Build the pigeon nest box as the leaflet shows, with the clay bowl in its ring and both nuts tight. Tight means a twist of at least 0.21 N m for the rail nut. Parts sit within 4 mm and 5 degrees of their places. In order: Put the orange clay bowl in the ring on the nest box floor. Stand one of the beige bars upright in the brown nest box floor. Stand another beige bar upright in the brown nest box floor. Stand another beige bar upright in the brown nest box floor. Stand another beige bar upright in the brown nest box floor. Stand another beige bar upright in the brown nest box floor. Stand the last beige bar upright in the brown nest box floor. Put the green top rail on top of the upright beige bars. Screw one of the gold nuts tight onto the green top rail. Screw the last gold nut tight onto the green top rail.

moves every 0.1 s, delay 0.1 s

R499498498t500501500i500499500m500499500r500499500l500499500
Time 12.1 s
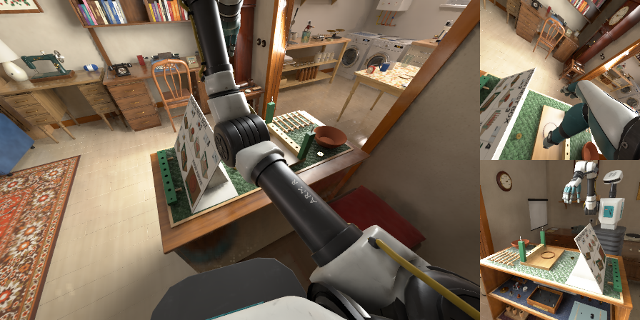C547 R487540383500600500477500597096t515488623i521606624m504606625r487607622l472604602e501555315

R503501500501501500500t500511501i500488501m500488500r500488500l500491505
R510504502502504499500t500512501i500486501l500492504
R522511505503508498500t500514501i500487500m500488500r500489500
R534518508504511497500t500513500i500488500m500488500r500488500l501489503
R546524510507514497500t500512500i500488500m500488500r500488500l500488502
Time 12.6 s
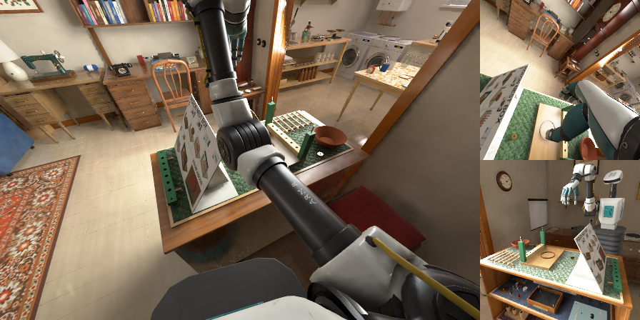C547 R494544385502600503485497599073t515503625i521590625m504592625r488593622l473593608e503559315

R555528511509515497500t500505500i500495500m500489500r500489500l500495501
R561530509510515497500t500504500i500496500m500495500r500495500l500499499
R563529506511515497500t500499500i500499500m500500499r500497500l500498499
R563529502512513498500t501512499i500492499m500498499
R562529499512510498500t500503500i500499500m500498500
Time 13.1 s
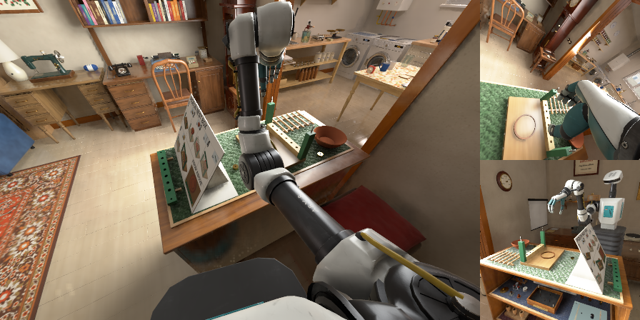C547 R524559391509598519511480597054t515511624i521580625m504581625r488581622l473583609e514580316

R562530496512508497500t500514498i500493499m500495500
R562532493512507496500t499497500i500503500m500500501
R560535491510506495500
R558537491509504494500
R555540492507503494500
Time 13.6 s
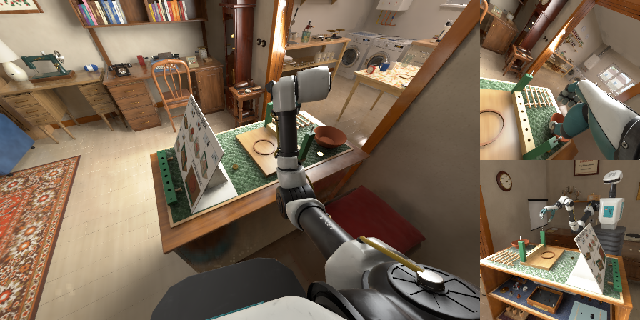C547 R557577389518591537521460589048t515516624i521578625m504579626r488580622l473581609e541606308

R554543492506502493500
R553545496505500494500
R551547500504499496500
R551547504505499499500
R551546506506498502500
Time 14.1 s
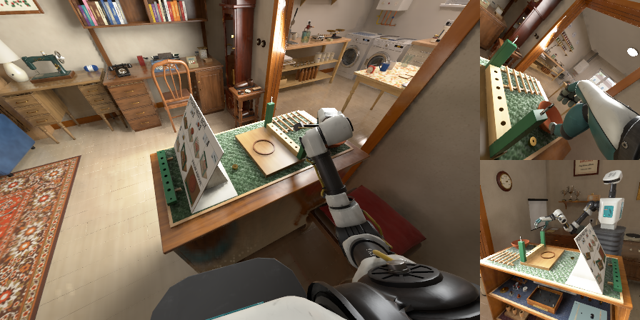C547 R586601389527585545518450585050t515515624i521579625m504579626r488580622l473581609e580616283

R550543508506497505500
R548540509506497507500
R540534509505498507500
R530528509504498506500
R517519508503499503500
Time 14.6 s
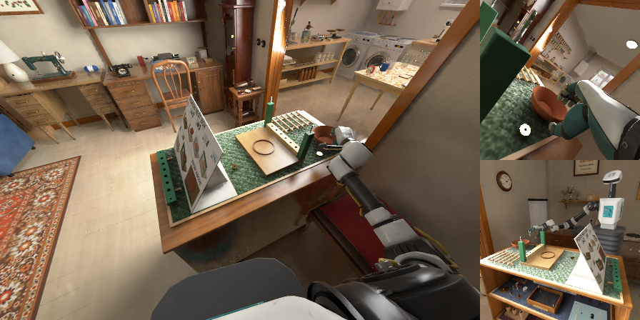C547 R609622394516583554519444580050t515515624i521579625m504579626r488580622l473581609e601607269

R507512506
R500505504
R499501502500500500500
hold
hold
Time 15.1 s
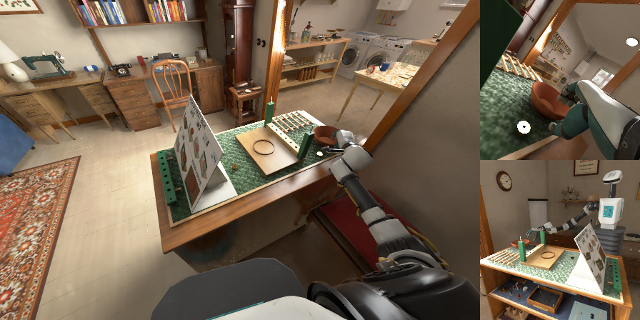C547 R613628396514582556520443580050t515515624i521579625m504579626r488580622l473581609e599609270

hold
hold
hold
R498496498
hold
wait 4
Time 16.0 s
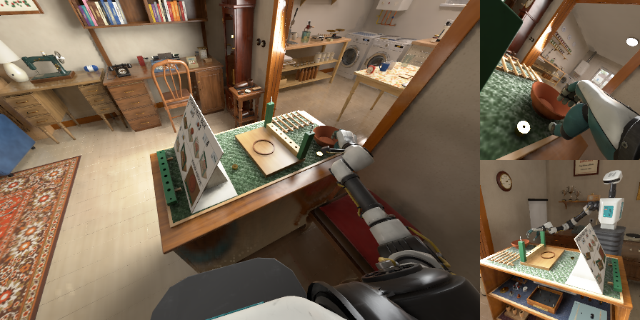C547 R613627396514582555520443580050t515515624i521579625m504579626r488580622l473581609e599609270

hold
R499500501
R500503503
R501508506
R501511508
R502512509
R501513509
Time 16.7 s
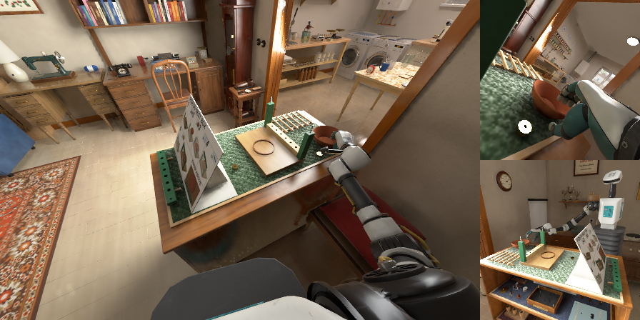C547 R614631399514582555520443580050t515515624i521579625m504579626r488580622l473581609e596611273

R501510508
R500506505
R500502502
hold
hold
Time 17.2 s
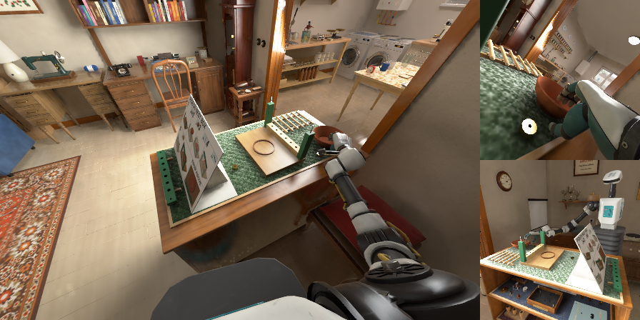C547 R614636402514582555520443580050t515515624i521579625m504579626r488580622l473581609e591613277

hold
Rt500505500i500496500m500494499r500495500l500494500
hold
Rt500505500i500496500m500495500r500495500l500495500
Rt500504500i500496500m500496500r500495500l500495500
Rt500503500i500496500m500496500r500495500l500495500
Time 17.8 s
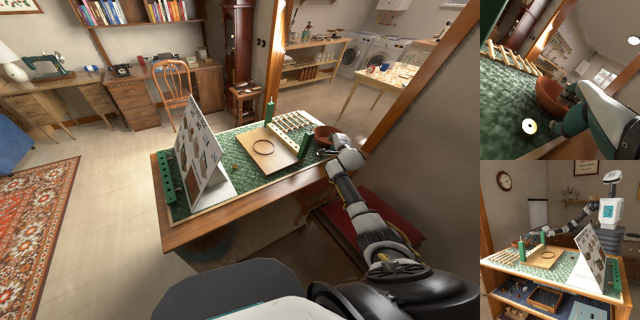C547 R615636402514582556520443580040t515519624i521575625m504574625r488575622l473576609e591613277

Rt500503500i500496500m500495500r500495500l500495500
Rt500504500i500497500m500496500r500495500l500495500
Rt500504500i500497500m500496500r500495500l500495500
Rt500504500i500497500m500495500r500495500l500495500
Rt500504500i500497500r500494500l500495500
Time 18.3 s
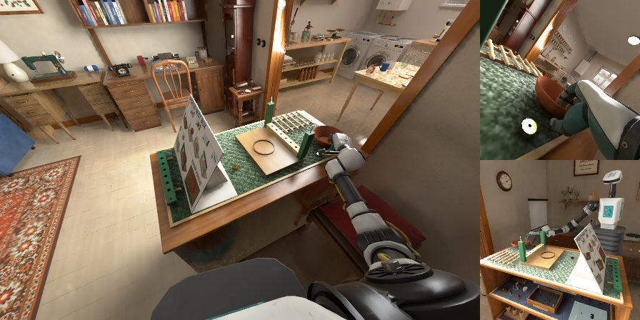C547 R615636402514582555520443580029t515524624i521570625m504567625r488567622l473568609e591613277

Rt500504500i500497500m500495500r500494500l500495500
Rt500504500i500497500m500495500r500500499l500495500
Rt500504500i500497500m500495500l500495500
Rt500504500i500502500m500495500l500495500
Rt500504500m500495500l500494500
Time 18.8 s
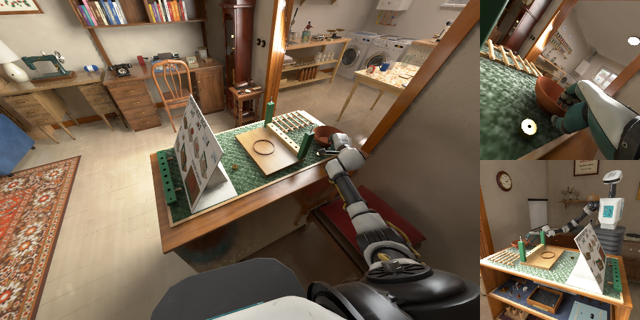C547 R615636402514582556520443580017t515530624i521565625m504560625r487565621l472561609e591613277

Rt500504500m500498500l500494500
Rt500504500m500500499r500501500l501495500
Rt500504500i500501500m500501499
Rt500504500l501497499
Rt500504500i500501500
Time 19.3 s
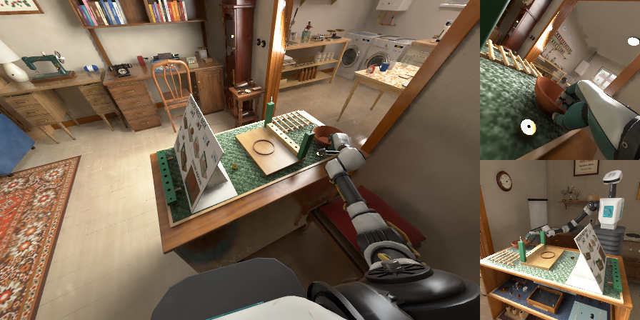C547 R615635402514582556519442579012t515536624i521568625m504558625r487566621l472556610e591613277

Rt500504500i500501500
Rt500504500
Rt500506498i500497500m500498500l500507500
Rt503522489i500488497m500494497r500498500l500508500
Rt505536479i499480494m501489495r500496499
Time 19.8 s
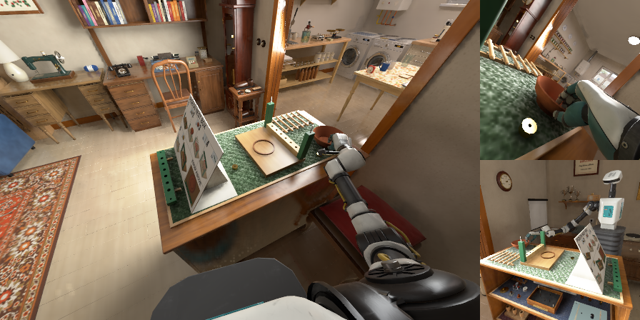C547 R615636402514582555520443580008t515541625i521569625m504559625r487566621l473555609e591613277

Rt505536476i499481493m501486493r501494498l500503500
Rt505533479m501484492r501492497l501500500
hold
Rr500493498
Rt504532479
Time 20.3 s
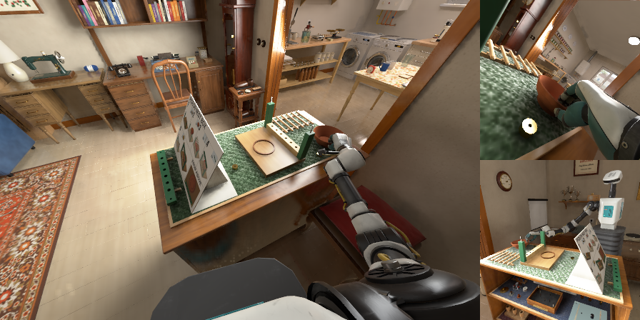C547 R615636402514582556520443580000t516547622i520562624m505560625r488566621l473557608e591613277

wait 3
R500498498
Rt503531481m500484492
hold
hold
R500493499
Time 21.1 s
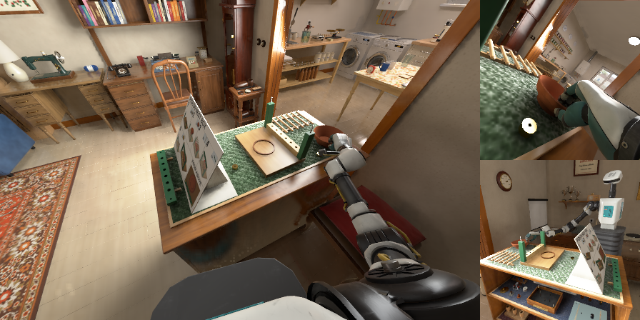C547 R615636402514582556519443580000t516547622i520562624m504560625r487566621l472557608e591613277

R500488499
R498480499
R495472499
R490460499500498499500
R482452500499496498500t502530482i500481492m502484492r501493498
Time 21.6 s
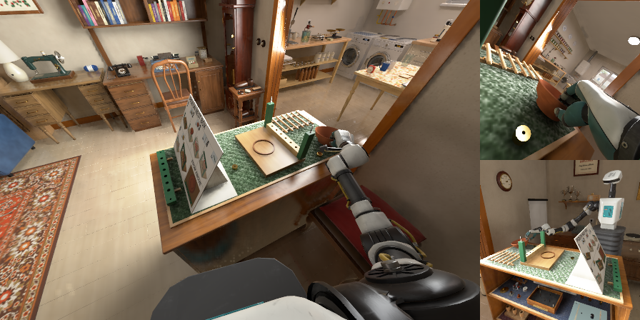C547 R614630402514582555520443580000t516547622i520563624m503559625r487565621l473557608e593611276

R471446500499494498500
R462447499498492498500
R455447498498489498500
R449450497498487498500t500528483i500479491m499483491l500503501
R445456495499486499500
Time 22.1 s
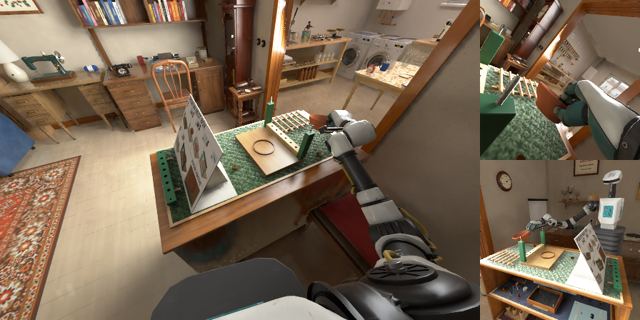C547 R599605402510584553508446584000t517548622i520564625m506560626r488564621l473556608e596605281

R442463493500485499500
R440476490502486497500
R438491487503488495500
R440510483505490494500
R443523481507492496500
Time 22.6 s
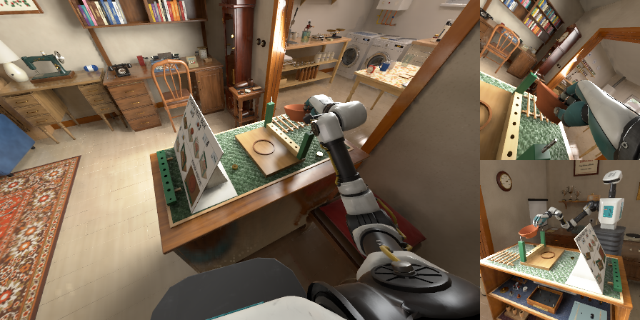C547 R568591398501584554485447583000t517548622i521564625m502559625r488565621l473557608e584610288

R448535479508493500500t499527484m503483491r500493497
R452541479509493504500
R459542481508493507500
R467539484507494509500
R478534488505496507500
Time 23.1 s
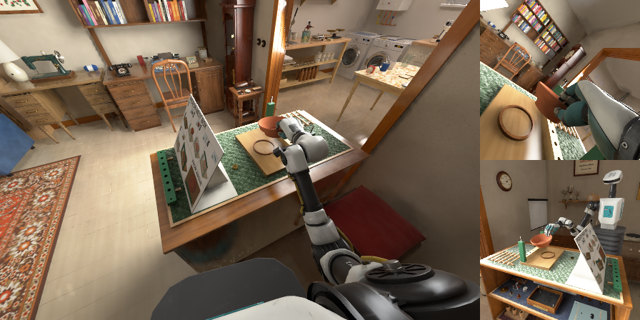C547 R542609389492577564475436573000t517547622i521564625m502559625r487565621l473557608e563628273

R487527492504498504500
R494517496t498527485m503483490
R497509498
R499502499501500501500
hold
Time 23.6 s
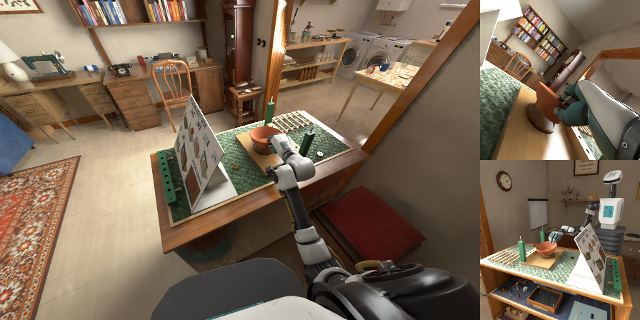C547 R536623386485573567477431569000t516547622i521564625m501558625r487564621l472557608e558633264

hold
R499497498t499527484m504482490r501492497
R499497498502500500500
hold
Rt497527484m499483490r501493497
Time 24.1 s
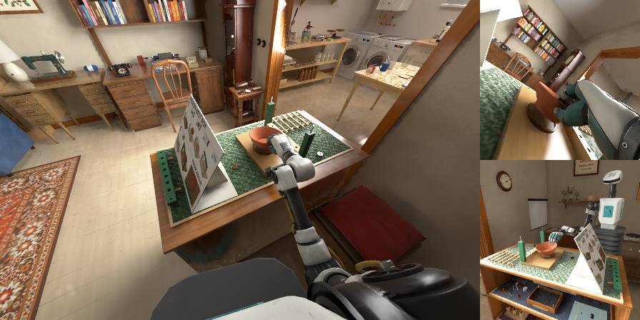C547 R536623386484572567478431569000t517547622i522564625m506559626r487564621l473557608e558633263

hold
hold
hold
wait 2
R498497499
hold
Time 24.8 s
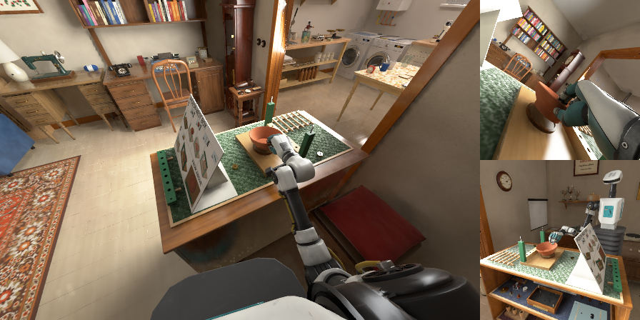C547 R536623386484572568478431569000t518546622i522563624m509559626r488564621l473557608e558633263

hold
Rl501502501
hold
hold
R499500498502500500500
R499502497504500500500t497528483m496482489l502502500
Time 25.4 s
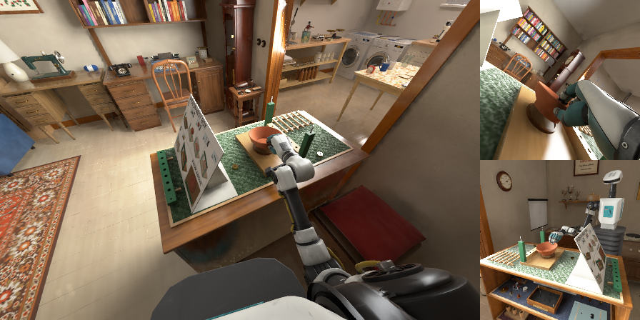C547 R535623386484572568478431569000t518546622i522563624m509559626r488564621l474557609e557633263

R498506496507500499500
R498508496508500499500
R498509496508500499500
R499508496507500499500
R499508497
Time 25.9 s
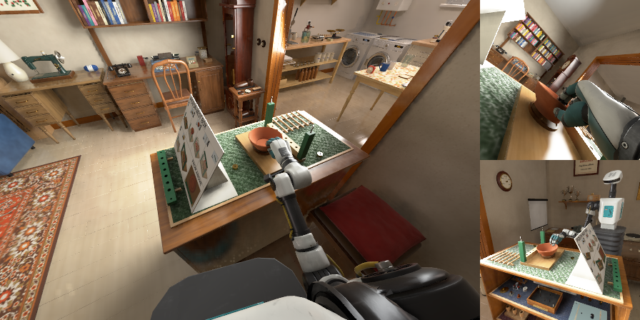C547 R535627385485565574477425562000t518546622i522563624m509559625r488564621l474557608e556634259

R499507498503500500500
R499506498
R499504499t498528484i498480491m496481489l502503501
R499500499
hold
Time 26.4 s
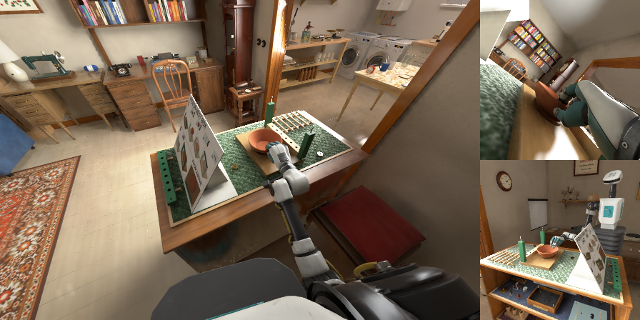C547 R535632385485563577477423559000t517546622i522563624m508559625r488564621l474557608e556635256

hold
R499498499m501483490
hold
R499499499
Rm505484491l501504500
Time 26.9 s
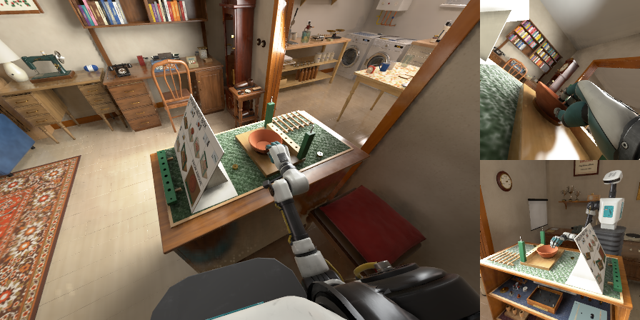C547 R535632385485563577477423559000t516546622i521563624m500558625r487564621l474556609e556635256

hold
hold
Rt499528484m498482489
R498499500499500499500t498522489i499484494m497485492r500495498l500503501
Rt499508497i500494498m500495498r500498499l500501500
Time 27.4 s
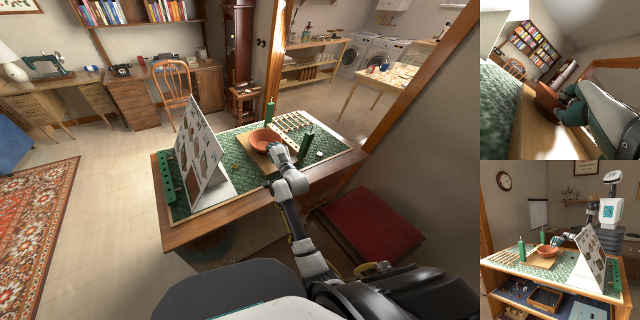C547 R535632385485563577477423559000t517546622i522563624m507559625r488564621l475557608e555635257

R499499500500500500500t501499500i500501500m503501500r500501500
Rt500497500i500503500m502503500r500503500l500503500
Rt500495500i500504500m501505500r500505500l500505501
Rt498474501i500518500m500512498r500515500l500519502
Rt498468502i499525500m498520499r500515501l499523502
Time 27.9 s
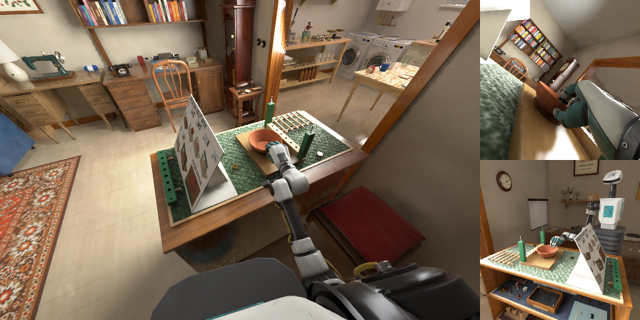C547 R535632385486563576476423560006t518543622i522567625m508563626r488568621l474558607e555635257

Rt498477501i499520499m498518498r500511500l500522501
Ri499503500m497514498l501520498
Rt499498500i500491500m497501500r499499500l501519497
Ri500490501m498496502r499496500l500519496
Ri500490501r499494500l500519496
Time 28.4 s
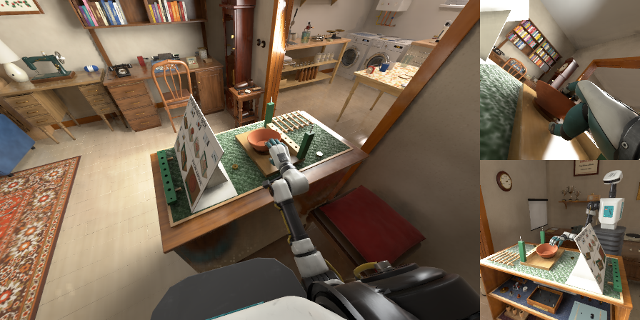C547 R535631385486563577477423559057t515514624i521588625m505585624r488587621l473578610e555635257

Ri500490500r499492500l501519495
Ri500488500m500498500r499491500l500519495
Ri500488499r499489500l500519495
R499501502i500488499r500488499
R499499500r500488499l500520494
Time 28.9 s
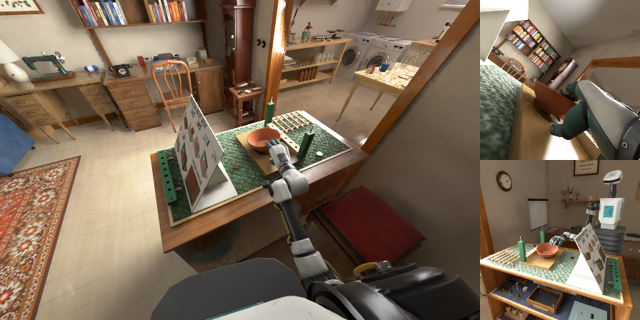C547 R535631385486562577478422559052t515514624i521583625m504580626r487588622l472580610e555635257

R500497497i500488500r500487499l500520494
R500491493r499486499l500519494
R501485488r499485499l502513496
R502479482i500505500r500501500l502489503
R503476481499500501500i500508500r500505501l502484505
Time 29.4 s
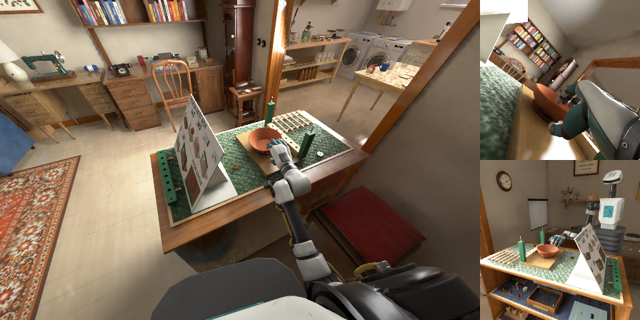C547 R536628382486563576477423559046t515514624i521571625m504579626r487574621l471599604e557635254

R502472488496501503500r500506501l501487504
R500469499492503505500
R498463511487506509500l500498500
R497459519484509512500
R500452520482512513500
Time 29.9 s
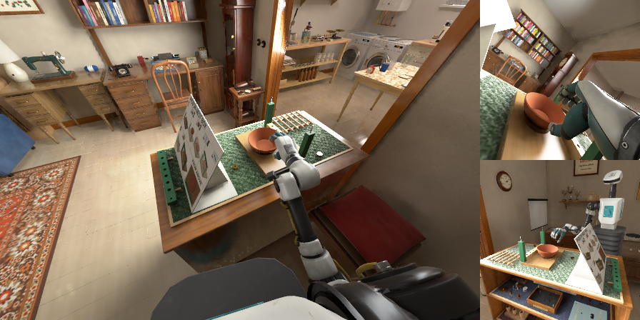C547 R536614379484570569485429569050t515514624i521579625m504579626r487580622l472582609e559634259

R505448515482516513500
R513444504484521513500
R519444494486524512500
R522450487490524510500
R521460485493522508500
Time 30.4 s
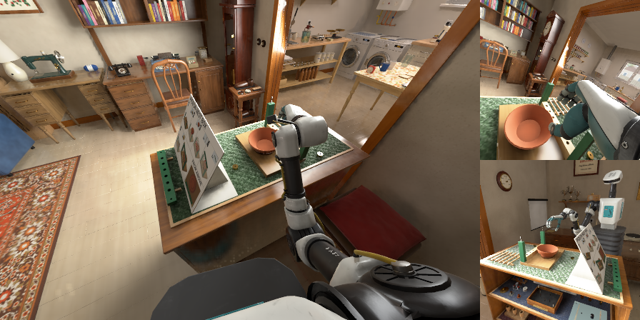C547 R542588383483584552525452584050t515514624i521579625m504579626r487580622l472582609e547623289

R516471486495517506500
R510482490497511503500
R504491494499506501500
hold
R499499499
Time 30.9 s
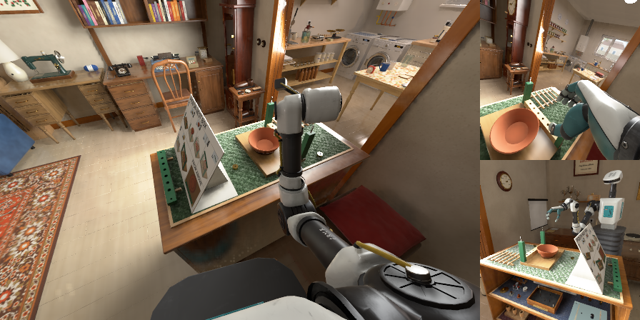C547 R549575378488586550551463577050t515514624i521579625m504579626r487580622l472582609e542614300

hold
Ri500501500
Rt500497501i499504501m500496498r500499500
Rt500489502i498513502m501479487r501485494l501493500
Rt500481500i496521500m502467468r502467477l504472493
Rt500479498i495520497m502473459r502465458l507458472
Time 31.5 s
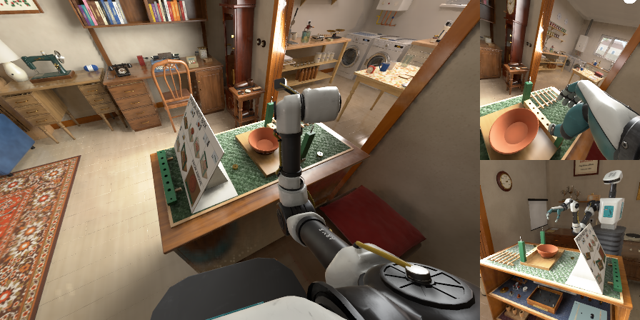C547 R549575378488586550551462577053t515510625i520585626m504571622r487575620l472580609e541615300

Rt500485497i496513497m502486468r501479456l505467456
Rm501497485r501493470l502486462
Rm500498493l500499480
Rm500500495r500500495
Rl500501497
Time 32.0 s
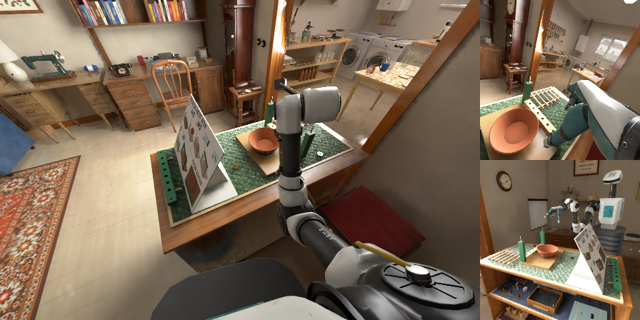C547 R549575378489586550551462577071t515489623i515606623m506543578r490540568l478538563e541615300

Rl501501499 B498503498
Rl501501499 B494508493
R498497497500500500500 B490514487
B486520482
B482526477
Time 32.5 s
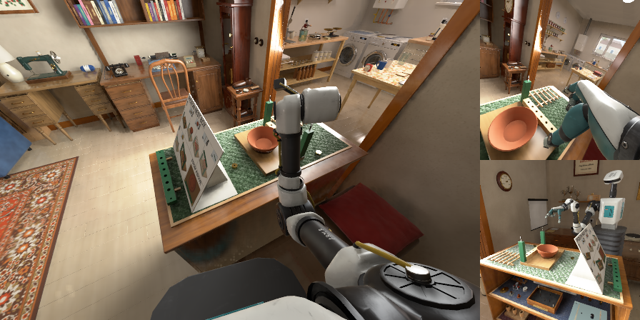C547 R549576377488586549551463577071t515488623i515606623m506543575r490540566l479539560e540614299

B478531472
B475536468
B472540465
B470543462
B468546459
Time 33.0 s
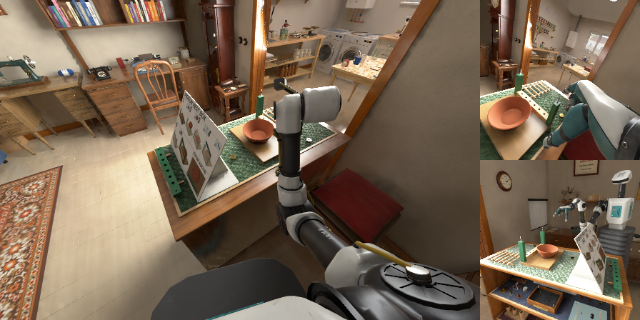C547 R549575377488586549551463577071t515488623i515606623m506543575r490540566l479539560e540614300

B467549457
B466550457
B466549457
B467548457
B468548458
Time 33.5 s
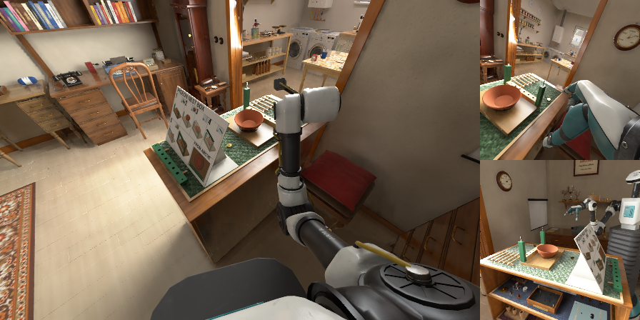C547 R549575378488586550551462577071t515488623i515606623m506543575r490540566l479539560e541614301

B470545461
B472542463
B474538466
B477533471
B480528475
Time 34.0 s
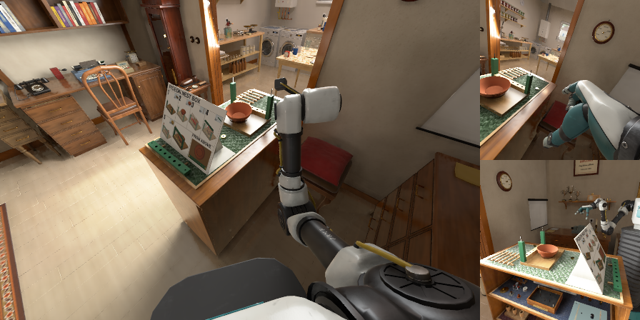C547 R550575378488586550551462577071t515488623i515606623m506543575r490540566l479539560e542615301

B483523479
B487517484
B492511490
hold
B500502499
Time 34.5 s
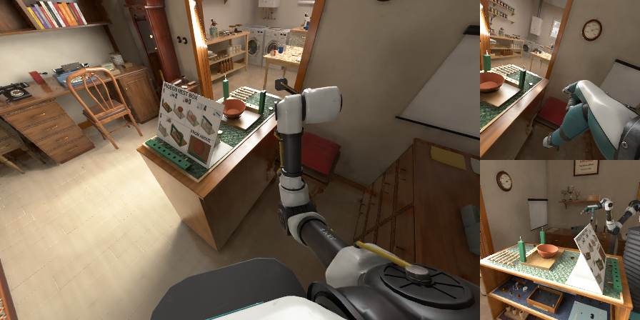C547 R550575378488586550551462577071t515488623i515606623m506543575r490540566l479539560e543615301

B501504498
B502509495
B503513492
B504517490
B504521488
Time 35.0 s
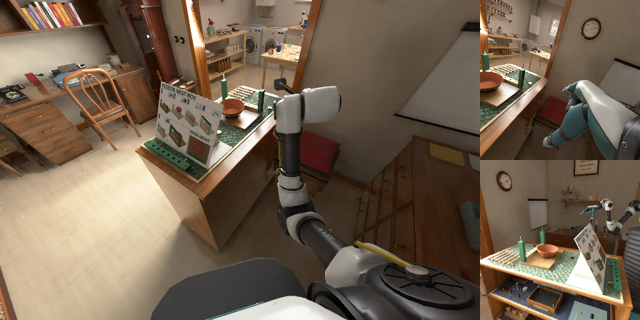C547 R549575378488586549551463577071t515488623i515606623m506543575r490540566l479539560e540614300

B505525486
B506528484
B507531482
B507535480
B508539478
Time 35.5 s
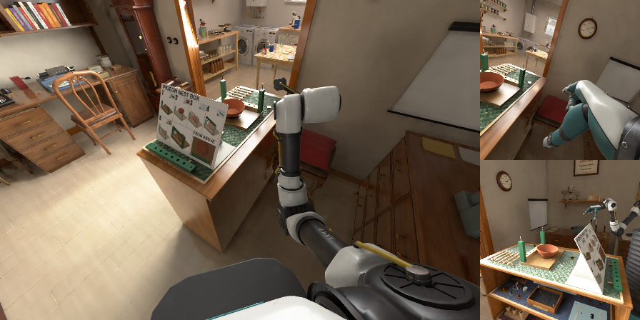C547 R549575378488586549551463577071t515488623i515606623m506543575r490540566l479539560e541614300

B509542476
B510545474
B511548472
B512552470
B512554469
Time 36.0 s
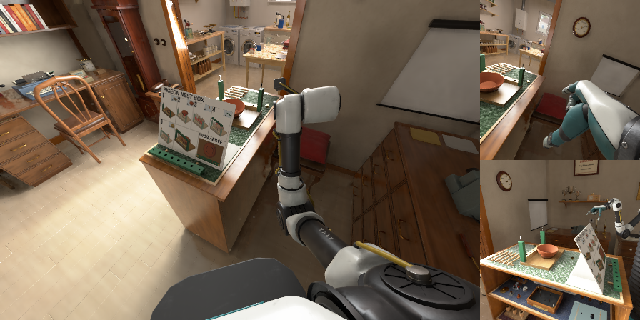C547 R549575378488586550551463577071t515488623i515606623m506543575r490540566l479539560e541614300

B513557467
B513559465
B514562464
B515564463
B515565462
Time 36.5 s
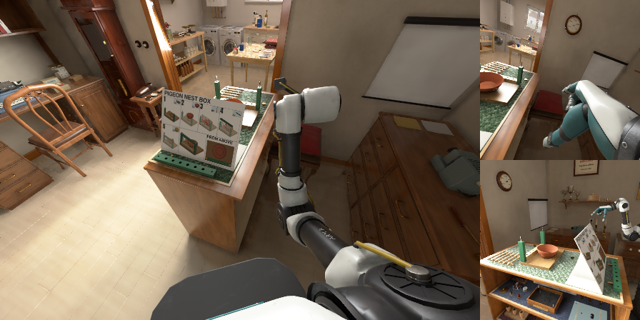C547 R549575378488586549551463577071t515488623i515606623m506543575r490540566l479539560e541614300

B516568460
B516570459
B516571459
B517572459
B518575457
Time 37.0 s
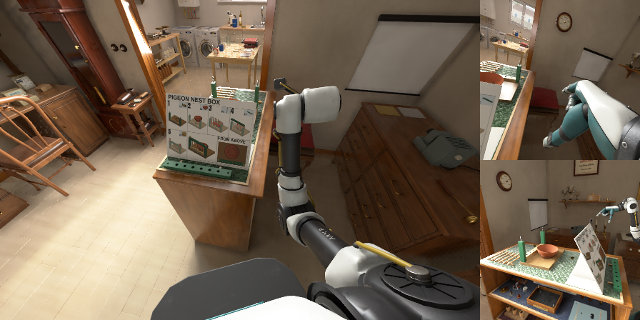C547 R549575378488586549551463577071t515488623i515606623m506543575r490540566l479539560e541614300

B518575456
B518575456
B518575456
B517575456
B517576456
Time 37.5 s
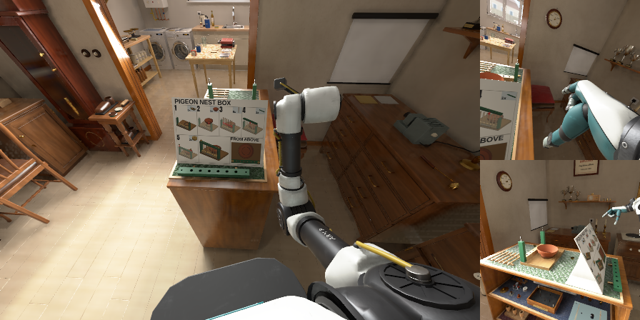C547 R549575378488586550551462577071t515488623i515606623m506543575r490540566l479539560e542614301

B518575457
B518575456
B518575456
B518576456
B517573458
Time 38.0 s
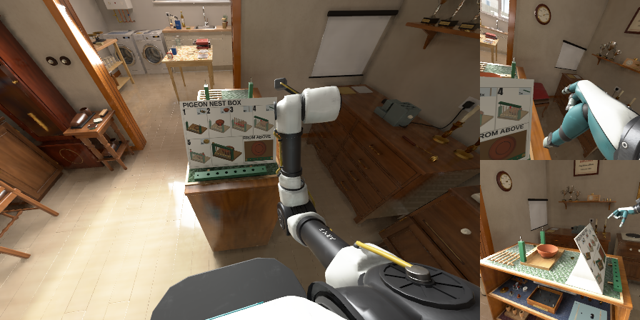C547 R549575378488586550551463577071t515488623i515606623m506543575r490540566l479539560e541614300

B517572458
B516571459
B516570459
B516568460
B516567461
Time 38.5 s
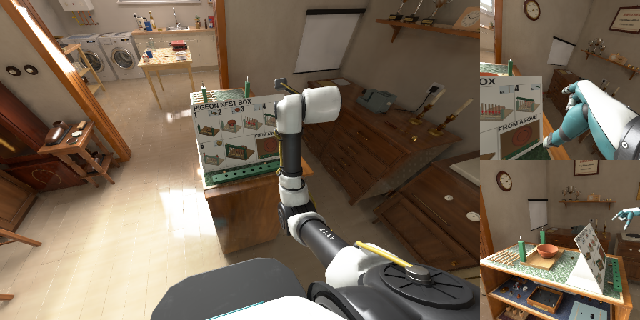C547 R550575378488586549551463577071t515488623i515606623m506543575r490540566l479539560e542615300

B515564463
B514561465
B513560466
B513557467
B512554468
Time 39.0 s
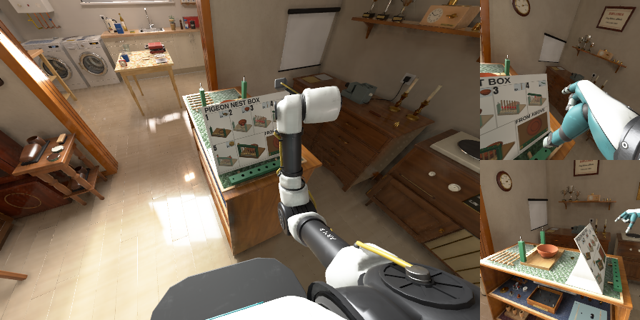C547 R550575378488586549551463577071t515488623i515606623m506543575r490540566l479539560e543614300

B511551470
B511549472
B510545474
B509543475
B508538478
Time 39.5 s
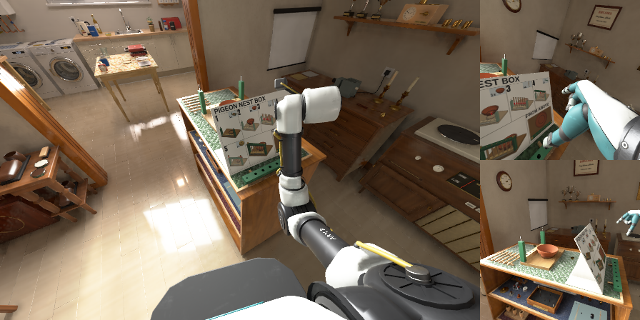C547 R550575378488586549551463577071t515488623i515606623m506543575r490540566l479539560e543614300

B508535480
B507532481
B506529483
B505525486
B504521488
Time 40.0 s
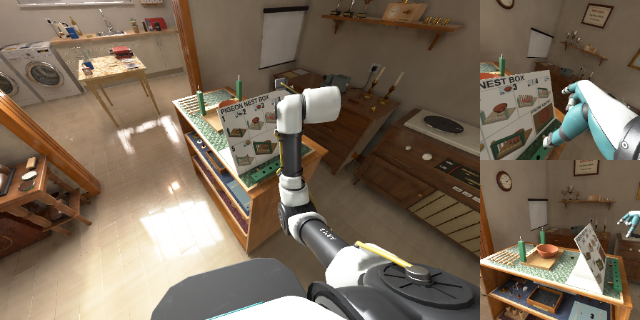C547 R550575378488586549551463577071t515488623i515606623m506543575r490540566l479539560e543615300

B503517490
B503513493
B502509495
B501505497
B502503498
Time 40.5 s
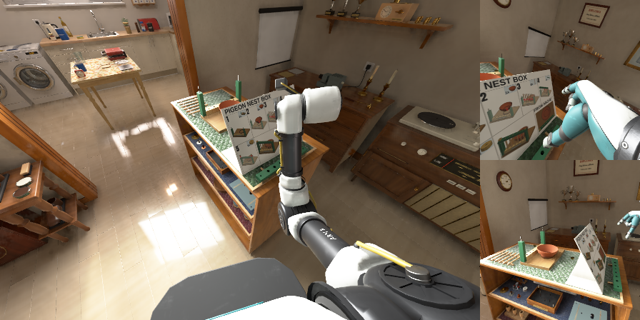C547 R550575378488586549551463577071t515488623i515606623m506543575r490540566l479539560e543615300

B508509497
B516519493
B526530489
B534538487
B539544485
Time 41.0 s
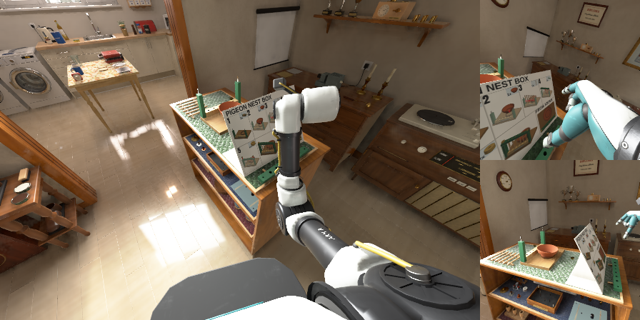C547 R548575378488586550551462577071t515488623i515606623m506543575r490540566l479539560e537614302

B540546484
B539545484
B535539486
R503498497 B528531489
B519521492
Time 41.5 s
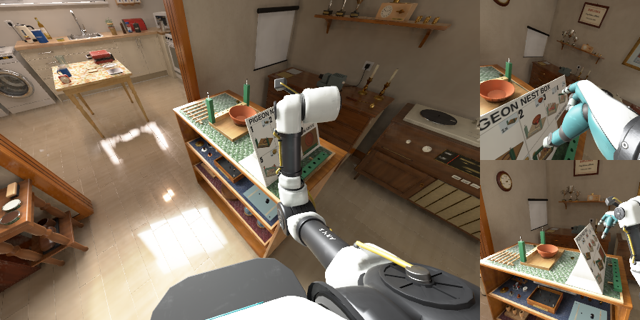C547 R550575378489586549551463577071t515488623i515606623m506543575r490540566l479539560e544614299

B509511496
hold
B500500500
B501501499
B502502499
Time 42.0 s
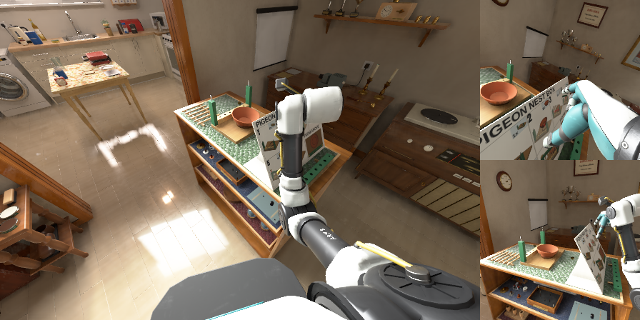C547 R550575377488586550551462577071t515488623i515606623m506543575r490540566l479539560e543615300

B503504499
B504505499
B504505498
B505505498
B505506498
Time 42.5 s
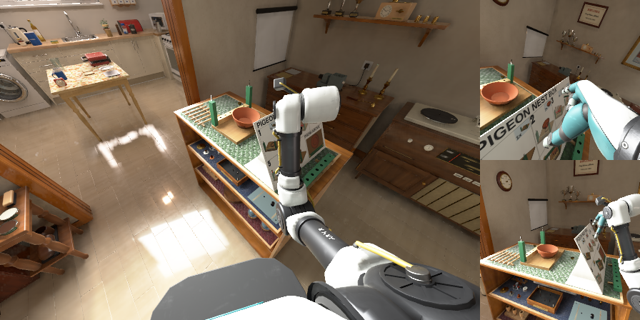C547 R549575378488586549551463577071t515488623i515606623m506543575r490540566l479539560e542614300

B506506498
B506507497
B506508497
B506508497
B507508497
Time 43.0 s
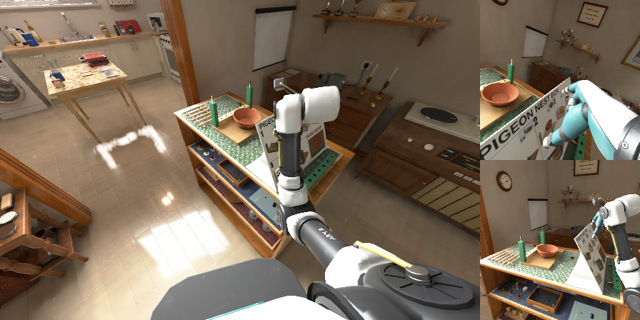C547 R549575378488586549551463577071t515488623i515606623m506543575r490540566l479539560e541614300

B507508497
B507508497
B507508497
B508508497
B507508498
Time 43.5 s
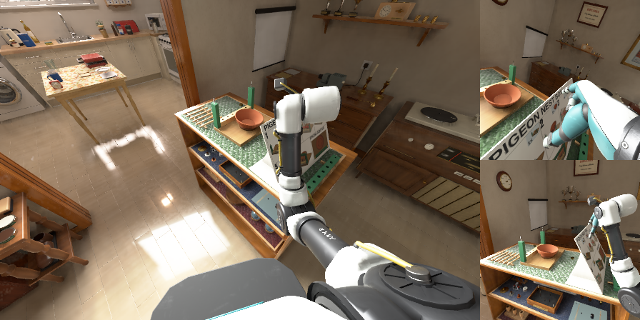C547 R549575378488586549551463577071t515488623i515606623m506543575r490540566l479539560e541614300

B507508498
B506508497
B506507497
B506507498
B506506498
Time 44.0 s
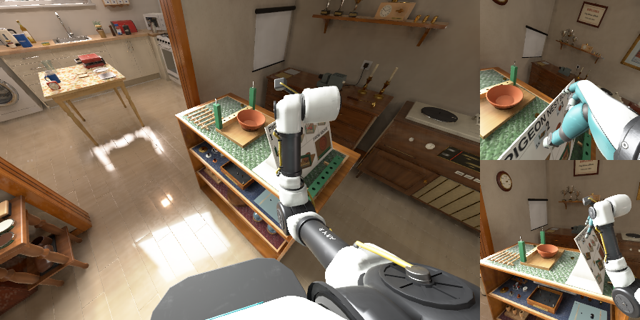C547 R549575378488586549551463577071t515488623i515606623m506543575r490540566l479539560e542614300

B505506498
B504505498
B504505498
B503504499
B502503499
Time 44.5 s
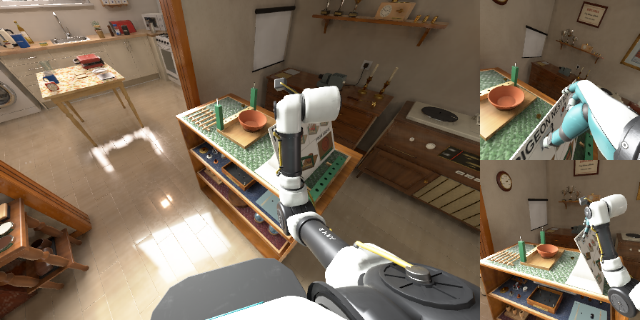C547 R549575378488586549551463577071t515488623i515606623m506543575r490540566l479539560e542614300

B502502499
hold
hold
hold
hold
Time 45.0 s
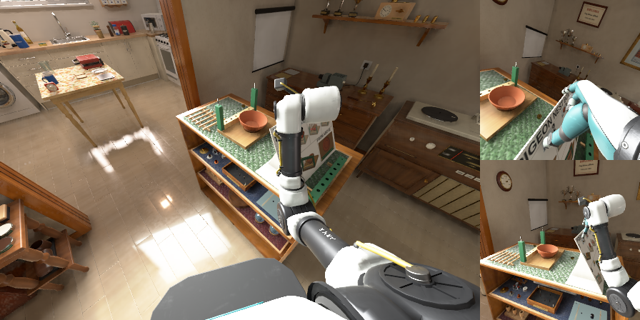C547 R550575378488586549551463577071t515488623i515606623m506543575r490540566l479539560e542614300

B501501500
hold
B501501499
B501502499
B502502499
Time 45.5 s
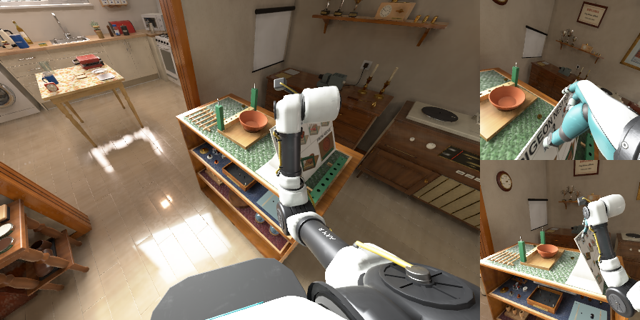C547 R549575378488586549551463577071t515488623i515606623m506543575r490540566l479539560e542614300

B502502500
B502502500
B502503499
B502503499
B502503499
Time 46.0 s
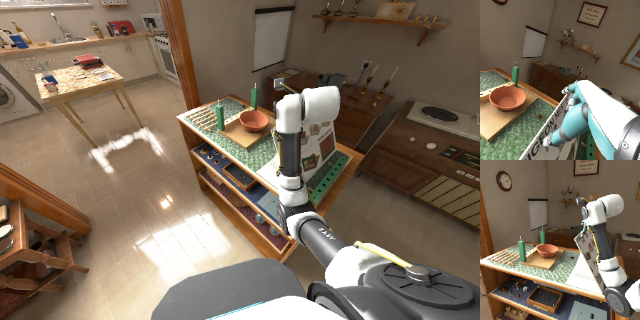C547 R549575378488586549551463577071t515488623i515606623m506543575r490540566l479539560e541614300

B503503499
B503503498
B503504498
B503504499
B504504499
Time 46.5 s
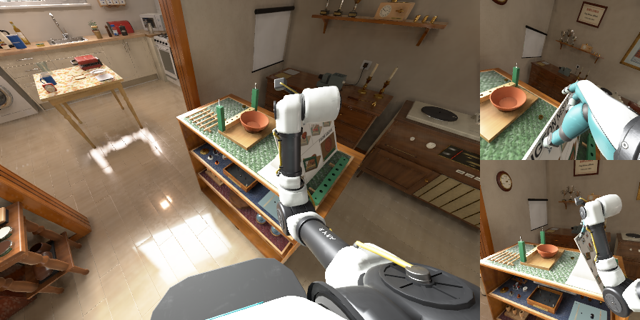C547 R549575378488586549551463577071t515488623i515606623m506543575r490540566l479539560e541614300

B504504499
B503504499
B503504499
Rt502499500 B504504498
B504504498
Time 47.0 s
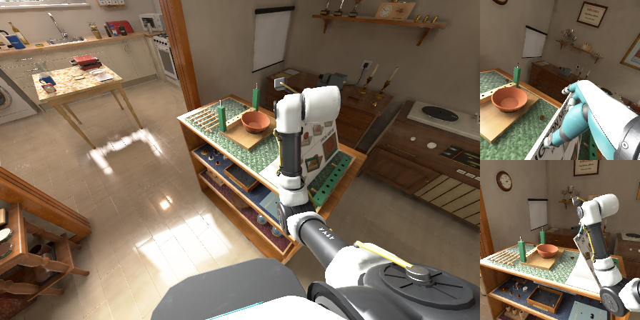C547 R549575378488586549551463577071t513488623i515606623m506543575r490540566l479539560e542614300

Rt503499500 B504504498
B503504499
Rt503500500 B503504499
B504504499
B504505498
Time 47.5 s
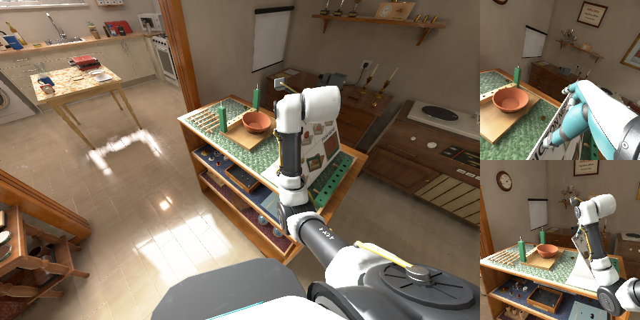C547 R549575378488586549551463577072t515488623i515606623m506543575r490540566l479539560e542614300

Rt502500499 B503504498
Rt501501500 B503504499
Rt502503500 B504504499
Rt504503501 B504504499
Rt504503501 B503503499
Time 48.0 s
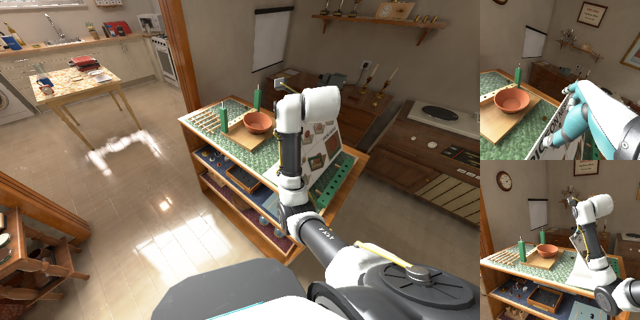C547 R549575378488586549551463577071t516489622i515606623m506543575r490540566l479539560e541614301

B503503499
Rt501501500 B503503498
Rt498500500 B502503498
B502503499
Rt497500500 B502503500
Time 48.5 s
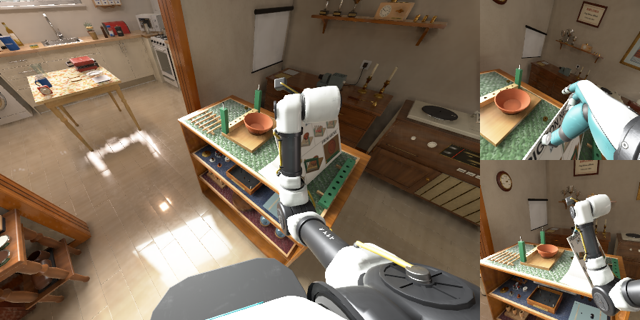C547 R549575378488586549551463577069t518490623i515606623m506543575r490540566l479539560e542614300

Rt498501500 B502503499
B502502499
Rt501502500 B502502499
hold
B501501500
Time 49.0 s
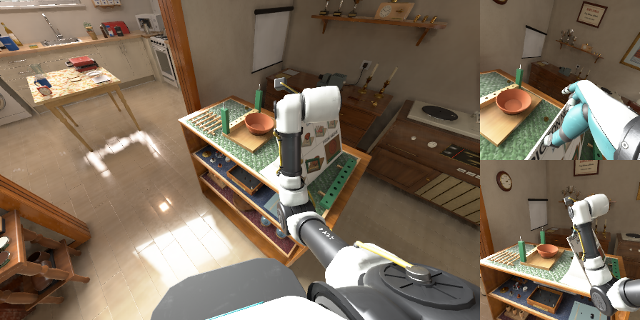C547 R549575378488586549551463577068t514491623i515606623m506543575r490540566l479539560e542614300

hold
Rt502500500 B501501500
Rt502501501
hold
B502502499
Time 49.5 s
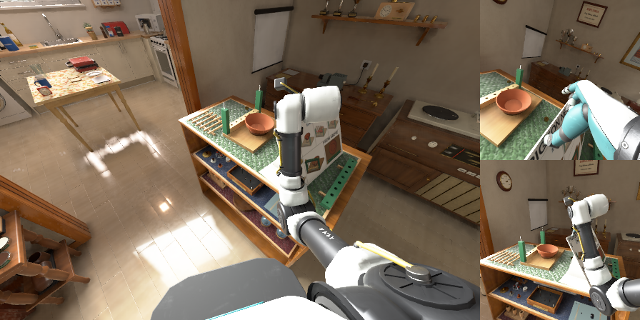C547 R549575378488586549551463577068t515492623i515606623m506543575r490540566l479539560e542614300

B504505498
Rt502500500 B508509496
B512514495
B515518494
B518521493
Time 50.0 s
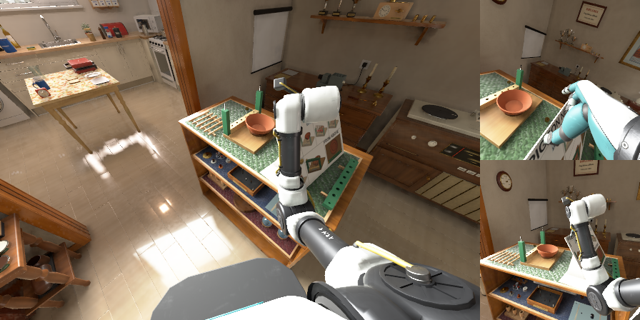C547 R549575378488586549551463577067t516493623i515606623m506543575r490540566l479539560e540614301

B521524492
B525528490
B528532489
B530535488
B533537487
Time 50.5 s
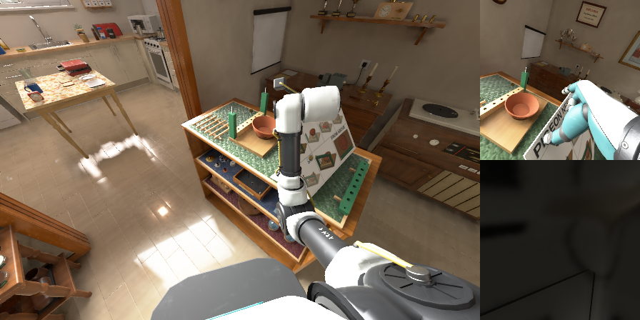C547 R549575378488586549551463577067t516493623i515606623m506543575r490540566l479539560e540614301

B536540485
B538543484
B540546484
B542548483
Rt500498500 B544551482
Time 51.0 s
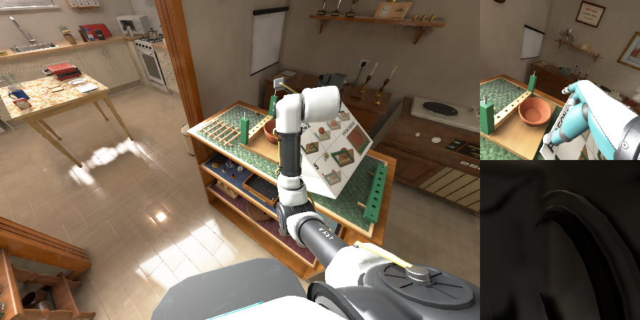C547 R549575378488586549551463577067t517492623i515606623m506543575r490540566l479539560e541614300

Rt498496500 B546552481
B547553481
B549555480
Rt500499500 B550556480
B551557480
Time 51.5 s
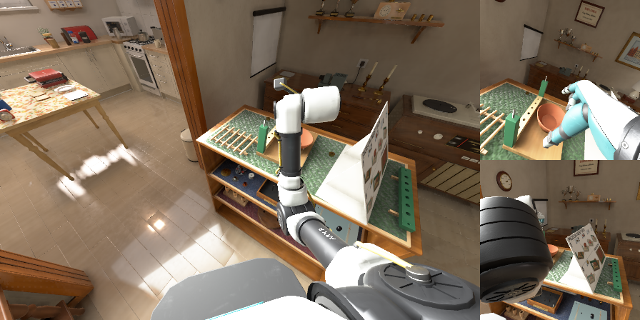C547 R549575378488586549551463577071t515488623i515606623m506543575r490540566l479539560e541614300

B551557480
B551557480
B552558479
B551557479
B550556480
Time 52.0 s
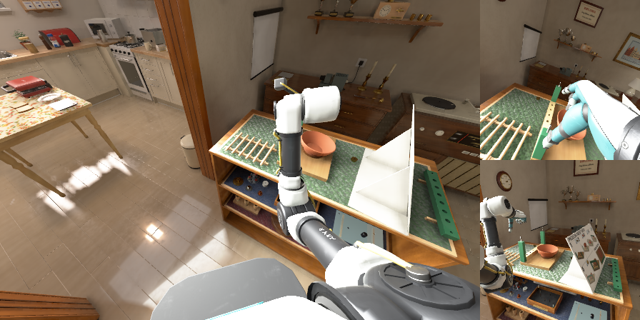C547 R549575378488586549551463577072t515488623i515606623m506543575r490540566l479539560e542614300

B549556480
B549555480
B547553481
B545551482
B544550483
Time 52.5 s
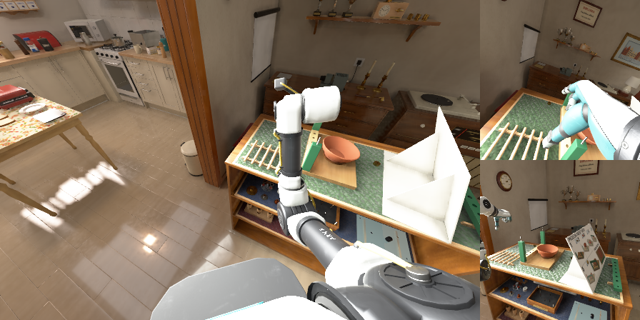C547 R550575378488586549551463577072t515488623i515606623m506543575r490540566l479539560e542614300

B542548483
B541546483
B539543484
B535540486
B532538487
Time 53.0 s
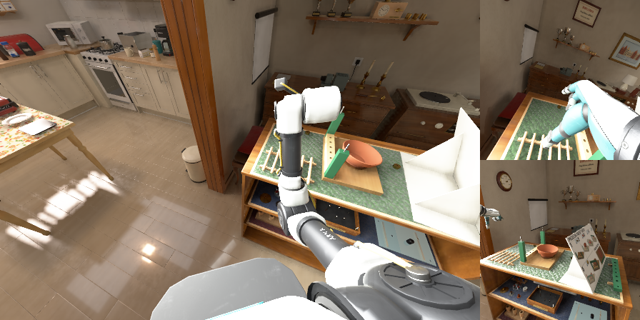C547 R550575378488586549551463577072t515488623i515606623m506543575r490540566l479539560e543614300

B530535488
B528531489
B524527490
B521524491
B518521493
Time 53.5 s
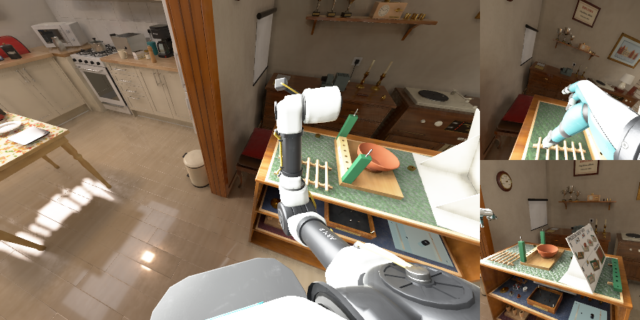C547 R550575378488586549551463577072t515488623i515606623m506543575r490540566l479539560e543614300

B515517494
B511513495
B508509497
B505506498
hold
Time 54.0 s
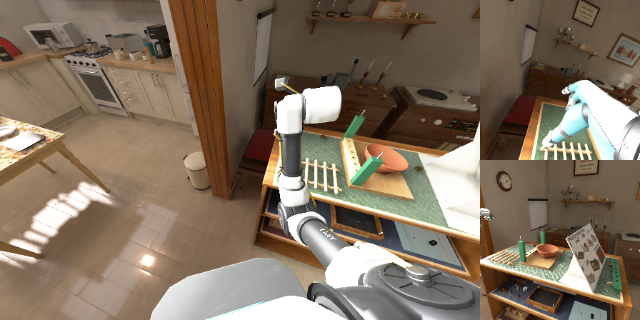C547 R550575377488586549551463577072t515488623i515606623m506543575r490540566l479539560e543614300

hold
hold
hold
hold
hold
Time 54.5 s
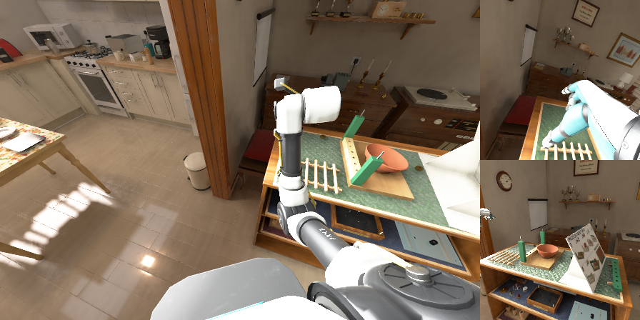C547 R549575378488586549551463577072t515488623i515606623m506543575r490540566l479539560e541614300

hold
R501502497500503502500t500507501i500490502
R502507496500508505500t500514501i500483502
R504516496500514509500t500515501i500484501
R505524496499520511500i500488500
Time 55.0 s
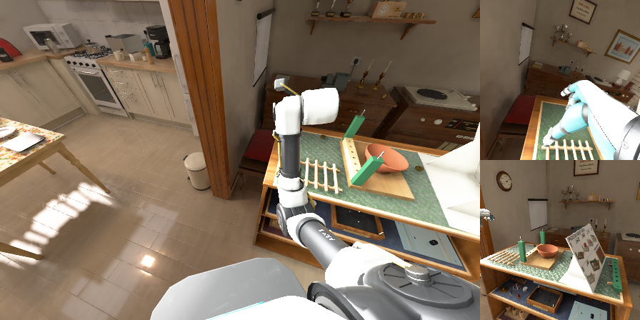C547 R550577377488586550556465575061t515493624i515596625m506543575r490540566l479539560e541615299

R507534496499526514500i500489500
R507542496500531516500t499503498i500488500
R508548494500533515500t499510500i500488500
R507550492500534513500t500512500i500488500
R506552489501535510500t500511500i500495500
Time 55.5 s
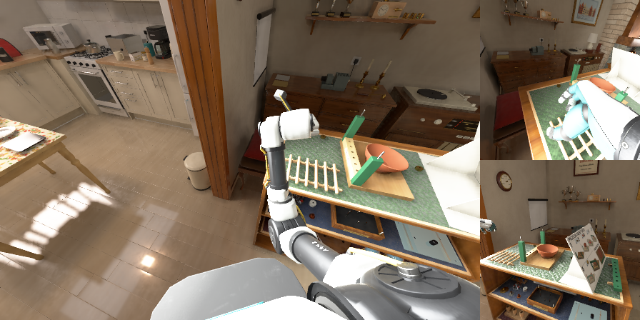C547 R554596376491583554591484539037t515508624i515576625m506543575r490540566l479539560e535622289

R505554487501535508500t500510500i500494500
R503553488502532507500t500510500
R502549491502528505500t500499500i500498500
R501540496501521503500t501511498i502487497m500500498r500500499l500500499
R499531500501513502500t500505500i500499500m500501500r501500500
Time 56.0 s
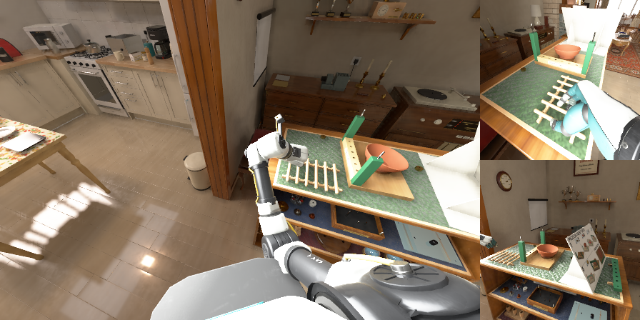C547 R558625371512582556598498481018t515523625i515567626m506543574r490540566l479539560e530627280

R498518503501506501500t501513497i501489497m500500499r500500499l500500499
R498509503t500500501i499506501m500500501r500500501l500499500
R499502502
R499499500500500500500l500500501
Rt500498500
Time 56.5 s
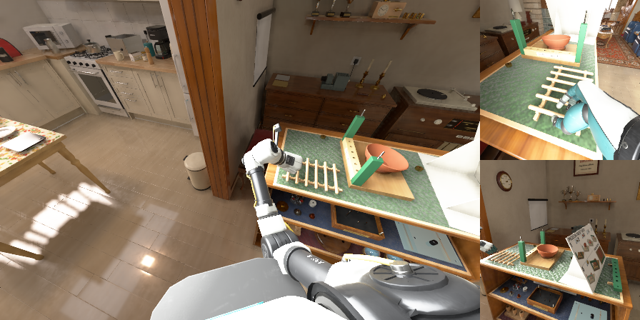C547 R558635372518582555595500469009t515529624i516564625m506543574r490540566l478539559e530627280

R499498499
hold
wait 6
R499497499
hold
hold
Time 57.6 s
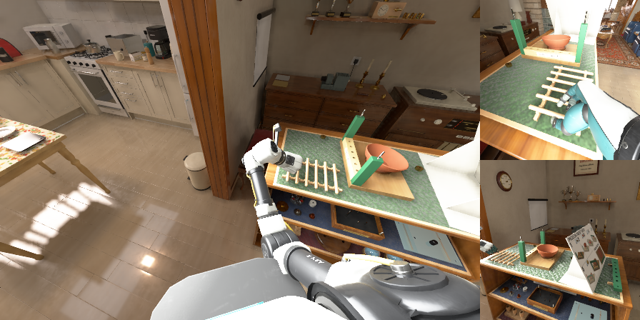C547 R558634372518582554595500469013t515527624i515566625m506543574r490540566l478539560e530627280

hold
R501501500
R502505503
R503510506
R503512509
R503511508
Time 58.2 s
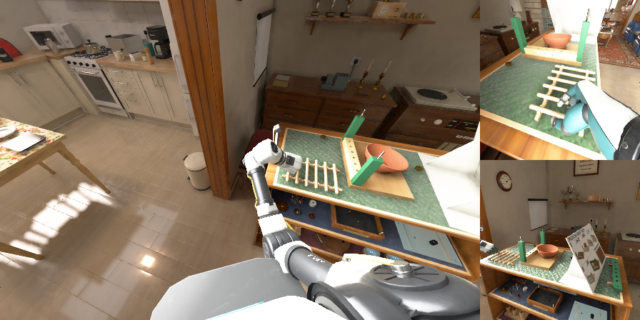C547 R559637374518582554595500469013t515527624i515566625m506543574r490540566l478539560e531627281

R502508505
R500503502
R499500500
R499498499
hold
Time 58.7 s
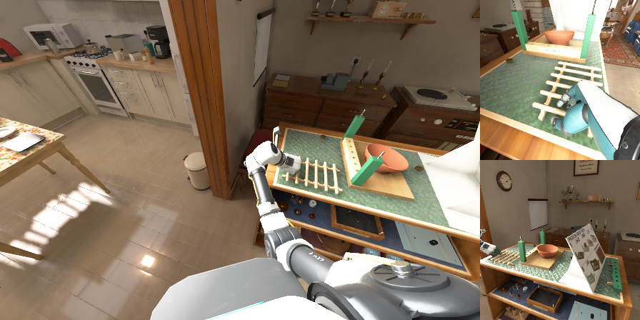C547 R560641377518582555595500469013t515527624i515566625m506543574r490540566l478539560e532626282

hold
R499495497
R499491494
R500484490499499499500
R504477488497499498500
R515470489494497496500
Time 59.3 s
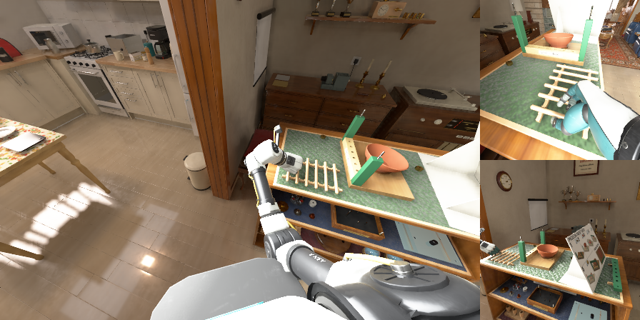C547 R560637374518582554595499470013t515527624i515566625m506543574r490540566l478539560e532627281

R528466492490496494500
R543467496486494491500
R553468499484493489500
R561470501484493489500
R563473502484493490500
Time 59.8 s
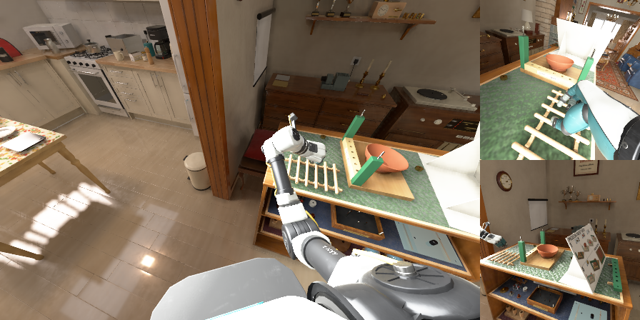C547 R581621371526589537596480482013t515527624i515566625m506543574r490540566l478539560e545624288

R564476502483494490500
R564478501483495491500
R564482501484497493500
R565486501486498494500
R559495502489499495500
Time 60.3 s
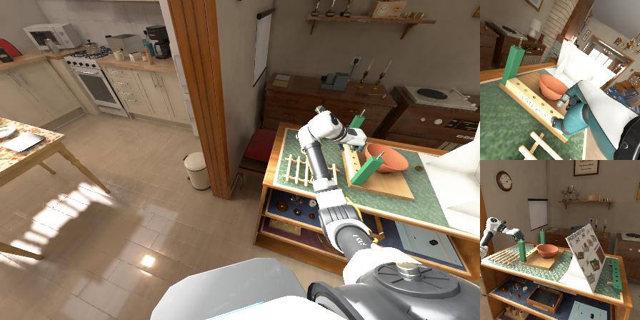C547 R615611372537592512593463499013t515527624i515566625m506543574r490540566l478539560e571614294

R552503502492500497500
R538511502495500498500
R525513501498500499500
R513512501
R506508500
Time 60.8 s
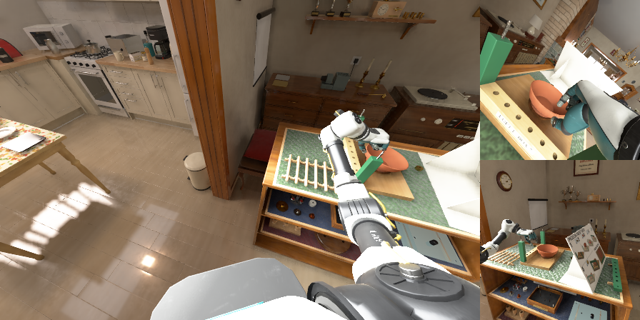C547 R637615373540592501591460504013t515527624i515566625m506543574r490540566l478539560e582606295

hold
hold
hold
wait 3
R501502499
R503507499
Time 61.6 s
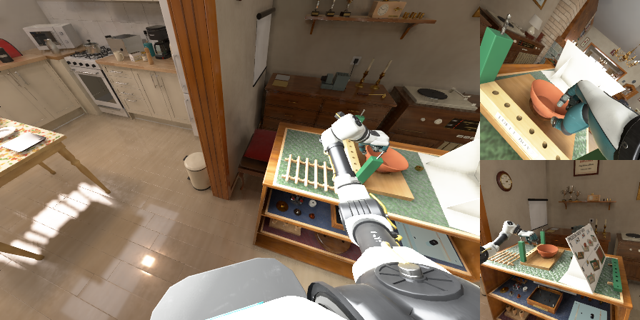C547 R638617373540591502591460504013t515527624i515566625m506543574r490540566l478539560e582606295

R506513499
R507515499
R507514499
R505510499
R502505499
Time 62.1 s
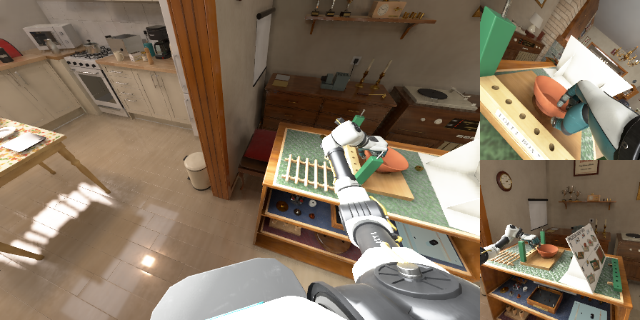C547 R642625373540591502591460504013t515527624i515566625m506543574r490540566l478539560e582607294

hold
hold
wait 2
Rt500505500i500496500
hold
Rt500505500i500495500
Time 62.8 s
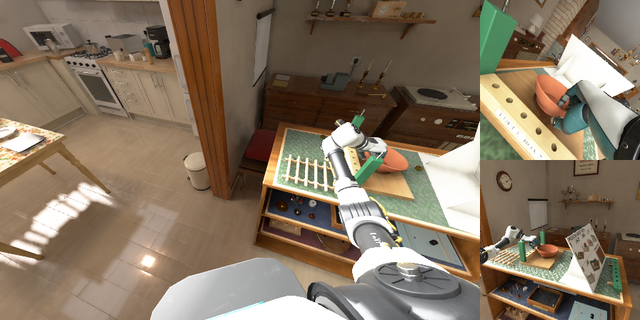C547 R642626374540591502591460504009t515529624i515564625m506543574r490540566l478539560e582607294

Rt500504500i500495500
Rt500504500i501495500
Rt500504500i501495500
Rt500504500i500499500
Rt500504500
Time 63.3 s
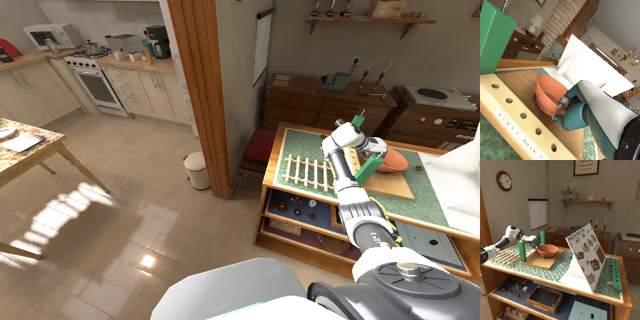C547 R642626374540591502591459504000t515536624i516559626m506543574r490540566l478539560e582607294

Rt500504500
Rt500504500
Rt500504500
Rt500503499i501494499r500500499l501500499
Rt501507497i502489497m500500497r500500497l501500497
Rt501511495i503485495
Ri502487495m500500497r500500497l501500497
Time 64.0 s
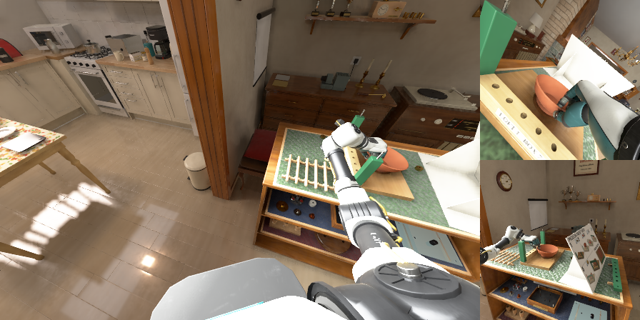C547 R642626374540591502591460504000t516541624i516558626m506543574r490540565l479539559e582607294

Rt501512496i502486495m500500497r500500497l501500497
Rm500500497r500500497
Rm500500497r500500497l500500498
Rm500500497r500500497l500500498
hold
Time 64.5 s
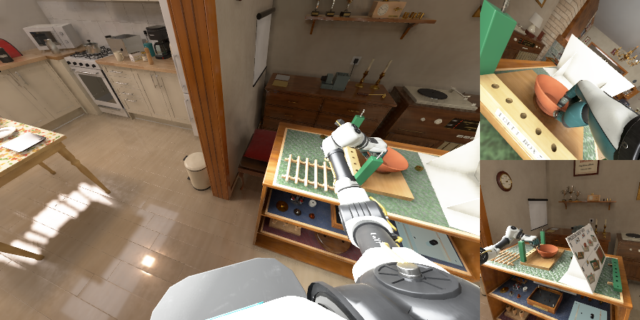C547 R642626374540591502591460504000t516542624i516557626m507544568r490540560l479539554e582607294

Rm500500497r500501497l500501498
R500497499
R501497500m500500497
R502497500
R502497499m500501498r499501499l500501499
hold
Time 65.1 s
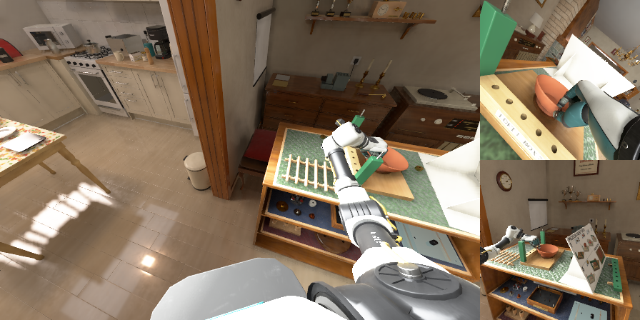C547 R643626374540592502591460504000t516541624i517556626m507544564r490541557l479540552e582607294

R501498498
Rr500502499l500501500
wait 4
R500498499
hold
hold
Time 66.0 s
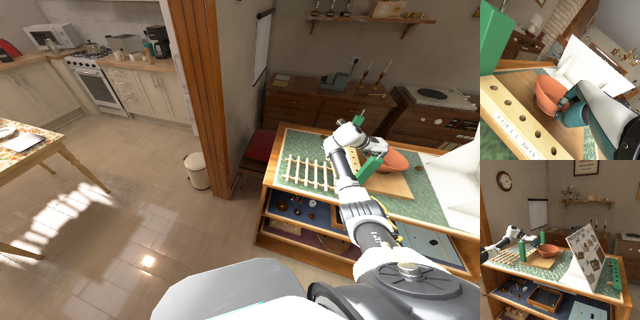C547 R644626374540591502591460504000t516541624i517556626m507545563r490543556l478542551e583606294

hold
R499499499500500499500
R498500499500500498500
R497502498500500497500
R497503498500500497500
R496503498500500497500
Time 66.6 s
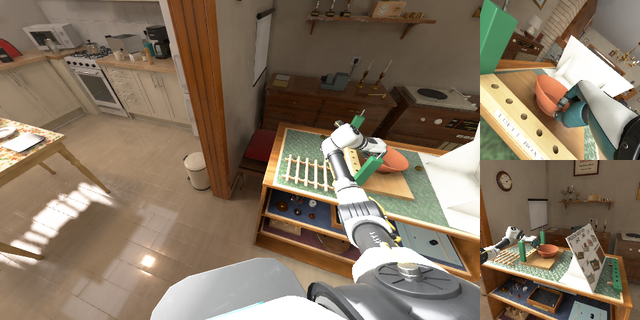C547 R643627374543590502590457504000t516541624i517556626m507545563r490543556l478542551e582607294

R496503499500500497500
R497503499501499498500
R498501499501500498500
hold
hold
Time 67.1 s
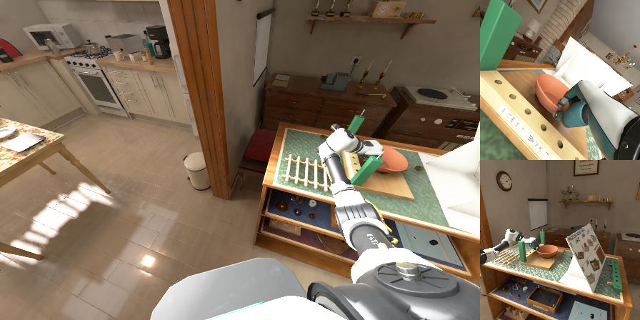C547 R642629374547588502588453503000t516541624i517556626m507545563r490543556l478542551e580609293

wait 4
Rt501506498i501494498
Rt500501500i500499500
Rt500498500i500502500
Rt500496500i500504500
Rt500488499i499510499m500500502r500499502l500499501
Rt499488499m500497504r500496504l501498505
Rt499492500i499505500m500499507r500499505l500499503
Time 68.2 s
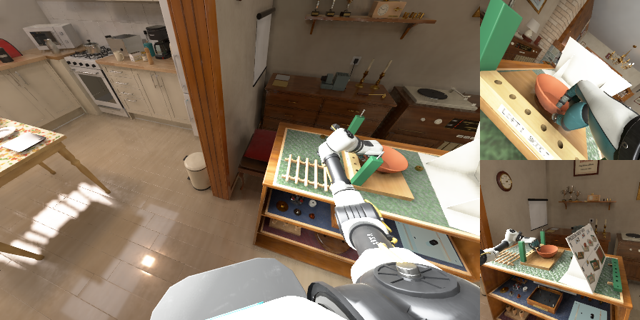C547 R642629374547588502588453503007t516532624i516564625m507545564r490542557l478541552e580609293

Rm500500506r500499503l501499505
Rm500500503r500501504l501499504
Rm500500502
R498496499m500500502r500501503l500500502
R496493498r500500502l500500501
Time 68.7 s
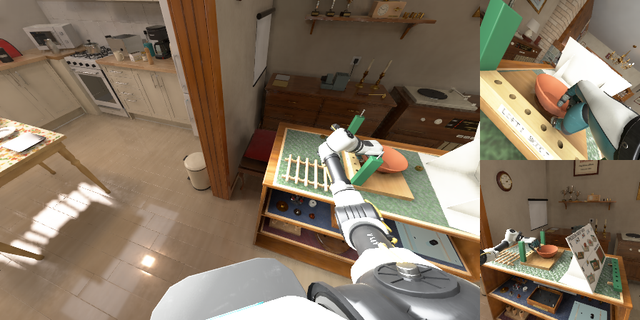C547 R642629374547588502588453503013t515527625i516567626m507543571r490541563l479539558e580609293

R493489498m500500502
R489484499m499500502r500499501
R480481500502500501500m499500502r500499501
R468481500503501501500
R454485499506503501500
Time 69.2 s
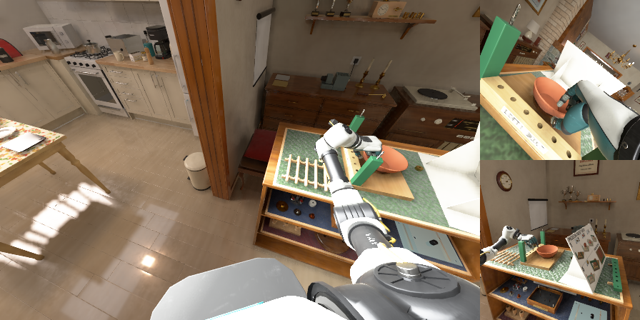C547 R636623374546589504589454503013t515527625i516567626m506543574r490540566l479539559e579609293

R442491500509505502500
R433496499513506503500
R431500497515506504500
R429503493516505505500
R429503490517505506500
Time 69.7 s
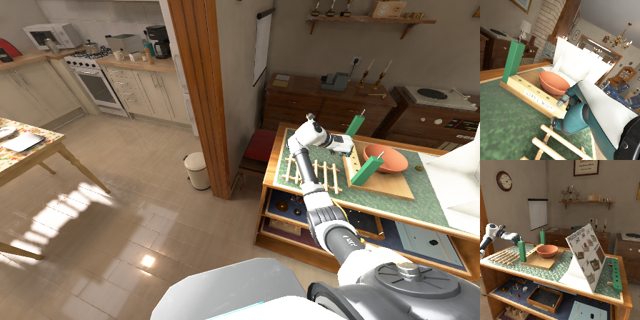C547 R604621374543589518590459486013t515527625i516567626m506543574r490540566l479539559e563616294

R429504488518504508500
R431506487518503511500
R435511489517502513500
R444516492516501514500
R457520498514501513500
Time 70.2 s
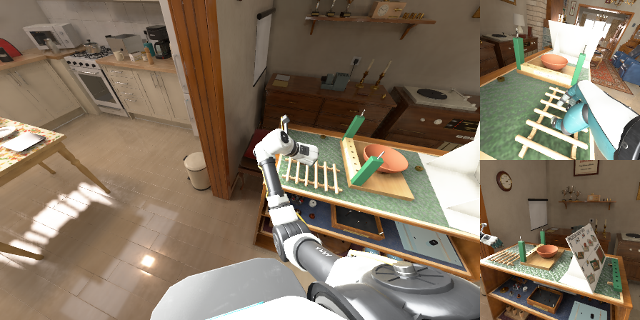C547 R569625370529585543594483471013t515527625i516567626m506543574r490540566l479539559e538625287

R472522502510501510500
R485519505506500507500
R495513505503500503500
R499506503
hold
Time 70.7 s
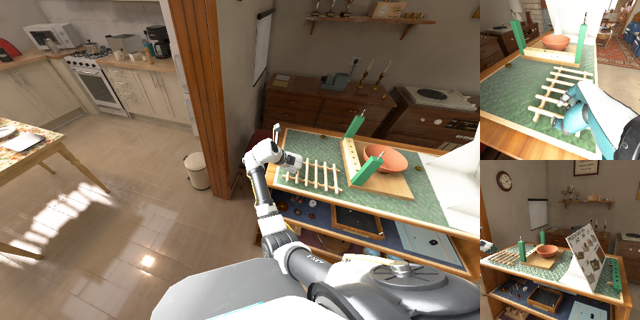C547 R558635372518582554595500469013t515527625i516567626m506543574r490540566l479539559e530627280

R499498499
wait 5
R500501501
R501504504500500501500
R502509507
R503512508
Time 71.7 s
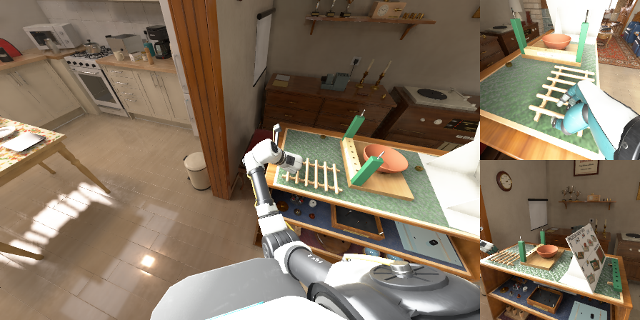C547 R559636373518582554595500469013t515527625i516567626m506543574r490540566l479539559e531627281

R502511507
R501508505
R500503502
hold
R499498499
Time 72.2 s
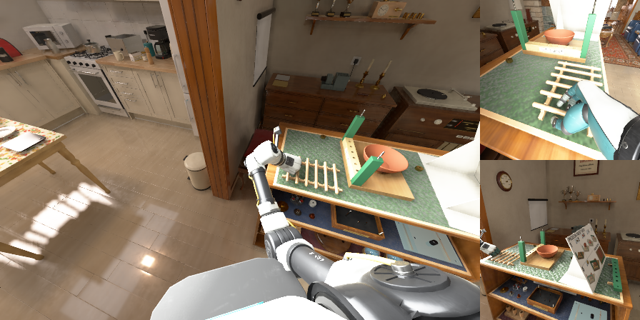C547 R560641377518582554595500469013t515527625i516567626m506543574r490540566l479539559e532626282

hold
Rt500506500i500495500
hold
Rt500505500i500495500
Rt500505500i500494500
Rt500505500i500494500
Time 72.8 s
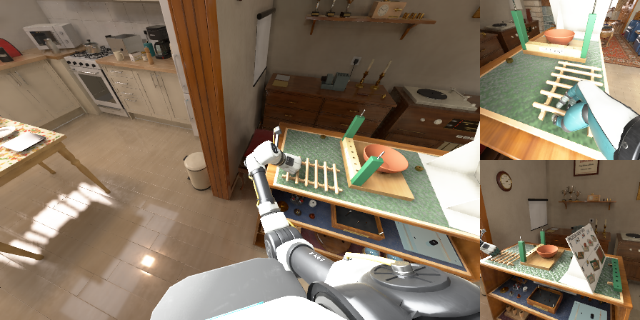C547 R560641377517582554595500469004t515533625i516561626m506543574r490540566l479539559e532626282

Rt500505500i501494500
Rt500502499i501496499
Rt500507497i501492497m500500499r500500499l500500499
Rt501512496i502488495m501500497r500500497l500500497
Rt501513496i502486495l501500497
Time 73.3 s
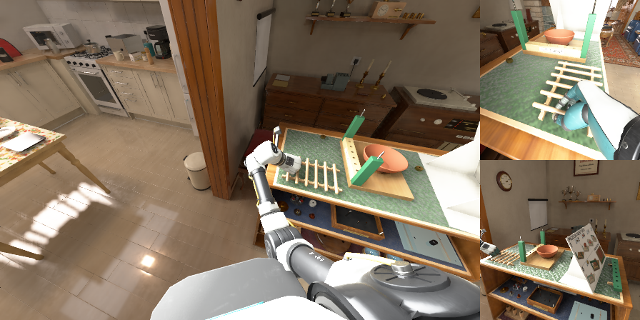C547 R560641377517582554595500469000t515535624i516558626m506543573r490540565l478539559e532626283

Ri502487495m500500497r500500497
Rm500500497r500500497l501501498
Rm500500497l501501498
Rm500500497r500500497l500500498
Rm500500497l500500498
R499497499m500500497r500501497l500500498
R499494499
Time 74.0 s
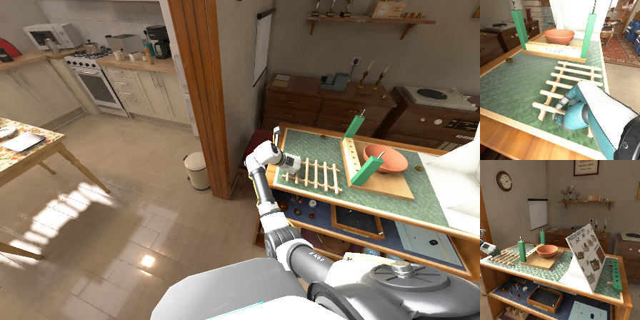C547 R560641377517582554595500469000t515536624i516557625m507544567r490540559l479540554e532626283

R499489499500499500500m500500497l500501498
R501483500499497498500m500501498r499501499
R504478501497495497500
R510475504493490494500
R515474506489485490500m500501499r500501499l500501500
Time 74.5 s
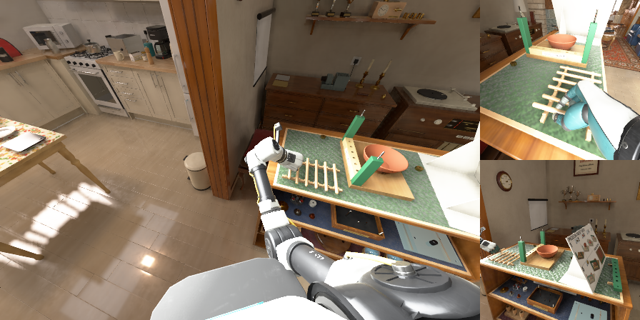C547 R561636377517583553596498473000t515536624i516557625m507544564r490542557l478541551e533625284

R520475509485480486500
R523476510483477484500
R526478511482475483500
R528479511481475483500
R530479511481475484500
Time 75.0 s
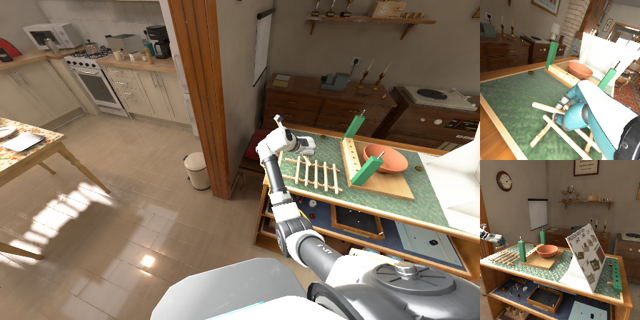C547 R572624382522591537595472513001t515536624i516557625m507545563r490542556l478542551e542623289

R532478511481474484500
R535480512481474484500
R538481513481473484500
R540483513481473485500
R542484513481473485500
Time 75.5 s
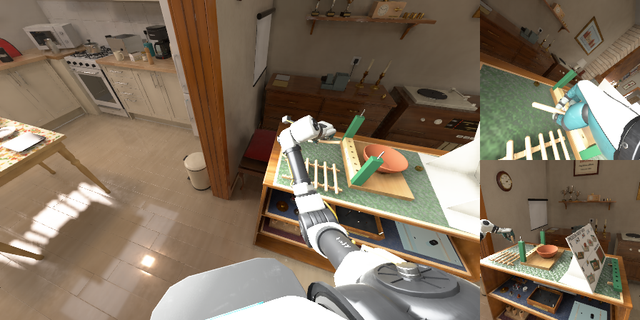C547 R590615388536592517567462564001t515536624i516557625m507545563r490542556l478542551e559618294

R542487513482473484500
R542490513483473483500
R541495513484473482500
R539498513486473481500
R538501513488473480500
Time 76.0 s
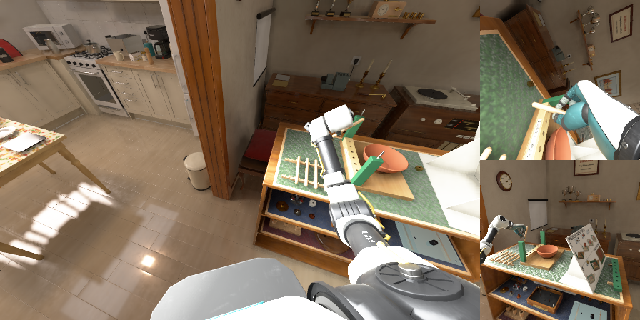C547 R613609396556582510517477596001t515536624i516557625m507545563r490542556l478542551e578608295

R536503513490474479500
R534505513492477480500
R531507512495481483500
R525508510497487489500
R519509507498492493500
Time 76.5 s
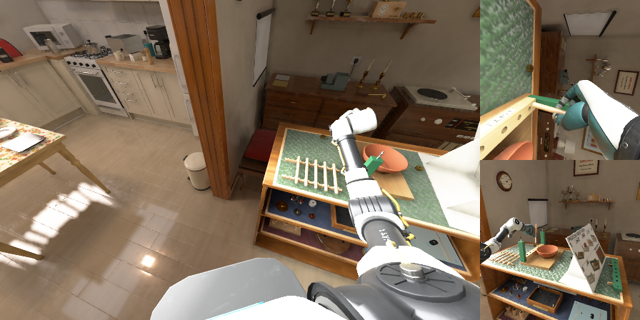C547 R633611404574562526470496595001t515536624i516557625m507545563r490542556l478542551e587602295

R512506504500496496500t502513496i502488496r500501499
R506504501
R502501499
hold
hold
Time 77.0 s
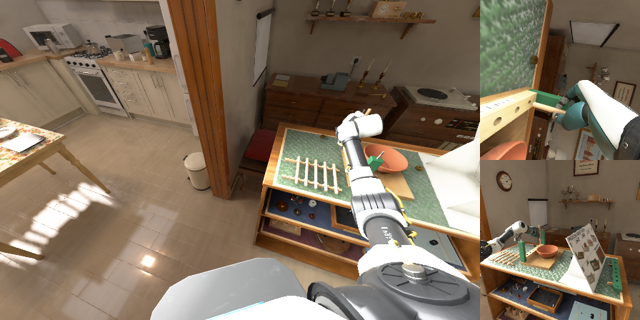C547 R639614407576557531463500593000t515536624i516558626m507545563r490543556l478542551e588600296

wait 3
R499500498
R499501498
R498504498
R498505498501500500500
R499508498
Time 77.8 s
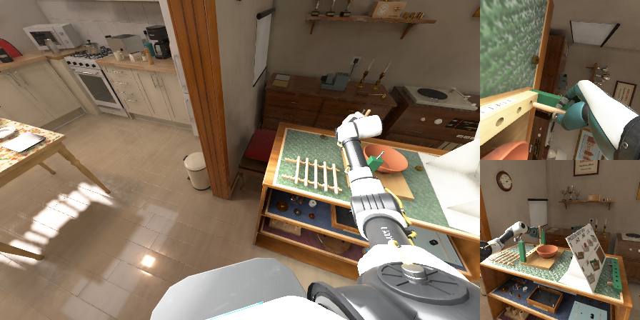C547 R639616407576557531463500593000t515536624i516558626m507545563r490543556l478542551e588600296

R499509499
R499513499
R498514499
R499513498
R499508498
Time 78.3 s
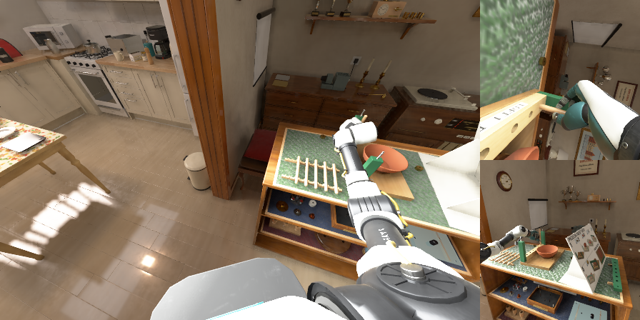C547 R639623407576557531463499593000t515536624i516558626m507545563r490543556l478542551e586602295

R499503498
hold
hold
hold
Rt502509497i502490497
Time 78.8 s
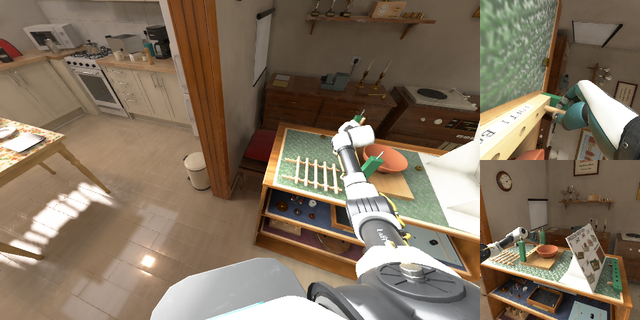C547 R639625407576557531463499593000t515536624i516558626m507545563r490543556l478542551e586603295

Rt501503499i501497499
Rt500499500i500501500
Rt500497500i499503500
Rt500495500i499505500
Rt500493500i499507499m500498503r500498504l501498503
Rt500495500i499505500m500499504l500499503
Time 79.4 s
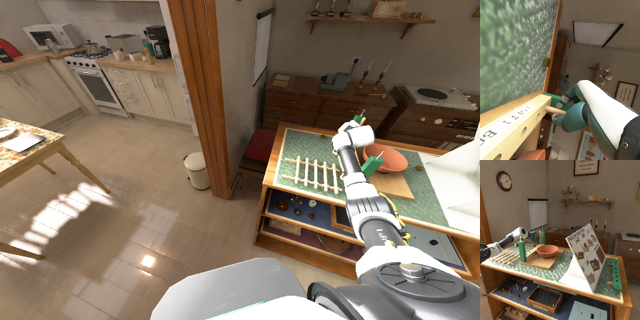C547 R639626407576557531463499593007t515532624i515562626m507545563r490543556l478542551e586603295

Ri500502500m500499507r500498507l501498505
Rm500500504r500500504l500499503
Rm500498504r500500504
Rm500499504r500500502l500500502
R496496497r500500502
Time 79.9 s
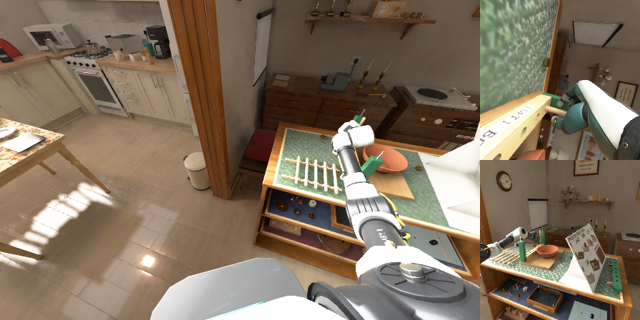C547 R639625407576557531463499593011t515528624i515566626m507543570r490541563l478540556e586603295

R492493495r500500502
R486489493m499501502l500500502
R479487491500500501500r500499501
R468490488498500502500l501500501
R458494484497500503500
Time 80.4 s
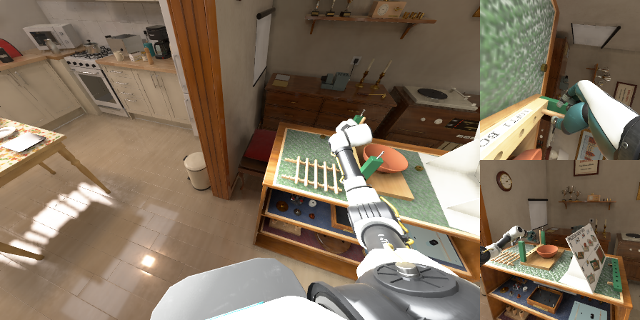C547 R632622404576558531463499593011t515528624i515566626m506543574r490540566l478540559e587605292

R450500480497500504500
R444506476496499505500
R442509472495497506500
R441510469495494507500
R442509470495489507500
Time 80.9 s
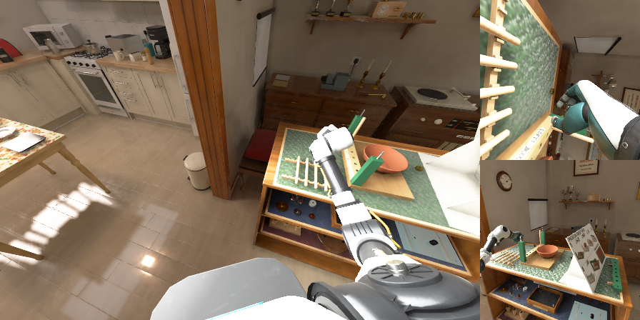C547 R605625392570566529460502592011t515528624i515566626m506543574r490540566l479540559e584614283

R441507474494485507500
R440502482491481506500
R441497489489478505500
R452494491489477504500
R466494489492476503500
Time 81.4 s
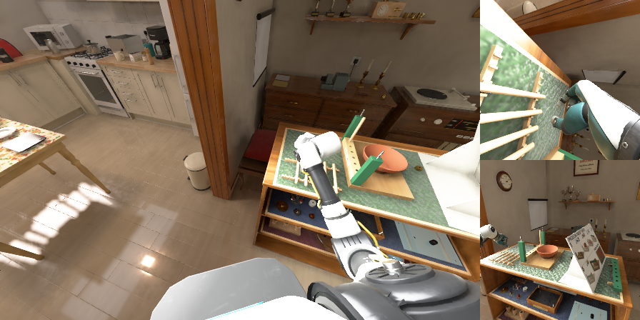C547 R575627382552576538433509574011t515528624i515566626m506543574r490540566l479540559e578621278

R485497482497476504500
R498502474500476505500
R502507471501478506500
R499510473501481507500
R496511482501486507500
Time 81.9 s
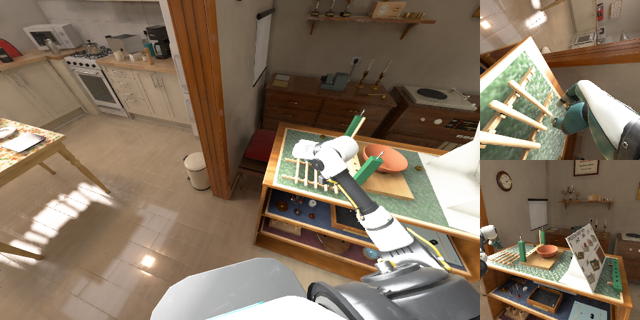C547 R568629372529581552409506541011t515528624i515566626m506543574r490540566l479540559e599609268

R495511491500491506500
R497510499
R499507503
R499503503500499500500
hold
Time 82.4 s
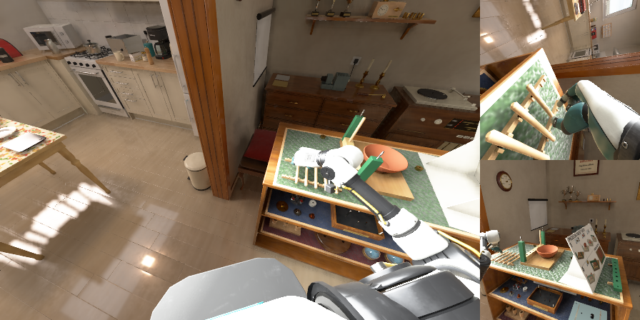C547 R567634369518582554405500531011t515528624i515566626m506543574r490540566l479540559e610599263

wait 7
R499499500
hold
hold
R498499500
hold
R499499501
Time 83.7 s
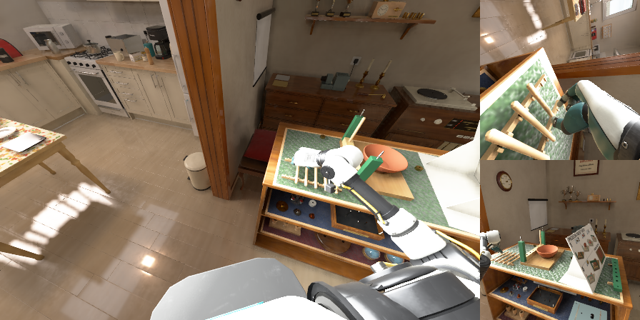C547 R567634369518582555405500531011t515528624i515566626m506543574r490540566l479540559e609600263

R499501502
R500505504
R501509508
R501513510500501500500
R501512509
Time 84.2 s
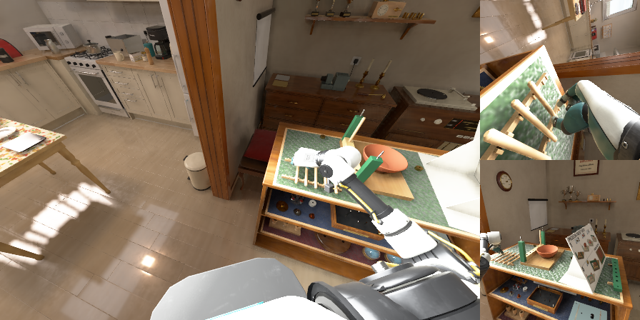C547 R568637371518582555405500531011t515528624i515566626m506543574r490540566l479540559e606604264

R500509506500500500500
R500503503
R499500500
hold
hold
Rt500505500i500494500
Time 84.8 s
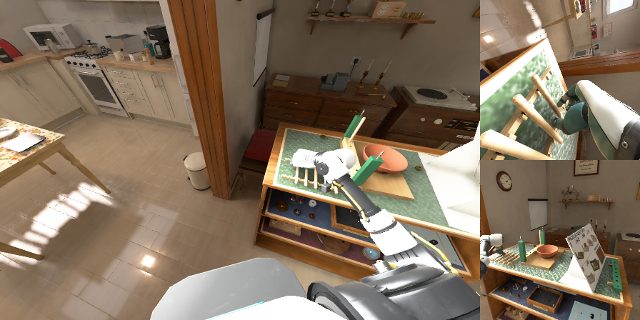C547 R568641374518582554405500531011t515528624i515566626m506543574r490540566l479540559e601609265

hold
Rt500505500i500494500
Rt501504500i501494500
Rt500504500i501494500
Rt500499500i501494500
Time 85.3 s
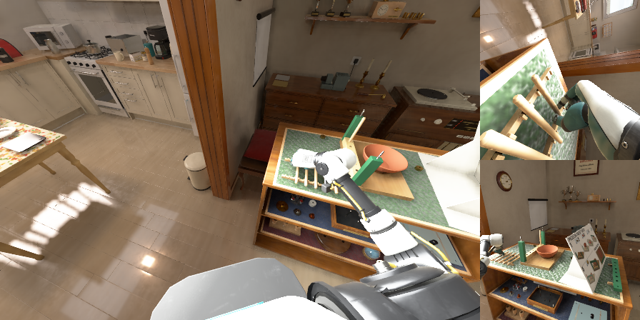C547 R568641374518582554405500531002t515533625i516558626m506543574r490540566l479540559e601609265

Rt501504499i501495498
Rt501509497i501491496m500500498r500500498l500500498
Rt502515495i502488494m500500497r500500497
Ri502488495r500500497l500500497
Rm500500497r500500497
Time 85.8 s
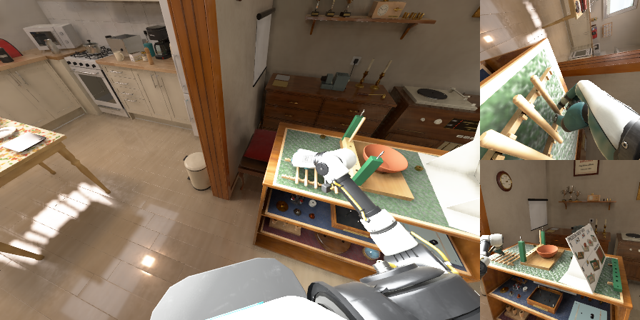C547 R568641374518582554405500531000t515534624i516556625m506544572r490540564l479540558e601609265

Rm500500497r500500497l501501498
Rm500500497r500500497l501501498
Rm500500497r500500497l500501498
hold
R499496500m500500497r500501497l500500498
R499493500
R499487500500502501500m500500497l500501498
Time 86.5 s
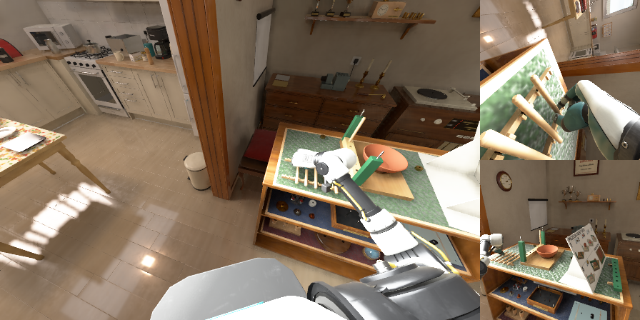C547 R568641374518582554405500531000t515535624i516556625m506544566r490540558l479541553e601609265

R500480501499504502500
R502475504499509504500m500501498r499501499l500501499
R505473508499516507500
R507473511499523510500
R509474514499529513500m500500499r500502499
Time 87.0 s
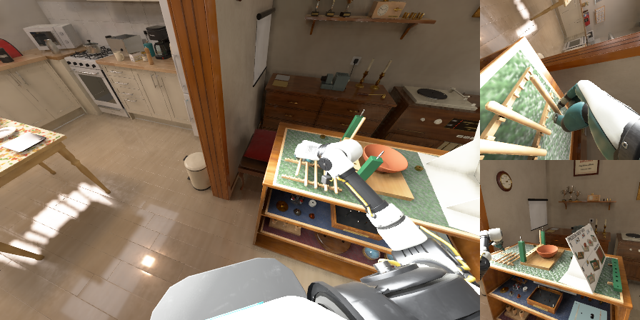C547 R570630376520584550412493548001t515535624i516556625m506545564r490542556l478542551e604605267

R511477514499531515500
R513477515501532517500
R515478514502532517500
R517479513503532518500
R519480512504532518500
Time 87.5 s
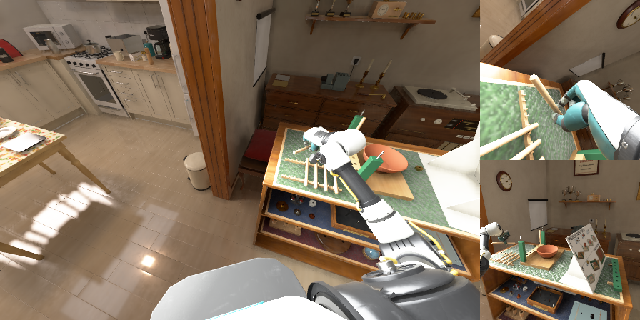C547 R578619383519591538456473586001t515535624i516556625m506545563r490543556l478542551e600607271

R521482510504531518500
R522483507505531518500
R522485505505532518500
R521486503506532517500
R521488500507531516500
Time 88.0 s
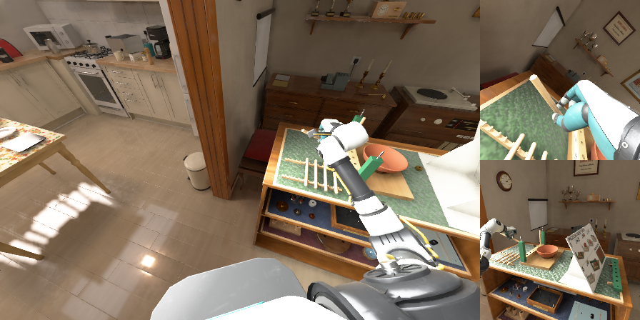C547 R589611388509592538520461590001t515535624i516556625m506545563r490543556l478542551e597609275

R521490498508531516500
R521492498508532516500
R522493498509532516500
R522494499511531515500
R524496499512531515500
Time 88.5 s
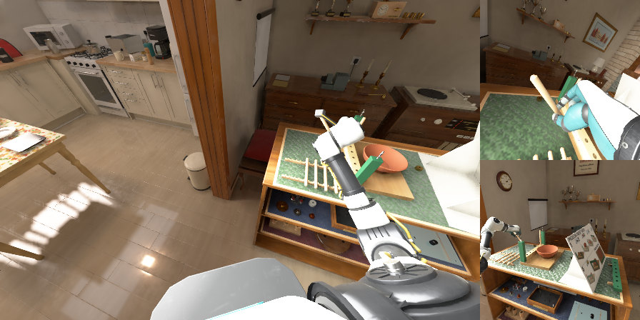C547 R601607388506588548574465557001t515535624i516556625m506545563r490543556l478542551e591611280

R526498501513531514500
R528500502515531513500
R530503503516530512500
R533504504518530511500
R535505504519530510500
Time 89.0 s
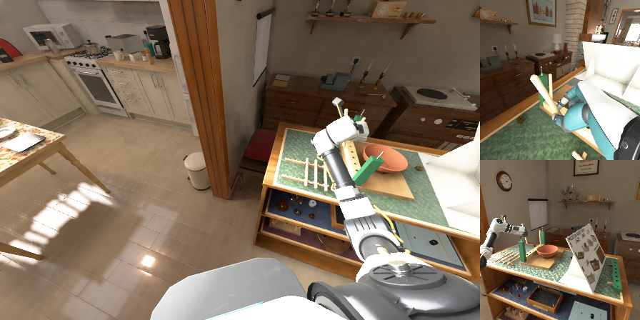C547 R617607390516575564598479500001t515535624i516556625m506545563r490543556l478542551e585612286

R534508505518527508500
R532510506516523506500
R526511508513518505500
R519510508509512503500
R512508507505507501500
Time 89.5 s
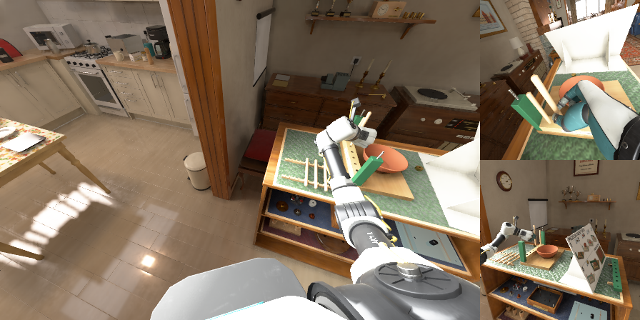C547 R634612394536559572590498457001t515535624i516556625m506545563r490543556l478542551e580608294

R506505505
R502502503
hold
hold
hold
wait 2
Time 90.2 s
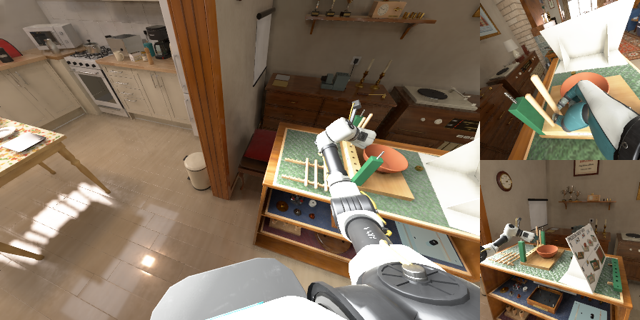C547 R637615397538557572588500453001t515535624i516556625m506545563r490543556l478542551e577606298

R499497498
hold
R500497498
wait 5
R499499498500500501500
R500501498501500501500
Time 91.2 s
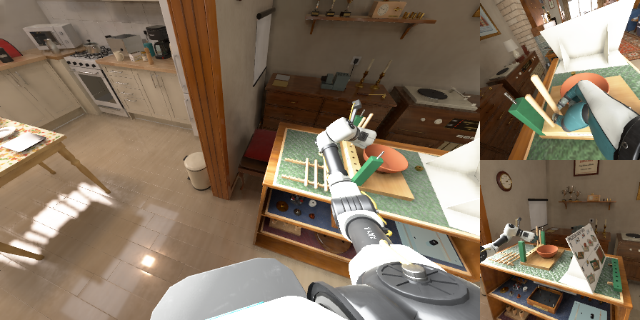C547 R637614397538557572588500453001t515535624i516556625m506545563r490543556l478542551e578606298

R501502498
R500504498
R499506499
R499509499
R499513499
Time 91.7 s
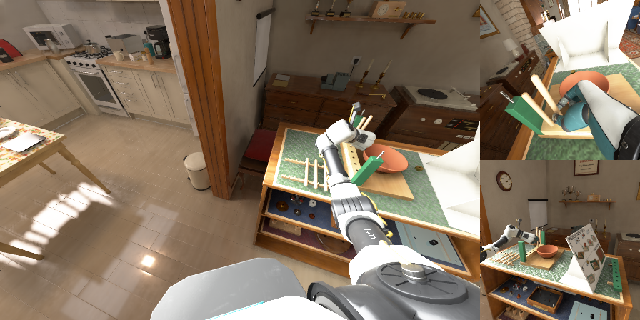C547 R637617396538557573588501453001t515535624i516556625m506545563r490543556l478542551e578607297

R499516498
R499513498
R499509498
R499504499
hold
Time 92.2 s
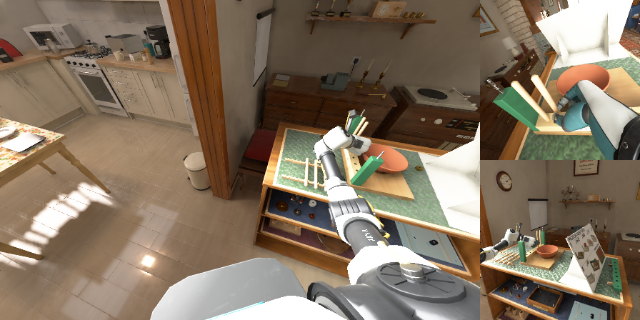C547 R637624396538557573588501453001t515535624i516556625m506545563r490543556l478542551e576608297

hold
Rt501510497i501491497
Rt500503499i500497499
Rt500499500i500501500
Rt500497500i500503500
Rt500495500i500505500
Rt500493500i499509500m500499505r500498504l501498503
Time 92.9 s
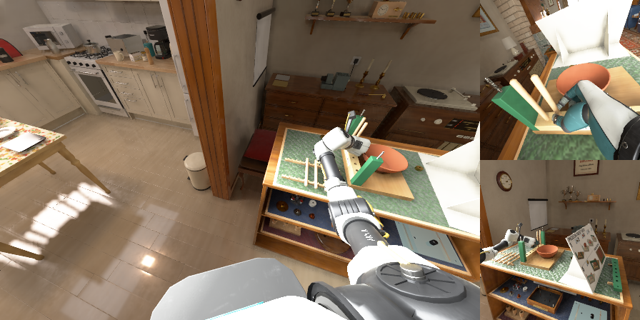C547 R637625397538557573588501453004t515533624i516558626m506545563r490543556l478542551e576608297

R499497498t500497500i499507500m500499504l500499503
Ri499503500m500499507r500498507l500498505
Rm500500504r500500504l500499503
Rm500501504r500500502
Rm500501503r500500502l500500502
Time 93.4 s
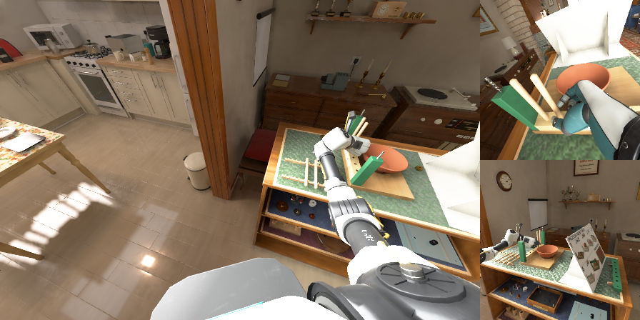C547 R637625396538557573588501453011t515528624i515566626m506543570r490541562l478540556e576608297

R498496496
R495493492m500500502r500500502
R491488487r500500502l501500501
R485484483m500500502l501500501
R474483480498499500500
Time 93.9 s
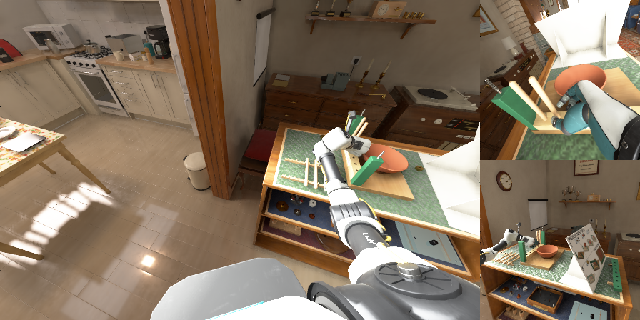C547 R635623394538557573588501453011t515528624i515565626m506544573r490541565l478540558e578610294

R462485479496499500500l500499501
R449489479495498500500
R440494479493497500500
R436499477491495500500
R436502474489495500500
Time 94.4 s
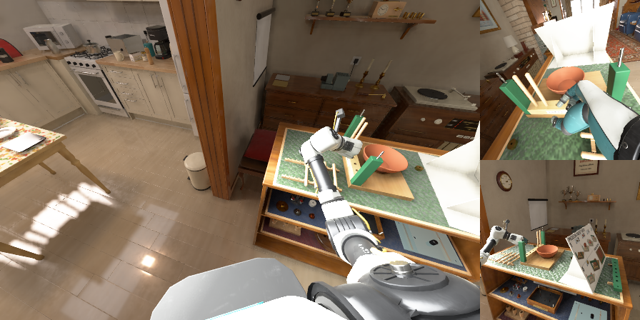C547 R615618383536562570590498456011t515528624i515565626m506544574r490541566l478539560e573618287

R439507470488494502500
R443511469488494504500
R451518472489495506500
R460523477491496508500
R473524486494497507500
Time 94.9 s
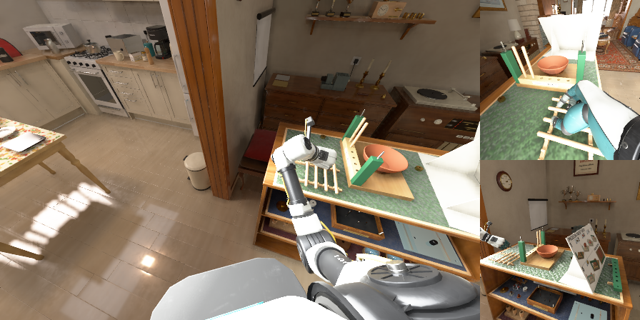C547 R585623368526577559594494466011t515528624i515565626m506544574r490541566l478539560e554628280

R484523495496498506500
R493516501
R498509503
R499503502
hold
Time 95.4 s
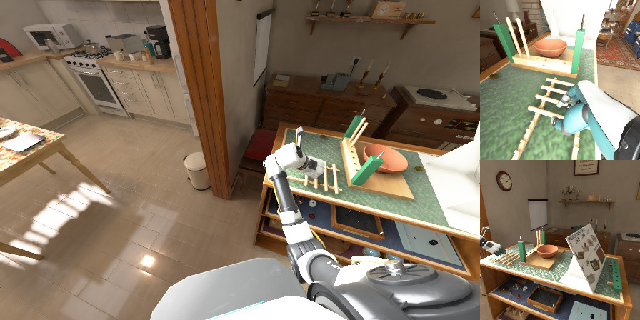C547 R577634366518582554595500469011t515528624i515565626m506544574r490541566l478539560e548630276

R499498499
hold
hold
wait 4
R500501501
R501505503
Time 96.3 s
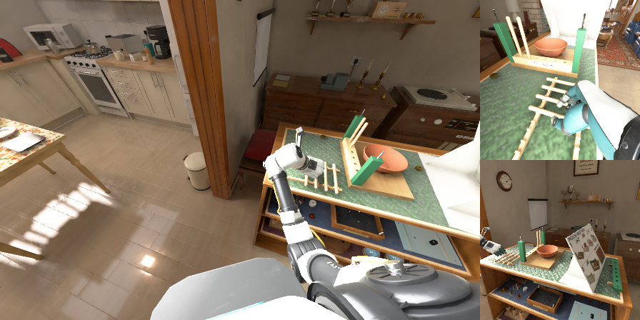C547 R577634366518582555595500469011t515528624i515565626m506544574r490541566l478539560e548630276

R502510507
R502513509
R502512508
R501508506
R500503502
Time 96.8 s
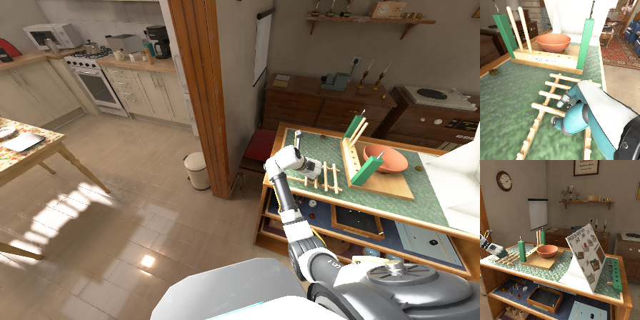C547 R579641370518582554595500469011t515528624i515565626m506544574r490541566l478539560e549630277

hold
R499498499
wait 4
R499499500
hold
hold
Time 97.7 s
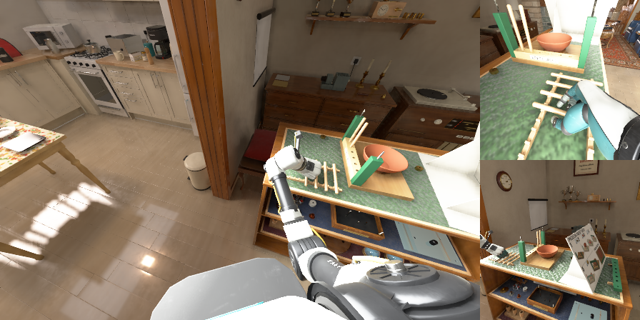C547 R579641371518582554595500469011t515528624i515565626m506544574r490541566l478539560e549629277

hold
Rt500504500i501494500
hold
Rt500504500i501494500
Rt500503500i500494500
R499498499t500503500i500499499
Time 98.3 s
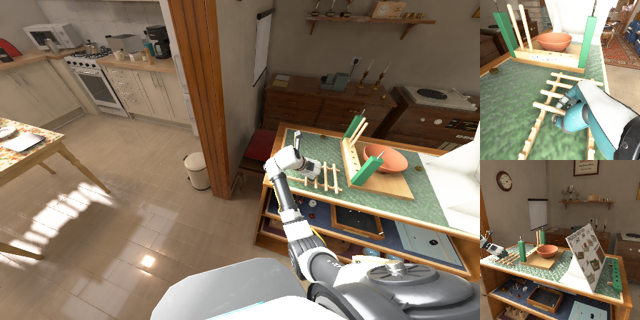C547 R579642371518582554595500469004t515532624i516560626m506544574r490541566l478539560e549629277

Rt500503500i500500499
Rt500504500
Rt500502500
Rt500503499i500495499m500499499
Rt501507498i502489497m500500497r500500497l501501498
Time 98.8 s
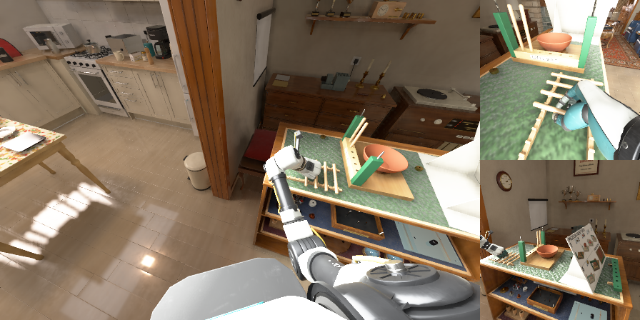C547 R579642371518582554595500469002t515535624i516560625m506544574r490541566l478539560e549629277

Rt501511496i502486495
Rm500500497r500500497l501501497
Rt501511496m500500497r500500497
R499496499i502488496m500500497l500500498
R499492499m500500497r500500497l500500498
R500487499499499499500m500500497l500500498
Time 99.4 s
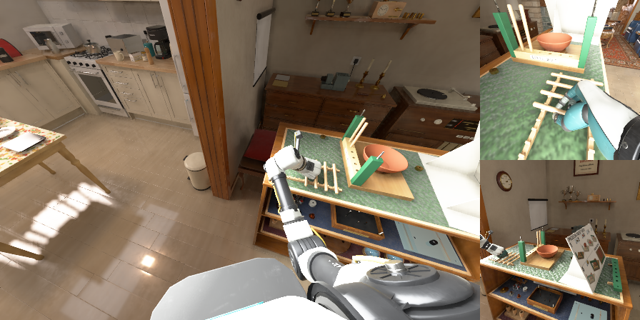C547 R579641371518582554595500469000t515536624i516558625m506544569r490541561l479540556e549629277

R502481500497498499500m500500497r500501497l500501498
R506476500493496497500
R511472501487492495500m500500497r500501498l500501498
R516472501481489494500
R521473501477486492500m500500497r499501498l500501498
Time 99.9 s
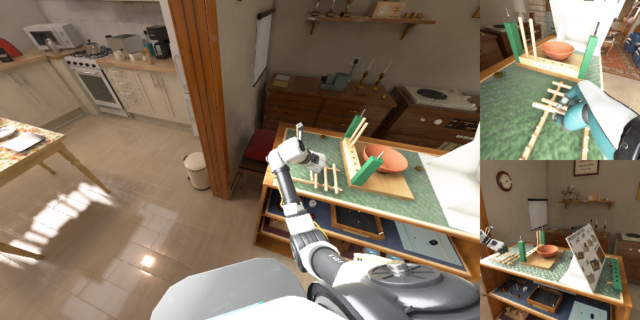C547 R581632371518586547597493476000t515536624i516558625m507544565r490542558l478541553e551627282

R524476500474484490500
R525477500472483490500
R524478499472483490500
R524479499472483490500
R524481498472482490500
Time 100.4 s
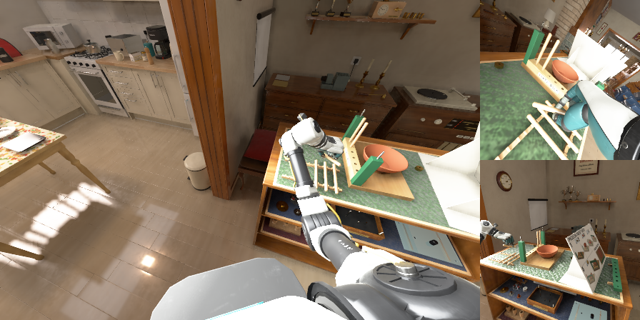C547 R594620370525596509596474512000t515536624i516558625m507544563r490542556l478542551e560619292

R524483496472482491500
R524485495472483491500
R524486494471483491500
R524489494471483492500
R524494492471484492500
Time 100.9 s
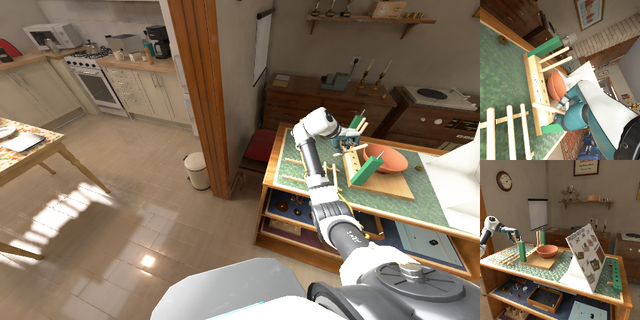C547 R608612367544585471581476554000t515536624i516558625m507544563r490542556l478542551e567613297

R525498491473487491500
R524503490477489492500
R521505490484492494500
R516506490490495496500
R511506491495497498500
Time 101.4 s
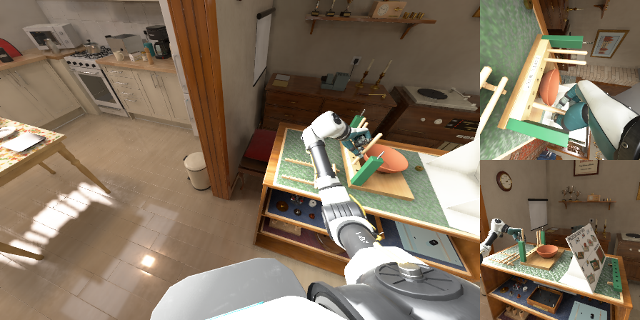C547 R621612362562560450564496576000t515536624i516558625m507544563r490542556l478542551e573612295

R506504493
R503502496
R501499498500500500500
hold
hold
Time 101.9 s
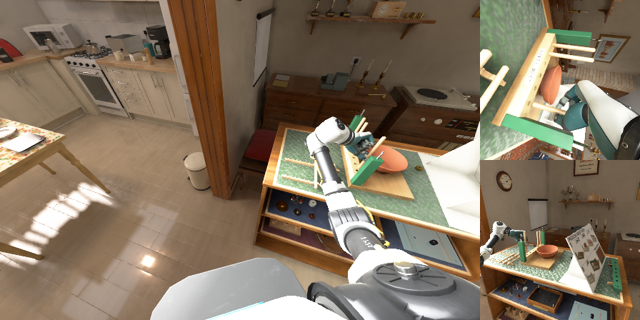C547 R625614360565557449562499578000t515536624i516558625m507544563r490542556l478542551e577613292

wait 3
R499500498
R499502498501500499500
R499504498
R499505499
R499507499
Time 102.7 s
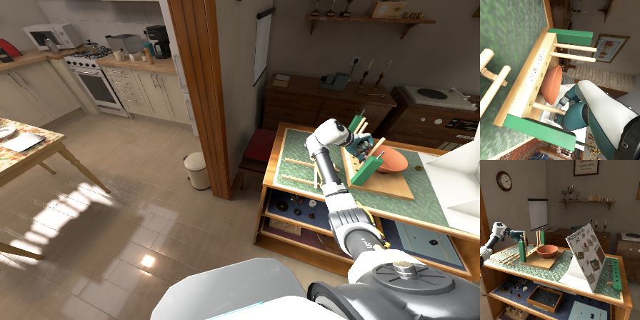C547 R625616360565557450562498578000t515536624i516558625m507544563r490542556l478542551e577613291

R499509499
R499513499
R499516499
R499514499
R499509498
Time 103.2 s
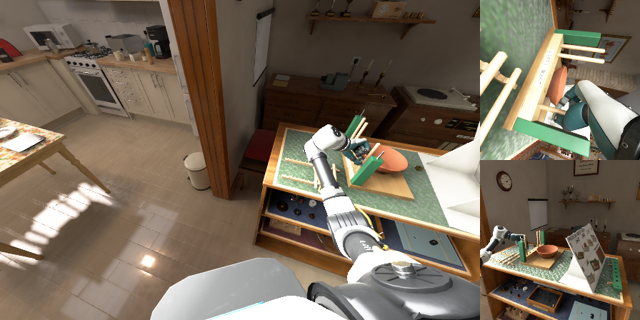C547 R625623360565557450562498578000t515536624i516558625m507544563r490542556l478542551e576615289

hold
R499500499
hold
hold
Rt501508498i501491497r500501500
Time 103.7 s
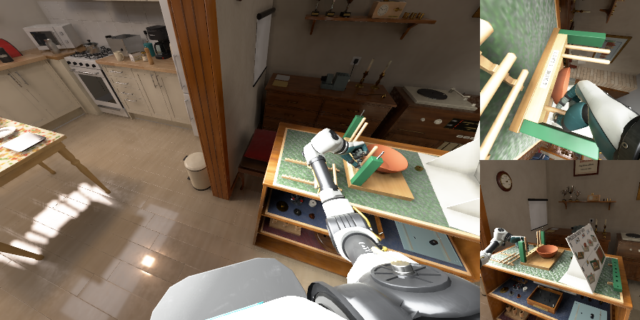C547 R625625360565557450562498578000t515536624i516558625m507544563r490542556l478542551e575616289

Rt500503499i500497499r500501500
Rt500499500i500501500r500499500
Rt500497500i499503500r500499500
Rt501495500i500505500
Rt501494500i500506500m500500504r500499504l501498502
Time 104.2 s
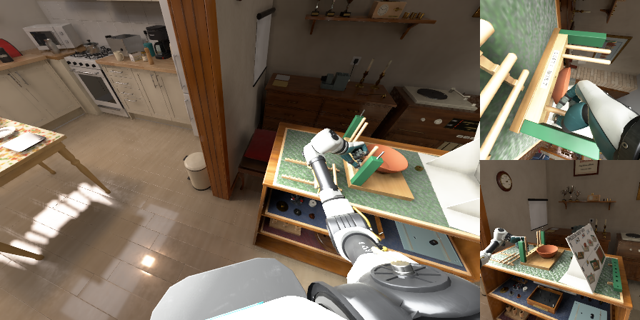C547 R625626360565557450562498578004t514534624i516560625m507544563r490542556l478542551e575616288

Rm500499504l501497503
Ri499502500m500499507r500499507l501498506
Rm500500504
Rm500500503r500500504l500500503
Rm500500502r500500502l500500502
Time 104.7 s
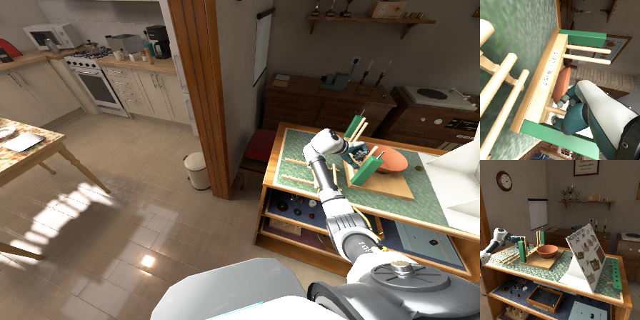C547 R625625360565557450562498578011t515528624i515566625m507543569r490540563l479539557e575616288

R497496501r500500502l500500502
R494493503m499500502
R488489506501500500500m499500502
R482487508503501501500m500500502
R474486508508503502500m500500502
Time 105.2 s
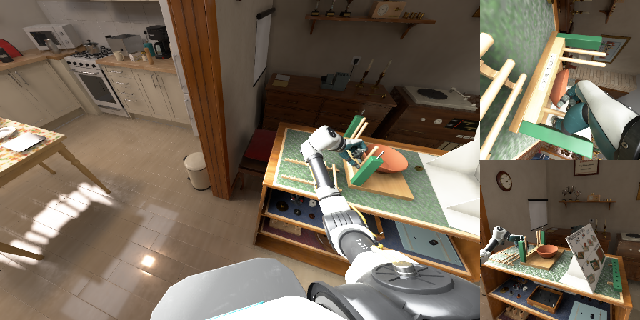C547 R622623362565557450562497578011t515528624i515566625m506543572r490540566l478539559e573615290

R469487505514505503500
R466491500521507505500
R465495496526510507500m500501501
R467500493529512508500
R470502492531513508500
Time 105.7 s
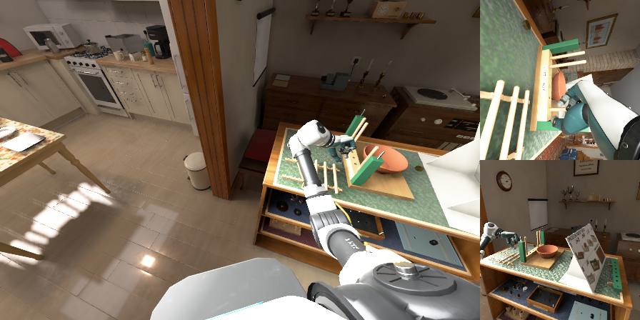C547 R605620364554577466573478565011t515528624i515566625m506543574r490540566l478539559e565618292

R474504491531513509500
R476504491531514510500
R479505491530515511500
R482505491529516511500
R484505491528516512500
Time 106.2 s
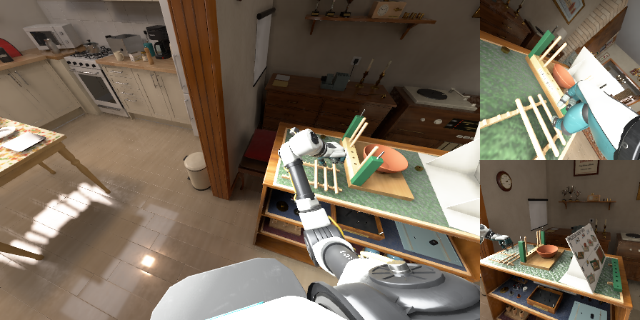C547 R592624361534594504590466528011t515528624i515566625m506544574r490540566l478539559e561624283

R486506491528517512500
R490506492527518513500
R492507494526518514500
R495509498522517512500
R497512501518515511500
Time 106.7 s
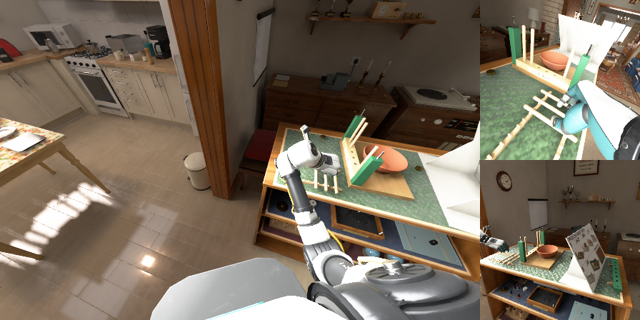C547 R586628359520589542598485485011t515528624i515566625m506544574r490540566l478539559e559629275

R499513505514511508500
R501512506509507505500
R501510505504504503500
R500506503
R500502502
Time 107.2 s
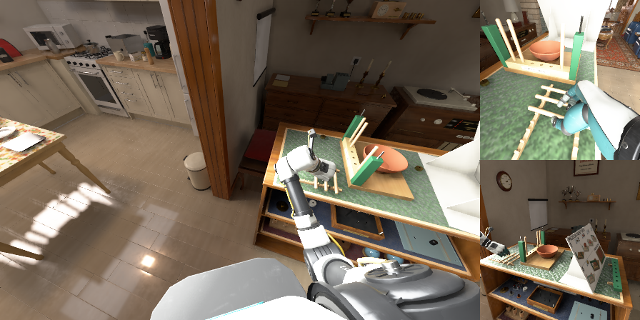C547 R586634362518582554595500469011t515528624i515566625m506544574r490540566l478539559e559630273

hold
hold
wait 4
R499501501
R500505503500499499500
R502509506
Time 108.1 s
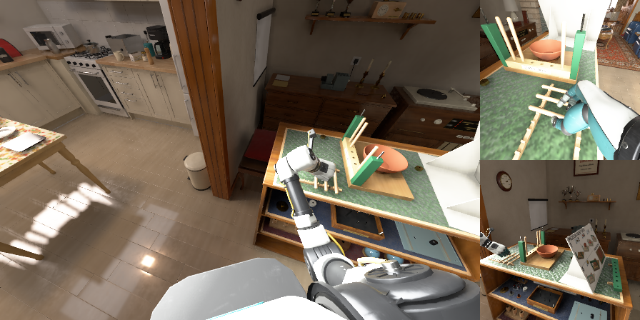C547 R587635363518582554595500469011t515528624i515566625m506544574r490540566l478539559e559630273

R503512508
R502511508
R501508506
R500503503
hold
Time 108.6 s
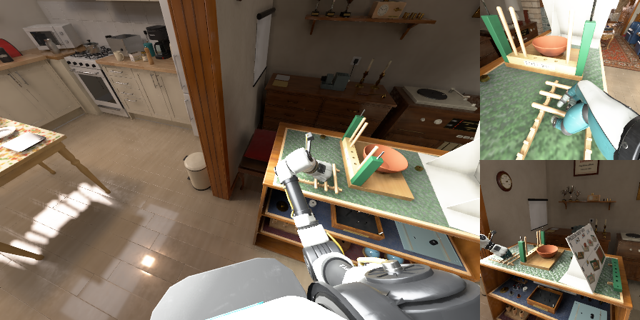C547 R588641367518582554595500469011t515528624i515566625m506544574r490540566l478539559e559629274

R499498499
hold
Rt500503500i501495500
hold
Rt500503501i501495500
Rt499503500i500495500
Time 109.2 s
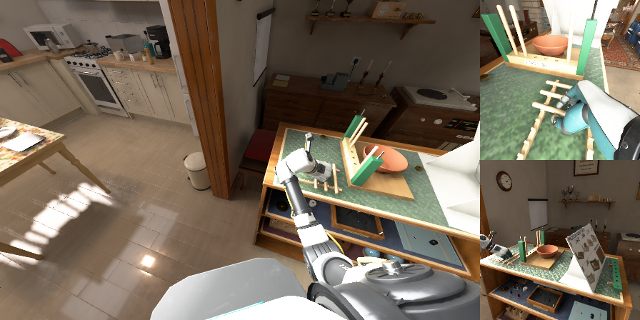C547 R588641367518582554595500469007t515531624i516561625m506544574r490540566l478539559e559629274

Rt500504500i500495500
Rt500505500i500495500
Ri500500499
Rt500501500i501496499
Rt500506498i501491497m500500499r500500499l500500499
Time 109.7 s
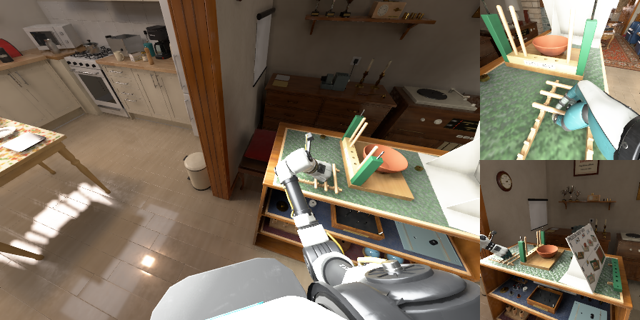C547 R588641367518582554595500469002t515534625i516559626m506544574r490540566l478539559e559629274

Rt501510496i502486496m500500497r500500497l501500497
Rt501512496i502485495
Rm500500497r500500497l501501497
Rm500500497r500500497l501501498
Ri502487495m500500497l500500498
Rm500500497r500500497l500500498
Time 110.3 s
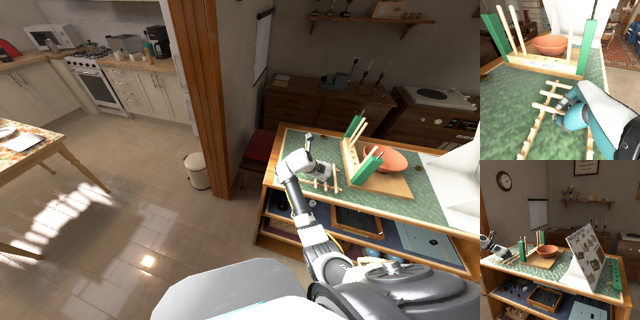C547 R588641367518582554595500469000t515535624i516557626m506544569r490540561l479540555e559629274

hold
R498494500m500500497r500501497l500501498
R498490500
R500483500499499499500m500500497r500501498l500501498
R502478500495497497500
R505473500490493495500m500501497r500501499l500501499
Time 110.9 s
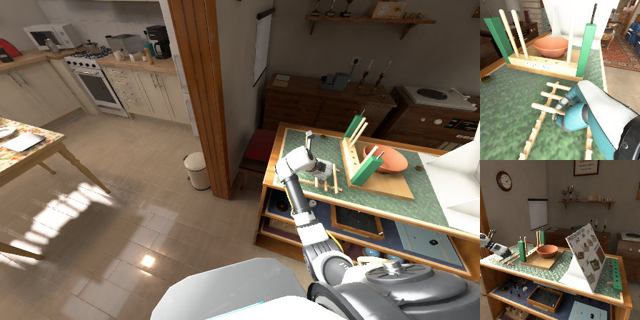C547 R588638367518582554595499470000t515535624i516556626m507544565r490541557l478541552e559629275

R508471501484490493500
R511473502479486491500
R513475503475484489500t502512496r499501499
R516477503473482488500
R517478504472481488500
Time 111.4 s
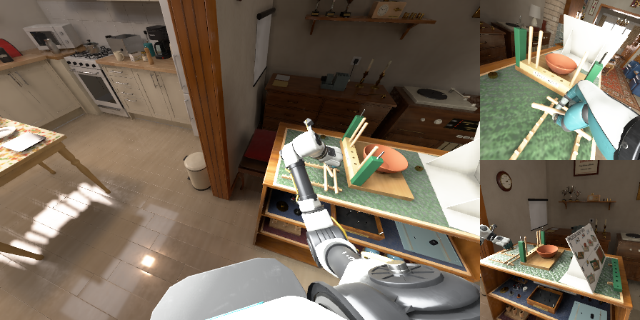C547 R593625368521593531598480493001t515535624i516556626m507545563r490542556l478542551e563624284

R518480504472481489500
R518481504472481489500
R519482503472480488500
R520484503473480488500
R521486504473481489500
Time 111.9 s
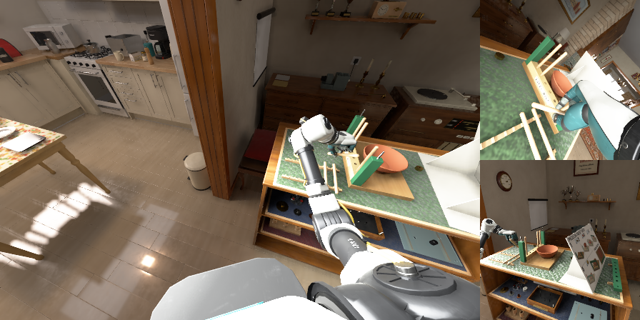C547 R604616369537593492586469540001t515535624i516556625m507545563r489543556l478542551e567617292

R522488504473481489500
R523491504472481488500
R524495504473482488500
R525500502476485490500
R524504499481488492500
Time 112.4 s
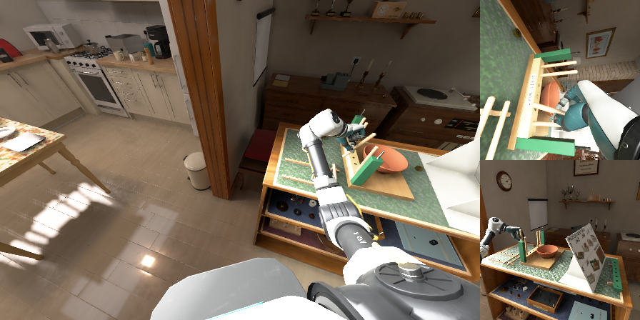C547 R617611371562571467560484578001t515535624i516556625m507545563r489543556l478542551e571612296

R520506497486492494500
R516506496492495496500
R510505496497497498500
R505503496
R501501497
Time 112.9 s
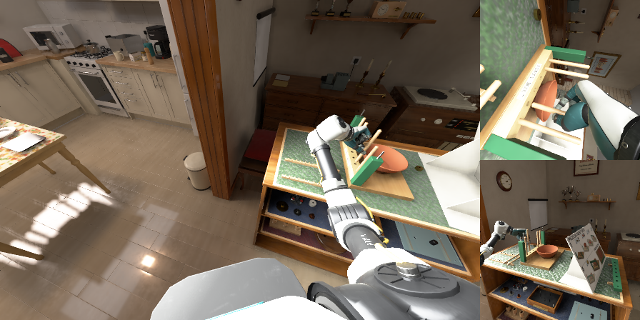C547 R627614370573556461548498588001t515535624i516556625m507545563r489543556l478542551e576611293

hold
hold
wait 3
R500499499499500501500
R500500499
R500502499
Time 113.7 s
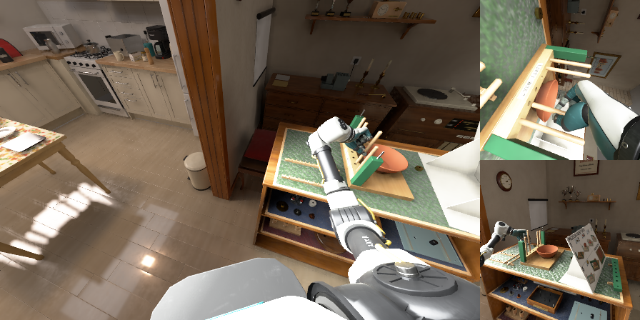C547 R628615370573557461548498588001t515535624i516556625m507545563r489543556l478542551e577612292

R499505499
R499507499
R499509499
R499513499
R499516499
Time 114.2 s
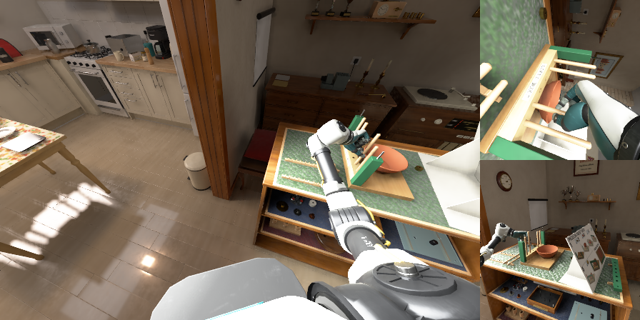C547 R628618370572557461548499588001t515535624i516556625m507545563r489543556l478542551e577612292

R499513499
R499508498
R499503498
hold
hold
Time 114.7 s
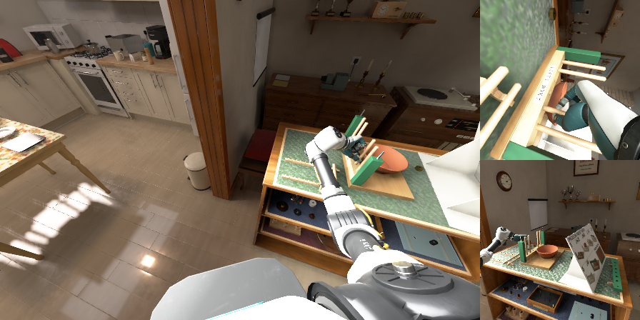C547 R628625370573557461548499588001t515535624i516556625m507545563r489543556l478542551e576614290

Rt501506498i501494498
Rt500499500i500499500
Rt500498500i500502500
Rt500496500i499504500
Rt500493500i499508499m500500502r500499502l500499501
Rt500495500i499508499m500497504r501497503l501497503
Rt500498500i499505500m500499505r500498506l500499504
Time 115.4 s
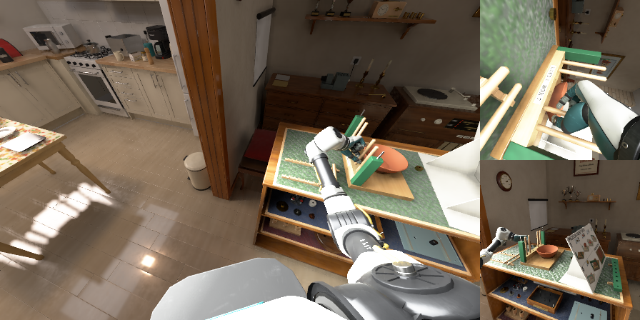C547 R628625370572557461548499588010t515529624i515562625m507545564r490542557l478541552e576614290

Rm500499508r500499504l501499503
Rl500501504
Ri500499500m500500505r500500502l501499504
R498497500r500500502l501499504
R495494502m499500502r500500502
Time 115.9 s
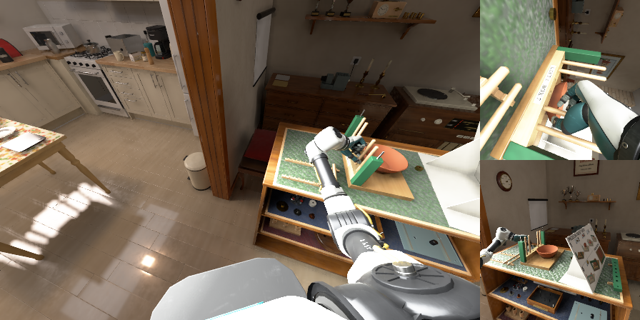C547 R628625370573557461548499588012t515528624i515566626m507543573r490540563l479539558e576614290

R490491504r500500502l500500501
R484487505502501501500r500500502
R479485505506503502500
R475484503511506503500
R473487497517509505500
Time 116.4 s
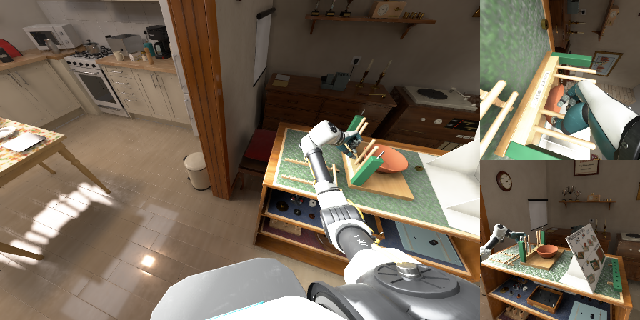C547 R621620372570561462551495586011t515528624i515566625m506543574r490540566l478539560e572613294

R472490491523512508500
R473494487527515509500
R475497484529516510500
R476500483530517510500
R479502482529518510500
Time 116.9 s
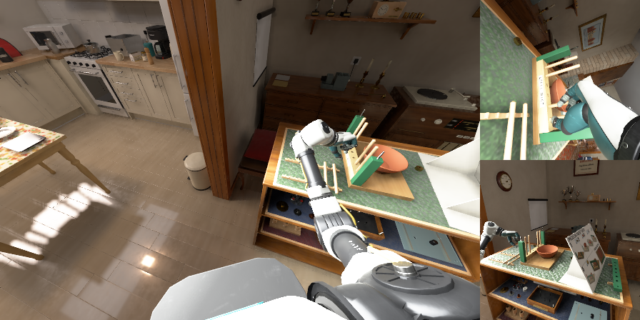C547 R607618368552583481572470563011t515528624i515566625m506543574r490540566l478539560e568618290

R481504481529518511500
R482505481529518512500
R485507481529518512500
R488508483528518513500
R491510486528518514500
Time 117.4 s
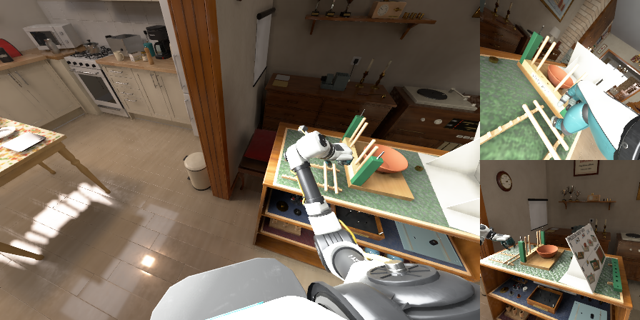C547 R597622360532593516592465517011t515528624i515566625m506543574r490540566l478539560e567624280

R494510489527518515500
R497512492525518514500
R500514496522517514500
R501516500517514511500
R502515503511510508500
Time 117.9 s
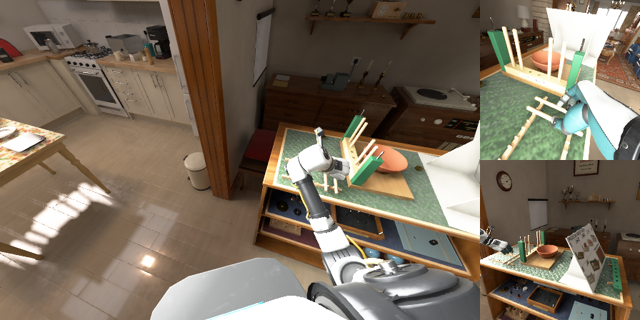C547 R595629358519585549597492476011t515528624i515566625m506543574r490540566l478539560e571627270

R501513504506506505500
R501508504
R500505503
hold
hold
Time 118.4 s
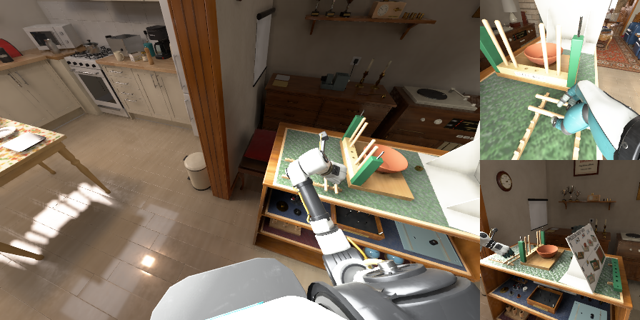C547 R596635360518582554595500469011t515528624i515566625m506543574r490540566l478539560e571628269

R499498500
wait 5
R500501501501500500500
R501505503
R502510507
R502512509
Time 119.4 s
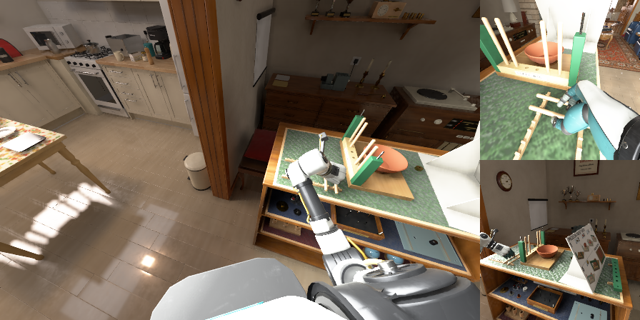C547 R597636361518582555595500469011t515528624i515566625m506543574r490540566l478539560e571628269

R502511509
R501508506
R500504503
hold
hold
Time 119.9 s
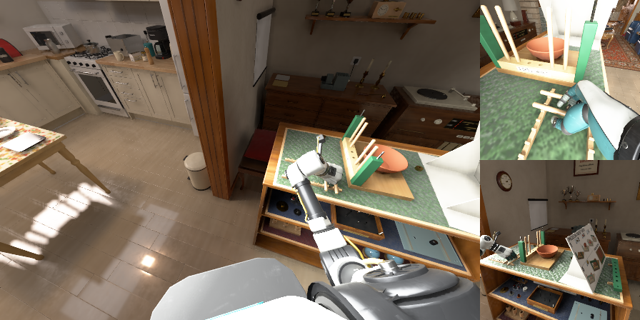C547 R598641364518582555595500469011t515528624i515566625m506543574r490540566l478539560e570628270

hold
R499498499500499500500t500504500i500495500
hold
Rt500504500i501494500
Rt500504500i501494500
Rt500504500i501494500
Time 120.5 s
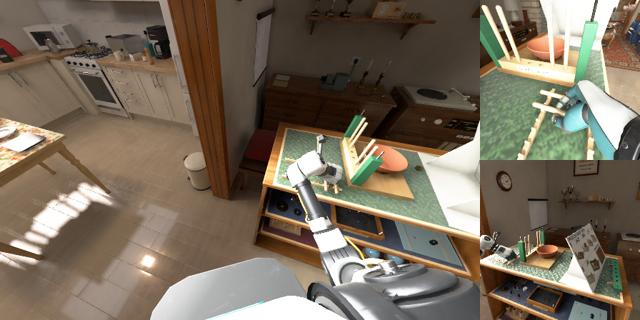C547 R597641364517582555595500470004t515532624i516560626m506543574r490540566l478539560e570628270

Rt500504500
Rt500502500i500499499
Rt500504499i501493498
Rt501509497i502488496m501500497r500501498l501501498
Rt501512496i502485495r500500497
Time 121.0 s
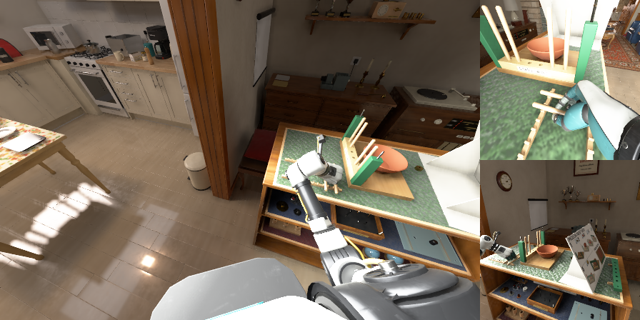C547 R598641364517582555595500470001t515535624i516558626m506543574r490540566l478539559e570628270

Rt501512496m500500497r500500497l501500497
Rm500500497r500500497l500500498
Rm500500497r500500497l500500498
Rm500500497r500500497l500500498
hold
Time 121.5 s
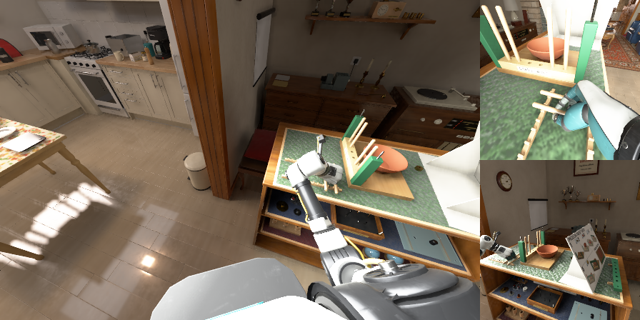C547 R597641364518582555595500469000t515535624i516557626m507543569r490540561l479540556e570628270

R499496499m500500497r500501497l501501498
R499493499
R499487500499500499500m500500497r500501498l500501498
R500481501497498498500
R502476503492495496500m500501498r500501498l500501498
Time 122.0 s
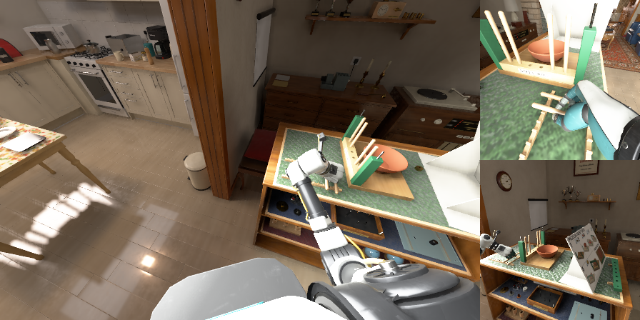C547 R598638364518582554595499470000t515535624i516556626m507544565r490541558l479541553e570627271

R504474505487492494500
R506474507481489492500
R508477509476485489500m500501499r499502499
R509478510473483488500
R510479509472482488500
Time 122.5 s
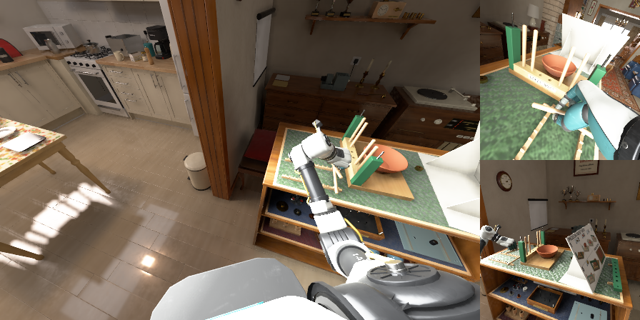C547 R601627367522593530598479493001t515535624i516556626m507545563r490543556l478542551e571623281

R511479509472482489500
R513479510472481489500
R514479512472480488500
R514480514473480488500
R514482515474480488500
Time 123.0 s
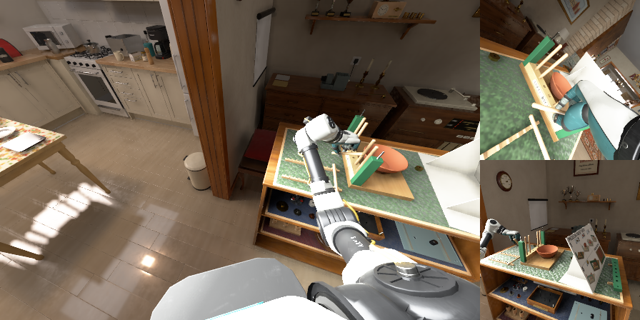C547 R609616372538592491586468539001t515535624i516556626m507546563r490543555l478542551e569615293

R516484516473480488500
R518488515473481489500
R521491514473481489500
R523496511474483490500
R524501506477486492500
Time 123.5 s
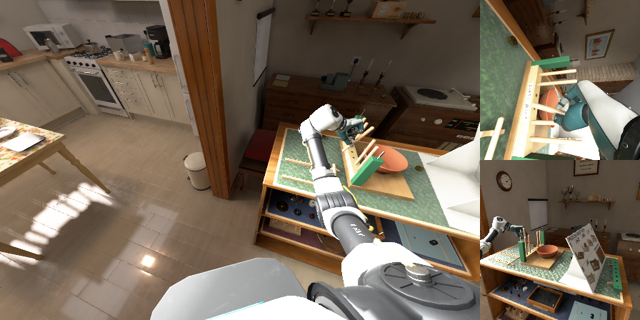C547 R620610379563571467560483578001t515535624i516556626m507546563r490543555l478542551e568608301

R522505501483490494500
R519506497489493496500
R513507495494496498500
R508505495
R504502497
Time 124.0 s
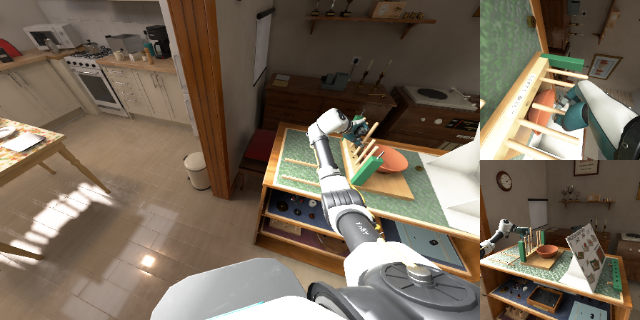C547 R630613380572557461548499588001t515535624i516556626m507546563r490543555l478542551e572605302

hold
hold
hold
R499498498
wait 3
R499499498
R499501498501500500500
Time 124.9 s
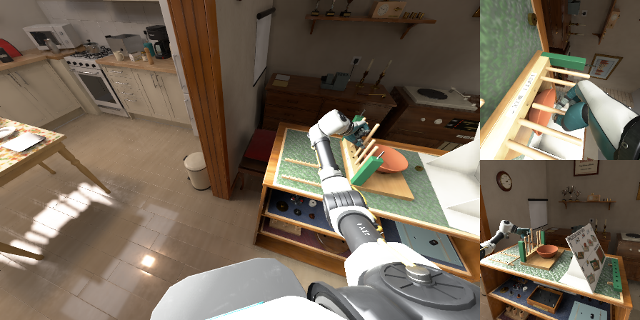C547 R631614379573557461548499588001t515535624i516556626m507546563r490543555l478542551e573606301

R499504498
R499506498
R499508498
R499510499
R499513499
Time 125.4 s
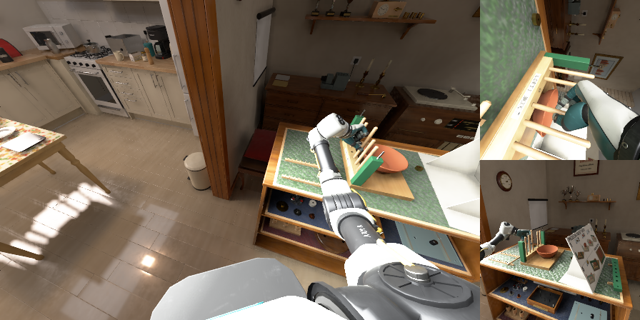C547 R631618379572557462548498588001t515535624i516556626m507546563r490543555l478542551e573607300

R499515499
R499513498
R499508498
R499503499
hold
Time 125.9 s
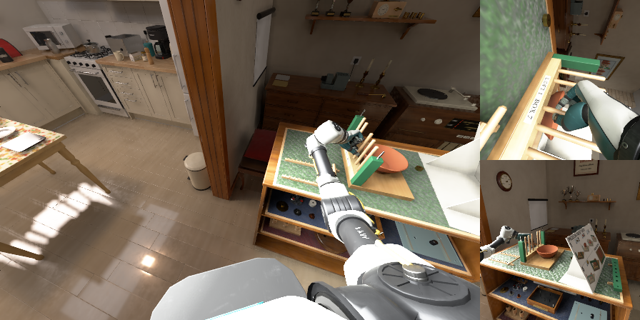C547 R631625379573557462548498588001t515535624i516556626m507546563r490543555l478542551e572608299

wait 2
Rt501506498i501494498
Rt501500500i500499500
Rt500498500i500502500
Rt500496500i499504500
Rt500493500i499509499m500500502r500499502l500499501
Rm500498506r501496503l501497503
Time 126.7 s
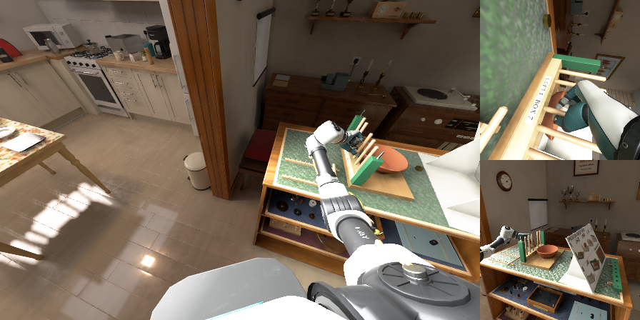C547 R631625379572557462548498588005t514532624i516559626m507546563r490543555l478542551e572608299

Rt501498500i500505500m500499504r500499505l500499504
Ri500501500m500499507r500499504l500499503
Rt500501500r500500506
Rm500500505r500499505l500500503
R498497499r500500504
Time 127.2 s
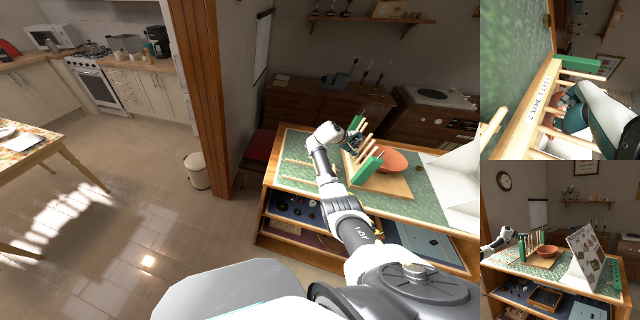C547 R631625379572557462548498588012t515528624i515566625m507544571r490541562l478540555e572608299

R495495500r500500502l500500503
R489491503501500500500
R483487505502501500500l501500501
R475485503506503501500l501500501
R469486497511506503500
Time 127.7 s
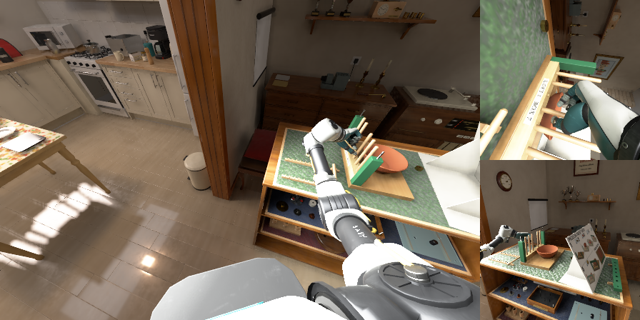C547 R627622381572558462548497588012t515528624i515566625m507544574r490540566l478540559e569608301

R465489490518510504500
R465493482523514506500
R467499476527516508500
R471502472529517509500
R478505469530517510500
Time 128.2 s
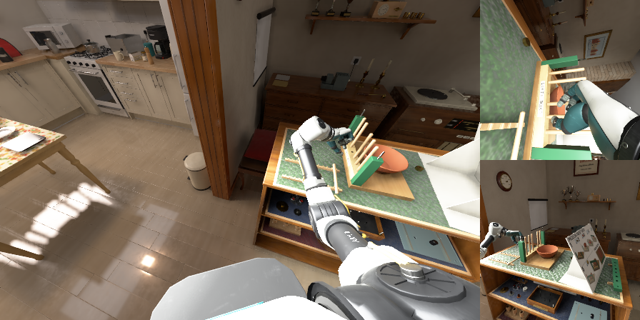C547 R610619375560576473565475572012t515528624i515566625m507544574r490540566l479540559e564615296

R484506468531517510500
R488507467531518509500
R492505468530517509500
R496504471530517510500
R500504475530517511500
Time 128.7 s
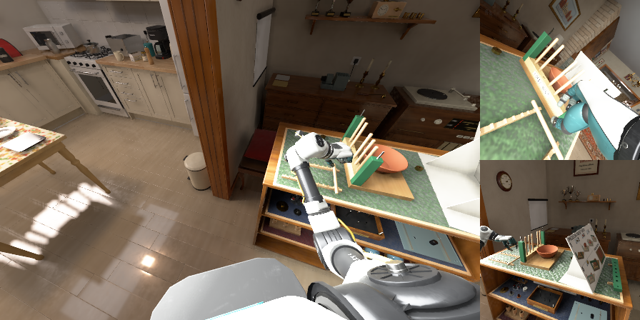C547 R601624361541591505587459529012t515528624i515566625m507544574r490540566l479540559e567625279

R503505481529516513500
R506506487527516516500
R508508493525516517500
R509511498521515516500
R508513501516512514500
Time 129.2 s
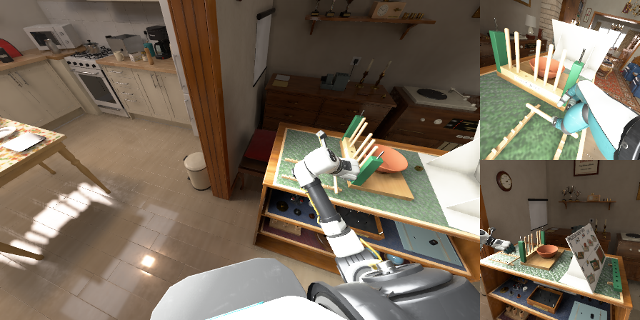C547 R602627354525587542597480484012t515528624i515566625m507544574r490540566l479540559e580625266

R506513504511508510500
R503511505506505506500
R501509505
R500504504
R499501502500500500500
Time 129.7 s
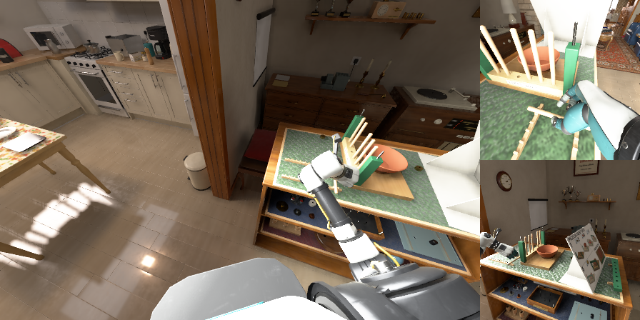C547 R605634356518582555595500469012t515528624i515566625m507544574r490540566l479540559e585623264

hold
hold
hold
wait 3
R500501502
R501504504
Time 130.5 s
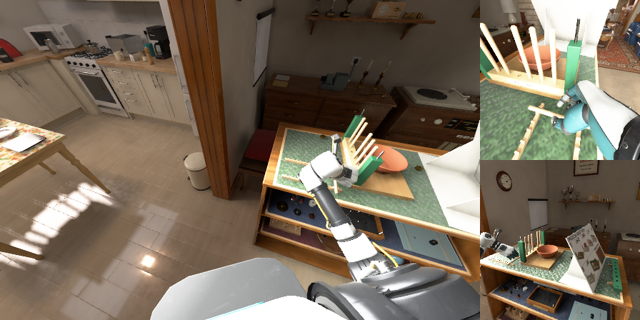C547 R605635357518582555595500469012t515528624i515566625m507544574r490540566l479540559e585623264

R502509507
R502513509
R501512509
R501508506
R500503503
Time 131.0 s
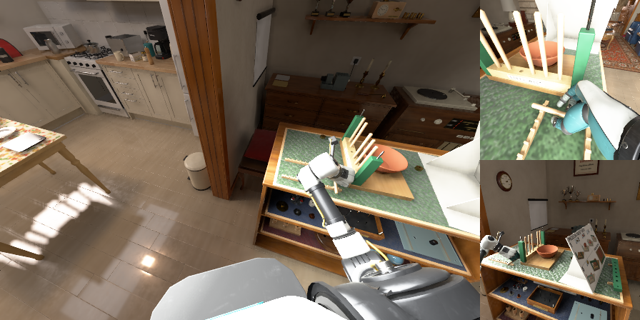C547 R607641361518582555595500469012t515528624i515566625m507544574r490540566l479540559e582624266

hold
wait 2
Rt500505500i500496500
hold
Rt500505500i500496500
Rt500504500i500495500
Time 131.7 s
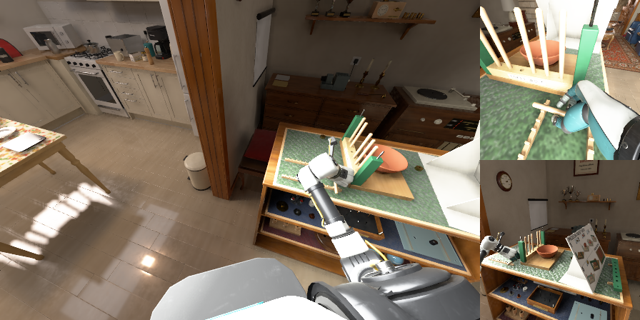C547 R607641361518582555595500469007t515532624i515563625m507544574r490540566l479540559e581624266

Rt500504500
Rt500504500i501495500
Rt500501500i500498500
Rt501506498i501494498r500500499l500500499
Rt501511496i502490496m500500497r500500497l500500497
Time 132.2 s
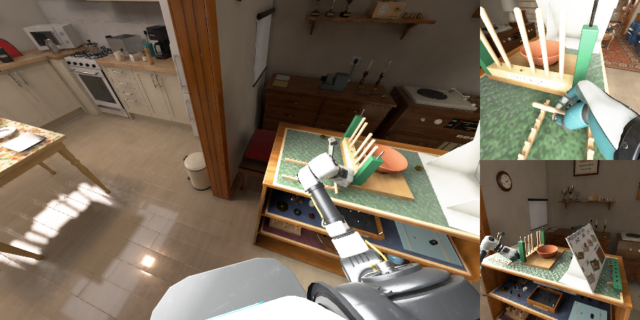C547 R607641361518582555595500469001t515535625i516559626m507544574r490540566l479540559e581624266

Rt501513495i502488495
Rm500500497r500500497l501500497
Rt501513496i502488496m500500497r500500497l501501498
Rm500500497r500500497l501501498
Rm500500497r500500497l500500498
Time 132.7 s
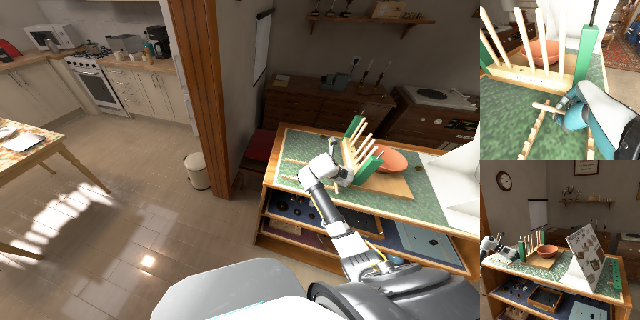C547 R607641361518582555595500469000t515536624i516558625m507544569r490540561l479540555e581624266

hold
R499497499m500500497r500501497l500500498
R499493499
R499487499499499500500
R498482500497497499500m500500497r499501498l500501499
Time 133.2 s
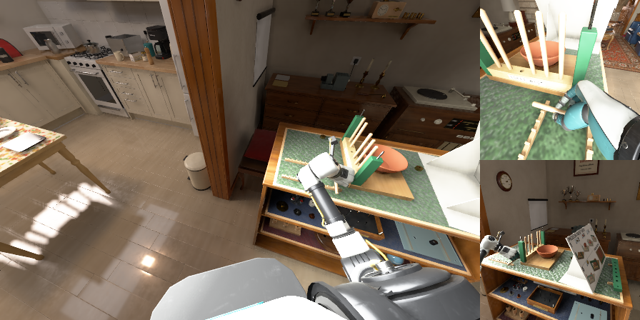C547 R607640361518582555595500469000t515536624i516558625m507544565r490541558l479540552e581624266

R496478499493495497500
R493475499488491494500
R491476500483487491500t502512496m500501499r500502499l500501499
R490478503479483489500
R491480505477481488500
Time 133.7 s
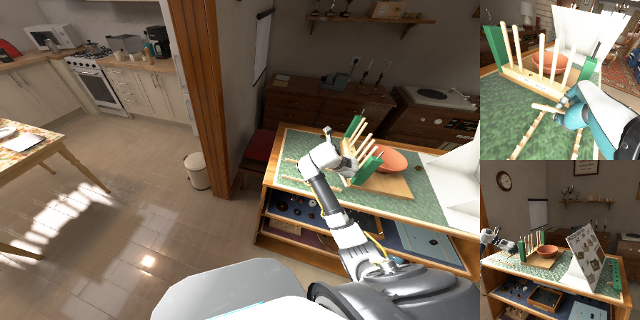C547 R604629361519590540598486486000t515537624i516558625m507545562r490543556l478542551e581622271

R494480508477479487500
R497480510477477487500
R500481513478476487500
R502481515478476486500
R504482516479476486500
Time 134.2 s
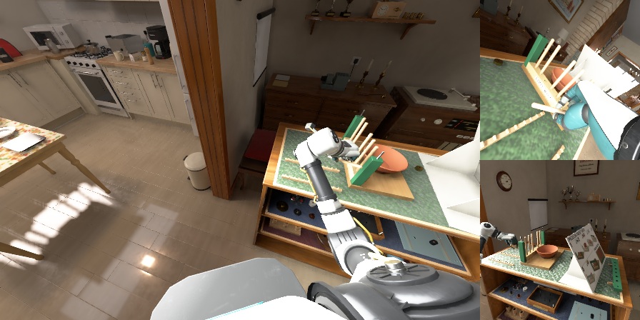C547 R604620365531594511588467535000t515537624i516558625m507545562r490543556l478542551e576621280

R507484517479476486500
R510486518478476486500
R514488520478477485500
R518490522478477485500
R523492524478478484500
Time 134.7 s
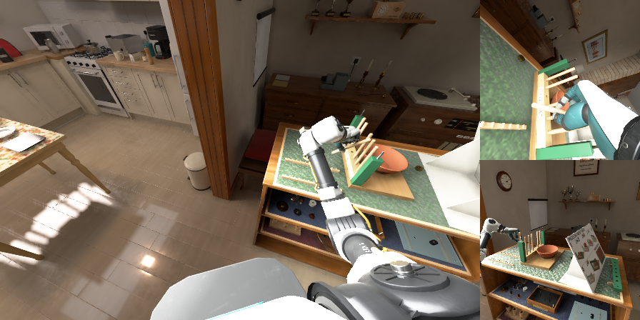C547 R610613374554584492555472579000t515537624i516558625m507545562r490543556l478542551e575616288

R529494526479479483500
R532497524481482484500
R533500520483484486500
R529504514488488490500
R524506507493492493500t503512496
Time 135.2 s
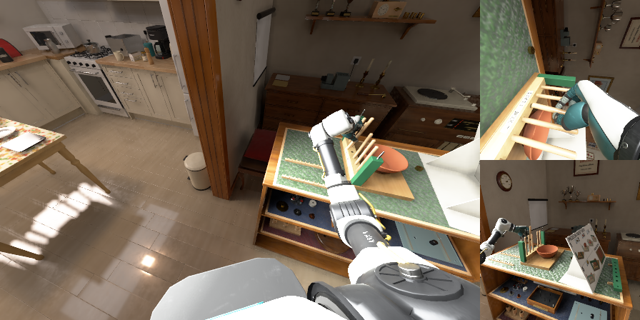C547 R627611387577562487521494598000t515537624i516558625m507545562r490543556l478542551e577609295

R517505503496496496500
R510504500
R504501499
R501500498
hold
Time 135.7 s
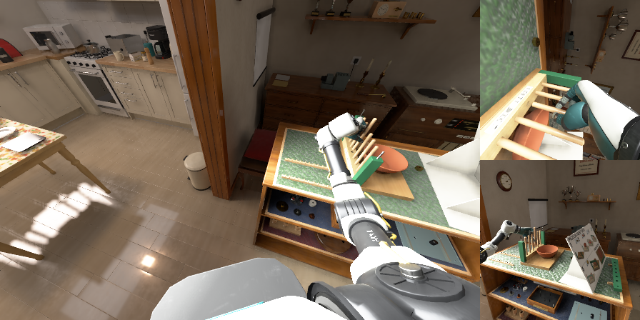C547 R633614389581558488515499599000t516536624i516558625m507545562r490543556l478542551e580607296

hold
R499498498
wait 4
R499499498501500499500
R499501498501499498500
R499503498500499498500
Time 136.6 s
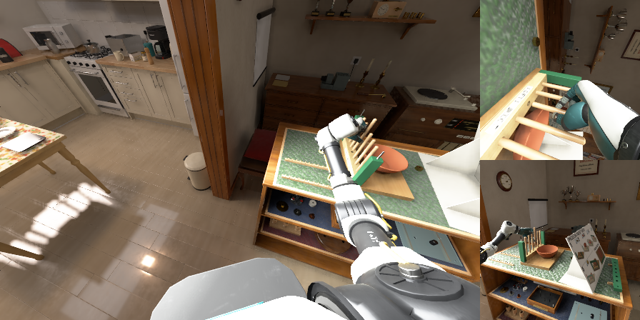C547 R634614388581557489515498599000t516536624i516558625m507545562r490543556l478542551e580607295

R499504498500500498500
R499506498
R499509498
R499513499
R499515499
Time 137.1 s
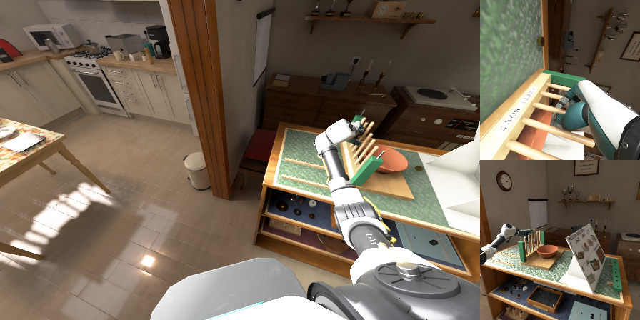C547 R634619388583555489515497599000t516536624i516558625m507545562r490543556l478542551e580609294

R499514498
R499510498
R499505499
R499500499
hold
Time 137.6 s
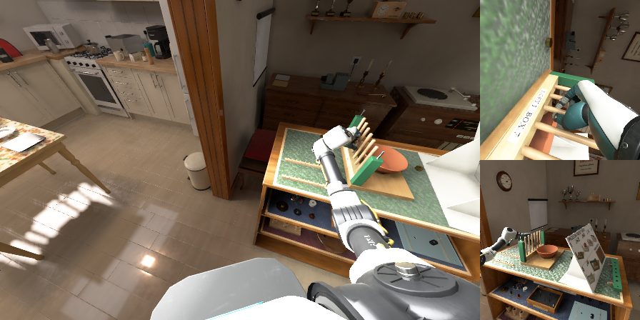C547 R634625388583555489515497599000t516536624i516558625m507545562r490543556l478542551e578611293

hold
Rt502509497i501491497
Rt500503499i500497499
Rt500499500i500501500
Rt500497500i500503500
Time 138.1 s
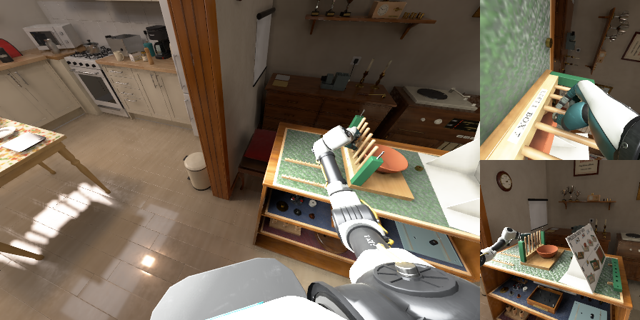C547 R634625388583555489515497599001t515536624i516559625m507545562r490543556l478542551e578611293

Rt501495500i500505500
Rt500493500i499507500m500499505r500498504l500498503
Rt500495500i499504500m500499504l501497505
Rm499499507r500498507l501498506
Rm499500503r500500504
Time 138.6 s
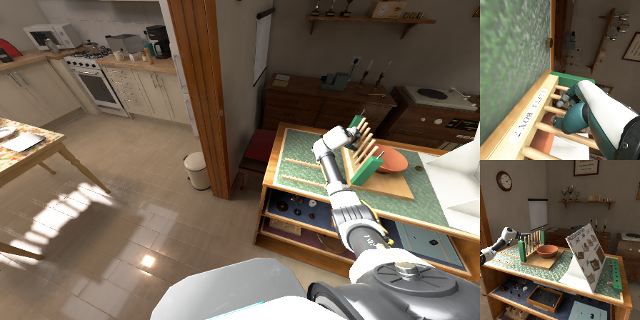C547 R634625388582555489515497599011t515528624i515566625m507544566r490541559l478540554e578611292

Rm500498505r500500502l500500504
Rm500499504r500500502l500500502
R496495499r500500502
R491492500r500500502l501500501
R485486502500499501500m500501502r500500502
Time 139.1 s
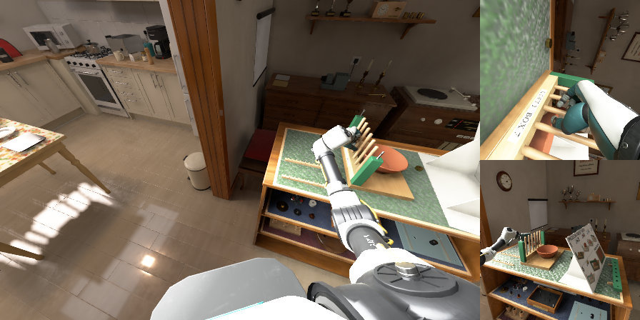C547 R633624388583555489515497599011t515528624i515566625m506543572r490541564l478539559e578611293

R480480503499497503500
R476470506498492506500r500499501
R475461510496486509500
R479452511494479512500
R482445510494473514500
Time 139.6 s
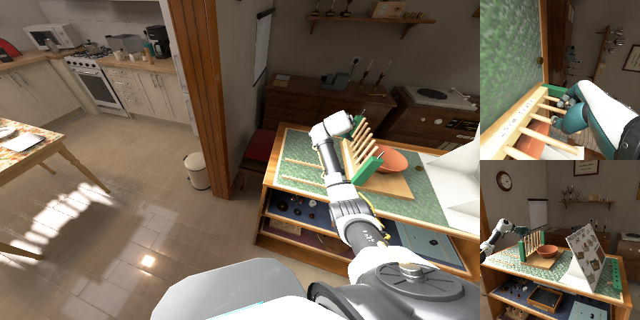C547 R622611393578563498500503600011t515528624i515566625m506543574r490540566l479539560e577609296

R486441504494470513500
R488439497494468512500
R492438487494468511500
R496438479494470511500
R499444473494473509500
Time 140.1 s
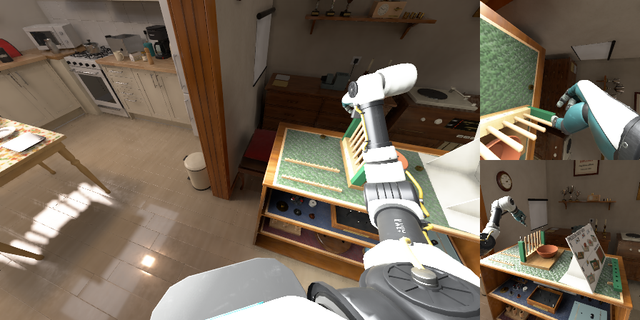C547 R615581393555579527447508584011t515528624i515566625m506543574r490540566l479539560e593590299

R500452471495477507500
R501464476497484506500
R501477483498490504500
R500489491
R500495497
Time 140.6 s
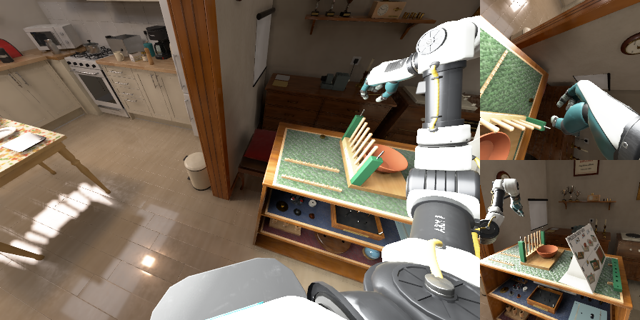C547 R614563382538585537423507563011t515528624i515566625m506543574r490540566l479539560e605573295

R499498499500500501500
hold
hold
hold
Rt499496501i500506501m500500504
Rt499484502i500519502m499504521
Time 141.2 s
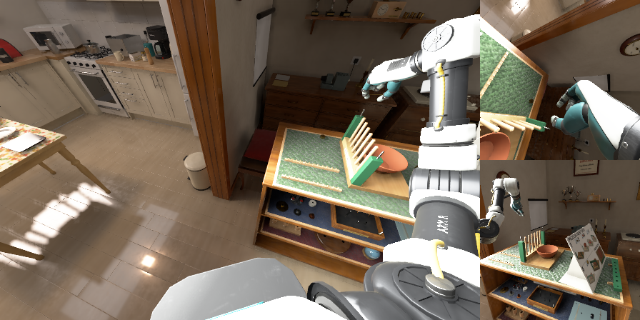C547 R614563382537585537422506563011t515528624i515566625m506543574r490540566l479539560e606572295

Rt499470501i502529501m498527543
Rt500466498i505531498m498553544
Rt501475497i506521497m500552527
R499498499i506511497m502537507
Rm502517500
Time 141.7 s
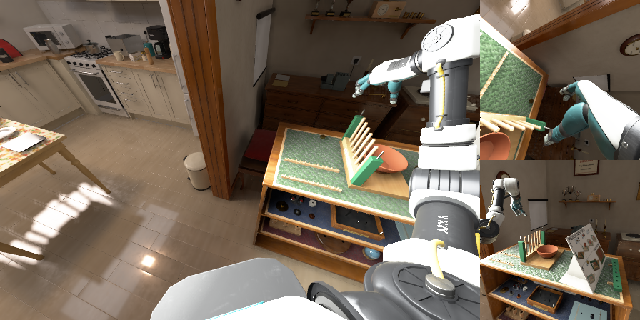C547 R614563382537585537422506563095t515490624i521604625m505595626r490540566l479539560e606572295

hold
Ri501503499
B500499500
B499496499
B498492497
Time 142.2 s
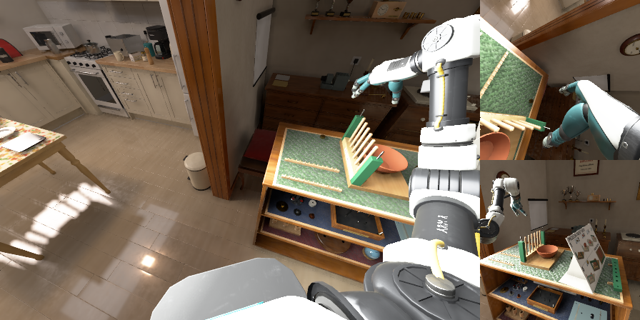C547 R615563382537585537422506563096t515488623i523604625m506607625r490540566l479539560e606572295

B496489496
B496487496
B495484496
B494481494
B493478493
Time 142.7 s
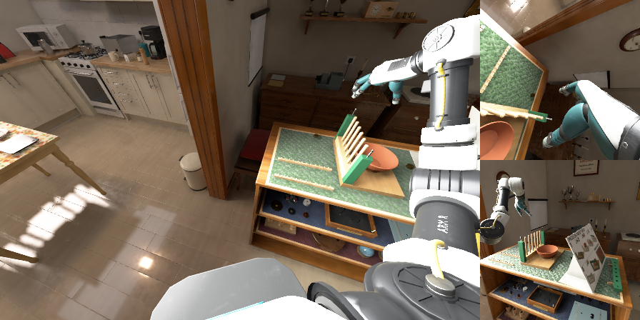C547 R615563382537585537422506563096t515488623i523604625m506607625r490540566l479539560e605572295

B493475492
B492472492
B491471491
B490468490
B489466489
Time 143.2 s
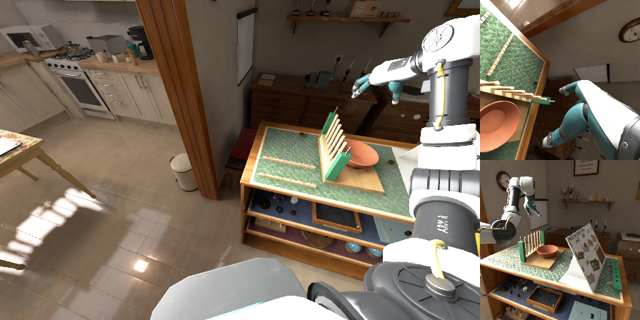C547 R615563382537586537422506563096t515488623i523604625m506607625r490540566l479539560e604572295

R499498498 B488464489
B488463489
B488461488
B488459488
B487458487
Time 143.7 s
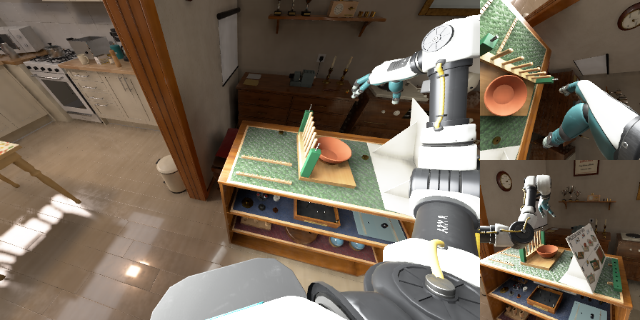C547 R615563382537585537422506563096t515488623i523604625m506607625r490540566l479539560e603572295

B486457487
B486457487
B486456486
B486455486
B487456487
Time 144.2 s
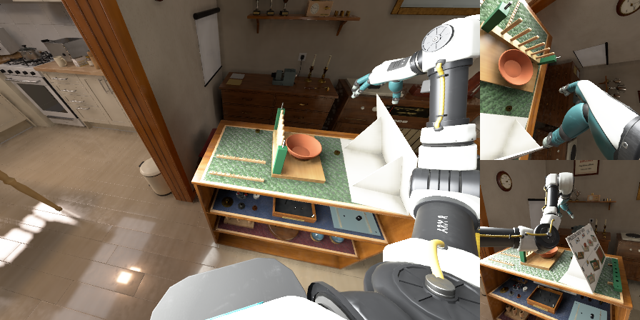C547 R615563382537585537422506563096t515488623i523604625m506607625r490540566l479539560e603572295

B486455487
B486457486
B486457486
B487457487
B487457487
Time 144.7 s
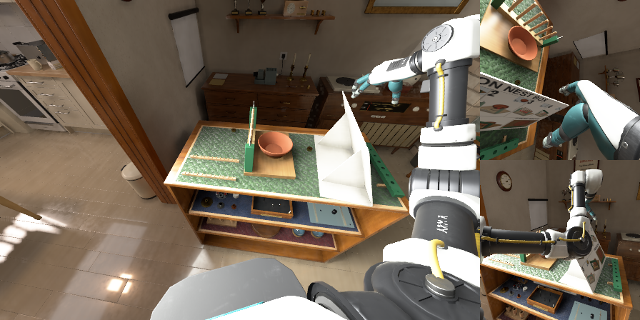C547 R614563382537585537422506563096t515488623i523604625m506607625r490540566l479539560e603572295

B488460488
B488461488
B488463488
B489464489
B489465490
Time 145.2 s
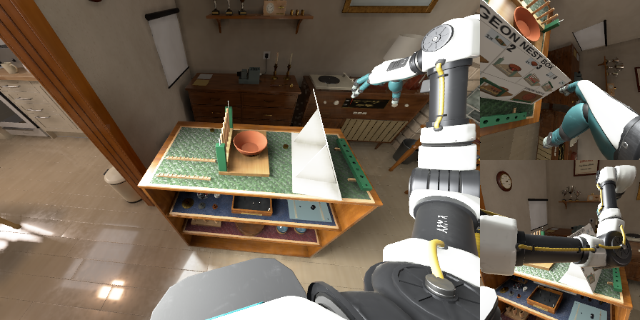C547 R614563382537585537422506563096t515488623i523604625m506607625r490540566l479539560e603572295

B490468490
B491471491
B492473492
B492475492
B493478493
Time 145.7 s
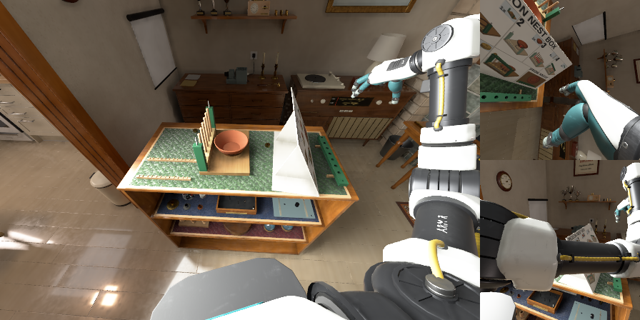C547 R614563382537585537422506563096t515488623i523604625m506607625r490540566l479539560e604572295

B494481494
B495484495
B496486496
B497489497
B498492498
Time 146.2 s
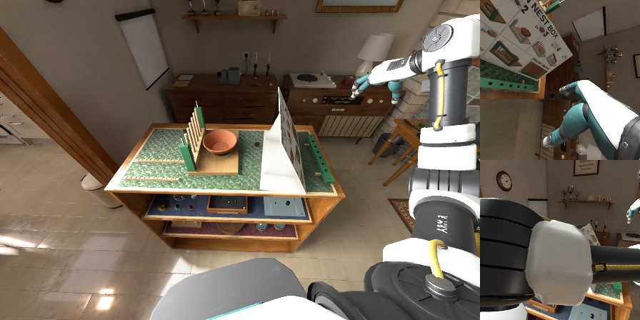C547 R614563382537585537422506563096t515488623i523604625m506607625r490540566l479539560e605572295

B499496498
hold
hold
hold
hold
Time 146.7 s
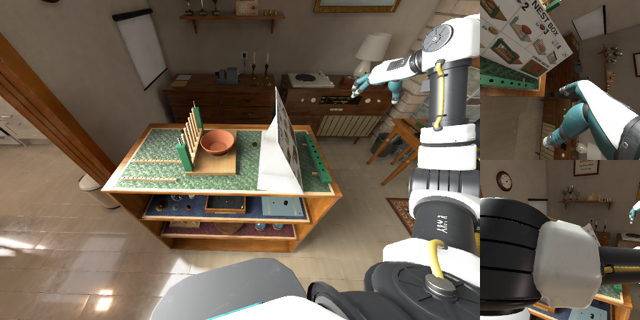C547 R614563382537585537422506563096t515488623i523604625m506607625r490540566l479539560e606572295

hold
hold
hold
R496504498500497500500t500513502i500493501m500493500
R493512497499494499500t500517502i500488501m500488500
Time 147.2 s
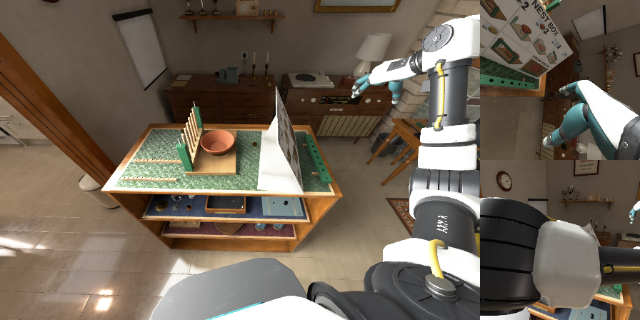C547 R614563382536585537422506562096t515488623i523604625m506606625r490540566l479539560e606572295

R489524497499490499500t500515501m500488500
R486535497498486499500t500511500i501495498m500488500
R484546496498482500500t500511500i501493499m500488500
R481555497498479501500t500507500i500490500m500488500
R479559497499479502500t500505500i500488500m500494500
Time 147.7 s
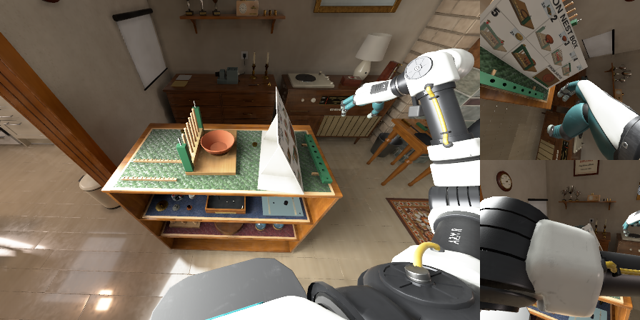C547 R608582381528586542410509542061t515511625i524588625m506586625r490540566l479539560e612574285

R479559497500480503500t500503500i500496500m500495500
R480560497500482504500t500498500m500499500
R481558497501484504500t500510499i499496500m500493499r500500499l500500499
R483555499501487504500t500502500i500497500m500498500r500501500l500499500
R488549500501490504500t500513498i499492499m500493499r500500499l500500499
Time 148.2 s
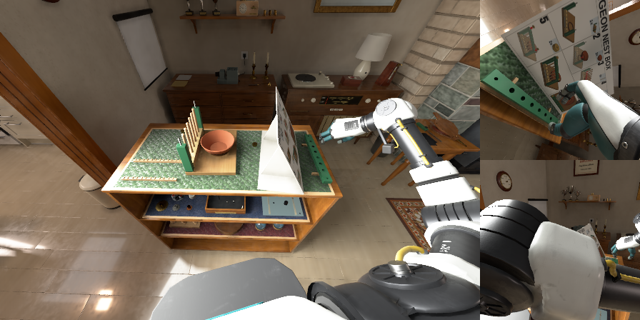C547 R597614381508587549401504510046t515517624i523579626m506578625r490540566l479539559e612582280

R492538502501493503500t500497500i501500500m500501500r500500501l500500501
R496528503i500502500
R499516503500499500500
R501508502i500501500
hold
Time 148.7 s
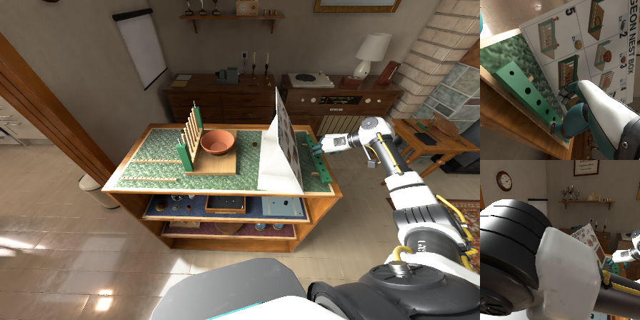C547 R595630382501587550400500501047t515516624i524578625m506578625r490540566l479539560e605592283

R500499499
hold
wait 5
R498500501
R498503503
R497508506
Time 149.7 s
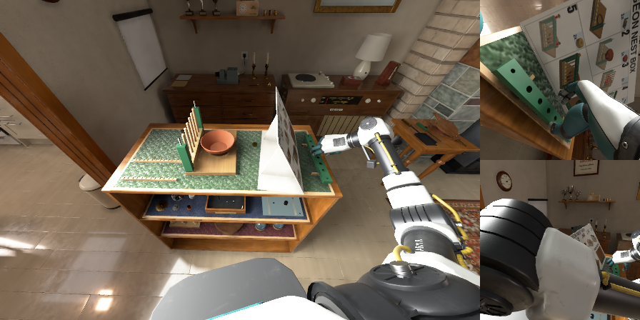C547 R595631383501587550400500502047t515516624i524578625m506578625r490540566l479539560e604593284

R497511507
R498513509501500500500
R499514509
R499511507
R499507504
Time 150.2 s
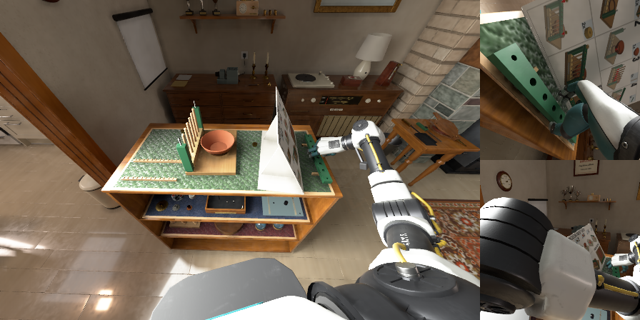C547 R595638388500586550400500502047t515516624i524578625m506578625r490540566l479539560e598596289

hold
R499499499
hold
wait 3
Rt500505500i500495500m500496500
hold
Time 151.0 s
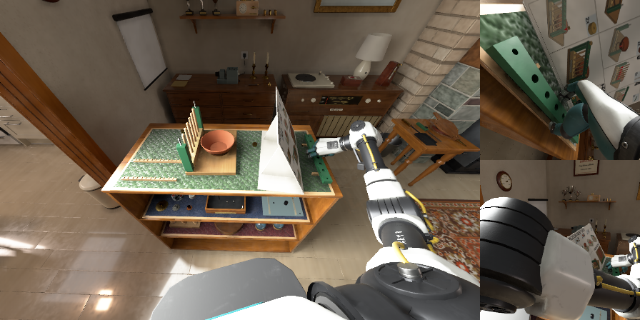C547 R595640389501586550400500502047t515516624i524578625m506578625r490540566l479539560e595597291

Rt500505500i500495500m500496500
Rt500504500i500495500m500496500
Rt500504500i500495500m500496500
Rt500499500i500495500m500496500
Ri500499500m500496501
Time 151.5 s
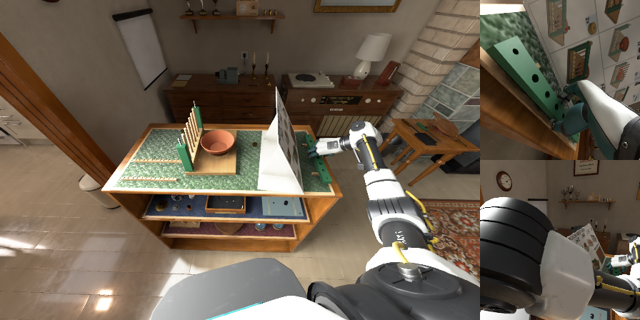C547 R594640389501586550400500502034t515520625i524569626m506570625r490540566l479539560e595597291

Rt500504499i500498499m500499500
Rt501514498i499496499m500497499r500500498l500500498
Rt501520495i499491498m500494497r500500497l501500497
Rt501521495i499490498m500492497r500500497
Ri499488497m500491497r500500497l501501497
Rr500500497
Rr500500497l500500498
Rr500500497l500500498
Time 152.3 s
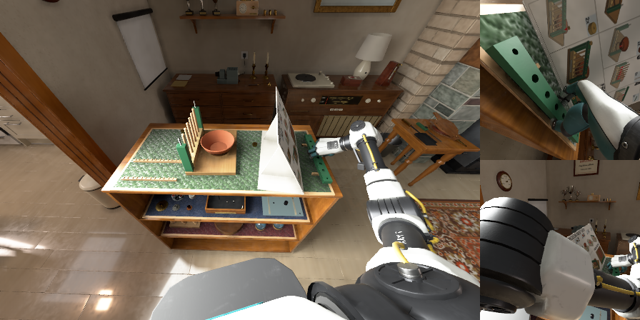C547 R595640389501586550400500502031t515523624i524569625m507569625r490540561l479540556e595597291

hold
Rt502520495r500501497l500501498
R499498498
hold
R500498498r499501498l500501498
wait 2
R499494498m499491497r500502499
R499489498
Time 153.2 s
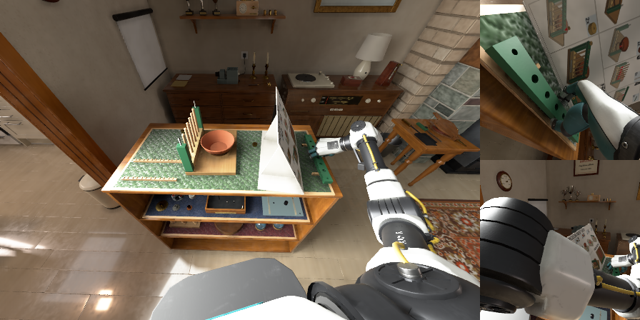C547 R595640389501586550400500502031t515523624i524569625m507569625r490542556l478542551e596597291

R499481500
R498473503500501500500
R496461509499503501500
R494453514498505501500
R491446521498506502500
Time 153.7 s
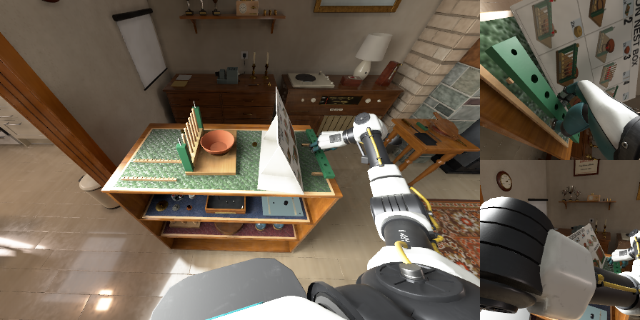C547 R594630391501587550400499503031t515523624i524569625m506569625r490543556l478542551e596594293

R488441525498507502500
R483439525498507502500
R480438522498507501500
R477439518497506500500
R475438515498505499500
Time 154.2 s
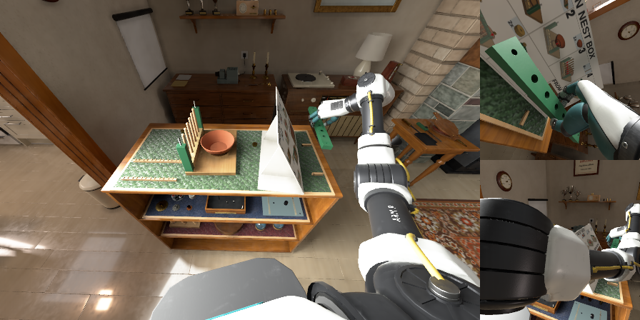C547 R588600403504589546401496515031t515523624i524569625m506569625r490543556l478542551e585582309

R472437511499504498500
R472439507499503497500
R474445504499502497500
R478454502499502498500
R484467500
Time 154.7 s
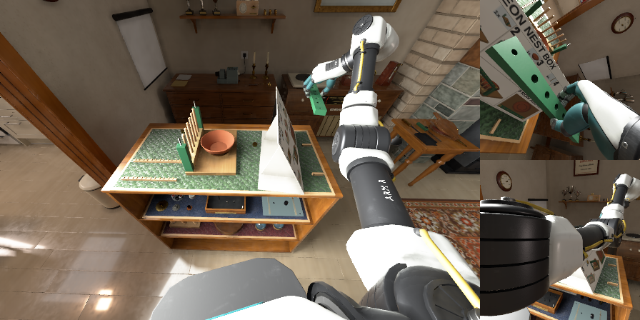C547 R575570409509590542402500522031t515523624i524569625m506569625r490543556l478542551e569562322

R489478499500501499500
R495489498
hold
hold
hold
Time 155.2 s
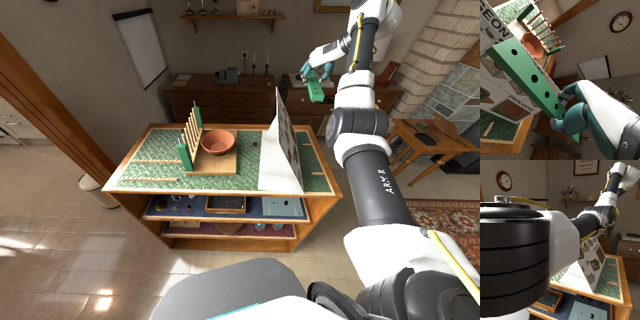C547 R570560410511590541403502523031t515523624i524569625m506569625r490543556l478542551e564555324

hold
hold
R498498497
hold
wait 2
B499501503
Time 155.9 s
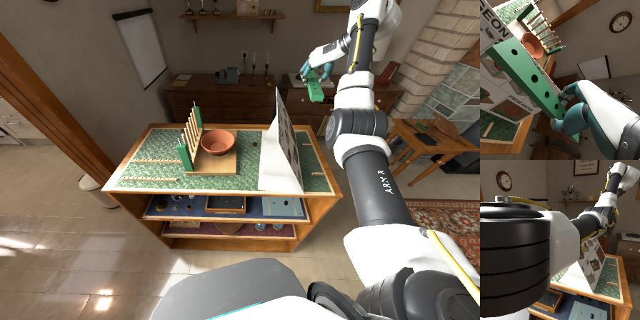C547 R570560409511590542403501523031t515523624i524569625m506569625r490543556l478542551e564555324

B497504513
B495509528
R496497497500500499500 B492513542
B489517554
B487520563
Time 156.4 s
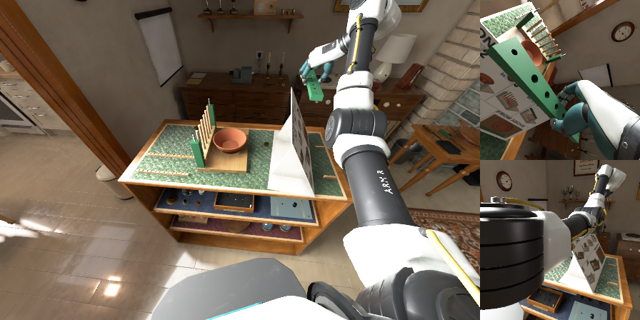C547 R569561409512590541403502523031t515523624i524569625m506569625r490543556l478542551e565555323

B486522570
B485523574
B485523575
B485523573
B486521566
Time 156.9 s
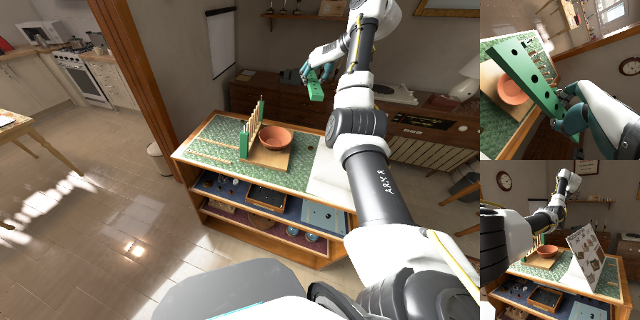C547 R570560409512590541403502523031t515523624i524569625m506569625r490543556l478542551e568555323

B488518557
B491514547
B494510533
B497506518
hold
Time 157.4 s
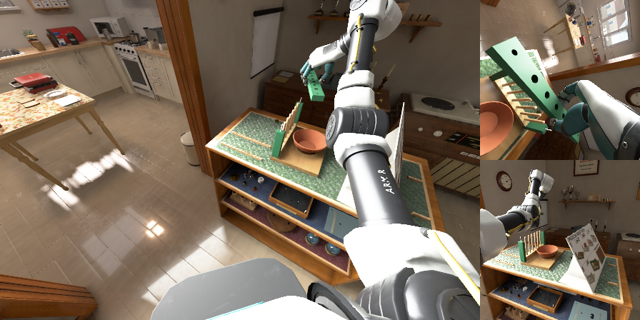C547 R571560410512590541403502523031t515523624i524569625m506569625r490543556l478542551e566555324

hold
hold
hold
hold
hold
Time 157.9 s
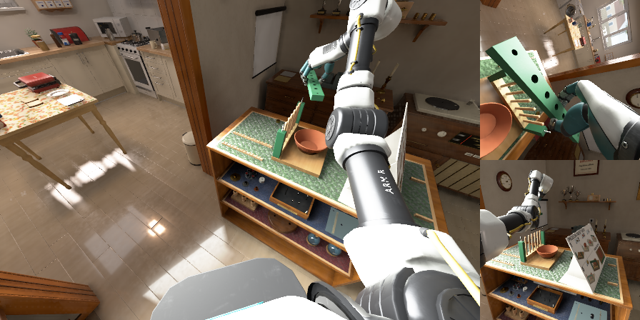C547 R570561409512590541403502523031t515523624i524569625m506569625r490543556l478542551e564555324

hold
hold
hold
hold
R497503500501502500500
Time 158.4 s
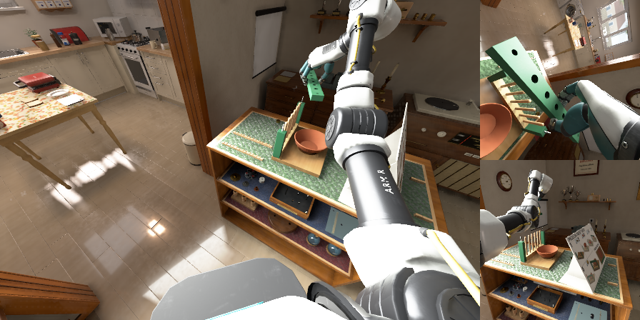C547 R570561410512590541403502523031t515523624i524569625m506569625r490543556l478542551e564555324

R494510503501505499500
R490522508502509499500
R488530512503512499500
R486540515504514499500
R487541515504514500500
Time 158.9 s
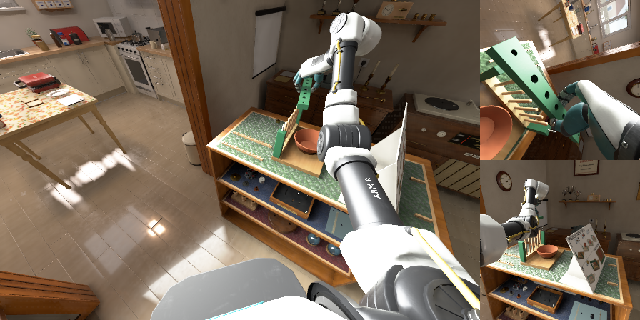C547 R567572414519589542407502537031t515523624i524569625m506569625r490543556l478542551e562565323

R490536511504511500500
R493527507503507500500
R496517502502504500500
R498508499
R499502498
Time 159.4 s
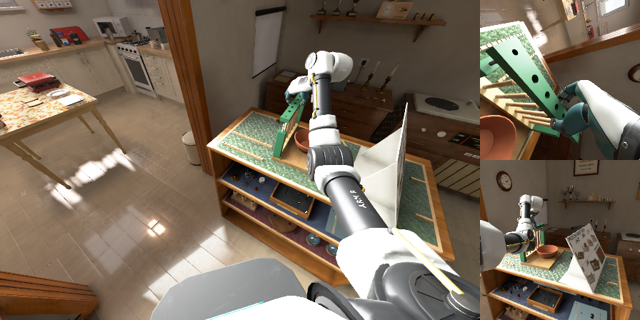C547 R564587419525587543414500551031t515523624i524569625m506569625r490543556l478542551e559580320

hold
hold
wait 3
R499499498
R499502498
R499504499
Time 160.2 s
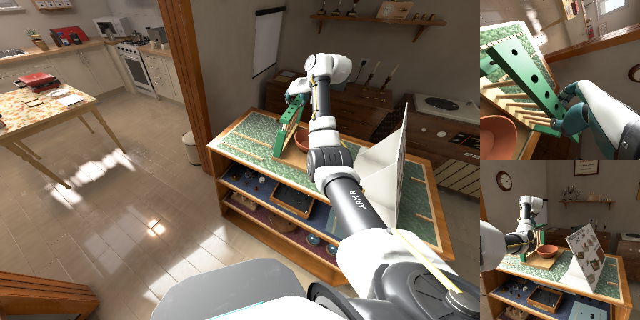C547 R564588419525587543414500551031t515523624i524569625m506569625r490543556l478542551e559581320

R499504499t503520495i498488497
R499504498
R499504498
R499502498
R499503498
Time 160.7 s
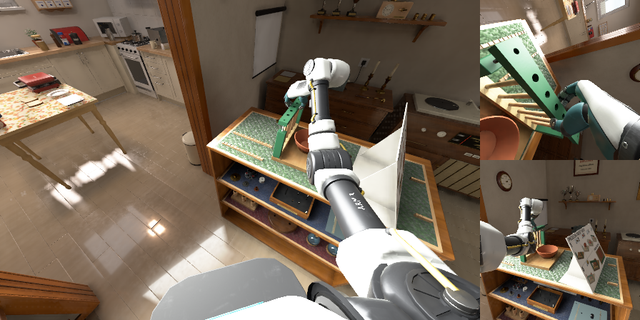C547 R564591420525587543414500551031t516523624i524569625m506569625r490543556l478542551e559583319

hold
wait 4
R499501499
R499499499
R499495498
R499492498500499499500
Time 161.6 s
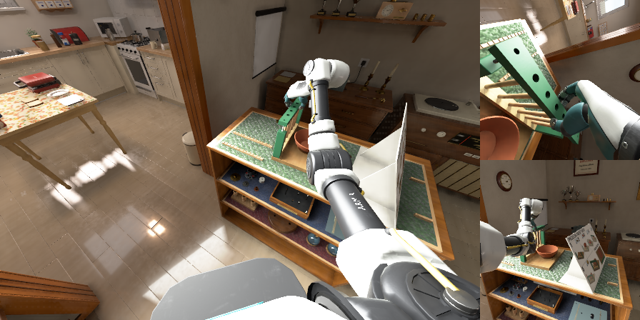C547 R564591420525587543414500551031t516523624i523569625m506569625r490543556l478542551e559583320

R499490498500498499500
R499491498
Rt501520495
hold
hold
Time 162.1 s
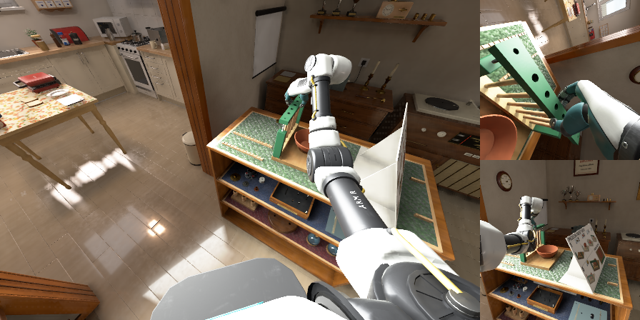C547 R564589419525587543413501549031t516523624i524569625m506569625r490543556l478542551e559581320

hold
R499497498
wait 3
Rt500520495
hold
hold
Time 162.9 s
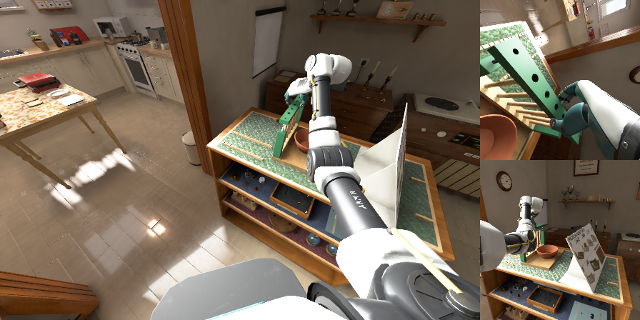C547 R564589419525587543413501549031t516523624i524569625m506569625r490543556l478542551e559581320

R499499498
R499500499
R499500499
R498499499
R498499498
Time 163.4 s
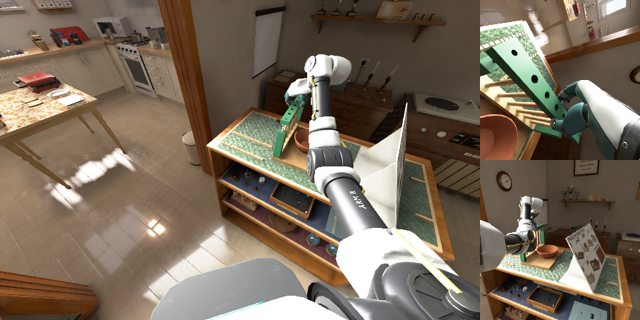C547 R564589420525587543413501549031t515523624i523569625m506569625r490543556l478542551e559581320

hold
hold
hold
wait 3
R499498499499500500500
hold
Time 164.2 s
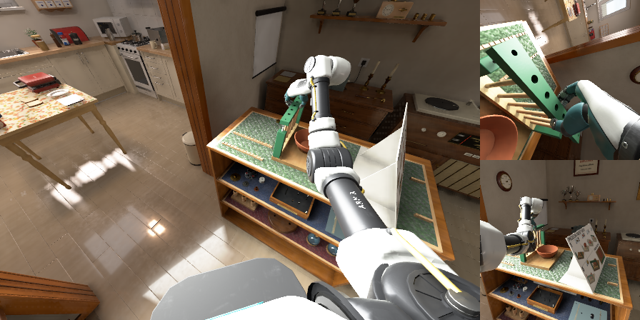C547 R564590420525587543413501549031t515523624i523569625m506569625r490543556l478542551e559581320

R499498498500501500500
R499499498
R499500498500501500500
R499500498
R499501498
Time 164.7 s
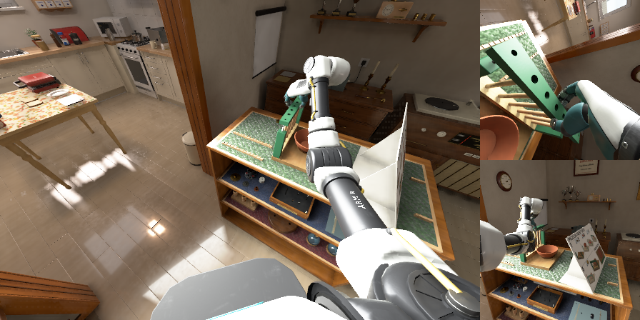C547 R564591420526587542414501551031t515523624i523569625m506569625r490543556l478542551e558581320

R499502498
R499502498
R499501499
hold
R499498498
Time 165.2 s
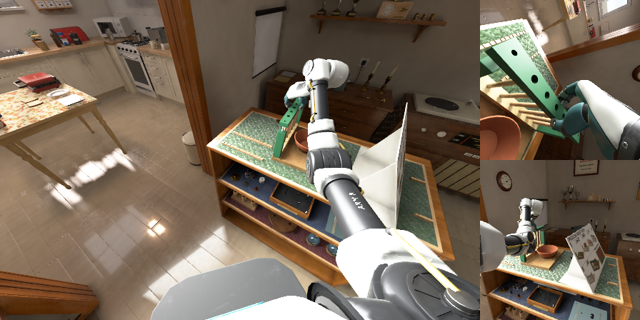C547 R564592420526587542414501551031t515523624i524569625m506569625r490543556l478542551e559582320

hold
hold
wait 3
R499500498
R499502498
R499505498500500501500
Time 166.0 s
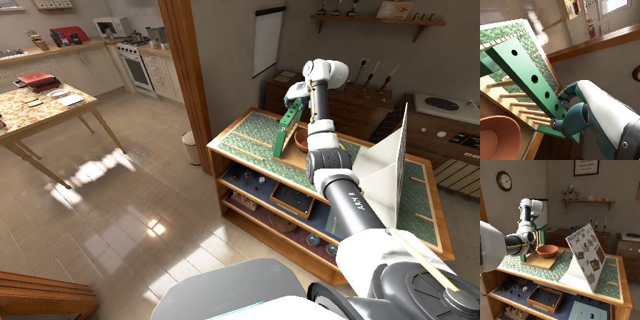C547 R564593420526587542414501551031t515523624i524569625m506569625r490543556l478542551e559583320

R499506498
R499508498
R499508498
R499507498
R499507498
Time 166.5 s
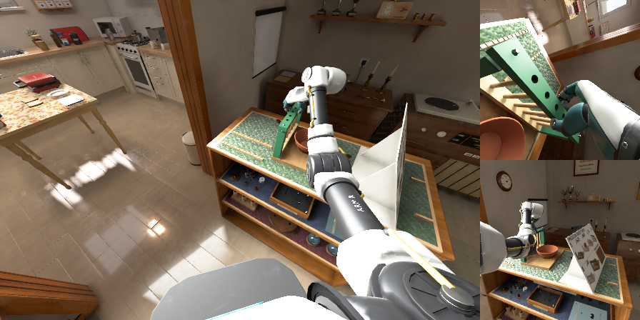C547 R564598419525587542414500551031t515523624i524569625m506569625r490543556l478542551e559585318

R499506498
R499503498
R499500499
hold
hold
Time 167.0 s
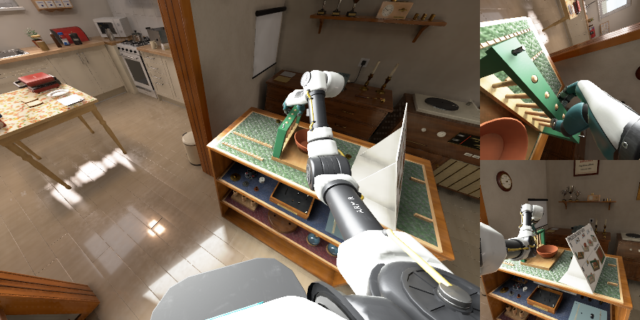C547 R564600420525587542414500551031t515523624i523569625m506569625r490543556l478542551e560587318

Rt501515496i499492498m500493497
Rt500505499i500497499m500498499
Rt500499500i500501500m500501500
Rt500497500i500503500m500503500
Rt500496500i500505500m500505500
Rt500491500i500511500m500511500r500498504l500499504
Rt500493500i500509500m500508501l500499503
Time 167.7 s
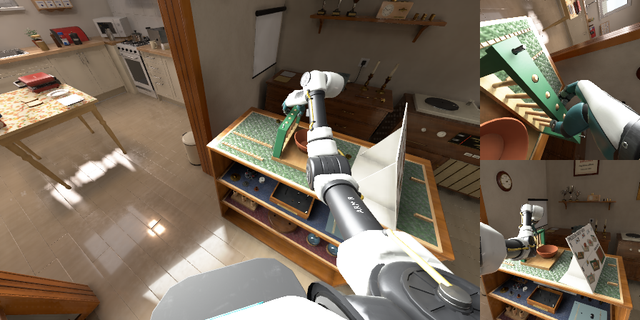C547 R564601420525587542414500551039t515519624i524573625m506573625r490543556l478542551e560587318

Ri500505500r500498507l501498506
Rt500499500r500500504l500499503
Rr500500504l500500503
Rr500500502l500500502
Rr500500502
R499497498r500500502
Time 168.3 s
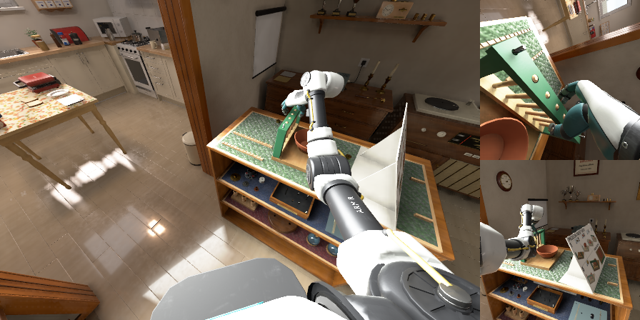C547 R564601420525587542414500551052t515513624i524580625m506580626r490541564l478540558e560587318

R498494496l501500501
R497490494500501500500r500499501
R495483491
R495476488499503501500
R500471486498508502500
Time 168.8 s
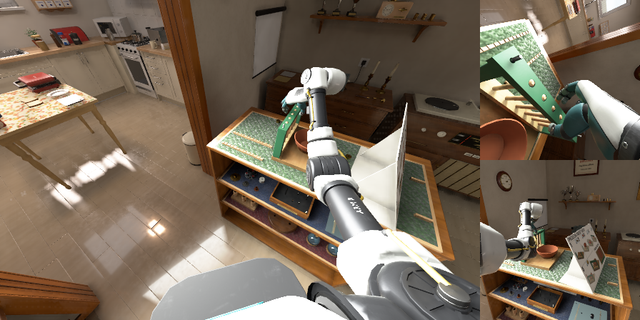C547 R562596417525587542414500552052t515513624i524580625m506580626r490540566l479539559e560587317

R507468485496515503500
R516471485494522505500
R524477486493529507500
R533491487493533508500
R539503488494535508500
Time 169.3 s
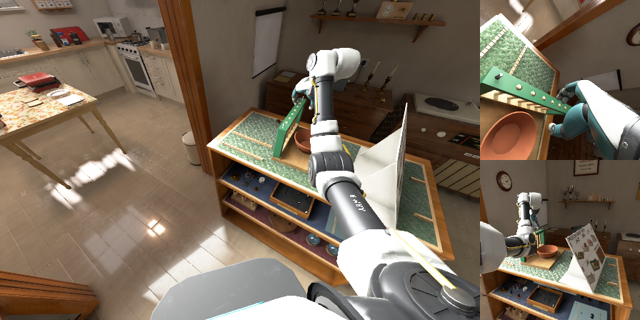C547 R571583410529593523439499579052t515513624i524580625m506580626r490540566l479539559e561584319

R546517487494536508500
R550526486495536507500
R552534483497535506500
R553536481499535506500
R554537480500535507500
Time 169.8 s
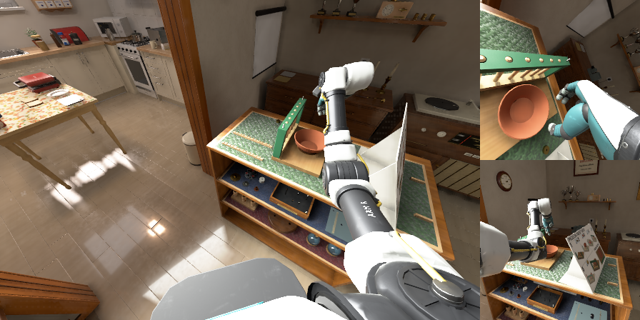C547 R596597402522598498499503600052t515513624i524580625m506580626r490540566l479539559e570588314

R553537481502535507500
R553538482504536506500
R552540483505536506500
R547541485506532506500
R542541486506528505500
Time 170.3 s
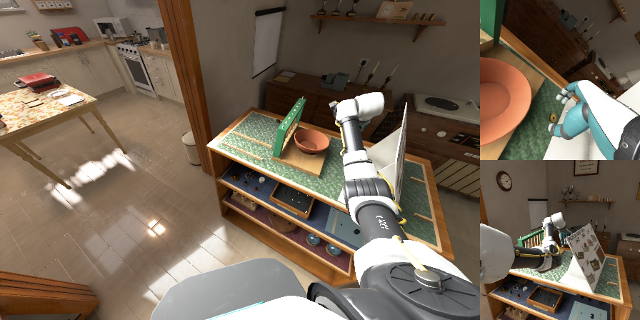C547 R624618393505600494559502581052t515513624i524580625m506580626r490540566l479539559e583594304

R531535489505520503500
R520528492504513501500
R509519495502507500500
R501511497
R498503499
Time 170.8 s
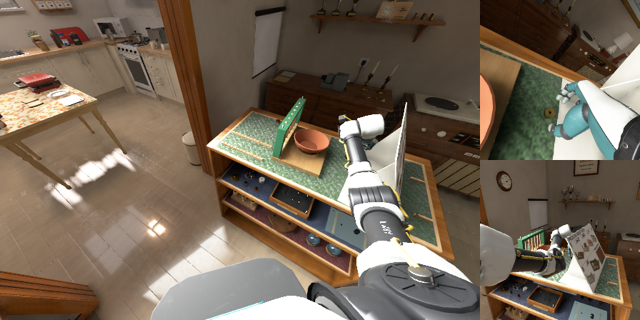C547 R636634390500600500579501562052t515513624i524580625m506580626r490540566l479539559e586597300

hold
hold
R499498498
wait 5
Rt500505500i500495500m500495500
Rt501511499m500494499r500500499
Rt500504500m500496500r500501500
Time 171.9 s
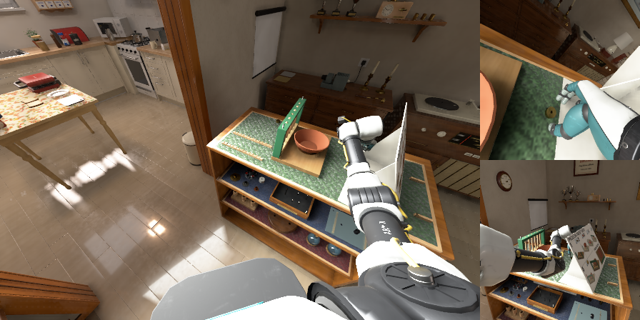C547 R636635390500600500579500562047t515515624i524578625m506577626r490540566l479539559e586597300

Rt501514498i499493499m500492498r500500499l500500499
Rt500498500i500499500m501501500r500500501l500500501
Ri500501500
Rm500504501
R499501499
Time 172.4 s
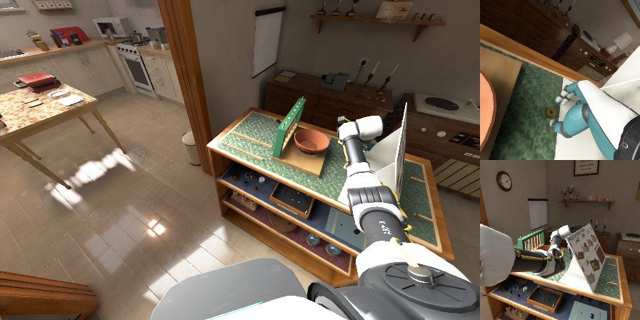C547 R636635390500600500579500562039t515520624i523574625m507575625r490540566l479539560e586597300

R499505500
R499511500
R499514500
R499514499
R499510499
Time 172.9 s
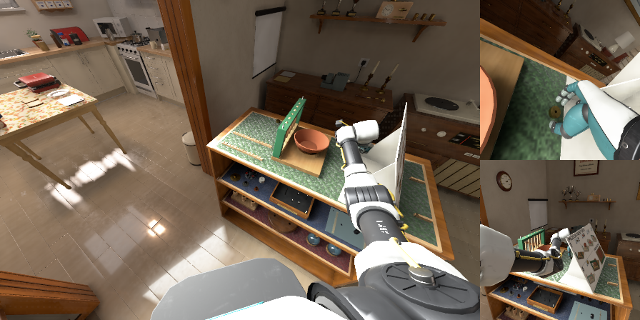C547 R636641391500600500579500562042t515519624i523575625m506576625r490540566l479539560e584598301

hold
R499499498
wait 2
R499498498
Rt500506500i500495500m500494500
Rt500512500i500489500m500488500
Ri500489500m500489500
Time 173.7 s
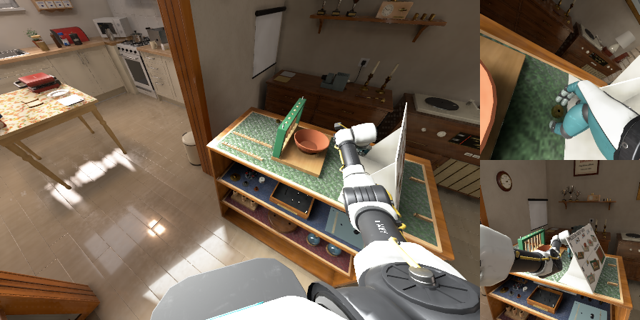C547 R636643391500600500579500562039t515520624i523574625m506574625r490540566l479539560e583598301

Rt501509498i500496499m500496498r500500499l500500499
Rt502523492i499490497m500490495r500500497l500500497
Rt504537483i498483493m499484492
Rt505538481i497479492m499481491r500500497l501500497
Rt505537481i496477491m499480491r500500497l501501498
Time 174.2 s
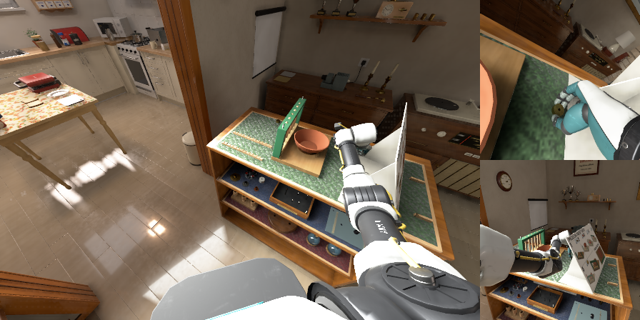C547 R636643391500600500579500562018t515532623i524566625m506564624r490540564l479540558e583598301

Rr500500497l501501498
Rt504535483r500500497l500500498
Rt502533483i498478492m502483492r500500497l500500498
Rt501531486i498480493m502485494l500500498
Rt500528488i498483494m502487495r500501497l500501498
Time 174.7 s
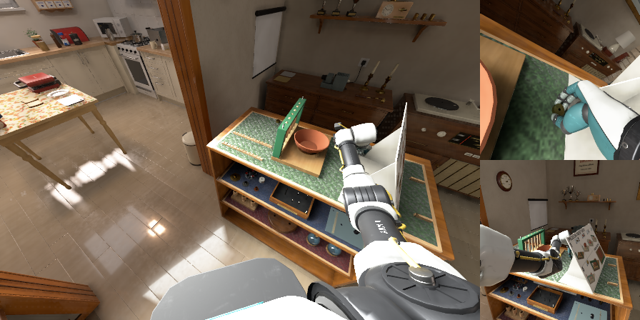C547 R636643391500600500579500562016t517533623i524565625m503562624r490540560l479540554e583598301

Rt500525490i497486495m502489495l500501498
R499497499t500521492i497488496m502490496
Rt500519493i497490497m501491496r499501499l500501499
Rt500517494m500492497
R499497498r499501499
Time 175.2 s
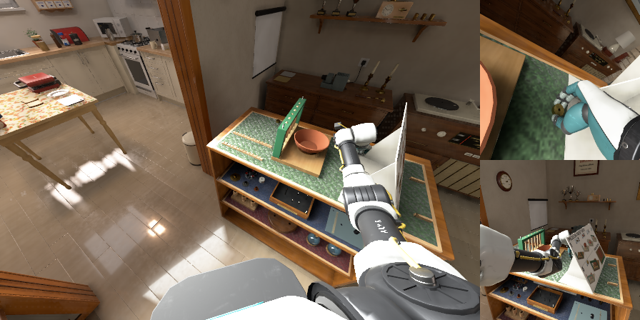C547 R636643391500600500579500562018t515532623i524565625m506564625r490541557l478541552e583598301

Rt500519494i498488497m500490496r500502499
R499495498t501523492i497487496m500488495
R499491498t502525490i497486495m500487494
R497484498500499499500t503524491m500488495
R494475499499497499500t502522492i498488496
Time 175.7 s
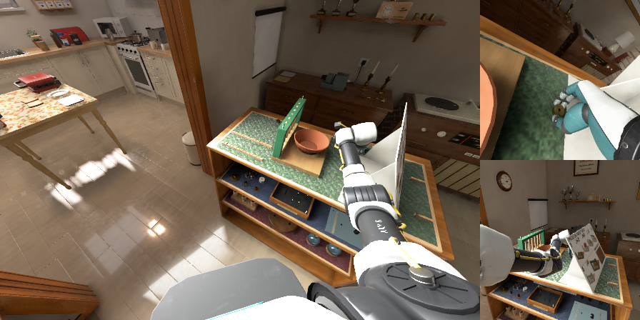C547 R636642391500600500579500562018t514531624i524564625m506564625r490543556l478542551e583598301

R486466501496492498500m500489496
R475458504493486497500
R461455506491480497500t503521492
R451454507489474498500m501490496
R444456507489471500500t502520493i497489497
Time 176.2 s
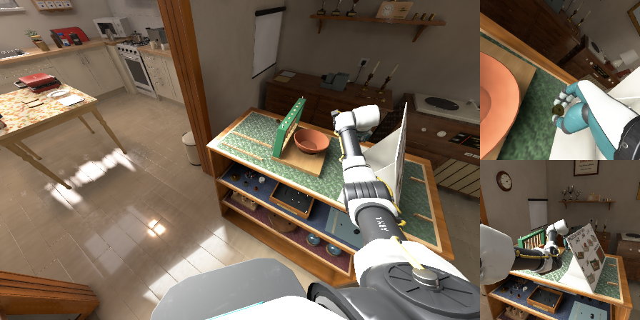C547 R626625392505600492565503576018t514531624i524564625m505564625r490543556l478542551e582596304

R441458507491470503500
R439458506494470507500
R441457506497471510500t502519493m500491496
R442457505499471511500t502518494i498489496
R441459503502471510500m500491497
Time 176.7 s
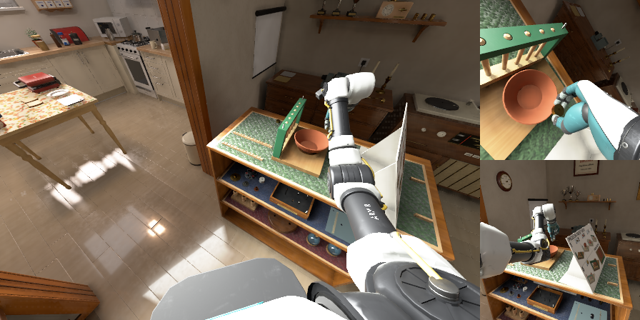C547 R596603396506598482517517597018t515531624i524565625m506564625r490543556l478542551e572588313

R439464499505470509500
R435470493507467508500t502520493i497488496m500490496
R435479487507467505500
R436489483507467504500
R445497482506472503500t502521492
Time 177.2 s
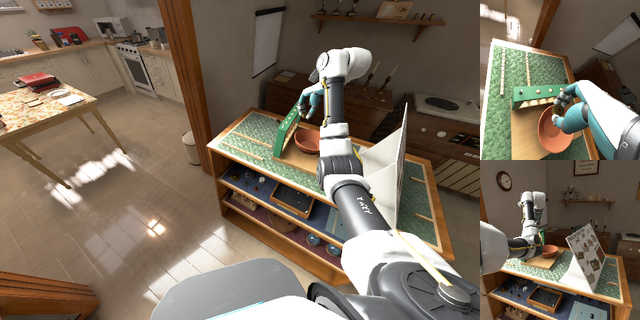C547 R564587395501600492460508592018t515531624i524564625m506564625r490543556l478542551e565586317

R458503484505479502500t503522492
R473505489503486501500i497487496m500489496
R487506494501493501500
R495504497
hold
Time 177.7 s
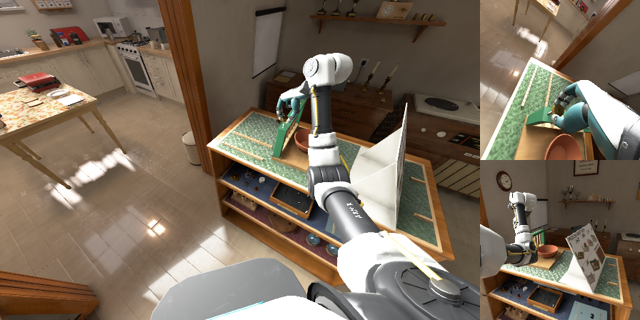C547 R546588389501600500432500573018t516531624i524565625m505564625r490543556l478542551e561593315

hold
Rt501521492m501491496
hold
hold
hold
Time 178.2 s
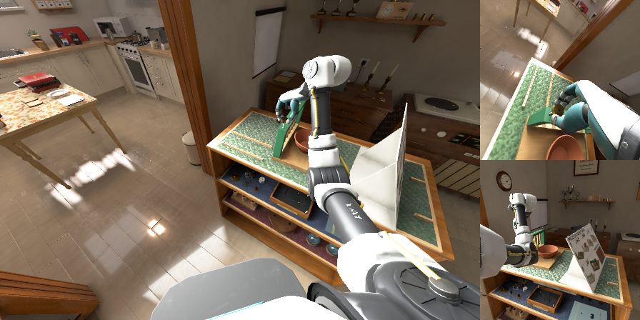C547 R546589389500600500432500573018t516531624i523565625m506564625r490543556l478542551e561593314

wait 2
R500499498
R500500498
R500502498
R500502498
R500502498
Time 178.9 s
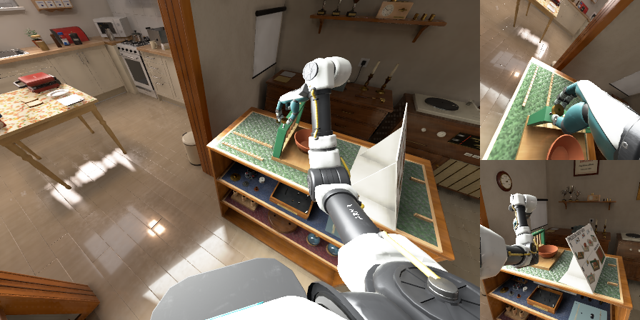C547 R546590389500600500432500573018t515531624i523565625m506564625r490543556l478542551e561594314

R500501498
R499501498
R499502498
R499502499
hold
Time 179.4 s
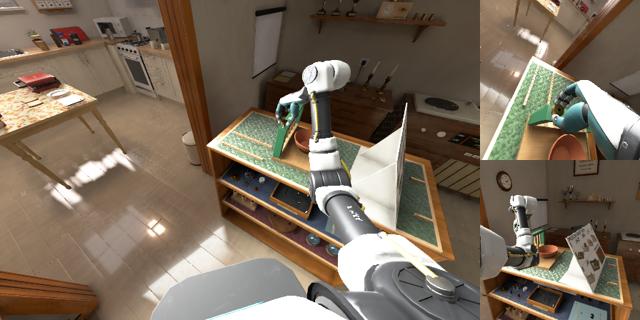C547 R546592389500600500432500573018t515531623i523565625m506564625r490543556l478542551e562595313

R499499499
hold
hold
R499498498
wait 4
R499499499
R499501499
R499503498
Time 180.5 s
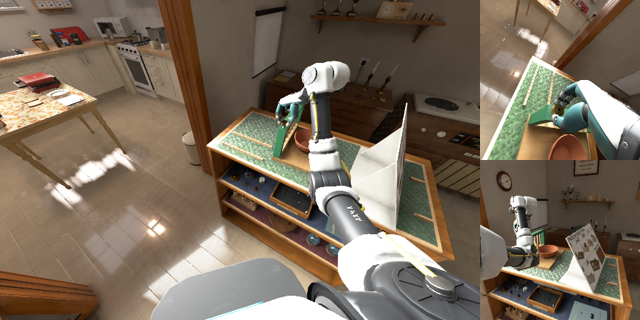C547 R546593389500600500432500573018t515531623i523565625m506564625r490543556l478542551e562595313

R499503498
R499502498
R499501499
hold
hold
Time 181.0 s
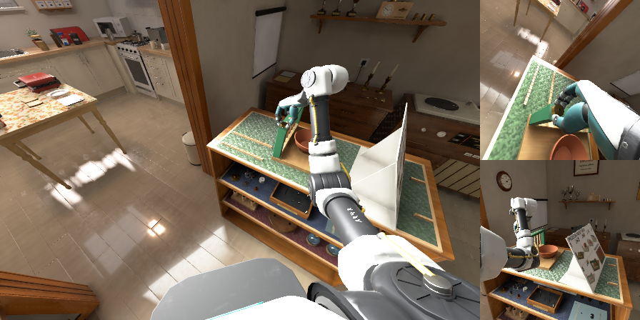C547 R546595389500600500432500573018t515531624i523565625m506564625r490543556l478542551e562597312

Rt500522492i498486495
hold
hold
R499499498500518500500
R499499498500537500500
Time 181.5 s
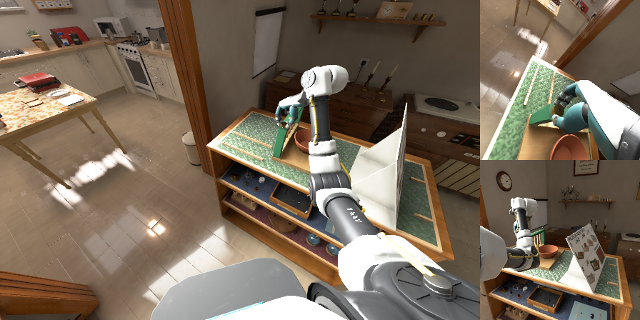C547 R546595389500600500434500575018t515531624i524564625m506564625r490543556l478542551e562597312

R498499498500546499500
R498499498500547499500
R498499498500546500500
R498499498500543500500t504521492
R499499498500528499500
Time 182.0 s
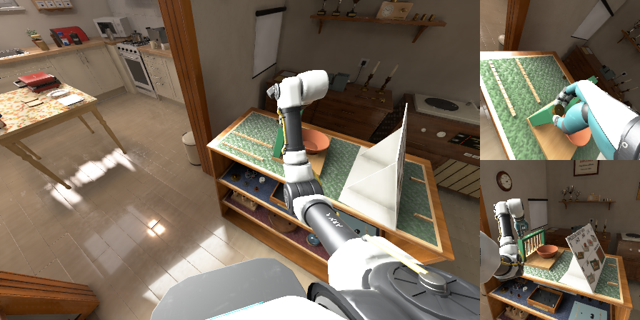C547 R546595389499600500509500600018t512531623i524564625m506565625r490543556l478542551e546604310

hold
Rt505522492i497486495m500488496
hold
Rt504518494i497489496m500491497
R499498500501500499500t500506498i499496499m500497499
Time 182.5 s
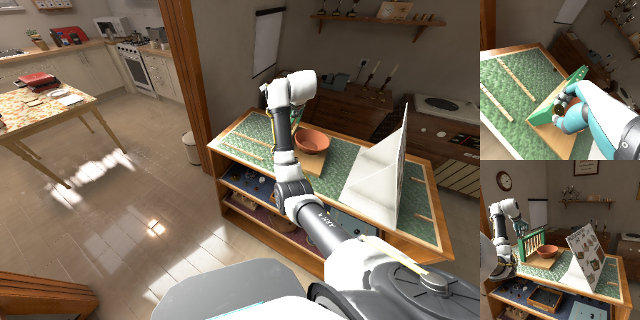C547 R546595389500600501525499597018t514531623i524564625m506564625r490543556l478542551e539603310

R500497504503500499500t499499500i500501500m500501500
R501496509505500499500t499497500i500503500m500504500
R502495513505500499500t499498499i500506500m500506500
R499496514t500487499i500516500m500516500r500498504l501498503
R495497513t502490499l500499503
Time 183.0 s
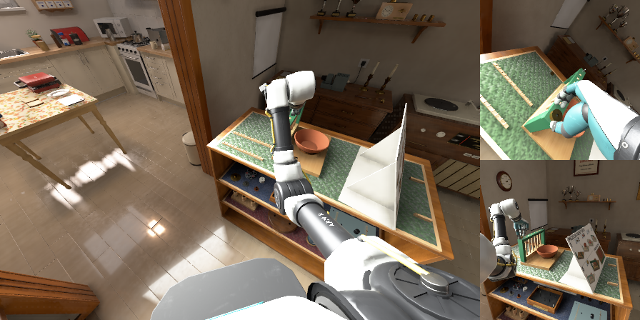C547 R547594393502600506526494596038t513516625i524569625m506569625r490543556l478542551e539603311

R493498512t503495499i500510500r500498507l500498505
R494498511t504500500r500500504l500499503
R497498511t503503500r500500504
R502498510t501505500r500500502l500500502
R507498508t499507500r500500502
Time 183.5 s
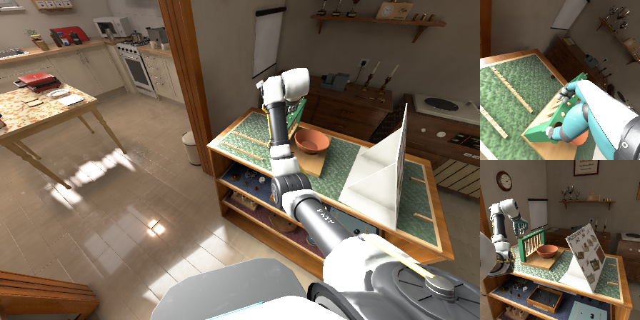C547 R545594399502600506525494596061t518505624i524581625m506581625r490541564l478540557e537600312

R510497505t497506500r500500502
R511497501t495505500l501500501
R512497498t492506500r500499501l501500501
R512497494t489504500
R511498490t487500500
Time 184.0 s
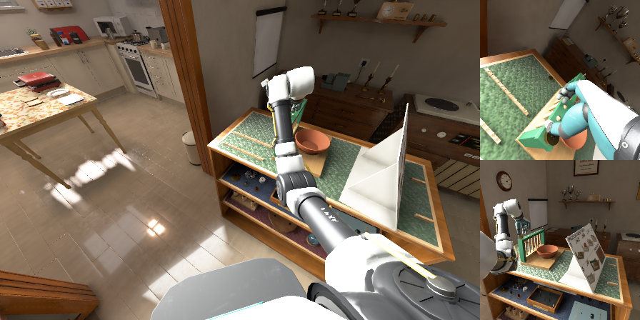C547 R550594400501600507526493596049t523517624i524581625m506581625r490540566l479540559e541599313

R507499487t487494501
R502500485t490489501
R495499487t495488501l500499501
R491498490t503495500
R489499493t506499500
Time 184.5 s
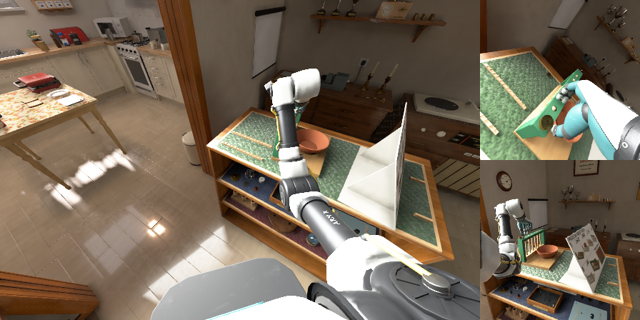C547 R551594396501600507526493596055t508511624i524581625m506581625r490540566l479539559e543602312

R489499495t507501500
R489498499t508502500
R488498502t508503500
R489498506t508504500
R492498509t507506500
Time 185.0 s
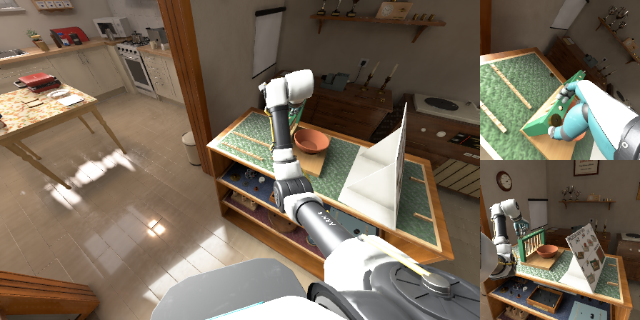C547 R546594395502600506525493597059t514507624i524581625m506581625r490540566l479539560e538602311

R497498510t504507500
R501498510t501505500
R505498508t498504500
R507497506t497501500
R509497503t496500500
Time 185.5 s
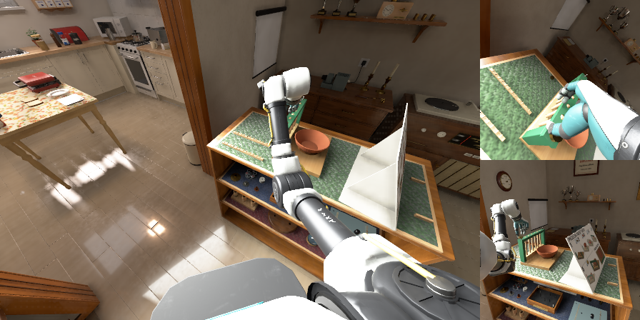C547 R546594400501600506525494596052t521514624i524581625m506581625r490540566l479539560e538599313

R510498500t494500500
R511498496t492499500
R511499492t490496500
R508499488t489493500
R505500486t490489500
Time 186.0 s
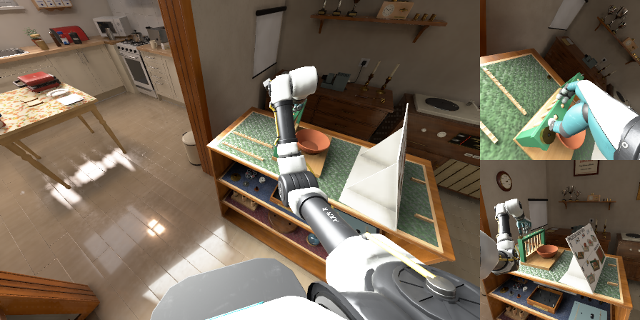C547 R551594400501600507526493596044t517522624i524581625m506581625r490540566l479539560e542599313

R499500485t494486501
R494500487t499486501
R490499490t503495500
R489499493t505499500
R489498497t505503500
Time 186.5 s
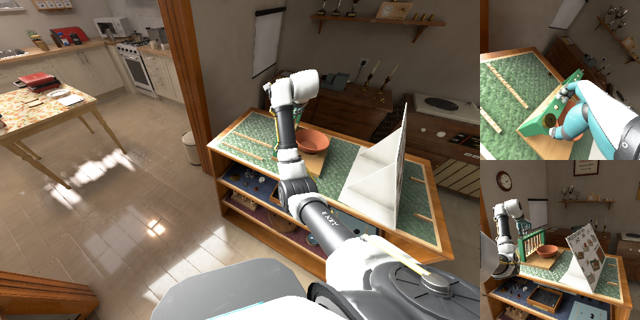C547 R549594394502600507525493596059t511507624i524581625m506581625r490540566l479539560e542602311

R489498500t504504500
R490498503t504506500
R492498506t503506500
R494498509t503507500
R497499510t502508500
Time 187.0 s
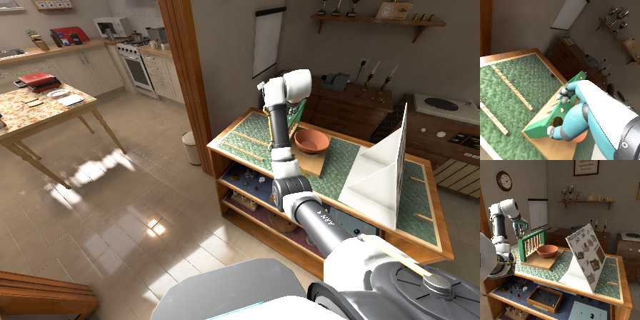C547 R545594396502600506525493597059t515507624i524581625m506581625r490540566l479539560e538602311

R502498510t501509500
R506498508t499507500
R509498505
R511498502t496503500
R511498498t494499500
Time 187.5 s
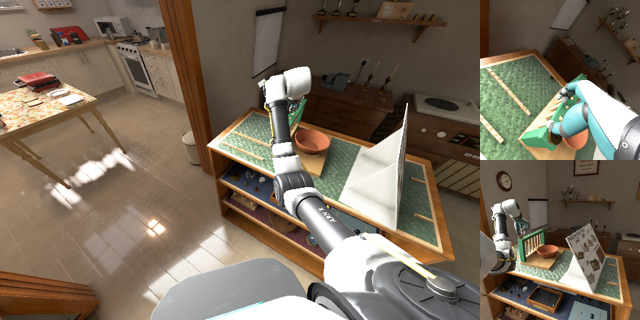C547 R547594401501600506526493596048t520518624i524581625m506581625r490540566l479539560e539599313

R511498495t493496500
R509499491t492494500
R506500488t492491500
R502500486t494488500
R498500485t497485500
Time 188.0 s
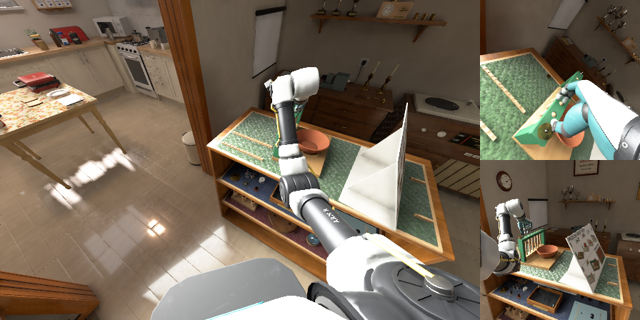C547 R551594398502600507526493596045t512522624i524581625m506581625r490540566l479539560e542600312

R493499487t500485500
R490499490t503489500
R489499493t504495500
R489499496t504501501
R493498497t503506501
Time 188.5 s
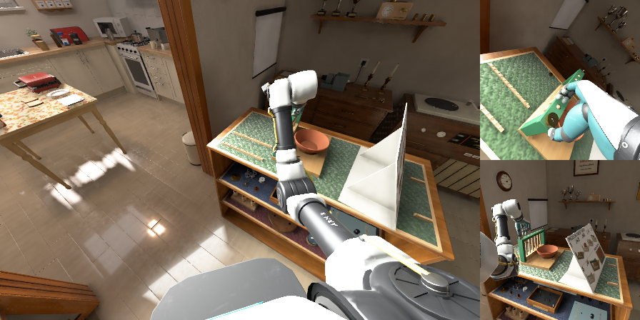C547 R548594394502600507525493596062t513505624i524581625m506581625r490540566l479539560e541603310

hold
Rt501505500
Rt501504500
R499498499t501504500
Rt500504500
R497498501t500505500
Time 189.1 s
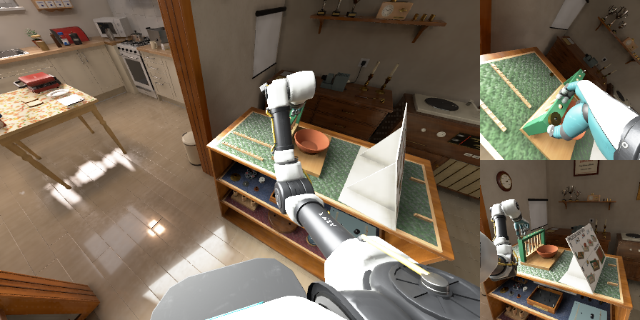C547 R547594393502600507525493596057t515509624i524581625m506581625r490540566l479539560e539603310

R494498504
R493498507t500506500
R494498509
R497498511t500508500
R501498511t500509499
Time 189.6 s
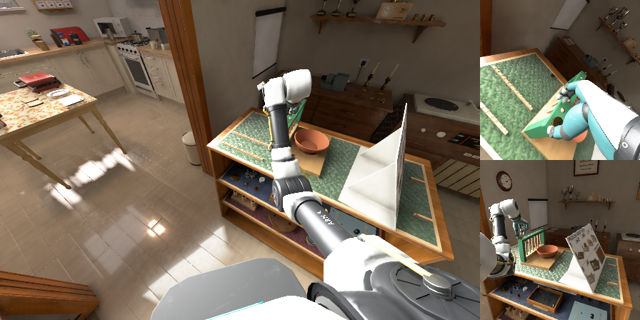C547 R545594396501600506525494597059t515508625i524581625m506581625r490540566l479539560e538601312

R505499509t499510499
R509499506t497509499
R511498503
R512498499t494502500
R511498495t493498500
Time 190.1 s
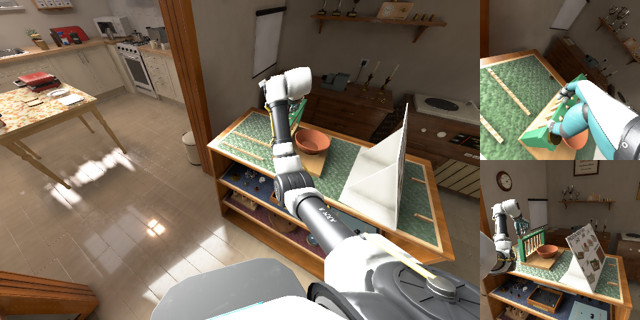C547 R547594401501600506526493596048t520519624i524581625m506581625r490540566l479539560e540599313

R510499492t492495500
R506499489t493491501
R503500487t495489501
R498500486t498487501
R494500487t501487501
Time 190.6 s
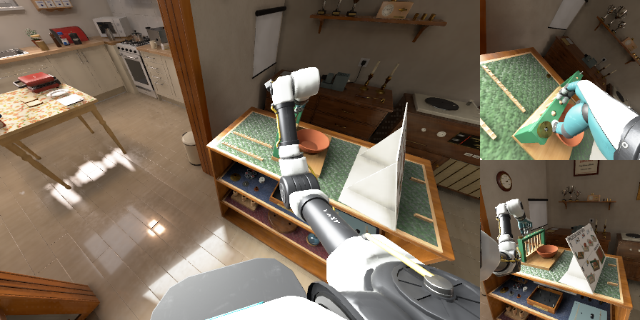C547 R552594398502600507526493596046t510520624i524581625m506581625r490540566l479539560e543600312

R491499490t503491500
R490499493t505495500
R489498497t505499500
R489498501t503504500
R490498504t502506500
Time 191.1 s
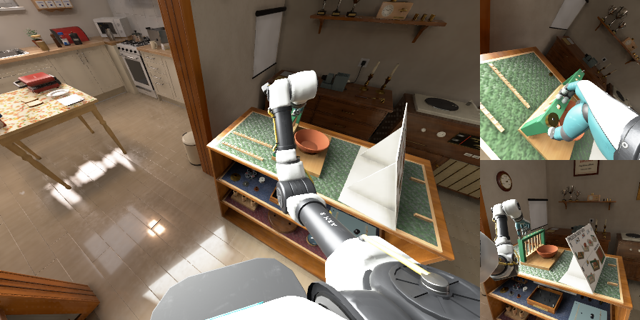C547 R548594394502600507525493596060t513506624i524581625m506581625r490540566l479539560e540603310

R492499506t501506500
R495498508t501507500
R498498510t502508500
R502498510t501509500
R507498509t499510500
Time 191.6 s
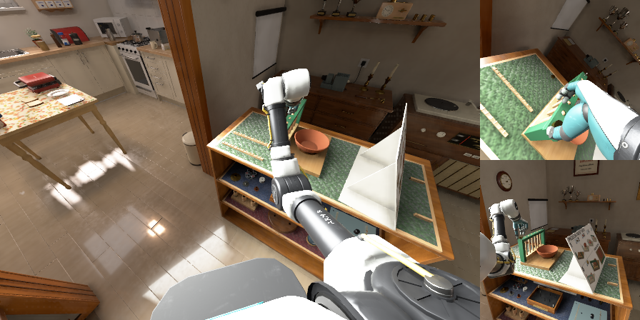C547 R545594398501600506525494597060t516507624i524581625m506581625r490540566l479539560e537600312

R510498505t497509500
R512498502
R512498498t494503500
R512498494t492499500
R509499490t492495500
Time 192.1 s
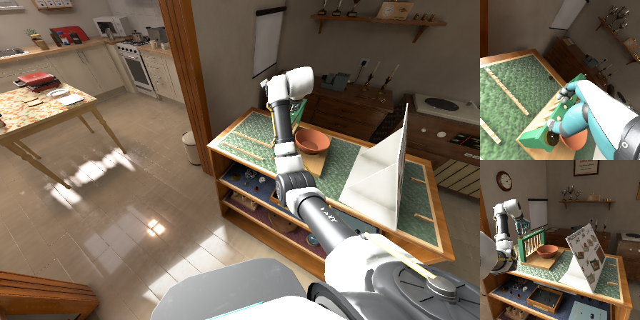C547 R549594401501600507526493596046t520520624i524581625m506581625r490540566l479539560e541598313

R506499487t493492500
R502499486t495489500
R497500486t498487500
R493500488t501487500
R490499491t504490500
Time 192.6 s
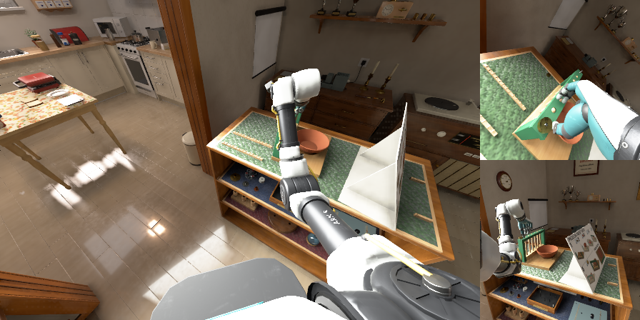C547 R551594396502600507525493596051t509516624i524581625m506581625r490540566l479539560e543602311

R489498495t505494500
R489498498t505498501
R490498502t503503501
R491498505t502505501
R493499507t501506500
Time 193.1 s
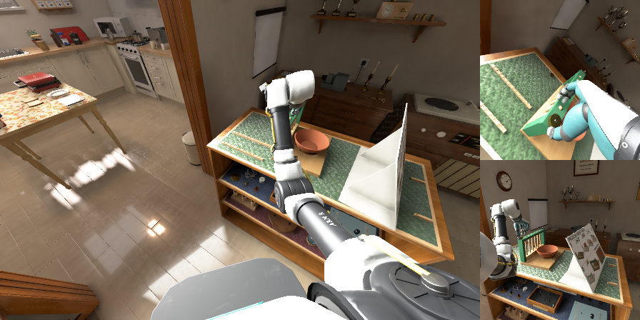C547 R547594394502600507525493596060t515506624i524581625m506581625r490540566l479539560e539602311

R496499508t500507500
R500498509t500508500
R504498509t498507500
R508498507t497508500
R511498505
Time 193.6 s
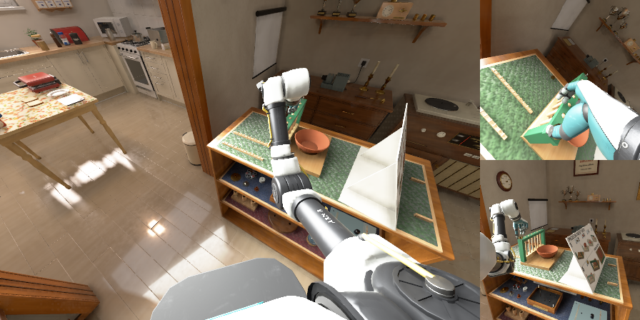C547 R545595399501600506525494596058t518509625i524581625m506581625r490540566l479539560e538600313

R512498501t494506499
R513498496t492502499
R511499492t491499499
R508499489t491494500
R504499487t494491501
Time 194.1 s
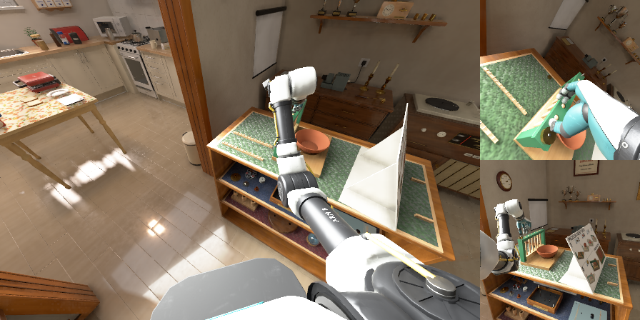C547 R550594400501600507526493596044t516522623i524581625m506581625r490540566l479539560e542599312

R500500486t497488501
R495499488t500490500
R492499490t503492500
R490499492t504495500
R489498494t505498501
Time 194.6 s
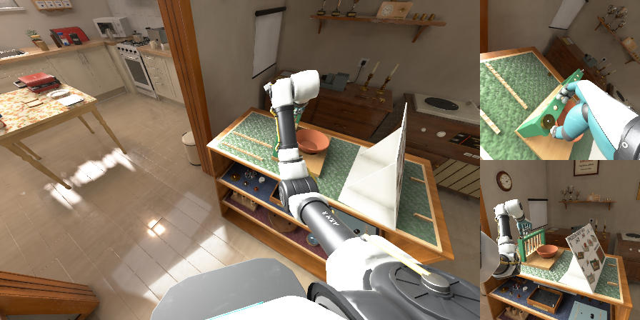C547 R550595395502600507525493596057t509510624i524581625m506581625r490540566l479539560e542602311

R491498496t505500501
R495498498t503504500
hold
Rt500504500
hold
Rt500504500
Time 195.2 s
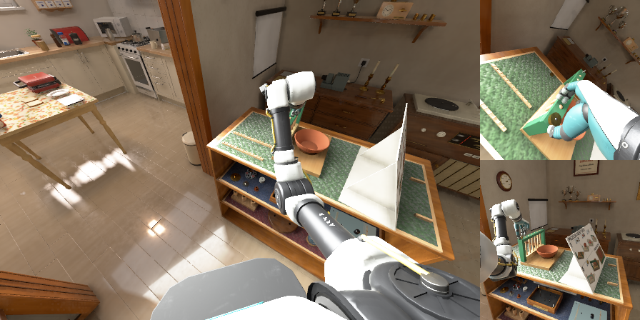C547 R547595394502600507525493596057t515509624i524581625m506581625r490540566l479539560e540603310

Rt500505500
R496498502
R493498506t500505500
R492498509t500506500
R494498510
R499498510t500509500
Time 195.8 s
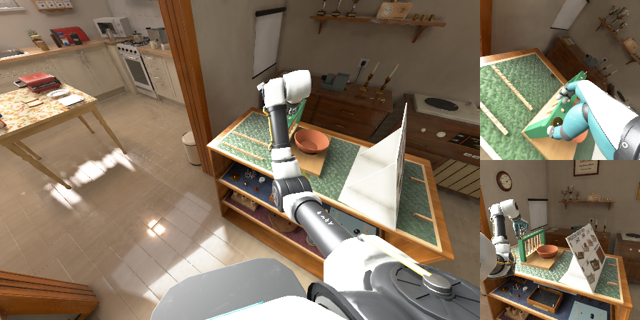C547 R545595396501600506525494597059t515507624i524581625m506581625r490540566l479539560e538602311

R503498510t500510500
R507499508t498510500
R510499505t496508499
R512498501t495505499
R512498497t493501499
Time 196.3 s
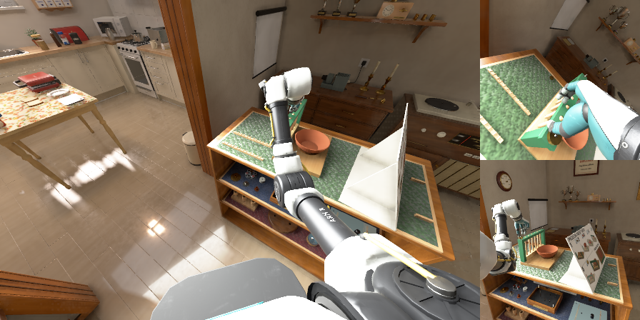C547 R547595401501600506526493596048t520518624i524581625m506581625r490540566l479539560e539599313

R510498493t493497500
R507499490t493493500
R504500488t495490501
R501500487t497488501
R496500487t499487501
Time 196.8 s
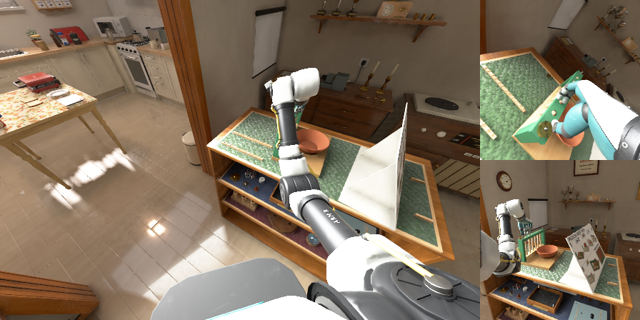C547 R552594398502600507526493596046t511520623i524581625m506581625r490540566l479539560e543600312

R492500488t502488501
R489499491t504492500
R489498495t505496500
R489498499t504500500
R490499502t503504500
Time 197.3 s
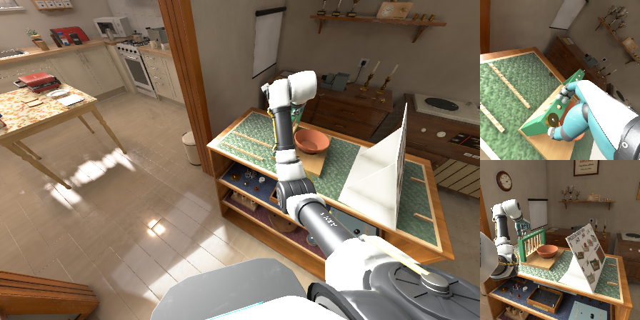C547 R548595394502600507525493596061t513506624i524581625m506581625r490540566l479539560e541603310

R491499505t502506500
R493498507t501506500
R497498509t501507500
R500498510t501509500
R505498509t500510500
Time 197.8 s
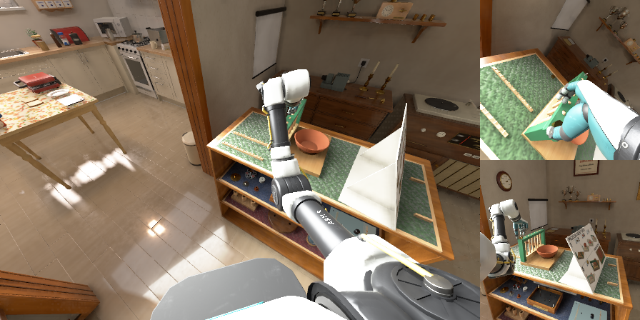C547 R545595398501600506525494597060t517506624i524581625m506581625r490540566l479539560e537601312

R508498507t498510500
R511498504t496508500
R512498500t494506500
R513498496t492502500
R511499492t492497500
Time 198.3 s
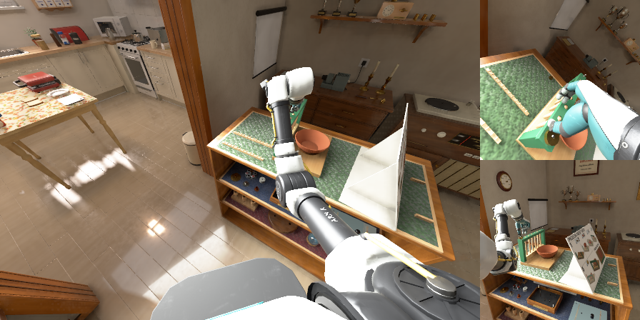C547 R549594401501600507526493596046t518521624i524581625m506581625r490540566l479539560e540599313

R507499489t493493500
R503499487t496490500
R499499486t498488500
R495499488t501489500
R491499490t503490500
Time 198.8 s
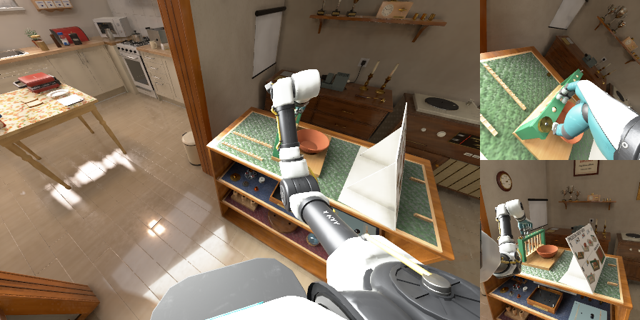C547 R551594396502600507525493596052t509514624i524581625m506581625r490540566l479539560e543601311

R490499493t505495500
R489498496t506498500
R489498500t505501501
R490498503t503502501
R492498506t502504501
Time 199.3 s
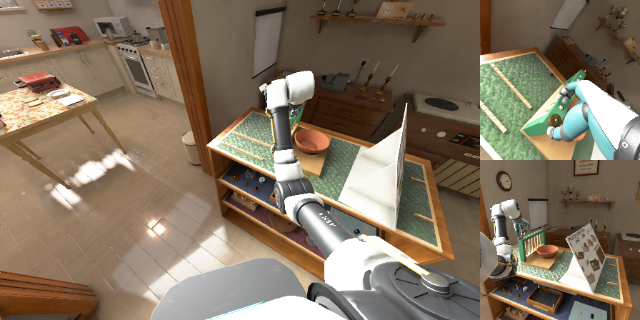C547 R547595394502600507525493596060t515506624i524581625m506581625r490540566l479539560e539603310

R494498508t501504500
R498498509t501506500
R502498509t499506500
R506498508t498506500
R509498505t496506500
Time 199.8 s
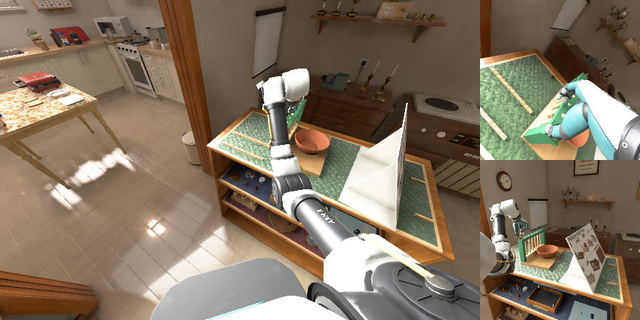C547 R545595399501600506525494596058t520509625i524581625m506581625r490540566l479539560e538600312

R511498503t494506499
R512499498t492502499
R513499494t490500499
R511499490t489496500
R507500488t490491501
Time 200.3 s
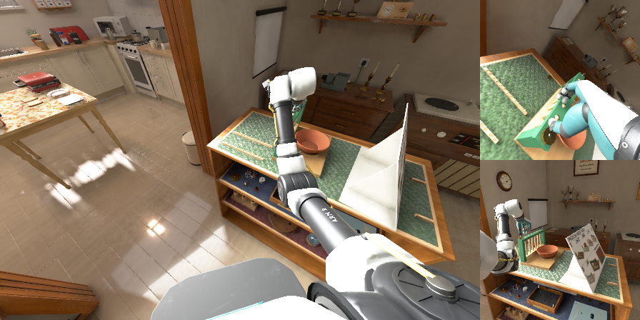C547 R550594400501600507526493596044t518522623i524581625m506581625r490540566l479539560e542599313

R502500487t494489501
R496500486t498489500
R493498489t502494500
R491499491t504496500
R490498493t505500501
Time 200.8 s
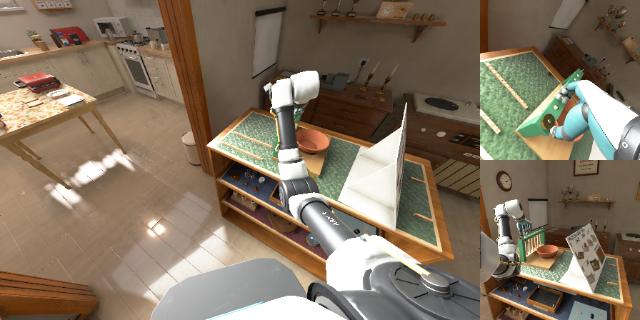C547 R550595395502600507525493596057t509509624i524581625m506581625r490540566l479539560e543602311

R489498495t506502501
Rt505503500
R497498498t504503500
R499498499t503504500
Rt502504500
Rt501505500
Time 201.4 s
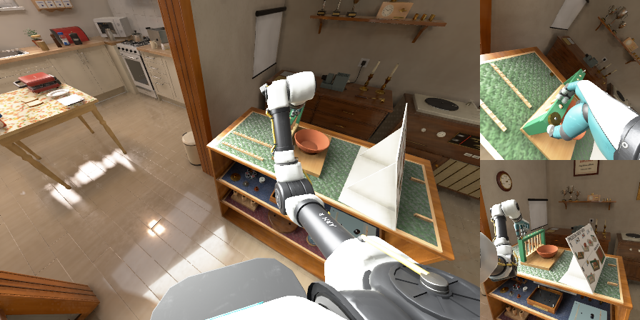C547 R547595393502600507525493596057t516509624i524581625m506581625r490540566l479539560e540603310

hold
R497498497500489499500t500505500
R495499493499469498500t500506500
R496500489498455498500t499505500
R499500487497449499500
R500499489496448499500t499498500
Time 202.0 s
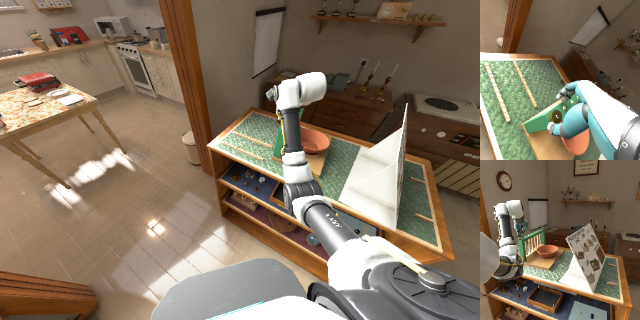C547 R546595391502600505489495599052t517514624i524581625m506581625r490540566l479539560e549604309

R499498494496448500500t499497500
R498497497497458501500
R498497498498477501500
hold
hold
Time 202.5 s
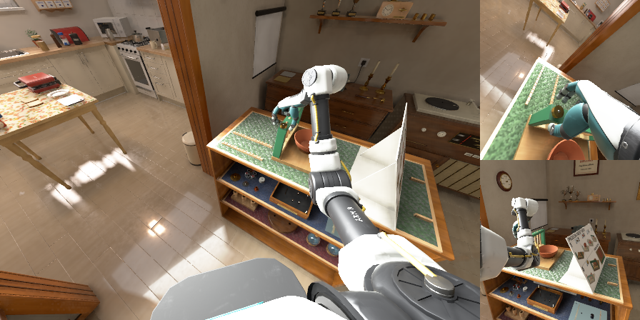C547 R545595389500600500424500565054t515512625i524581625m506581625r490540566l479539560e562595313

hold
hold
hold
R499499500
R499499499
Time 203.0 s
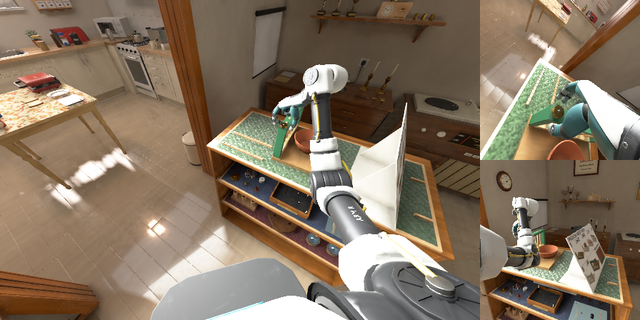C547 R546595389500600500423500564054t515512625i524581625m506581625r490540566l479539560e563595313

R499499499
hold
hold
Rt500505500i500495501m500496501
Rt500512500i500488501m500489501
Rt500512500i500488500m500488500
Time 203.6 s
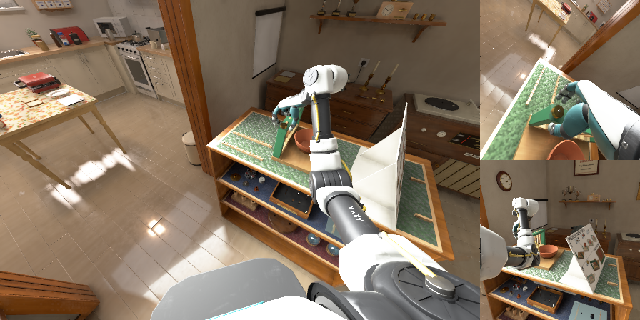C547 R546596389500600500423500564049t515515625i524579625m506579625r490540566l479539560e563595313

Rt500511500i499487500m500487500
Rt500510500i500494500m500488500
Rt500509500i500494500m500495500
Rt500500499i500498499
Rt501515495i499492498m500492496r500501499l500501499
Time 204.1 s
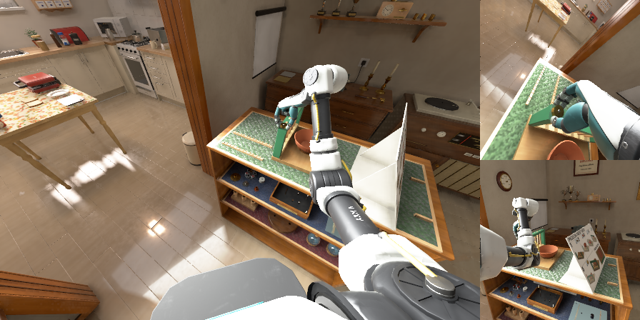C547 R546596389500600500423500564022t515528625i524564626m506565626r490540566l479539560e563595313

Rt503530487i498485494m500484492r500500497l501500497
Rt503531488l501500497
R499497498500501500500t503531488i497485495m499483493r500500497l501501497
R498497498500512500500r500500497l501500497
R498497498500524500500t503530487r500500497l500500498
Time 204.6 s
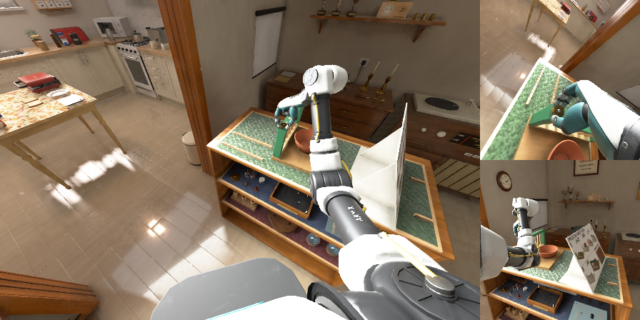C547 R546596389500600500425500566018t515530624i524562625m506563625r490540563l479540556e563595313

R499498499501531500500t504531487r500500497l500500498
R499498499501533500500t506530488i497487495r500500497l500500498
R499498499500533499500t506527489i498488495m500485493l500501498
R499498500500534499500t507528488i498487495r500501498l500501498
R499498500500534500500t508530488m500484492
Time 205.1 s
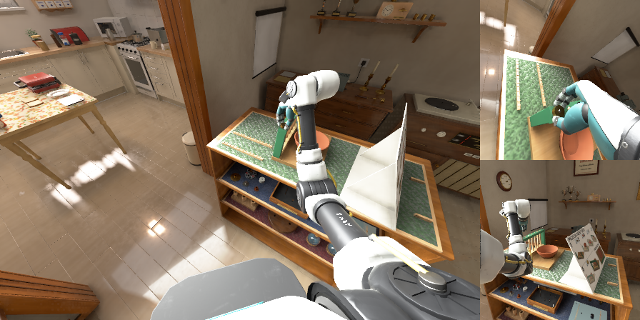C547 R546596389500600500472500596017t512530624i524561625m505563626r491540558l479540553e555602310

R499497499500532500500t509531487i497487495m500484492l500501499
R500497499500521499500r499501499l500501499
R500497499500509499500t511530488
hold
Rt513529488r500502499
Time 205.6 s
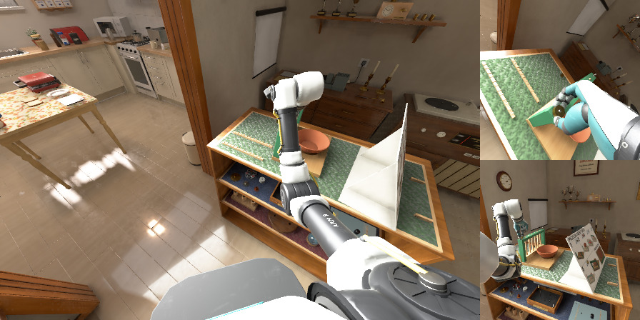C547 R546596389500600501508500600017t510530623i525560624m505564625r490541557l478541551e544604309

R500497499500502499500
R500497499500514500500t514529489i496488496
R500497499500526500500
R499497499500521499500
R498498499500509499500t514528489i496486495m500485494
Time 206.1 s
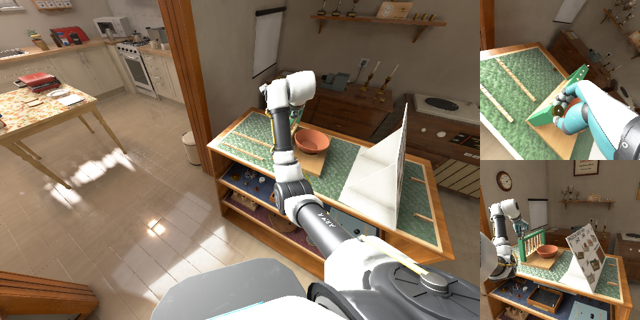C547 R546596389500600501530500595017t510530624i525562625m506563625r490543556l478541551e539604310

hold
Rt516527489m500486494
R498498499499502500500t516527490i497487495
R498498499499514500500t516526490m499487494
R497498499500526500500t516526490
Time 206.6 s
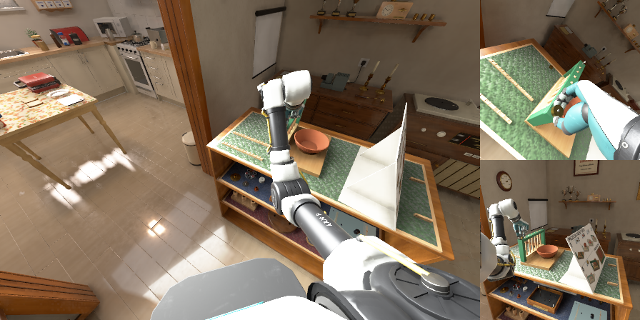C547 R546596389500600500536500593018t511529624i524562625m507563625r490543556l478541551e536603310

R496498499500522500500
Rt517528489i497486495
R498498499t509529488i497484494m500484493
Rt505534485i497482493m500481491
R499497496500501500500t496519491i498485494m499484492
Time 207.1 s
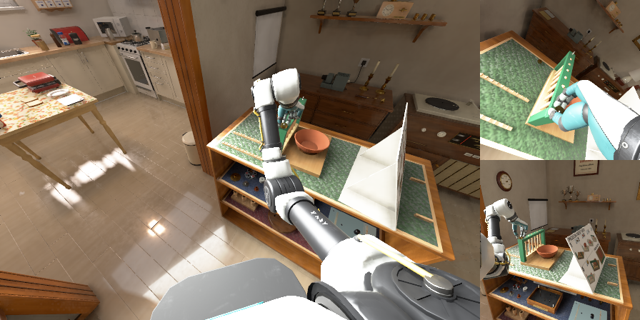C547 R546596390500600500557500582000t530546618i522558624m506562625r490543556l478541551e531601310

Rt498494503i500499500m499497499
R498497494t499484506i501506502m499506502
Rt499482506i501508501m500508501
Rt498482505i501508501m500507500
Rt491474505i501513500m500513500r500500503l501498502
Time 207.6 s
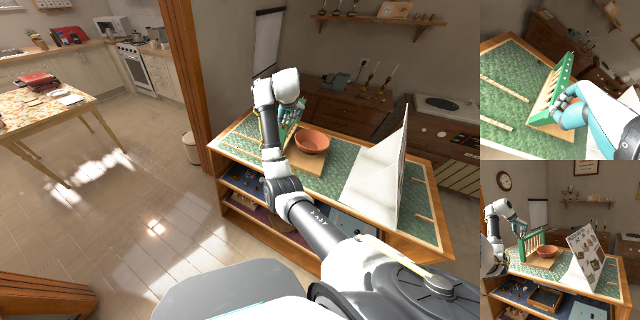C547 R546595389500600501558499582009t530540620i523563625m505566625r490543556l478541551e531601310

Rt488478503r500499504l500498505
Rt490488502m501506500r500498507l500498505
Rt494497501r500499504
Rt497501500i500501500r500500503
Rt498501500m500499500r500500502l501500502
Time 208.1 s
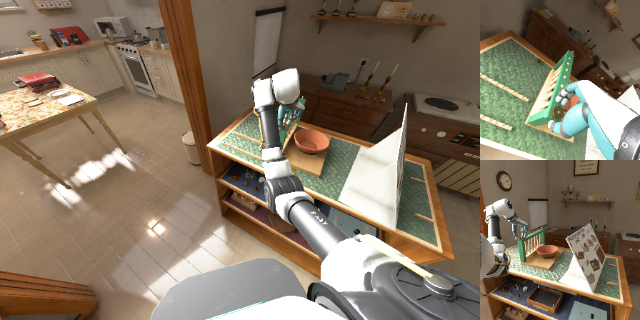C547 R546596389500600500557500582043t517518625i523574625m506576625r490541563l478539556e532601311

Rr500500502
hold
R499496499r500499501l500500502
R499492499r500499501
R500484501501498500500
R502478504501497500500
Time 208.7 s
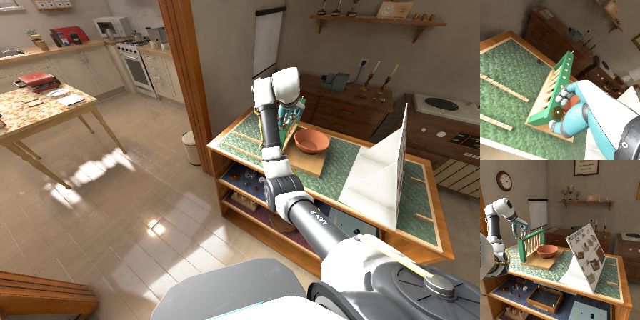C547 R546594389500600500557500582042t516518625i523575625m506575625r490541565l479539559e531600311

R506475509502495500500r500500501
R509476513503493501500
R509482514503493501500
R508488512503495501500
R504494506502497501500
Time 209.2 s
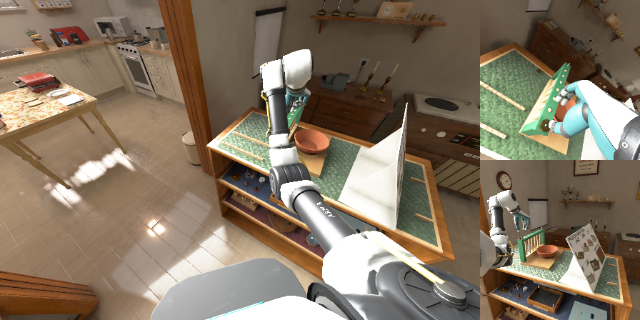C547 R549584395499600503549497587042t516518625i523575625m506575625r490540566l479539560e536593316

R501496501
hold
hold
B501501500
B504503499
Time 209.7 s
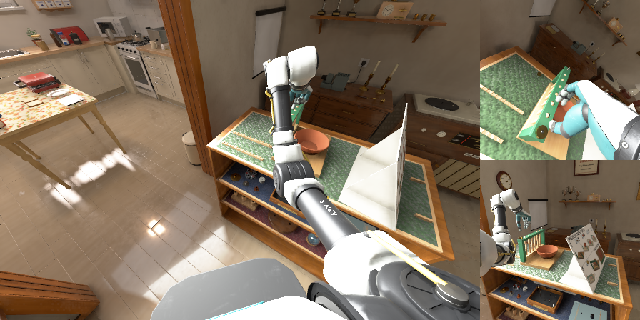C547 R551583397498600505547496588042t516518625i523575625m506575625r490540566l479539560e537592317

B509506497
B514509495
B519512493
B523516491
B528519490
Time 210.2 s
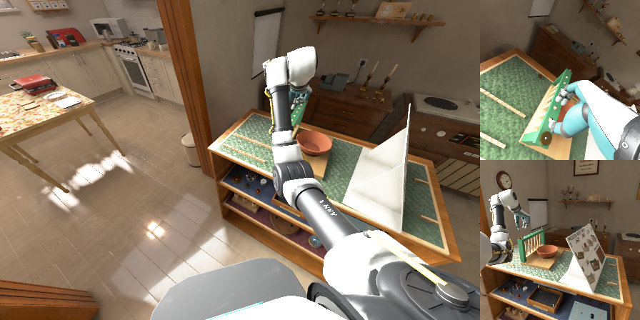C547 R550583397498600505547496588042t516518625i523575625m506575625r490540566l479539560e537592317

B532521488
B536523487
R499499500 B539526486
B543528485
B545530484
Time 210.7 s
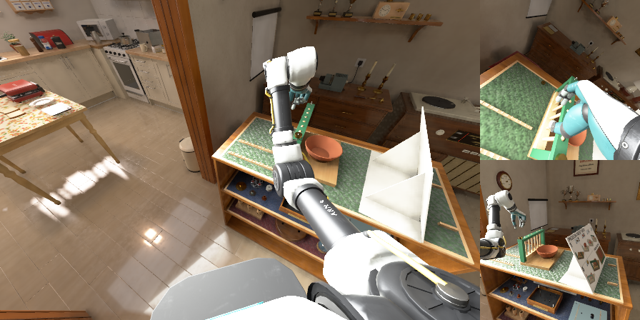C547 R550583397498600505547496588042t516518625i523575625m506575625r490540566l479539560e538592316

B546531483
B549532482
B549531483
B550532483
B549532482
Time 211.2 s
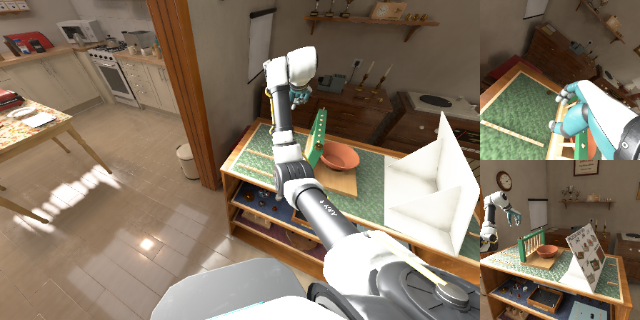C547 R551583397498600505547496588042t516518625i523575625m506575625r490540566l479539560e539592315

B549532482
B548532483
B546531484
B544529484
B540526485
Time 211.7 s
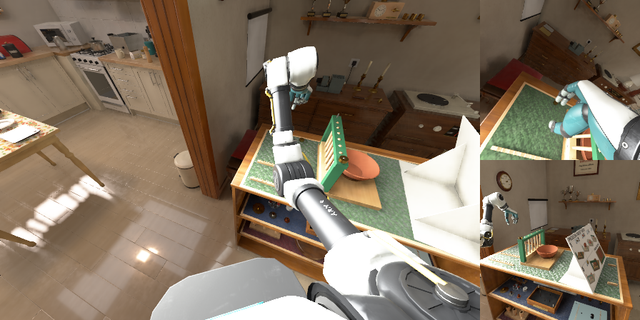C547 R551583397498600505547496588042t516518625i523575625m506575625r490540566l479539560e539592315

B537524487
B534522488
B530520489
B526517490
B521514492
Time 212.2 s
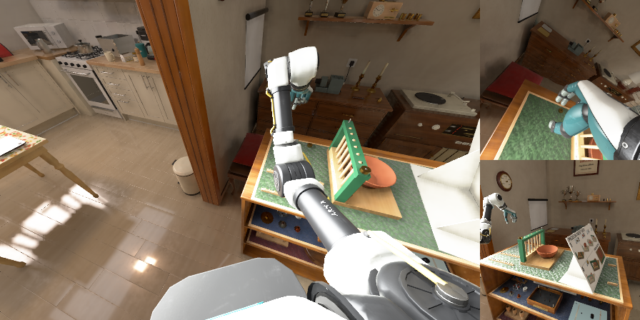C547 R551583397498600505547497588042t516518625i523575625m506575625r490540566l479539560e539592315

B516511494
B511508496
B506504498
hold
hold
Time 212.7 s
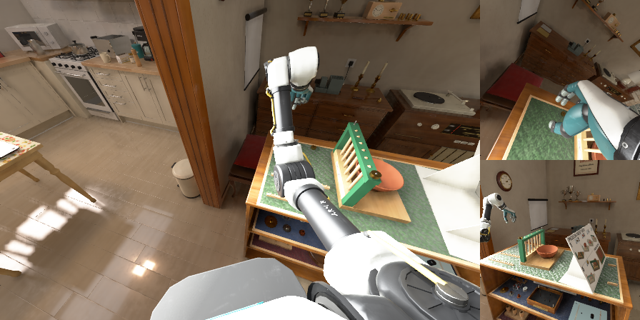C547 R551583397498600505547496588042t516518625i523575625m506575625r490540566l479539560e539592316

R504502499500499500500
R508508502499498499500
R517518505498496498500
R526525507498495498500
R536534508498494498500
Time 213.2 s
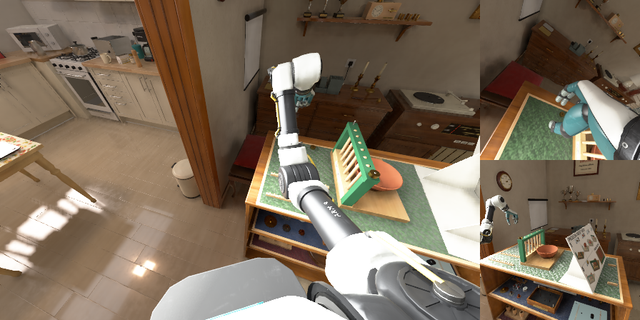C547 R556589399500600503543498590042t516518625i523575625m506575625r490540566l479539560e542593316

R542539509499494499500
R544543510499494500500
R543543510500495500500
R542543510500496500500
R542543510500497500500
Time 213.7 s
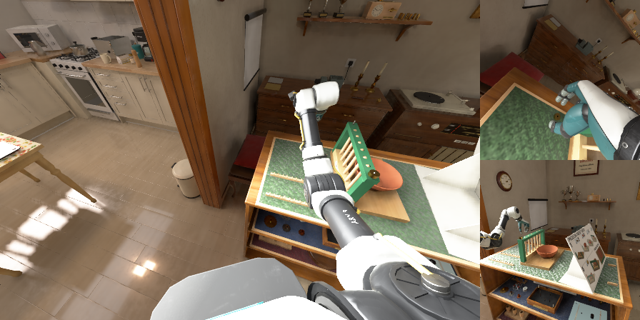C547 R578611404500600500534500594042t516518625i523575625m506575625r490540566l479539560e559599311

R539541508501497500500
R533539505501498500500
R525532502
R516523500501499500500
R508515499
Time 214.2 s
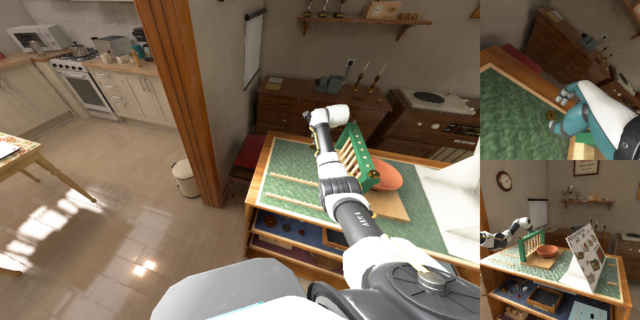C547 R596631408500600500530500595042t516518625i523575625m506575625r490540566l479539560e569598308

R503508498
R500502498
hold
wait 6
R498497499
hold
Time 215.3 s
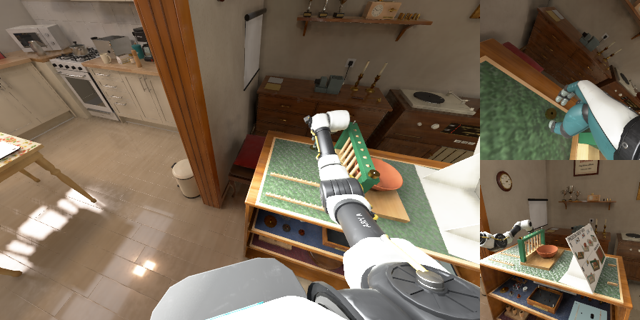C547 R597635408500600500530500595042t516518625i523575625m506575625r490540566l479539560e570599308

hold
R499498498
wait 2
R500501498
R500506498
R501512498
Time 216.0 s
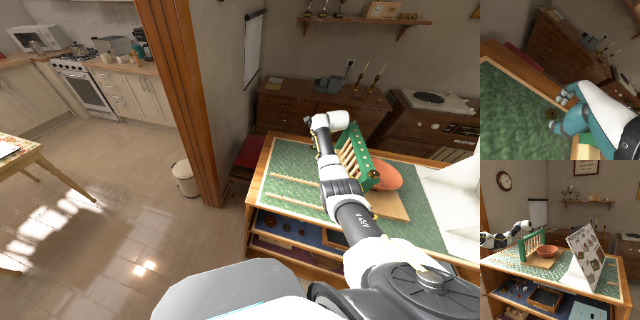C547 R597636408500600500530500595042t516518625i523575625m506575625r490540566l479539560e570599308

R500515498500501500500
R500514498
R499510499
R499504499
hold
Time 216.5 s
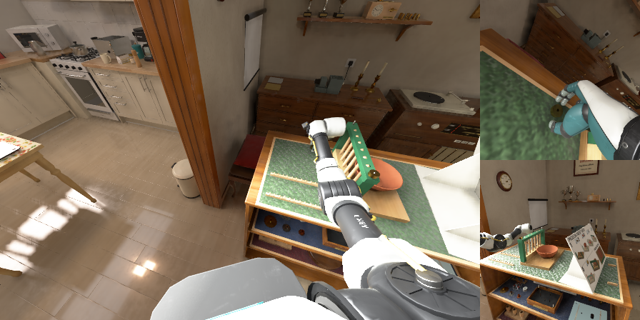C547 R598643408500600500531500595042t516518625i523575625m506575625r490540566l479539560e569600307

hold
hold
Rt499512500i500489500m500488500
hold
Rt500505500i500495500m500496500
Rt501511497i500496499m500496498r500500499l500500499
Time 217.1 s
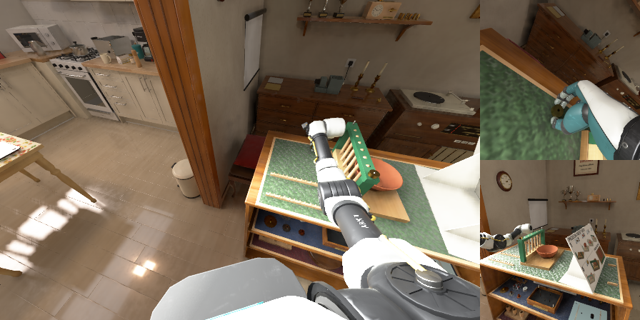C547 R598643408500600500531500595023t515527625i524566625m506565625r490540566l479539560e569600307

Rt503527490i498488496m499489495r500500497l501500497
Rt504537483i498482494m499483492
Rt504534484i498481493m499483492r500500497l501501497
Rt504534484i497479492m500482492r500500497l501500497
Rt505528488i495477492m500491497r500500497l501500498
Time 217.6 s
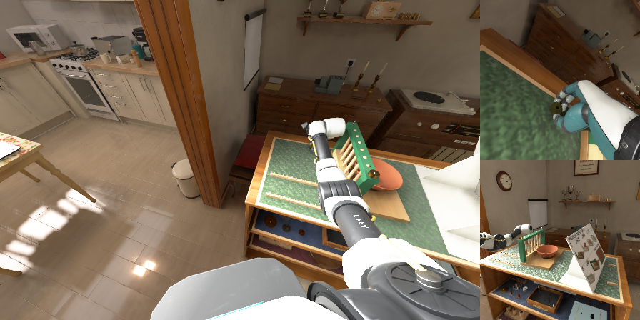C547 R598643408500600500531500595011t513536622i526568625m505557621r490540563l479539556e569600307

Rt506518493i495479493m500502502r500500497l500500498
Rt505514495i497484496m500507504r500500497l500500498
R499497499t503508498i498487497m501509505l500500498
R499493499t503505499i498488497m501509504r500501497l500501498
R499486498499499499500t503503499i499489497m501504501
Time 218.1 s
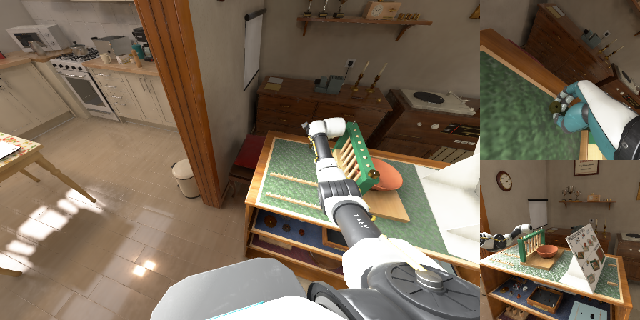C547 R598643408500600500531500595014t514535623i524569626m506560624r490540558l479539553e569600307

R499477497499498499500t502503499i499491497
R500467496498495498500t502504499i499489497r499501499l500501499
R503457494496491496500t502509498i498489497m499496498r499502499
R506448493494487495500t503518494i498486496m499493497l500501500
R508442492493483495500t504522492i498485496m499492497
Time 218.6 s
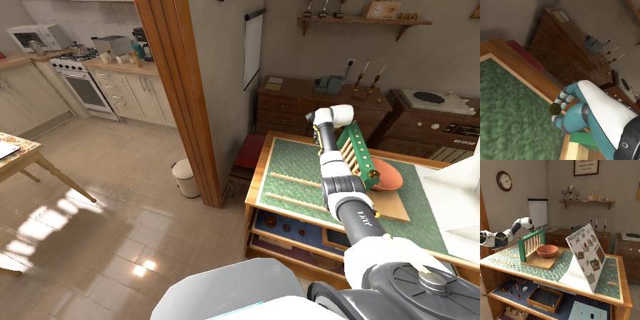C547 R599628406505600496521503598017t514531624i524566625m506560623r490542556l478541551e571597309

R511438491493482497500t504523492i498484495
R515437492495483499500t505523492i497481494
R520439491499485501500t505520493i496483495m500499500
R526444489502486503500t505515495i497484495m501501501
R530454486504487505500t505510497i497486496m501503502l500500499
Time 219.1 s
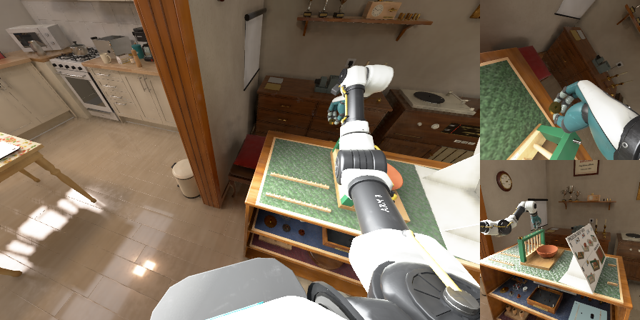C547 R607597402510599491492510599012t514535623i524568626m505555622r490543556l478541551e576579316

R530470483505487507500t504506499i498488497m501505502
R527485482505489506500t503503500i498490498m500506503
R521497484504491505500t502502500i498492498l500500501
R512503489502494503500t501502499i499494498r500500501l501500502
R504504494501497502500t501502499i499495499m500501500r500499502l501499503
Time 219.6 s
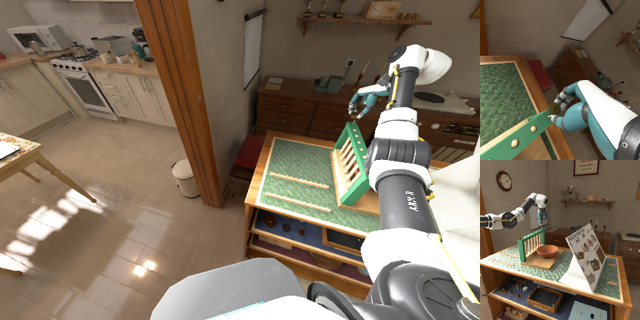C547 R621588396501600499471501596018t516530625i524566626m506561625r490543556l478542551e587567312

R499502497t500503499i500496499r500499503l501499503
Rt501505499i499495499m500500499r500499503l501499503
R499499497t501510498i499493498m500498499l500500501
Rt502513497i499491498m500496499r500500499l500501499
R499498497t502514496i499490497m500496498r500501497l500501498
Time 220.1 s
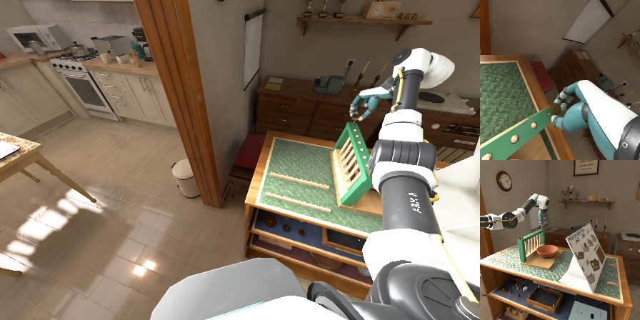C547 R622589395500600500470500595018t515530624i524566626m506561624r490542560l478540554e589567311

Rt502512497m500497499l500501498
Rt502509498i498492498m500499500r500501498l500501498
R497498497t502507498m500502501
Rt502505499i499493499
Rt502504499i499494498m500503501r500499501l501499501
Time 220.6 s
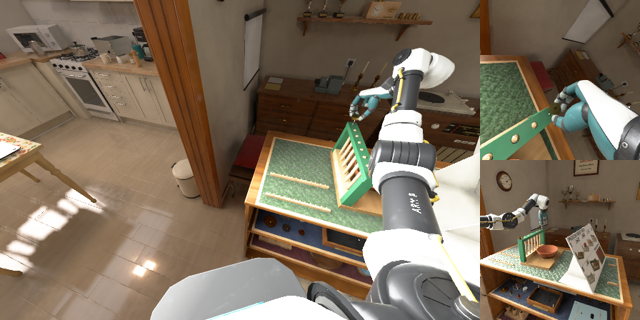C547 R621589395500600500470500595016t515531624i524566626m506559624r490543557l478542551e589568311

R499497497t502503499r500499502l501499502
Rt501502500i499495499r500499503l501499503
Rt501504499r500499503
Rt502509498i499493499m500498500r500500501
Rr500500499l500500499
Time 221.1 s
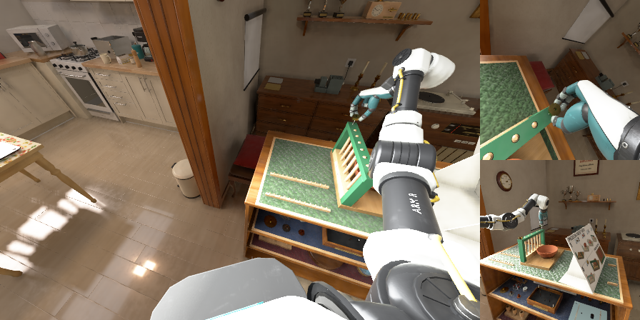C547 R622589395500600500470500595019t515529625i524566626m506561624r490541560l479541554e590568311

Rt501506499i499494499m500499500r500501498
Rt501504499i499495498m500501500r500500499
Rt501503499r500500501l500500501
Rm500502500r500499502
Rt501503499i500497499r500499502l501499502
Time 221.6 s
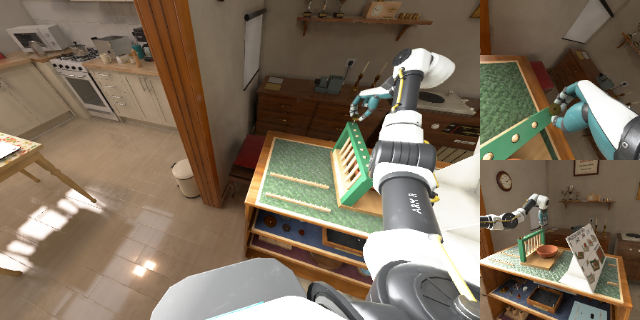C547 R622589395500600500470500595019t515529625i524565625m506560625r490542560l478541554e590568311

R500499498t501507499i500495499m500499500
R501499498t502512497i499492498m500497499r500500499l501500500
R502499498t502517495i498489497m500494498r500501498l500501498
R502499498t502514496i498490497m500496498r500500497
R501500498t502510498i499491498m500499500r500501497l500501498
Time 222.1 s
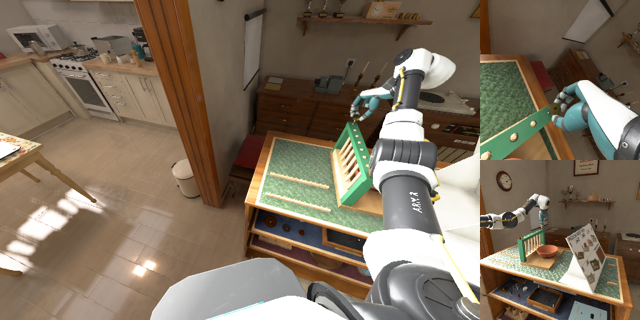C547 R623590395500600500470500595015t514532624i524566626m506558623r490541560l479541554e589567311

Rt503508498i499492498m500502501l500501498
R498500497t503506498i499493498m500503501
R498501497t503504499i498494498m500503501
R499502497t502503500i498494499r500500501l500499501
R499501498t502504499i499493498r500500502l501499502
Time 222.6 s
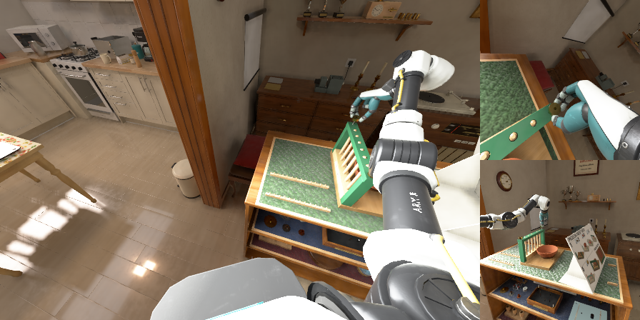C547 R623591396500600500470500595018t515530624i524566626m506560624r490542557l478542552e589567311

Rt502508498i499492498m500498499r499500501
Rt501507498i499494498m500499499l501500500
R498498497i499495499
Ri499493498
Rt502510498i499491498m500499500r500500499l500500499
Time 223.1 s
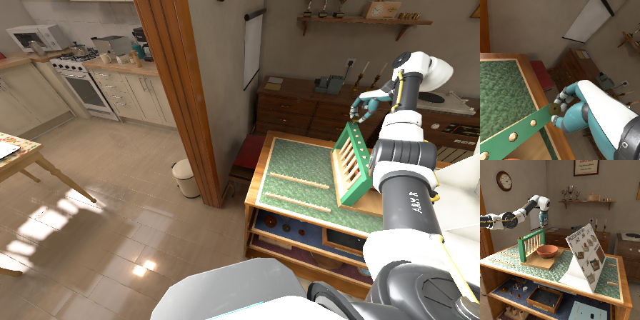C547 R623592396500600500470500595018t515530624i524566626m506560624r490542558l479541553e589567311

Rm500498500r500501498l500501499
Rt502510498
Rt502508498i498492498m500499500l500501499
Rt502506498i499493498m500501500
Rt502504499i499494499m500502501r500500501l500499500
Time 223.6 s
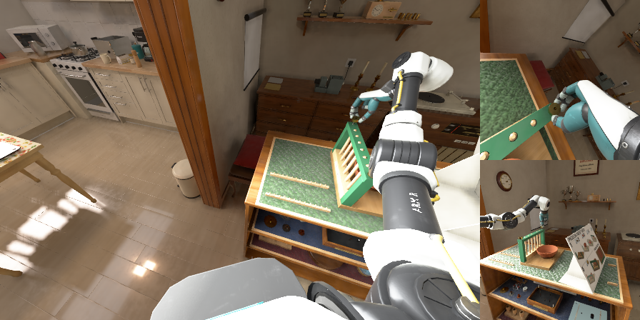C547 R623592396500600500470500595016t515531625i524566626m506558624r490543557l478542552e589567311

Rt501503499i499495499m500503501r500499502l501499502
Rt501503500i499496499r500499503l501499503
R498497497t500503500r500499503l501499503
R498495497m500501500r500499503l500499503
R499494497t500503499i500497499r500499503
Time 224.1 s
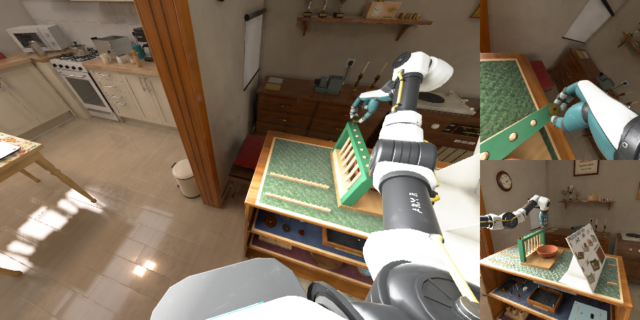C547 R623591396500600500470500595019t515529625i524565626m506561625r490541560l479540555e589567311

R498493497t501503499l500499502
R498493497r500500502
R498494498t501504499i499496499
Rt501508498i499495498m500498499r500500499
Rt501509498i499494499r500500497l501501498
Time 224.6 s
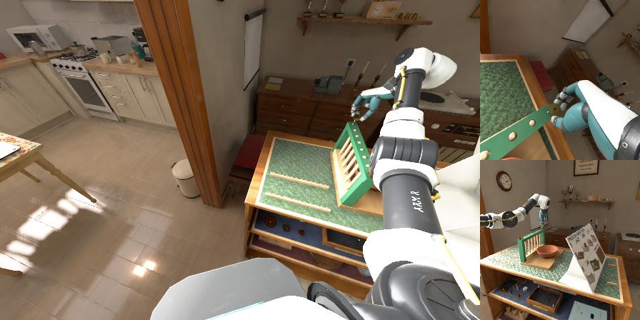C547 R623589396500600500470500595019t515529625i524565626m506562625r490541563l478539557e589565311

Rt502510497i499493498m500497499
Rt503512497i498491498m500497499r500500497l501501498
Rt502509498i498492498m500498500r500501497l500501498
Rt502508498l500500498
Rt502507498i499493498m500501500r500501497l500501498
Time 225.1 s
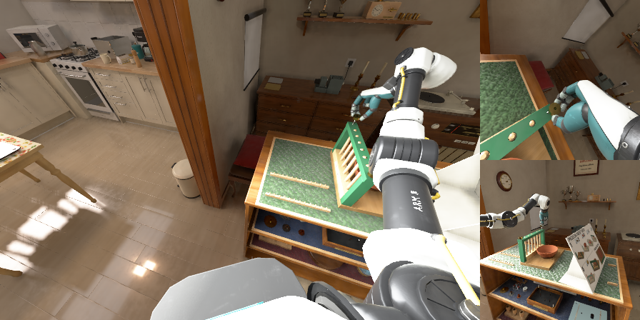C547 R623589396500600500470500595016t515531624i524566626m506559624r490541559l479541554e589565312

Rt502505499r500501498l500501498
Rt502504500i499494499m500502501r500501500l500501500
Rt502504499r500500502l500499501
hold
Rt501504499i500495499l501499501
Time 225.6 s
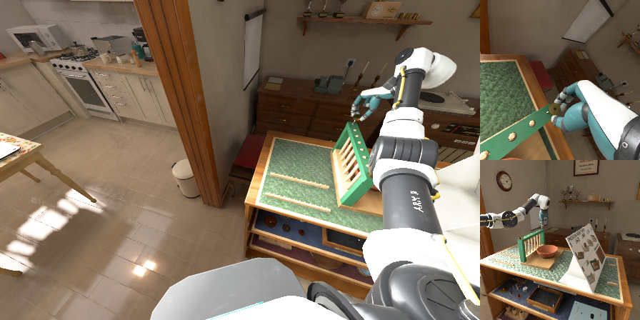C547 R623589396500600500470500595018t515530625i524566626m506561625r490542558l478541553e589565312

R499498497499500501500t501503499i500496499m500501500r500499502l501500502
R500498498499500502500r500499502l501500502
R501497499498501504500r500499503l500500502
R499498498497500504500i499496499l500499502
R496498496t501508498i499494498m500498499l500500501
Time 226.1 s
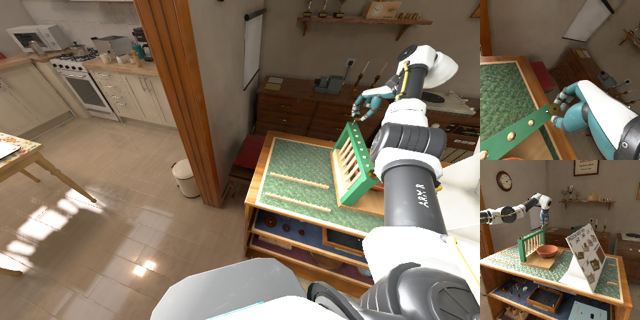C547 R624589396495600497471501596019t515529624i524566626m506562625r490541562l479540556e587559313

Rt501509498i499493498r500501498l500500498
Rt501510498m500497499r500500497
R498498496t502511497i499492497r500500497l501501498
Rr500501497l501501498
Rt502509498i499493498r500501497l500501498
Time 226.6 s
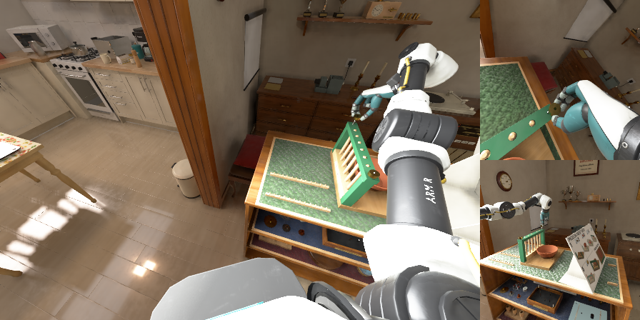C547 R624589396495600496470502595016t514531624i524566626m506559624r490541559l479540554e586552315

Rt502508498i498492498l500500498
Rt502509498i498490498r499501498l500501498
R498498496500502500500i498491498
R498498496500505500500t502508498i499492498
R497498495500509500500t502506499i499493499m500501501
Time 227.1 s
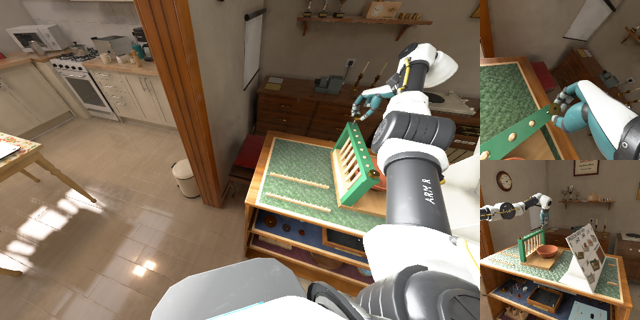C547 R624589396494600496472502596016t514531624i524566626m506559624r490543556l478542551e586553314

R497499494500514500500t502504500i499494499m500502501r500500501l500499501
R498499495500519501500t502503500i499495499r500500502l500499502
R498498496500520502500t501503499m500502500r500499503l501499503
R498498496500520503500t501503499i499496499r500499503l501499503
R499498496500520504500r500499503l501499503
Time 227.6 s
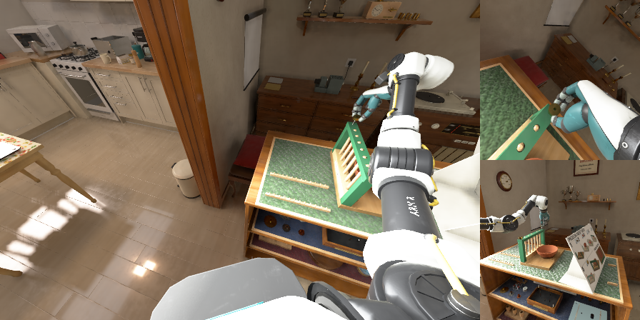C547 R623590395492600498501502600019t515529625i524566626m506561625r490542559l478541553e590571310

R500498496500520505500t501503499i500497499r500499503
R500498496500520506500r500499503l500499502
R500499496500520506500i500496499
R500499496500520506500t501507499i499494499m500499500
R499498496501518505500t501511497i499492498m500497499r500501498l501501498
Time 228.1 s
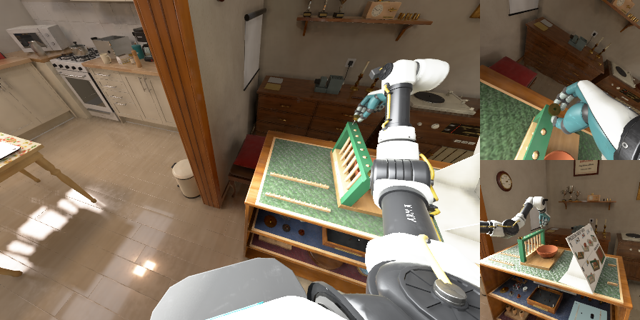C547 R623590394482598502536505593019t515529624i524565626m506561625r490540563l478539557e592577306

R499498496501514504500t501512497m500496499r500500497
R499498496501510503500t502509498i499493498m500498500r500500497l501501498
Rt503506499i498494498m500501500r500501497l500500498
R499498498t503504499l500501498
R499498498500500500500t502503500i499495499m500502501r500501499l500500499
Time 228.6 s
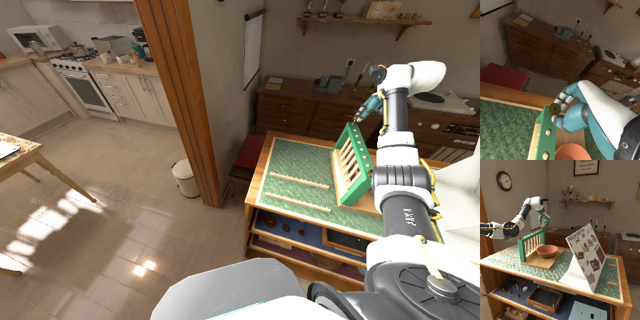C547 R623590394478597507553506585017t515531624i524566626m506559624r490541559l479540554e594580304

Rr500500501l500500501
Rt501504499r500500502l500499502
Rt501504499i499496499r500499502
Rt501503499m500501500r500499502l501500502
Rr500499502l501500502
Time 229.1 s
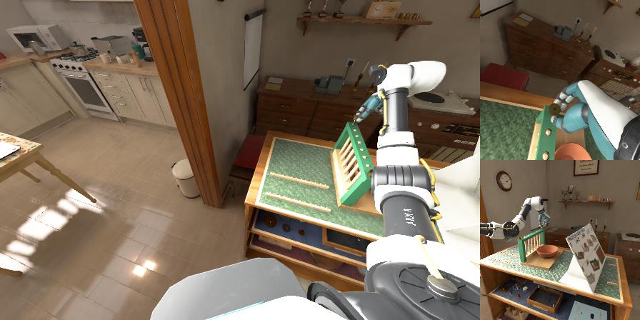C547 R623590393478597507553506585019t515529625i524566626m506561625r490541561l478540555e594580304

R498498499i500497499r500500502
Rr500500502l500500502
Ri500496499
Rt501506499i499495499m500499500
R500498498t501507498i499494498m500498499r500500498l500500498
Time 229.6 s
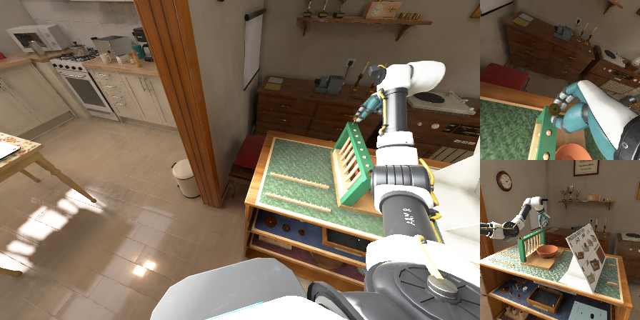C547 R623590394478597507553506585020t515529625i524565626m506562625r490541563l479540558e593580304

Rt501507499i499495499
R501498499t501505499r500501498l500500498
R501498500t501506499r500501498
R500499500t501504499l500500499
R499499499m500501500
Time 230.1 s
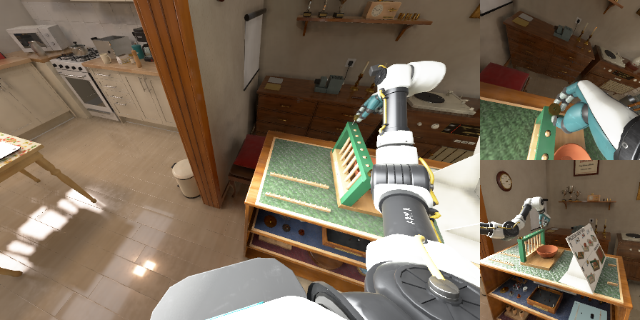C547 R624590394478597507553506585018t515530625i524566626m506560624r490541561l478540555e593580304

R499500498t501503500i499496499m500501501r500500501l501500500
R499500498l501500501
R499501498t501503499r500499502l501500502
R499501498r500499502
R499501498m500501500
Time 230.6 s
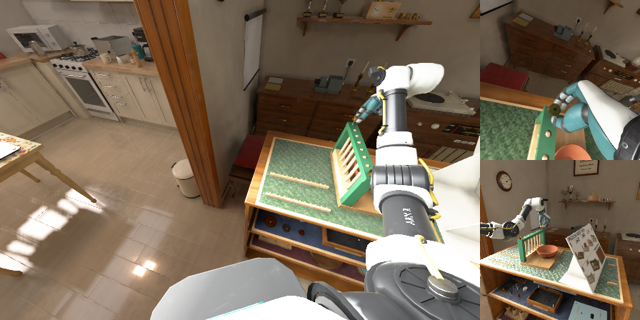C547 R624592394477597507553506585019t515529625i524565626m506561625r490541562l479540556e593580304

Ri500497499r500500501l500500501
Rr500500501
Rt501506499i499495499m500499500
Rt502509498i499493498m500497499r500501498l500500498
Rt502510498r500500497
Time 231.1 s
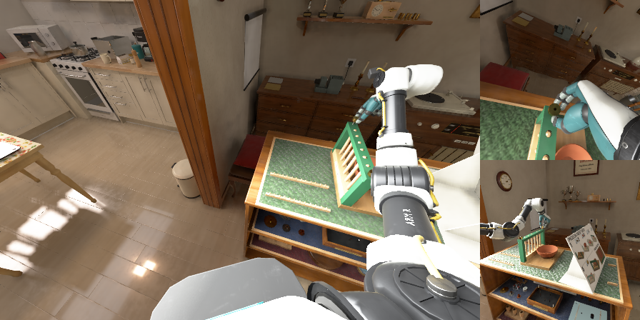C547 R624592394477597507553506585019t515529624i524566626m506562625r490540563l479540557e594581303

Rt501508498i499494498l500500498
Rt501506499r499500497l500501498
R500498499t501504499i499495499m500501500
Rt502503499r500501499
Ri499496499r500500501l501499501
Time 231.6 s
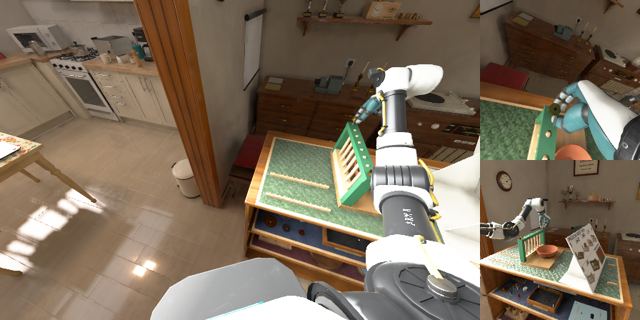C547 R624592394477597507553506585018t515529625i524565626m506560624r490541559l478541554e593581304

Rt501504499m500501500r500500502
Rt501507499i499495499m500499500
Rt501511497i499493498m500498499r500501499l500500499
Rt501512497i499492498m500497499r500501498l500501498
Rt501510498i499493498m500499500r500501497
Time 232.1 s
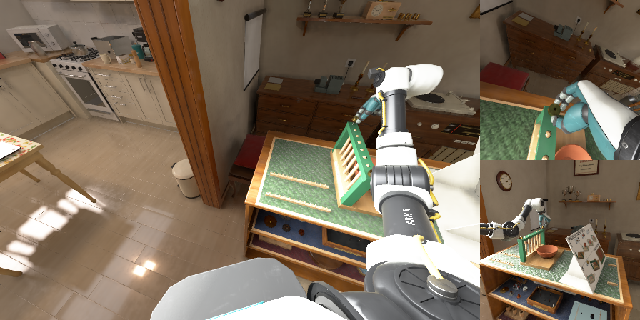C547 R624592394477597507553506585017t515530624i524565626m506559624r490541560l479540554e593581304

Rt502508498i499494498l500501498
Rt502506499m500501501
Rt502505499i499495499m500502501
Rt502504499i499496499r500500501l501499501
R499499498t501503499m500502500r500499503l501499503
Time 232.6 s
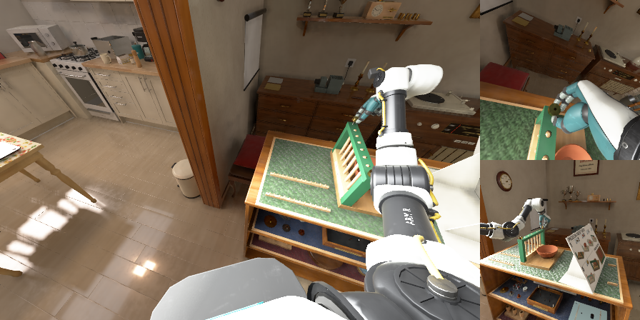C547 R624592394478597507553506585018t515530625i524565626m506560625r490542558l478541552e593581304

R498500498r500499504
R498502498l500499503
R499504498t501507499i499495499m500499500
R499504498t502512497i499493498m500497499r500500499l500500499
R498502498t502514497i499491498m500496499r500500497
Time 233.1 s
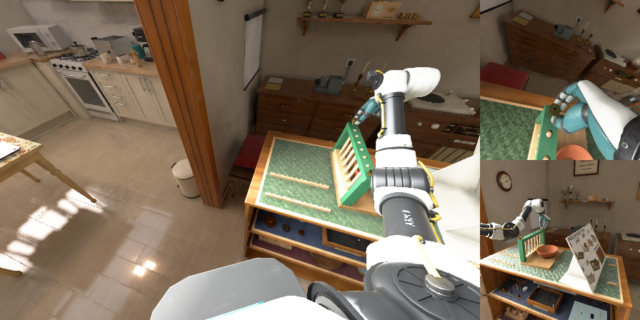C547 R624594394478597507553506585018t515529625i524565626m506561625r490541562l479539556e594582303

R499500498t501511497i499492498m500498499l501501498
Rt501508498i499493498r500501497l501501498
Rt501505499i499494499m500502501l500501498
Rt501504499i499495499
Rt501503499i499496499m500503501r500500501l500500501
Rr500500503l500499502
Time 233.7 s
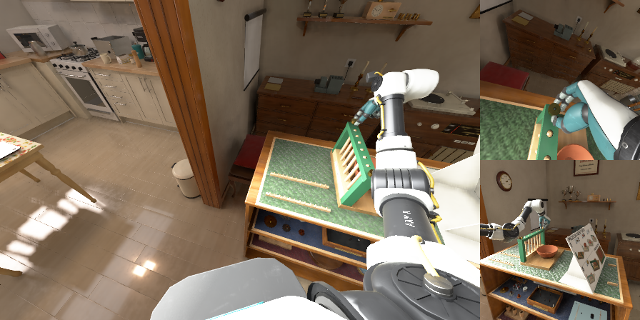C547 R624595394478597507553506585018t515530625i524565626m506559624r490542558l479541552e594582303

Rr500499503l500499503
R498499498t500505499i499495499r500499503
Rt501509498i499493498m500498499r500500501
Rt501512497i498492498m500496499r499501498l501501498
hold
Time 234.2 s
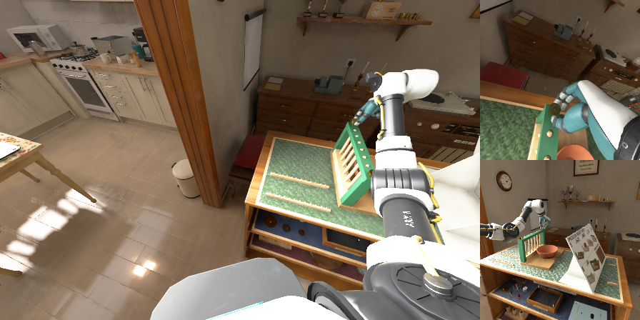C547 R624595394478597507553506585018t515530624i524565626m506561625r490541562l478540556e594582302

Rt501510498m500499500r500500497
Rt501508498i499493498r500501497l500501498
R499499498500501500500t501506499i500494498m500502500
R499499498500511500500t501504499r500501500
R498499496500524500500t501503500i499495499m500502501r500500502l500499501
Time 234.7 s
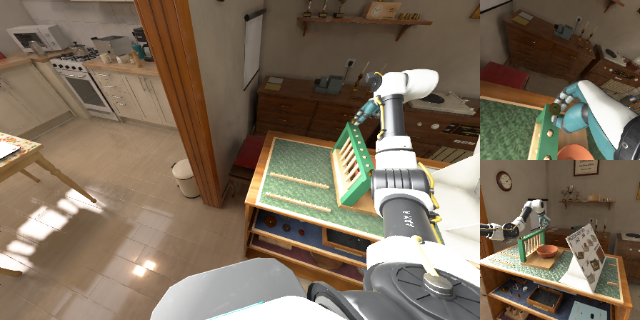C547 R624595394478597507553506585017t515531624i524566626m506559624r490542557l478542552e594582302

R496499495500533500500r500499503l501499502
R496499495500536500500t502506499i498494499
R496498497500526499500t502504499i499494499
R497498499500512499500t502503499i500496499
R498498499r500500501l500499501
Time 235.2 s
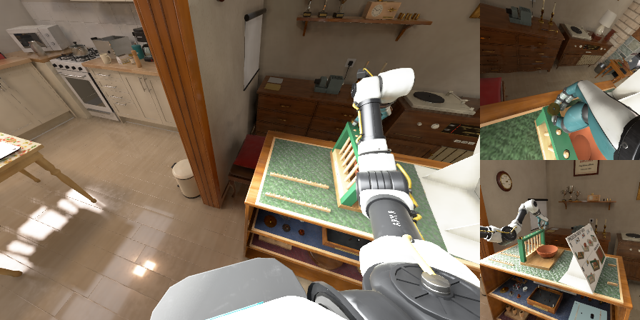C547 R623595393484597517587506549016t514531625i523565626m506561625r490541560l479541554e587587305

Rt502502500m500501500l500499502
Rt502502500i499498500r500499502
R499497502497500496500t501501500i500499500r500499500l500501500
R500497505493500490500t500499500i500501500r500500499l500501499
R501496509491500486500t500498500i500503500m500502500
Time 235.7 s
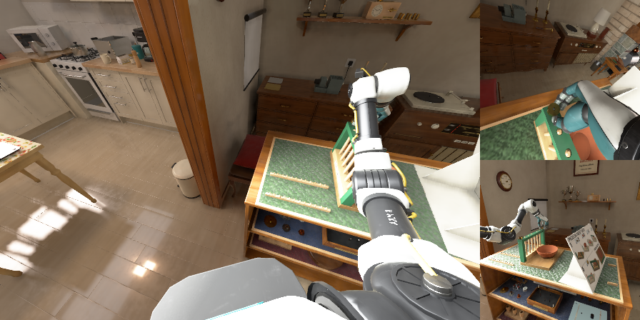C547 R623595394486598516588505547018t514530625i524564626m506562625r490541562l479540556e585587307

R503495512491500484500t501498499i500506500m500504500
R504495513493500488500t504492499i500512500m500513500r500500502l500499501
R503497514t507488499i500515500m500518501l500500502
R504497513t510492499m500515500r500500503l500500502
R505498511t511498499
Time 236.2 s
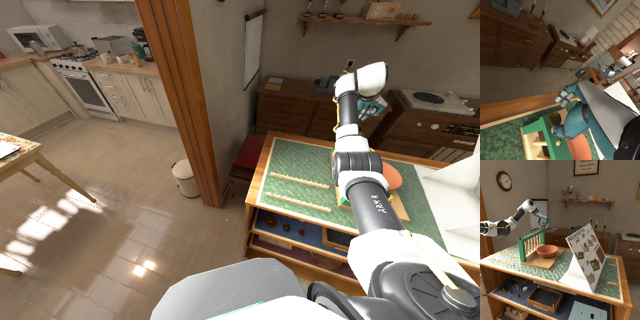C547 R626594399505600503588494547051t508510624i524577626m506574625r490541562l478540556e574579317

R507498508t508504500r500500502l500500502
R509497504t503505500r500500502
R510497499t500505500
R510497495t498504500r500499501
R510497492t495505500l501499501
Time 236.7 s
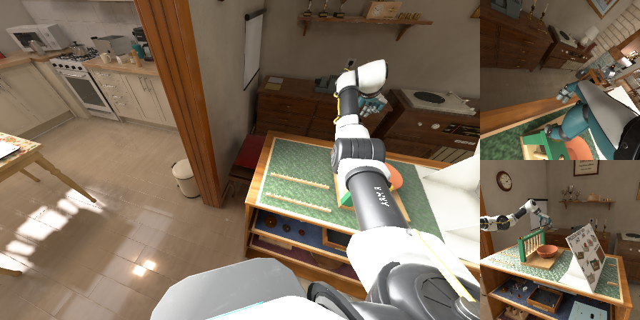C547 R629594403506600503588494547059t522508624i524582626m506582625r490541565l478540558e572572319

R509497489t493505500
R506498486t491503500
R502499484t489500501
R497499484t487495501
R491500487t488491501
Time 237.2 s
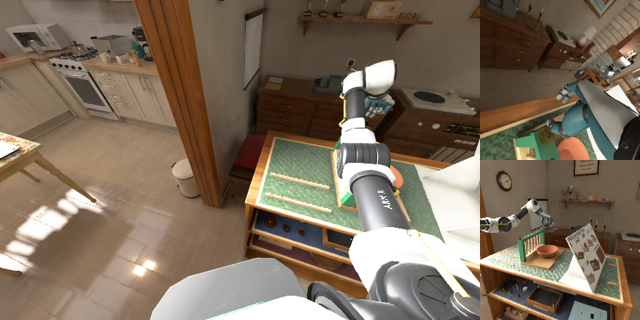C547 R633594399506600504588493546046t521521623i524582626m506582625r490540566l479539559e576575316

R488500491t493489500
R487499495t498493500
R488499499t501495500
R489499502t504499500
R492498505t505502500
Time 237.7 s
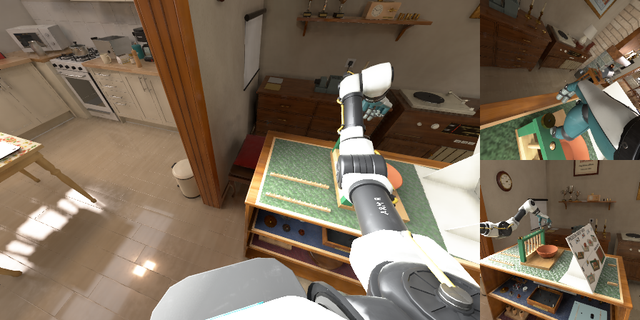C547 R629594396506600504588493547057t509510624i524582626m506582625r490540566l479539559e577581314

R494497507t507503500
R497497509t506505500
R500498510t506507501
R504498509t506509501
R508498506t503510500
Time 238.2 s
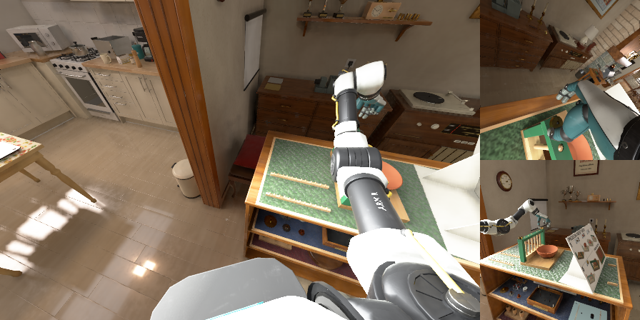C547 R626594401506600503588493547061t515506624i524582626m506582625r490540566l479539559e573577318

R511498502t500510500
R511498498
R511497494500500499500t496504500
R509497490t494501500
R506498488t493498500
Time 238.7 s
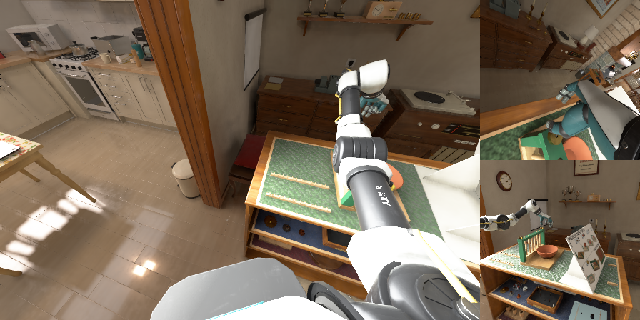C547 R631594402506600503588493547049t521518624i524582626m506582625r490540566l479539559e573571319

R503499486t492495500
R499499485t491492500
R495499486t493489500
R490500489t495488500
R487500492t499490500
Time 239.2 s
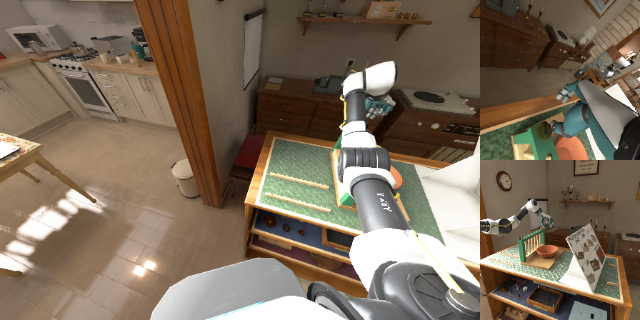C547 R632594397506600503588493547049t512518624i524582626m506582625r490540566l479539559e576578316

R488499496t502493500
R489498500t503496500
R490498503t504502500
R491497506t504504500
R495498508t504505500
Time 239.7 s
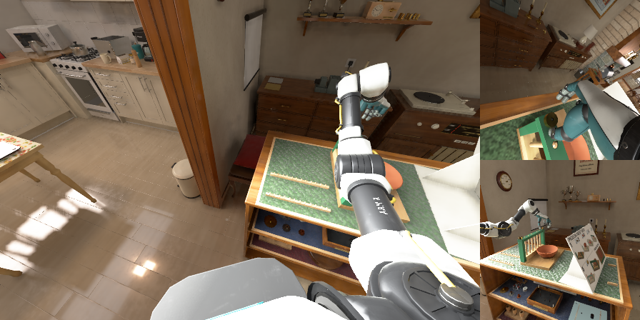C547 R627594397506600503588493547060t512507624i524582626m506582625r490540566l479539559e575581315

R499498509t504506500
R502498509
R506498509t504509501
R509498505t502510500
R511498501t500511500
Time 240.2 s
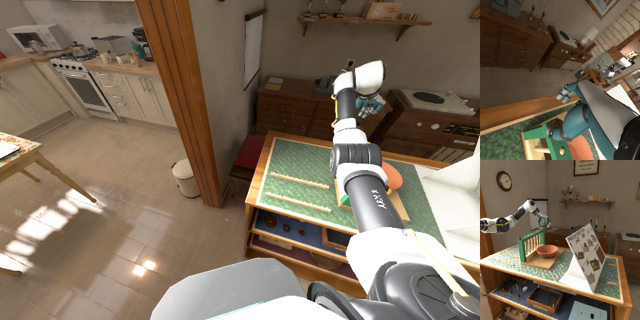C547 R627594402506600503588493547060t517507624i524582626m506582625r490540566l479539559e572574319

R512497496t498509500
R512497492t496505500
R509498489t494501500
R506498487t492498500
R502499485t491495500
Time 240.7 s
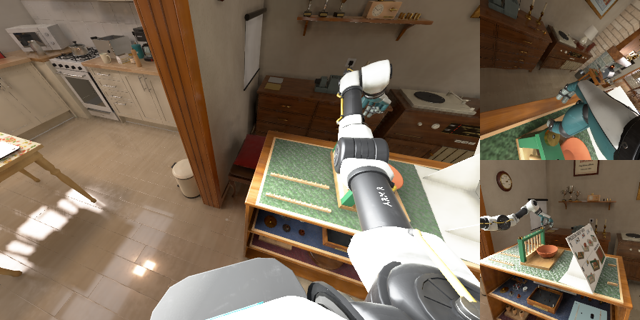C547 R632594401506600503588493547047t521520624i524582626m506582625r490540566l479539559e574572318

R498499485t492492500
R493500487t494489500
R490499491t498489500
R489498494t501491500
R488498498t503494500
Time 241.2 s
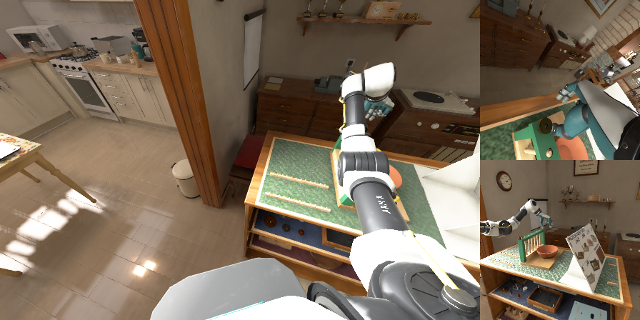C547 R631594396506600503588493547053t510513624i524582626m506582625r490540566l479539559e577580315

R488498501
R489498503t505499501
R492498502t504501501
Rt504502501
Rt502503500
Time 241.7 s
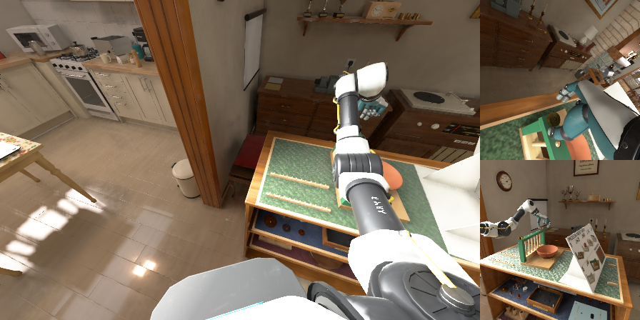C547 R626594397506600503588493547060t514507624i524582626m506582625r490540566l479539559e575581315

Rt501504500
Rt500504500
R500498502t500504500
R500498507t499505500
R501497510
R503498509t500508499
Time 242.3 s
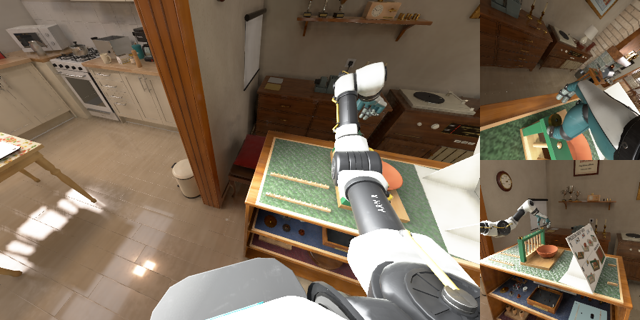C547 R626594399506600503588493547060t515507625i524582626m506582625r490540566l479539559e574579317

R507498507t501509499
R510498504t500511499
R512497500t498511500
R513497495
R511497491t495506500
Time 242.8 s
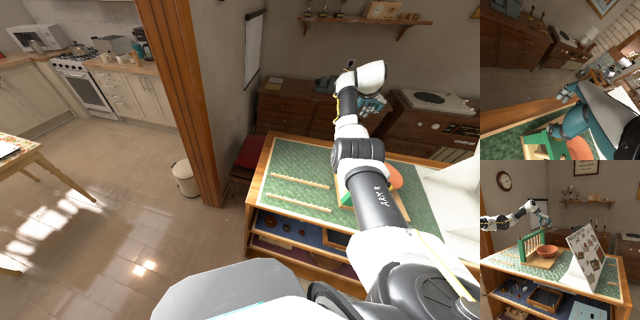C547 R629595403506600503588493547054t519513624i524582626m506582625r490540566l479539559e572571319

R508498488t493501500
R504498486t492497500
R500499485t493494500
R495499487t495492500
R492499490t499492500
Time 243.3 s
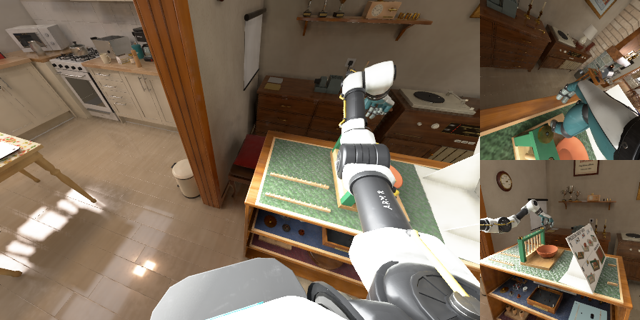C547 R633594399506600503588493547048t512519624i524582626m506582625r490540566l479539559e576576316

R489499492t501492500
R488498495t503493500
R488498499t504495500
R489498502t506497501
R491498505t505500501
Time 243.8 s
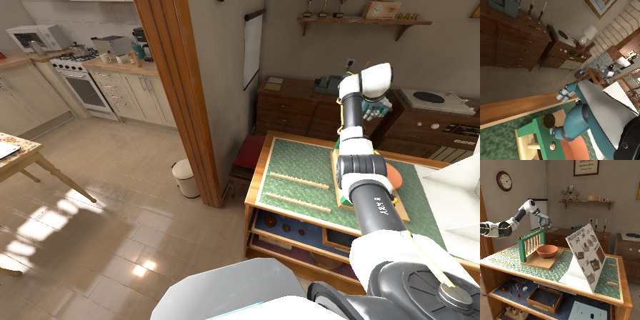C547 R628594396506600503588493547058t511509624i524582626m506582625r490540566l479539559e576582314

R494498508t505502501
R498498509t504504500
R501497509t503505500
R504497508t503507500
R507498505t500508500
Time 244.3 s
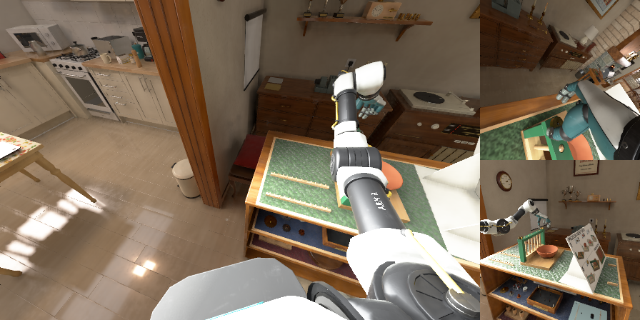C547 R626594401506600503588493547061t517506624i524582626m506582625r490540566l479539559e573577318

R509498502t498507500
R511498498t497507500
R512498494t496507500
R510498490t494506500
R508498487t492503500
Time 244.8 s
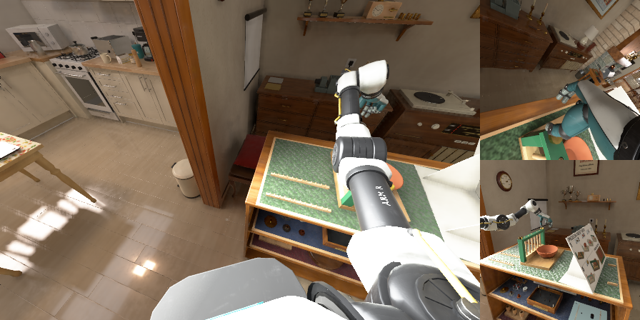C547 R631594403506600503588493547054t521513625i524582626m506582625r490540566l479539559e573571319

R504499485t490499500
R499499485t491494500
R494499486t493491500
R490499490t497492499
R488499493t500492500
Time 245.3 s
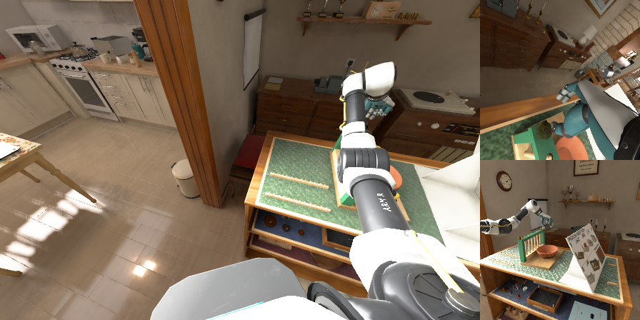C547 R632594397506600503588493547049t511518624i524582626m506582625r490540566l479539559e576578316

R488499497t502495500
R489498500t504496500
R490498503t505498500
R491497506t505500500
R494498508t505502500
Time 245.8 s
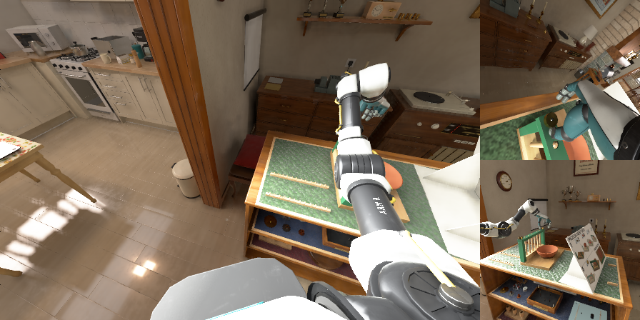C547 R627595397506600503588493547059t511507624i524582626m506582625r490540566l479539559e575581315

R498498509t504504501
R503498508t503505501
R506498507t502508501
R508498504t500507500
R510498501t498508500
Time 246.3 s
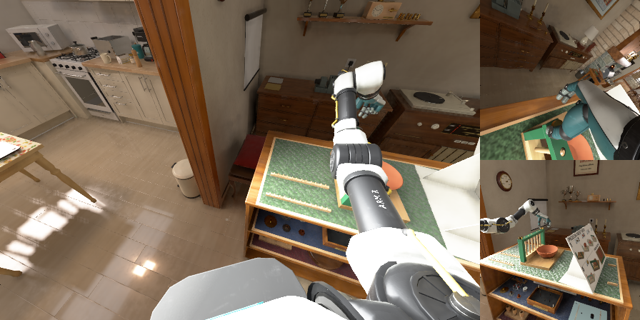C547 R627595402506600503588493547060t518507625i524582626m506582625r490540566l479539559e572575318

R512498497t497508500
R512497493t495508499
R510497489
R507498486t491502499
R502499485t491497500
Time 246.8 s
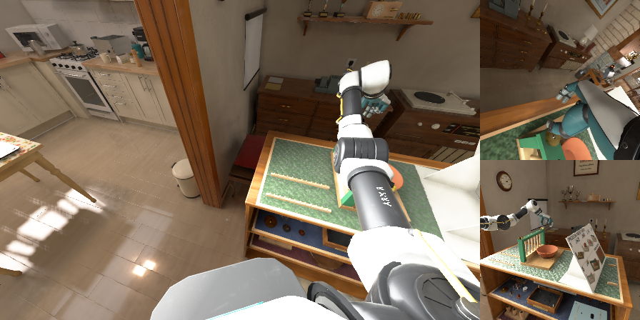C547 R632594401506600503588493547048t521519624i524582626m506582625r490540566l479539559e574572318

R497499485t492493500
R492499487t495491501
R490499491t499492501
R488499495t501493501
R488498498t503495500
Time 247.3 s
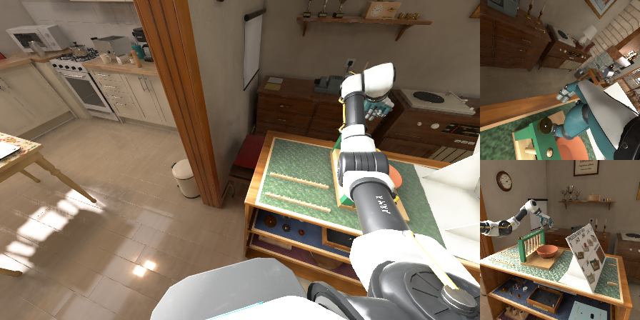C547 R631595396506600503588493547053t510514624i524582626m506582625r490540566l479539559e577580315

R488498500t504496500
R489498503t505499500
R492498503t505501500
Rt504503500
R499498498t502503500
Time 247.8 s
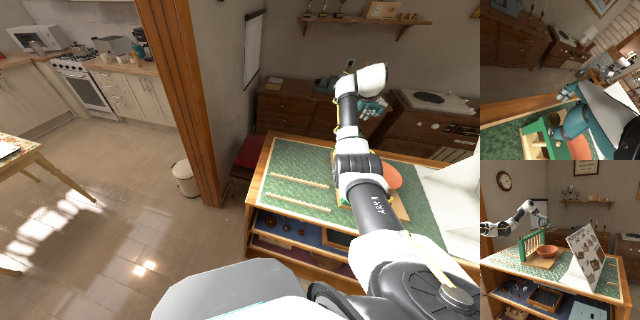C547 R626595397506600503588493547059t514508624i524582626m506582625r490540566l479539559e575581315

Rt501503500
Rt500504500
R500498502
R500498507t500504500
R501497510t500505500
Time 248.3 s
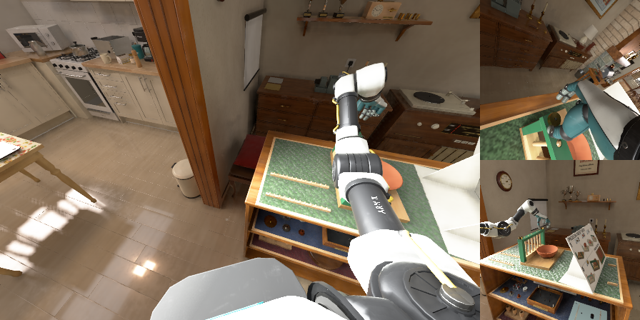C547 R626595398506600503588493547058t515509624i524582626m506582625r490540566l479539559e574581316

R503498510t502508500
R507498507t502510500
R510498504t501511500
R512497500t499511500
R512497495t497510500
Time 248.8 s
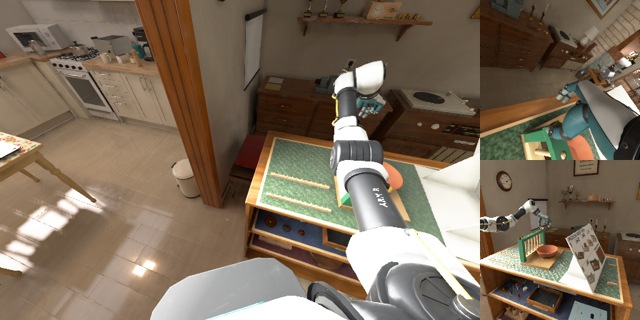C547 R628595403506600503588493547058t518509624i524582626m506582625r490540566l479539559e572573319

R511497491t496506500
R508498488t494502500
R504498486t493498500
R500499486t493494500
R496499487t494491500
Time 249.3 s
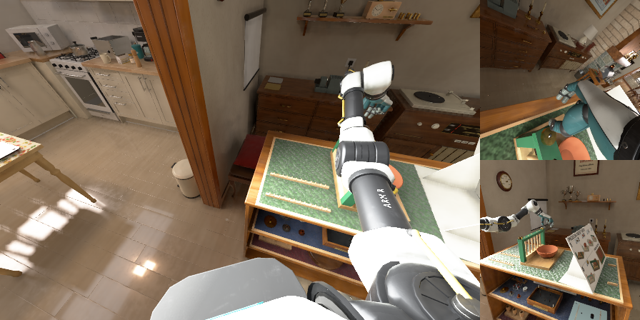C547 R633594400506600503588493547045t517522624i524582626m506582625r490540566l479539559e575574317

R492499489t497491500
R489499492t499491500
R487498495t502492500
R488498499t503494500
R489498502t505496500
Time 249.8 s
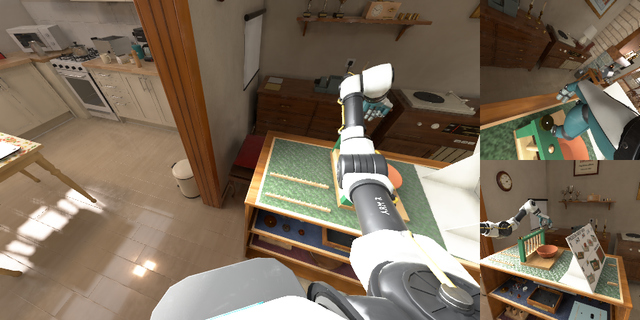C547 R629595396506600503588493547055t509512624i524582626m506582625r490540566l479539559e577581314

R491498505t505499500
R493498508t505501501
R498498509t504503501
R501497508t502505501
R504497507t501507500
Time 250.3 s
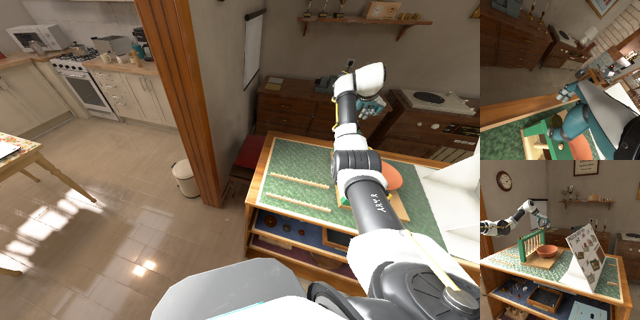C547 R626595400506600503588493547062t516505624i524582626m506582625r490540566l479539559e573579317

R507498505t500507500
R510498502t499507500
R511498498t498508500
R511498494t496508499
R511498490t494507499
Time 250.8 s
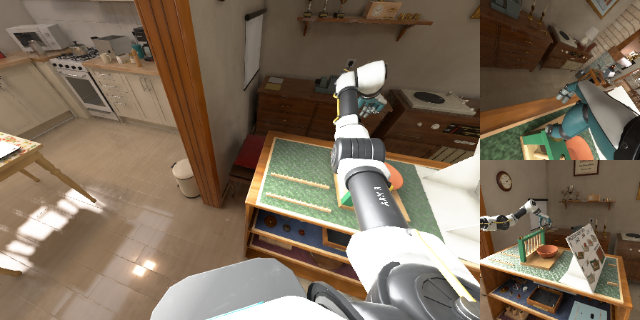C547 R630595403506600503588493547057t520510625i524582626m506582625r490540566l479539559e572572319

R509498487t491504499
R505498485t489499500
R499499485t490495500
R494500486t493492500
R490499490t498493500
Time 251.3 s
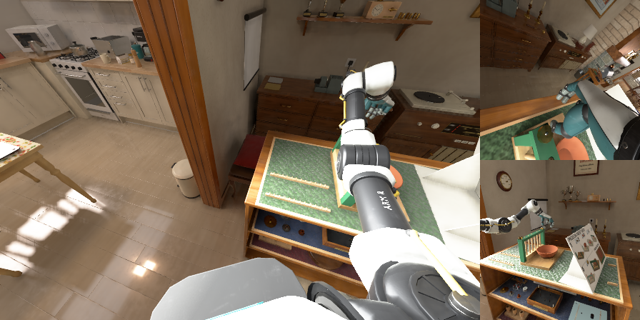C547 R633595398506600503588493547048t512519624i524582626m506582625r490540566l479539559e576576316

R488499493t500492501
R488498497t504496501
R489498500t505497501
R490498503t506500500
R491498506t506501500
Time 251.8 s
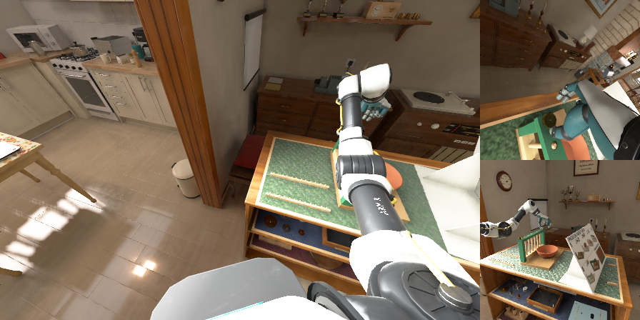C547 R628595396506600503588493547057t510510624i524582626m506582625r490540566l479539559e576582314

R494498509t507503500
R499498509
R503498509t503506500
R506498507t502507500
R508497504t500506500
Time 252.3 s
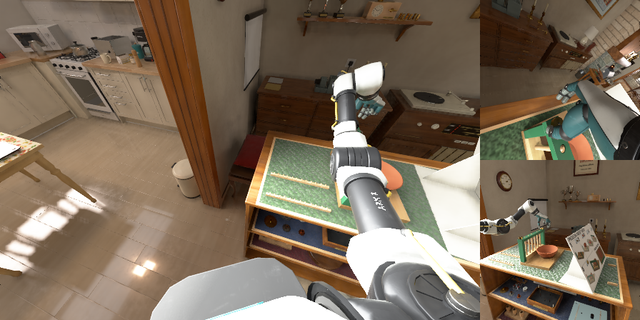C547 R627595401506600503588493547059t518508624i524582626m506582625r490540566l479539559e573577318

R510497500t498507500
R510498496t496504500
R509498493t495502500
R509498490t493502500
R507498487t491500500
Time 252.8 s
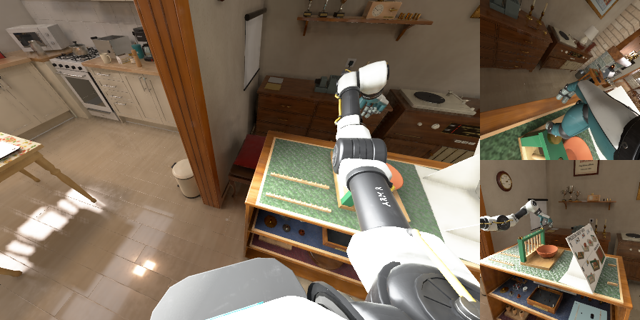C547 R631595402506600503588493547052t522515624i524582626m506582625r490540566l479539559e573572318

R502499485t489496500
R498499484t490493500
R492500487t493490500
R489499491t498491500
R488499495t502495500
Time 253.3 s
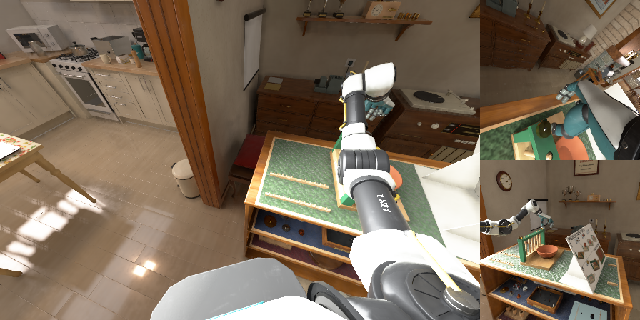C547 R632595397506600503588493547052t510515624i524582626m506582625r490540566l479539559e576579315

R488498498t504498500
R488498501t505500500
R488498503t506501500
R491498503t506503500
Rt505504500
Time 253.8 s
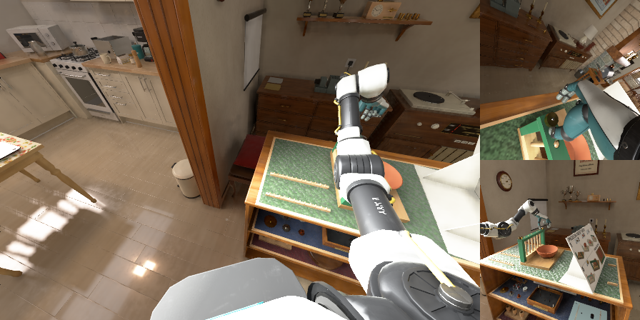C547 R627595397506600503588493547058t512509624i524582626m506582625r490540566l479539559e575582315

Rt504504500
Rt502504501
hold
R497498498500486500500
R492499498498466500500t500505500
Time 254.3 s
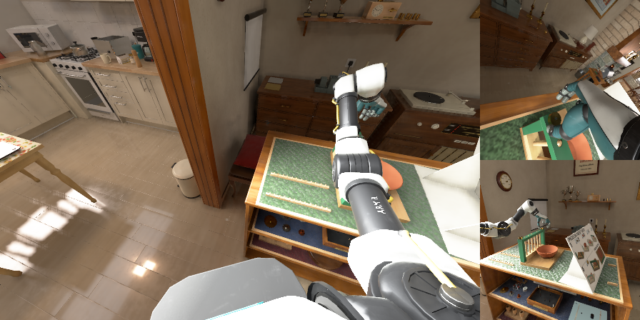C547 R626595397506600503588493547057t517510625i524582626m506582625r490540566l479539559e575582315

R491499496498453500500t499504500
R492499494498450500500
R493499493498449501500t498500500
R494499493497448501500t497499499
R496498495498455501500t497497499
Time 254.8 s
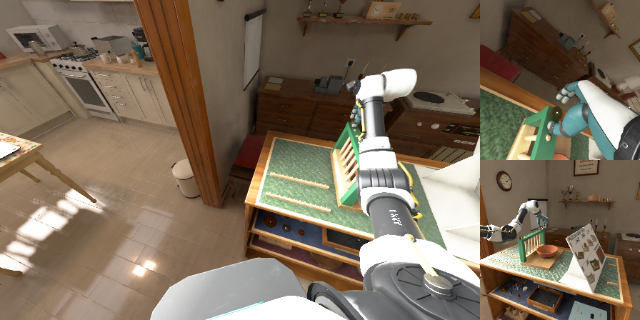C547 R622595396504600503531496595051t517516625i524582626m506582625r490540566l479539559e590585305

R498498498499464502500
R499498499499471502500t500498500
R498497499498474501500
R497497498499484501500
R497497498500494500500t500499500
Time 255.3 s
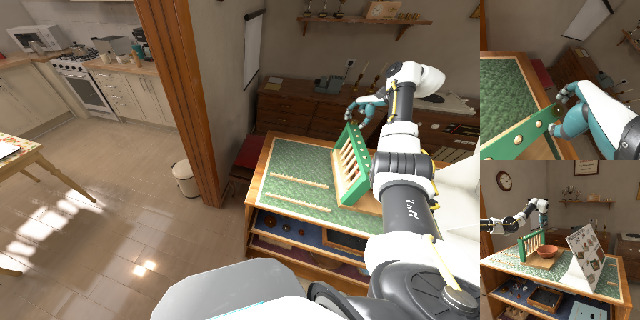C547 R622596395500600500468500595054t515512624i524582626m506582625r490540566l479539559e590571309

hold
hold
R499498497500500500500
R498498497
Rt500512500i500489499m500488500
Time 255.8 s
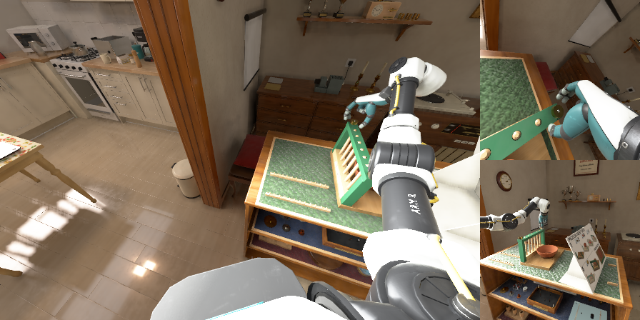C547 R622595395500600500463500593055t515512624i524582626m506582625r490540566l479539559e590568311

hold
Rt500511500i500488500m500488500
Rt500510500i500489500m500488500
Rt500509500i500489500m500490500
Rt500508500i500495500m500495500
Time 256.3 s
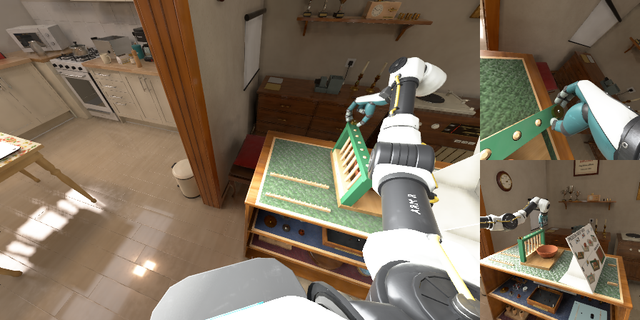C547 R621595395500600500463500593027t515525624i524568625m506567625r490540566l479539559e590569311

Rt500499500i499500500m500498499
Rt502516495i498493498m500491496r500500499l500500499
Rt504532486i498485494m499483491r500500497l500500497
Rt505542478i497479491m499477488
R499498498500507500500r500500497l501501497
R499498498501520500500t504541479i497480492m502477489r500500497l501501498
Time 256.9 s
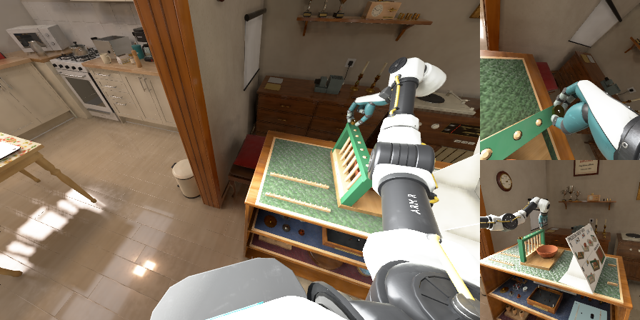C547 R621596395500600499463501593015t516531624i523562625m500559624r490540563l479539557e590569311

R499497499501529500500i497477490m505484492r500500497l501501498
R498498499501532500500t502538480r500500497l500500498
R498498500500533500500t502535483i495480492m504485493r500500497l500500498
R497498500500532500500t502531486i494484494m505487494l500500498
R498498500500532500500t502527489i494486495m504488495r500501498l500501498
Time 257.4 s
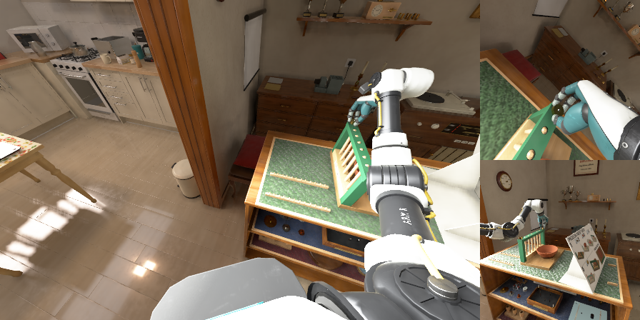C547 R621596395500600500515500599014t515531624i527561625m502560624r491540559l479540553e592581305

R498498500500533500500t501523491i495487495m503489495
R497498500500526500500t502520493i495488496m501490496
Rt502518494i496489496m501491496r499501499l500501499
R498498499
R499498499500500500500t504522493i497488496m500488495r499501499
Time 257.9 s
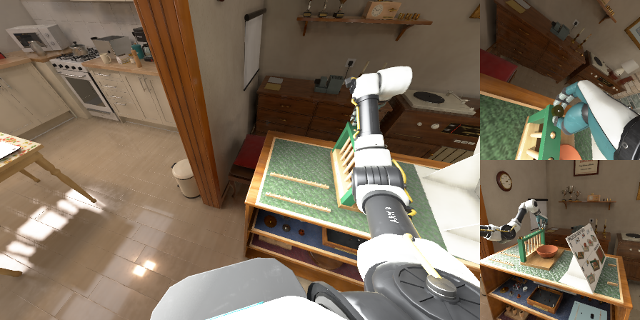C547 R621595395500600500553500585017t512530624i525562625m506563625r490541557l478542551e586585307

Rt505526490i497486495m500486494r500502499
R498498499500508500500t506530488i496484494m500485493
R498498499500522500500t506531487m500484493
R498498499500525500500t506532487i496483494
R498498499499514499500i496483493
Rt507531487
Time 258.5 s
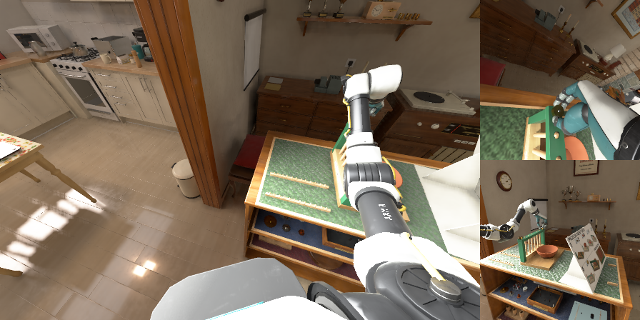C547 R621595396500600501571500571017t513530624i524562625m505562625r490543556l478542551e580585311

R499498498500501500500t507529488i496484493m500485493
Rt507528489i497485494m501486494
Rt506527490
R499498499500507500500
R498498499500521500500m500487494
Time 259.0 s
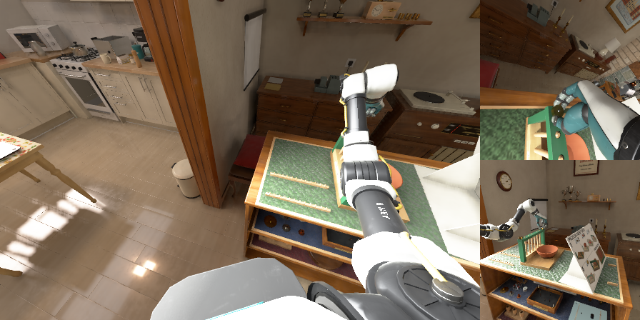C547 R621596395500600500573500568017t514530624i524562625m506562625r490543556l478542551e579585311

R498498499500524500500
R498498499500514500500t504526490
R498498499
R498498499500501500500
Rt505526490
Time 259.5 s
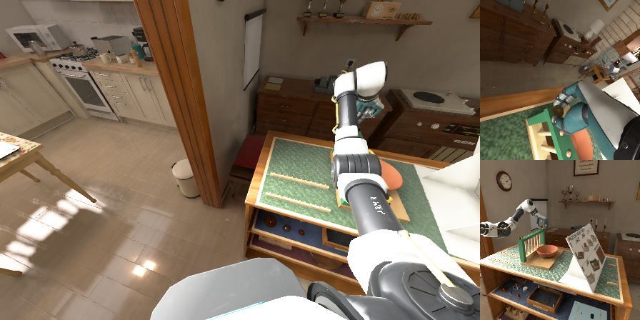C547 R622596395500600500588500547017t514530624i525562625m506562625r490543556l478542551e574582315

Rt506526490
R498498499500506500500
R499498499500520500500
R498498499500525500500
R498497499500515499500
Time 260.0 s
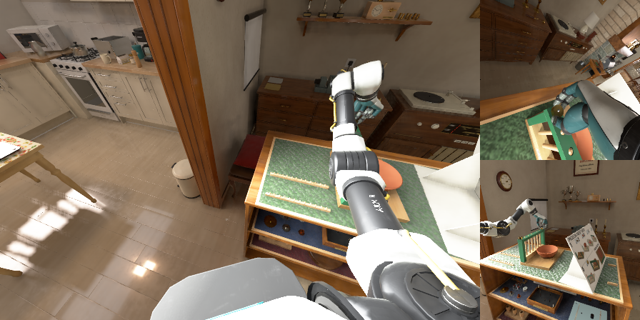C547 R622596396500600500593500535017t515530624i525562625m506562625r490543556l478542551e571579318

Rt505527490i496484494
hold
hold
R499498499501509500500
R499498499501518500500
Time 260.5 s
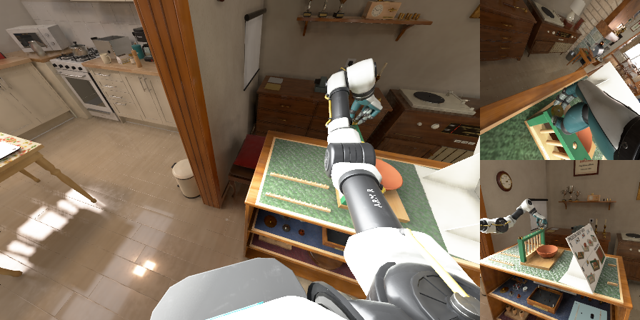C547 R622596395501600500597500523017t515530624i524562625m506562625r490543556l478542551e569576319

R499498499500522500500
R499498499500516500500
hold
hold
Rt505525491i497486495m500488496
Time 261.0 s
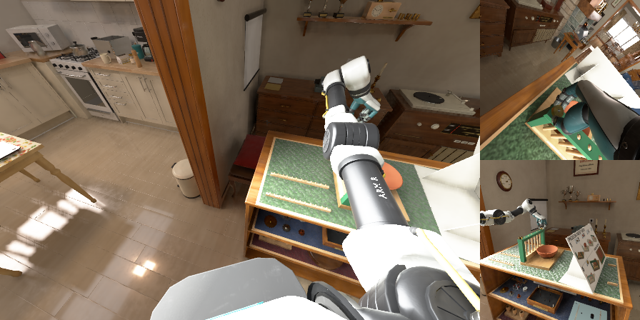C547 R622596396500600500600500497017t514530624i524562625m506562625r490543556l478542551e565563323

Rt502512497i499494498m500495498
Rt500499500i500501500m500501500
Rt500497500i500503500m500502500
Rt500496500i500505500m500504500
Rt501492500i500509500m501509499r500499502l500499501
R498497498i499508500m501509499r500498506l501498505
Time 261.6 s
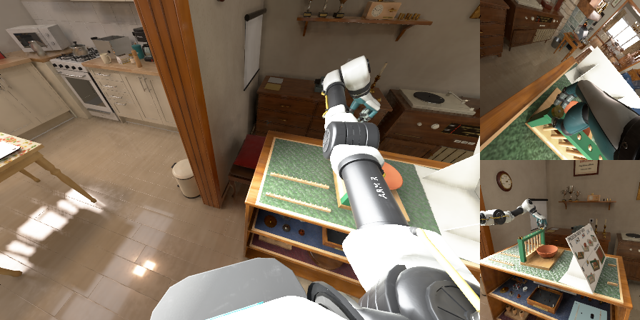C547 R622596396500600500600500497024t514526624i524565625m505565626r490543556l478542551e565563323

Rt501496500i499504500m501506500r500499505l500498504
Rt501500500m500501500r500499503l501498504
R499498497500495500500r500500502l501498503
R499499497500486500500t500501500r500500502l501499503
R499499496500481500500r500500502l500500502
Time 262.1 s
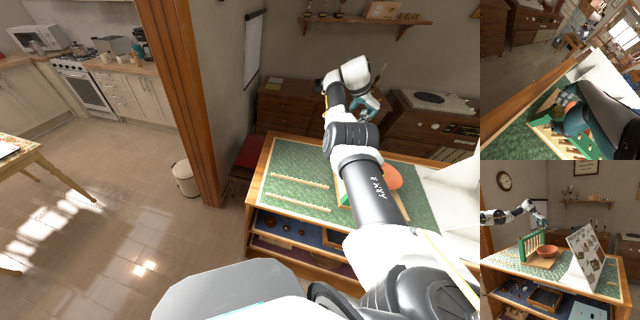C547 R622595396500600500600500500037t515521624i524572625m506573625r490541562l479539556e565565323

R499498496500479500500r500500502
R499497497500479500500r500500502l500500501
R498498498500472500500r500500502l500500501
R499499498500459500500l500500501
R499499497500449500500r500499501
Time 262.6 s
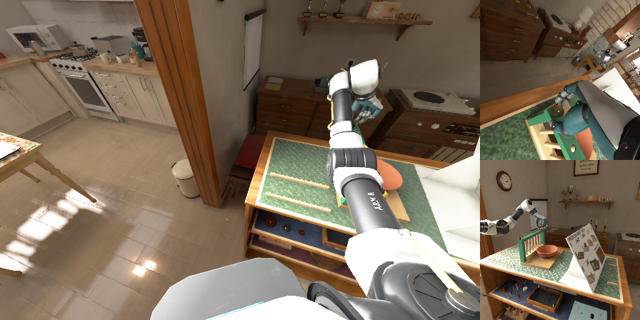C547 R621595395500600500592500539036t515521624i523572625m506573625r490541565l479539559e572580317

R500498497500445501500
R499497498500446501500
R499497498501446501500
R498497499501451501500
R499497499501459501500
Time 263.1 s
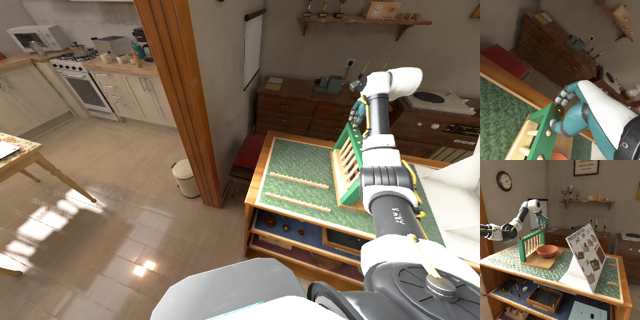C547 R621596395501600499521501598036t515521624i523572625m506573625r490540566l478539559e590583305

R499497499500465501500
R499498499500470501500
R498498498501481500500
R498498497501493500500
hold
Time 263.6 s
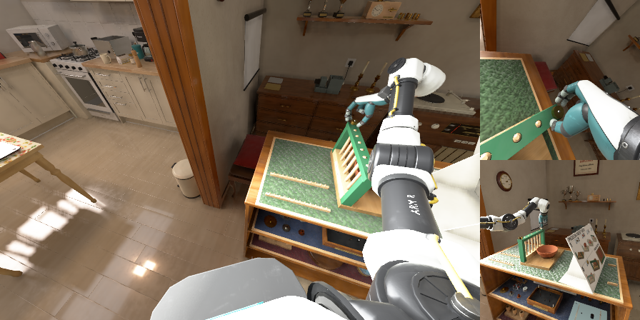C547 R621596396500600500463500593036t515521624i523572625m506573625r490540566l478539559e590569310

hold
hold
hold
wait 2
R498498497
hold
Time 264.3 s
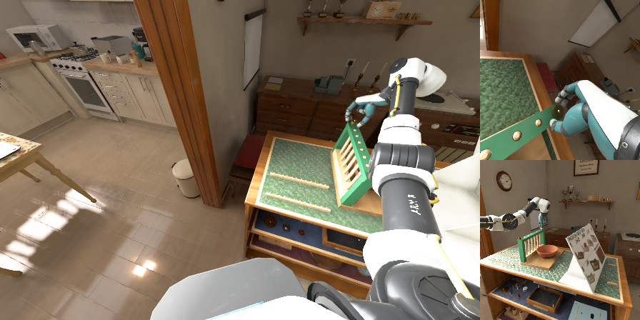C547 R621596395500600500463500593036t515521624i523572625m506573625r490540566l478539559e590569310

hold
hold
Rt500511500i500489500m500489500
R498498498
Rt500505500i500495500m500495500
Rt501510497i499498498m500499498r500500499l500501499
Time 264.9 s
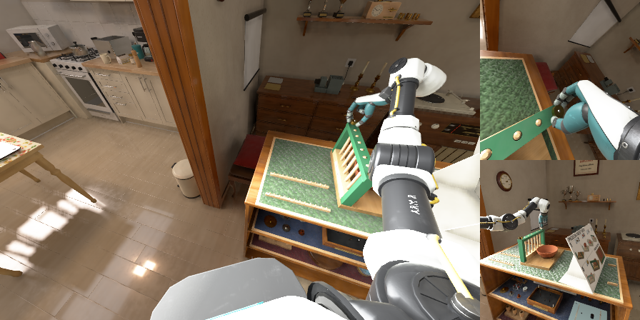C547 R621596395500600500463500593022t515527625i524563626m506565625r490540566l478539559e590569310

Rt503526490i498491496m500491495r500500497l501501498
Rt505540480i498482492m499483491l501501497
R498497498500507500500t505540480i498482493m499483492r500500497
R498497499500519500500t503540479i497480492m499481491r500500497l500500498
R498497499501529499500t502538480m500480491r500500497l500500498
R499497499501534499500i497481493r500500497l500500498
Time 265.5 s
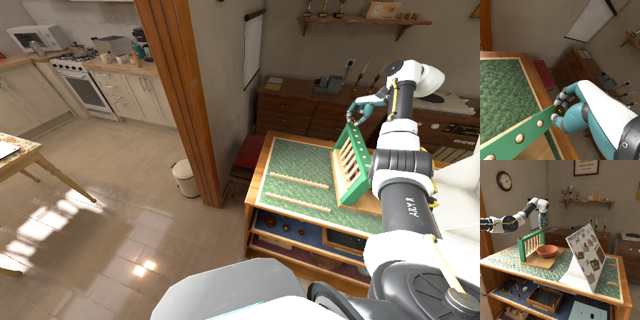C547 R621596395500600499474501597016t517532623i524562624m506564624r490540562l479540556e591574308

R500497499501536500500t503539480r500500497l500501498
R500498500500536500500
R500498499500536500500t506538481i497485494m496479490r500501498l500501498
R500498499500536500500t508536483i497487495m496480491l500501498
R501498499500536499500t509533485i497489496m496480491
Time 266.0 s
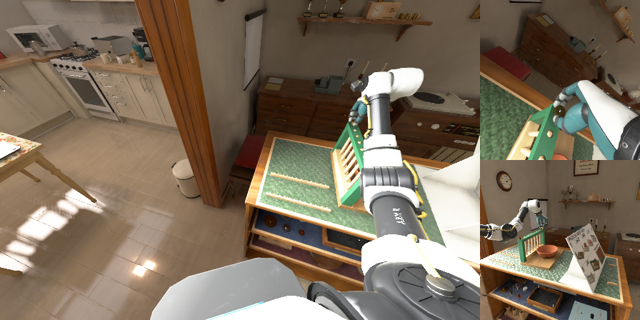C547 R621596396500600500536500593016t511532623i524559624m509566625r490540558l478541553e589584306

R502498498500537499500t510532486i497490496m497481492r499501499
R501497497500531499500t510531486
R501497497499518499500m499482492r499501499
Rm499481491r500502499
Rt510532486i498489496m499480491
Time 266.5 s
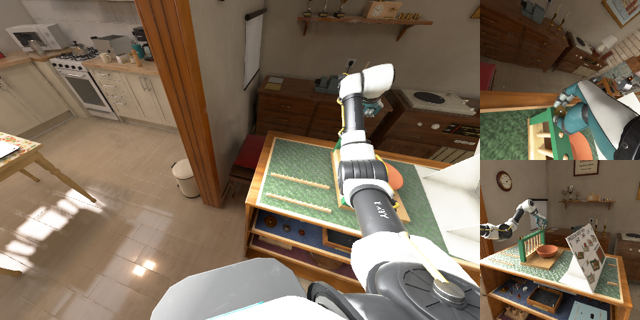C547 R621596396500600500578500563016t511531623i523559624m506566625r490542557l478542551e578584312

R502498495500501500500t511533484m499479490
hold
hold
R502498496500511500500t510534484i498487495
R502498496500521500500
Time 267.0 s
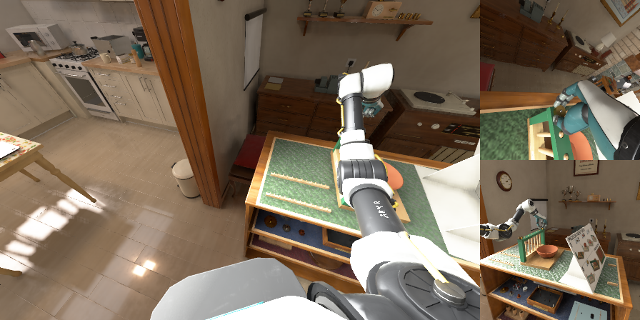C547 R621596396500600501578500562016t512532623i523560624m507567625r490543556l478542551e578584312

R502498496499525500500
R502498496499523499500
R501497495499515499500t512533484i497489495
hold
R502498494499503500500t515533485i498490496m498477489
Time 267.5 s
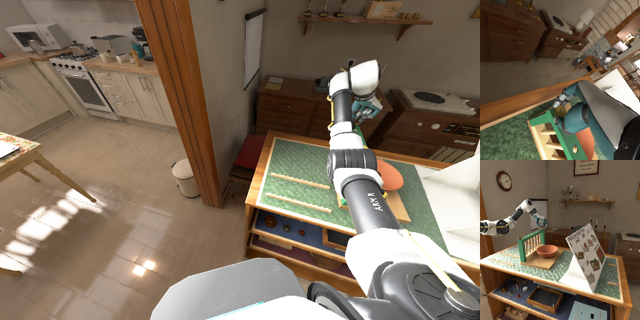C547 R621596396500600501594499533016t510532623i524559624m507568625r490543556l478542551e571579317

Rt515534484i498489496
Rt515535482i498489495m498476488
Rt512528489i498491497m498481492
Rt504510498i499497499m498493498
Rt499499500i499501500m498501500
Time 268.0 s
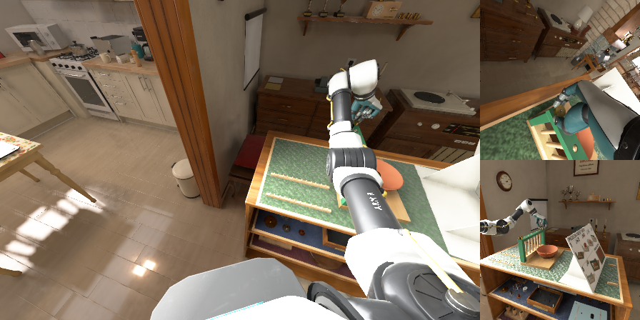C547 R621596396500600500595500532016t512532623i524559624m510567625r490543556l478542551e571579317

Rt499497500i500503500m499503500
R500498495500501500500t500496500i500504500m500505500
R500498496t502491500i500509500m499508500r500498503l501498502
Rt504492500i499510500m499503500r500497504l501498503
Rt503495501m499499500r500499505l500498506
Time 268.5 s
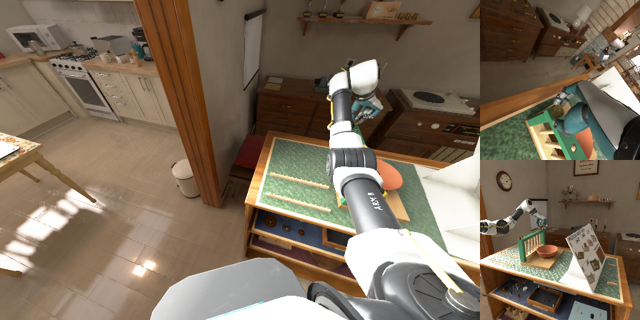C547 R622595395500600500595500531029t511525624i525566625m508573625r490542557l478541552e571579318

Rt502499501i499503501r500499503
Ri500499501r500500502
Rt501501500r500500502l501500502
Ri500499500m499500500r500500502
Rr500500502l501500502
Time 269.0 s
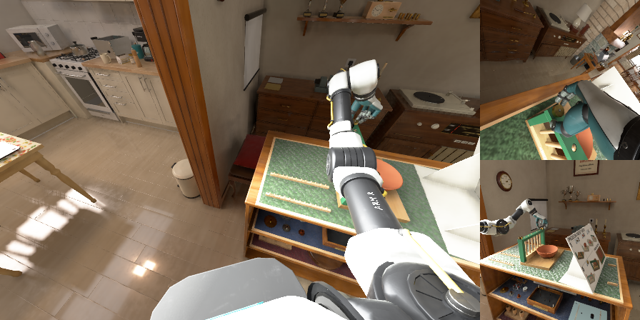C547 R621596395500600500595500531036t515521625i524572626m507572625r490541563l479539558e570578318

Rr500500502l500500501
Rr500500502
Rr500500502
R500498499
hold
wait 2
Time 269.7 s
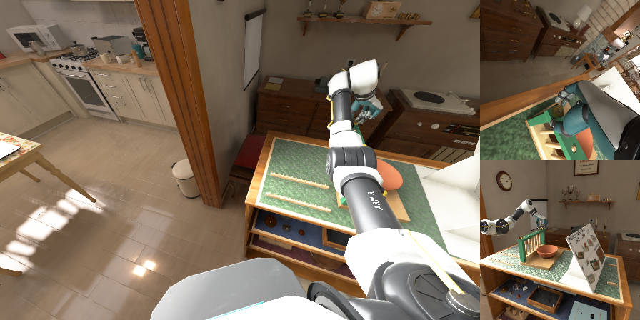C547 R622596396500600500595500531036t515521624i524572626m506572625r490540566l479539559e570578318

R499497498500486500500
R499497497500471500500
R500497497500465500500
R500497497500464500500
R499497498501463501500
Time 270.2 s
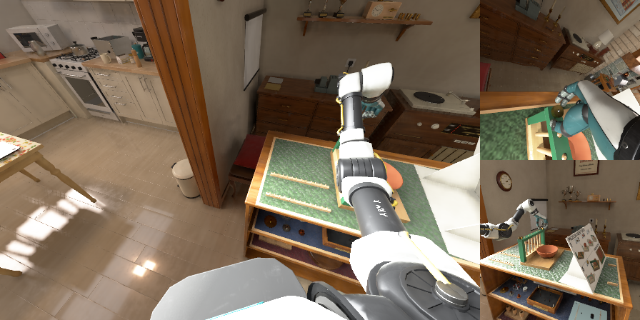C547 R622595395500600500576500565036t515521624i524572626m506572625r490540566l479539559e577584313

R498498498501464501500
R498498499500463500500
R499498499500466500500
R499497499501479501500
R499497498501492501500
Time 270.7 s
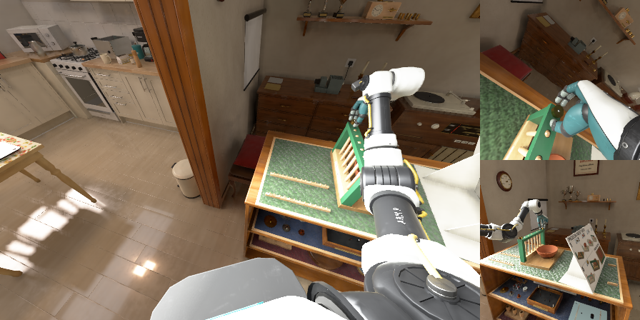C547 R622595396501600500524500597036t515521624i524572626m506572625r490540566l479539559e589583306

hold
hold
Rt500506500i500494500m500494500
Rt500504500i500497500m500497500
Rt501518496i499491498m500491497r500500498l500500498
Rt500504500i500494500m500495500r500499500l501500500
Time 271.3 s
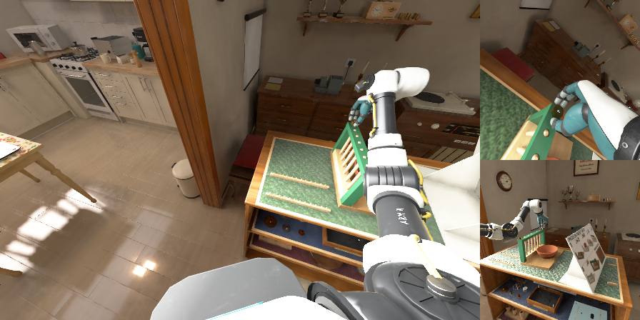C547 R621595395500600500521500598028t515525624i524568626m506569625r490540566l479539559e591583305

Rt500497500i500496500l500500501
Rt501509498i499497499m500497499l500500501
Rt503528490i498490496m500489495r500501498l500501498
Rt505541480i497482492m499482490r500500497
R499498498500501500500t505540479i498481492r500500497l501501497
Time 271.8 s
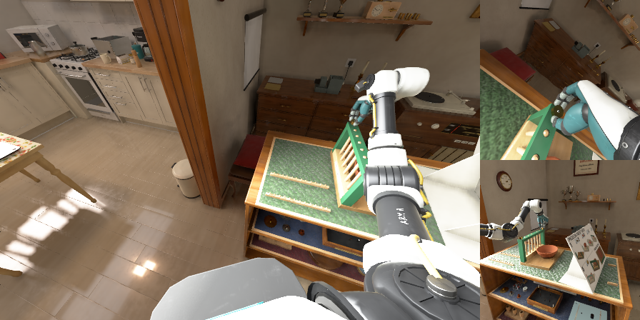C547 R622595395500600500521500598020t515529624i523564625m506564624r490540565l479539559e591583305

R499497499500510500500t505540480i497479492m500480491r500500497l501500498
R499497500500520500500m501481492r500500497l501500498
R499497500501526500500r500500497l500500498
R499497500500525499500t507540479r500500497l500500498
R499498499500516499500t509539480i496481492m498481491l500500498
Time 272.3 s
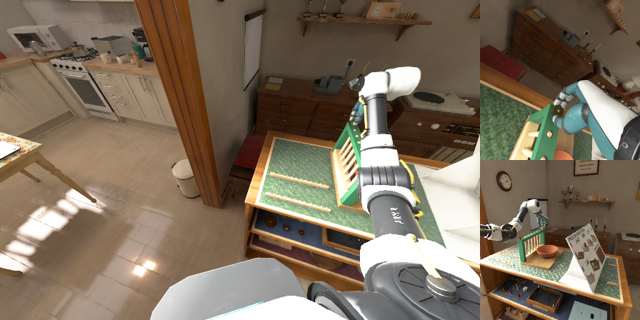C547 R621595395499600500543500590017t512531623i524563625m507564624r490540561l479540555e587585307

R499498499500507500500t511537482i497482493m497482492r500501497l500501498
Rt512536483l500501498
Rt513535484i498483494m498483492
R500498499500503500500t513534485m500485493r499501499l500501499
R499498499500515500500i497484494l500501499
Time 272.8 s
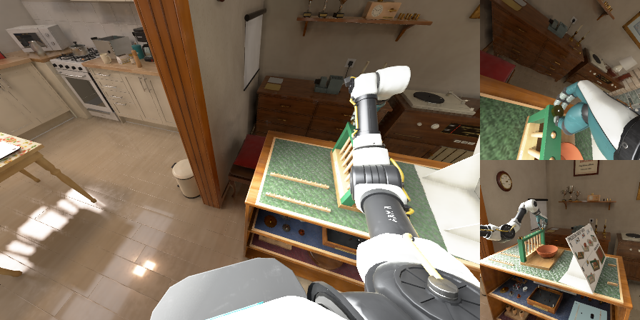C547 R622595396500600500556500583016t510531623i524563625m505563624r491541557l479541552e585585308

R499498500500526500500t512533485m500486494r500502499
R498497500500521499500t512532486i496485494m499487494
Rt515531487r500502499
Ri497486495
hold
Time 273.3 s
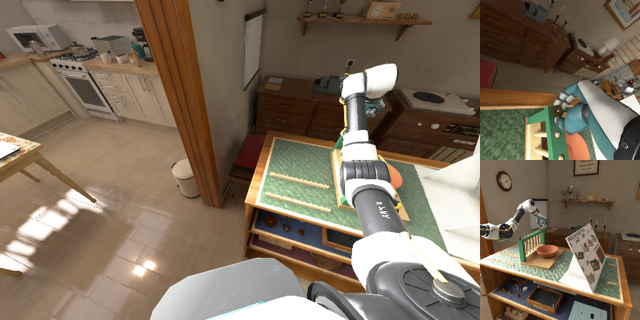C547 R622595395500600500575500566016t508531623i524563625m505562624r490543556l478542551e579584312

R498497500500503500500t517531486i497484494m501490496
R498498501500513500500
R498498501501522500500
R497497501501518500500
hold
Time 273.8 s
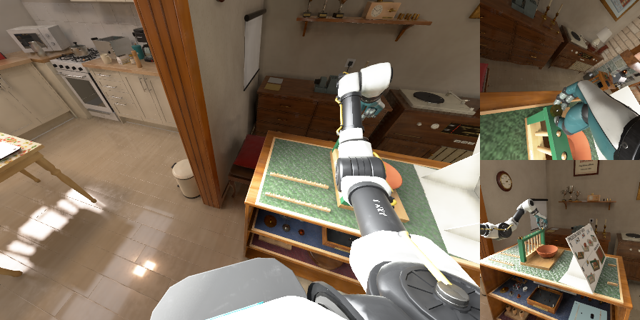C547 R622595395500600500584500553015t509532623i524564625m506559623r490543556l478542551e576583315

Rt517529487i497482493m500496498
hold
Rt517529487
Rt509515495i499491497m500498499
Rt499500500i501500500m500499500
Rt500498500i501502500m500502500
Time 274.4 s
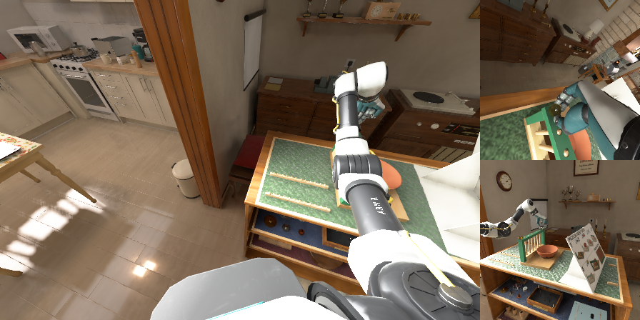C547 R622595395500600500588500547014t510532623i523564625m506558623r490543556l478542551e574582316

Rt501496500i500504500m500504500
Rt504490500i500511500m500512500r500499502l500499501
Rt506488500m500516501r500496504l500500503
Rt505490501i500506500m500515501r500499505l500499503
Rt503496501m500507501r500499503l501498506
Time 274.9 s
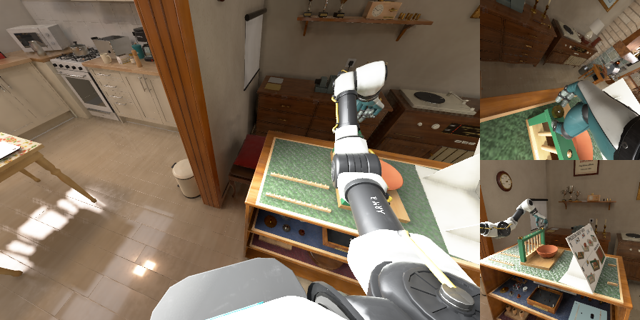C547 R622595396500600500588500547040t513519623i523575625m506573624r490541558l478542553e574582315

Rt501500501m500500501r500501505
Rl500500503
R499497498l500500502
R499494499i501500500r500500502
R499488498
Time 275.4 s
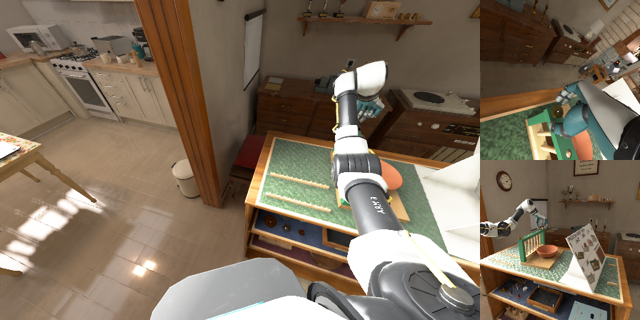C547 R622595396500600500588500547043t515518624i523576625m506576625r490541564l478540559e574582315

R499481496501499501500r500499501
R501472493503499503500r500499501
R505464488507499506500
R509457482512499507500
R510454477517500507500
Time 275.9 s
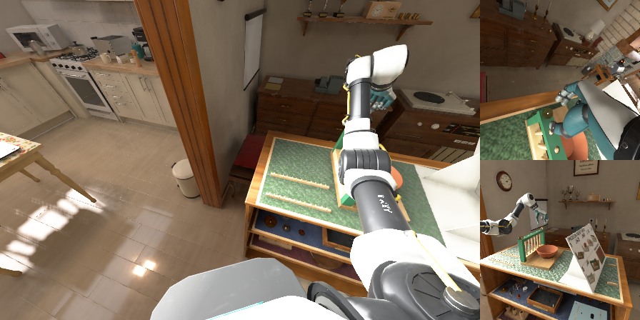C547 R623582393494600507587501549043t515518624i524575625m506576625r490540566l478540559e577578315

R507456475520501505500
R503463476520502503500
R498473481516502501500
R495483488511502500500
R495490495506501499500
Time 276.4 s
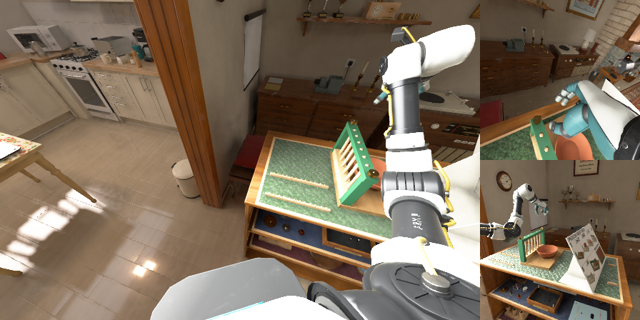C547 R625564384490592538589491545043t515518624i524575625m506576625r490540566l478540559e598581300

R497495498
hold
hold
hold
R499498499501500500500
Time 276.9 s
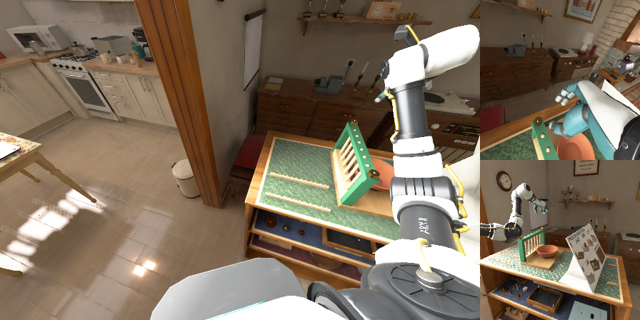C547 R625563383491591541589489545043t515518624i524575625m506576625r490540566l478540559e602580296

hold
hold
hold
hold
hold
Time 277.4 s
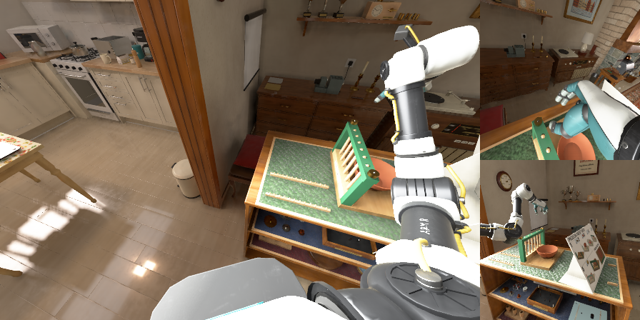C547 R624563383491590542589489544043t515518624i524575625m506576625r490540566l478540559e602581295

hold
hold
hold
hold
hold
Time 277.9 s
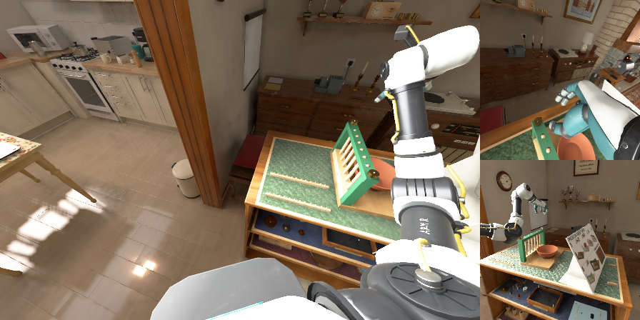C547 R625563383491590542589489544043t515518624i524575625m506576625r490540566l478540559e602581295

done
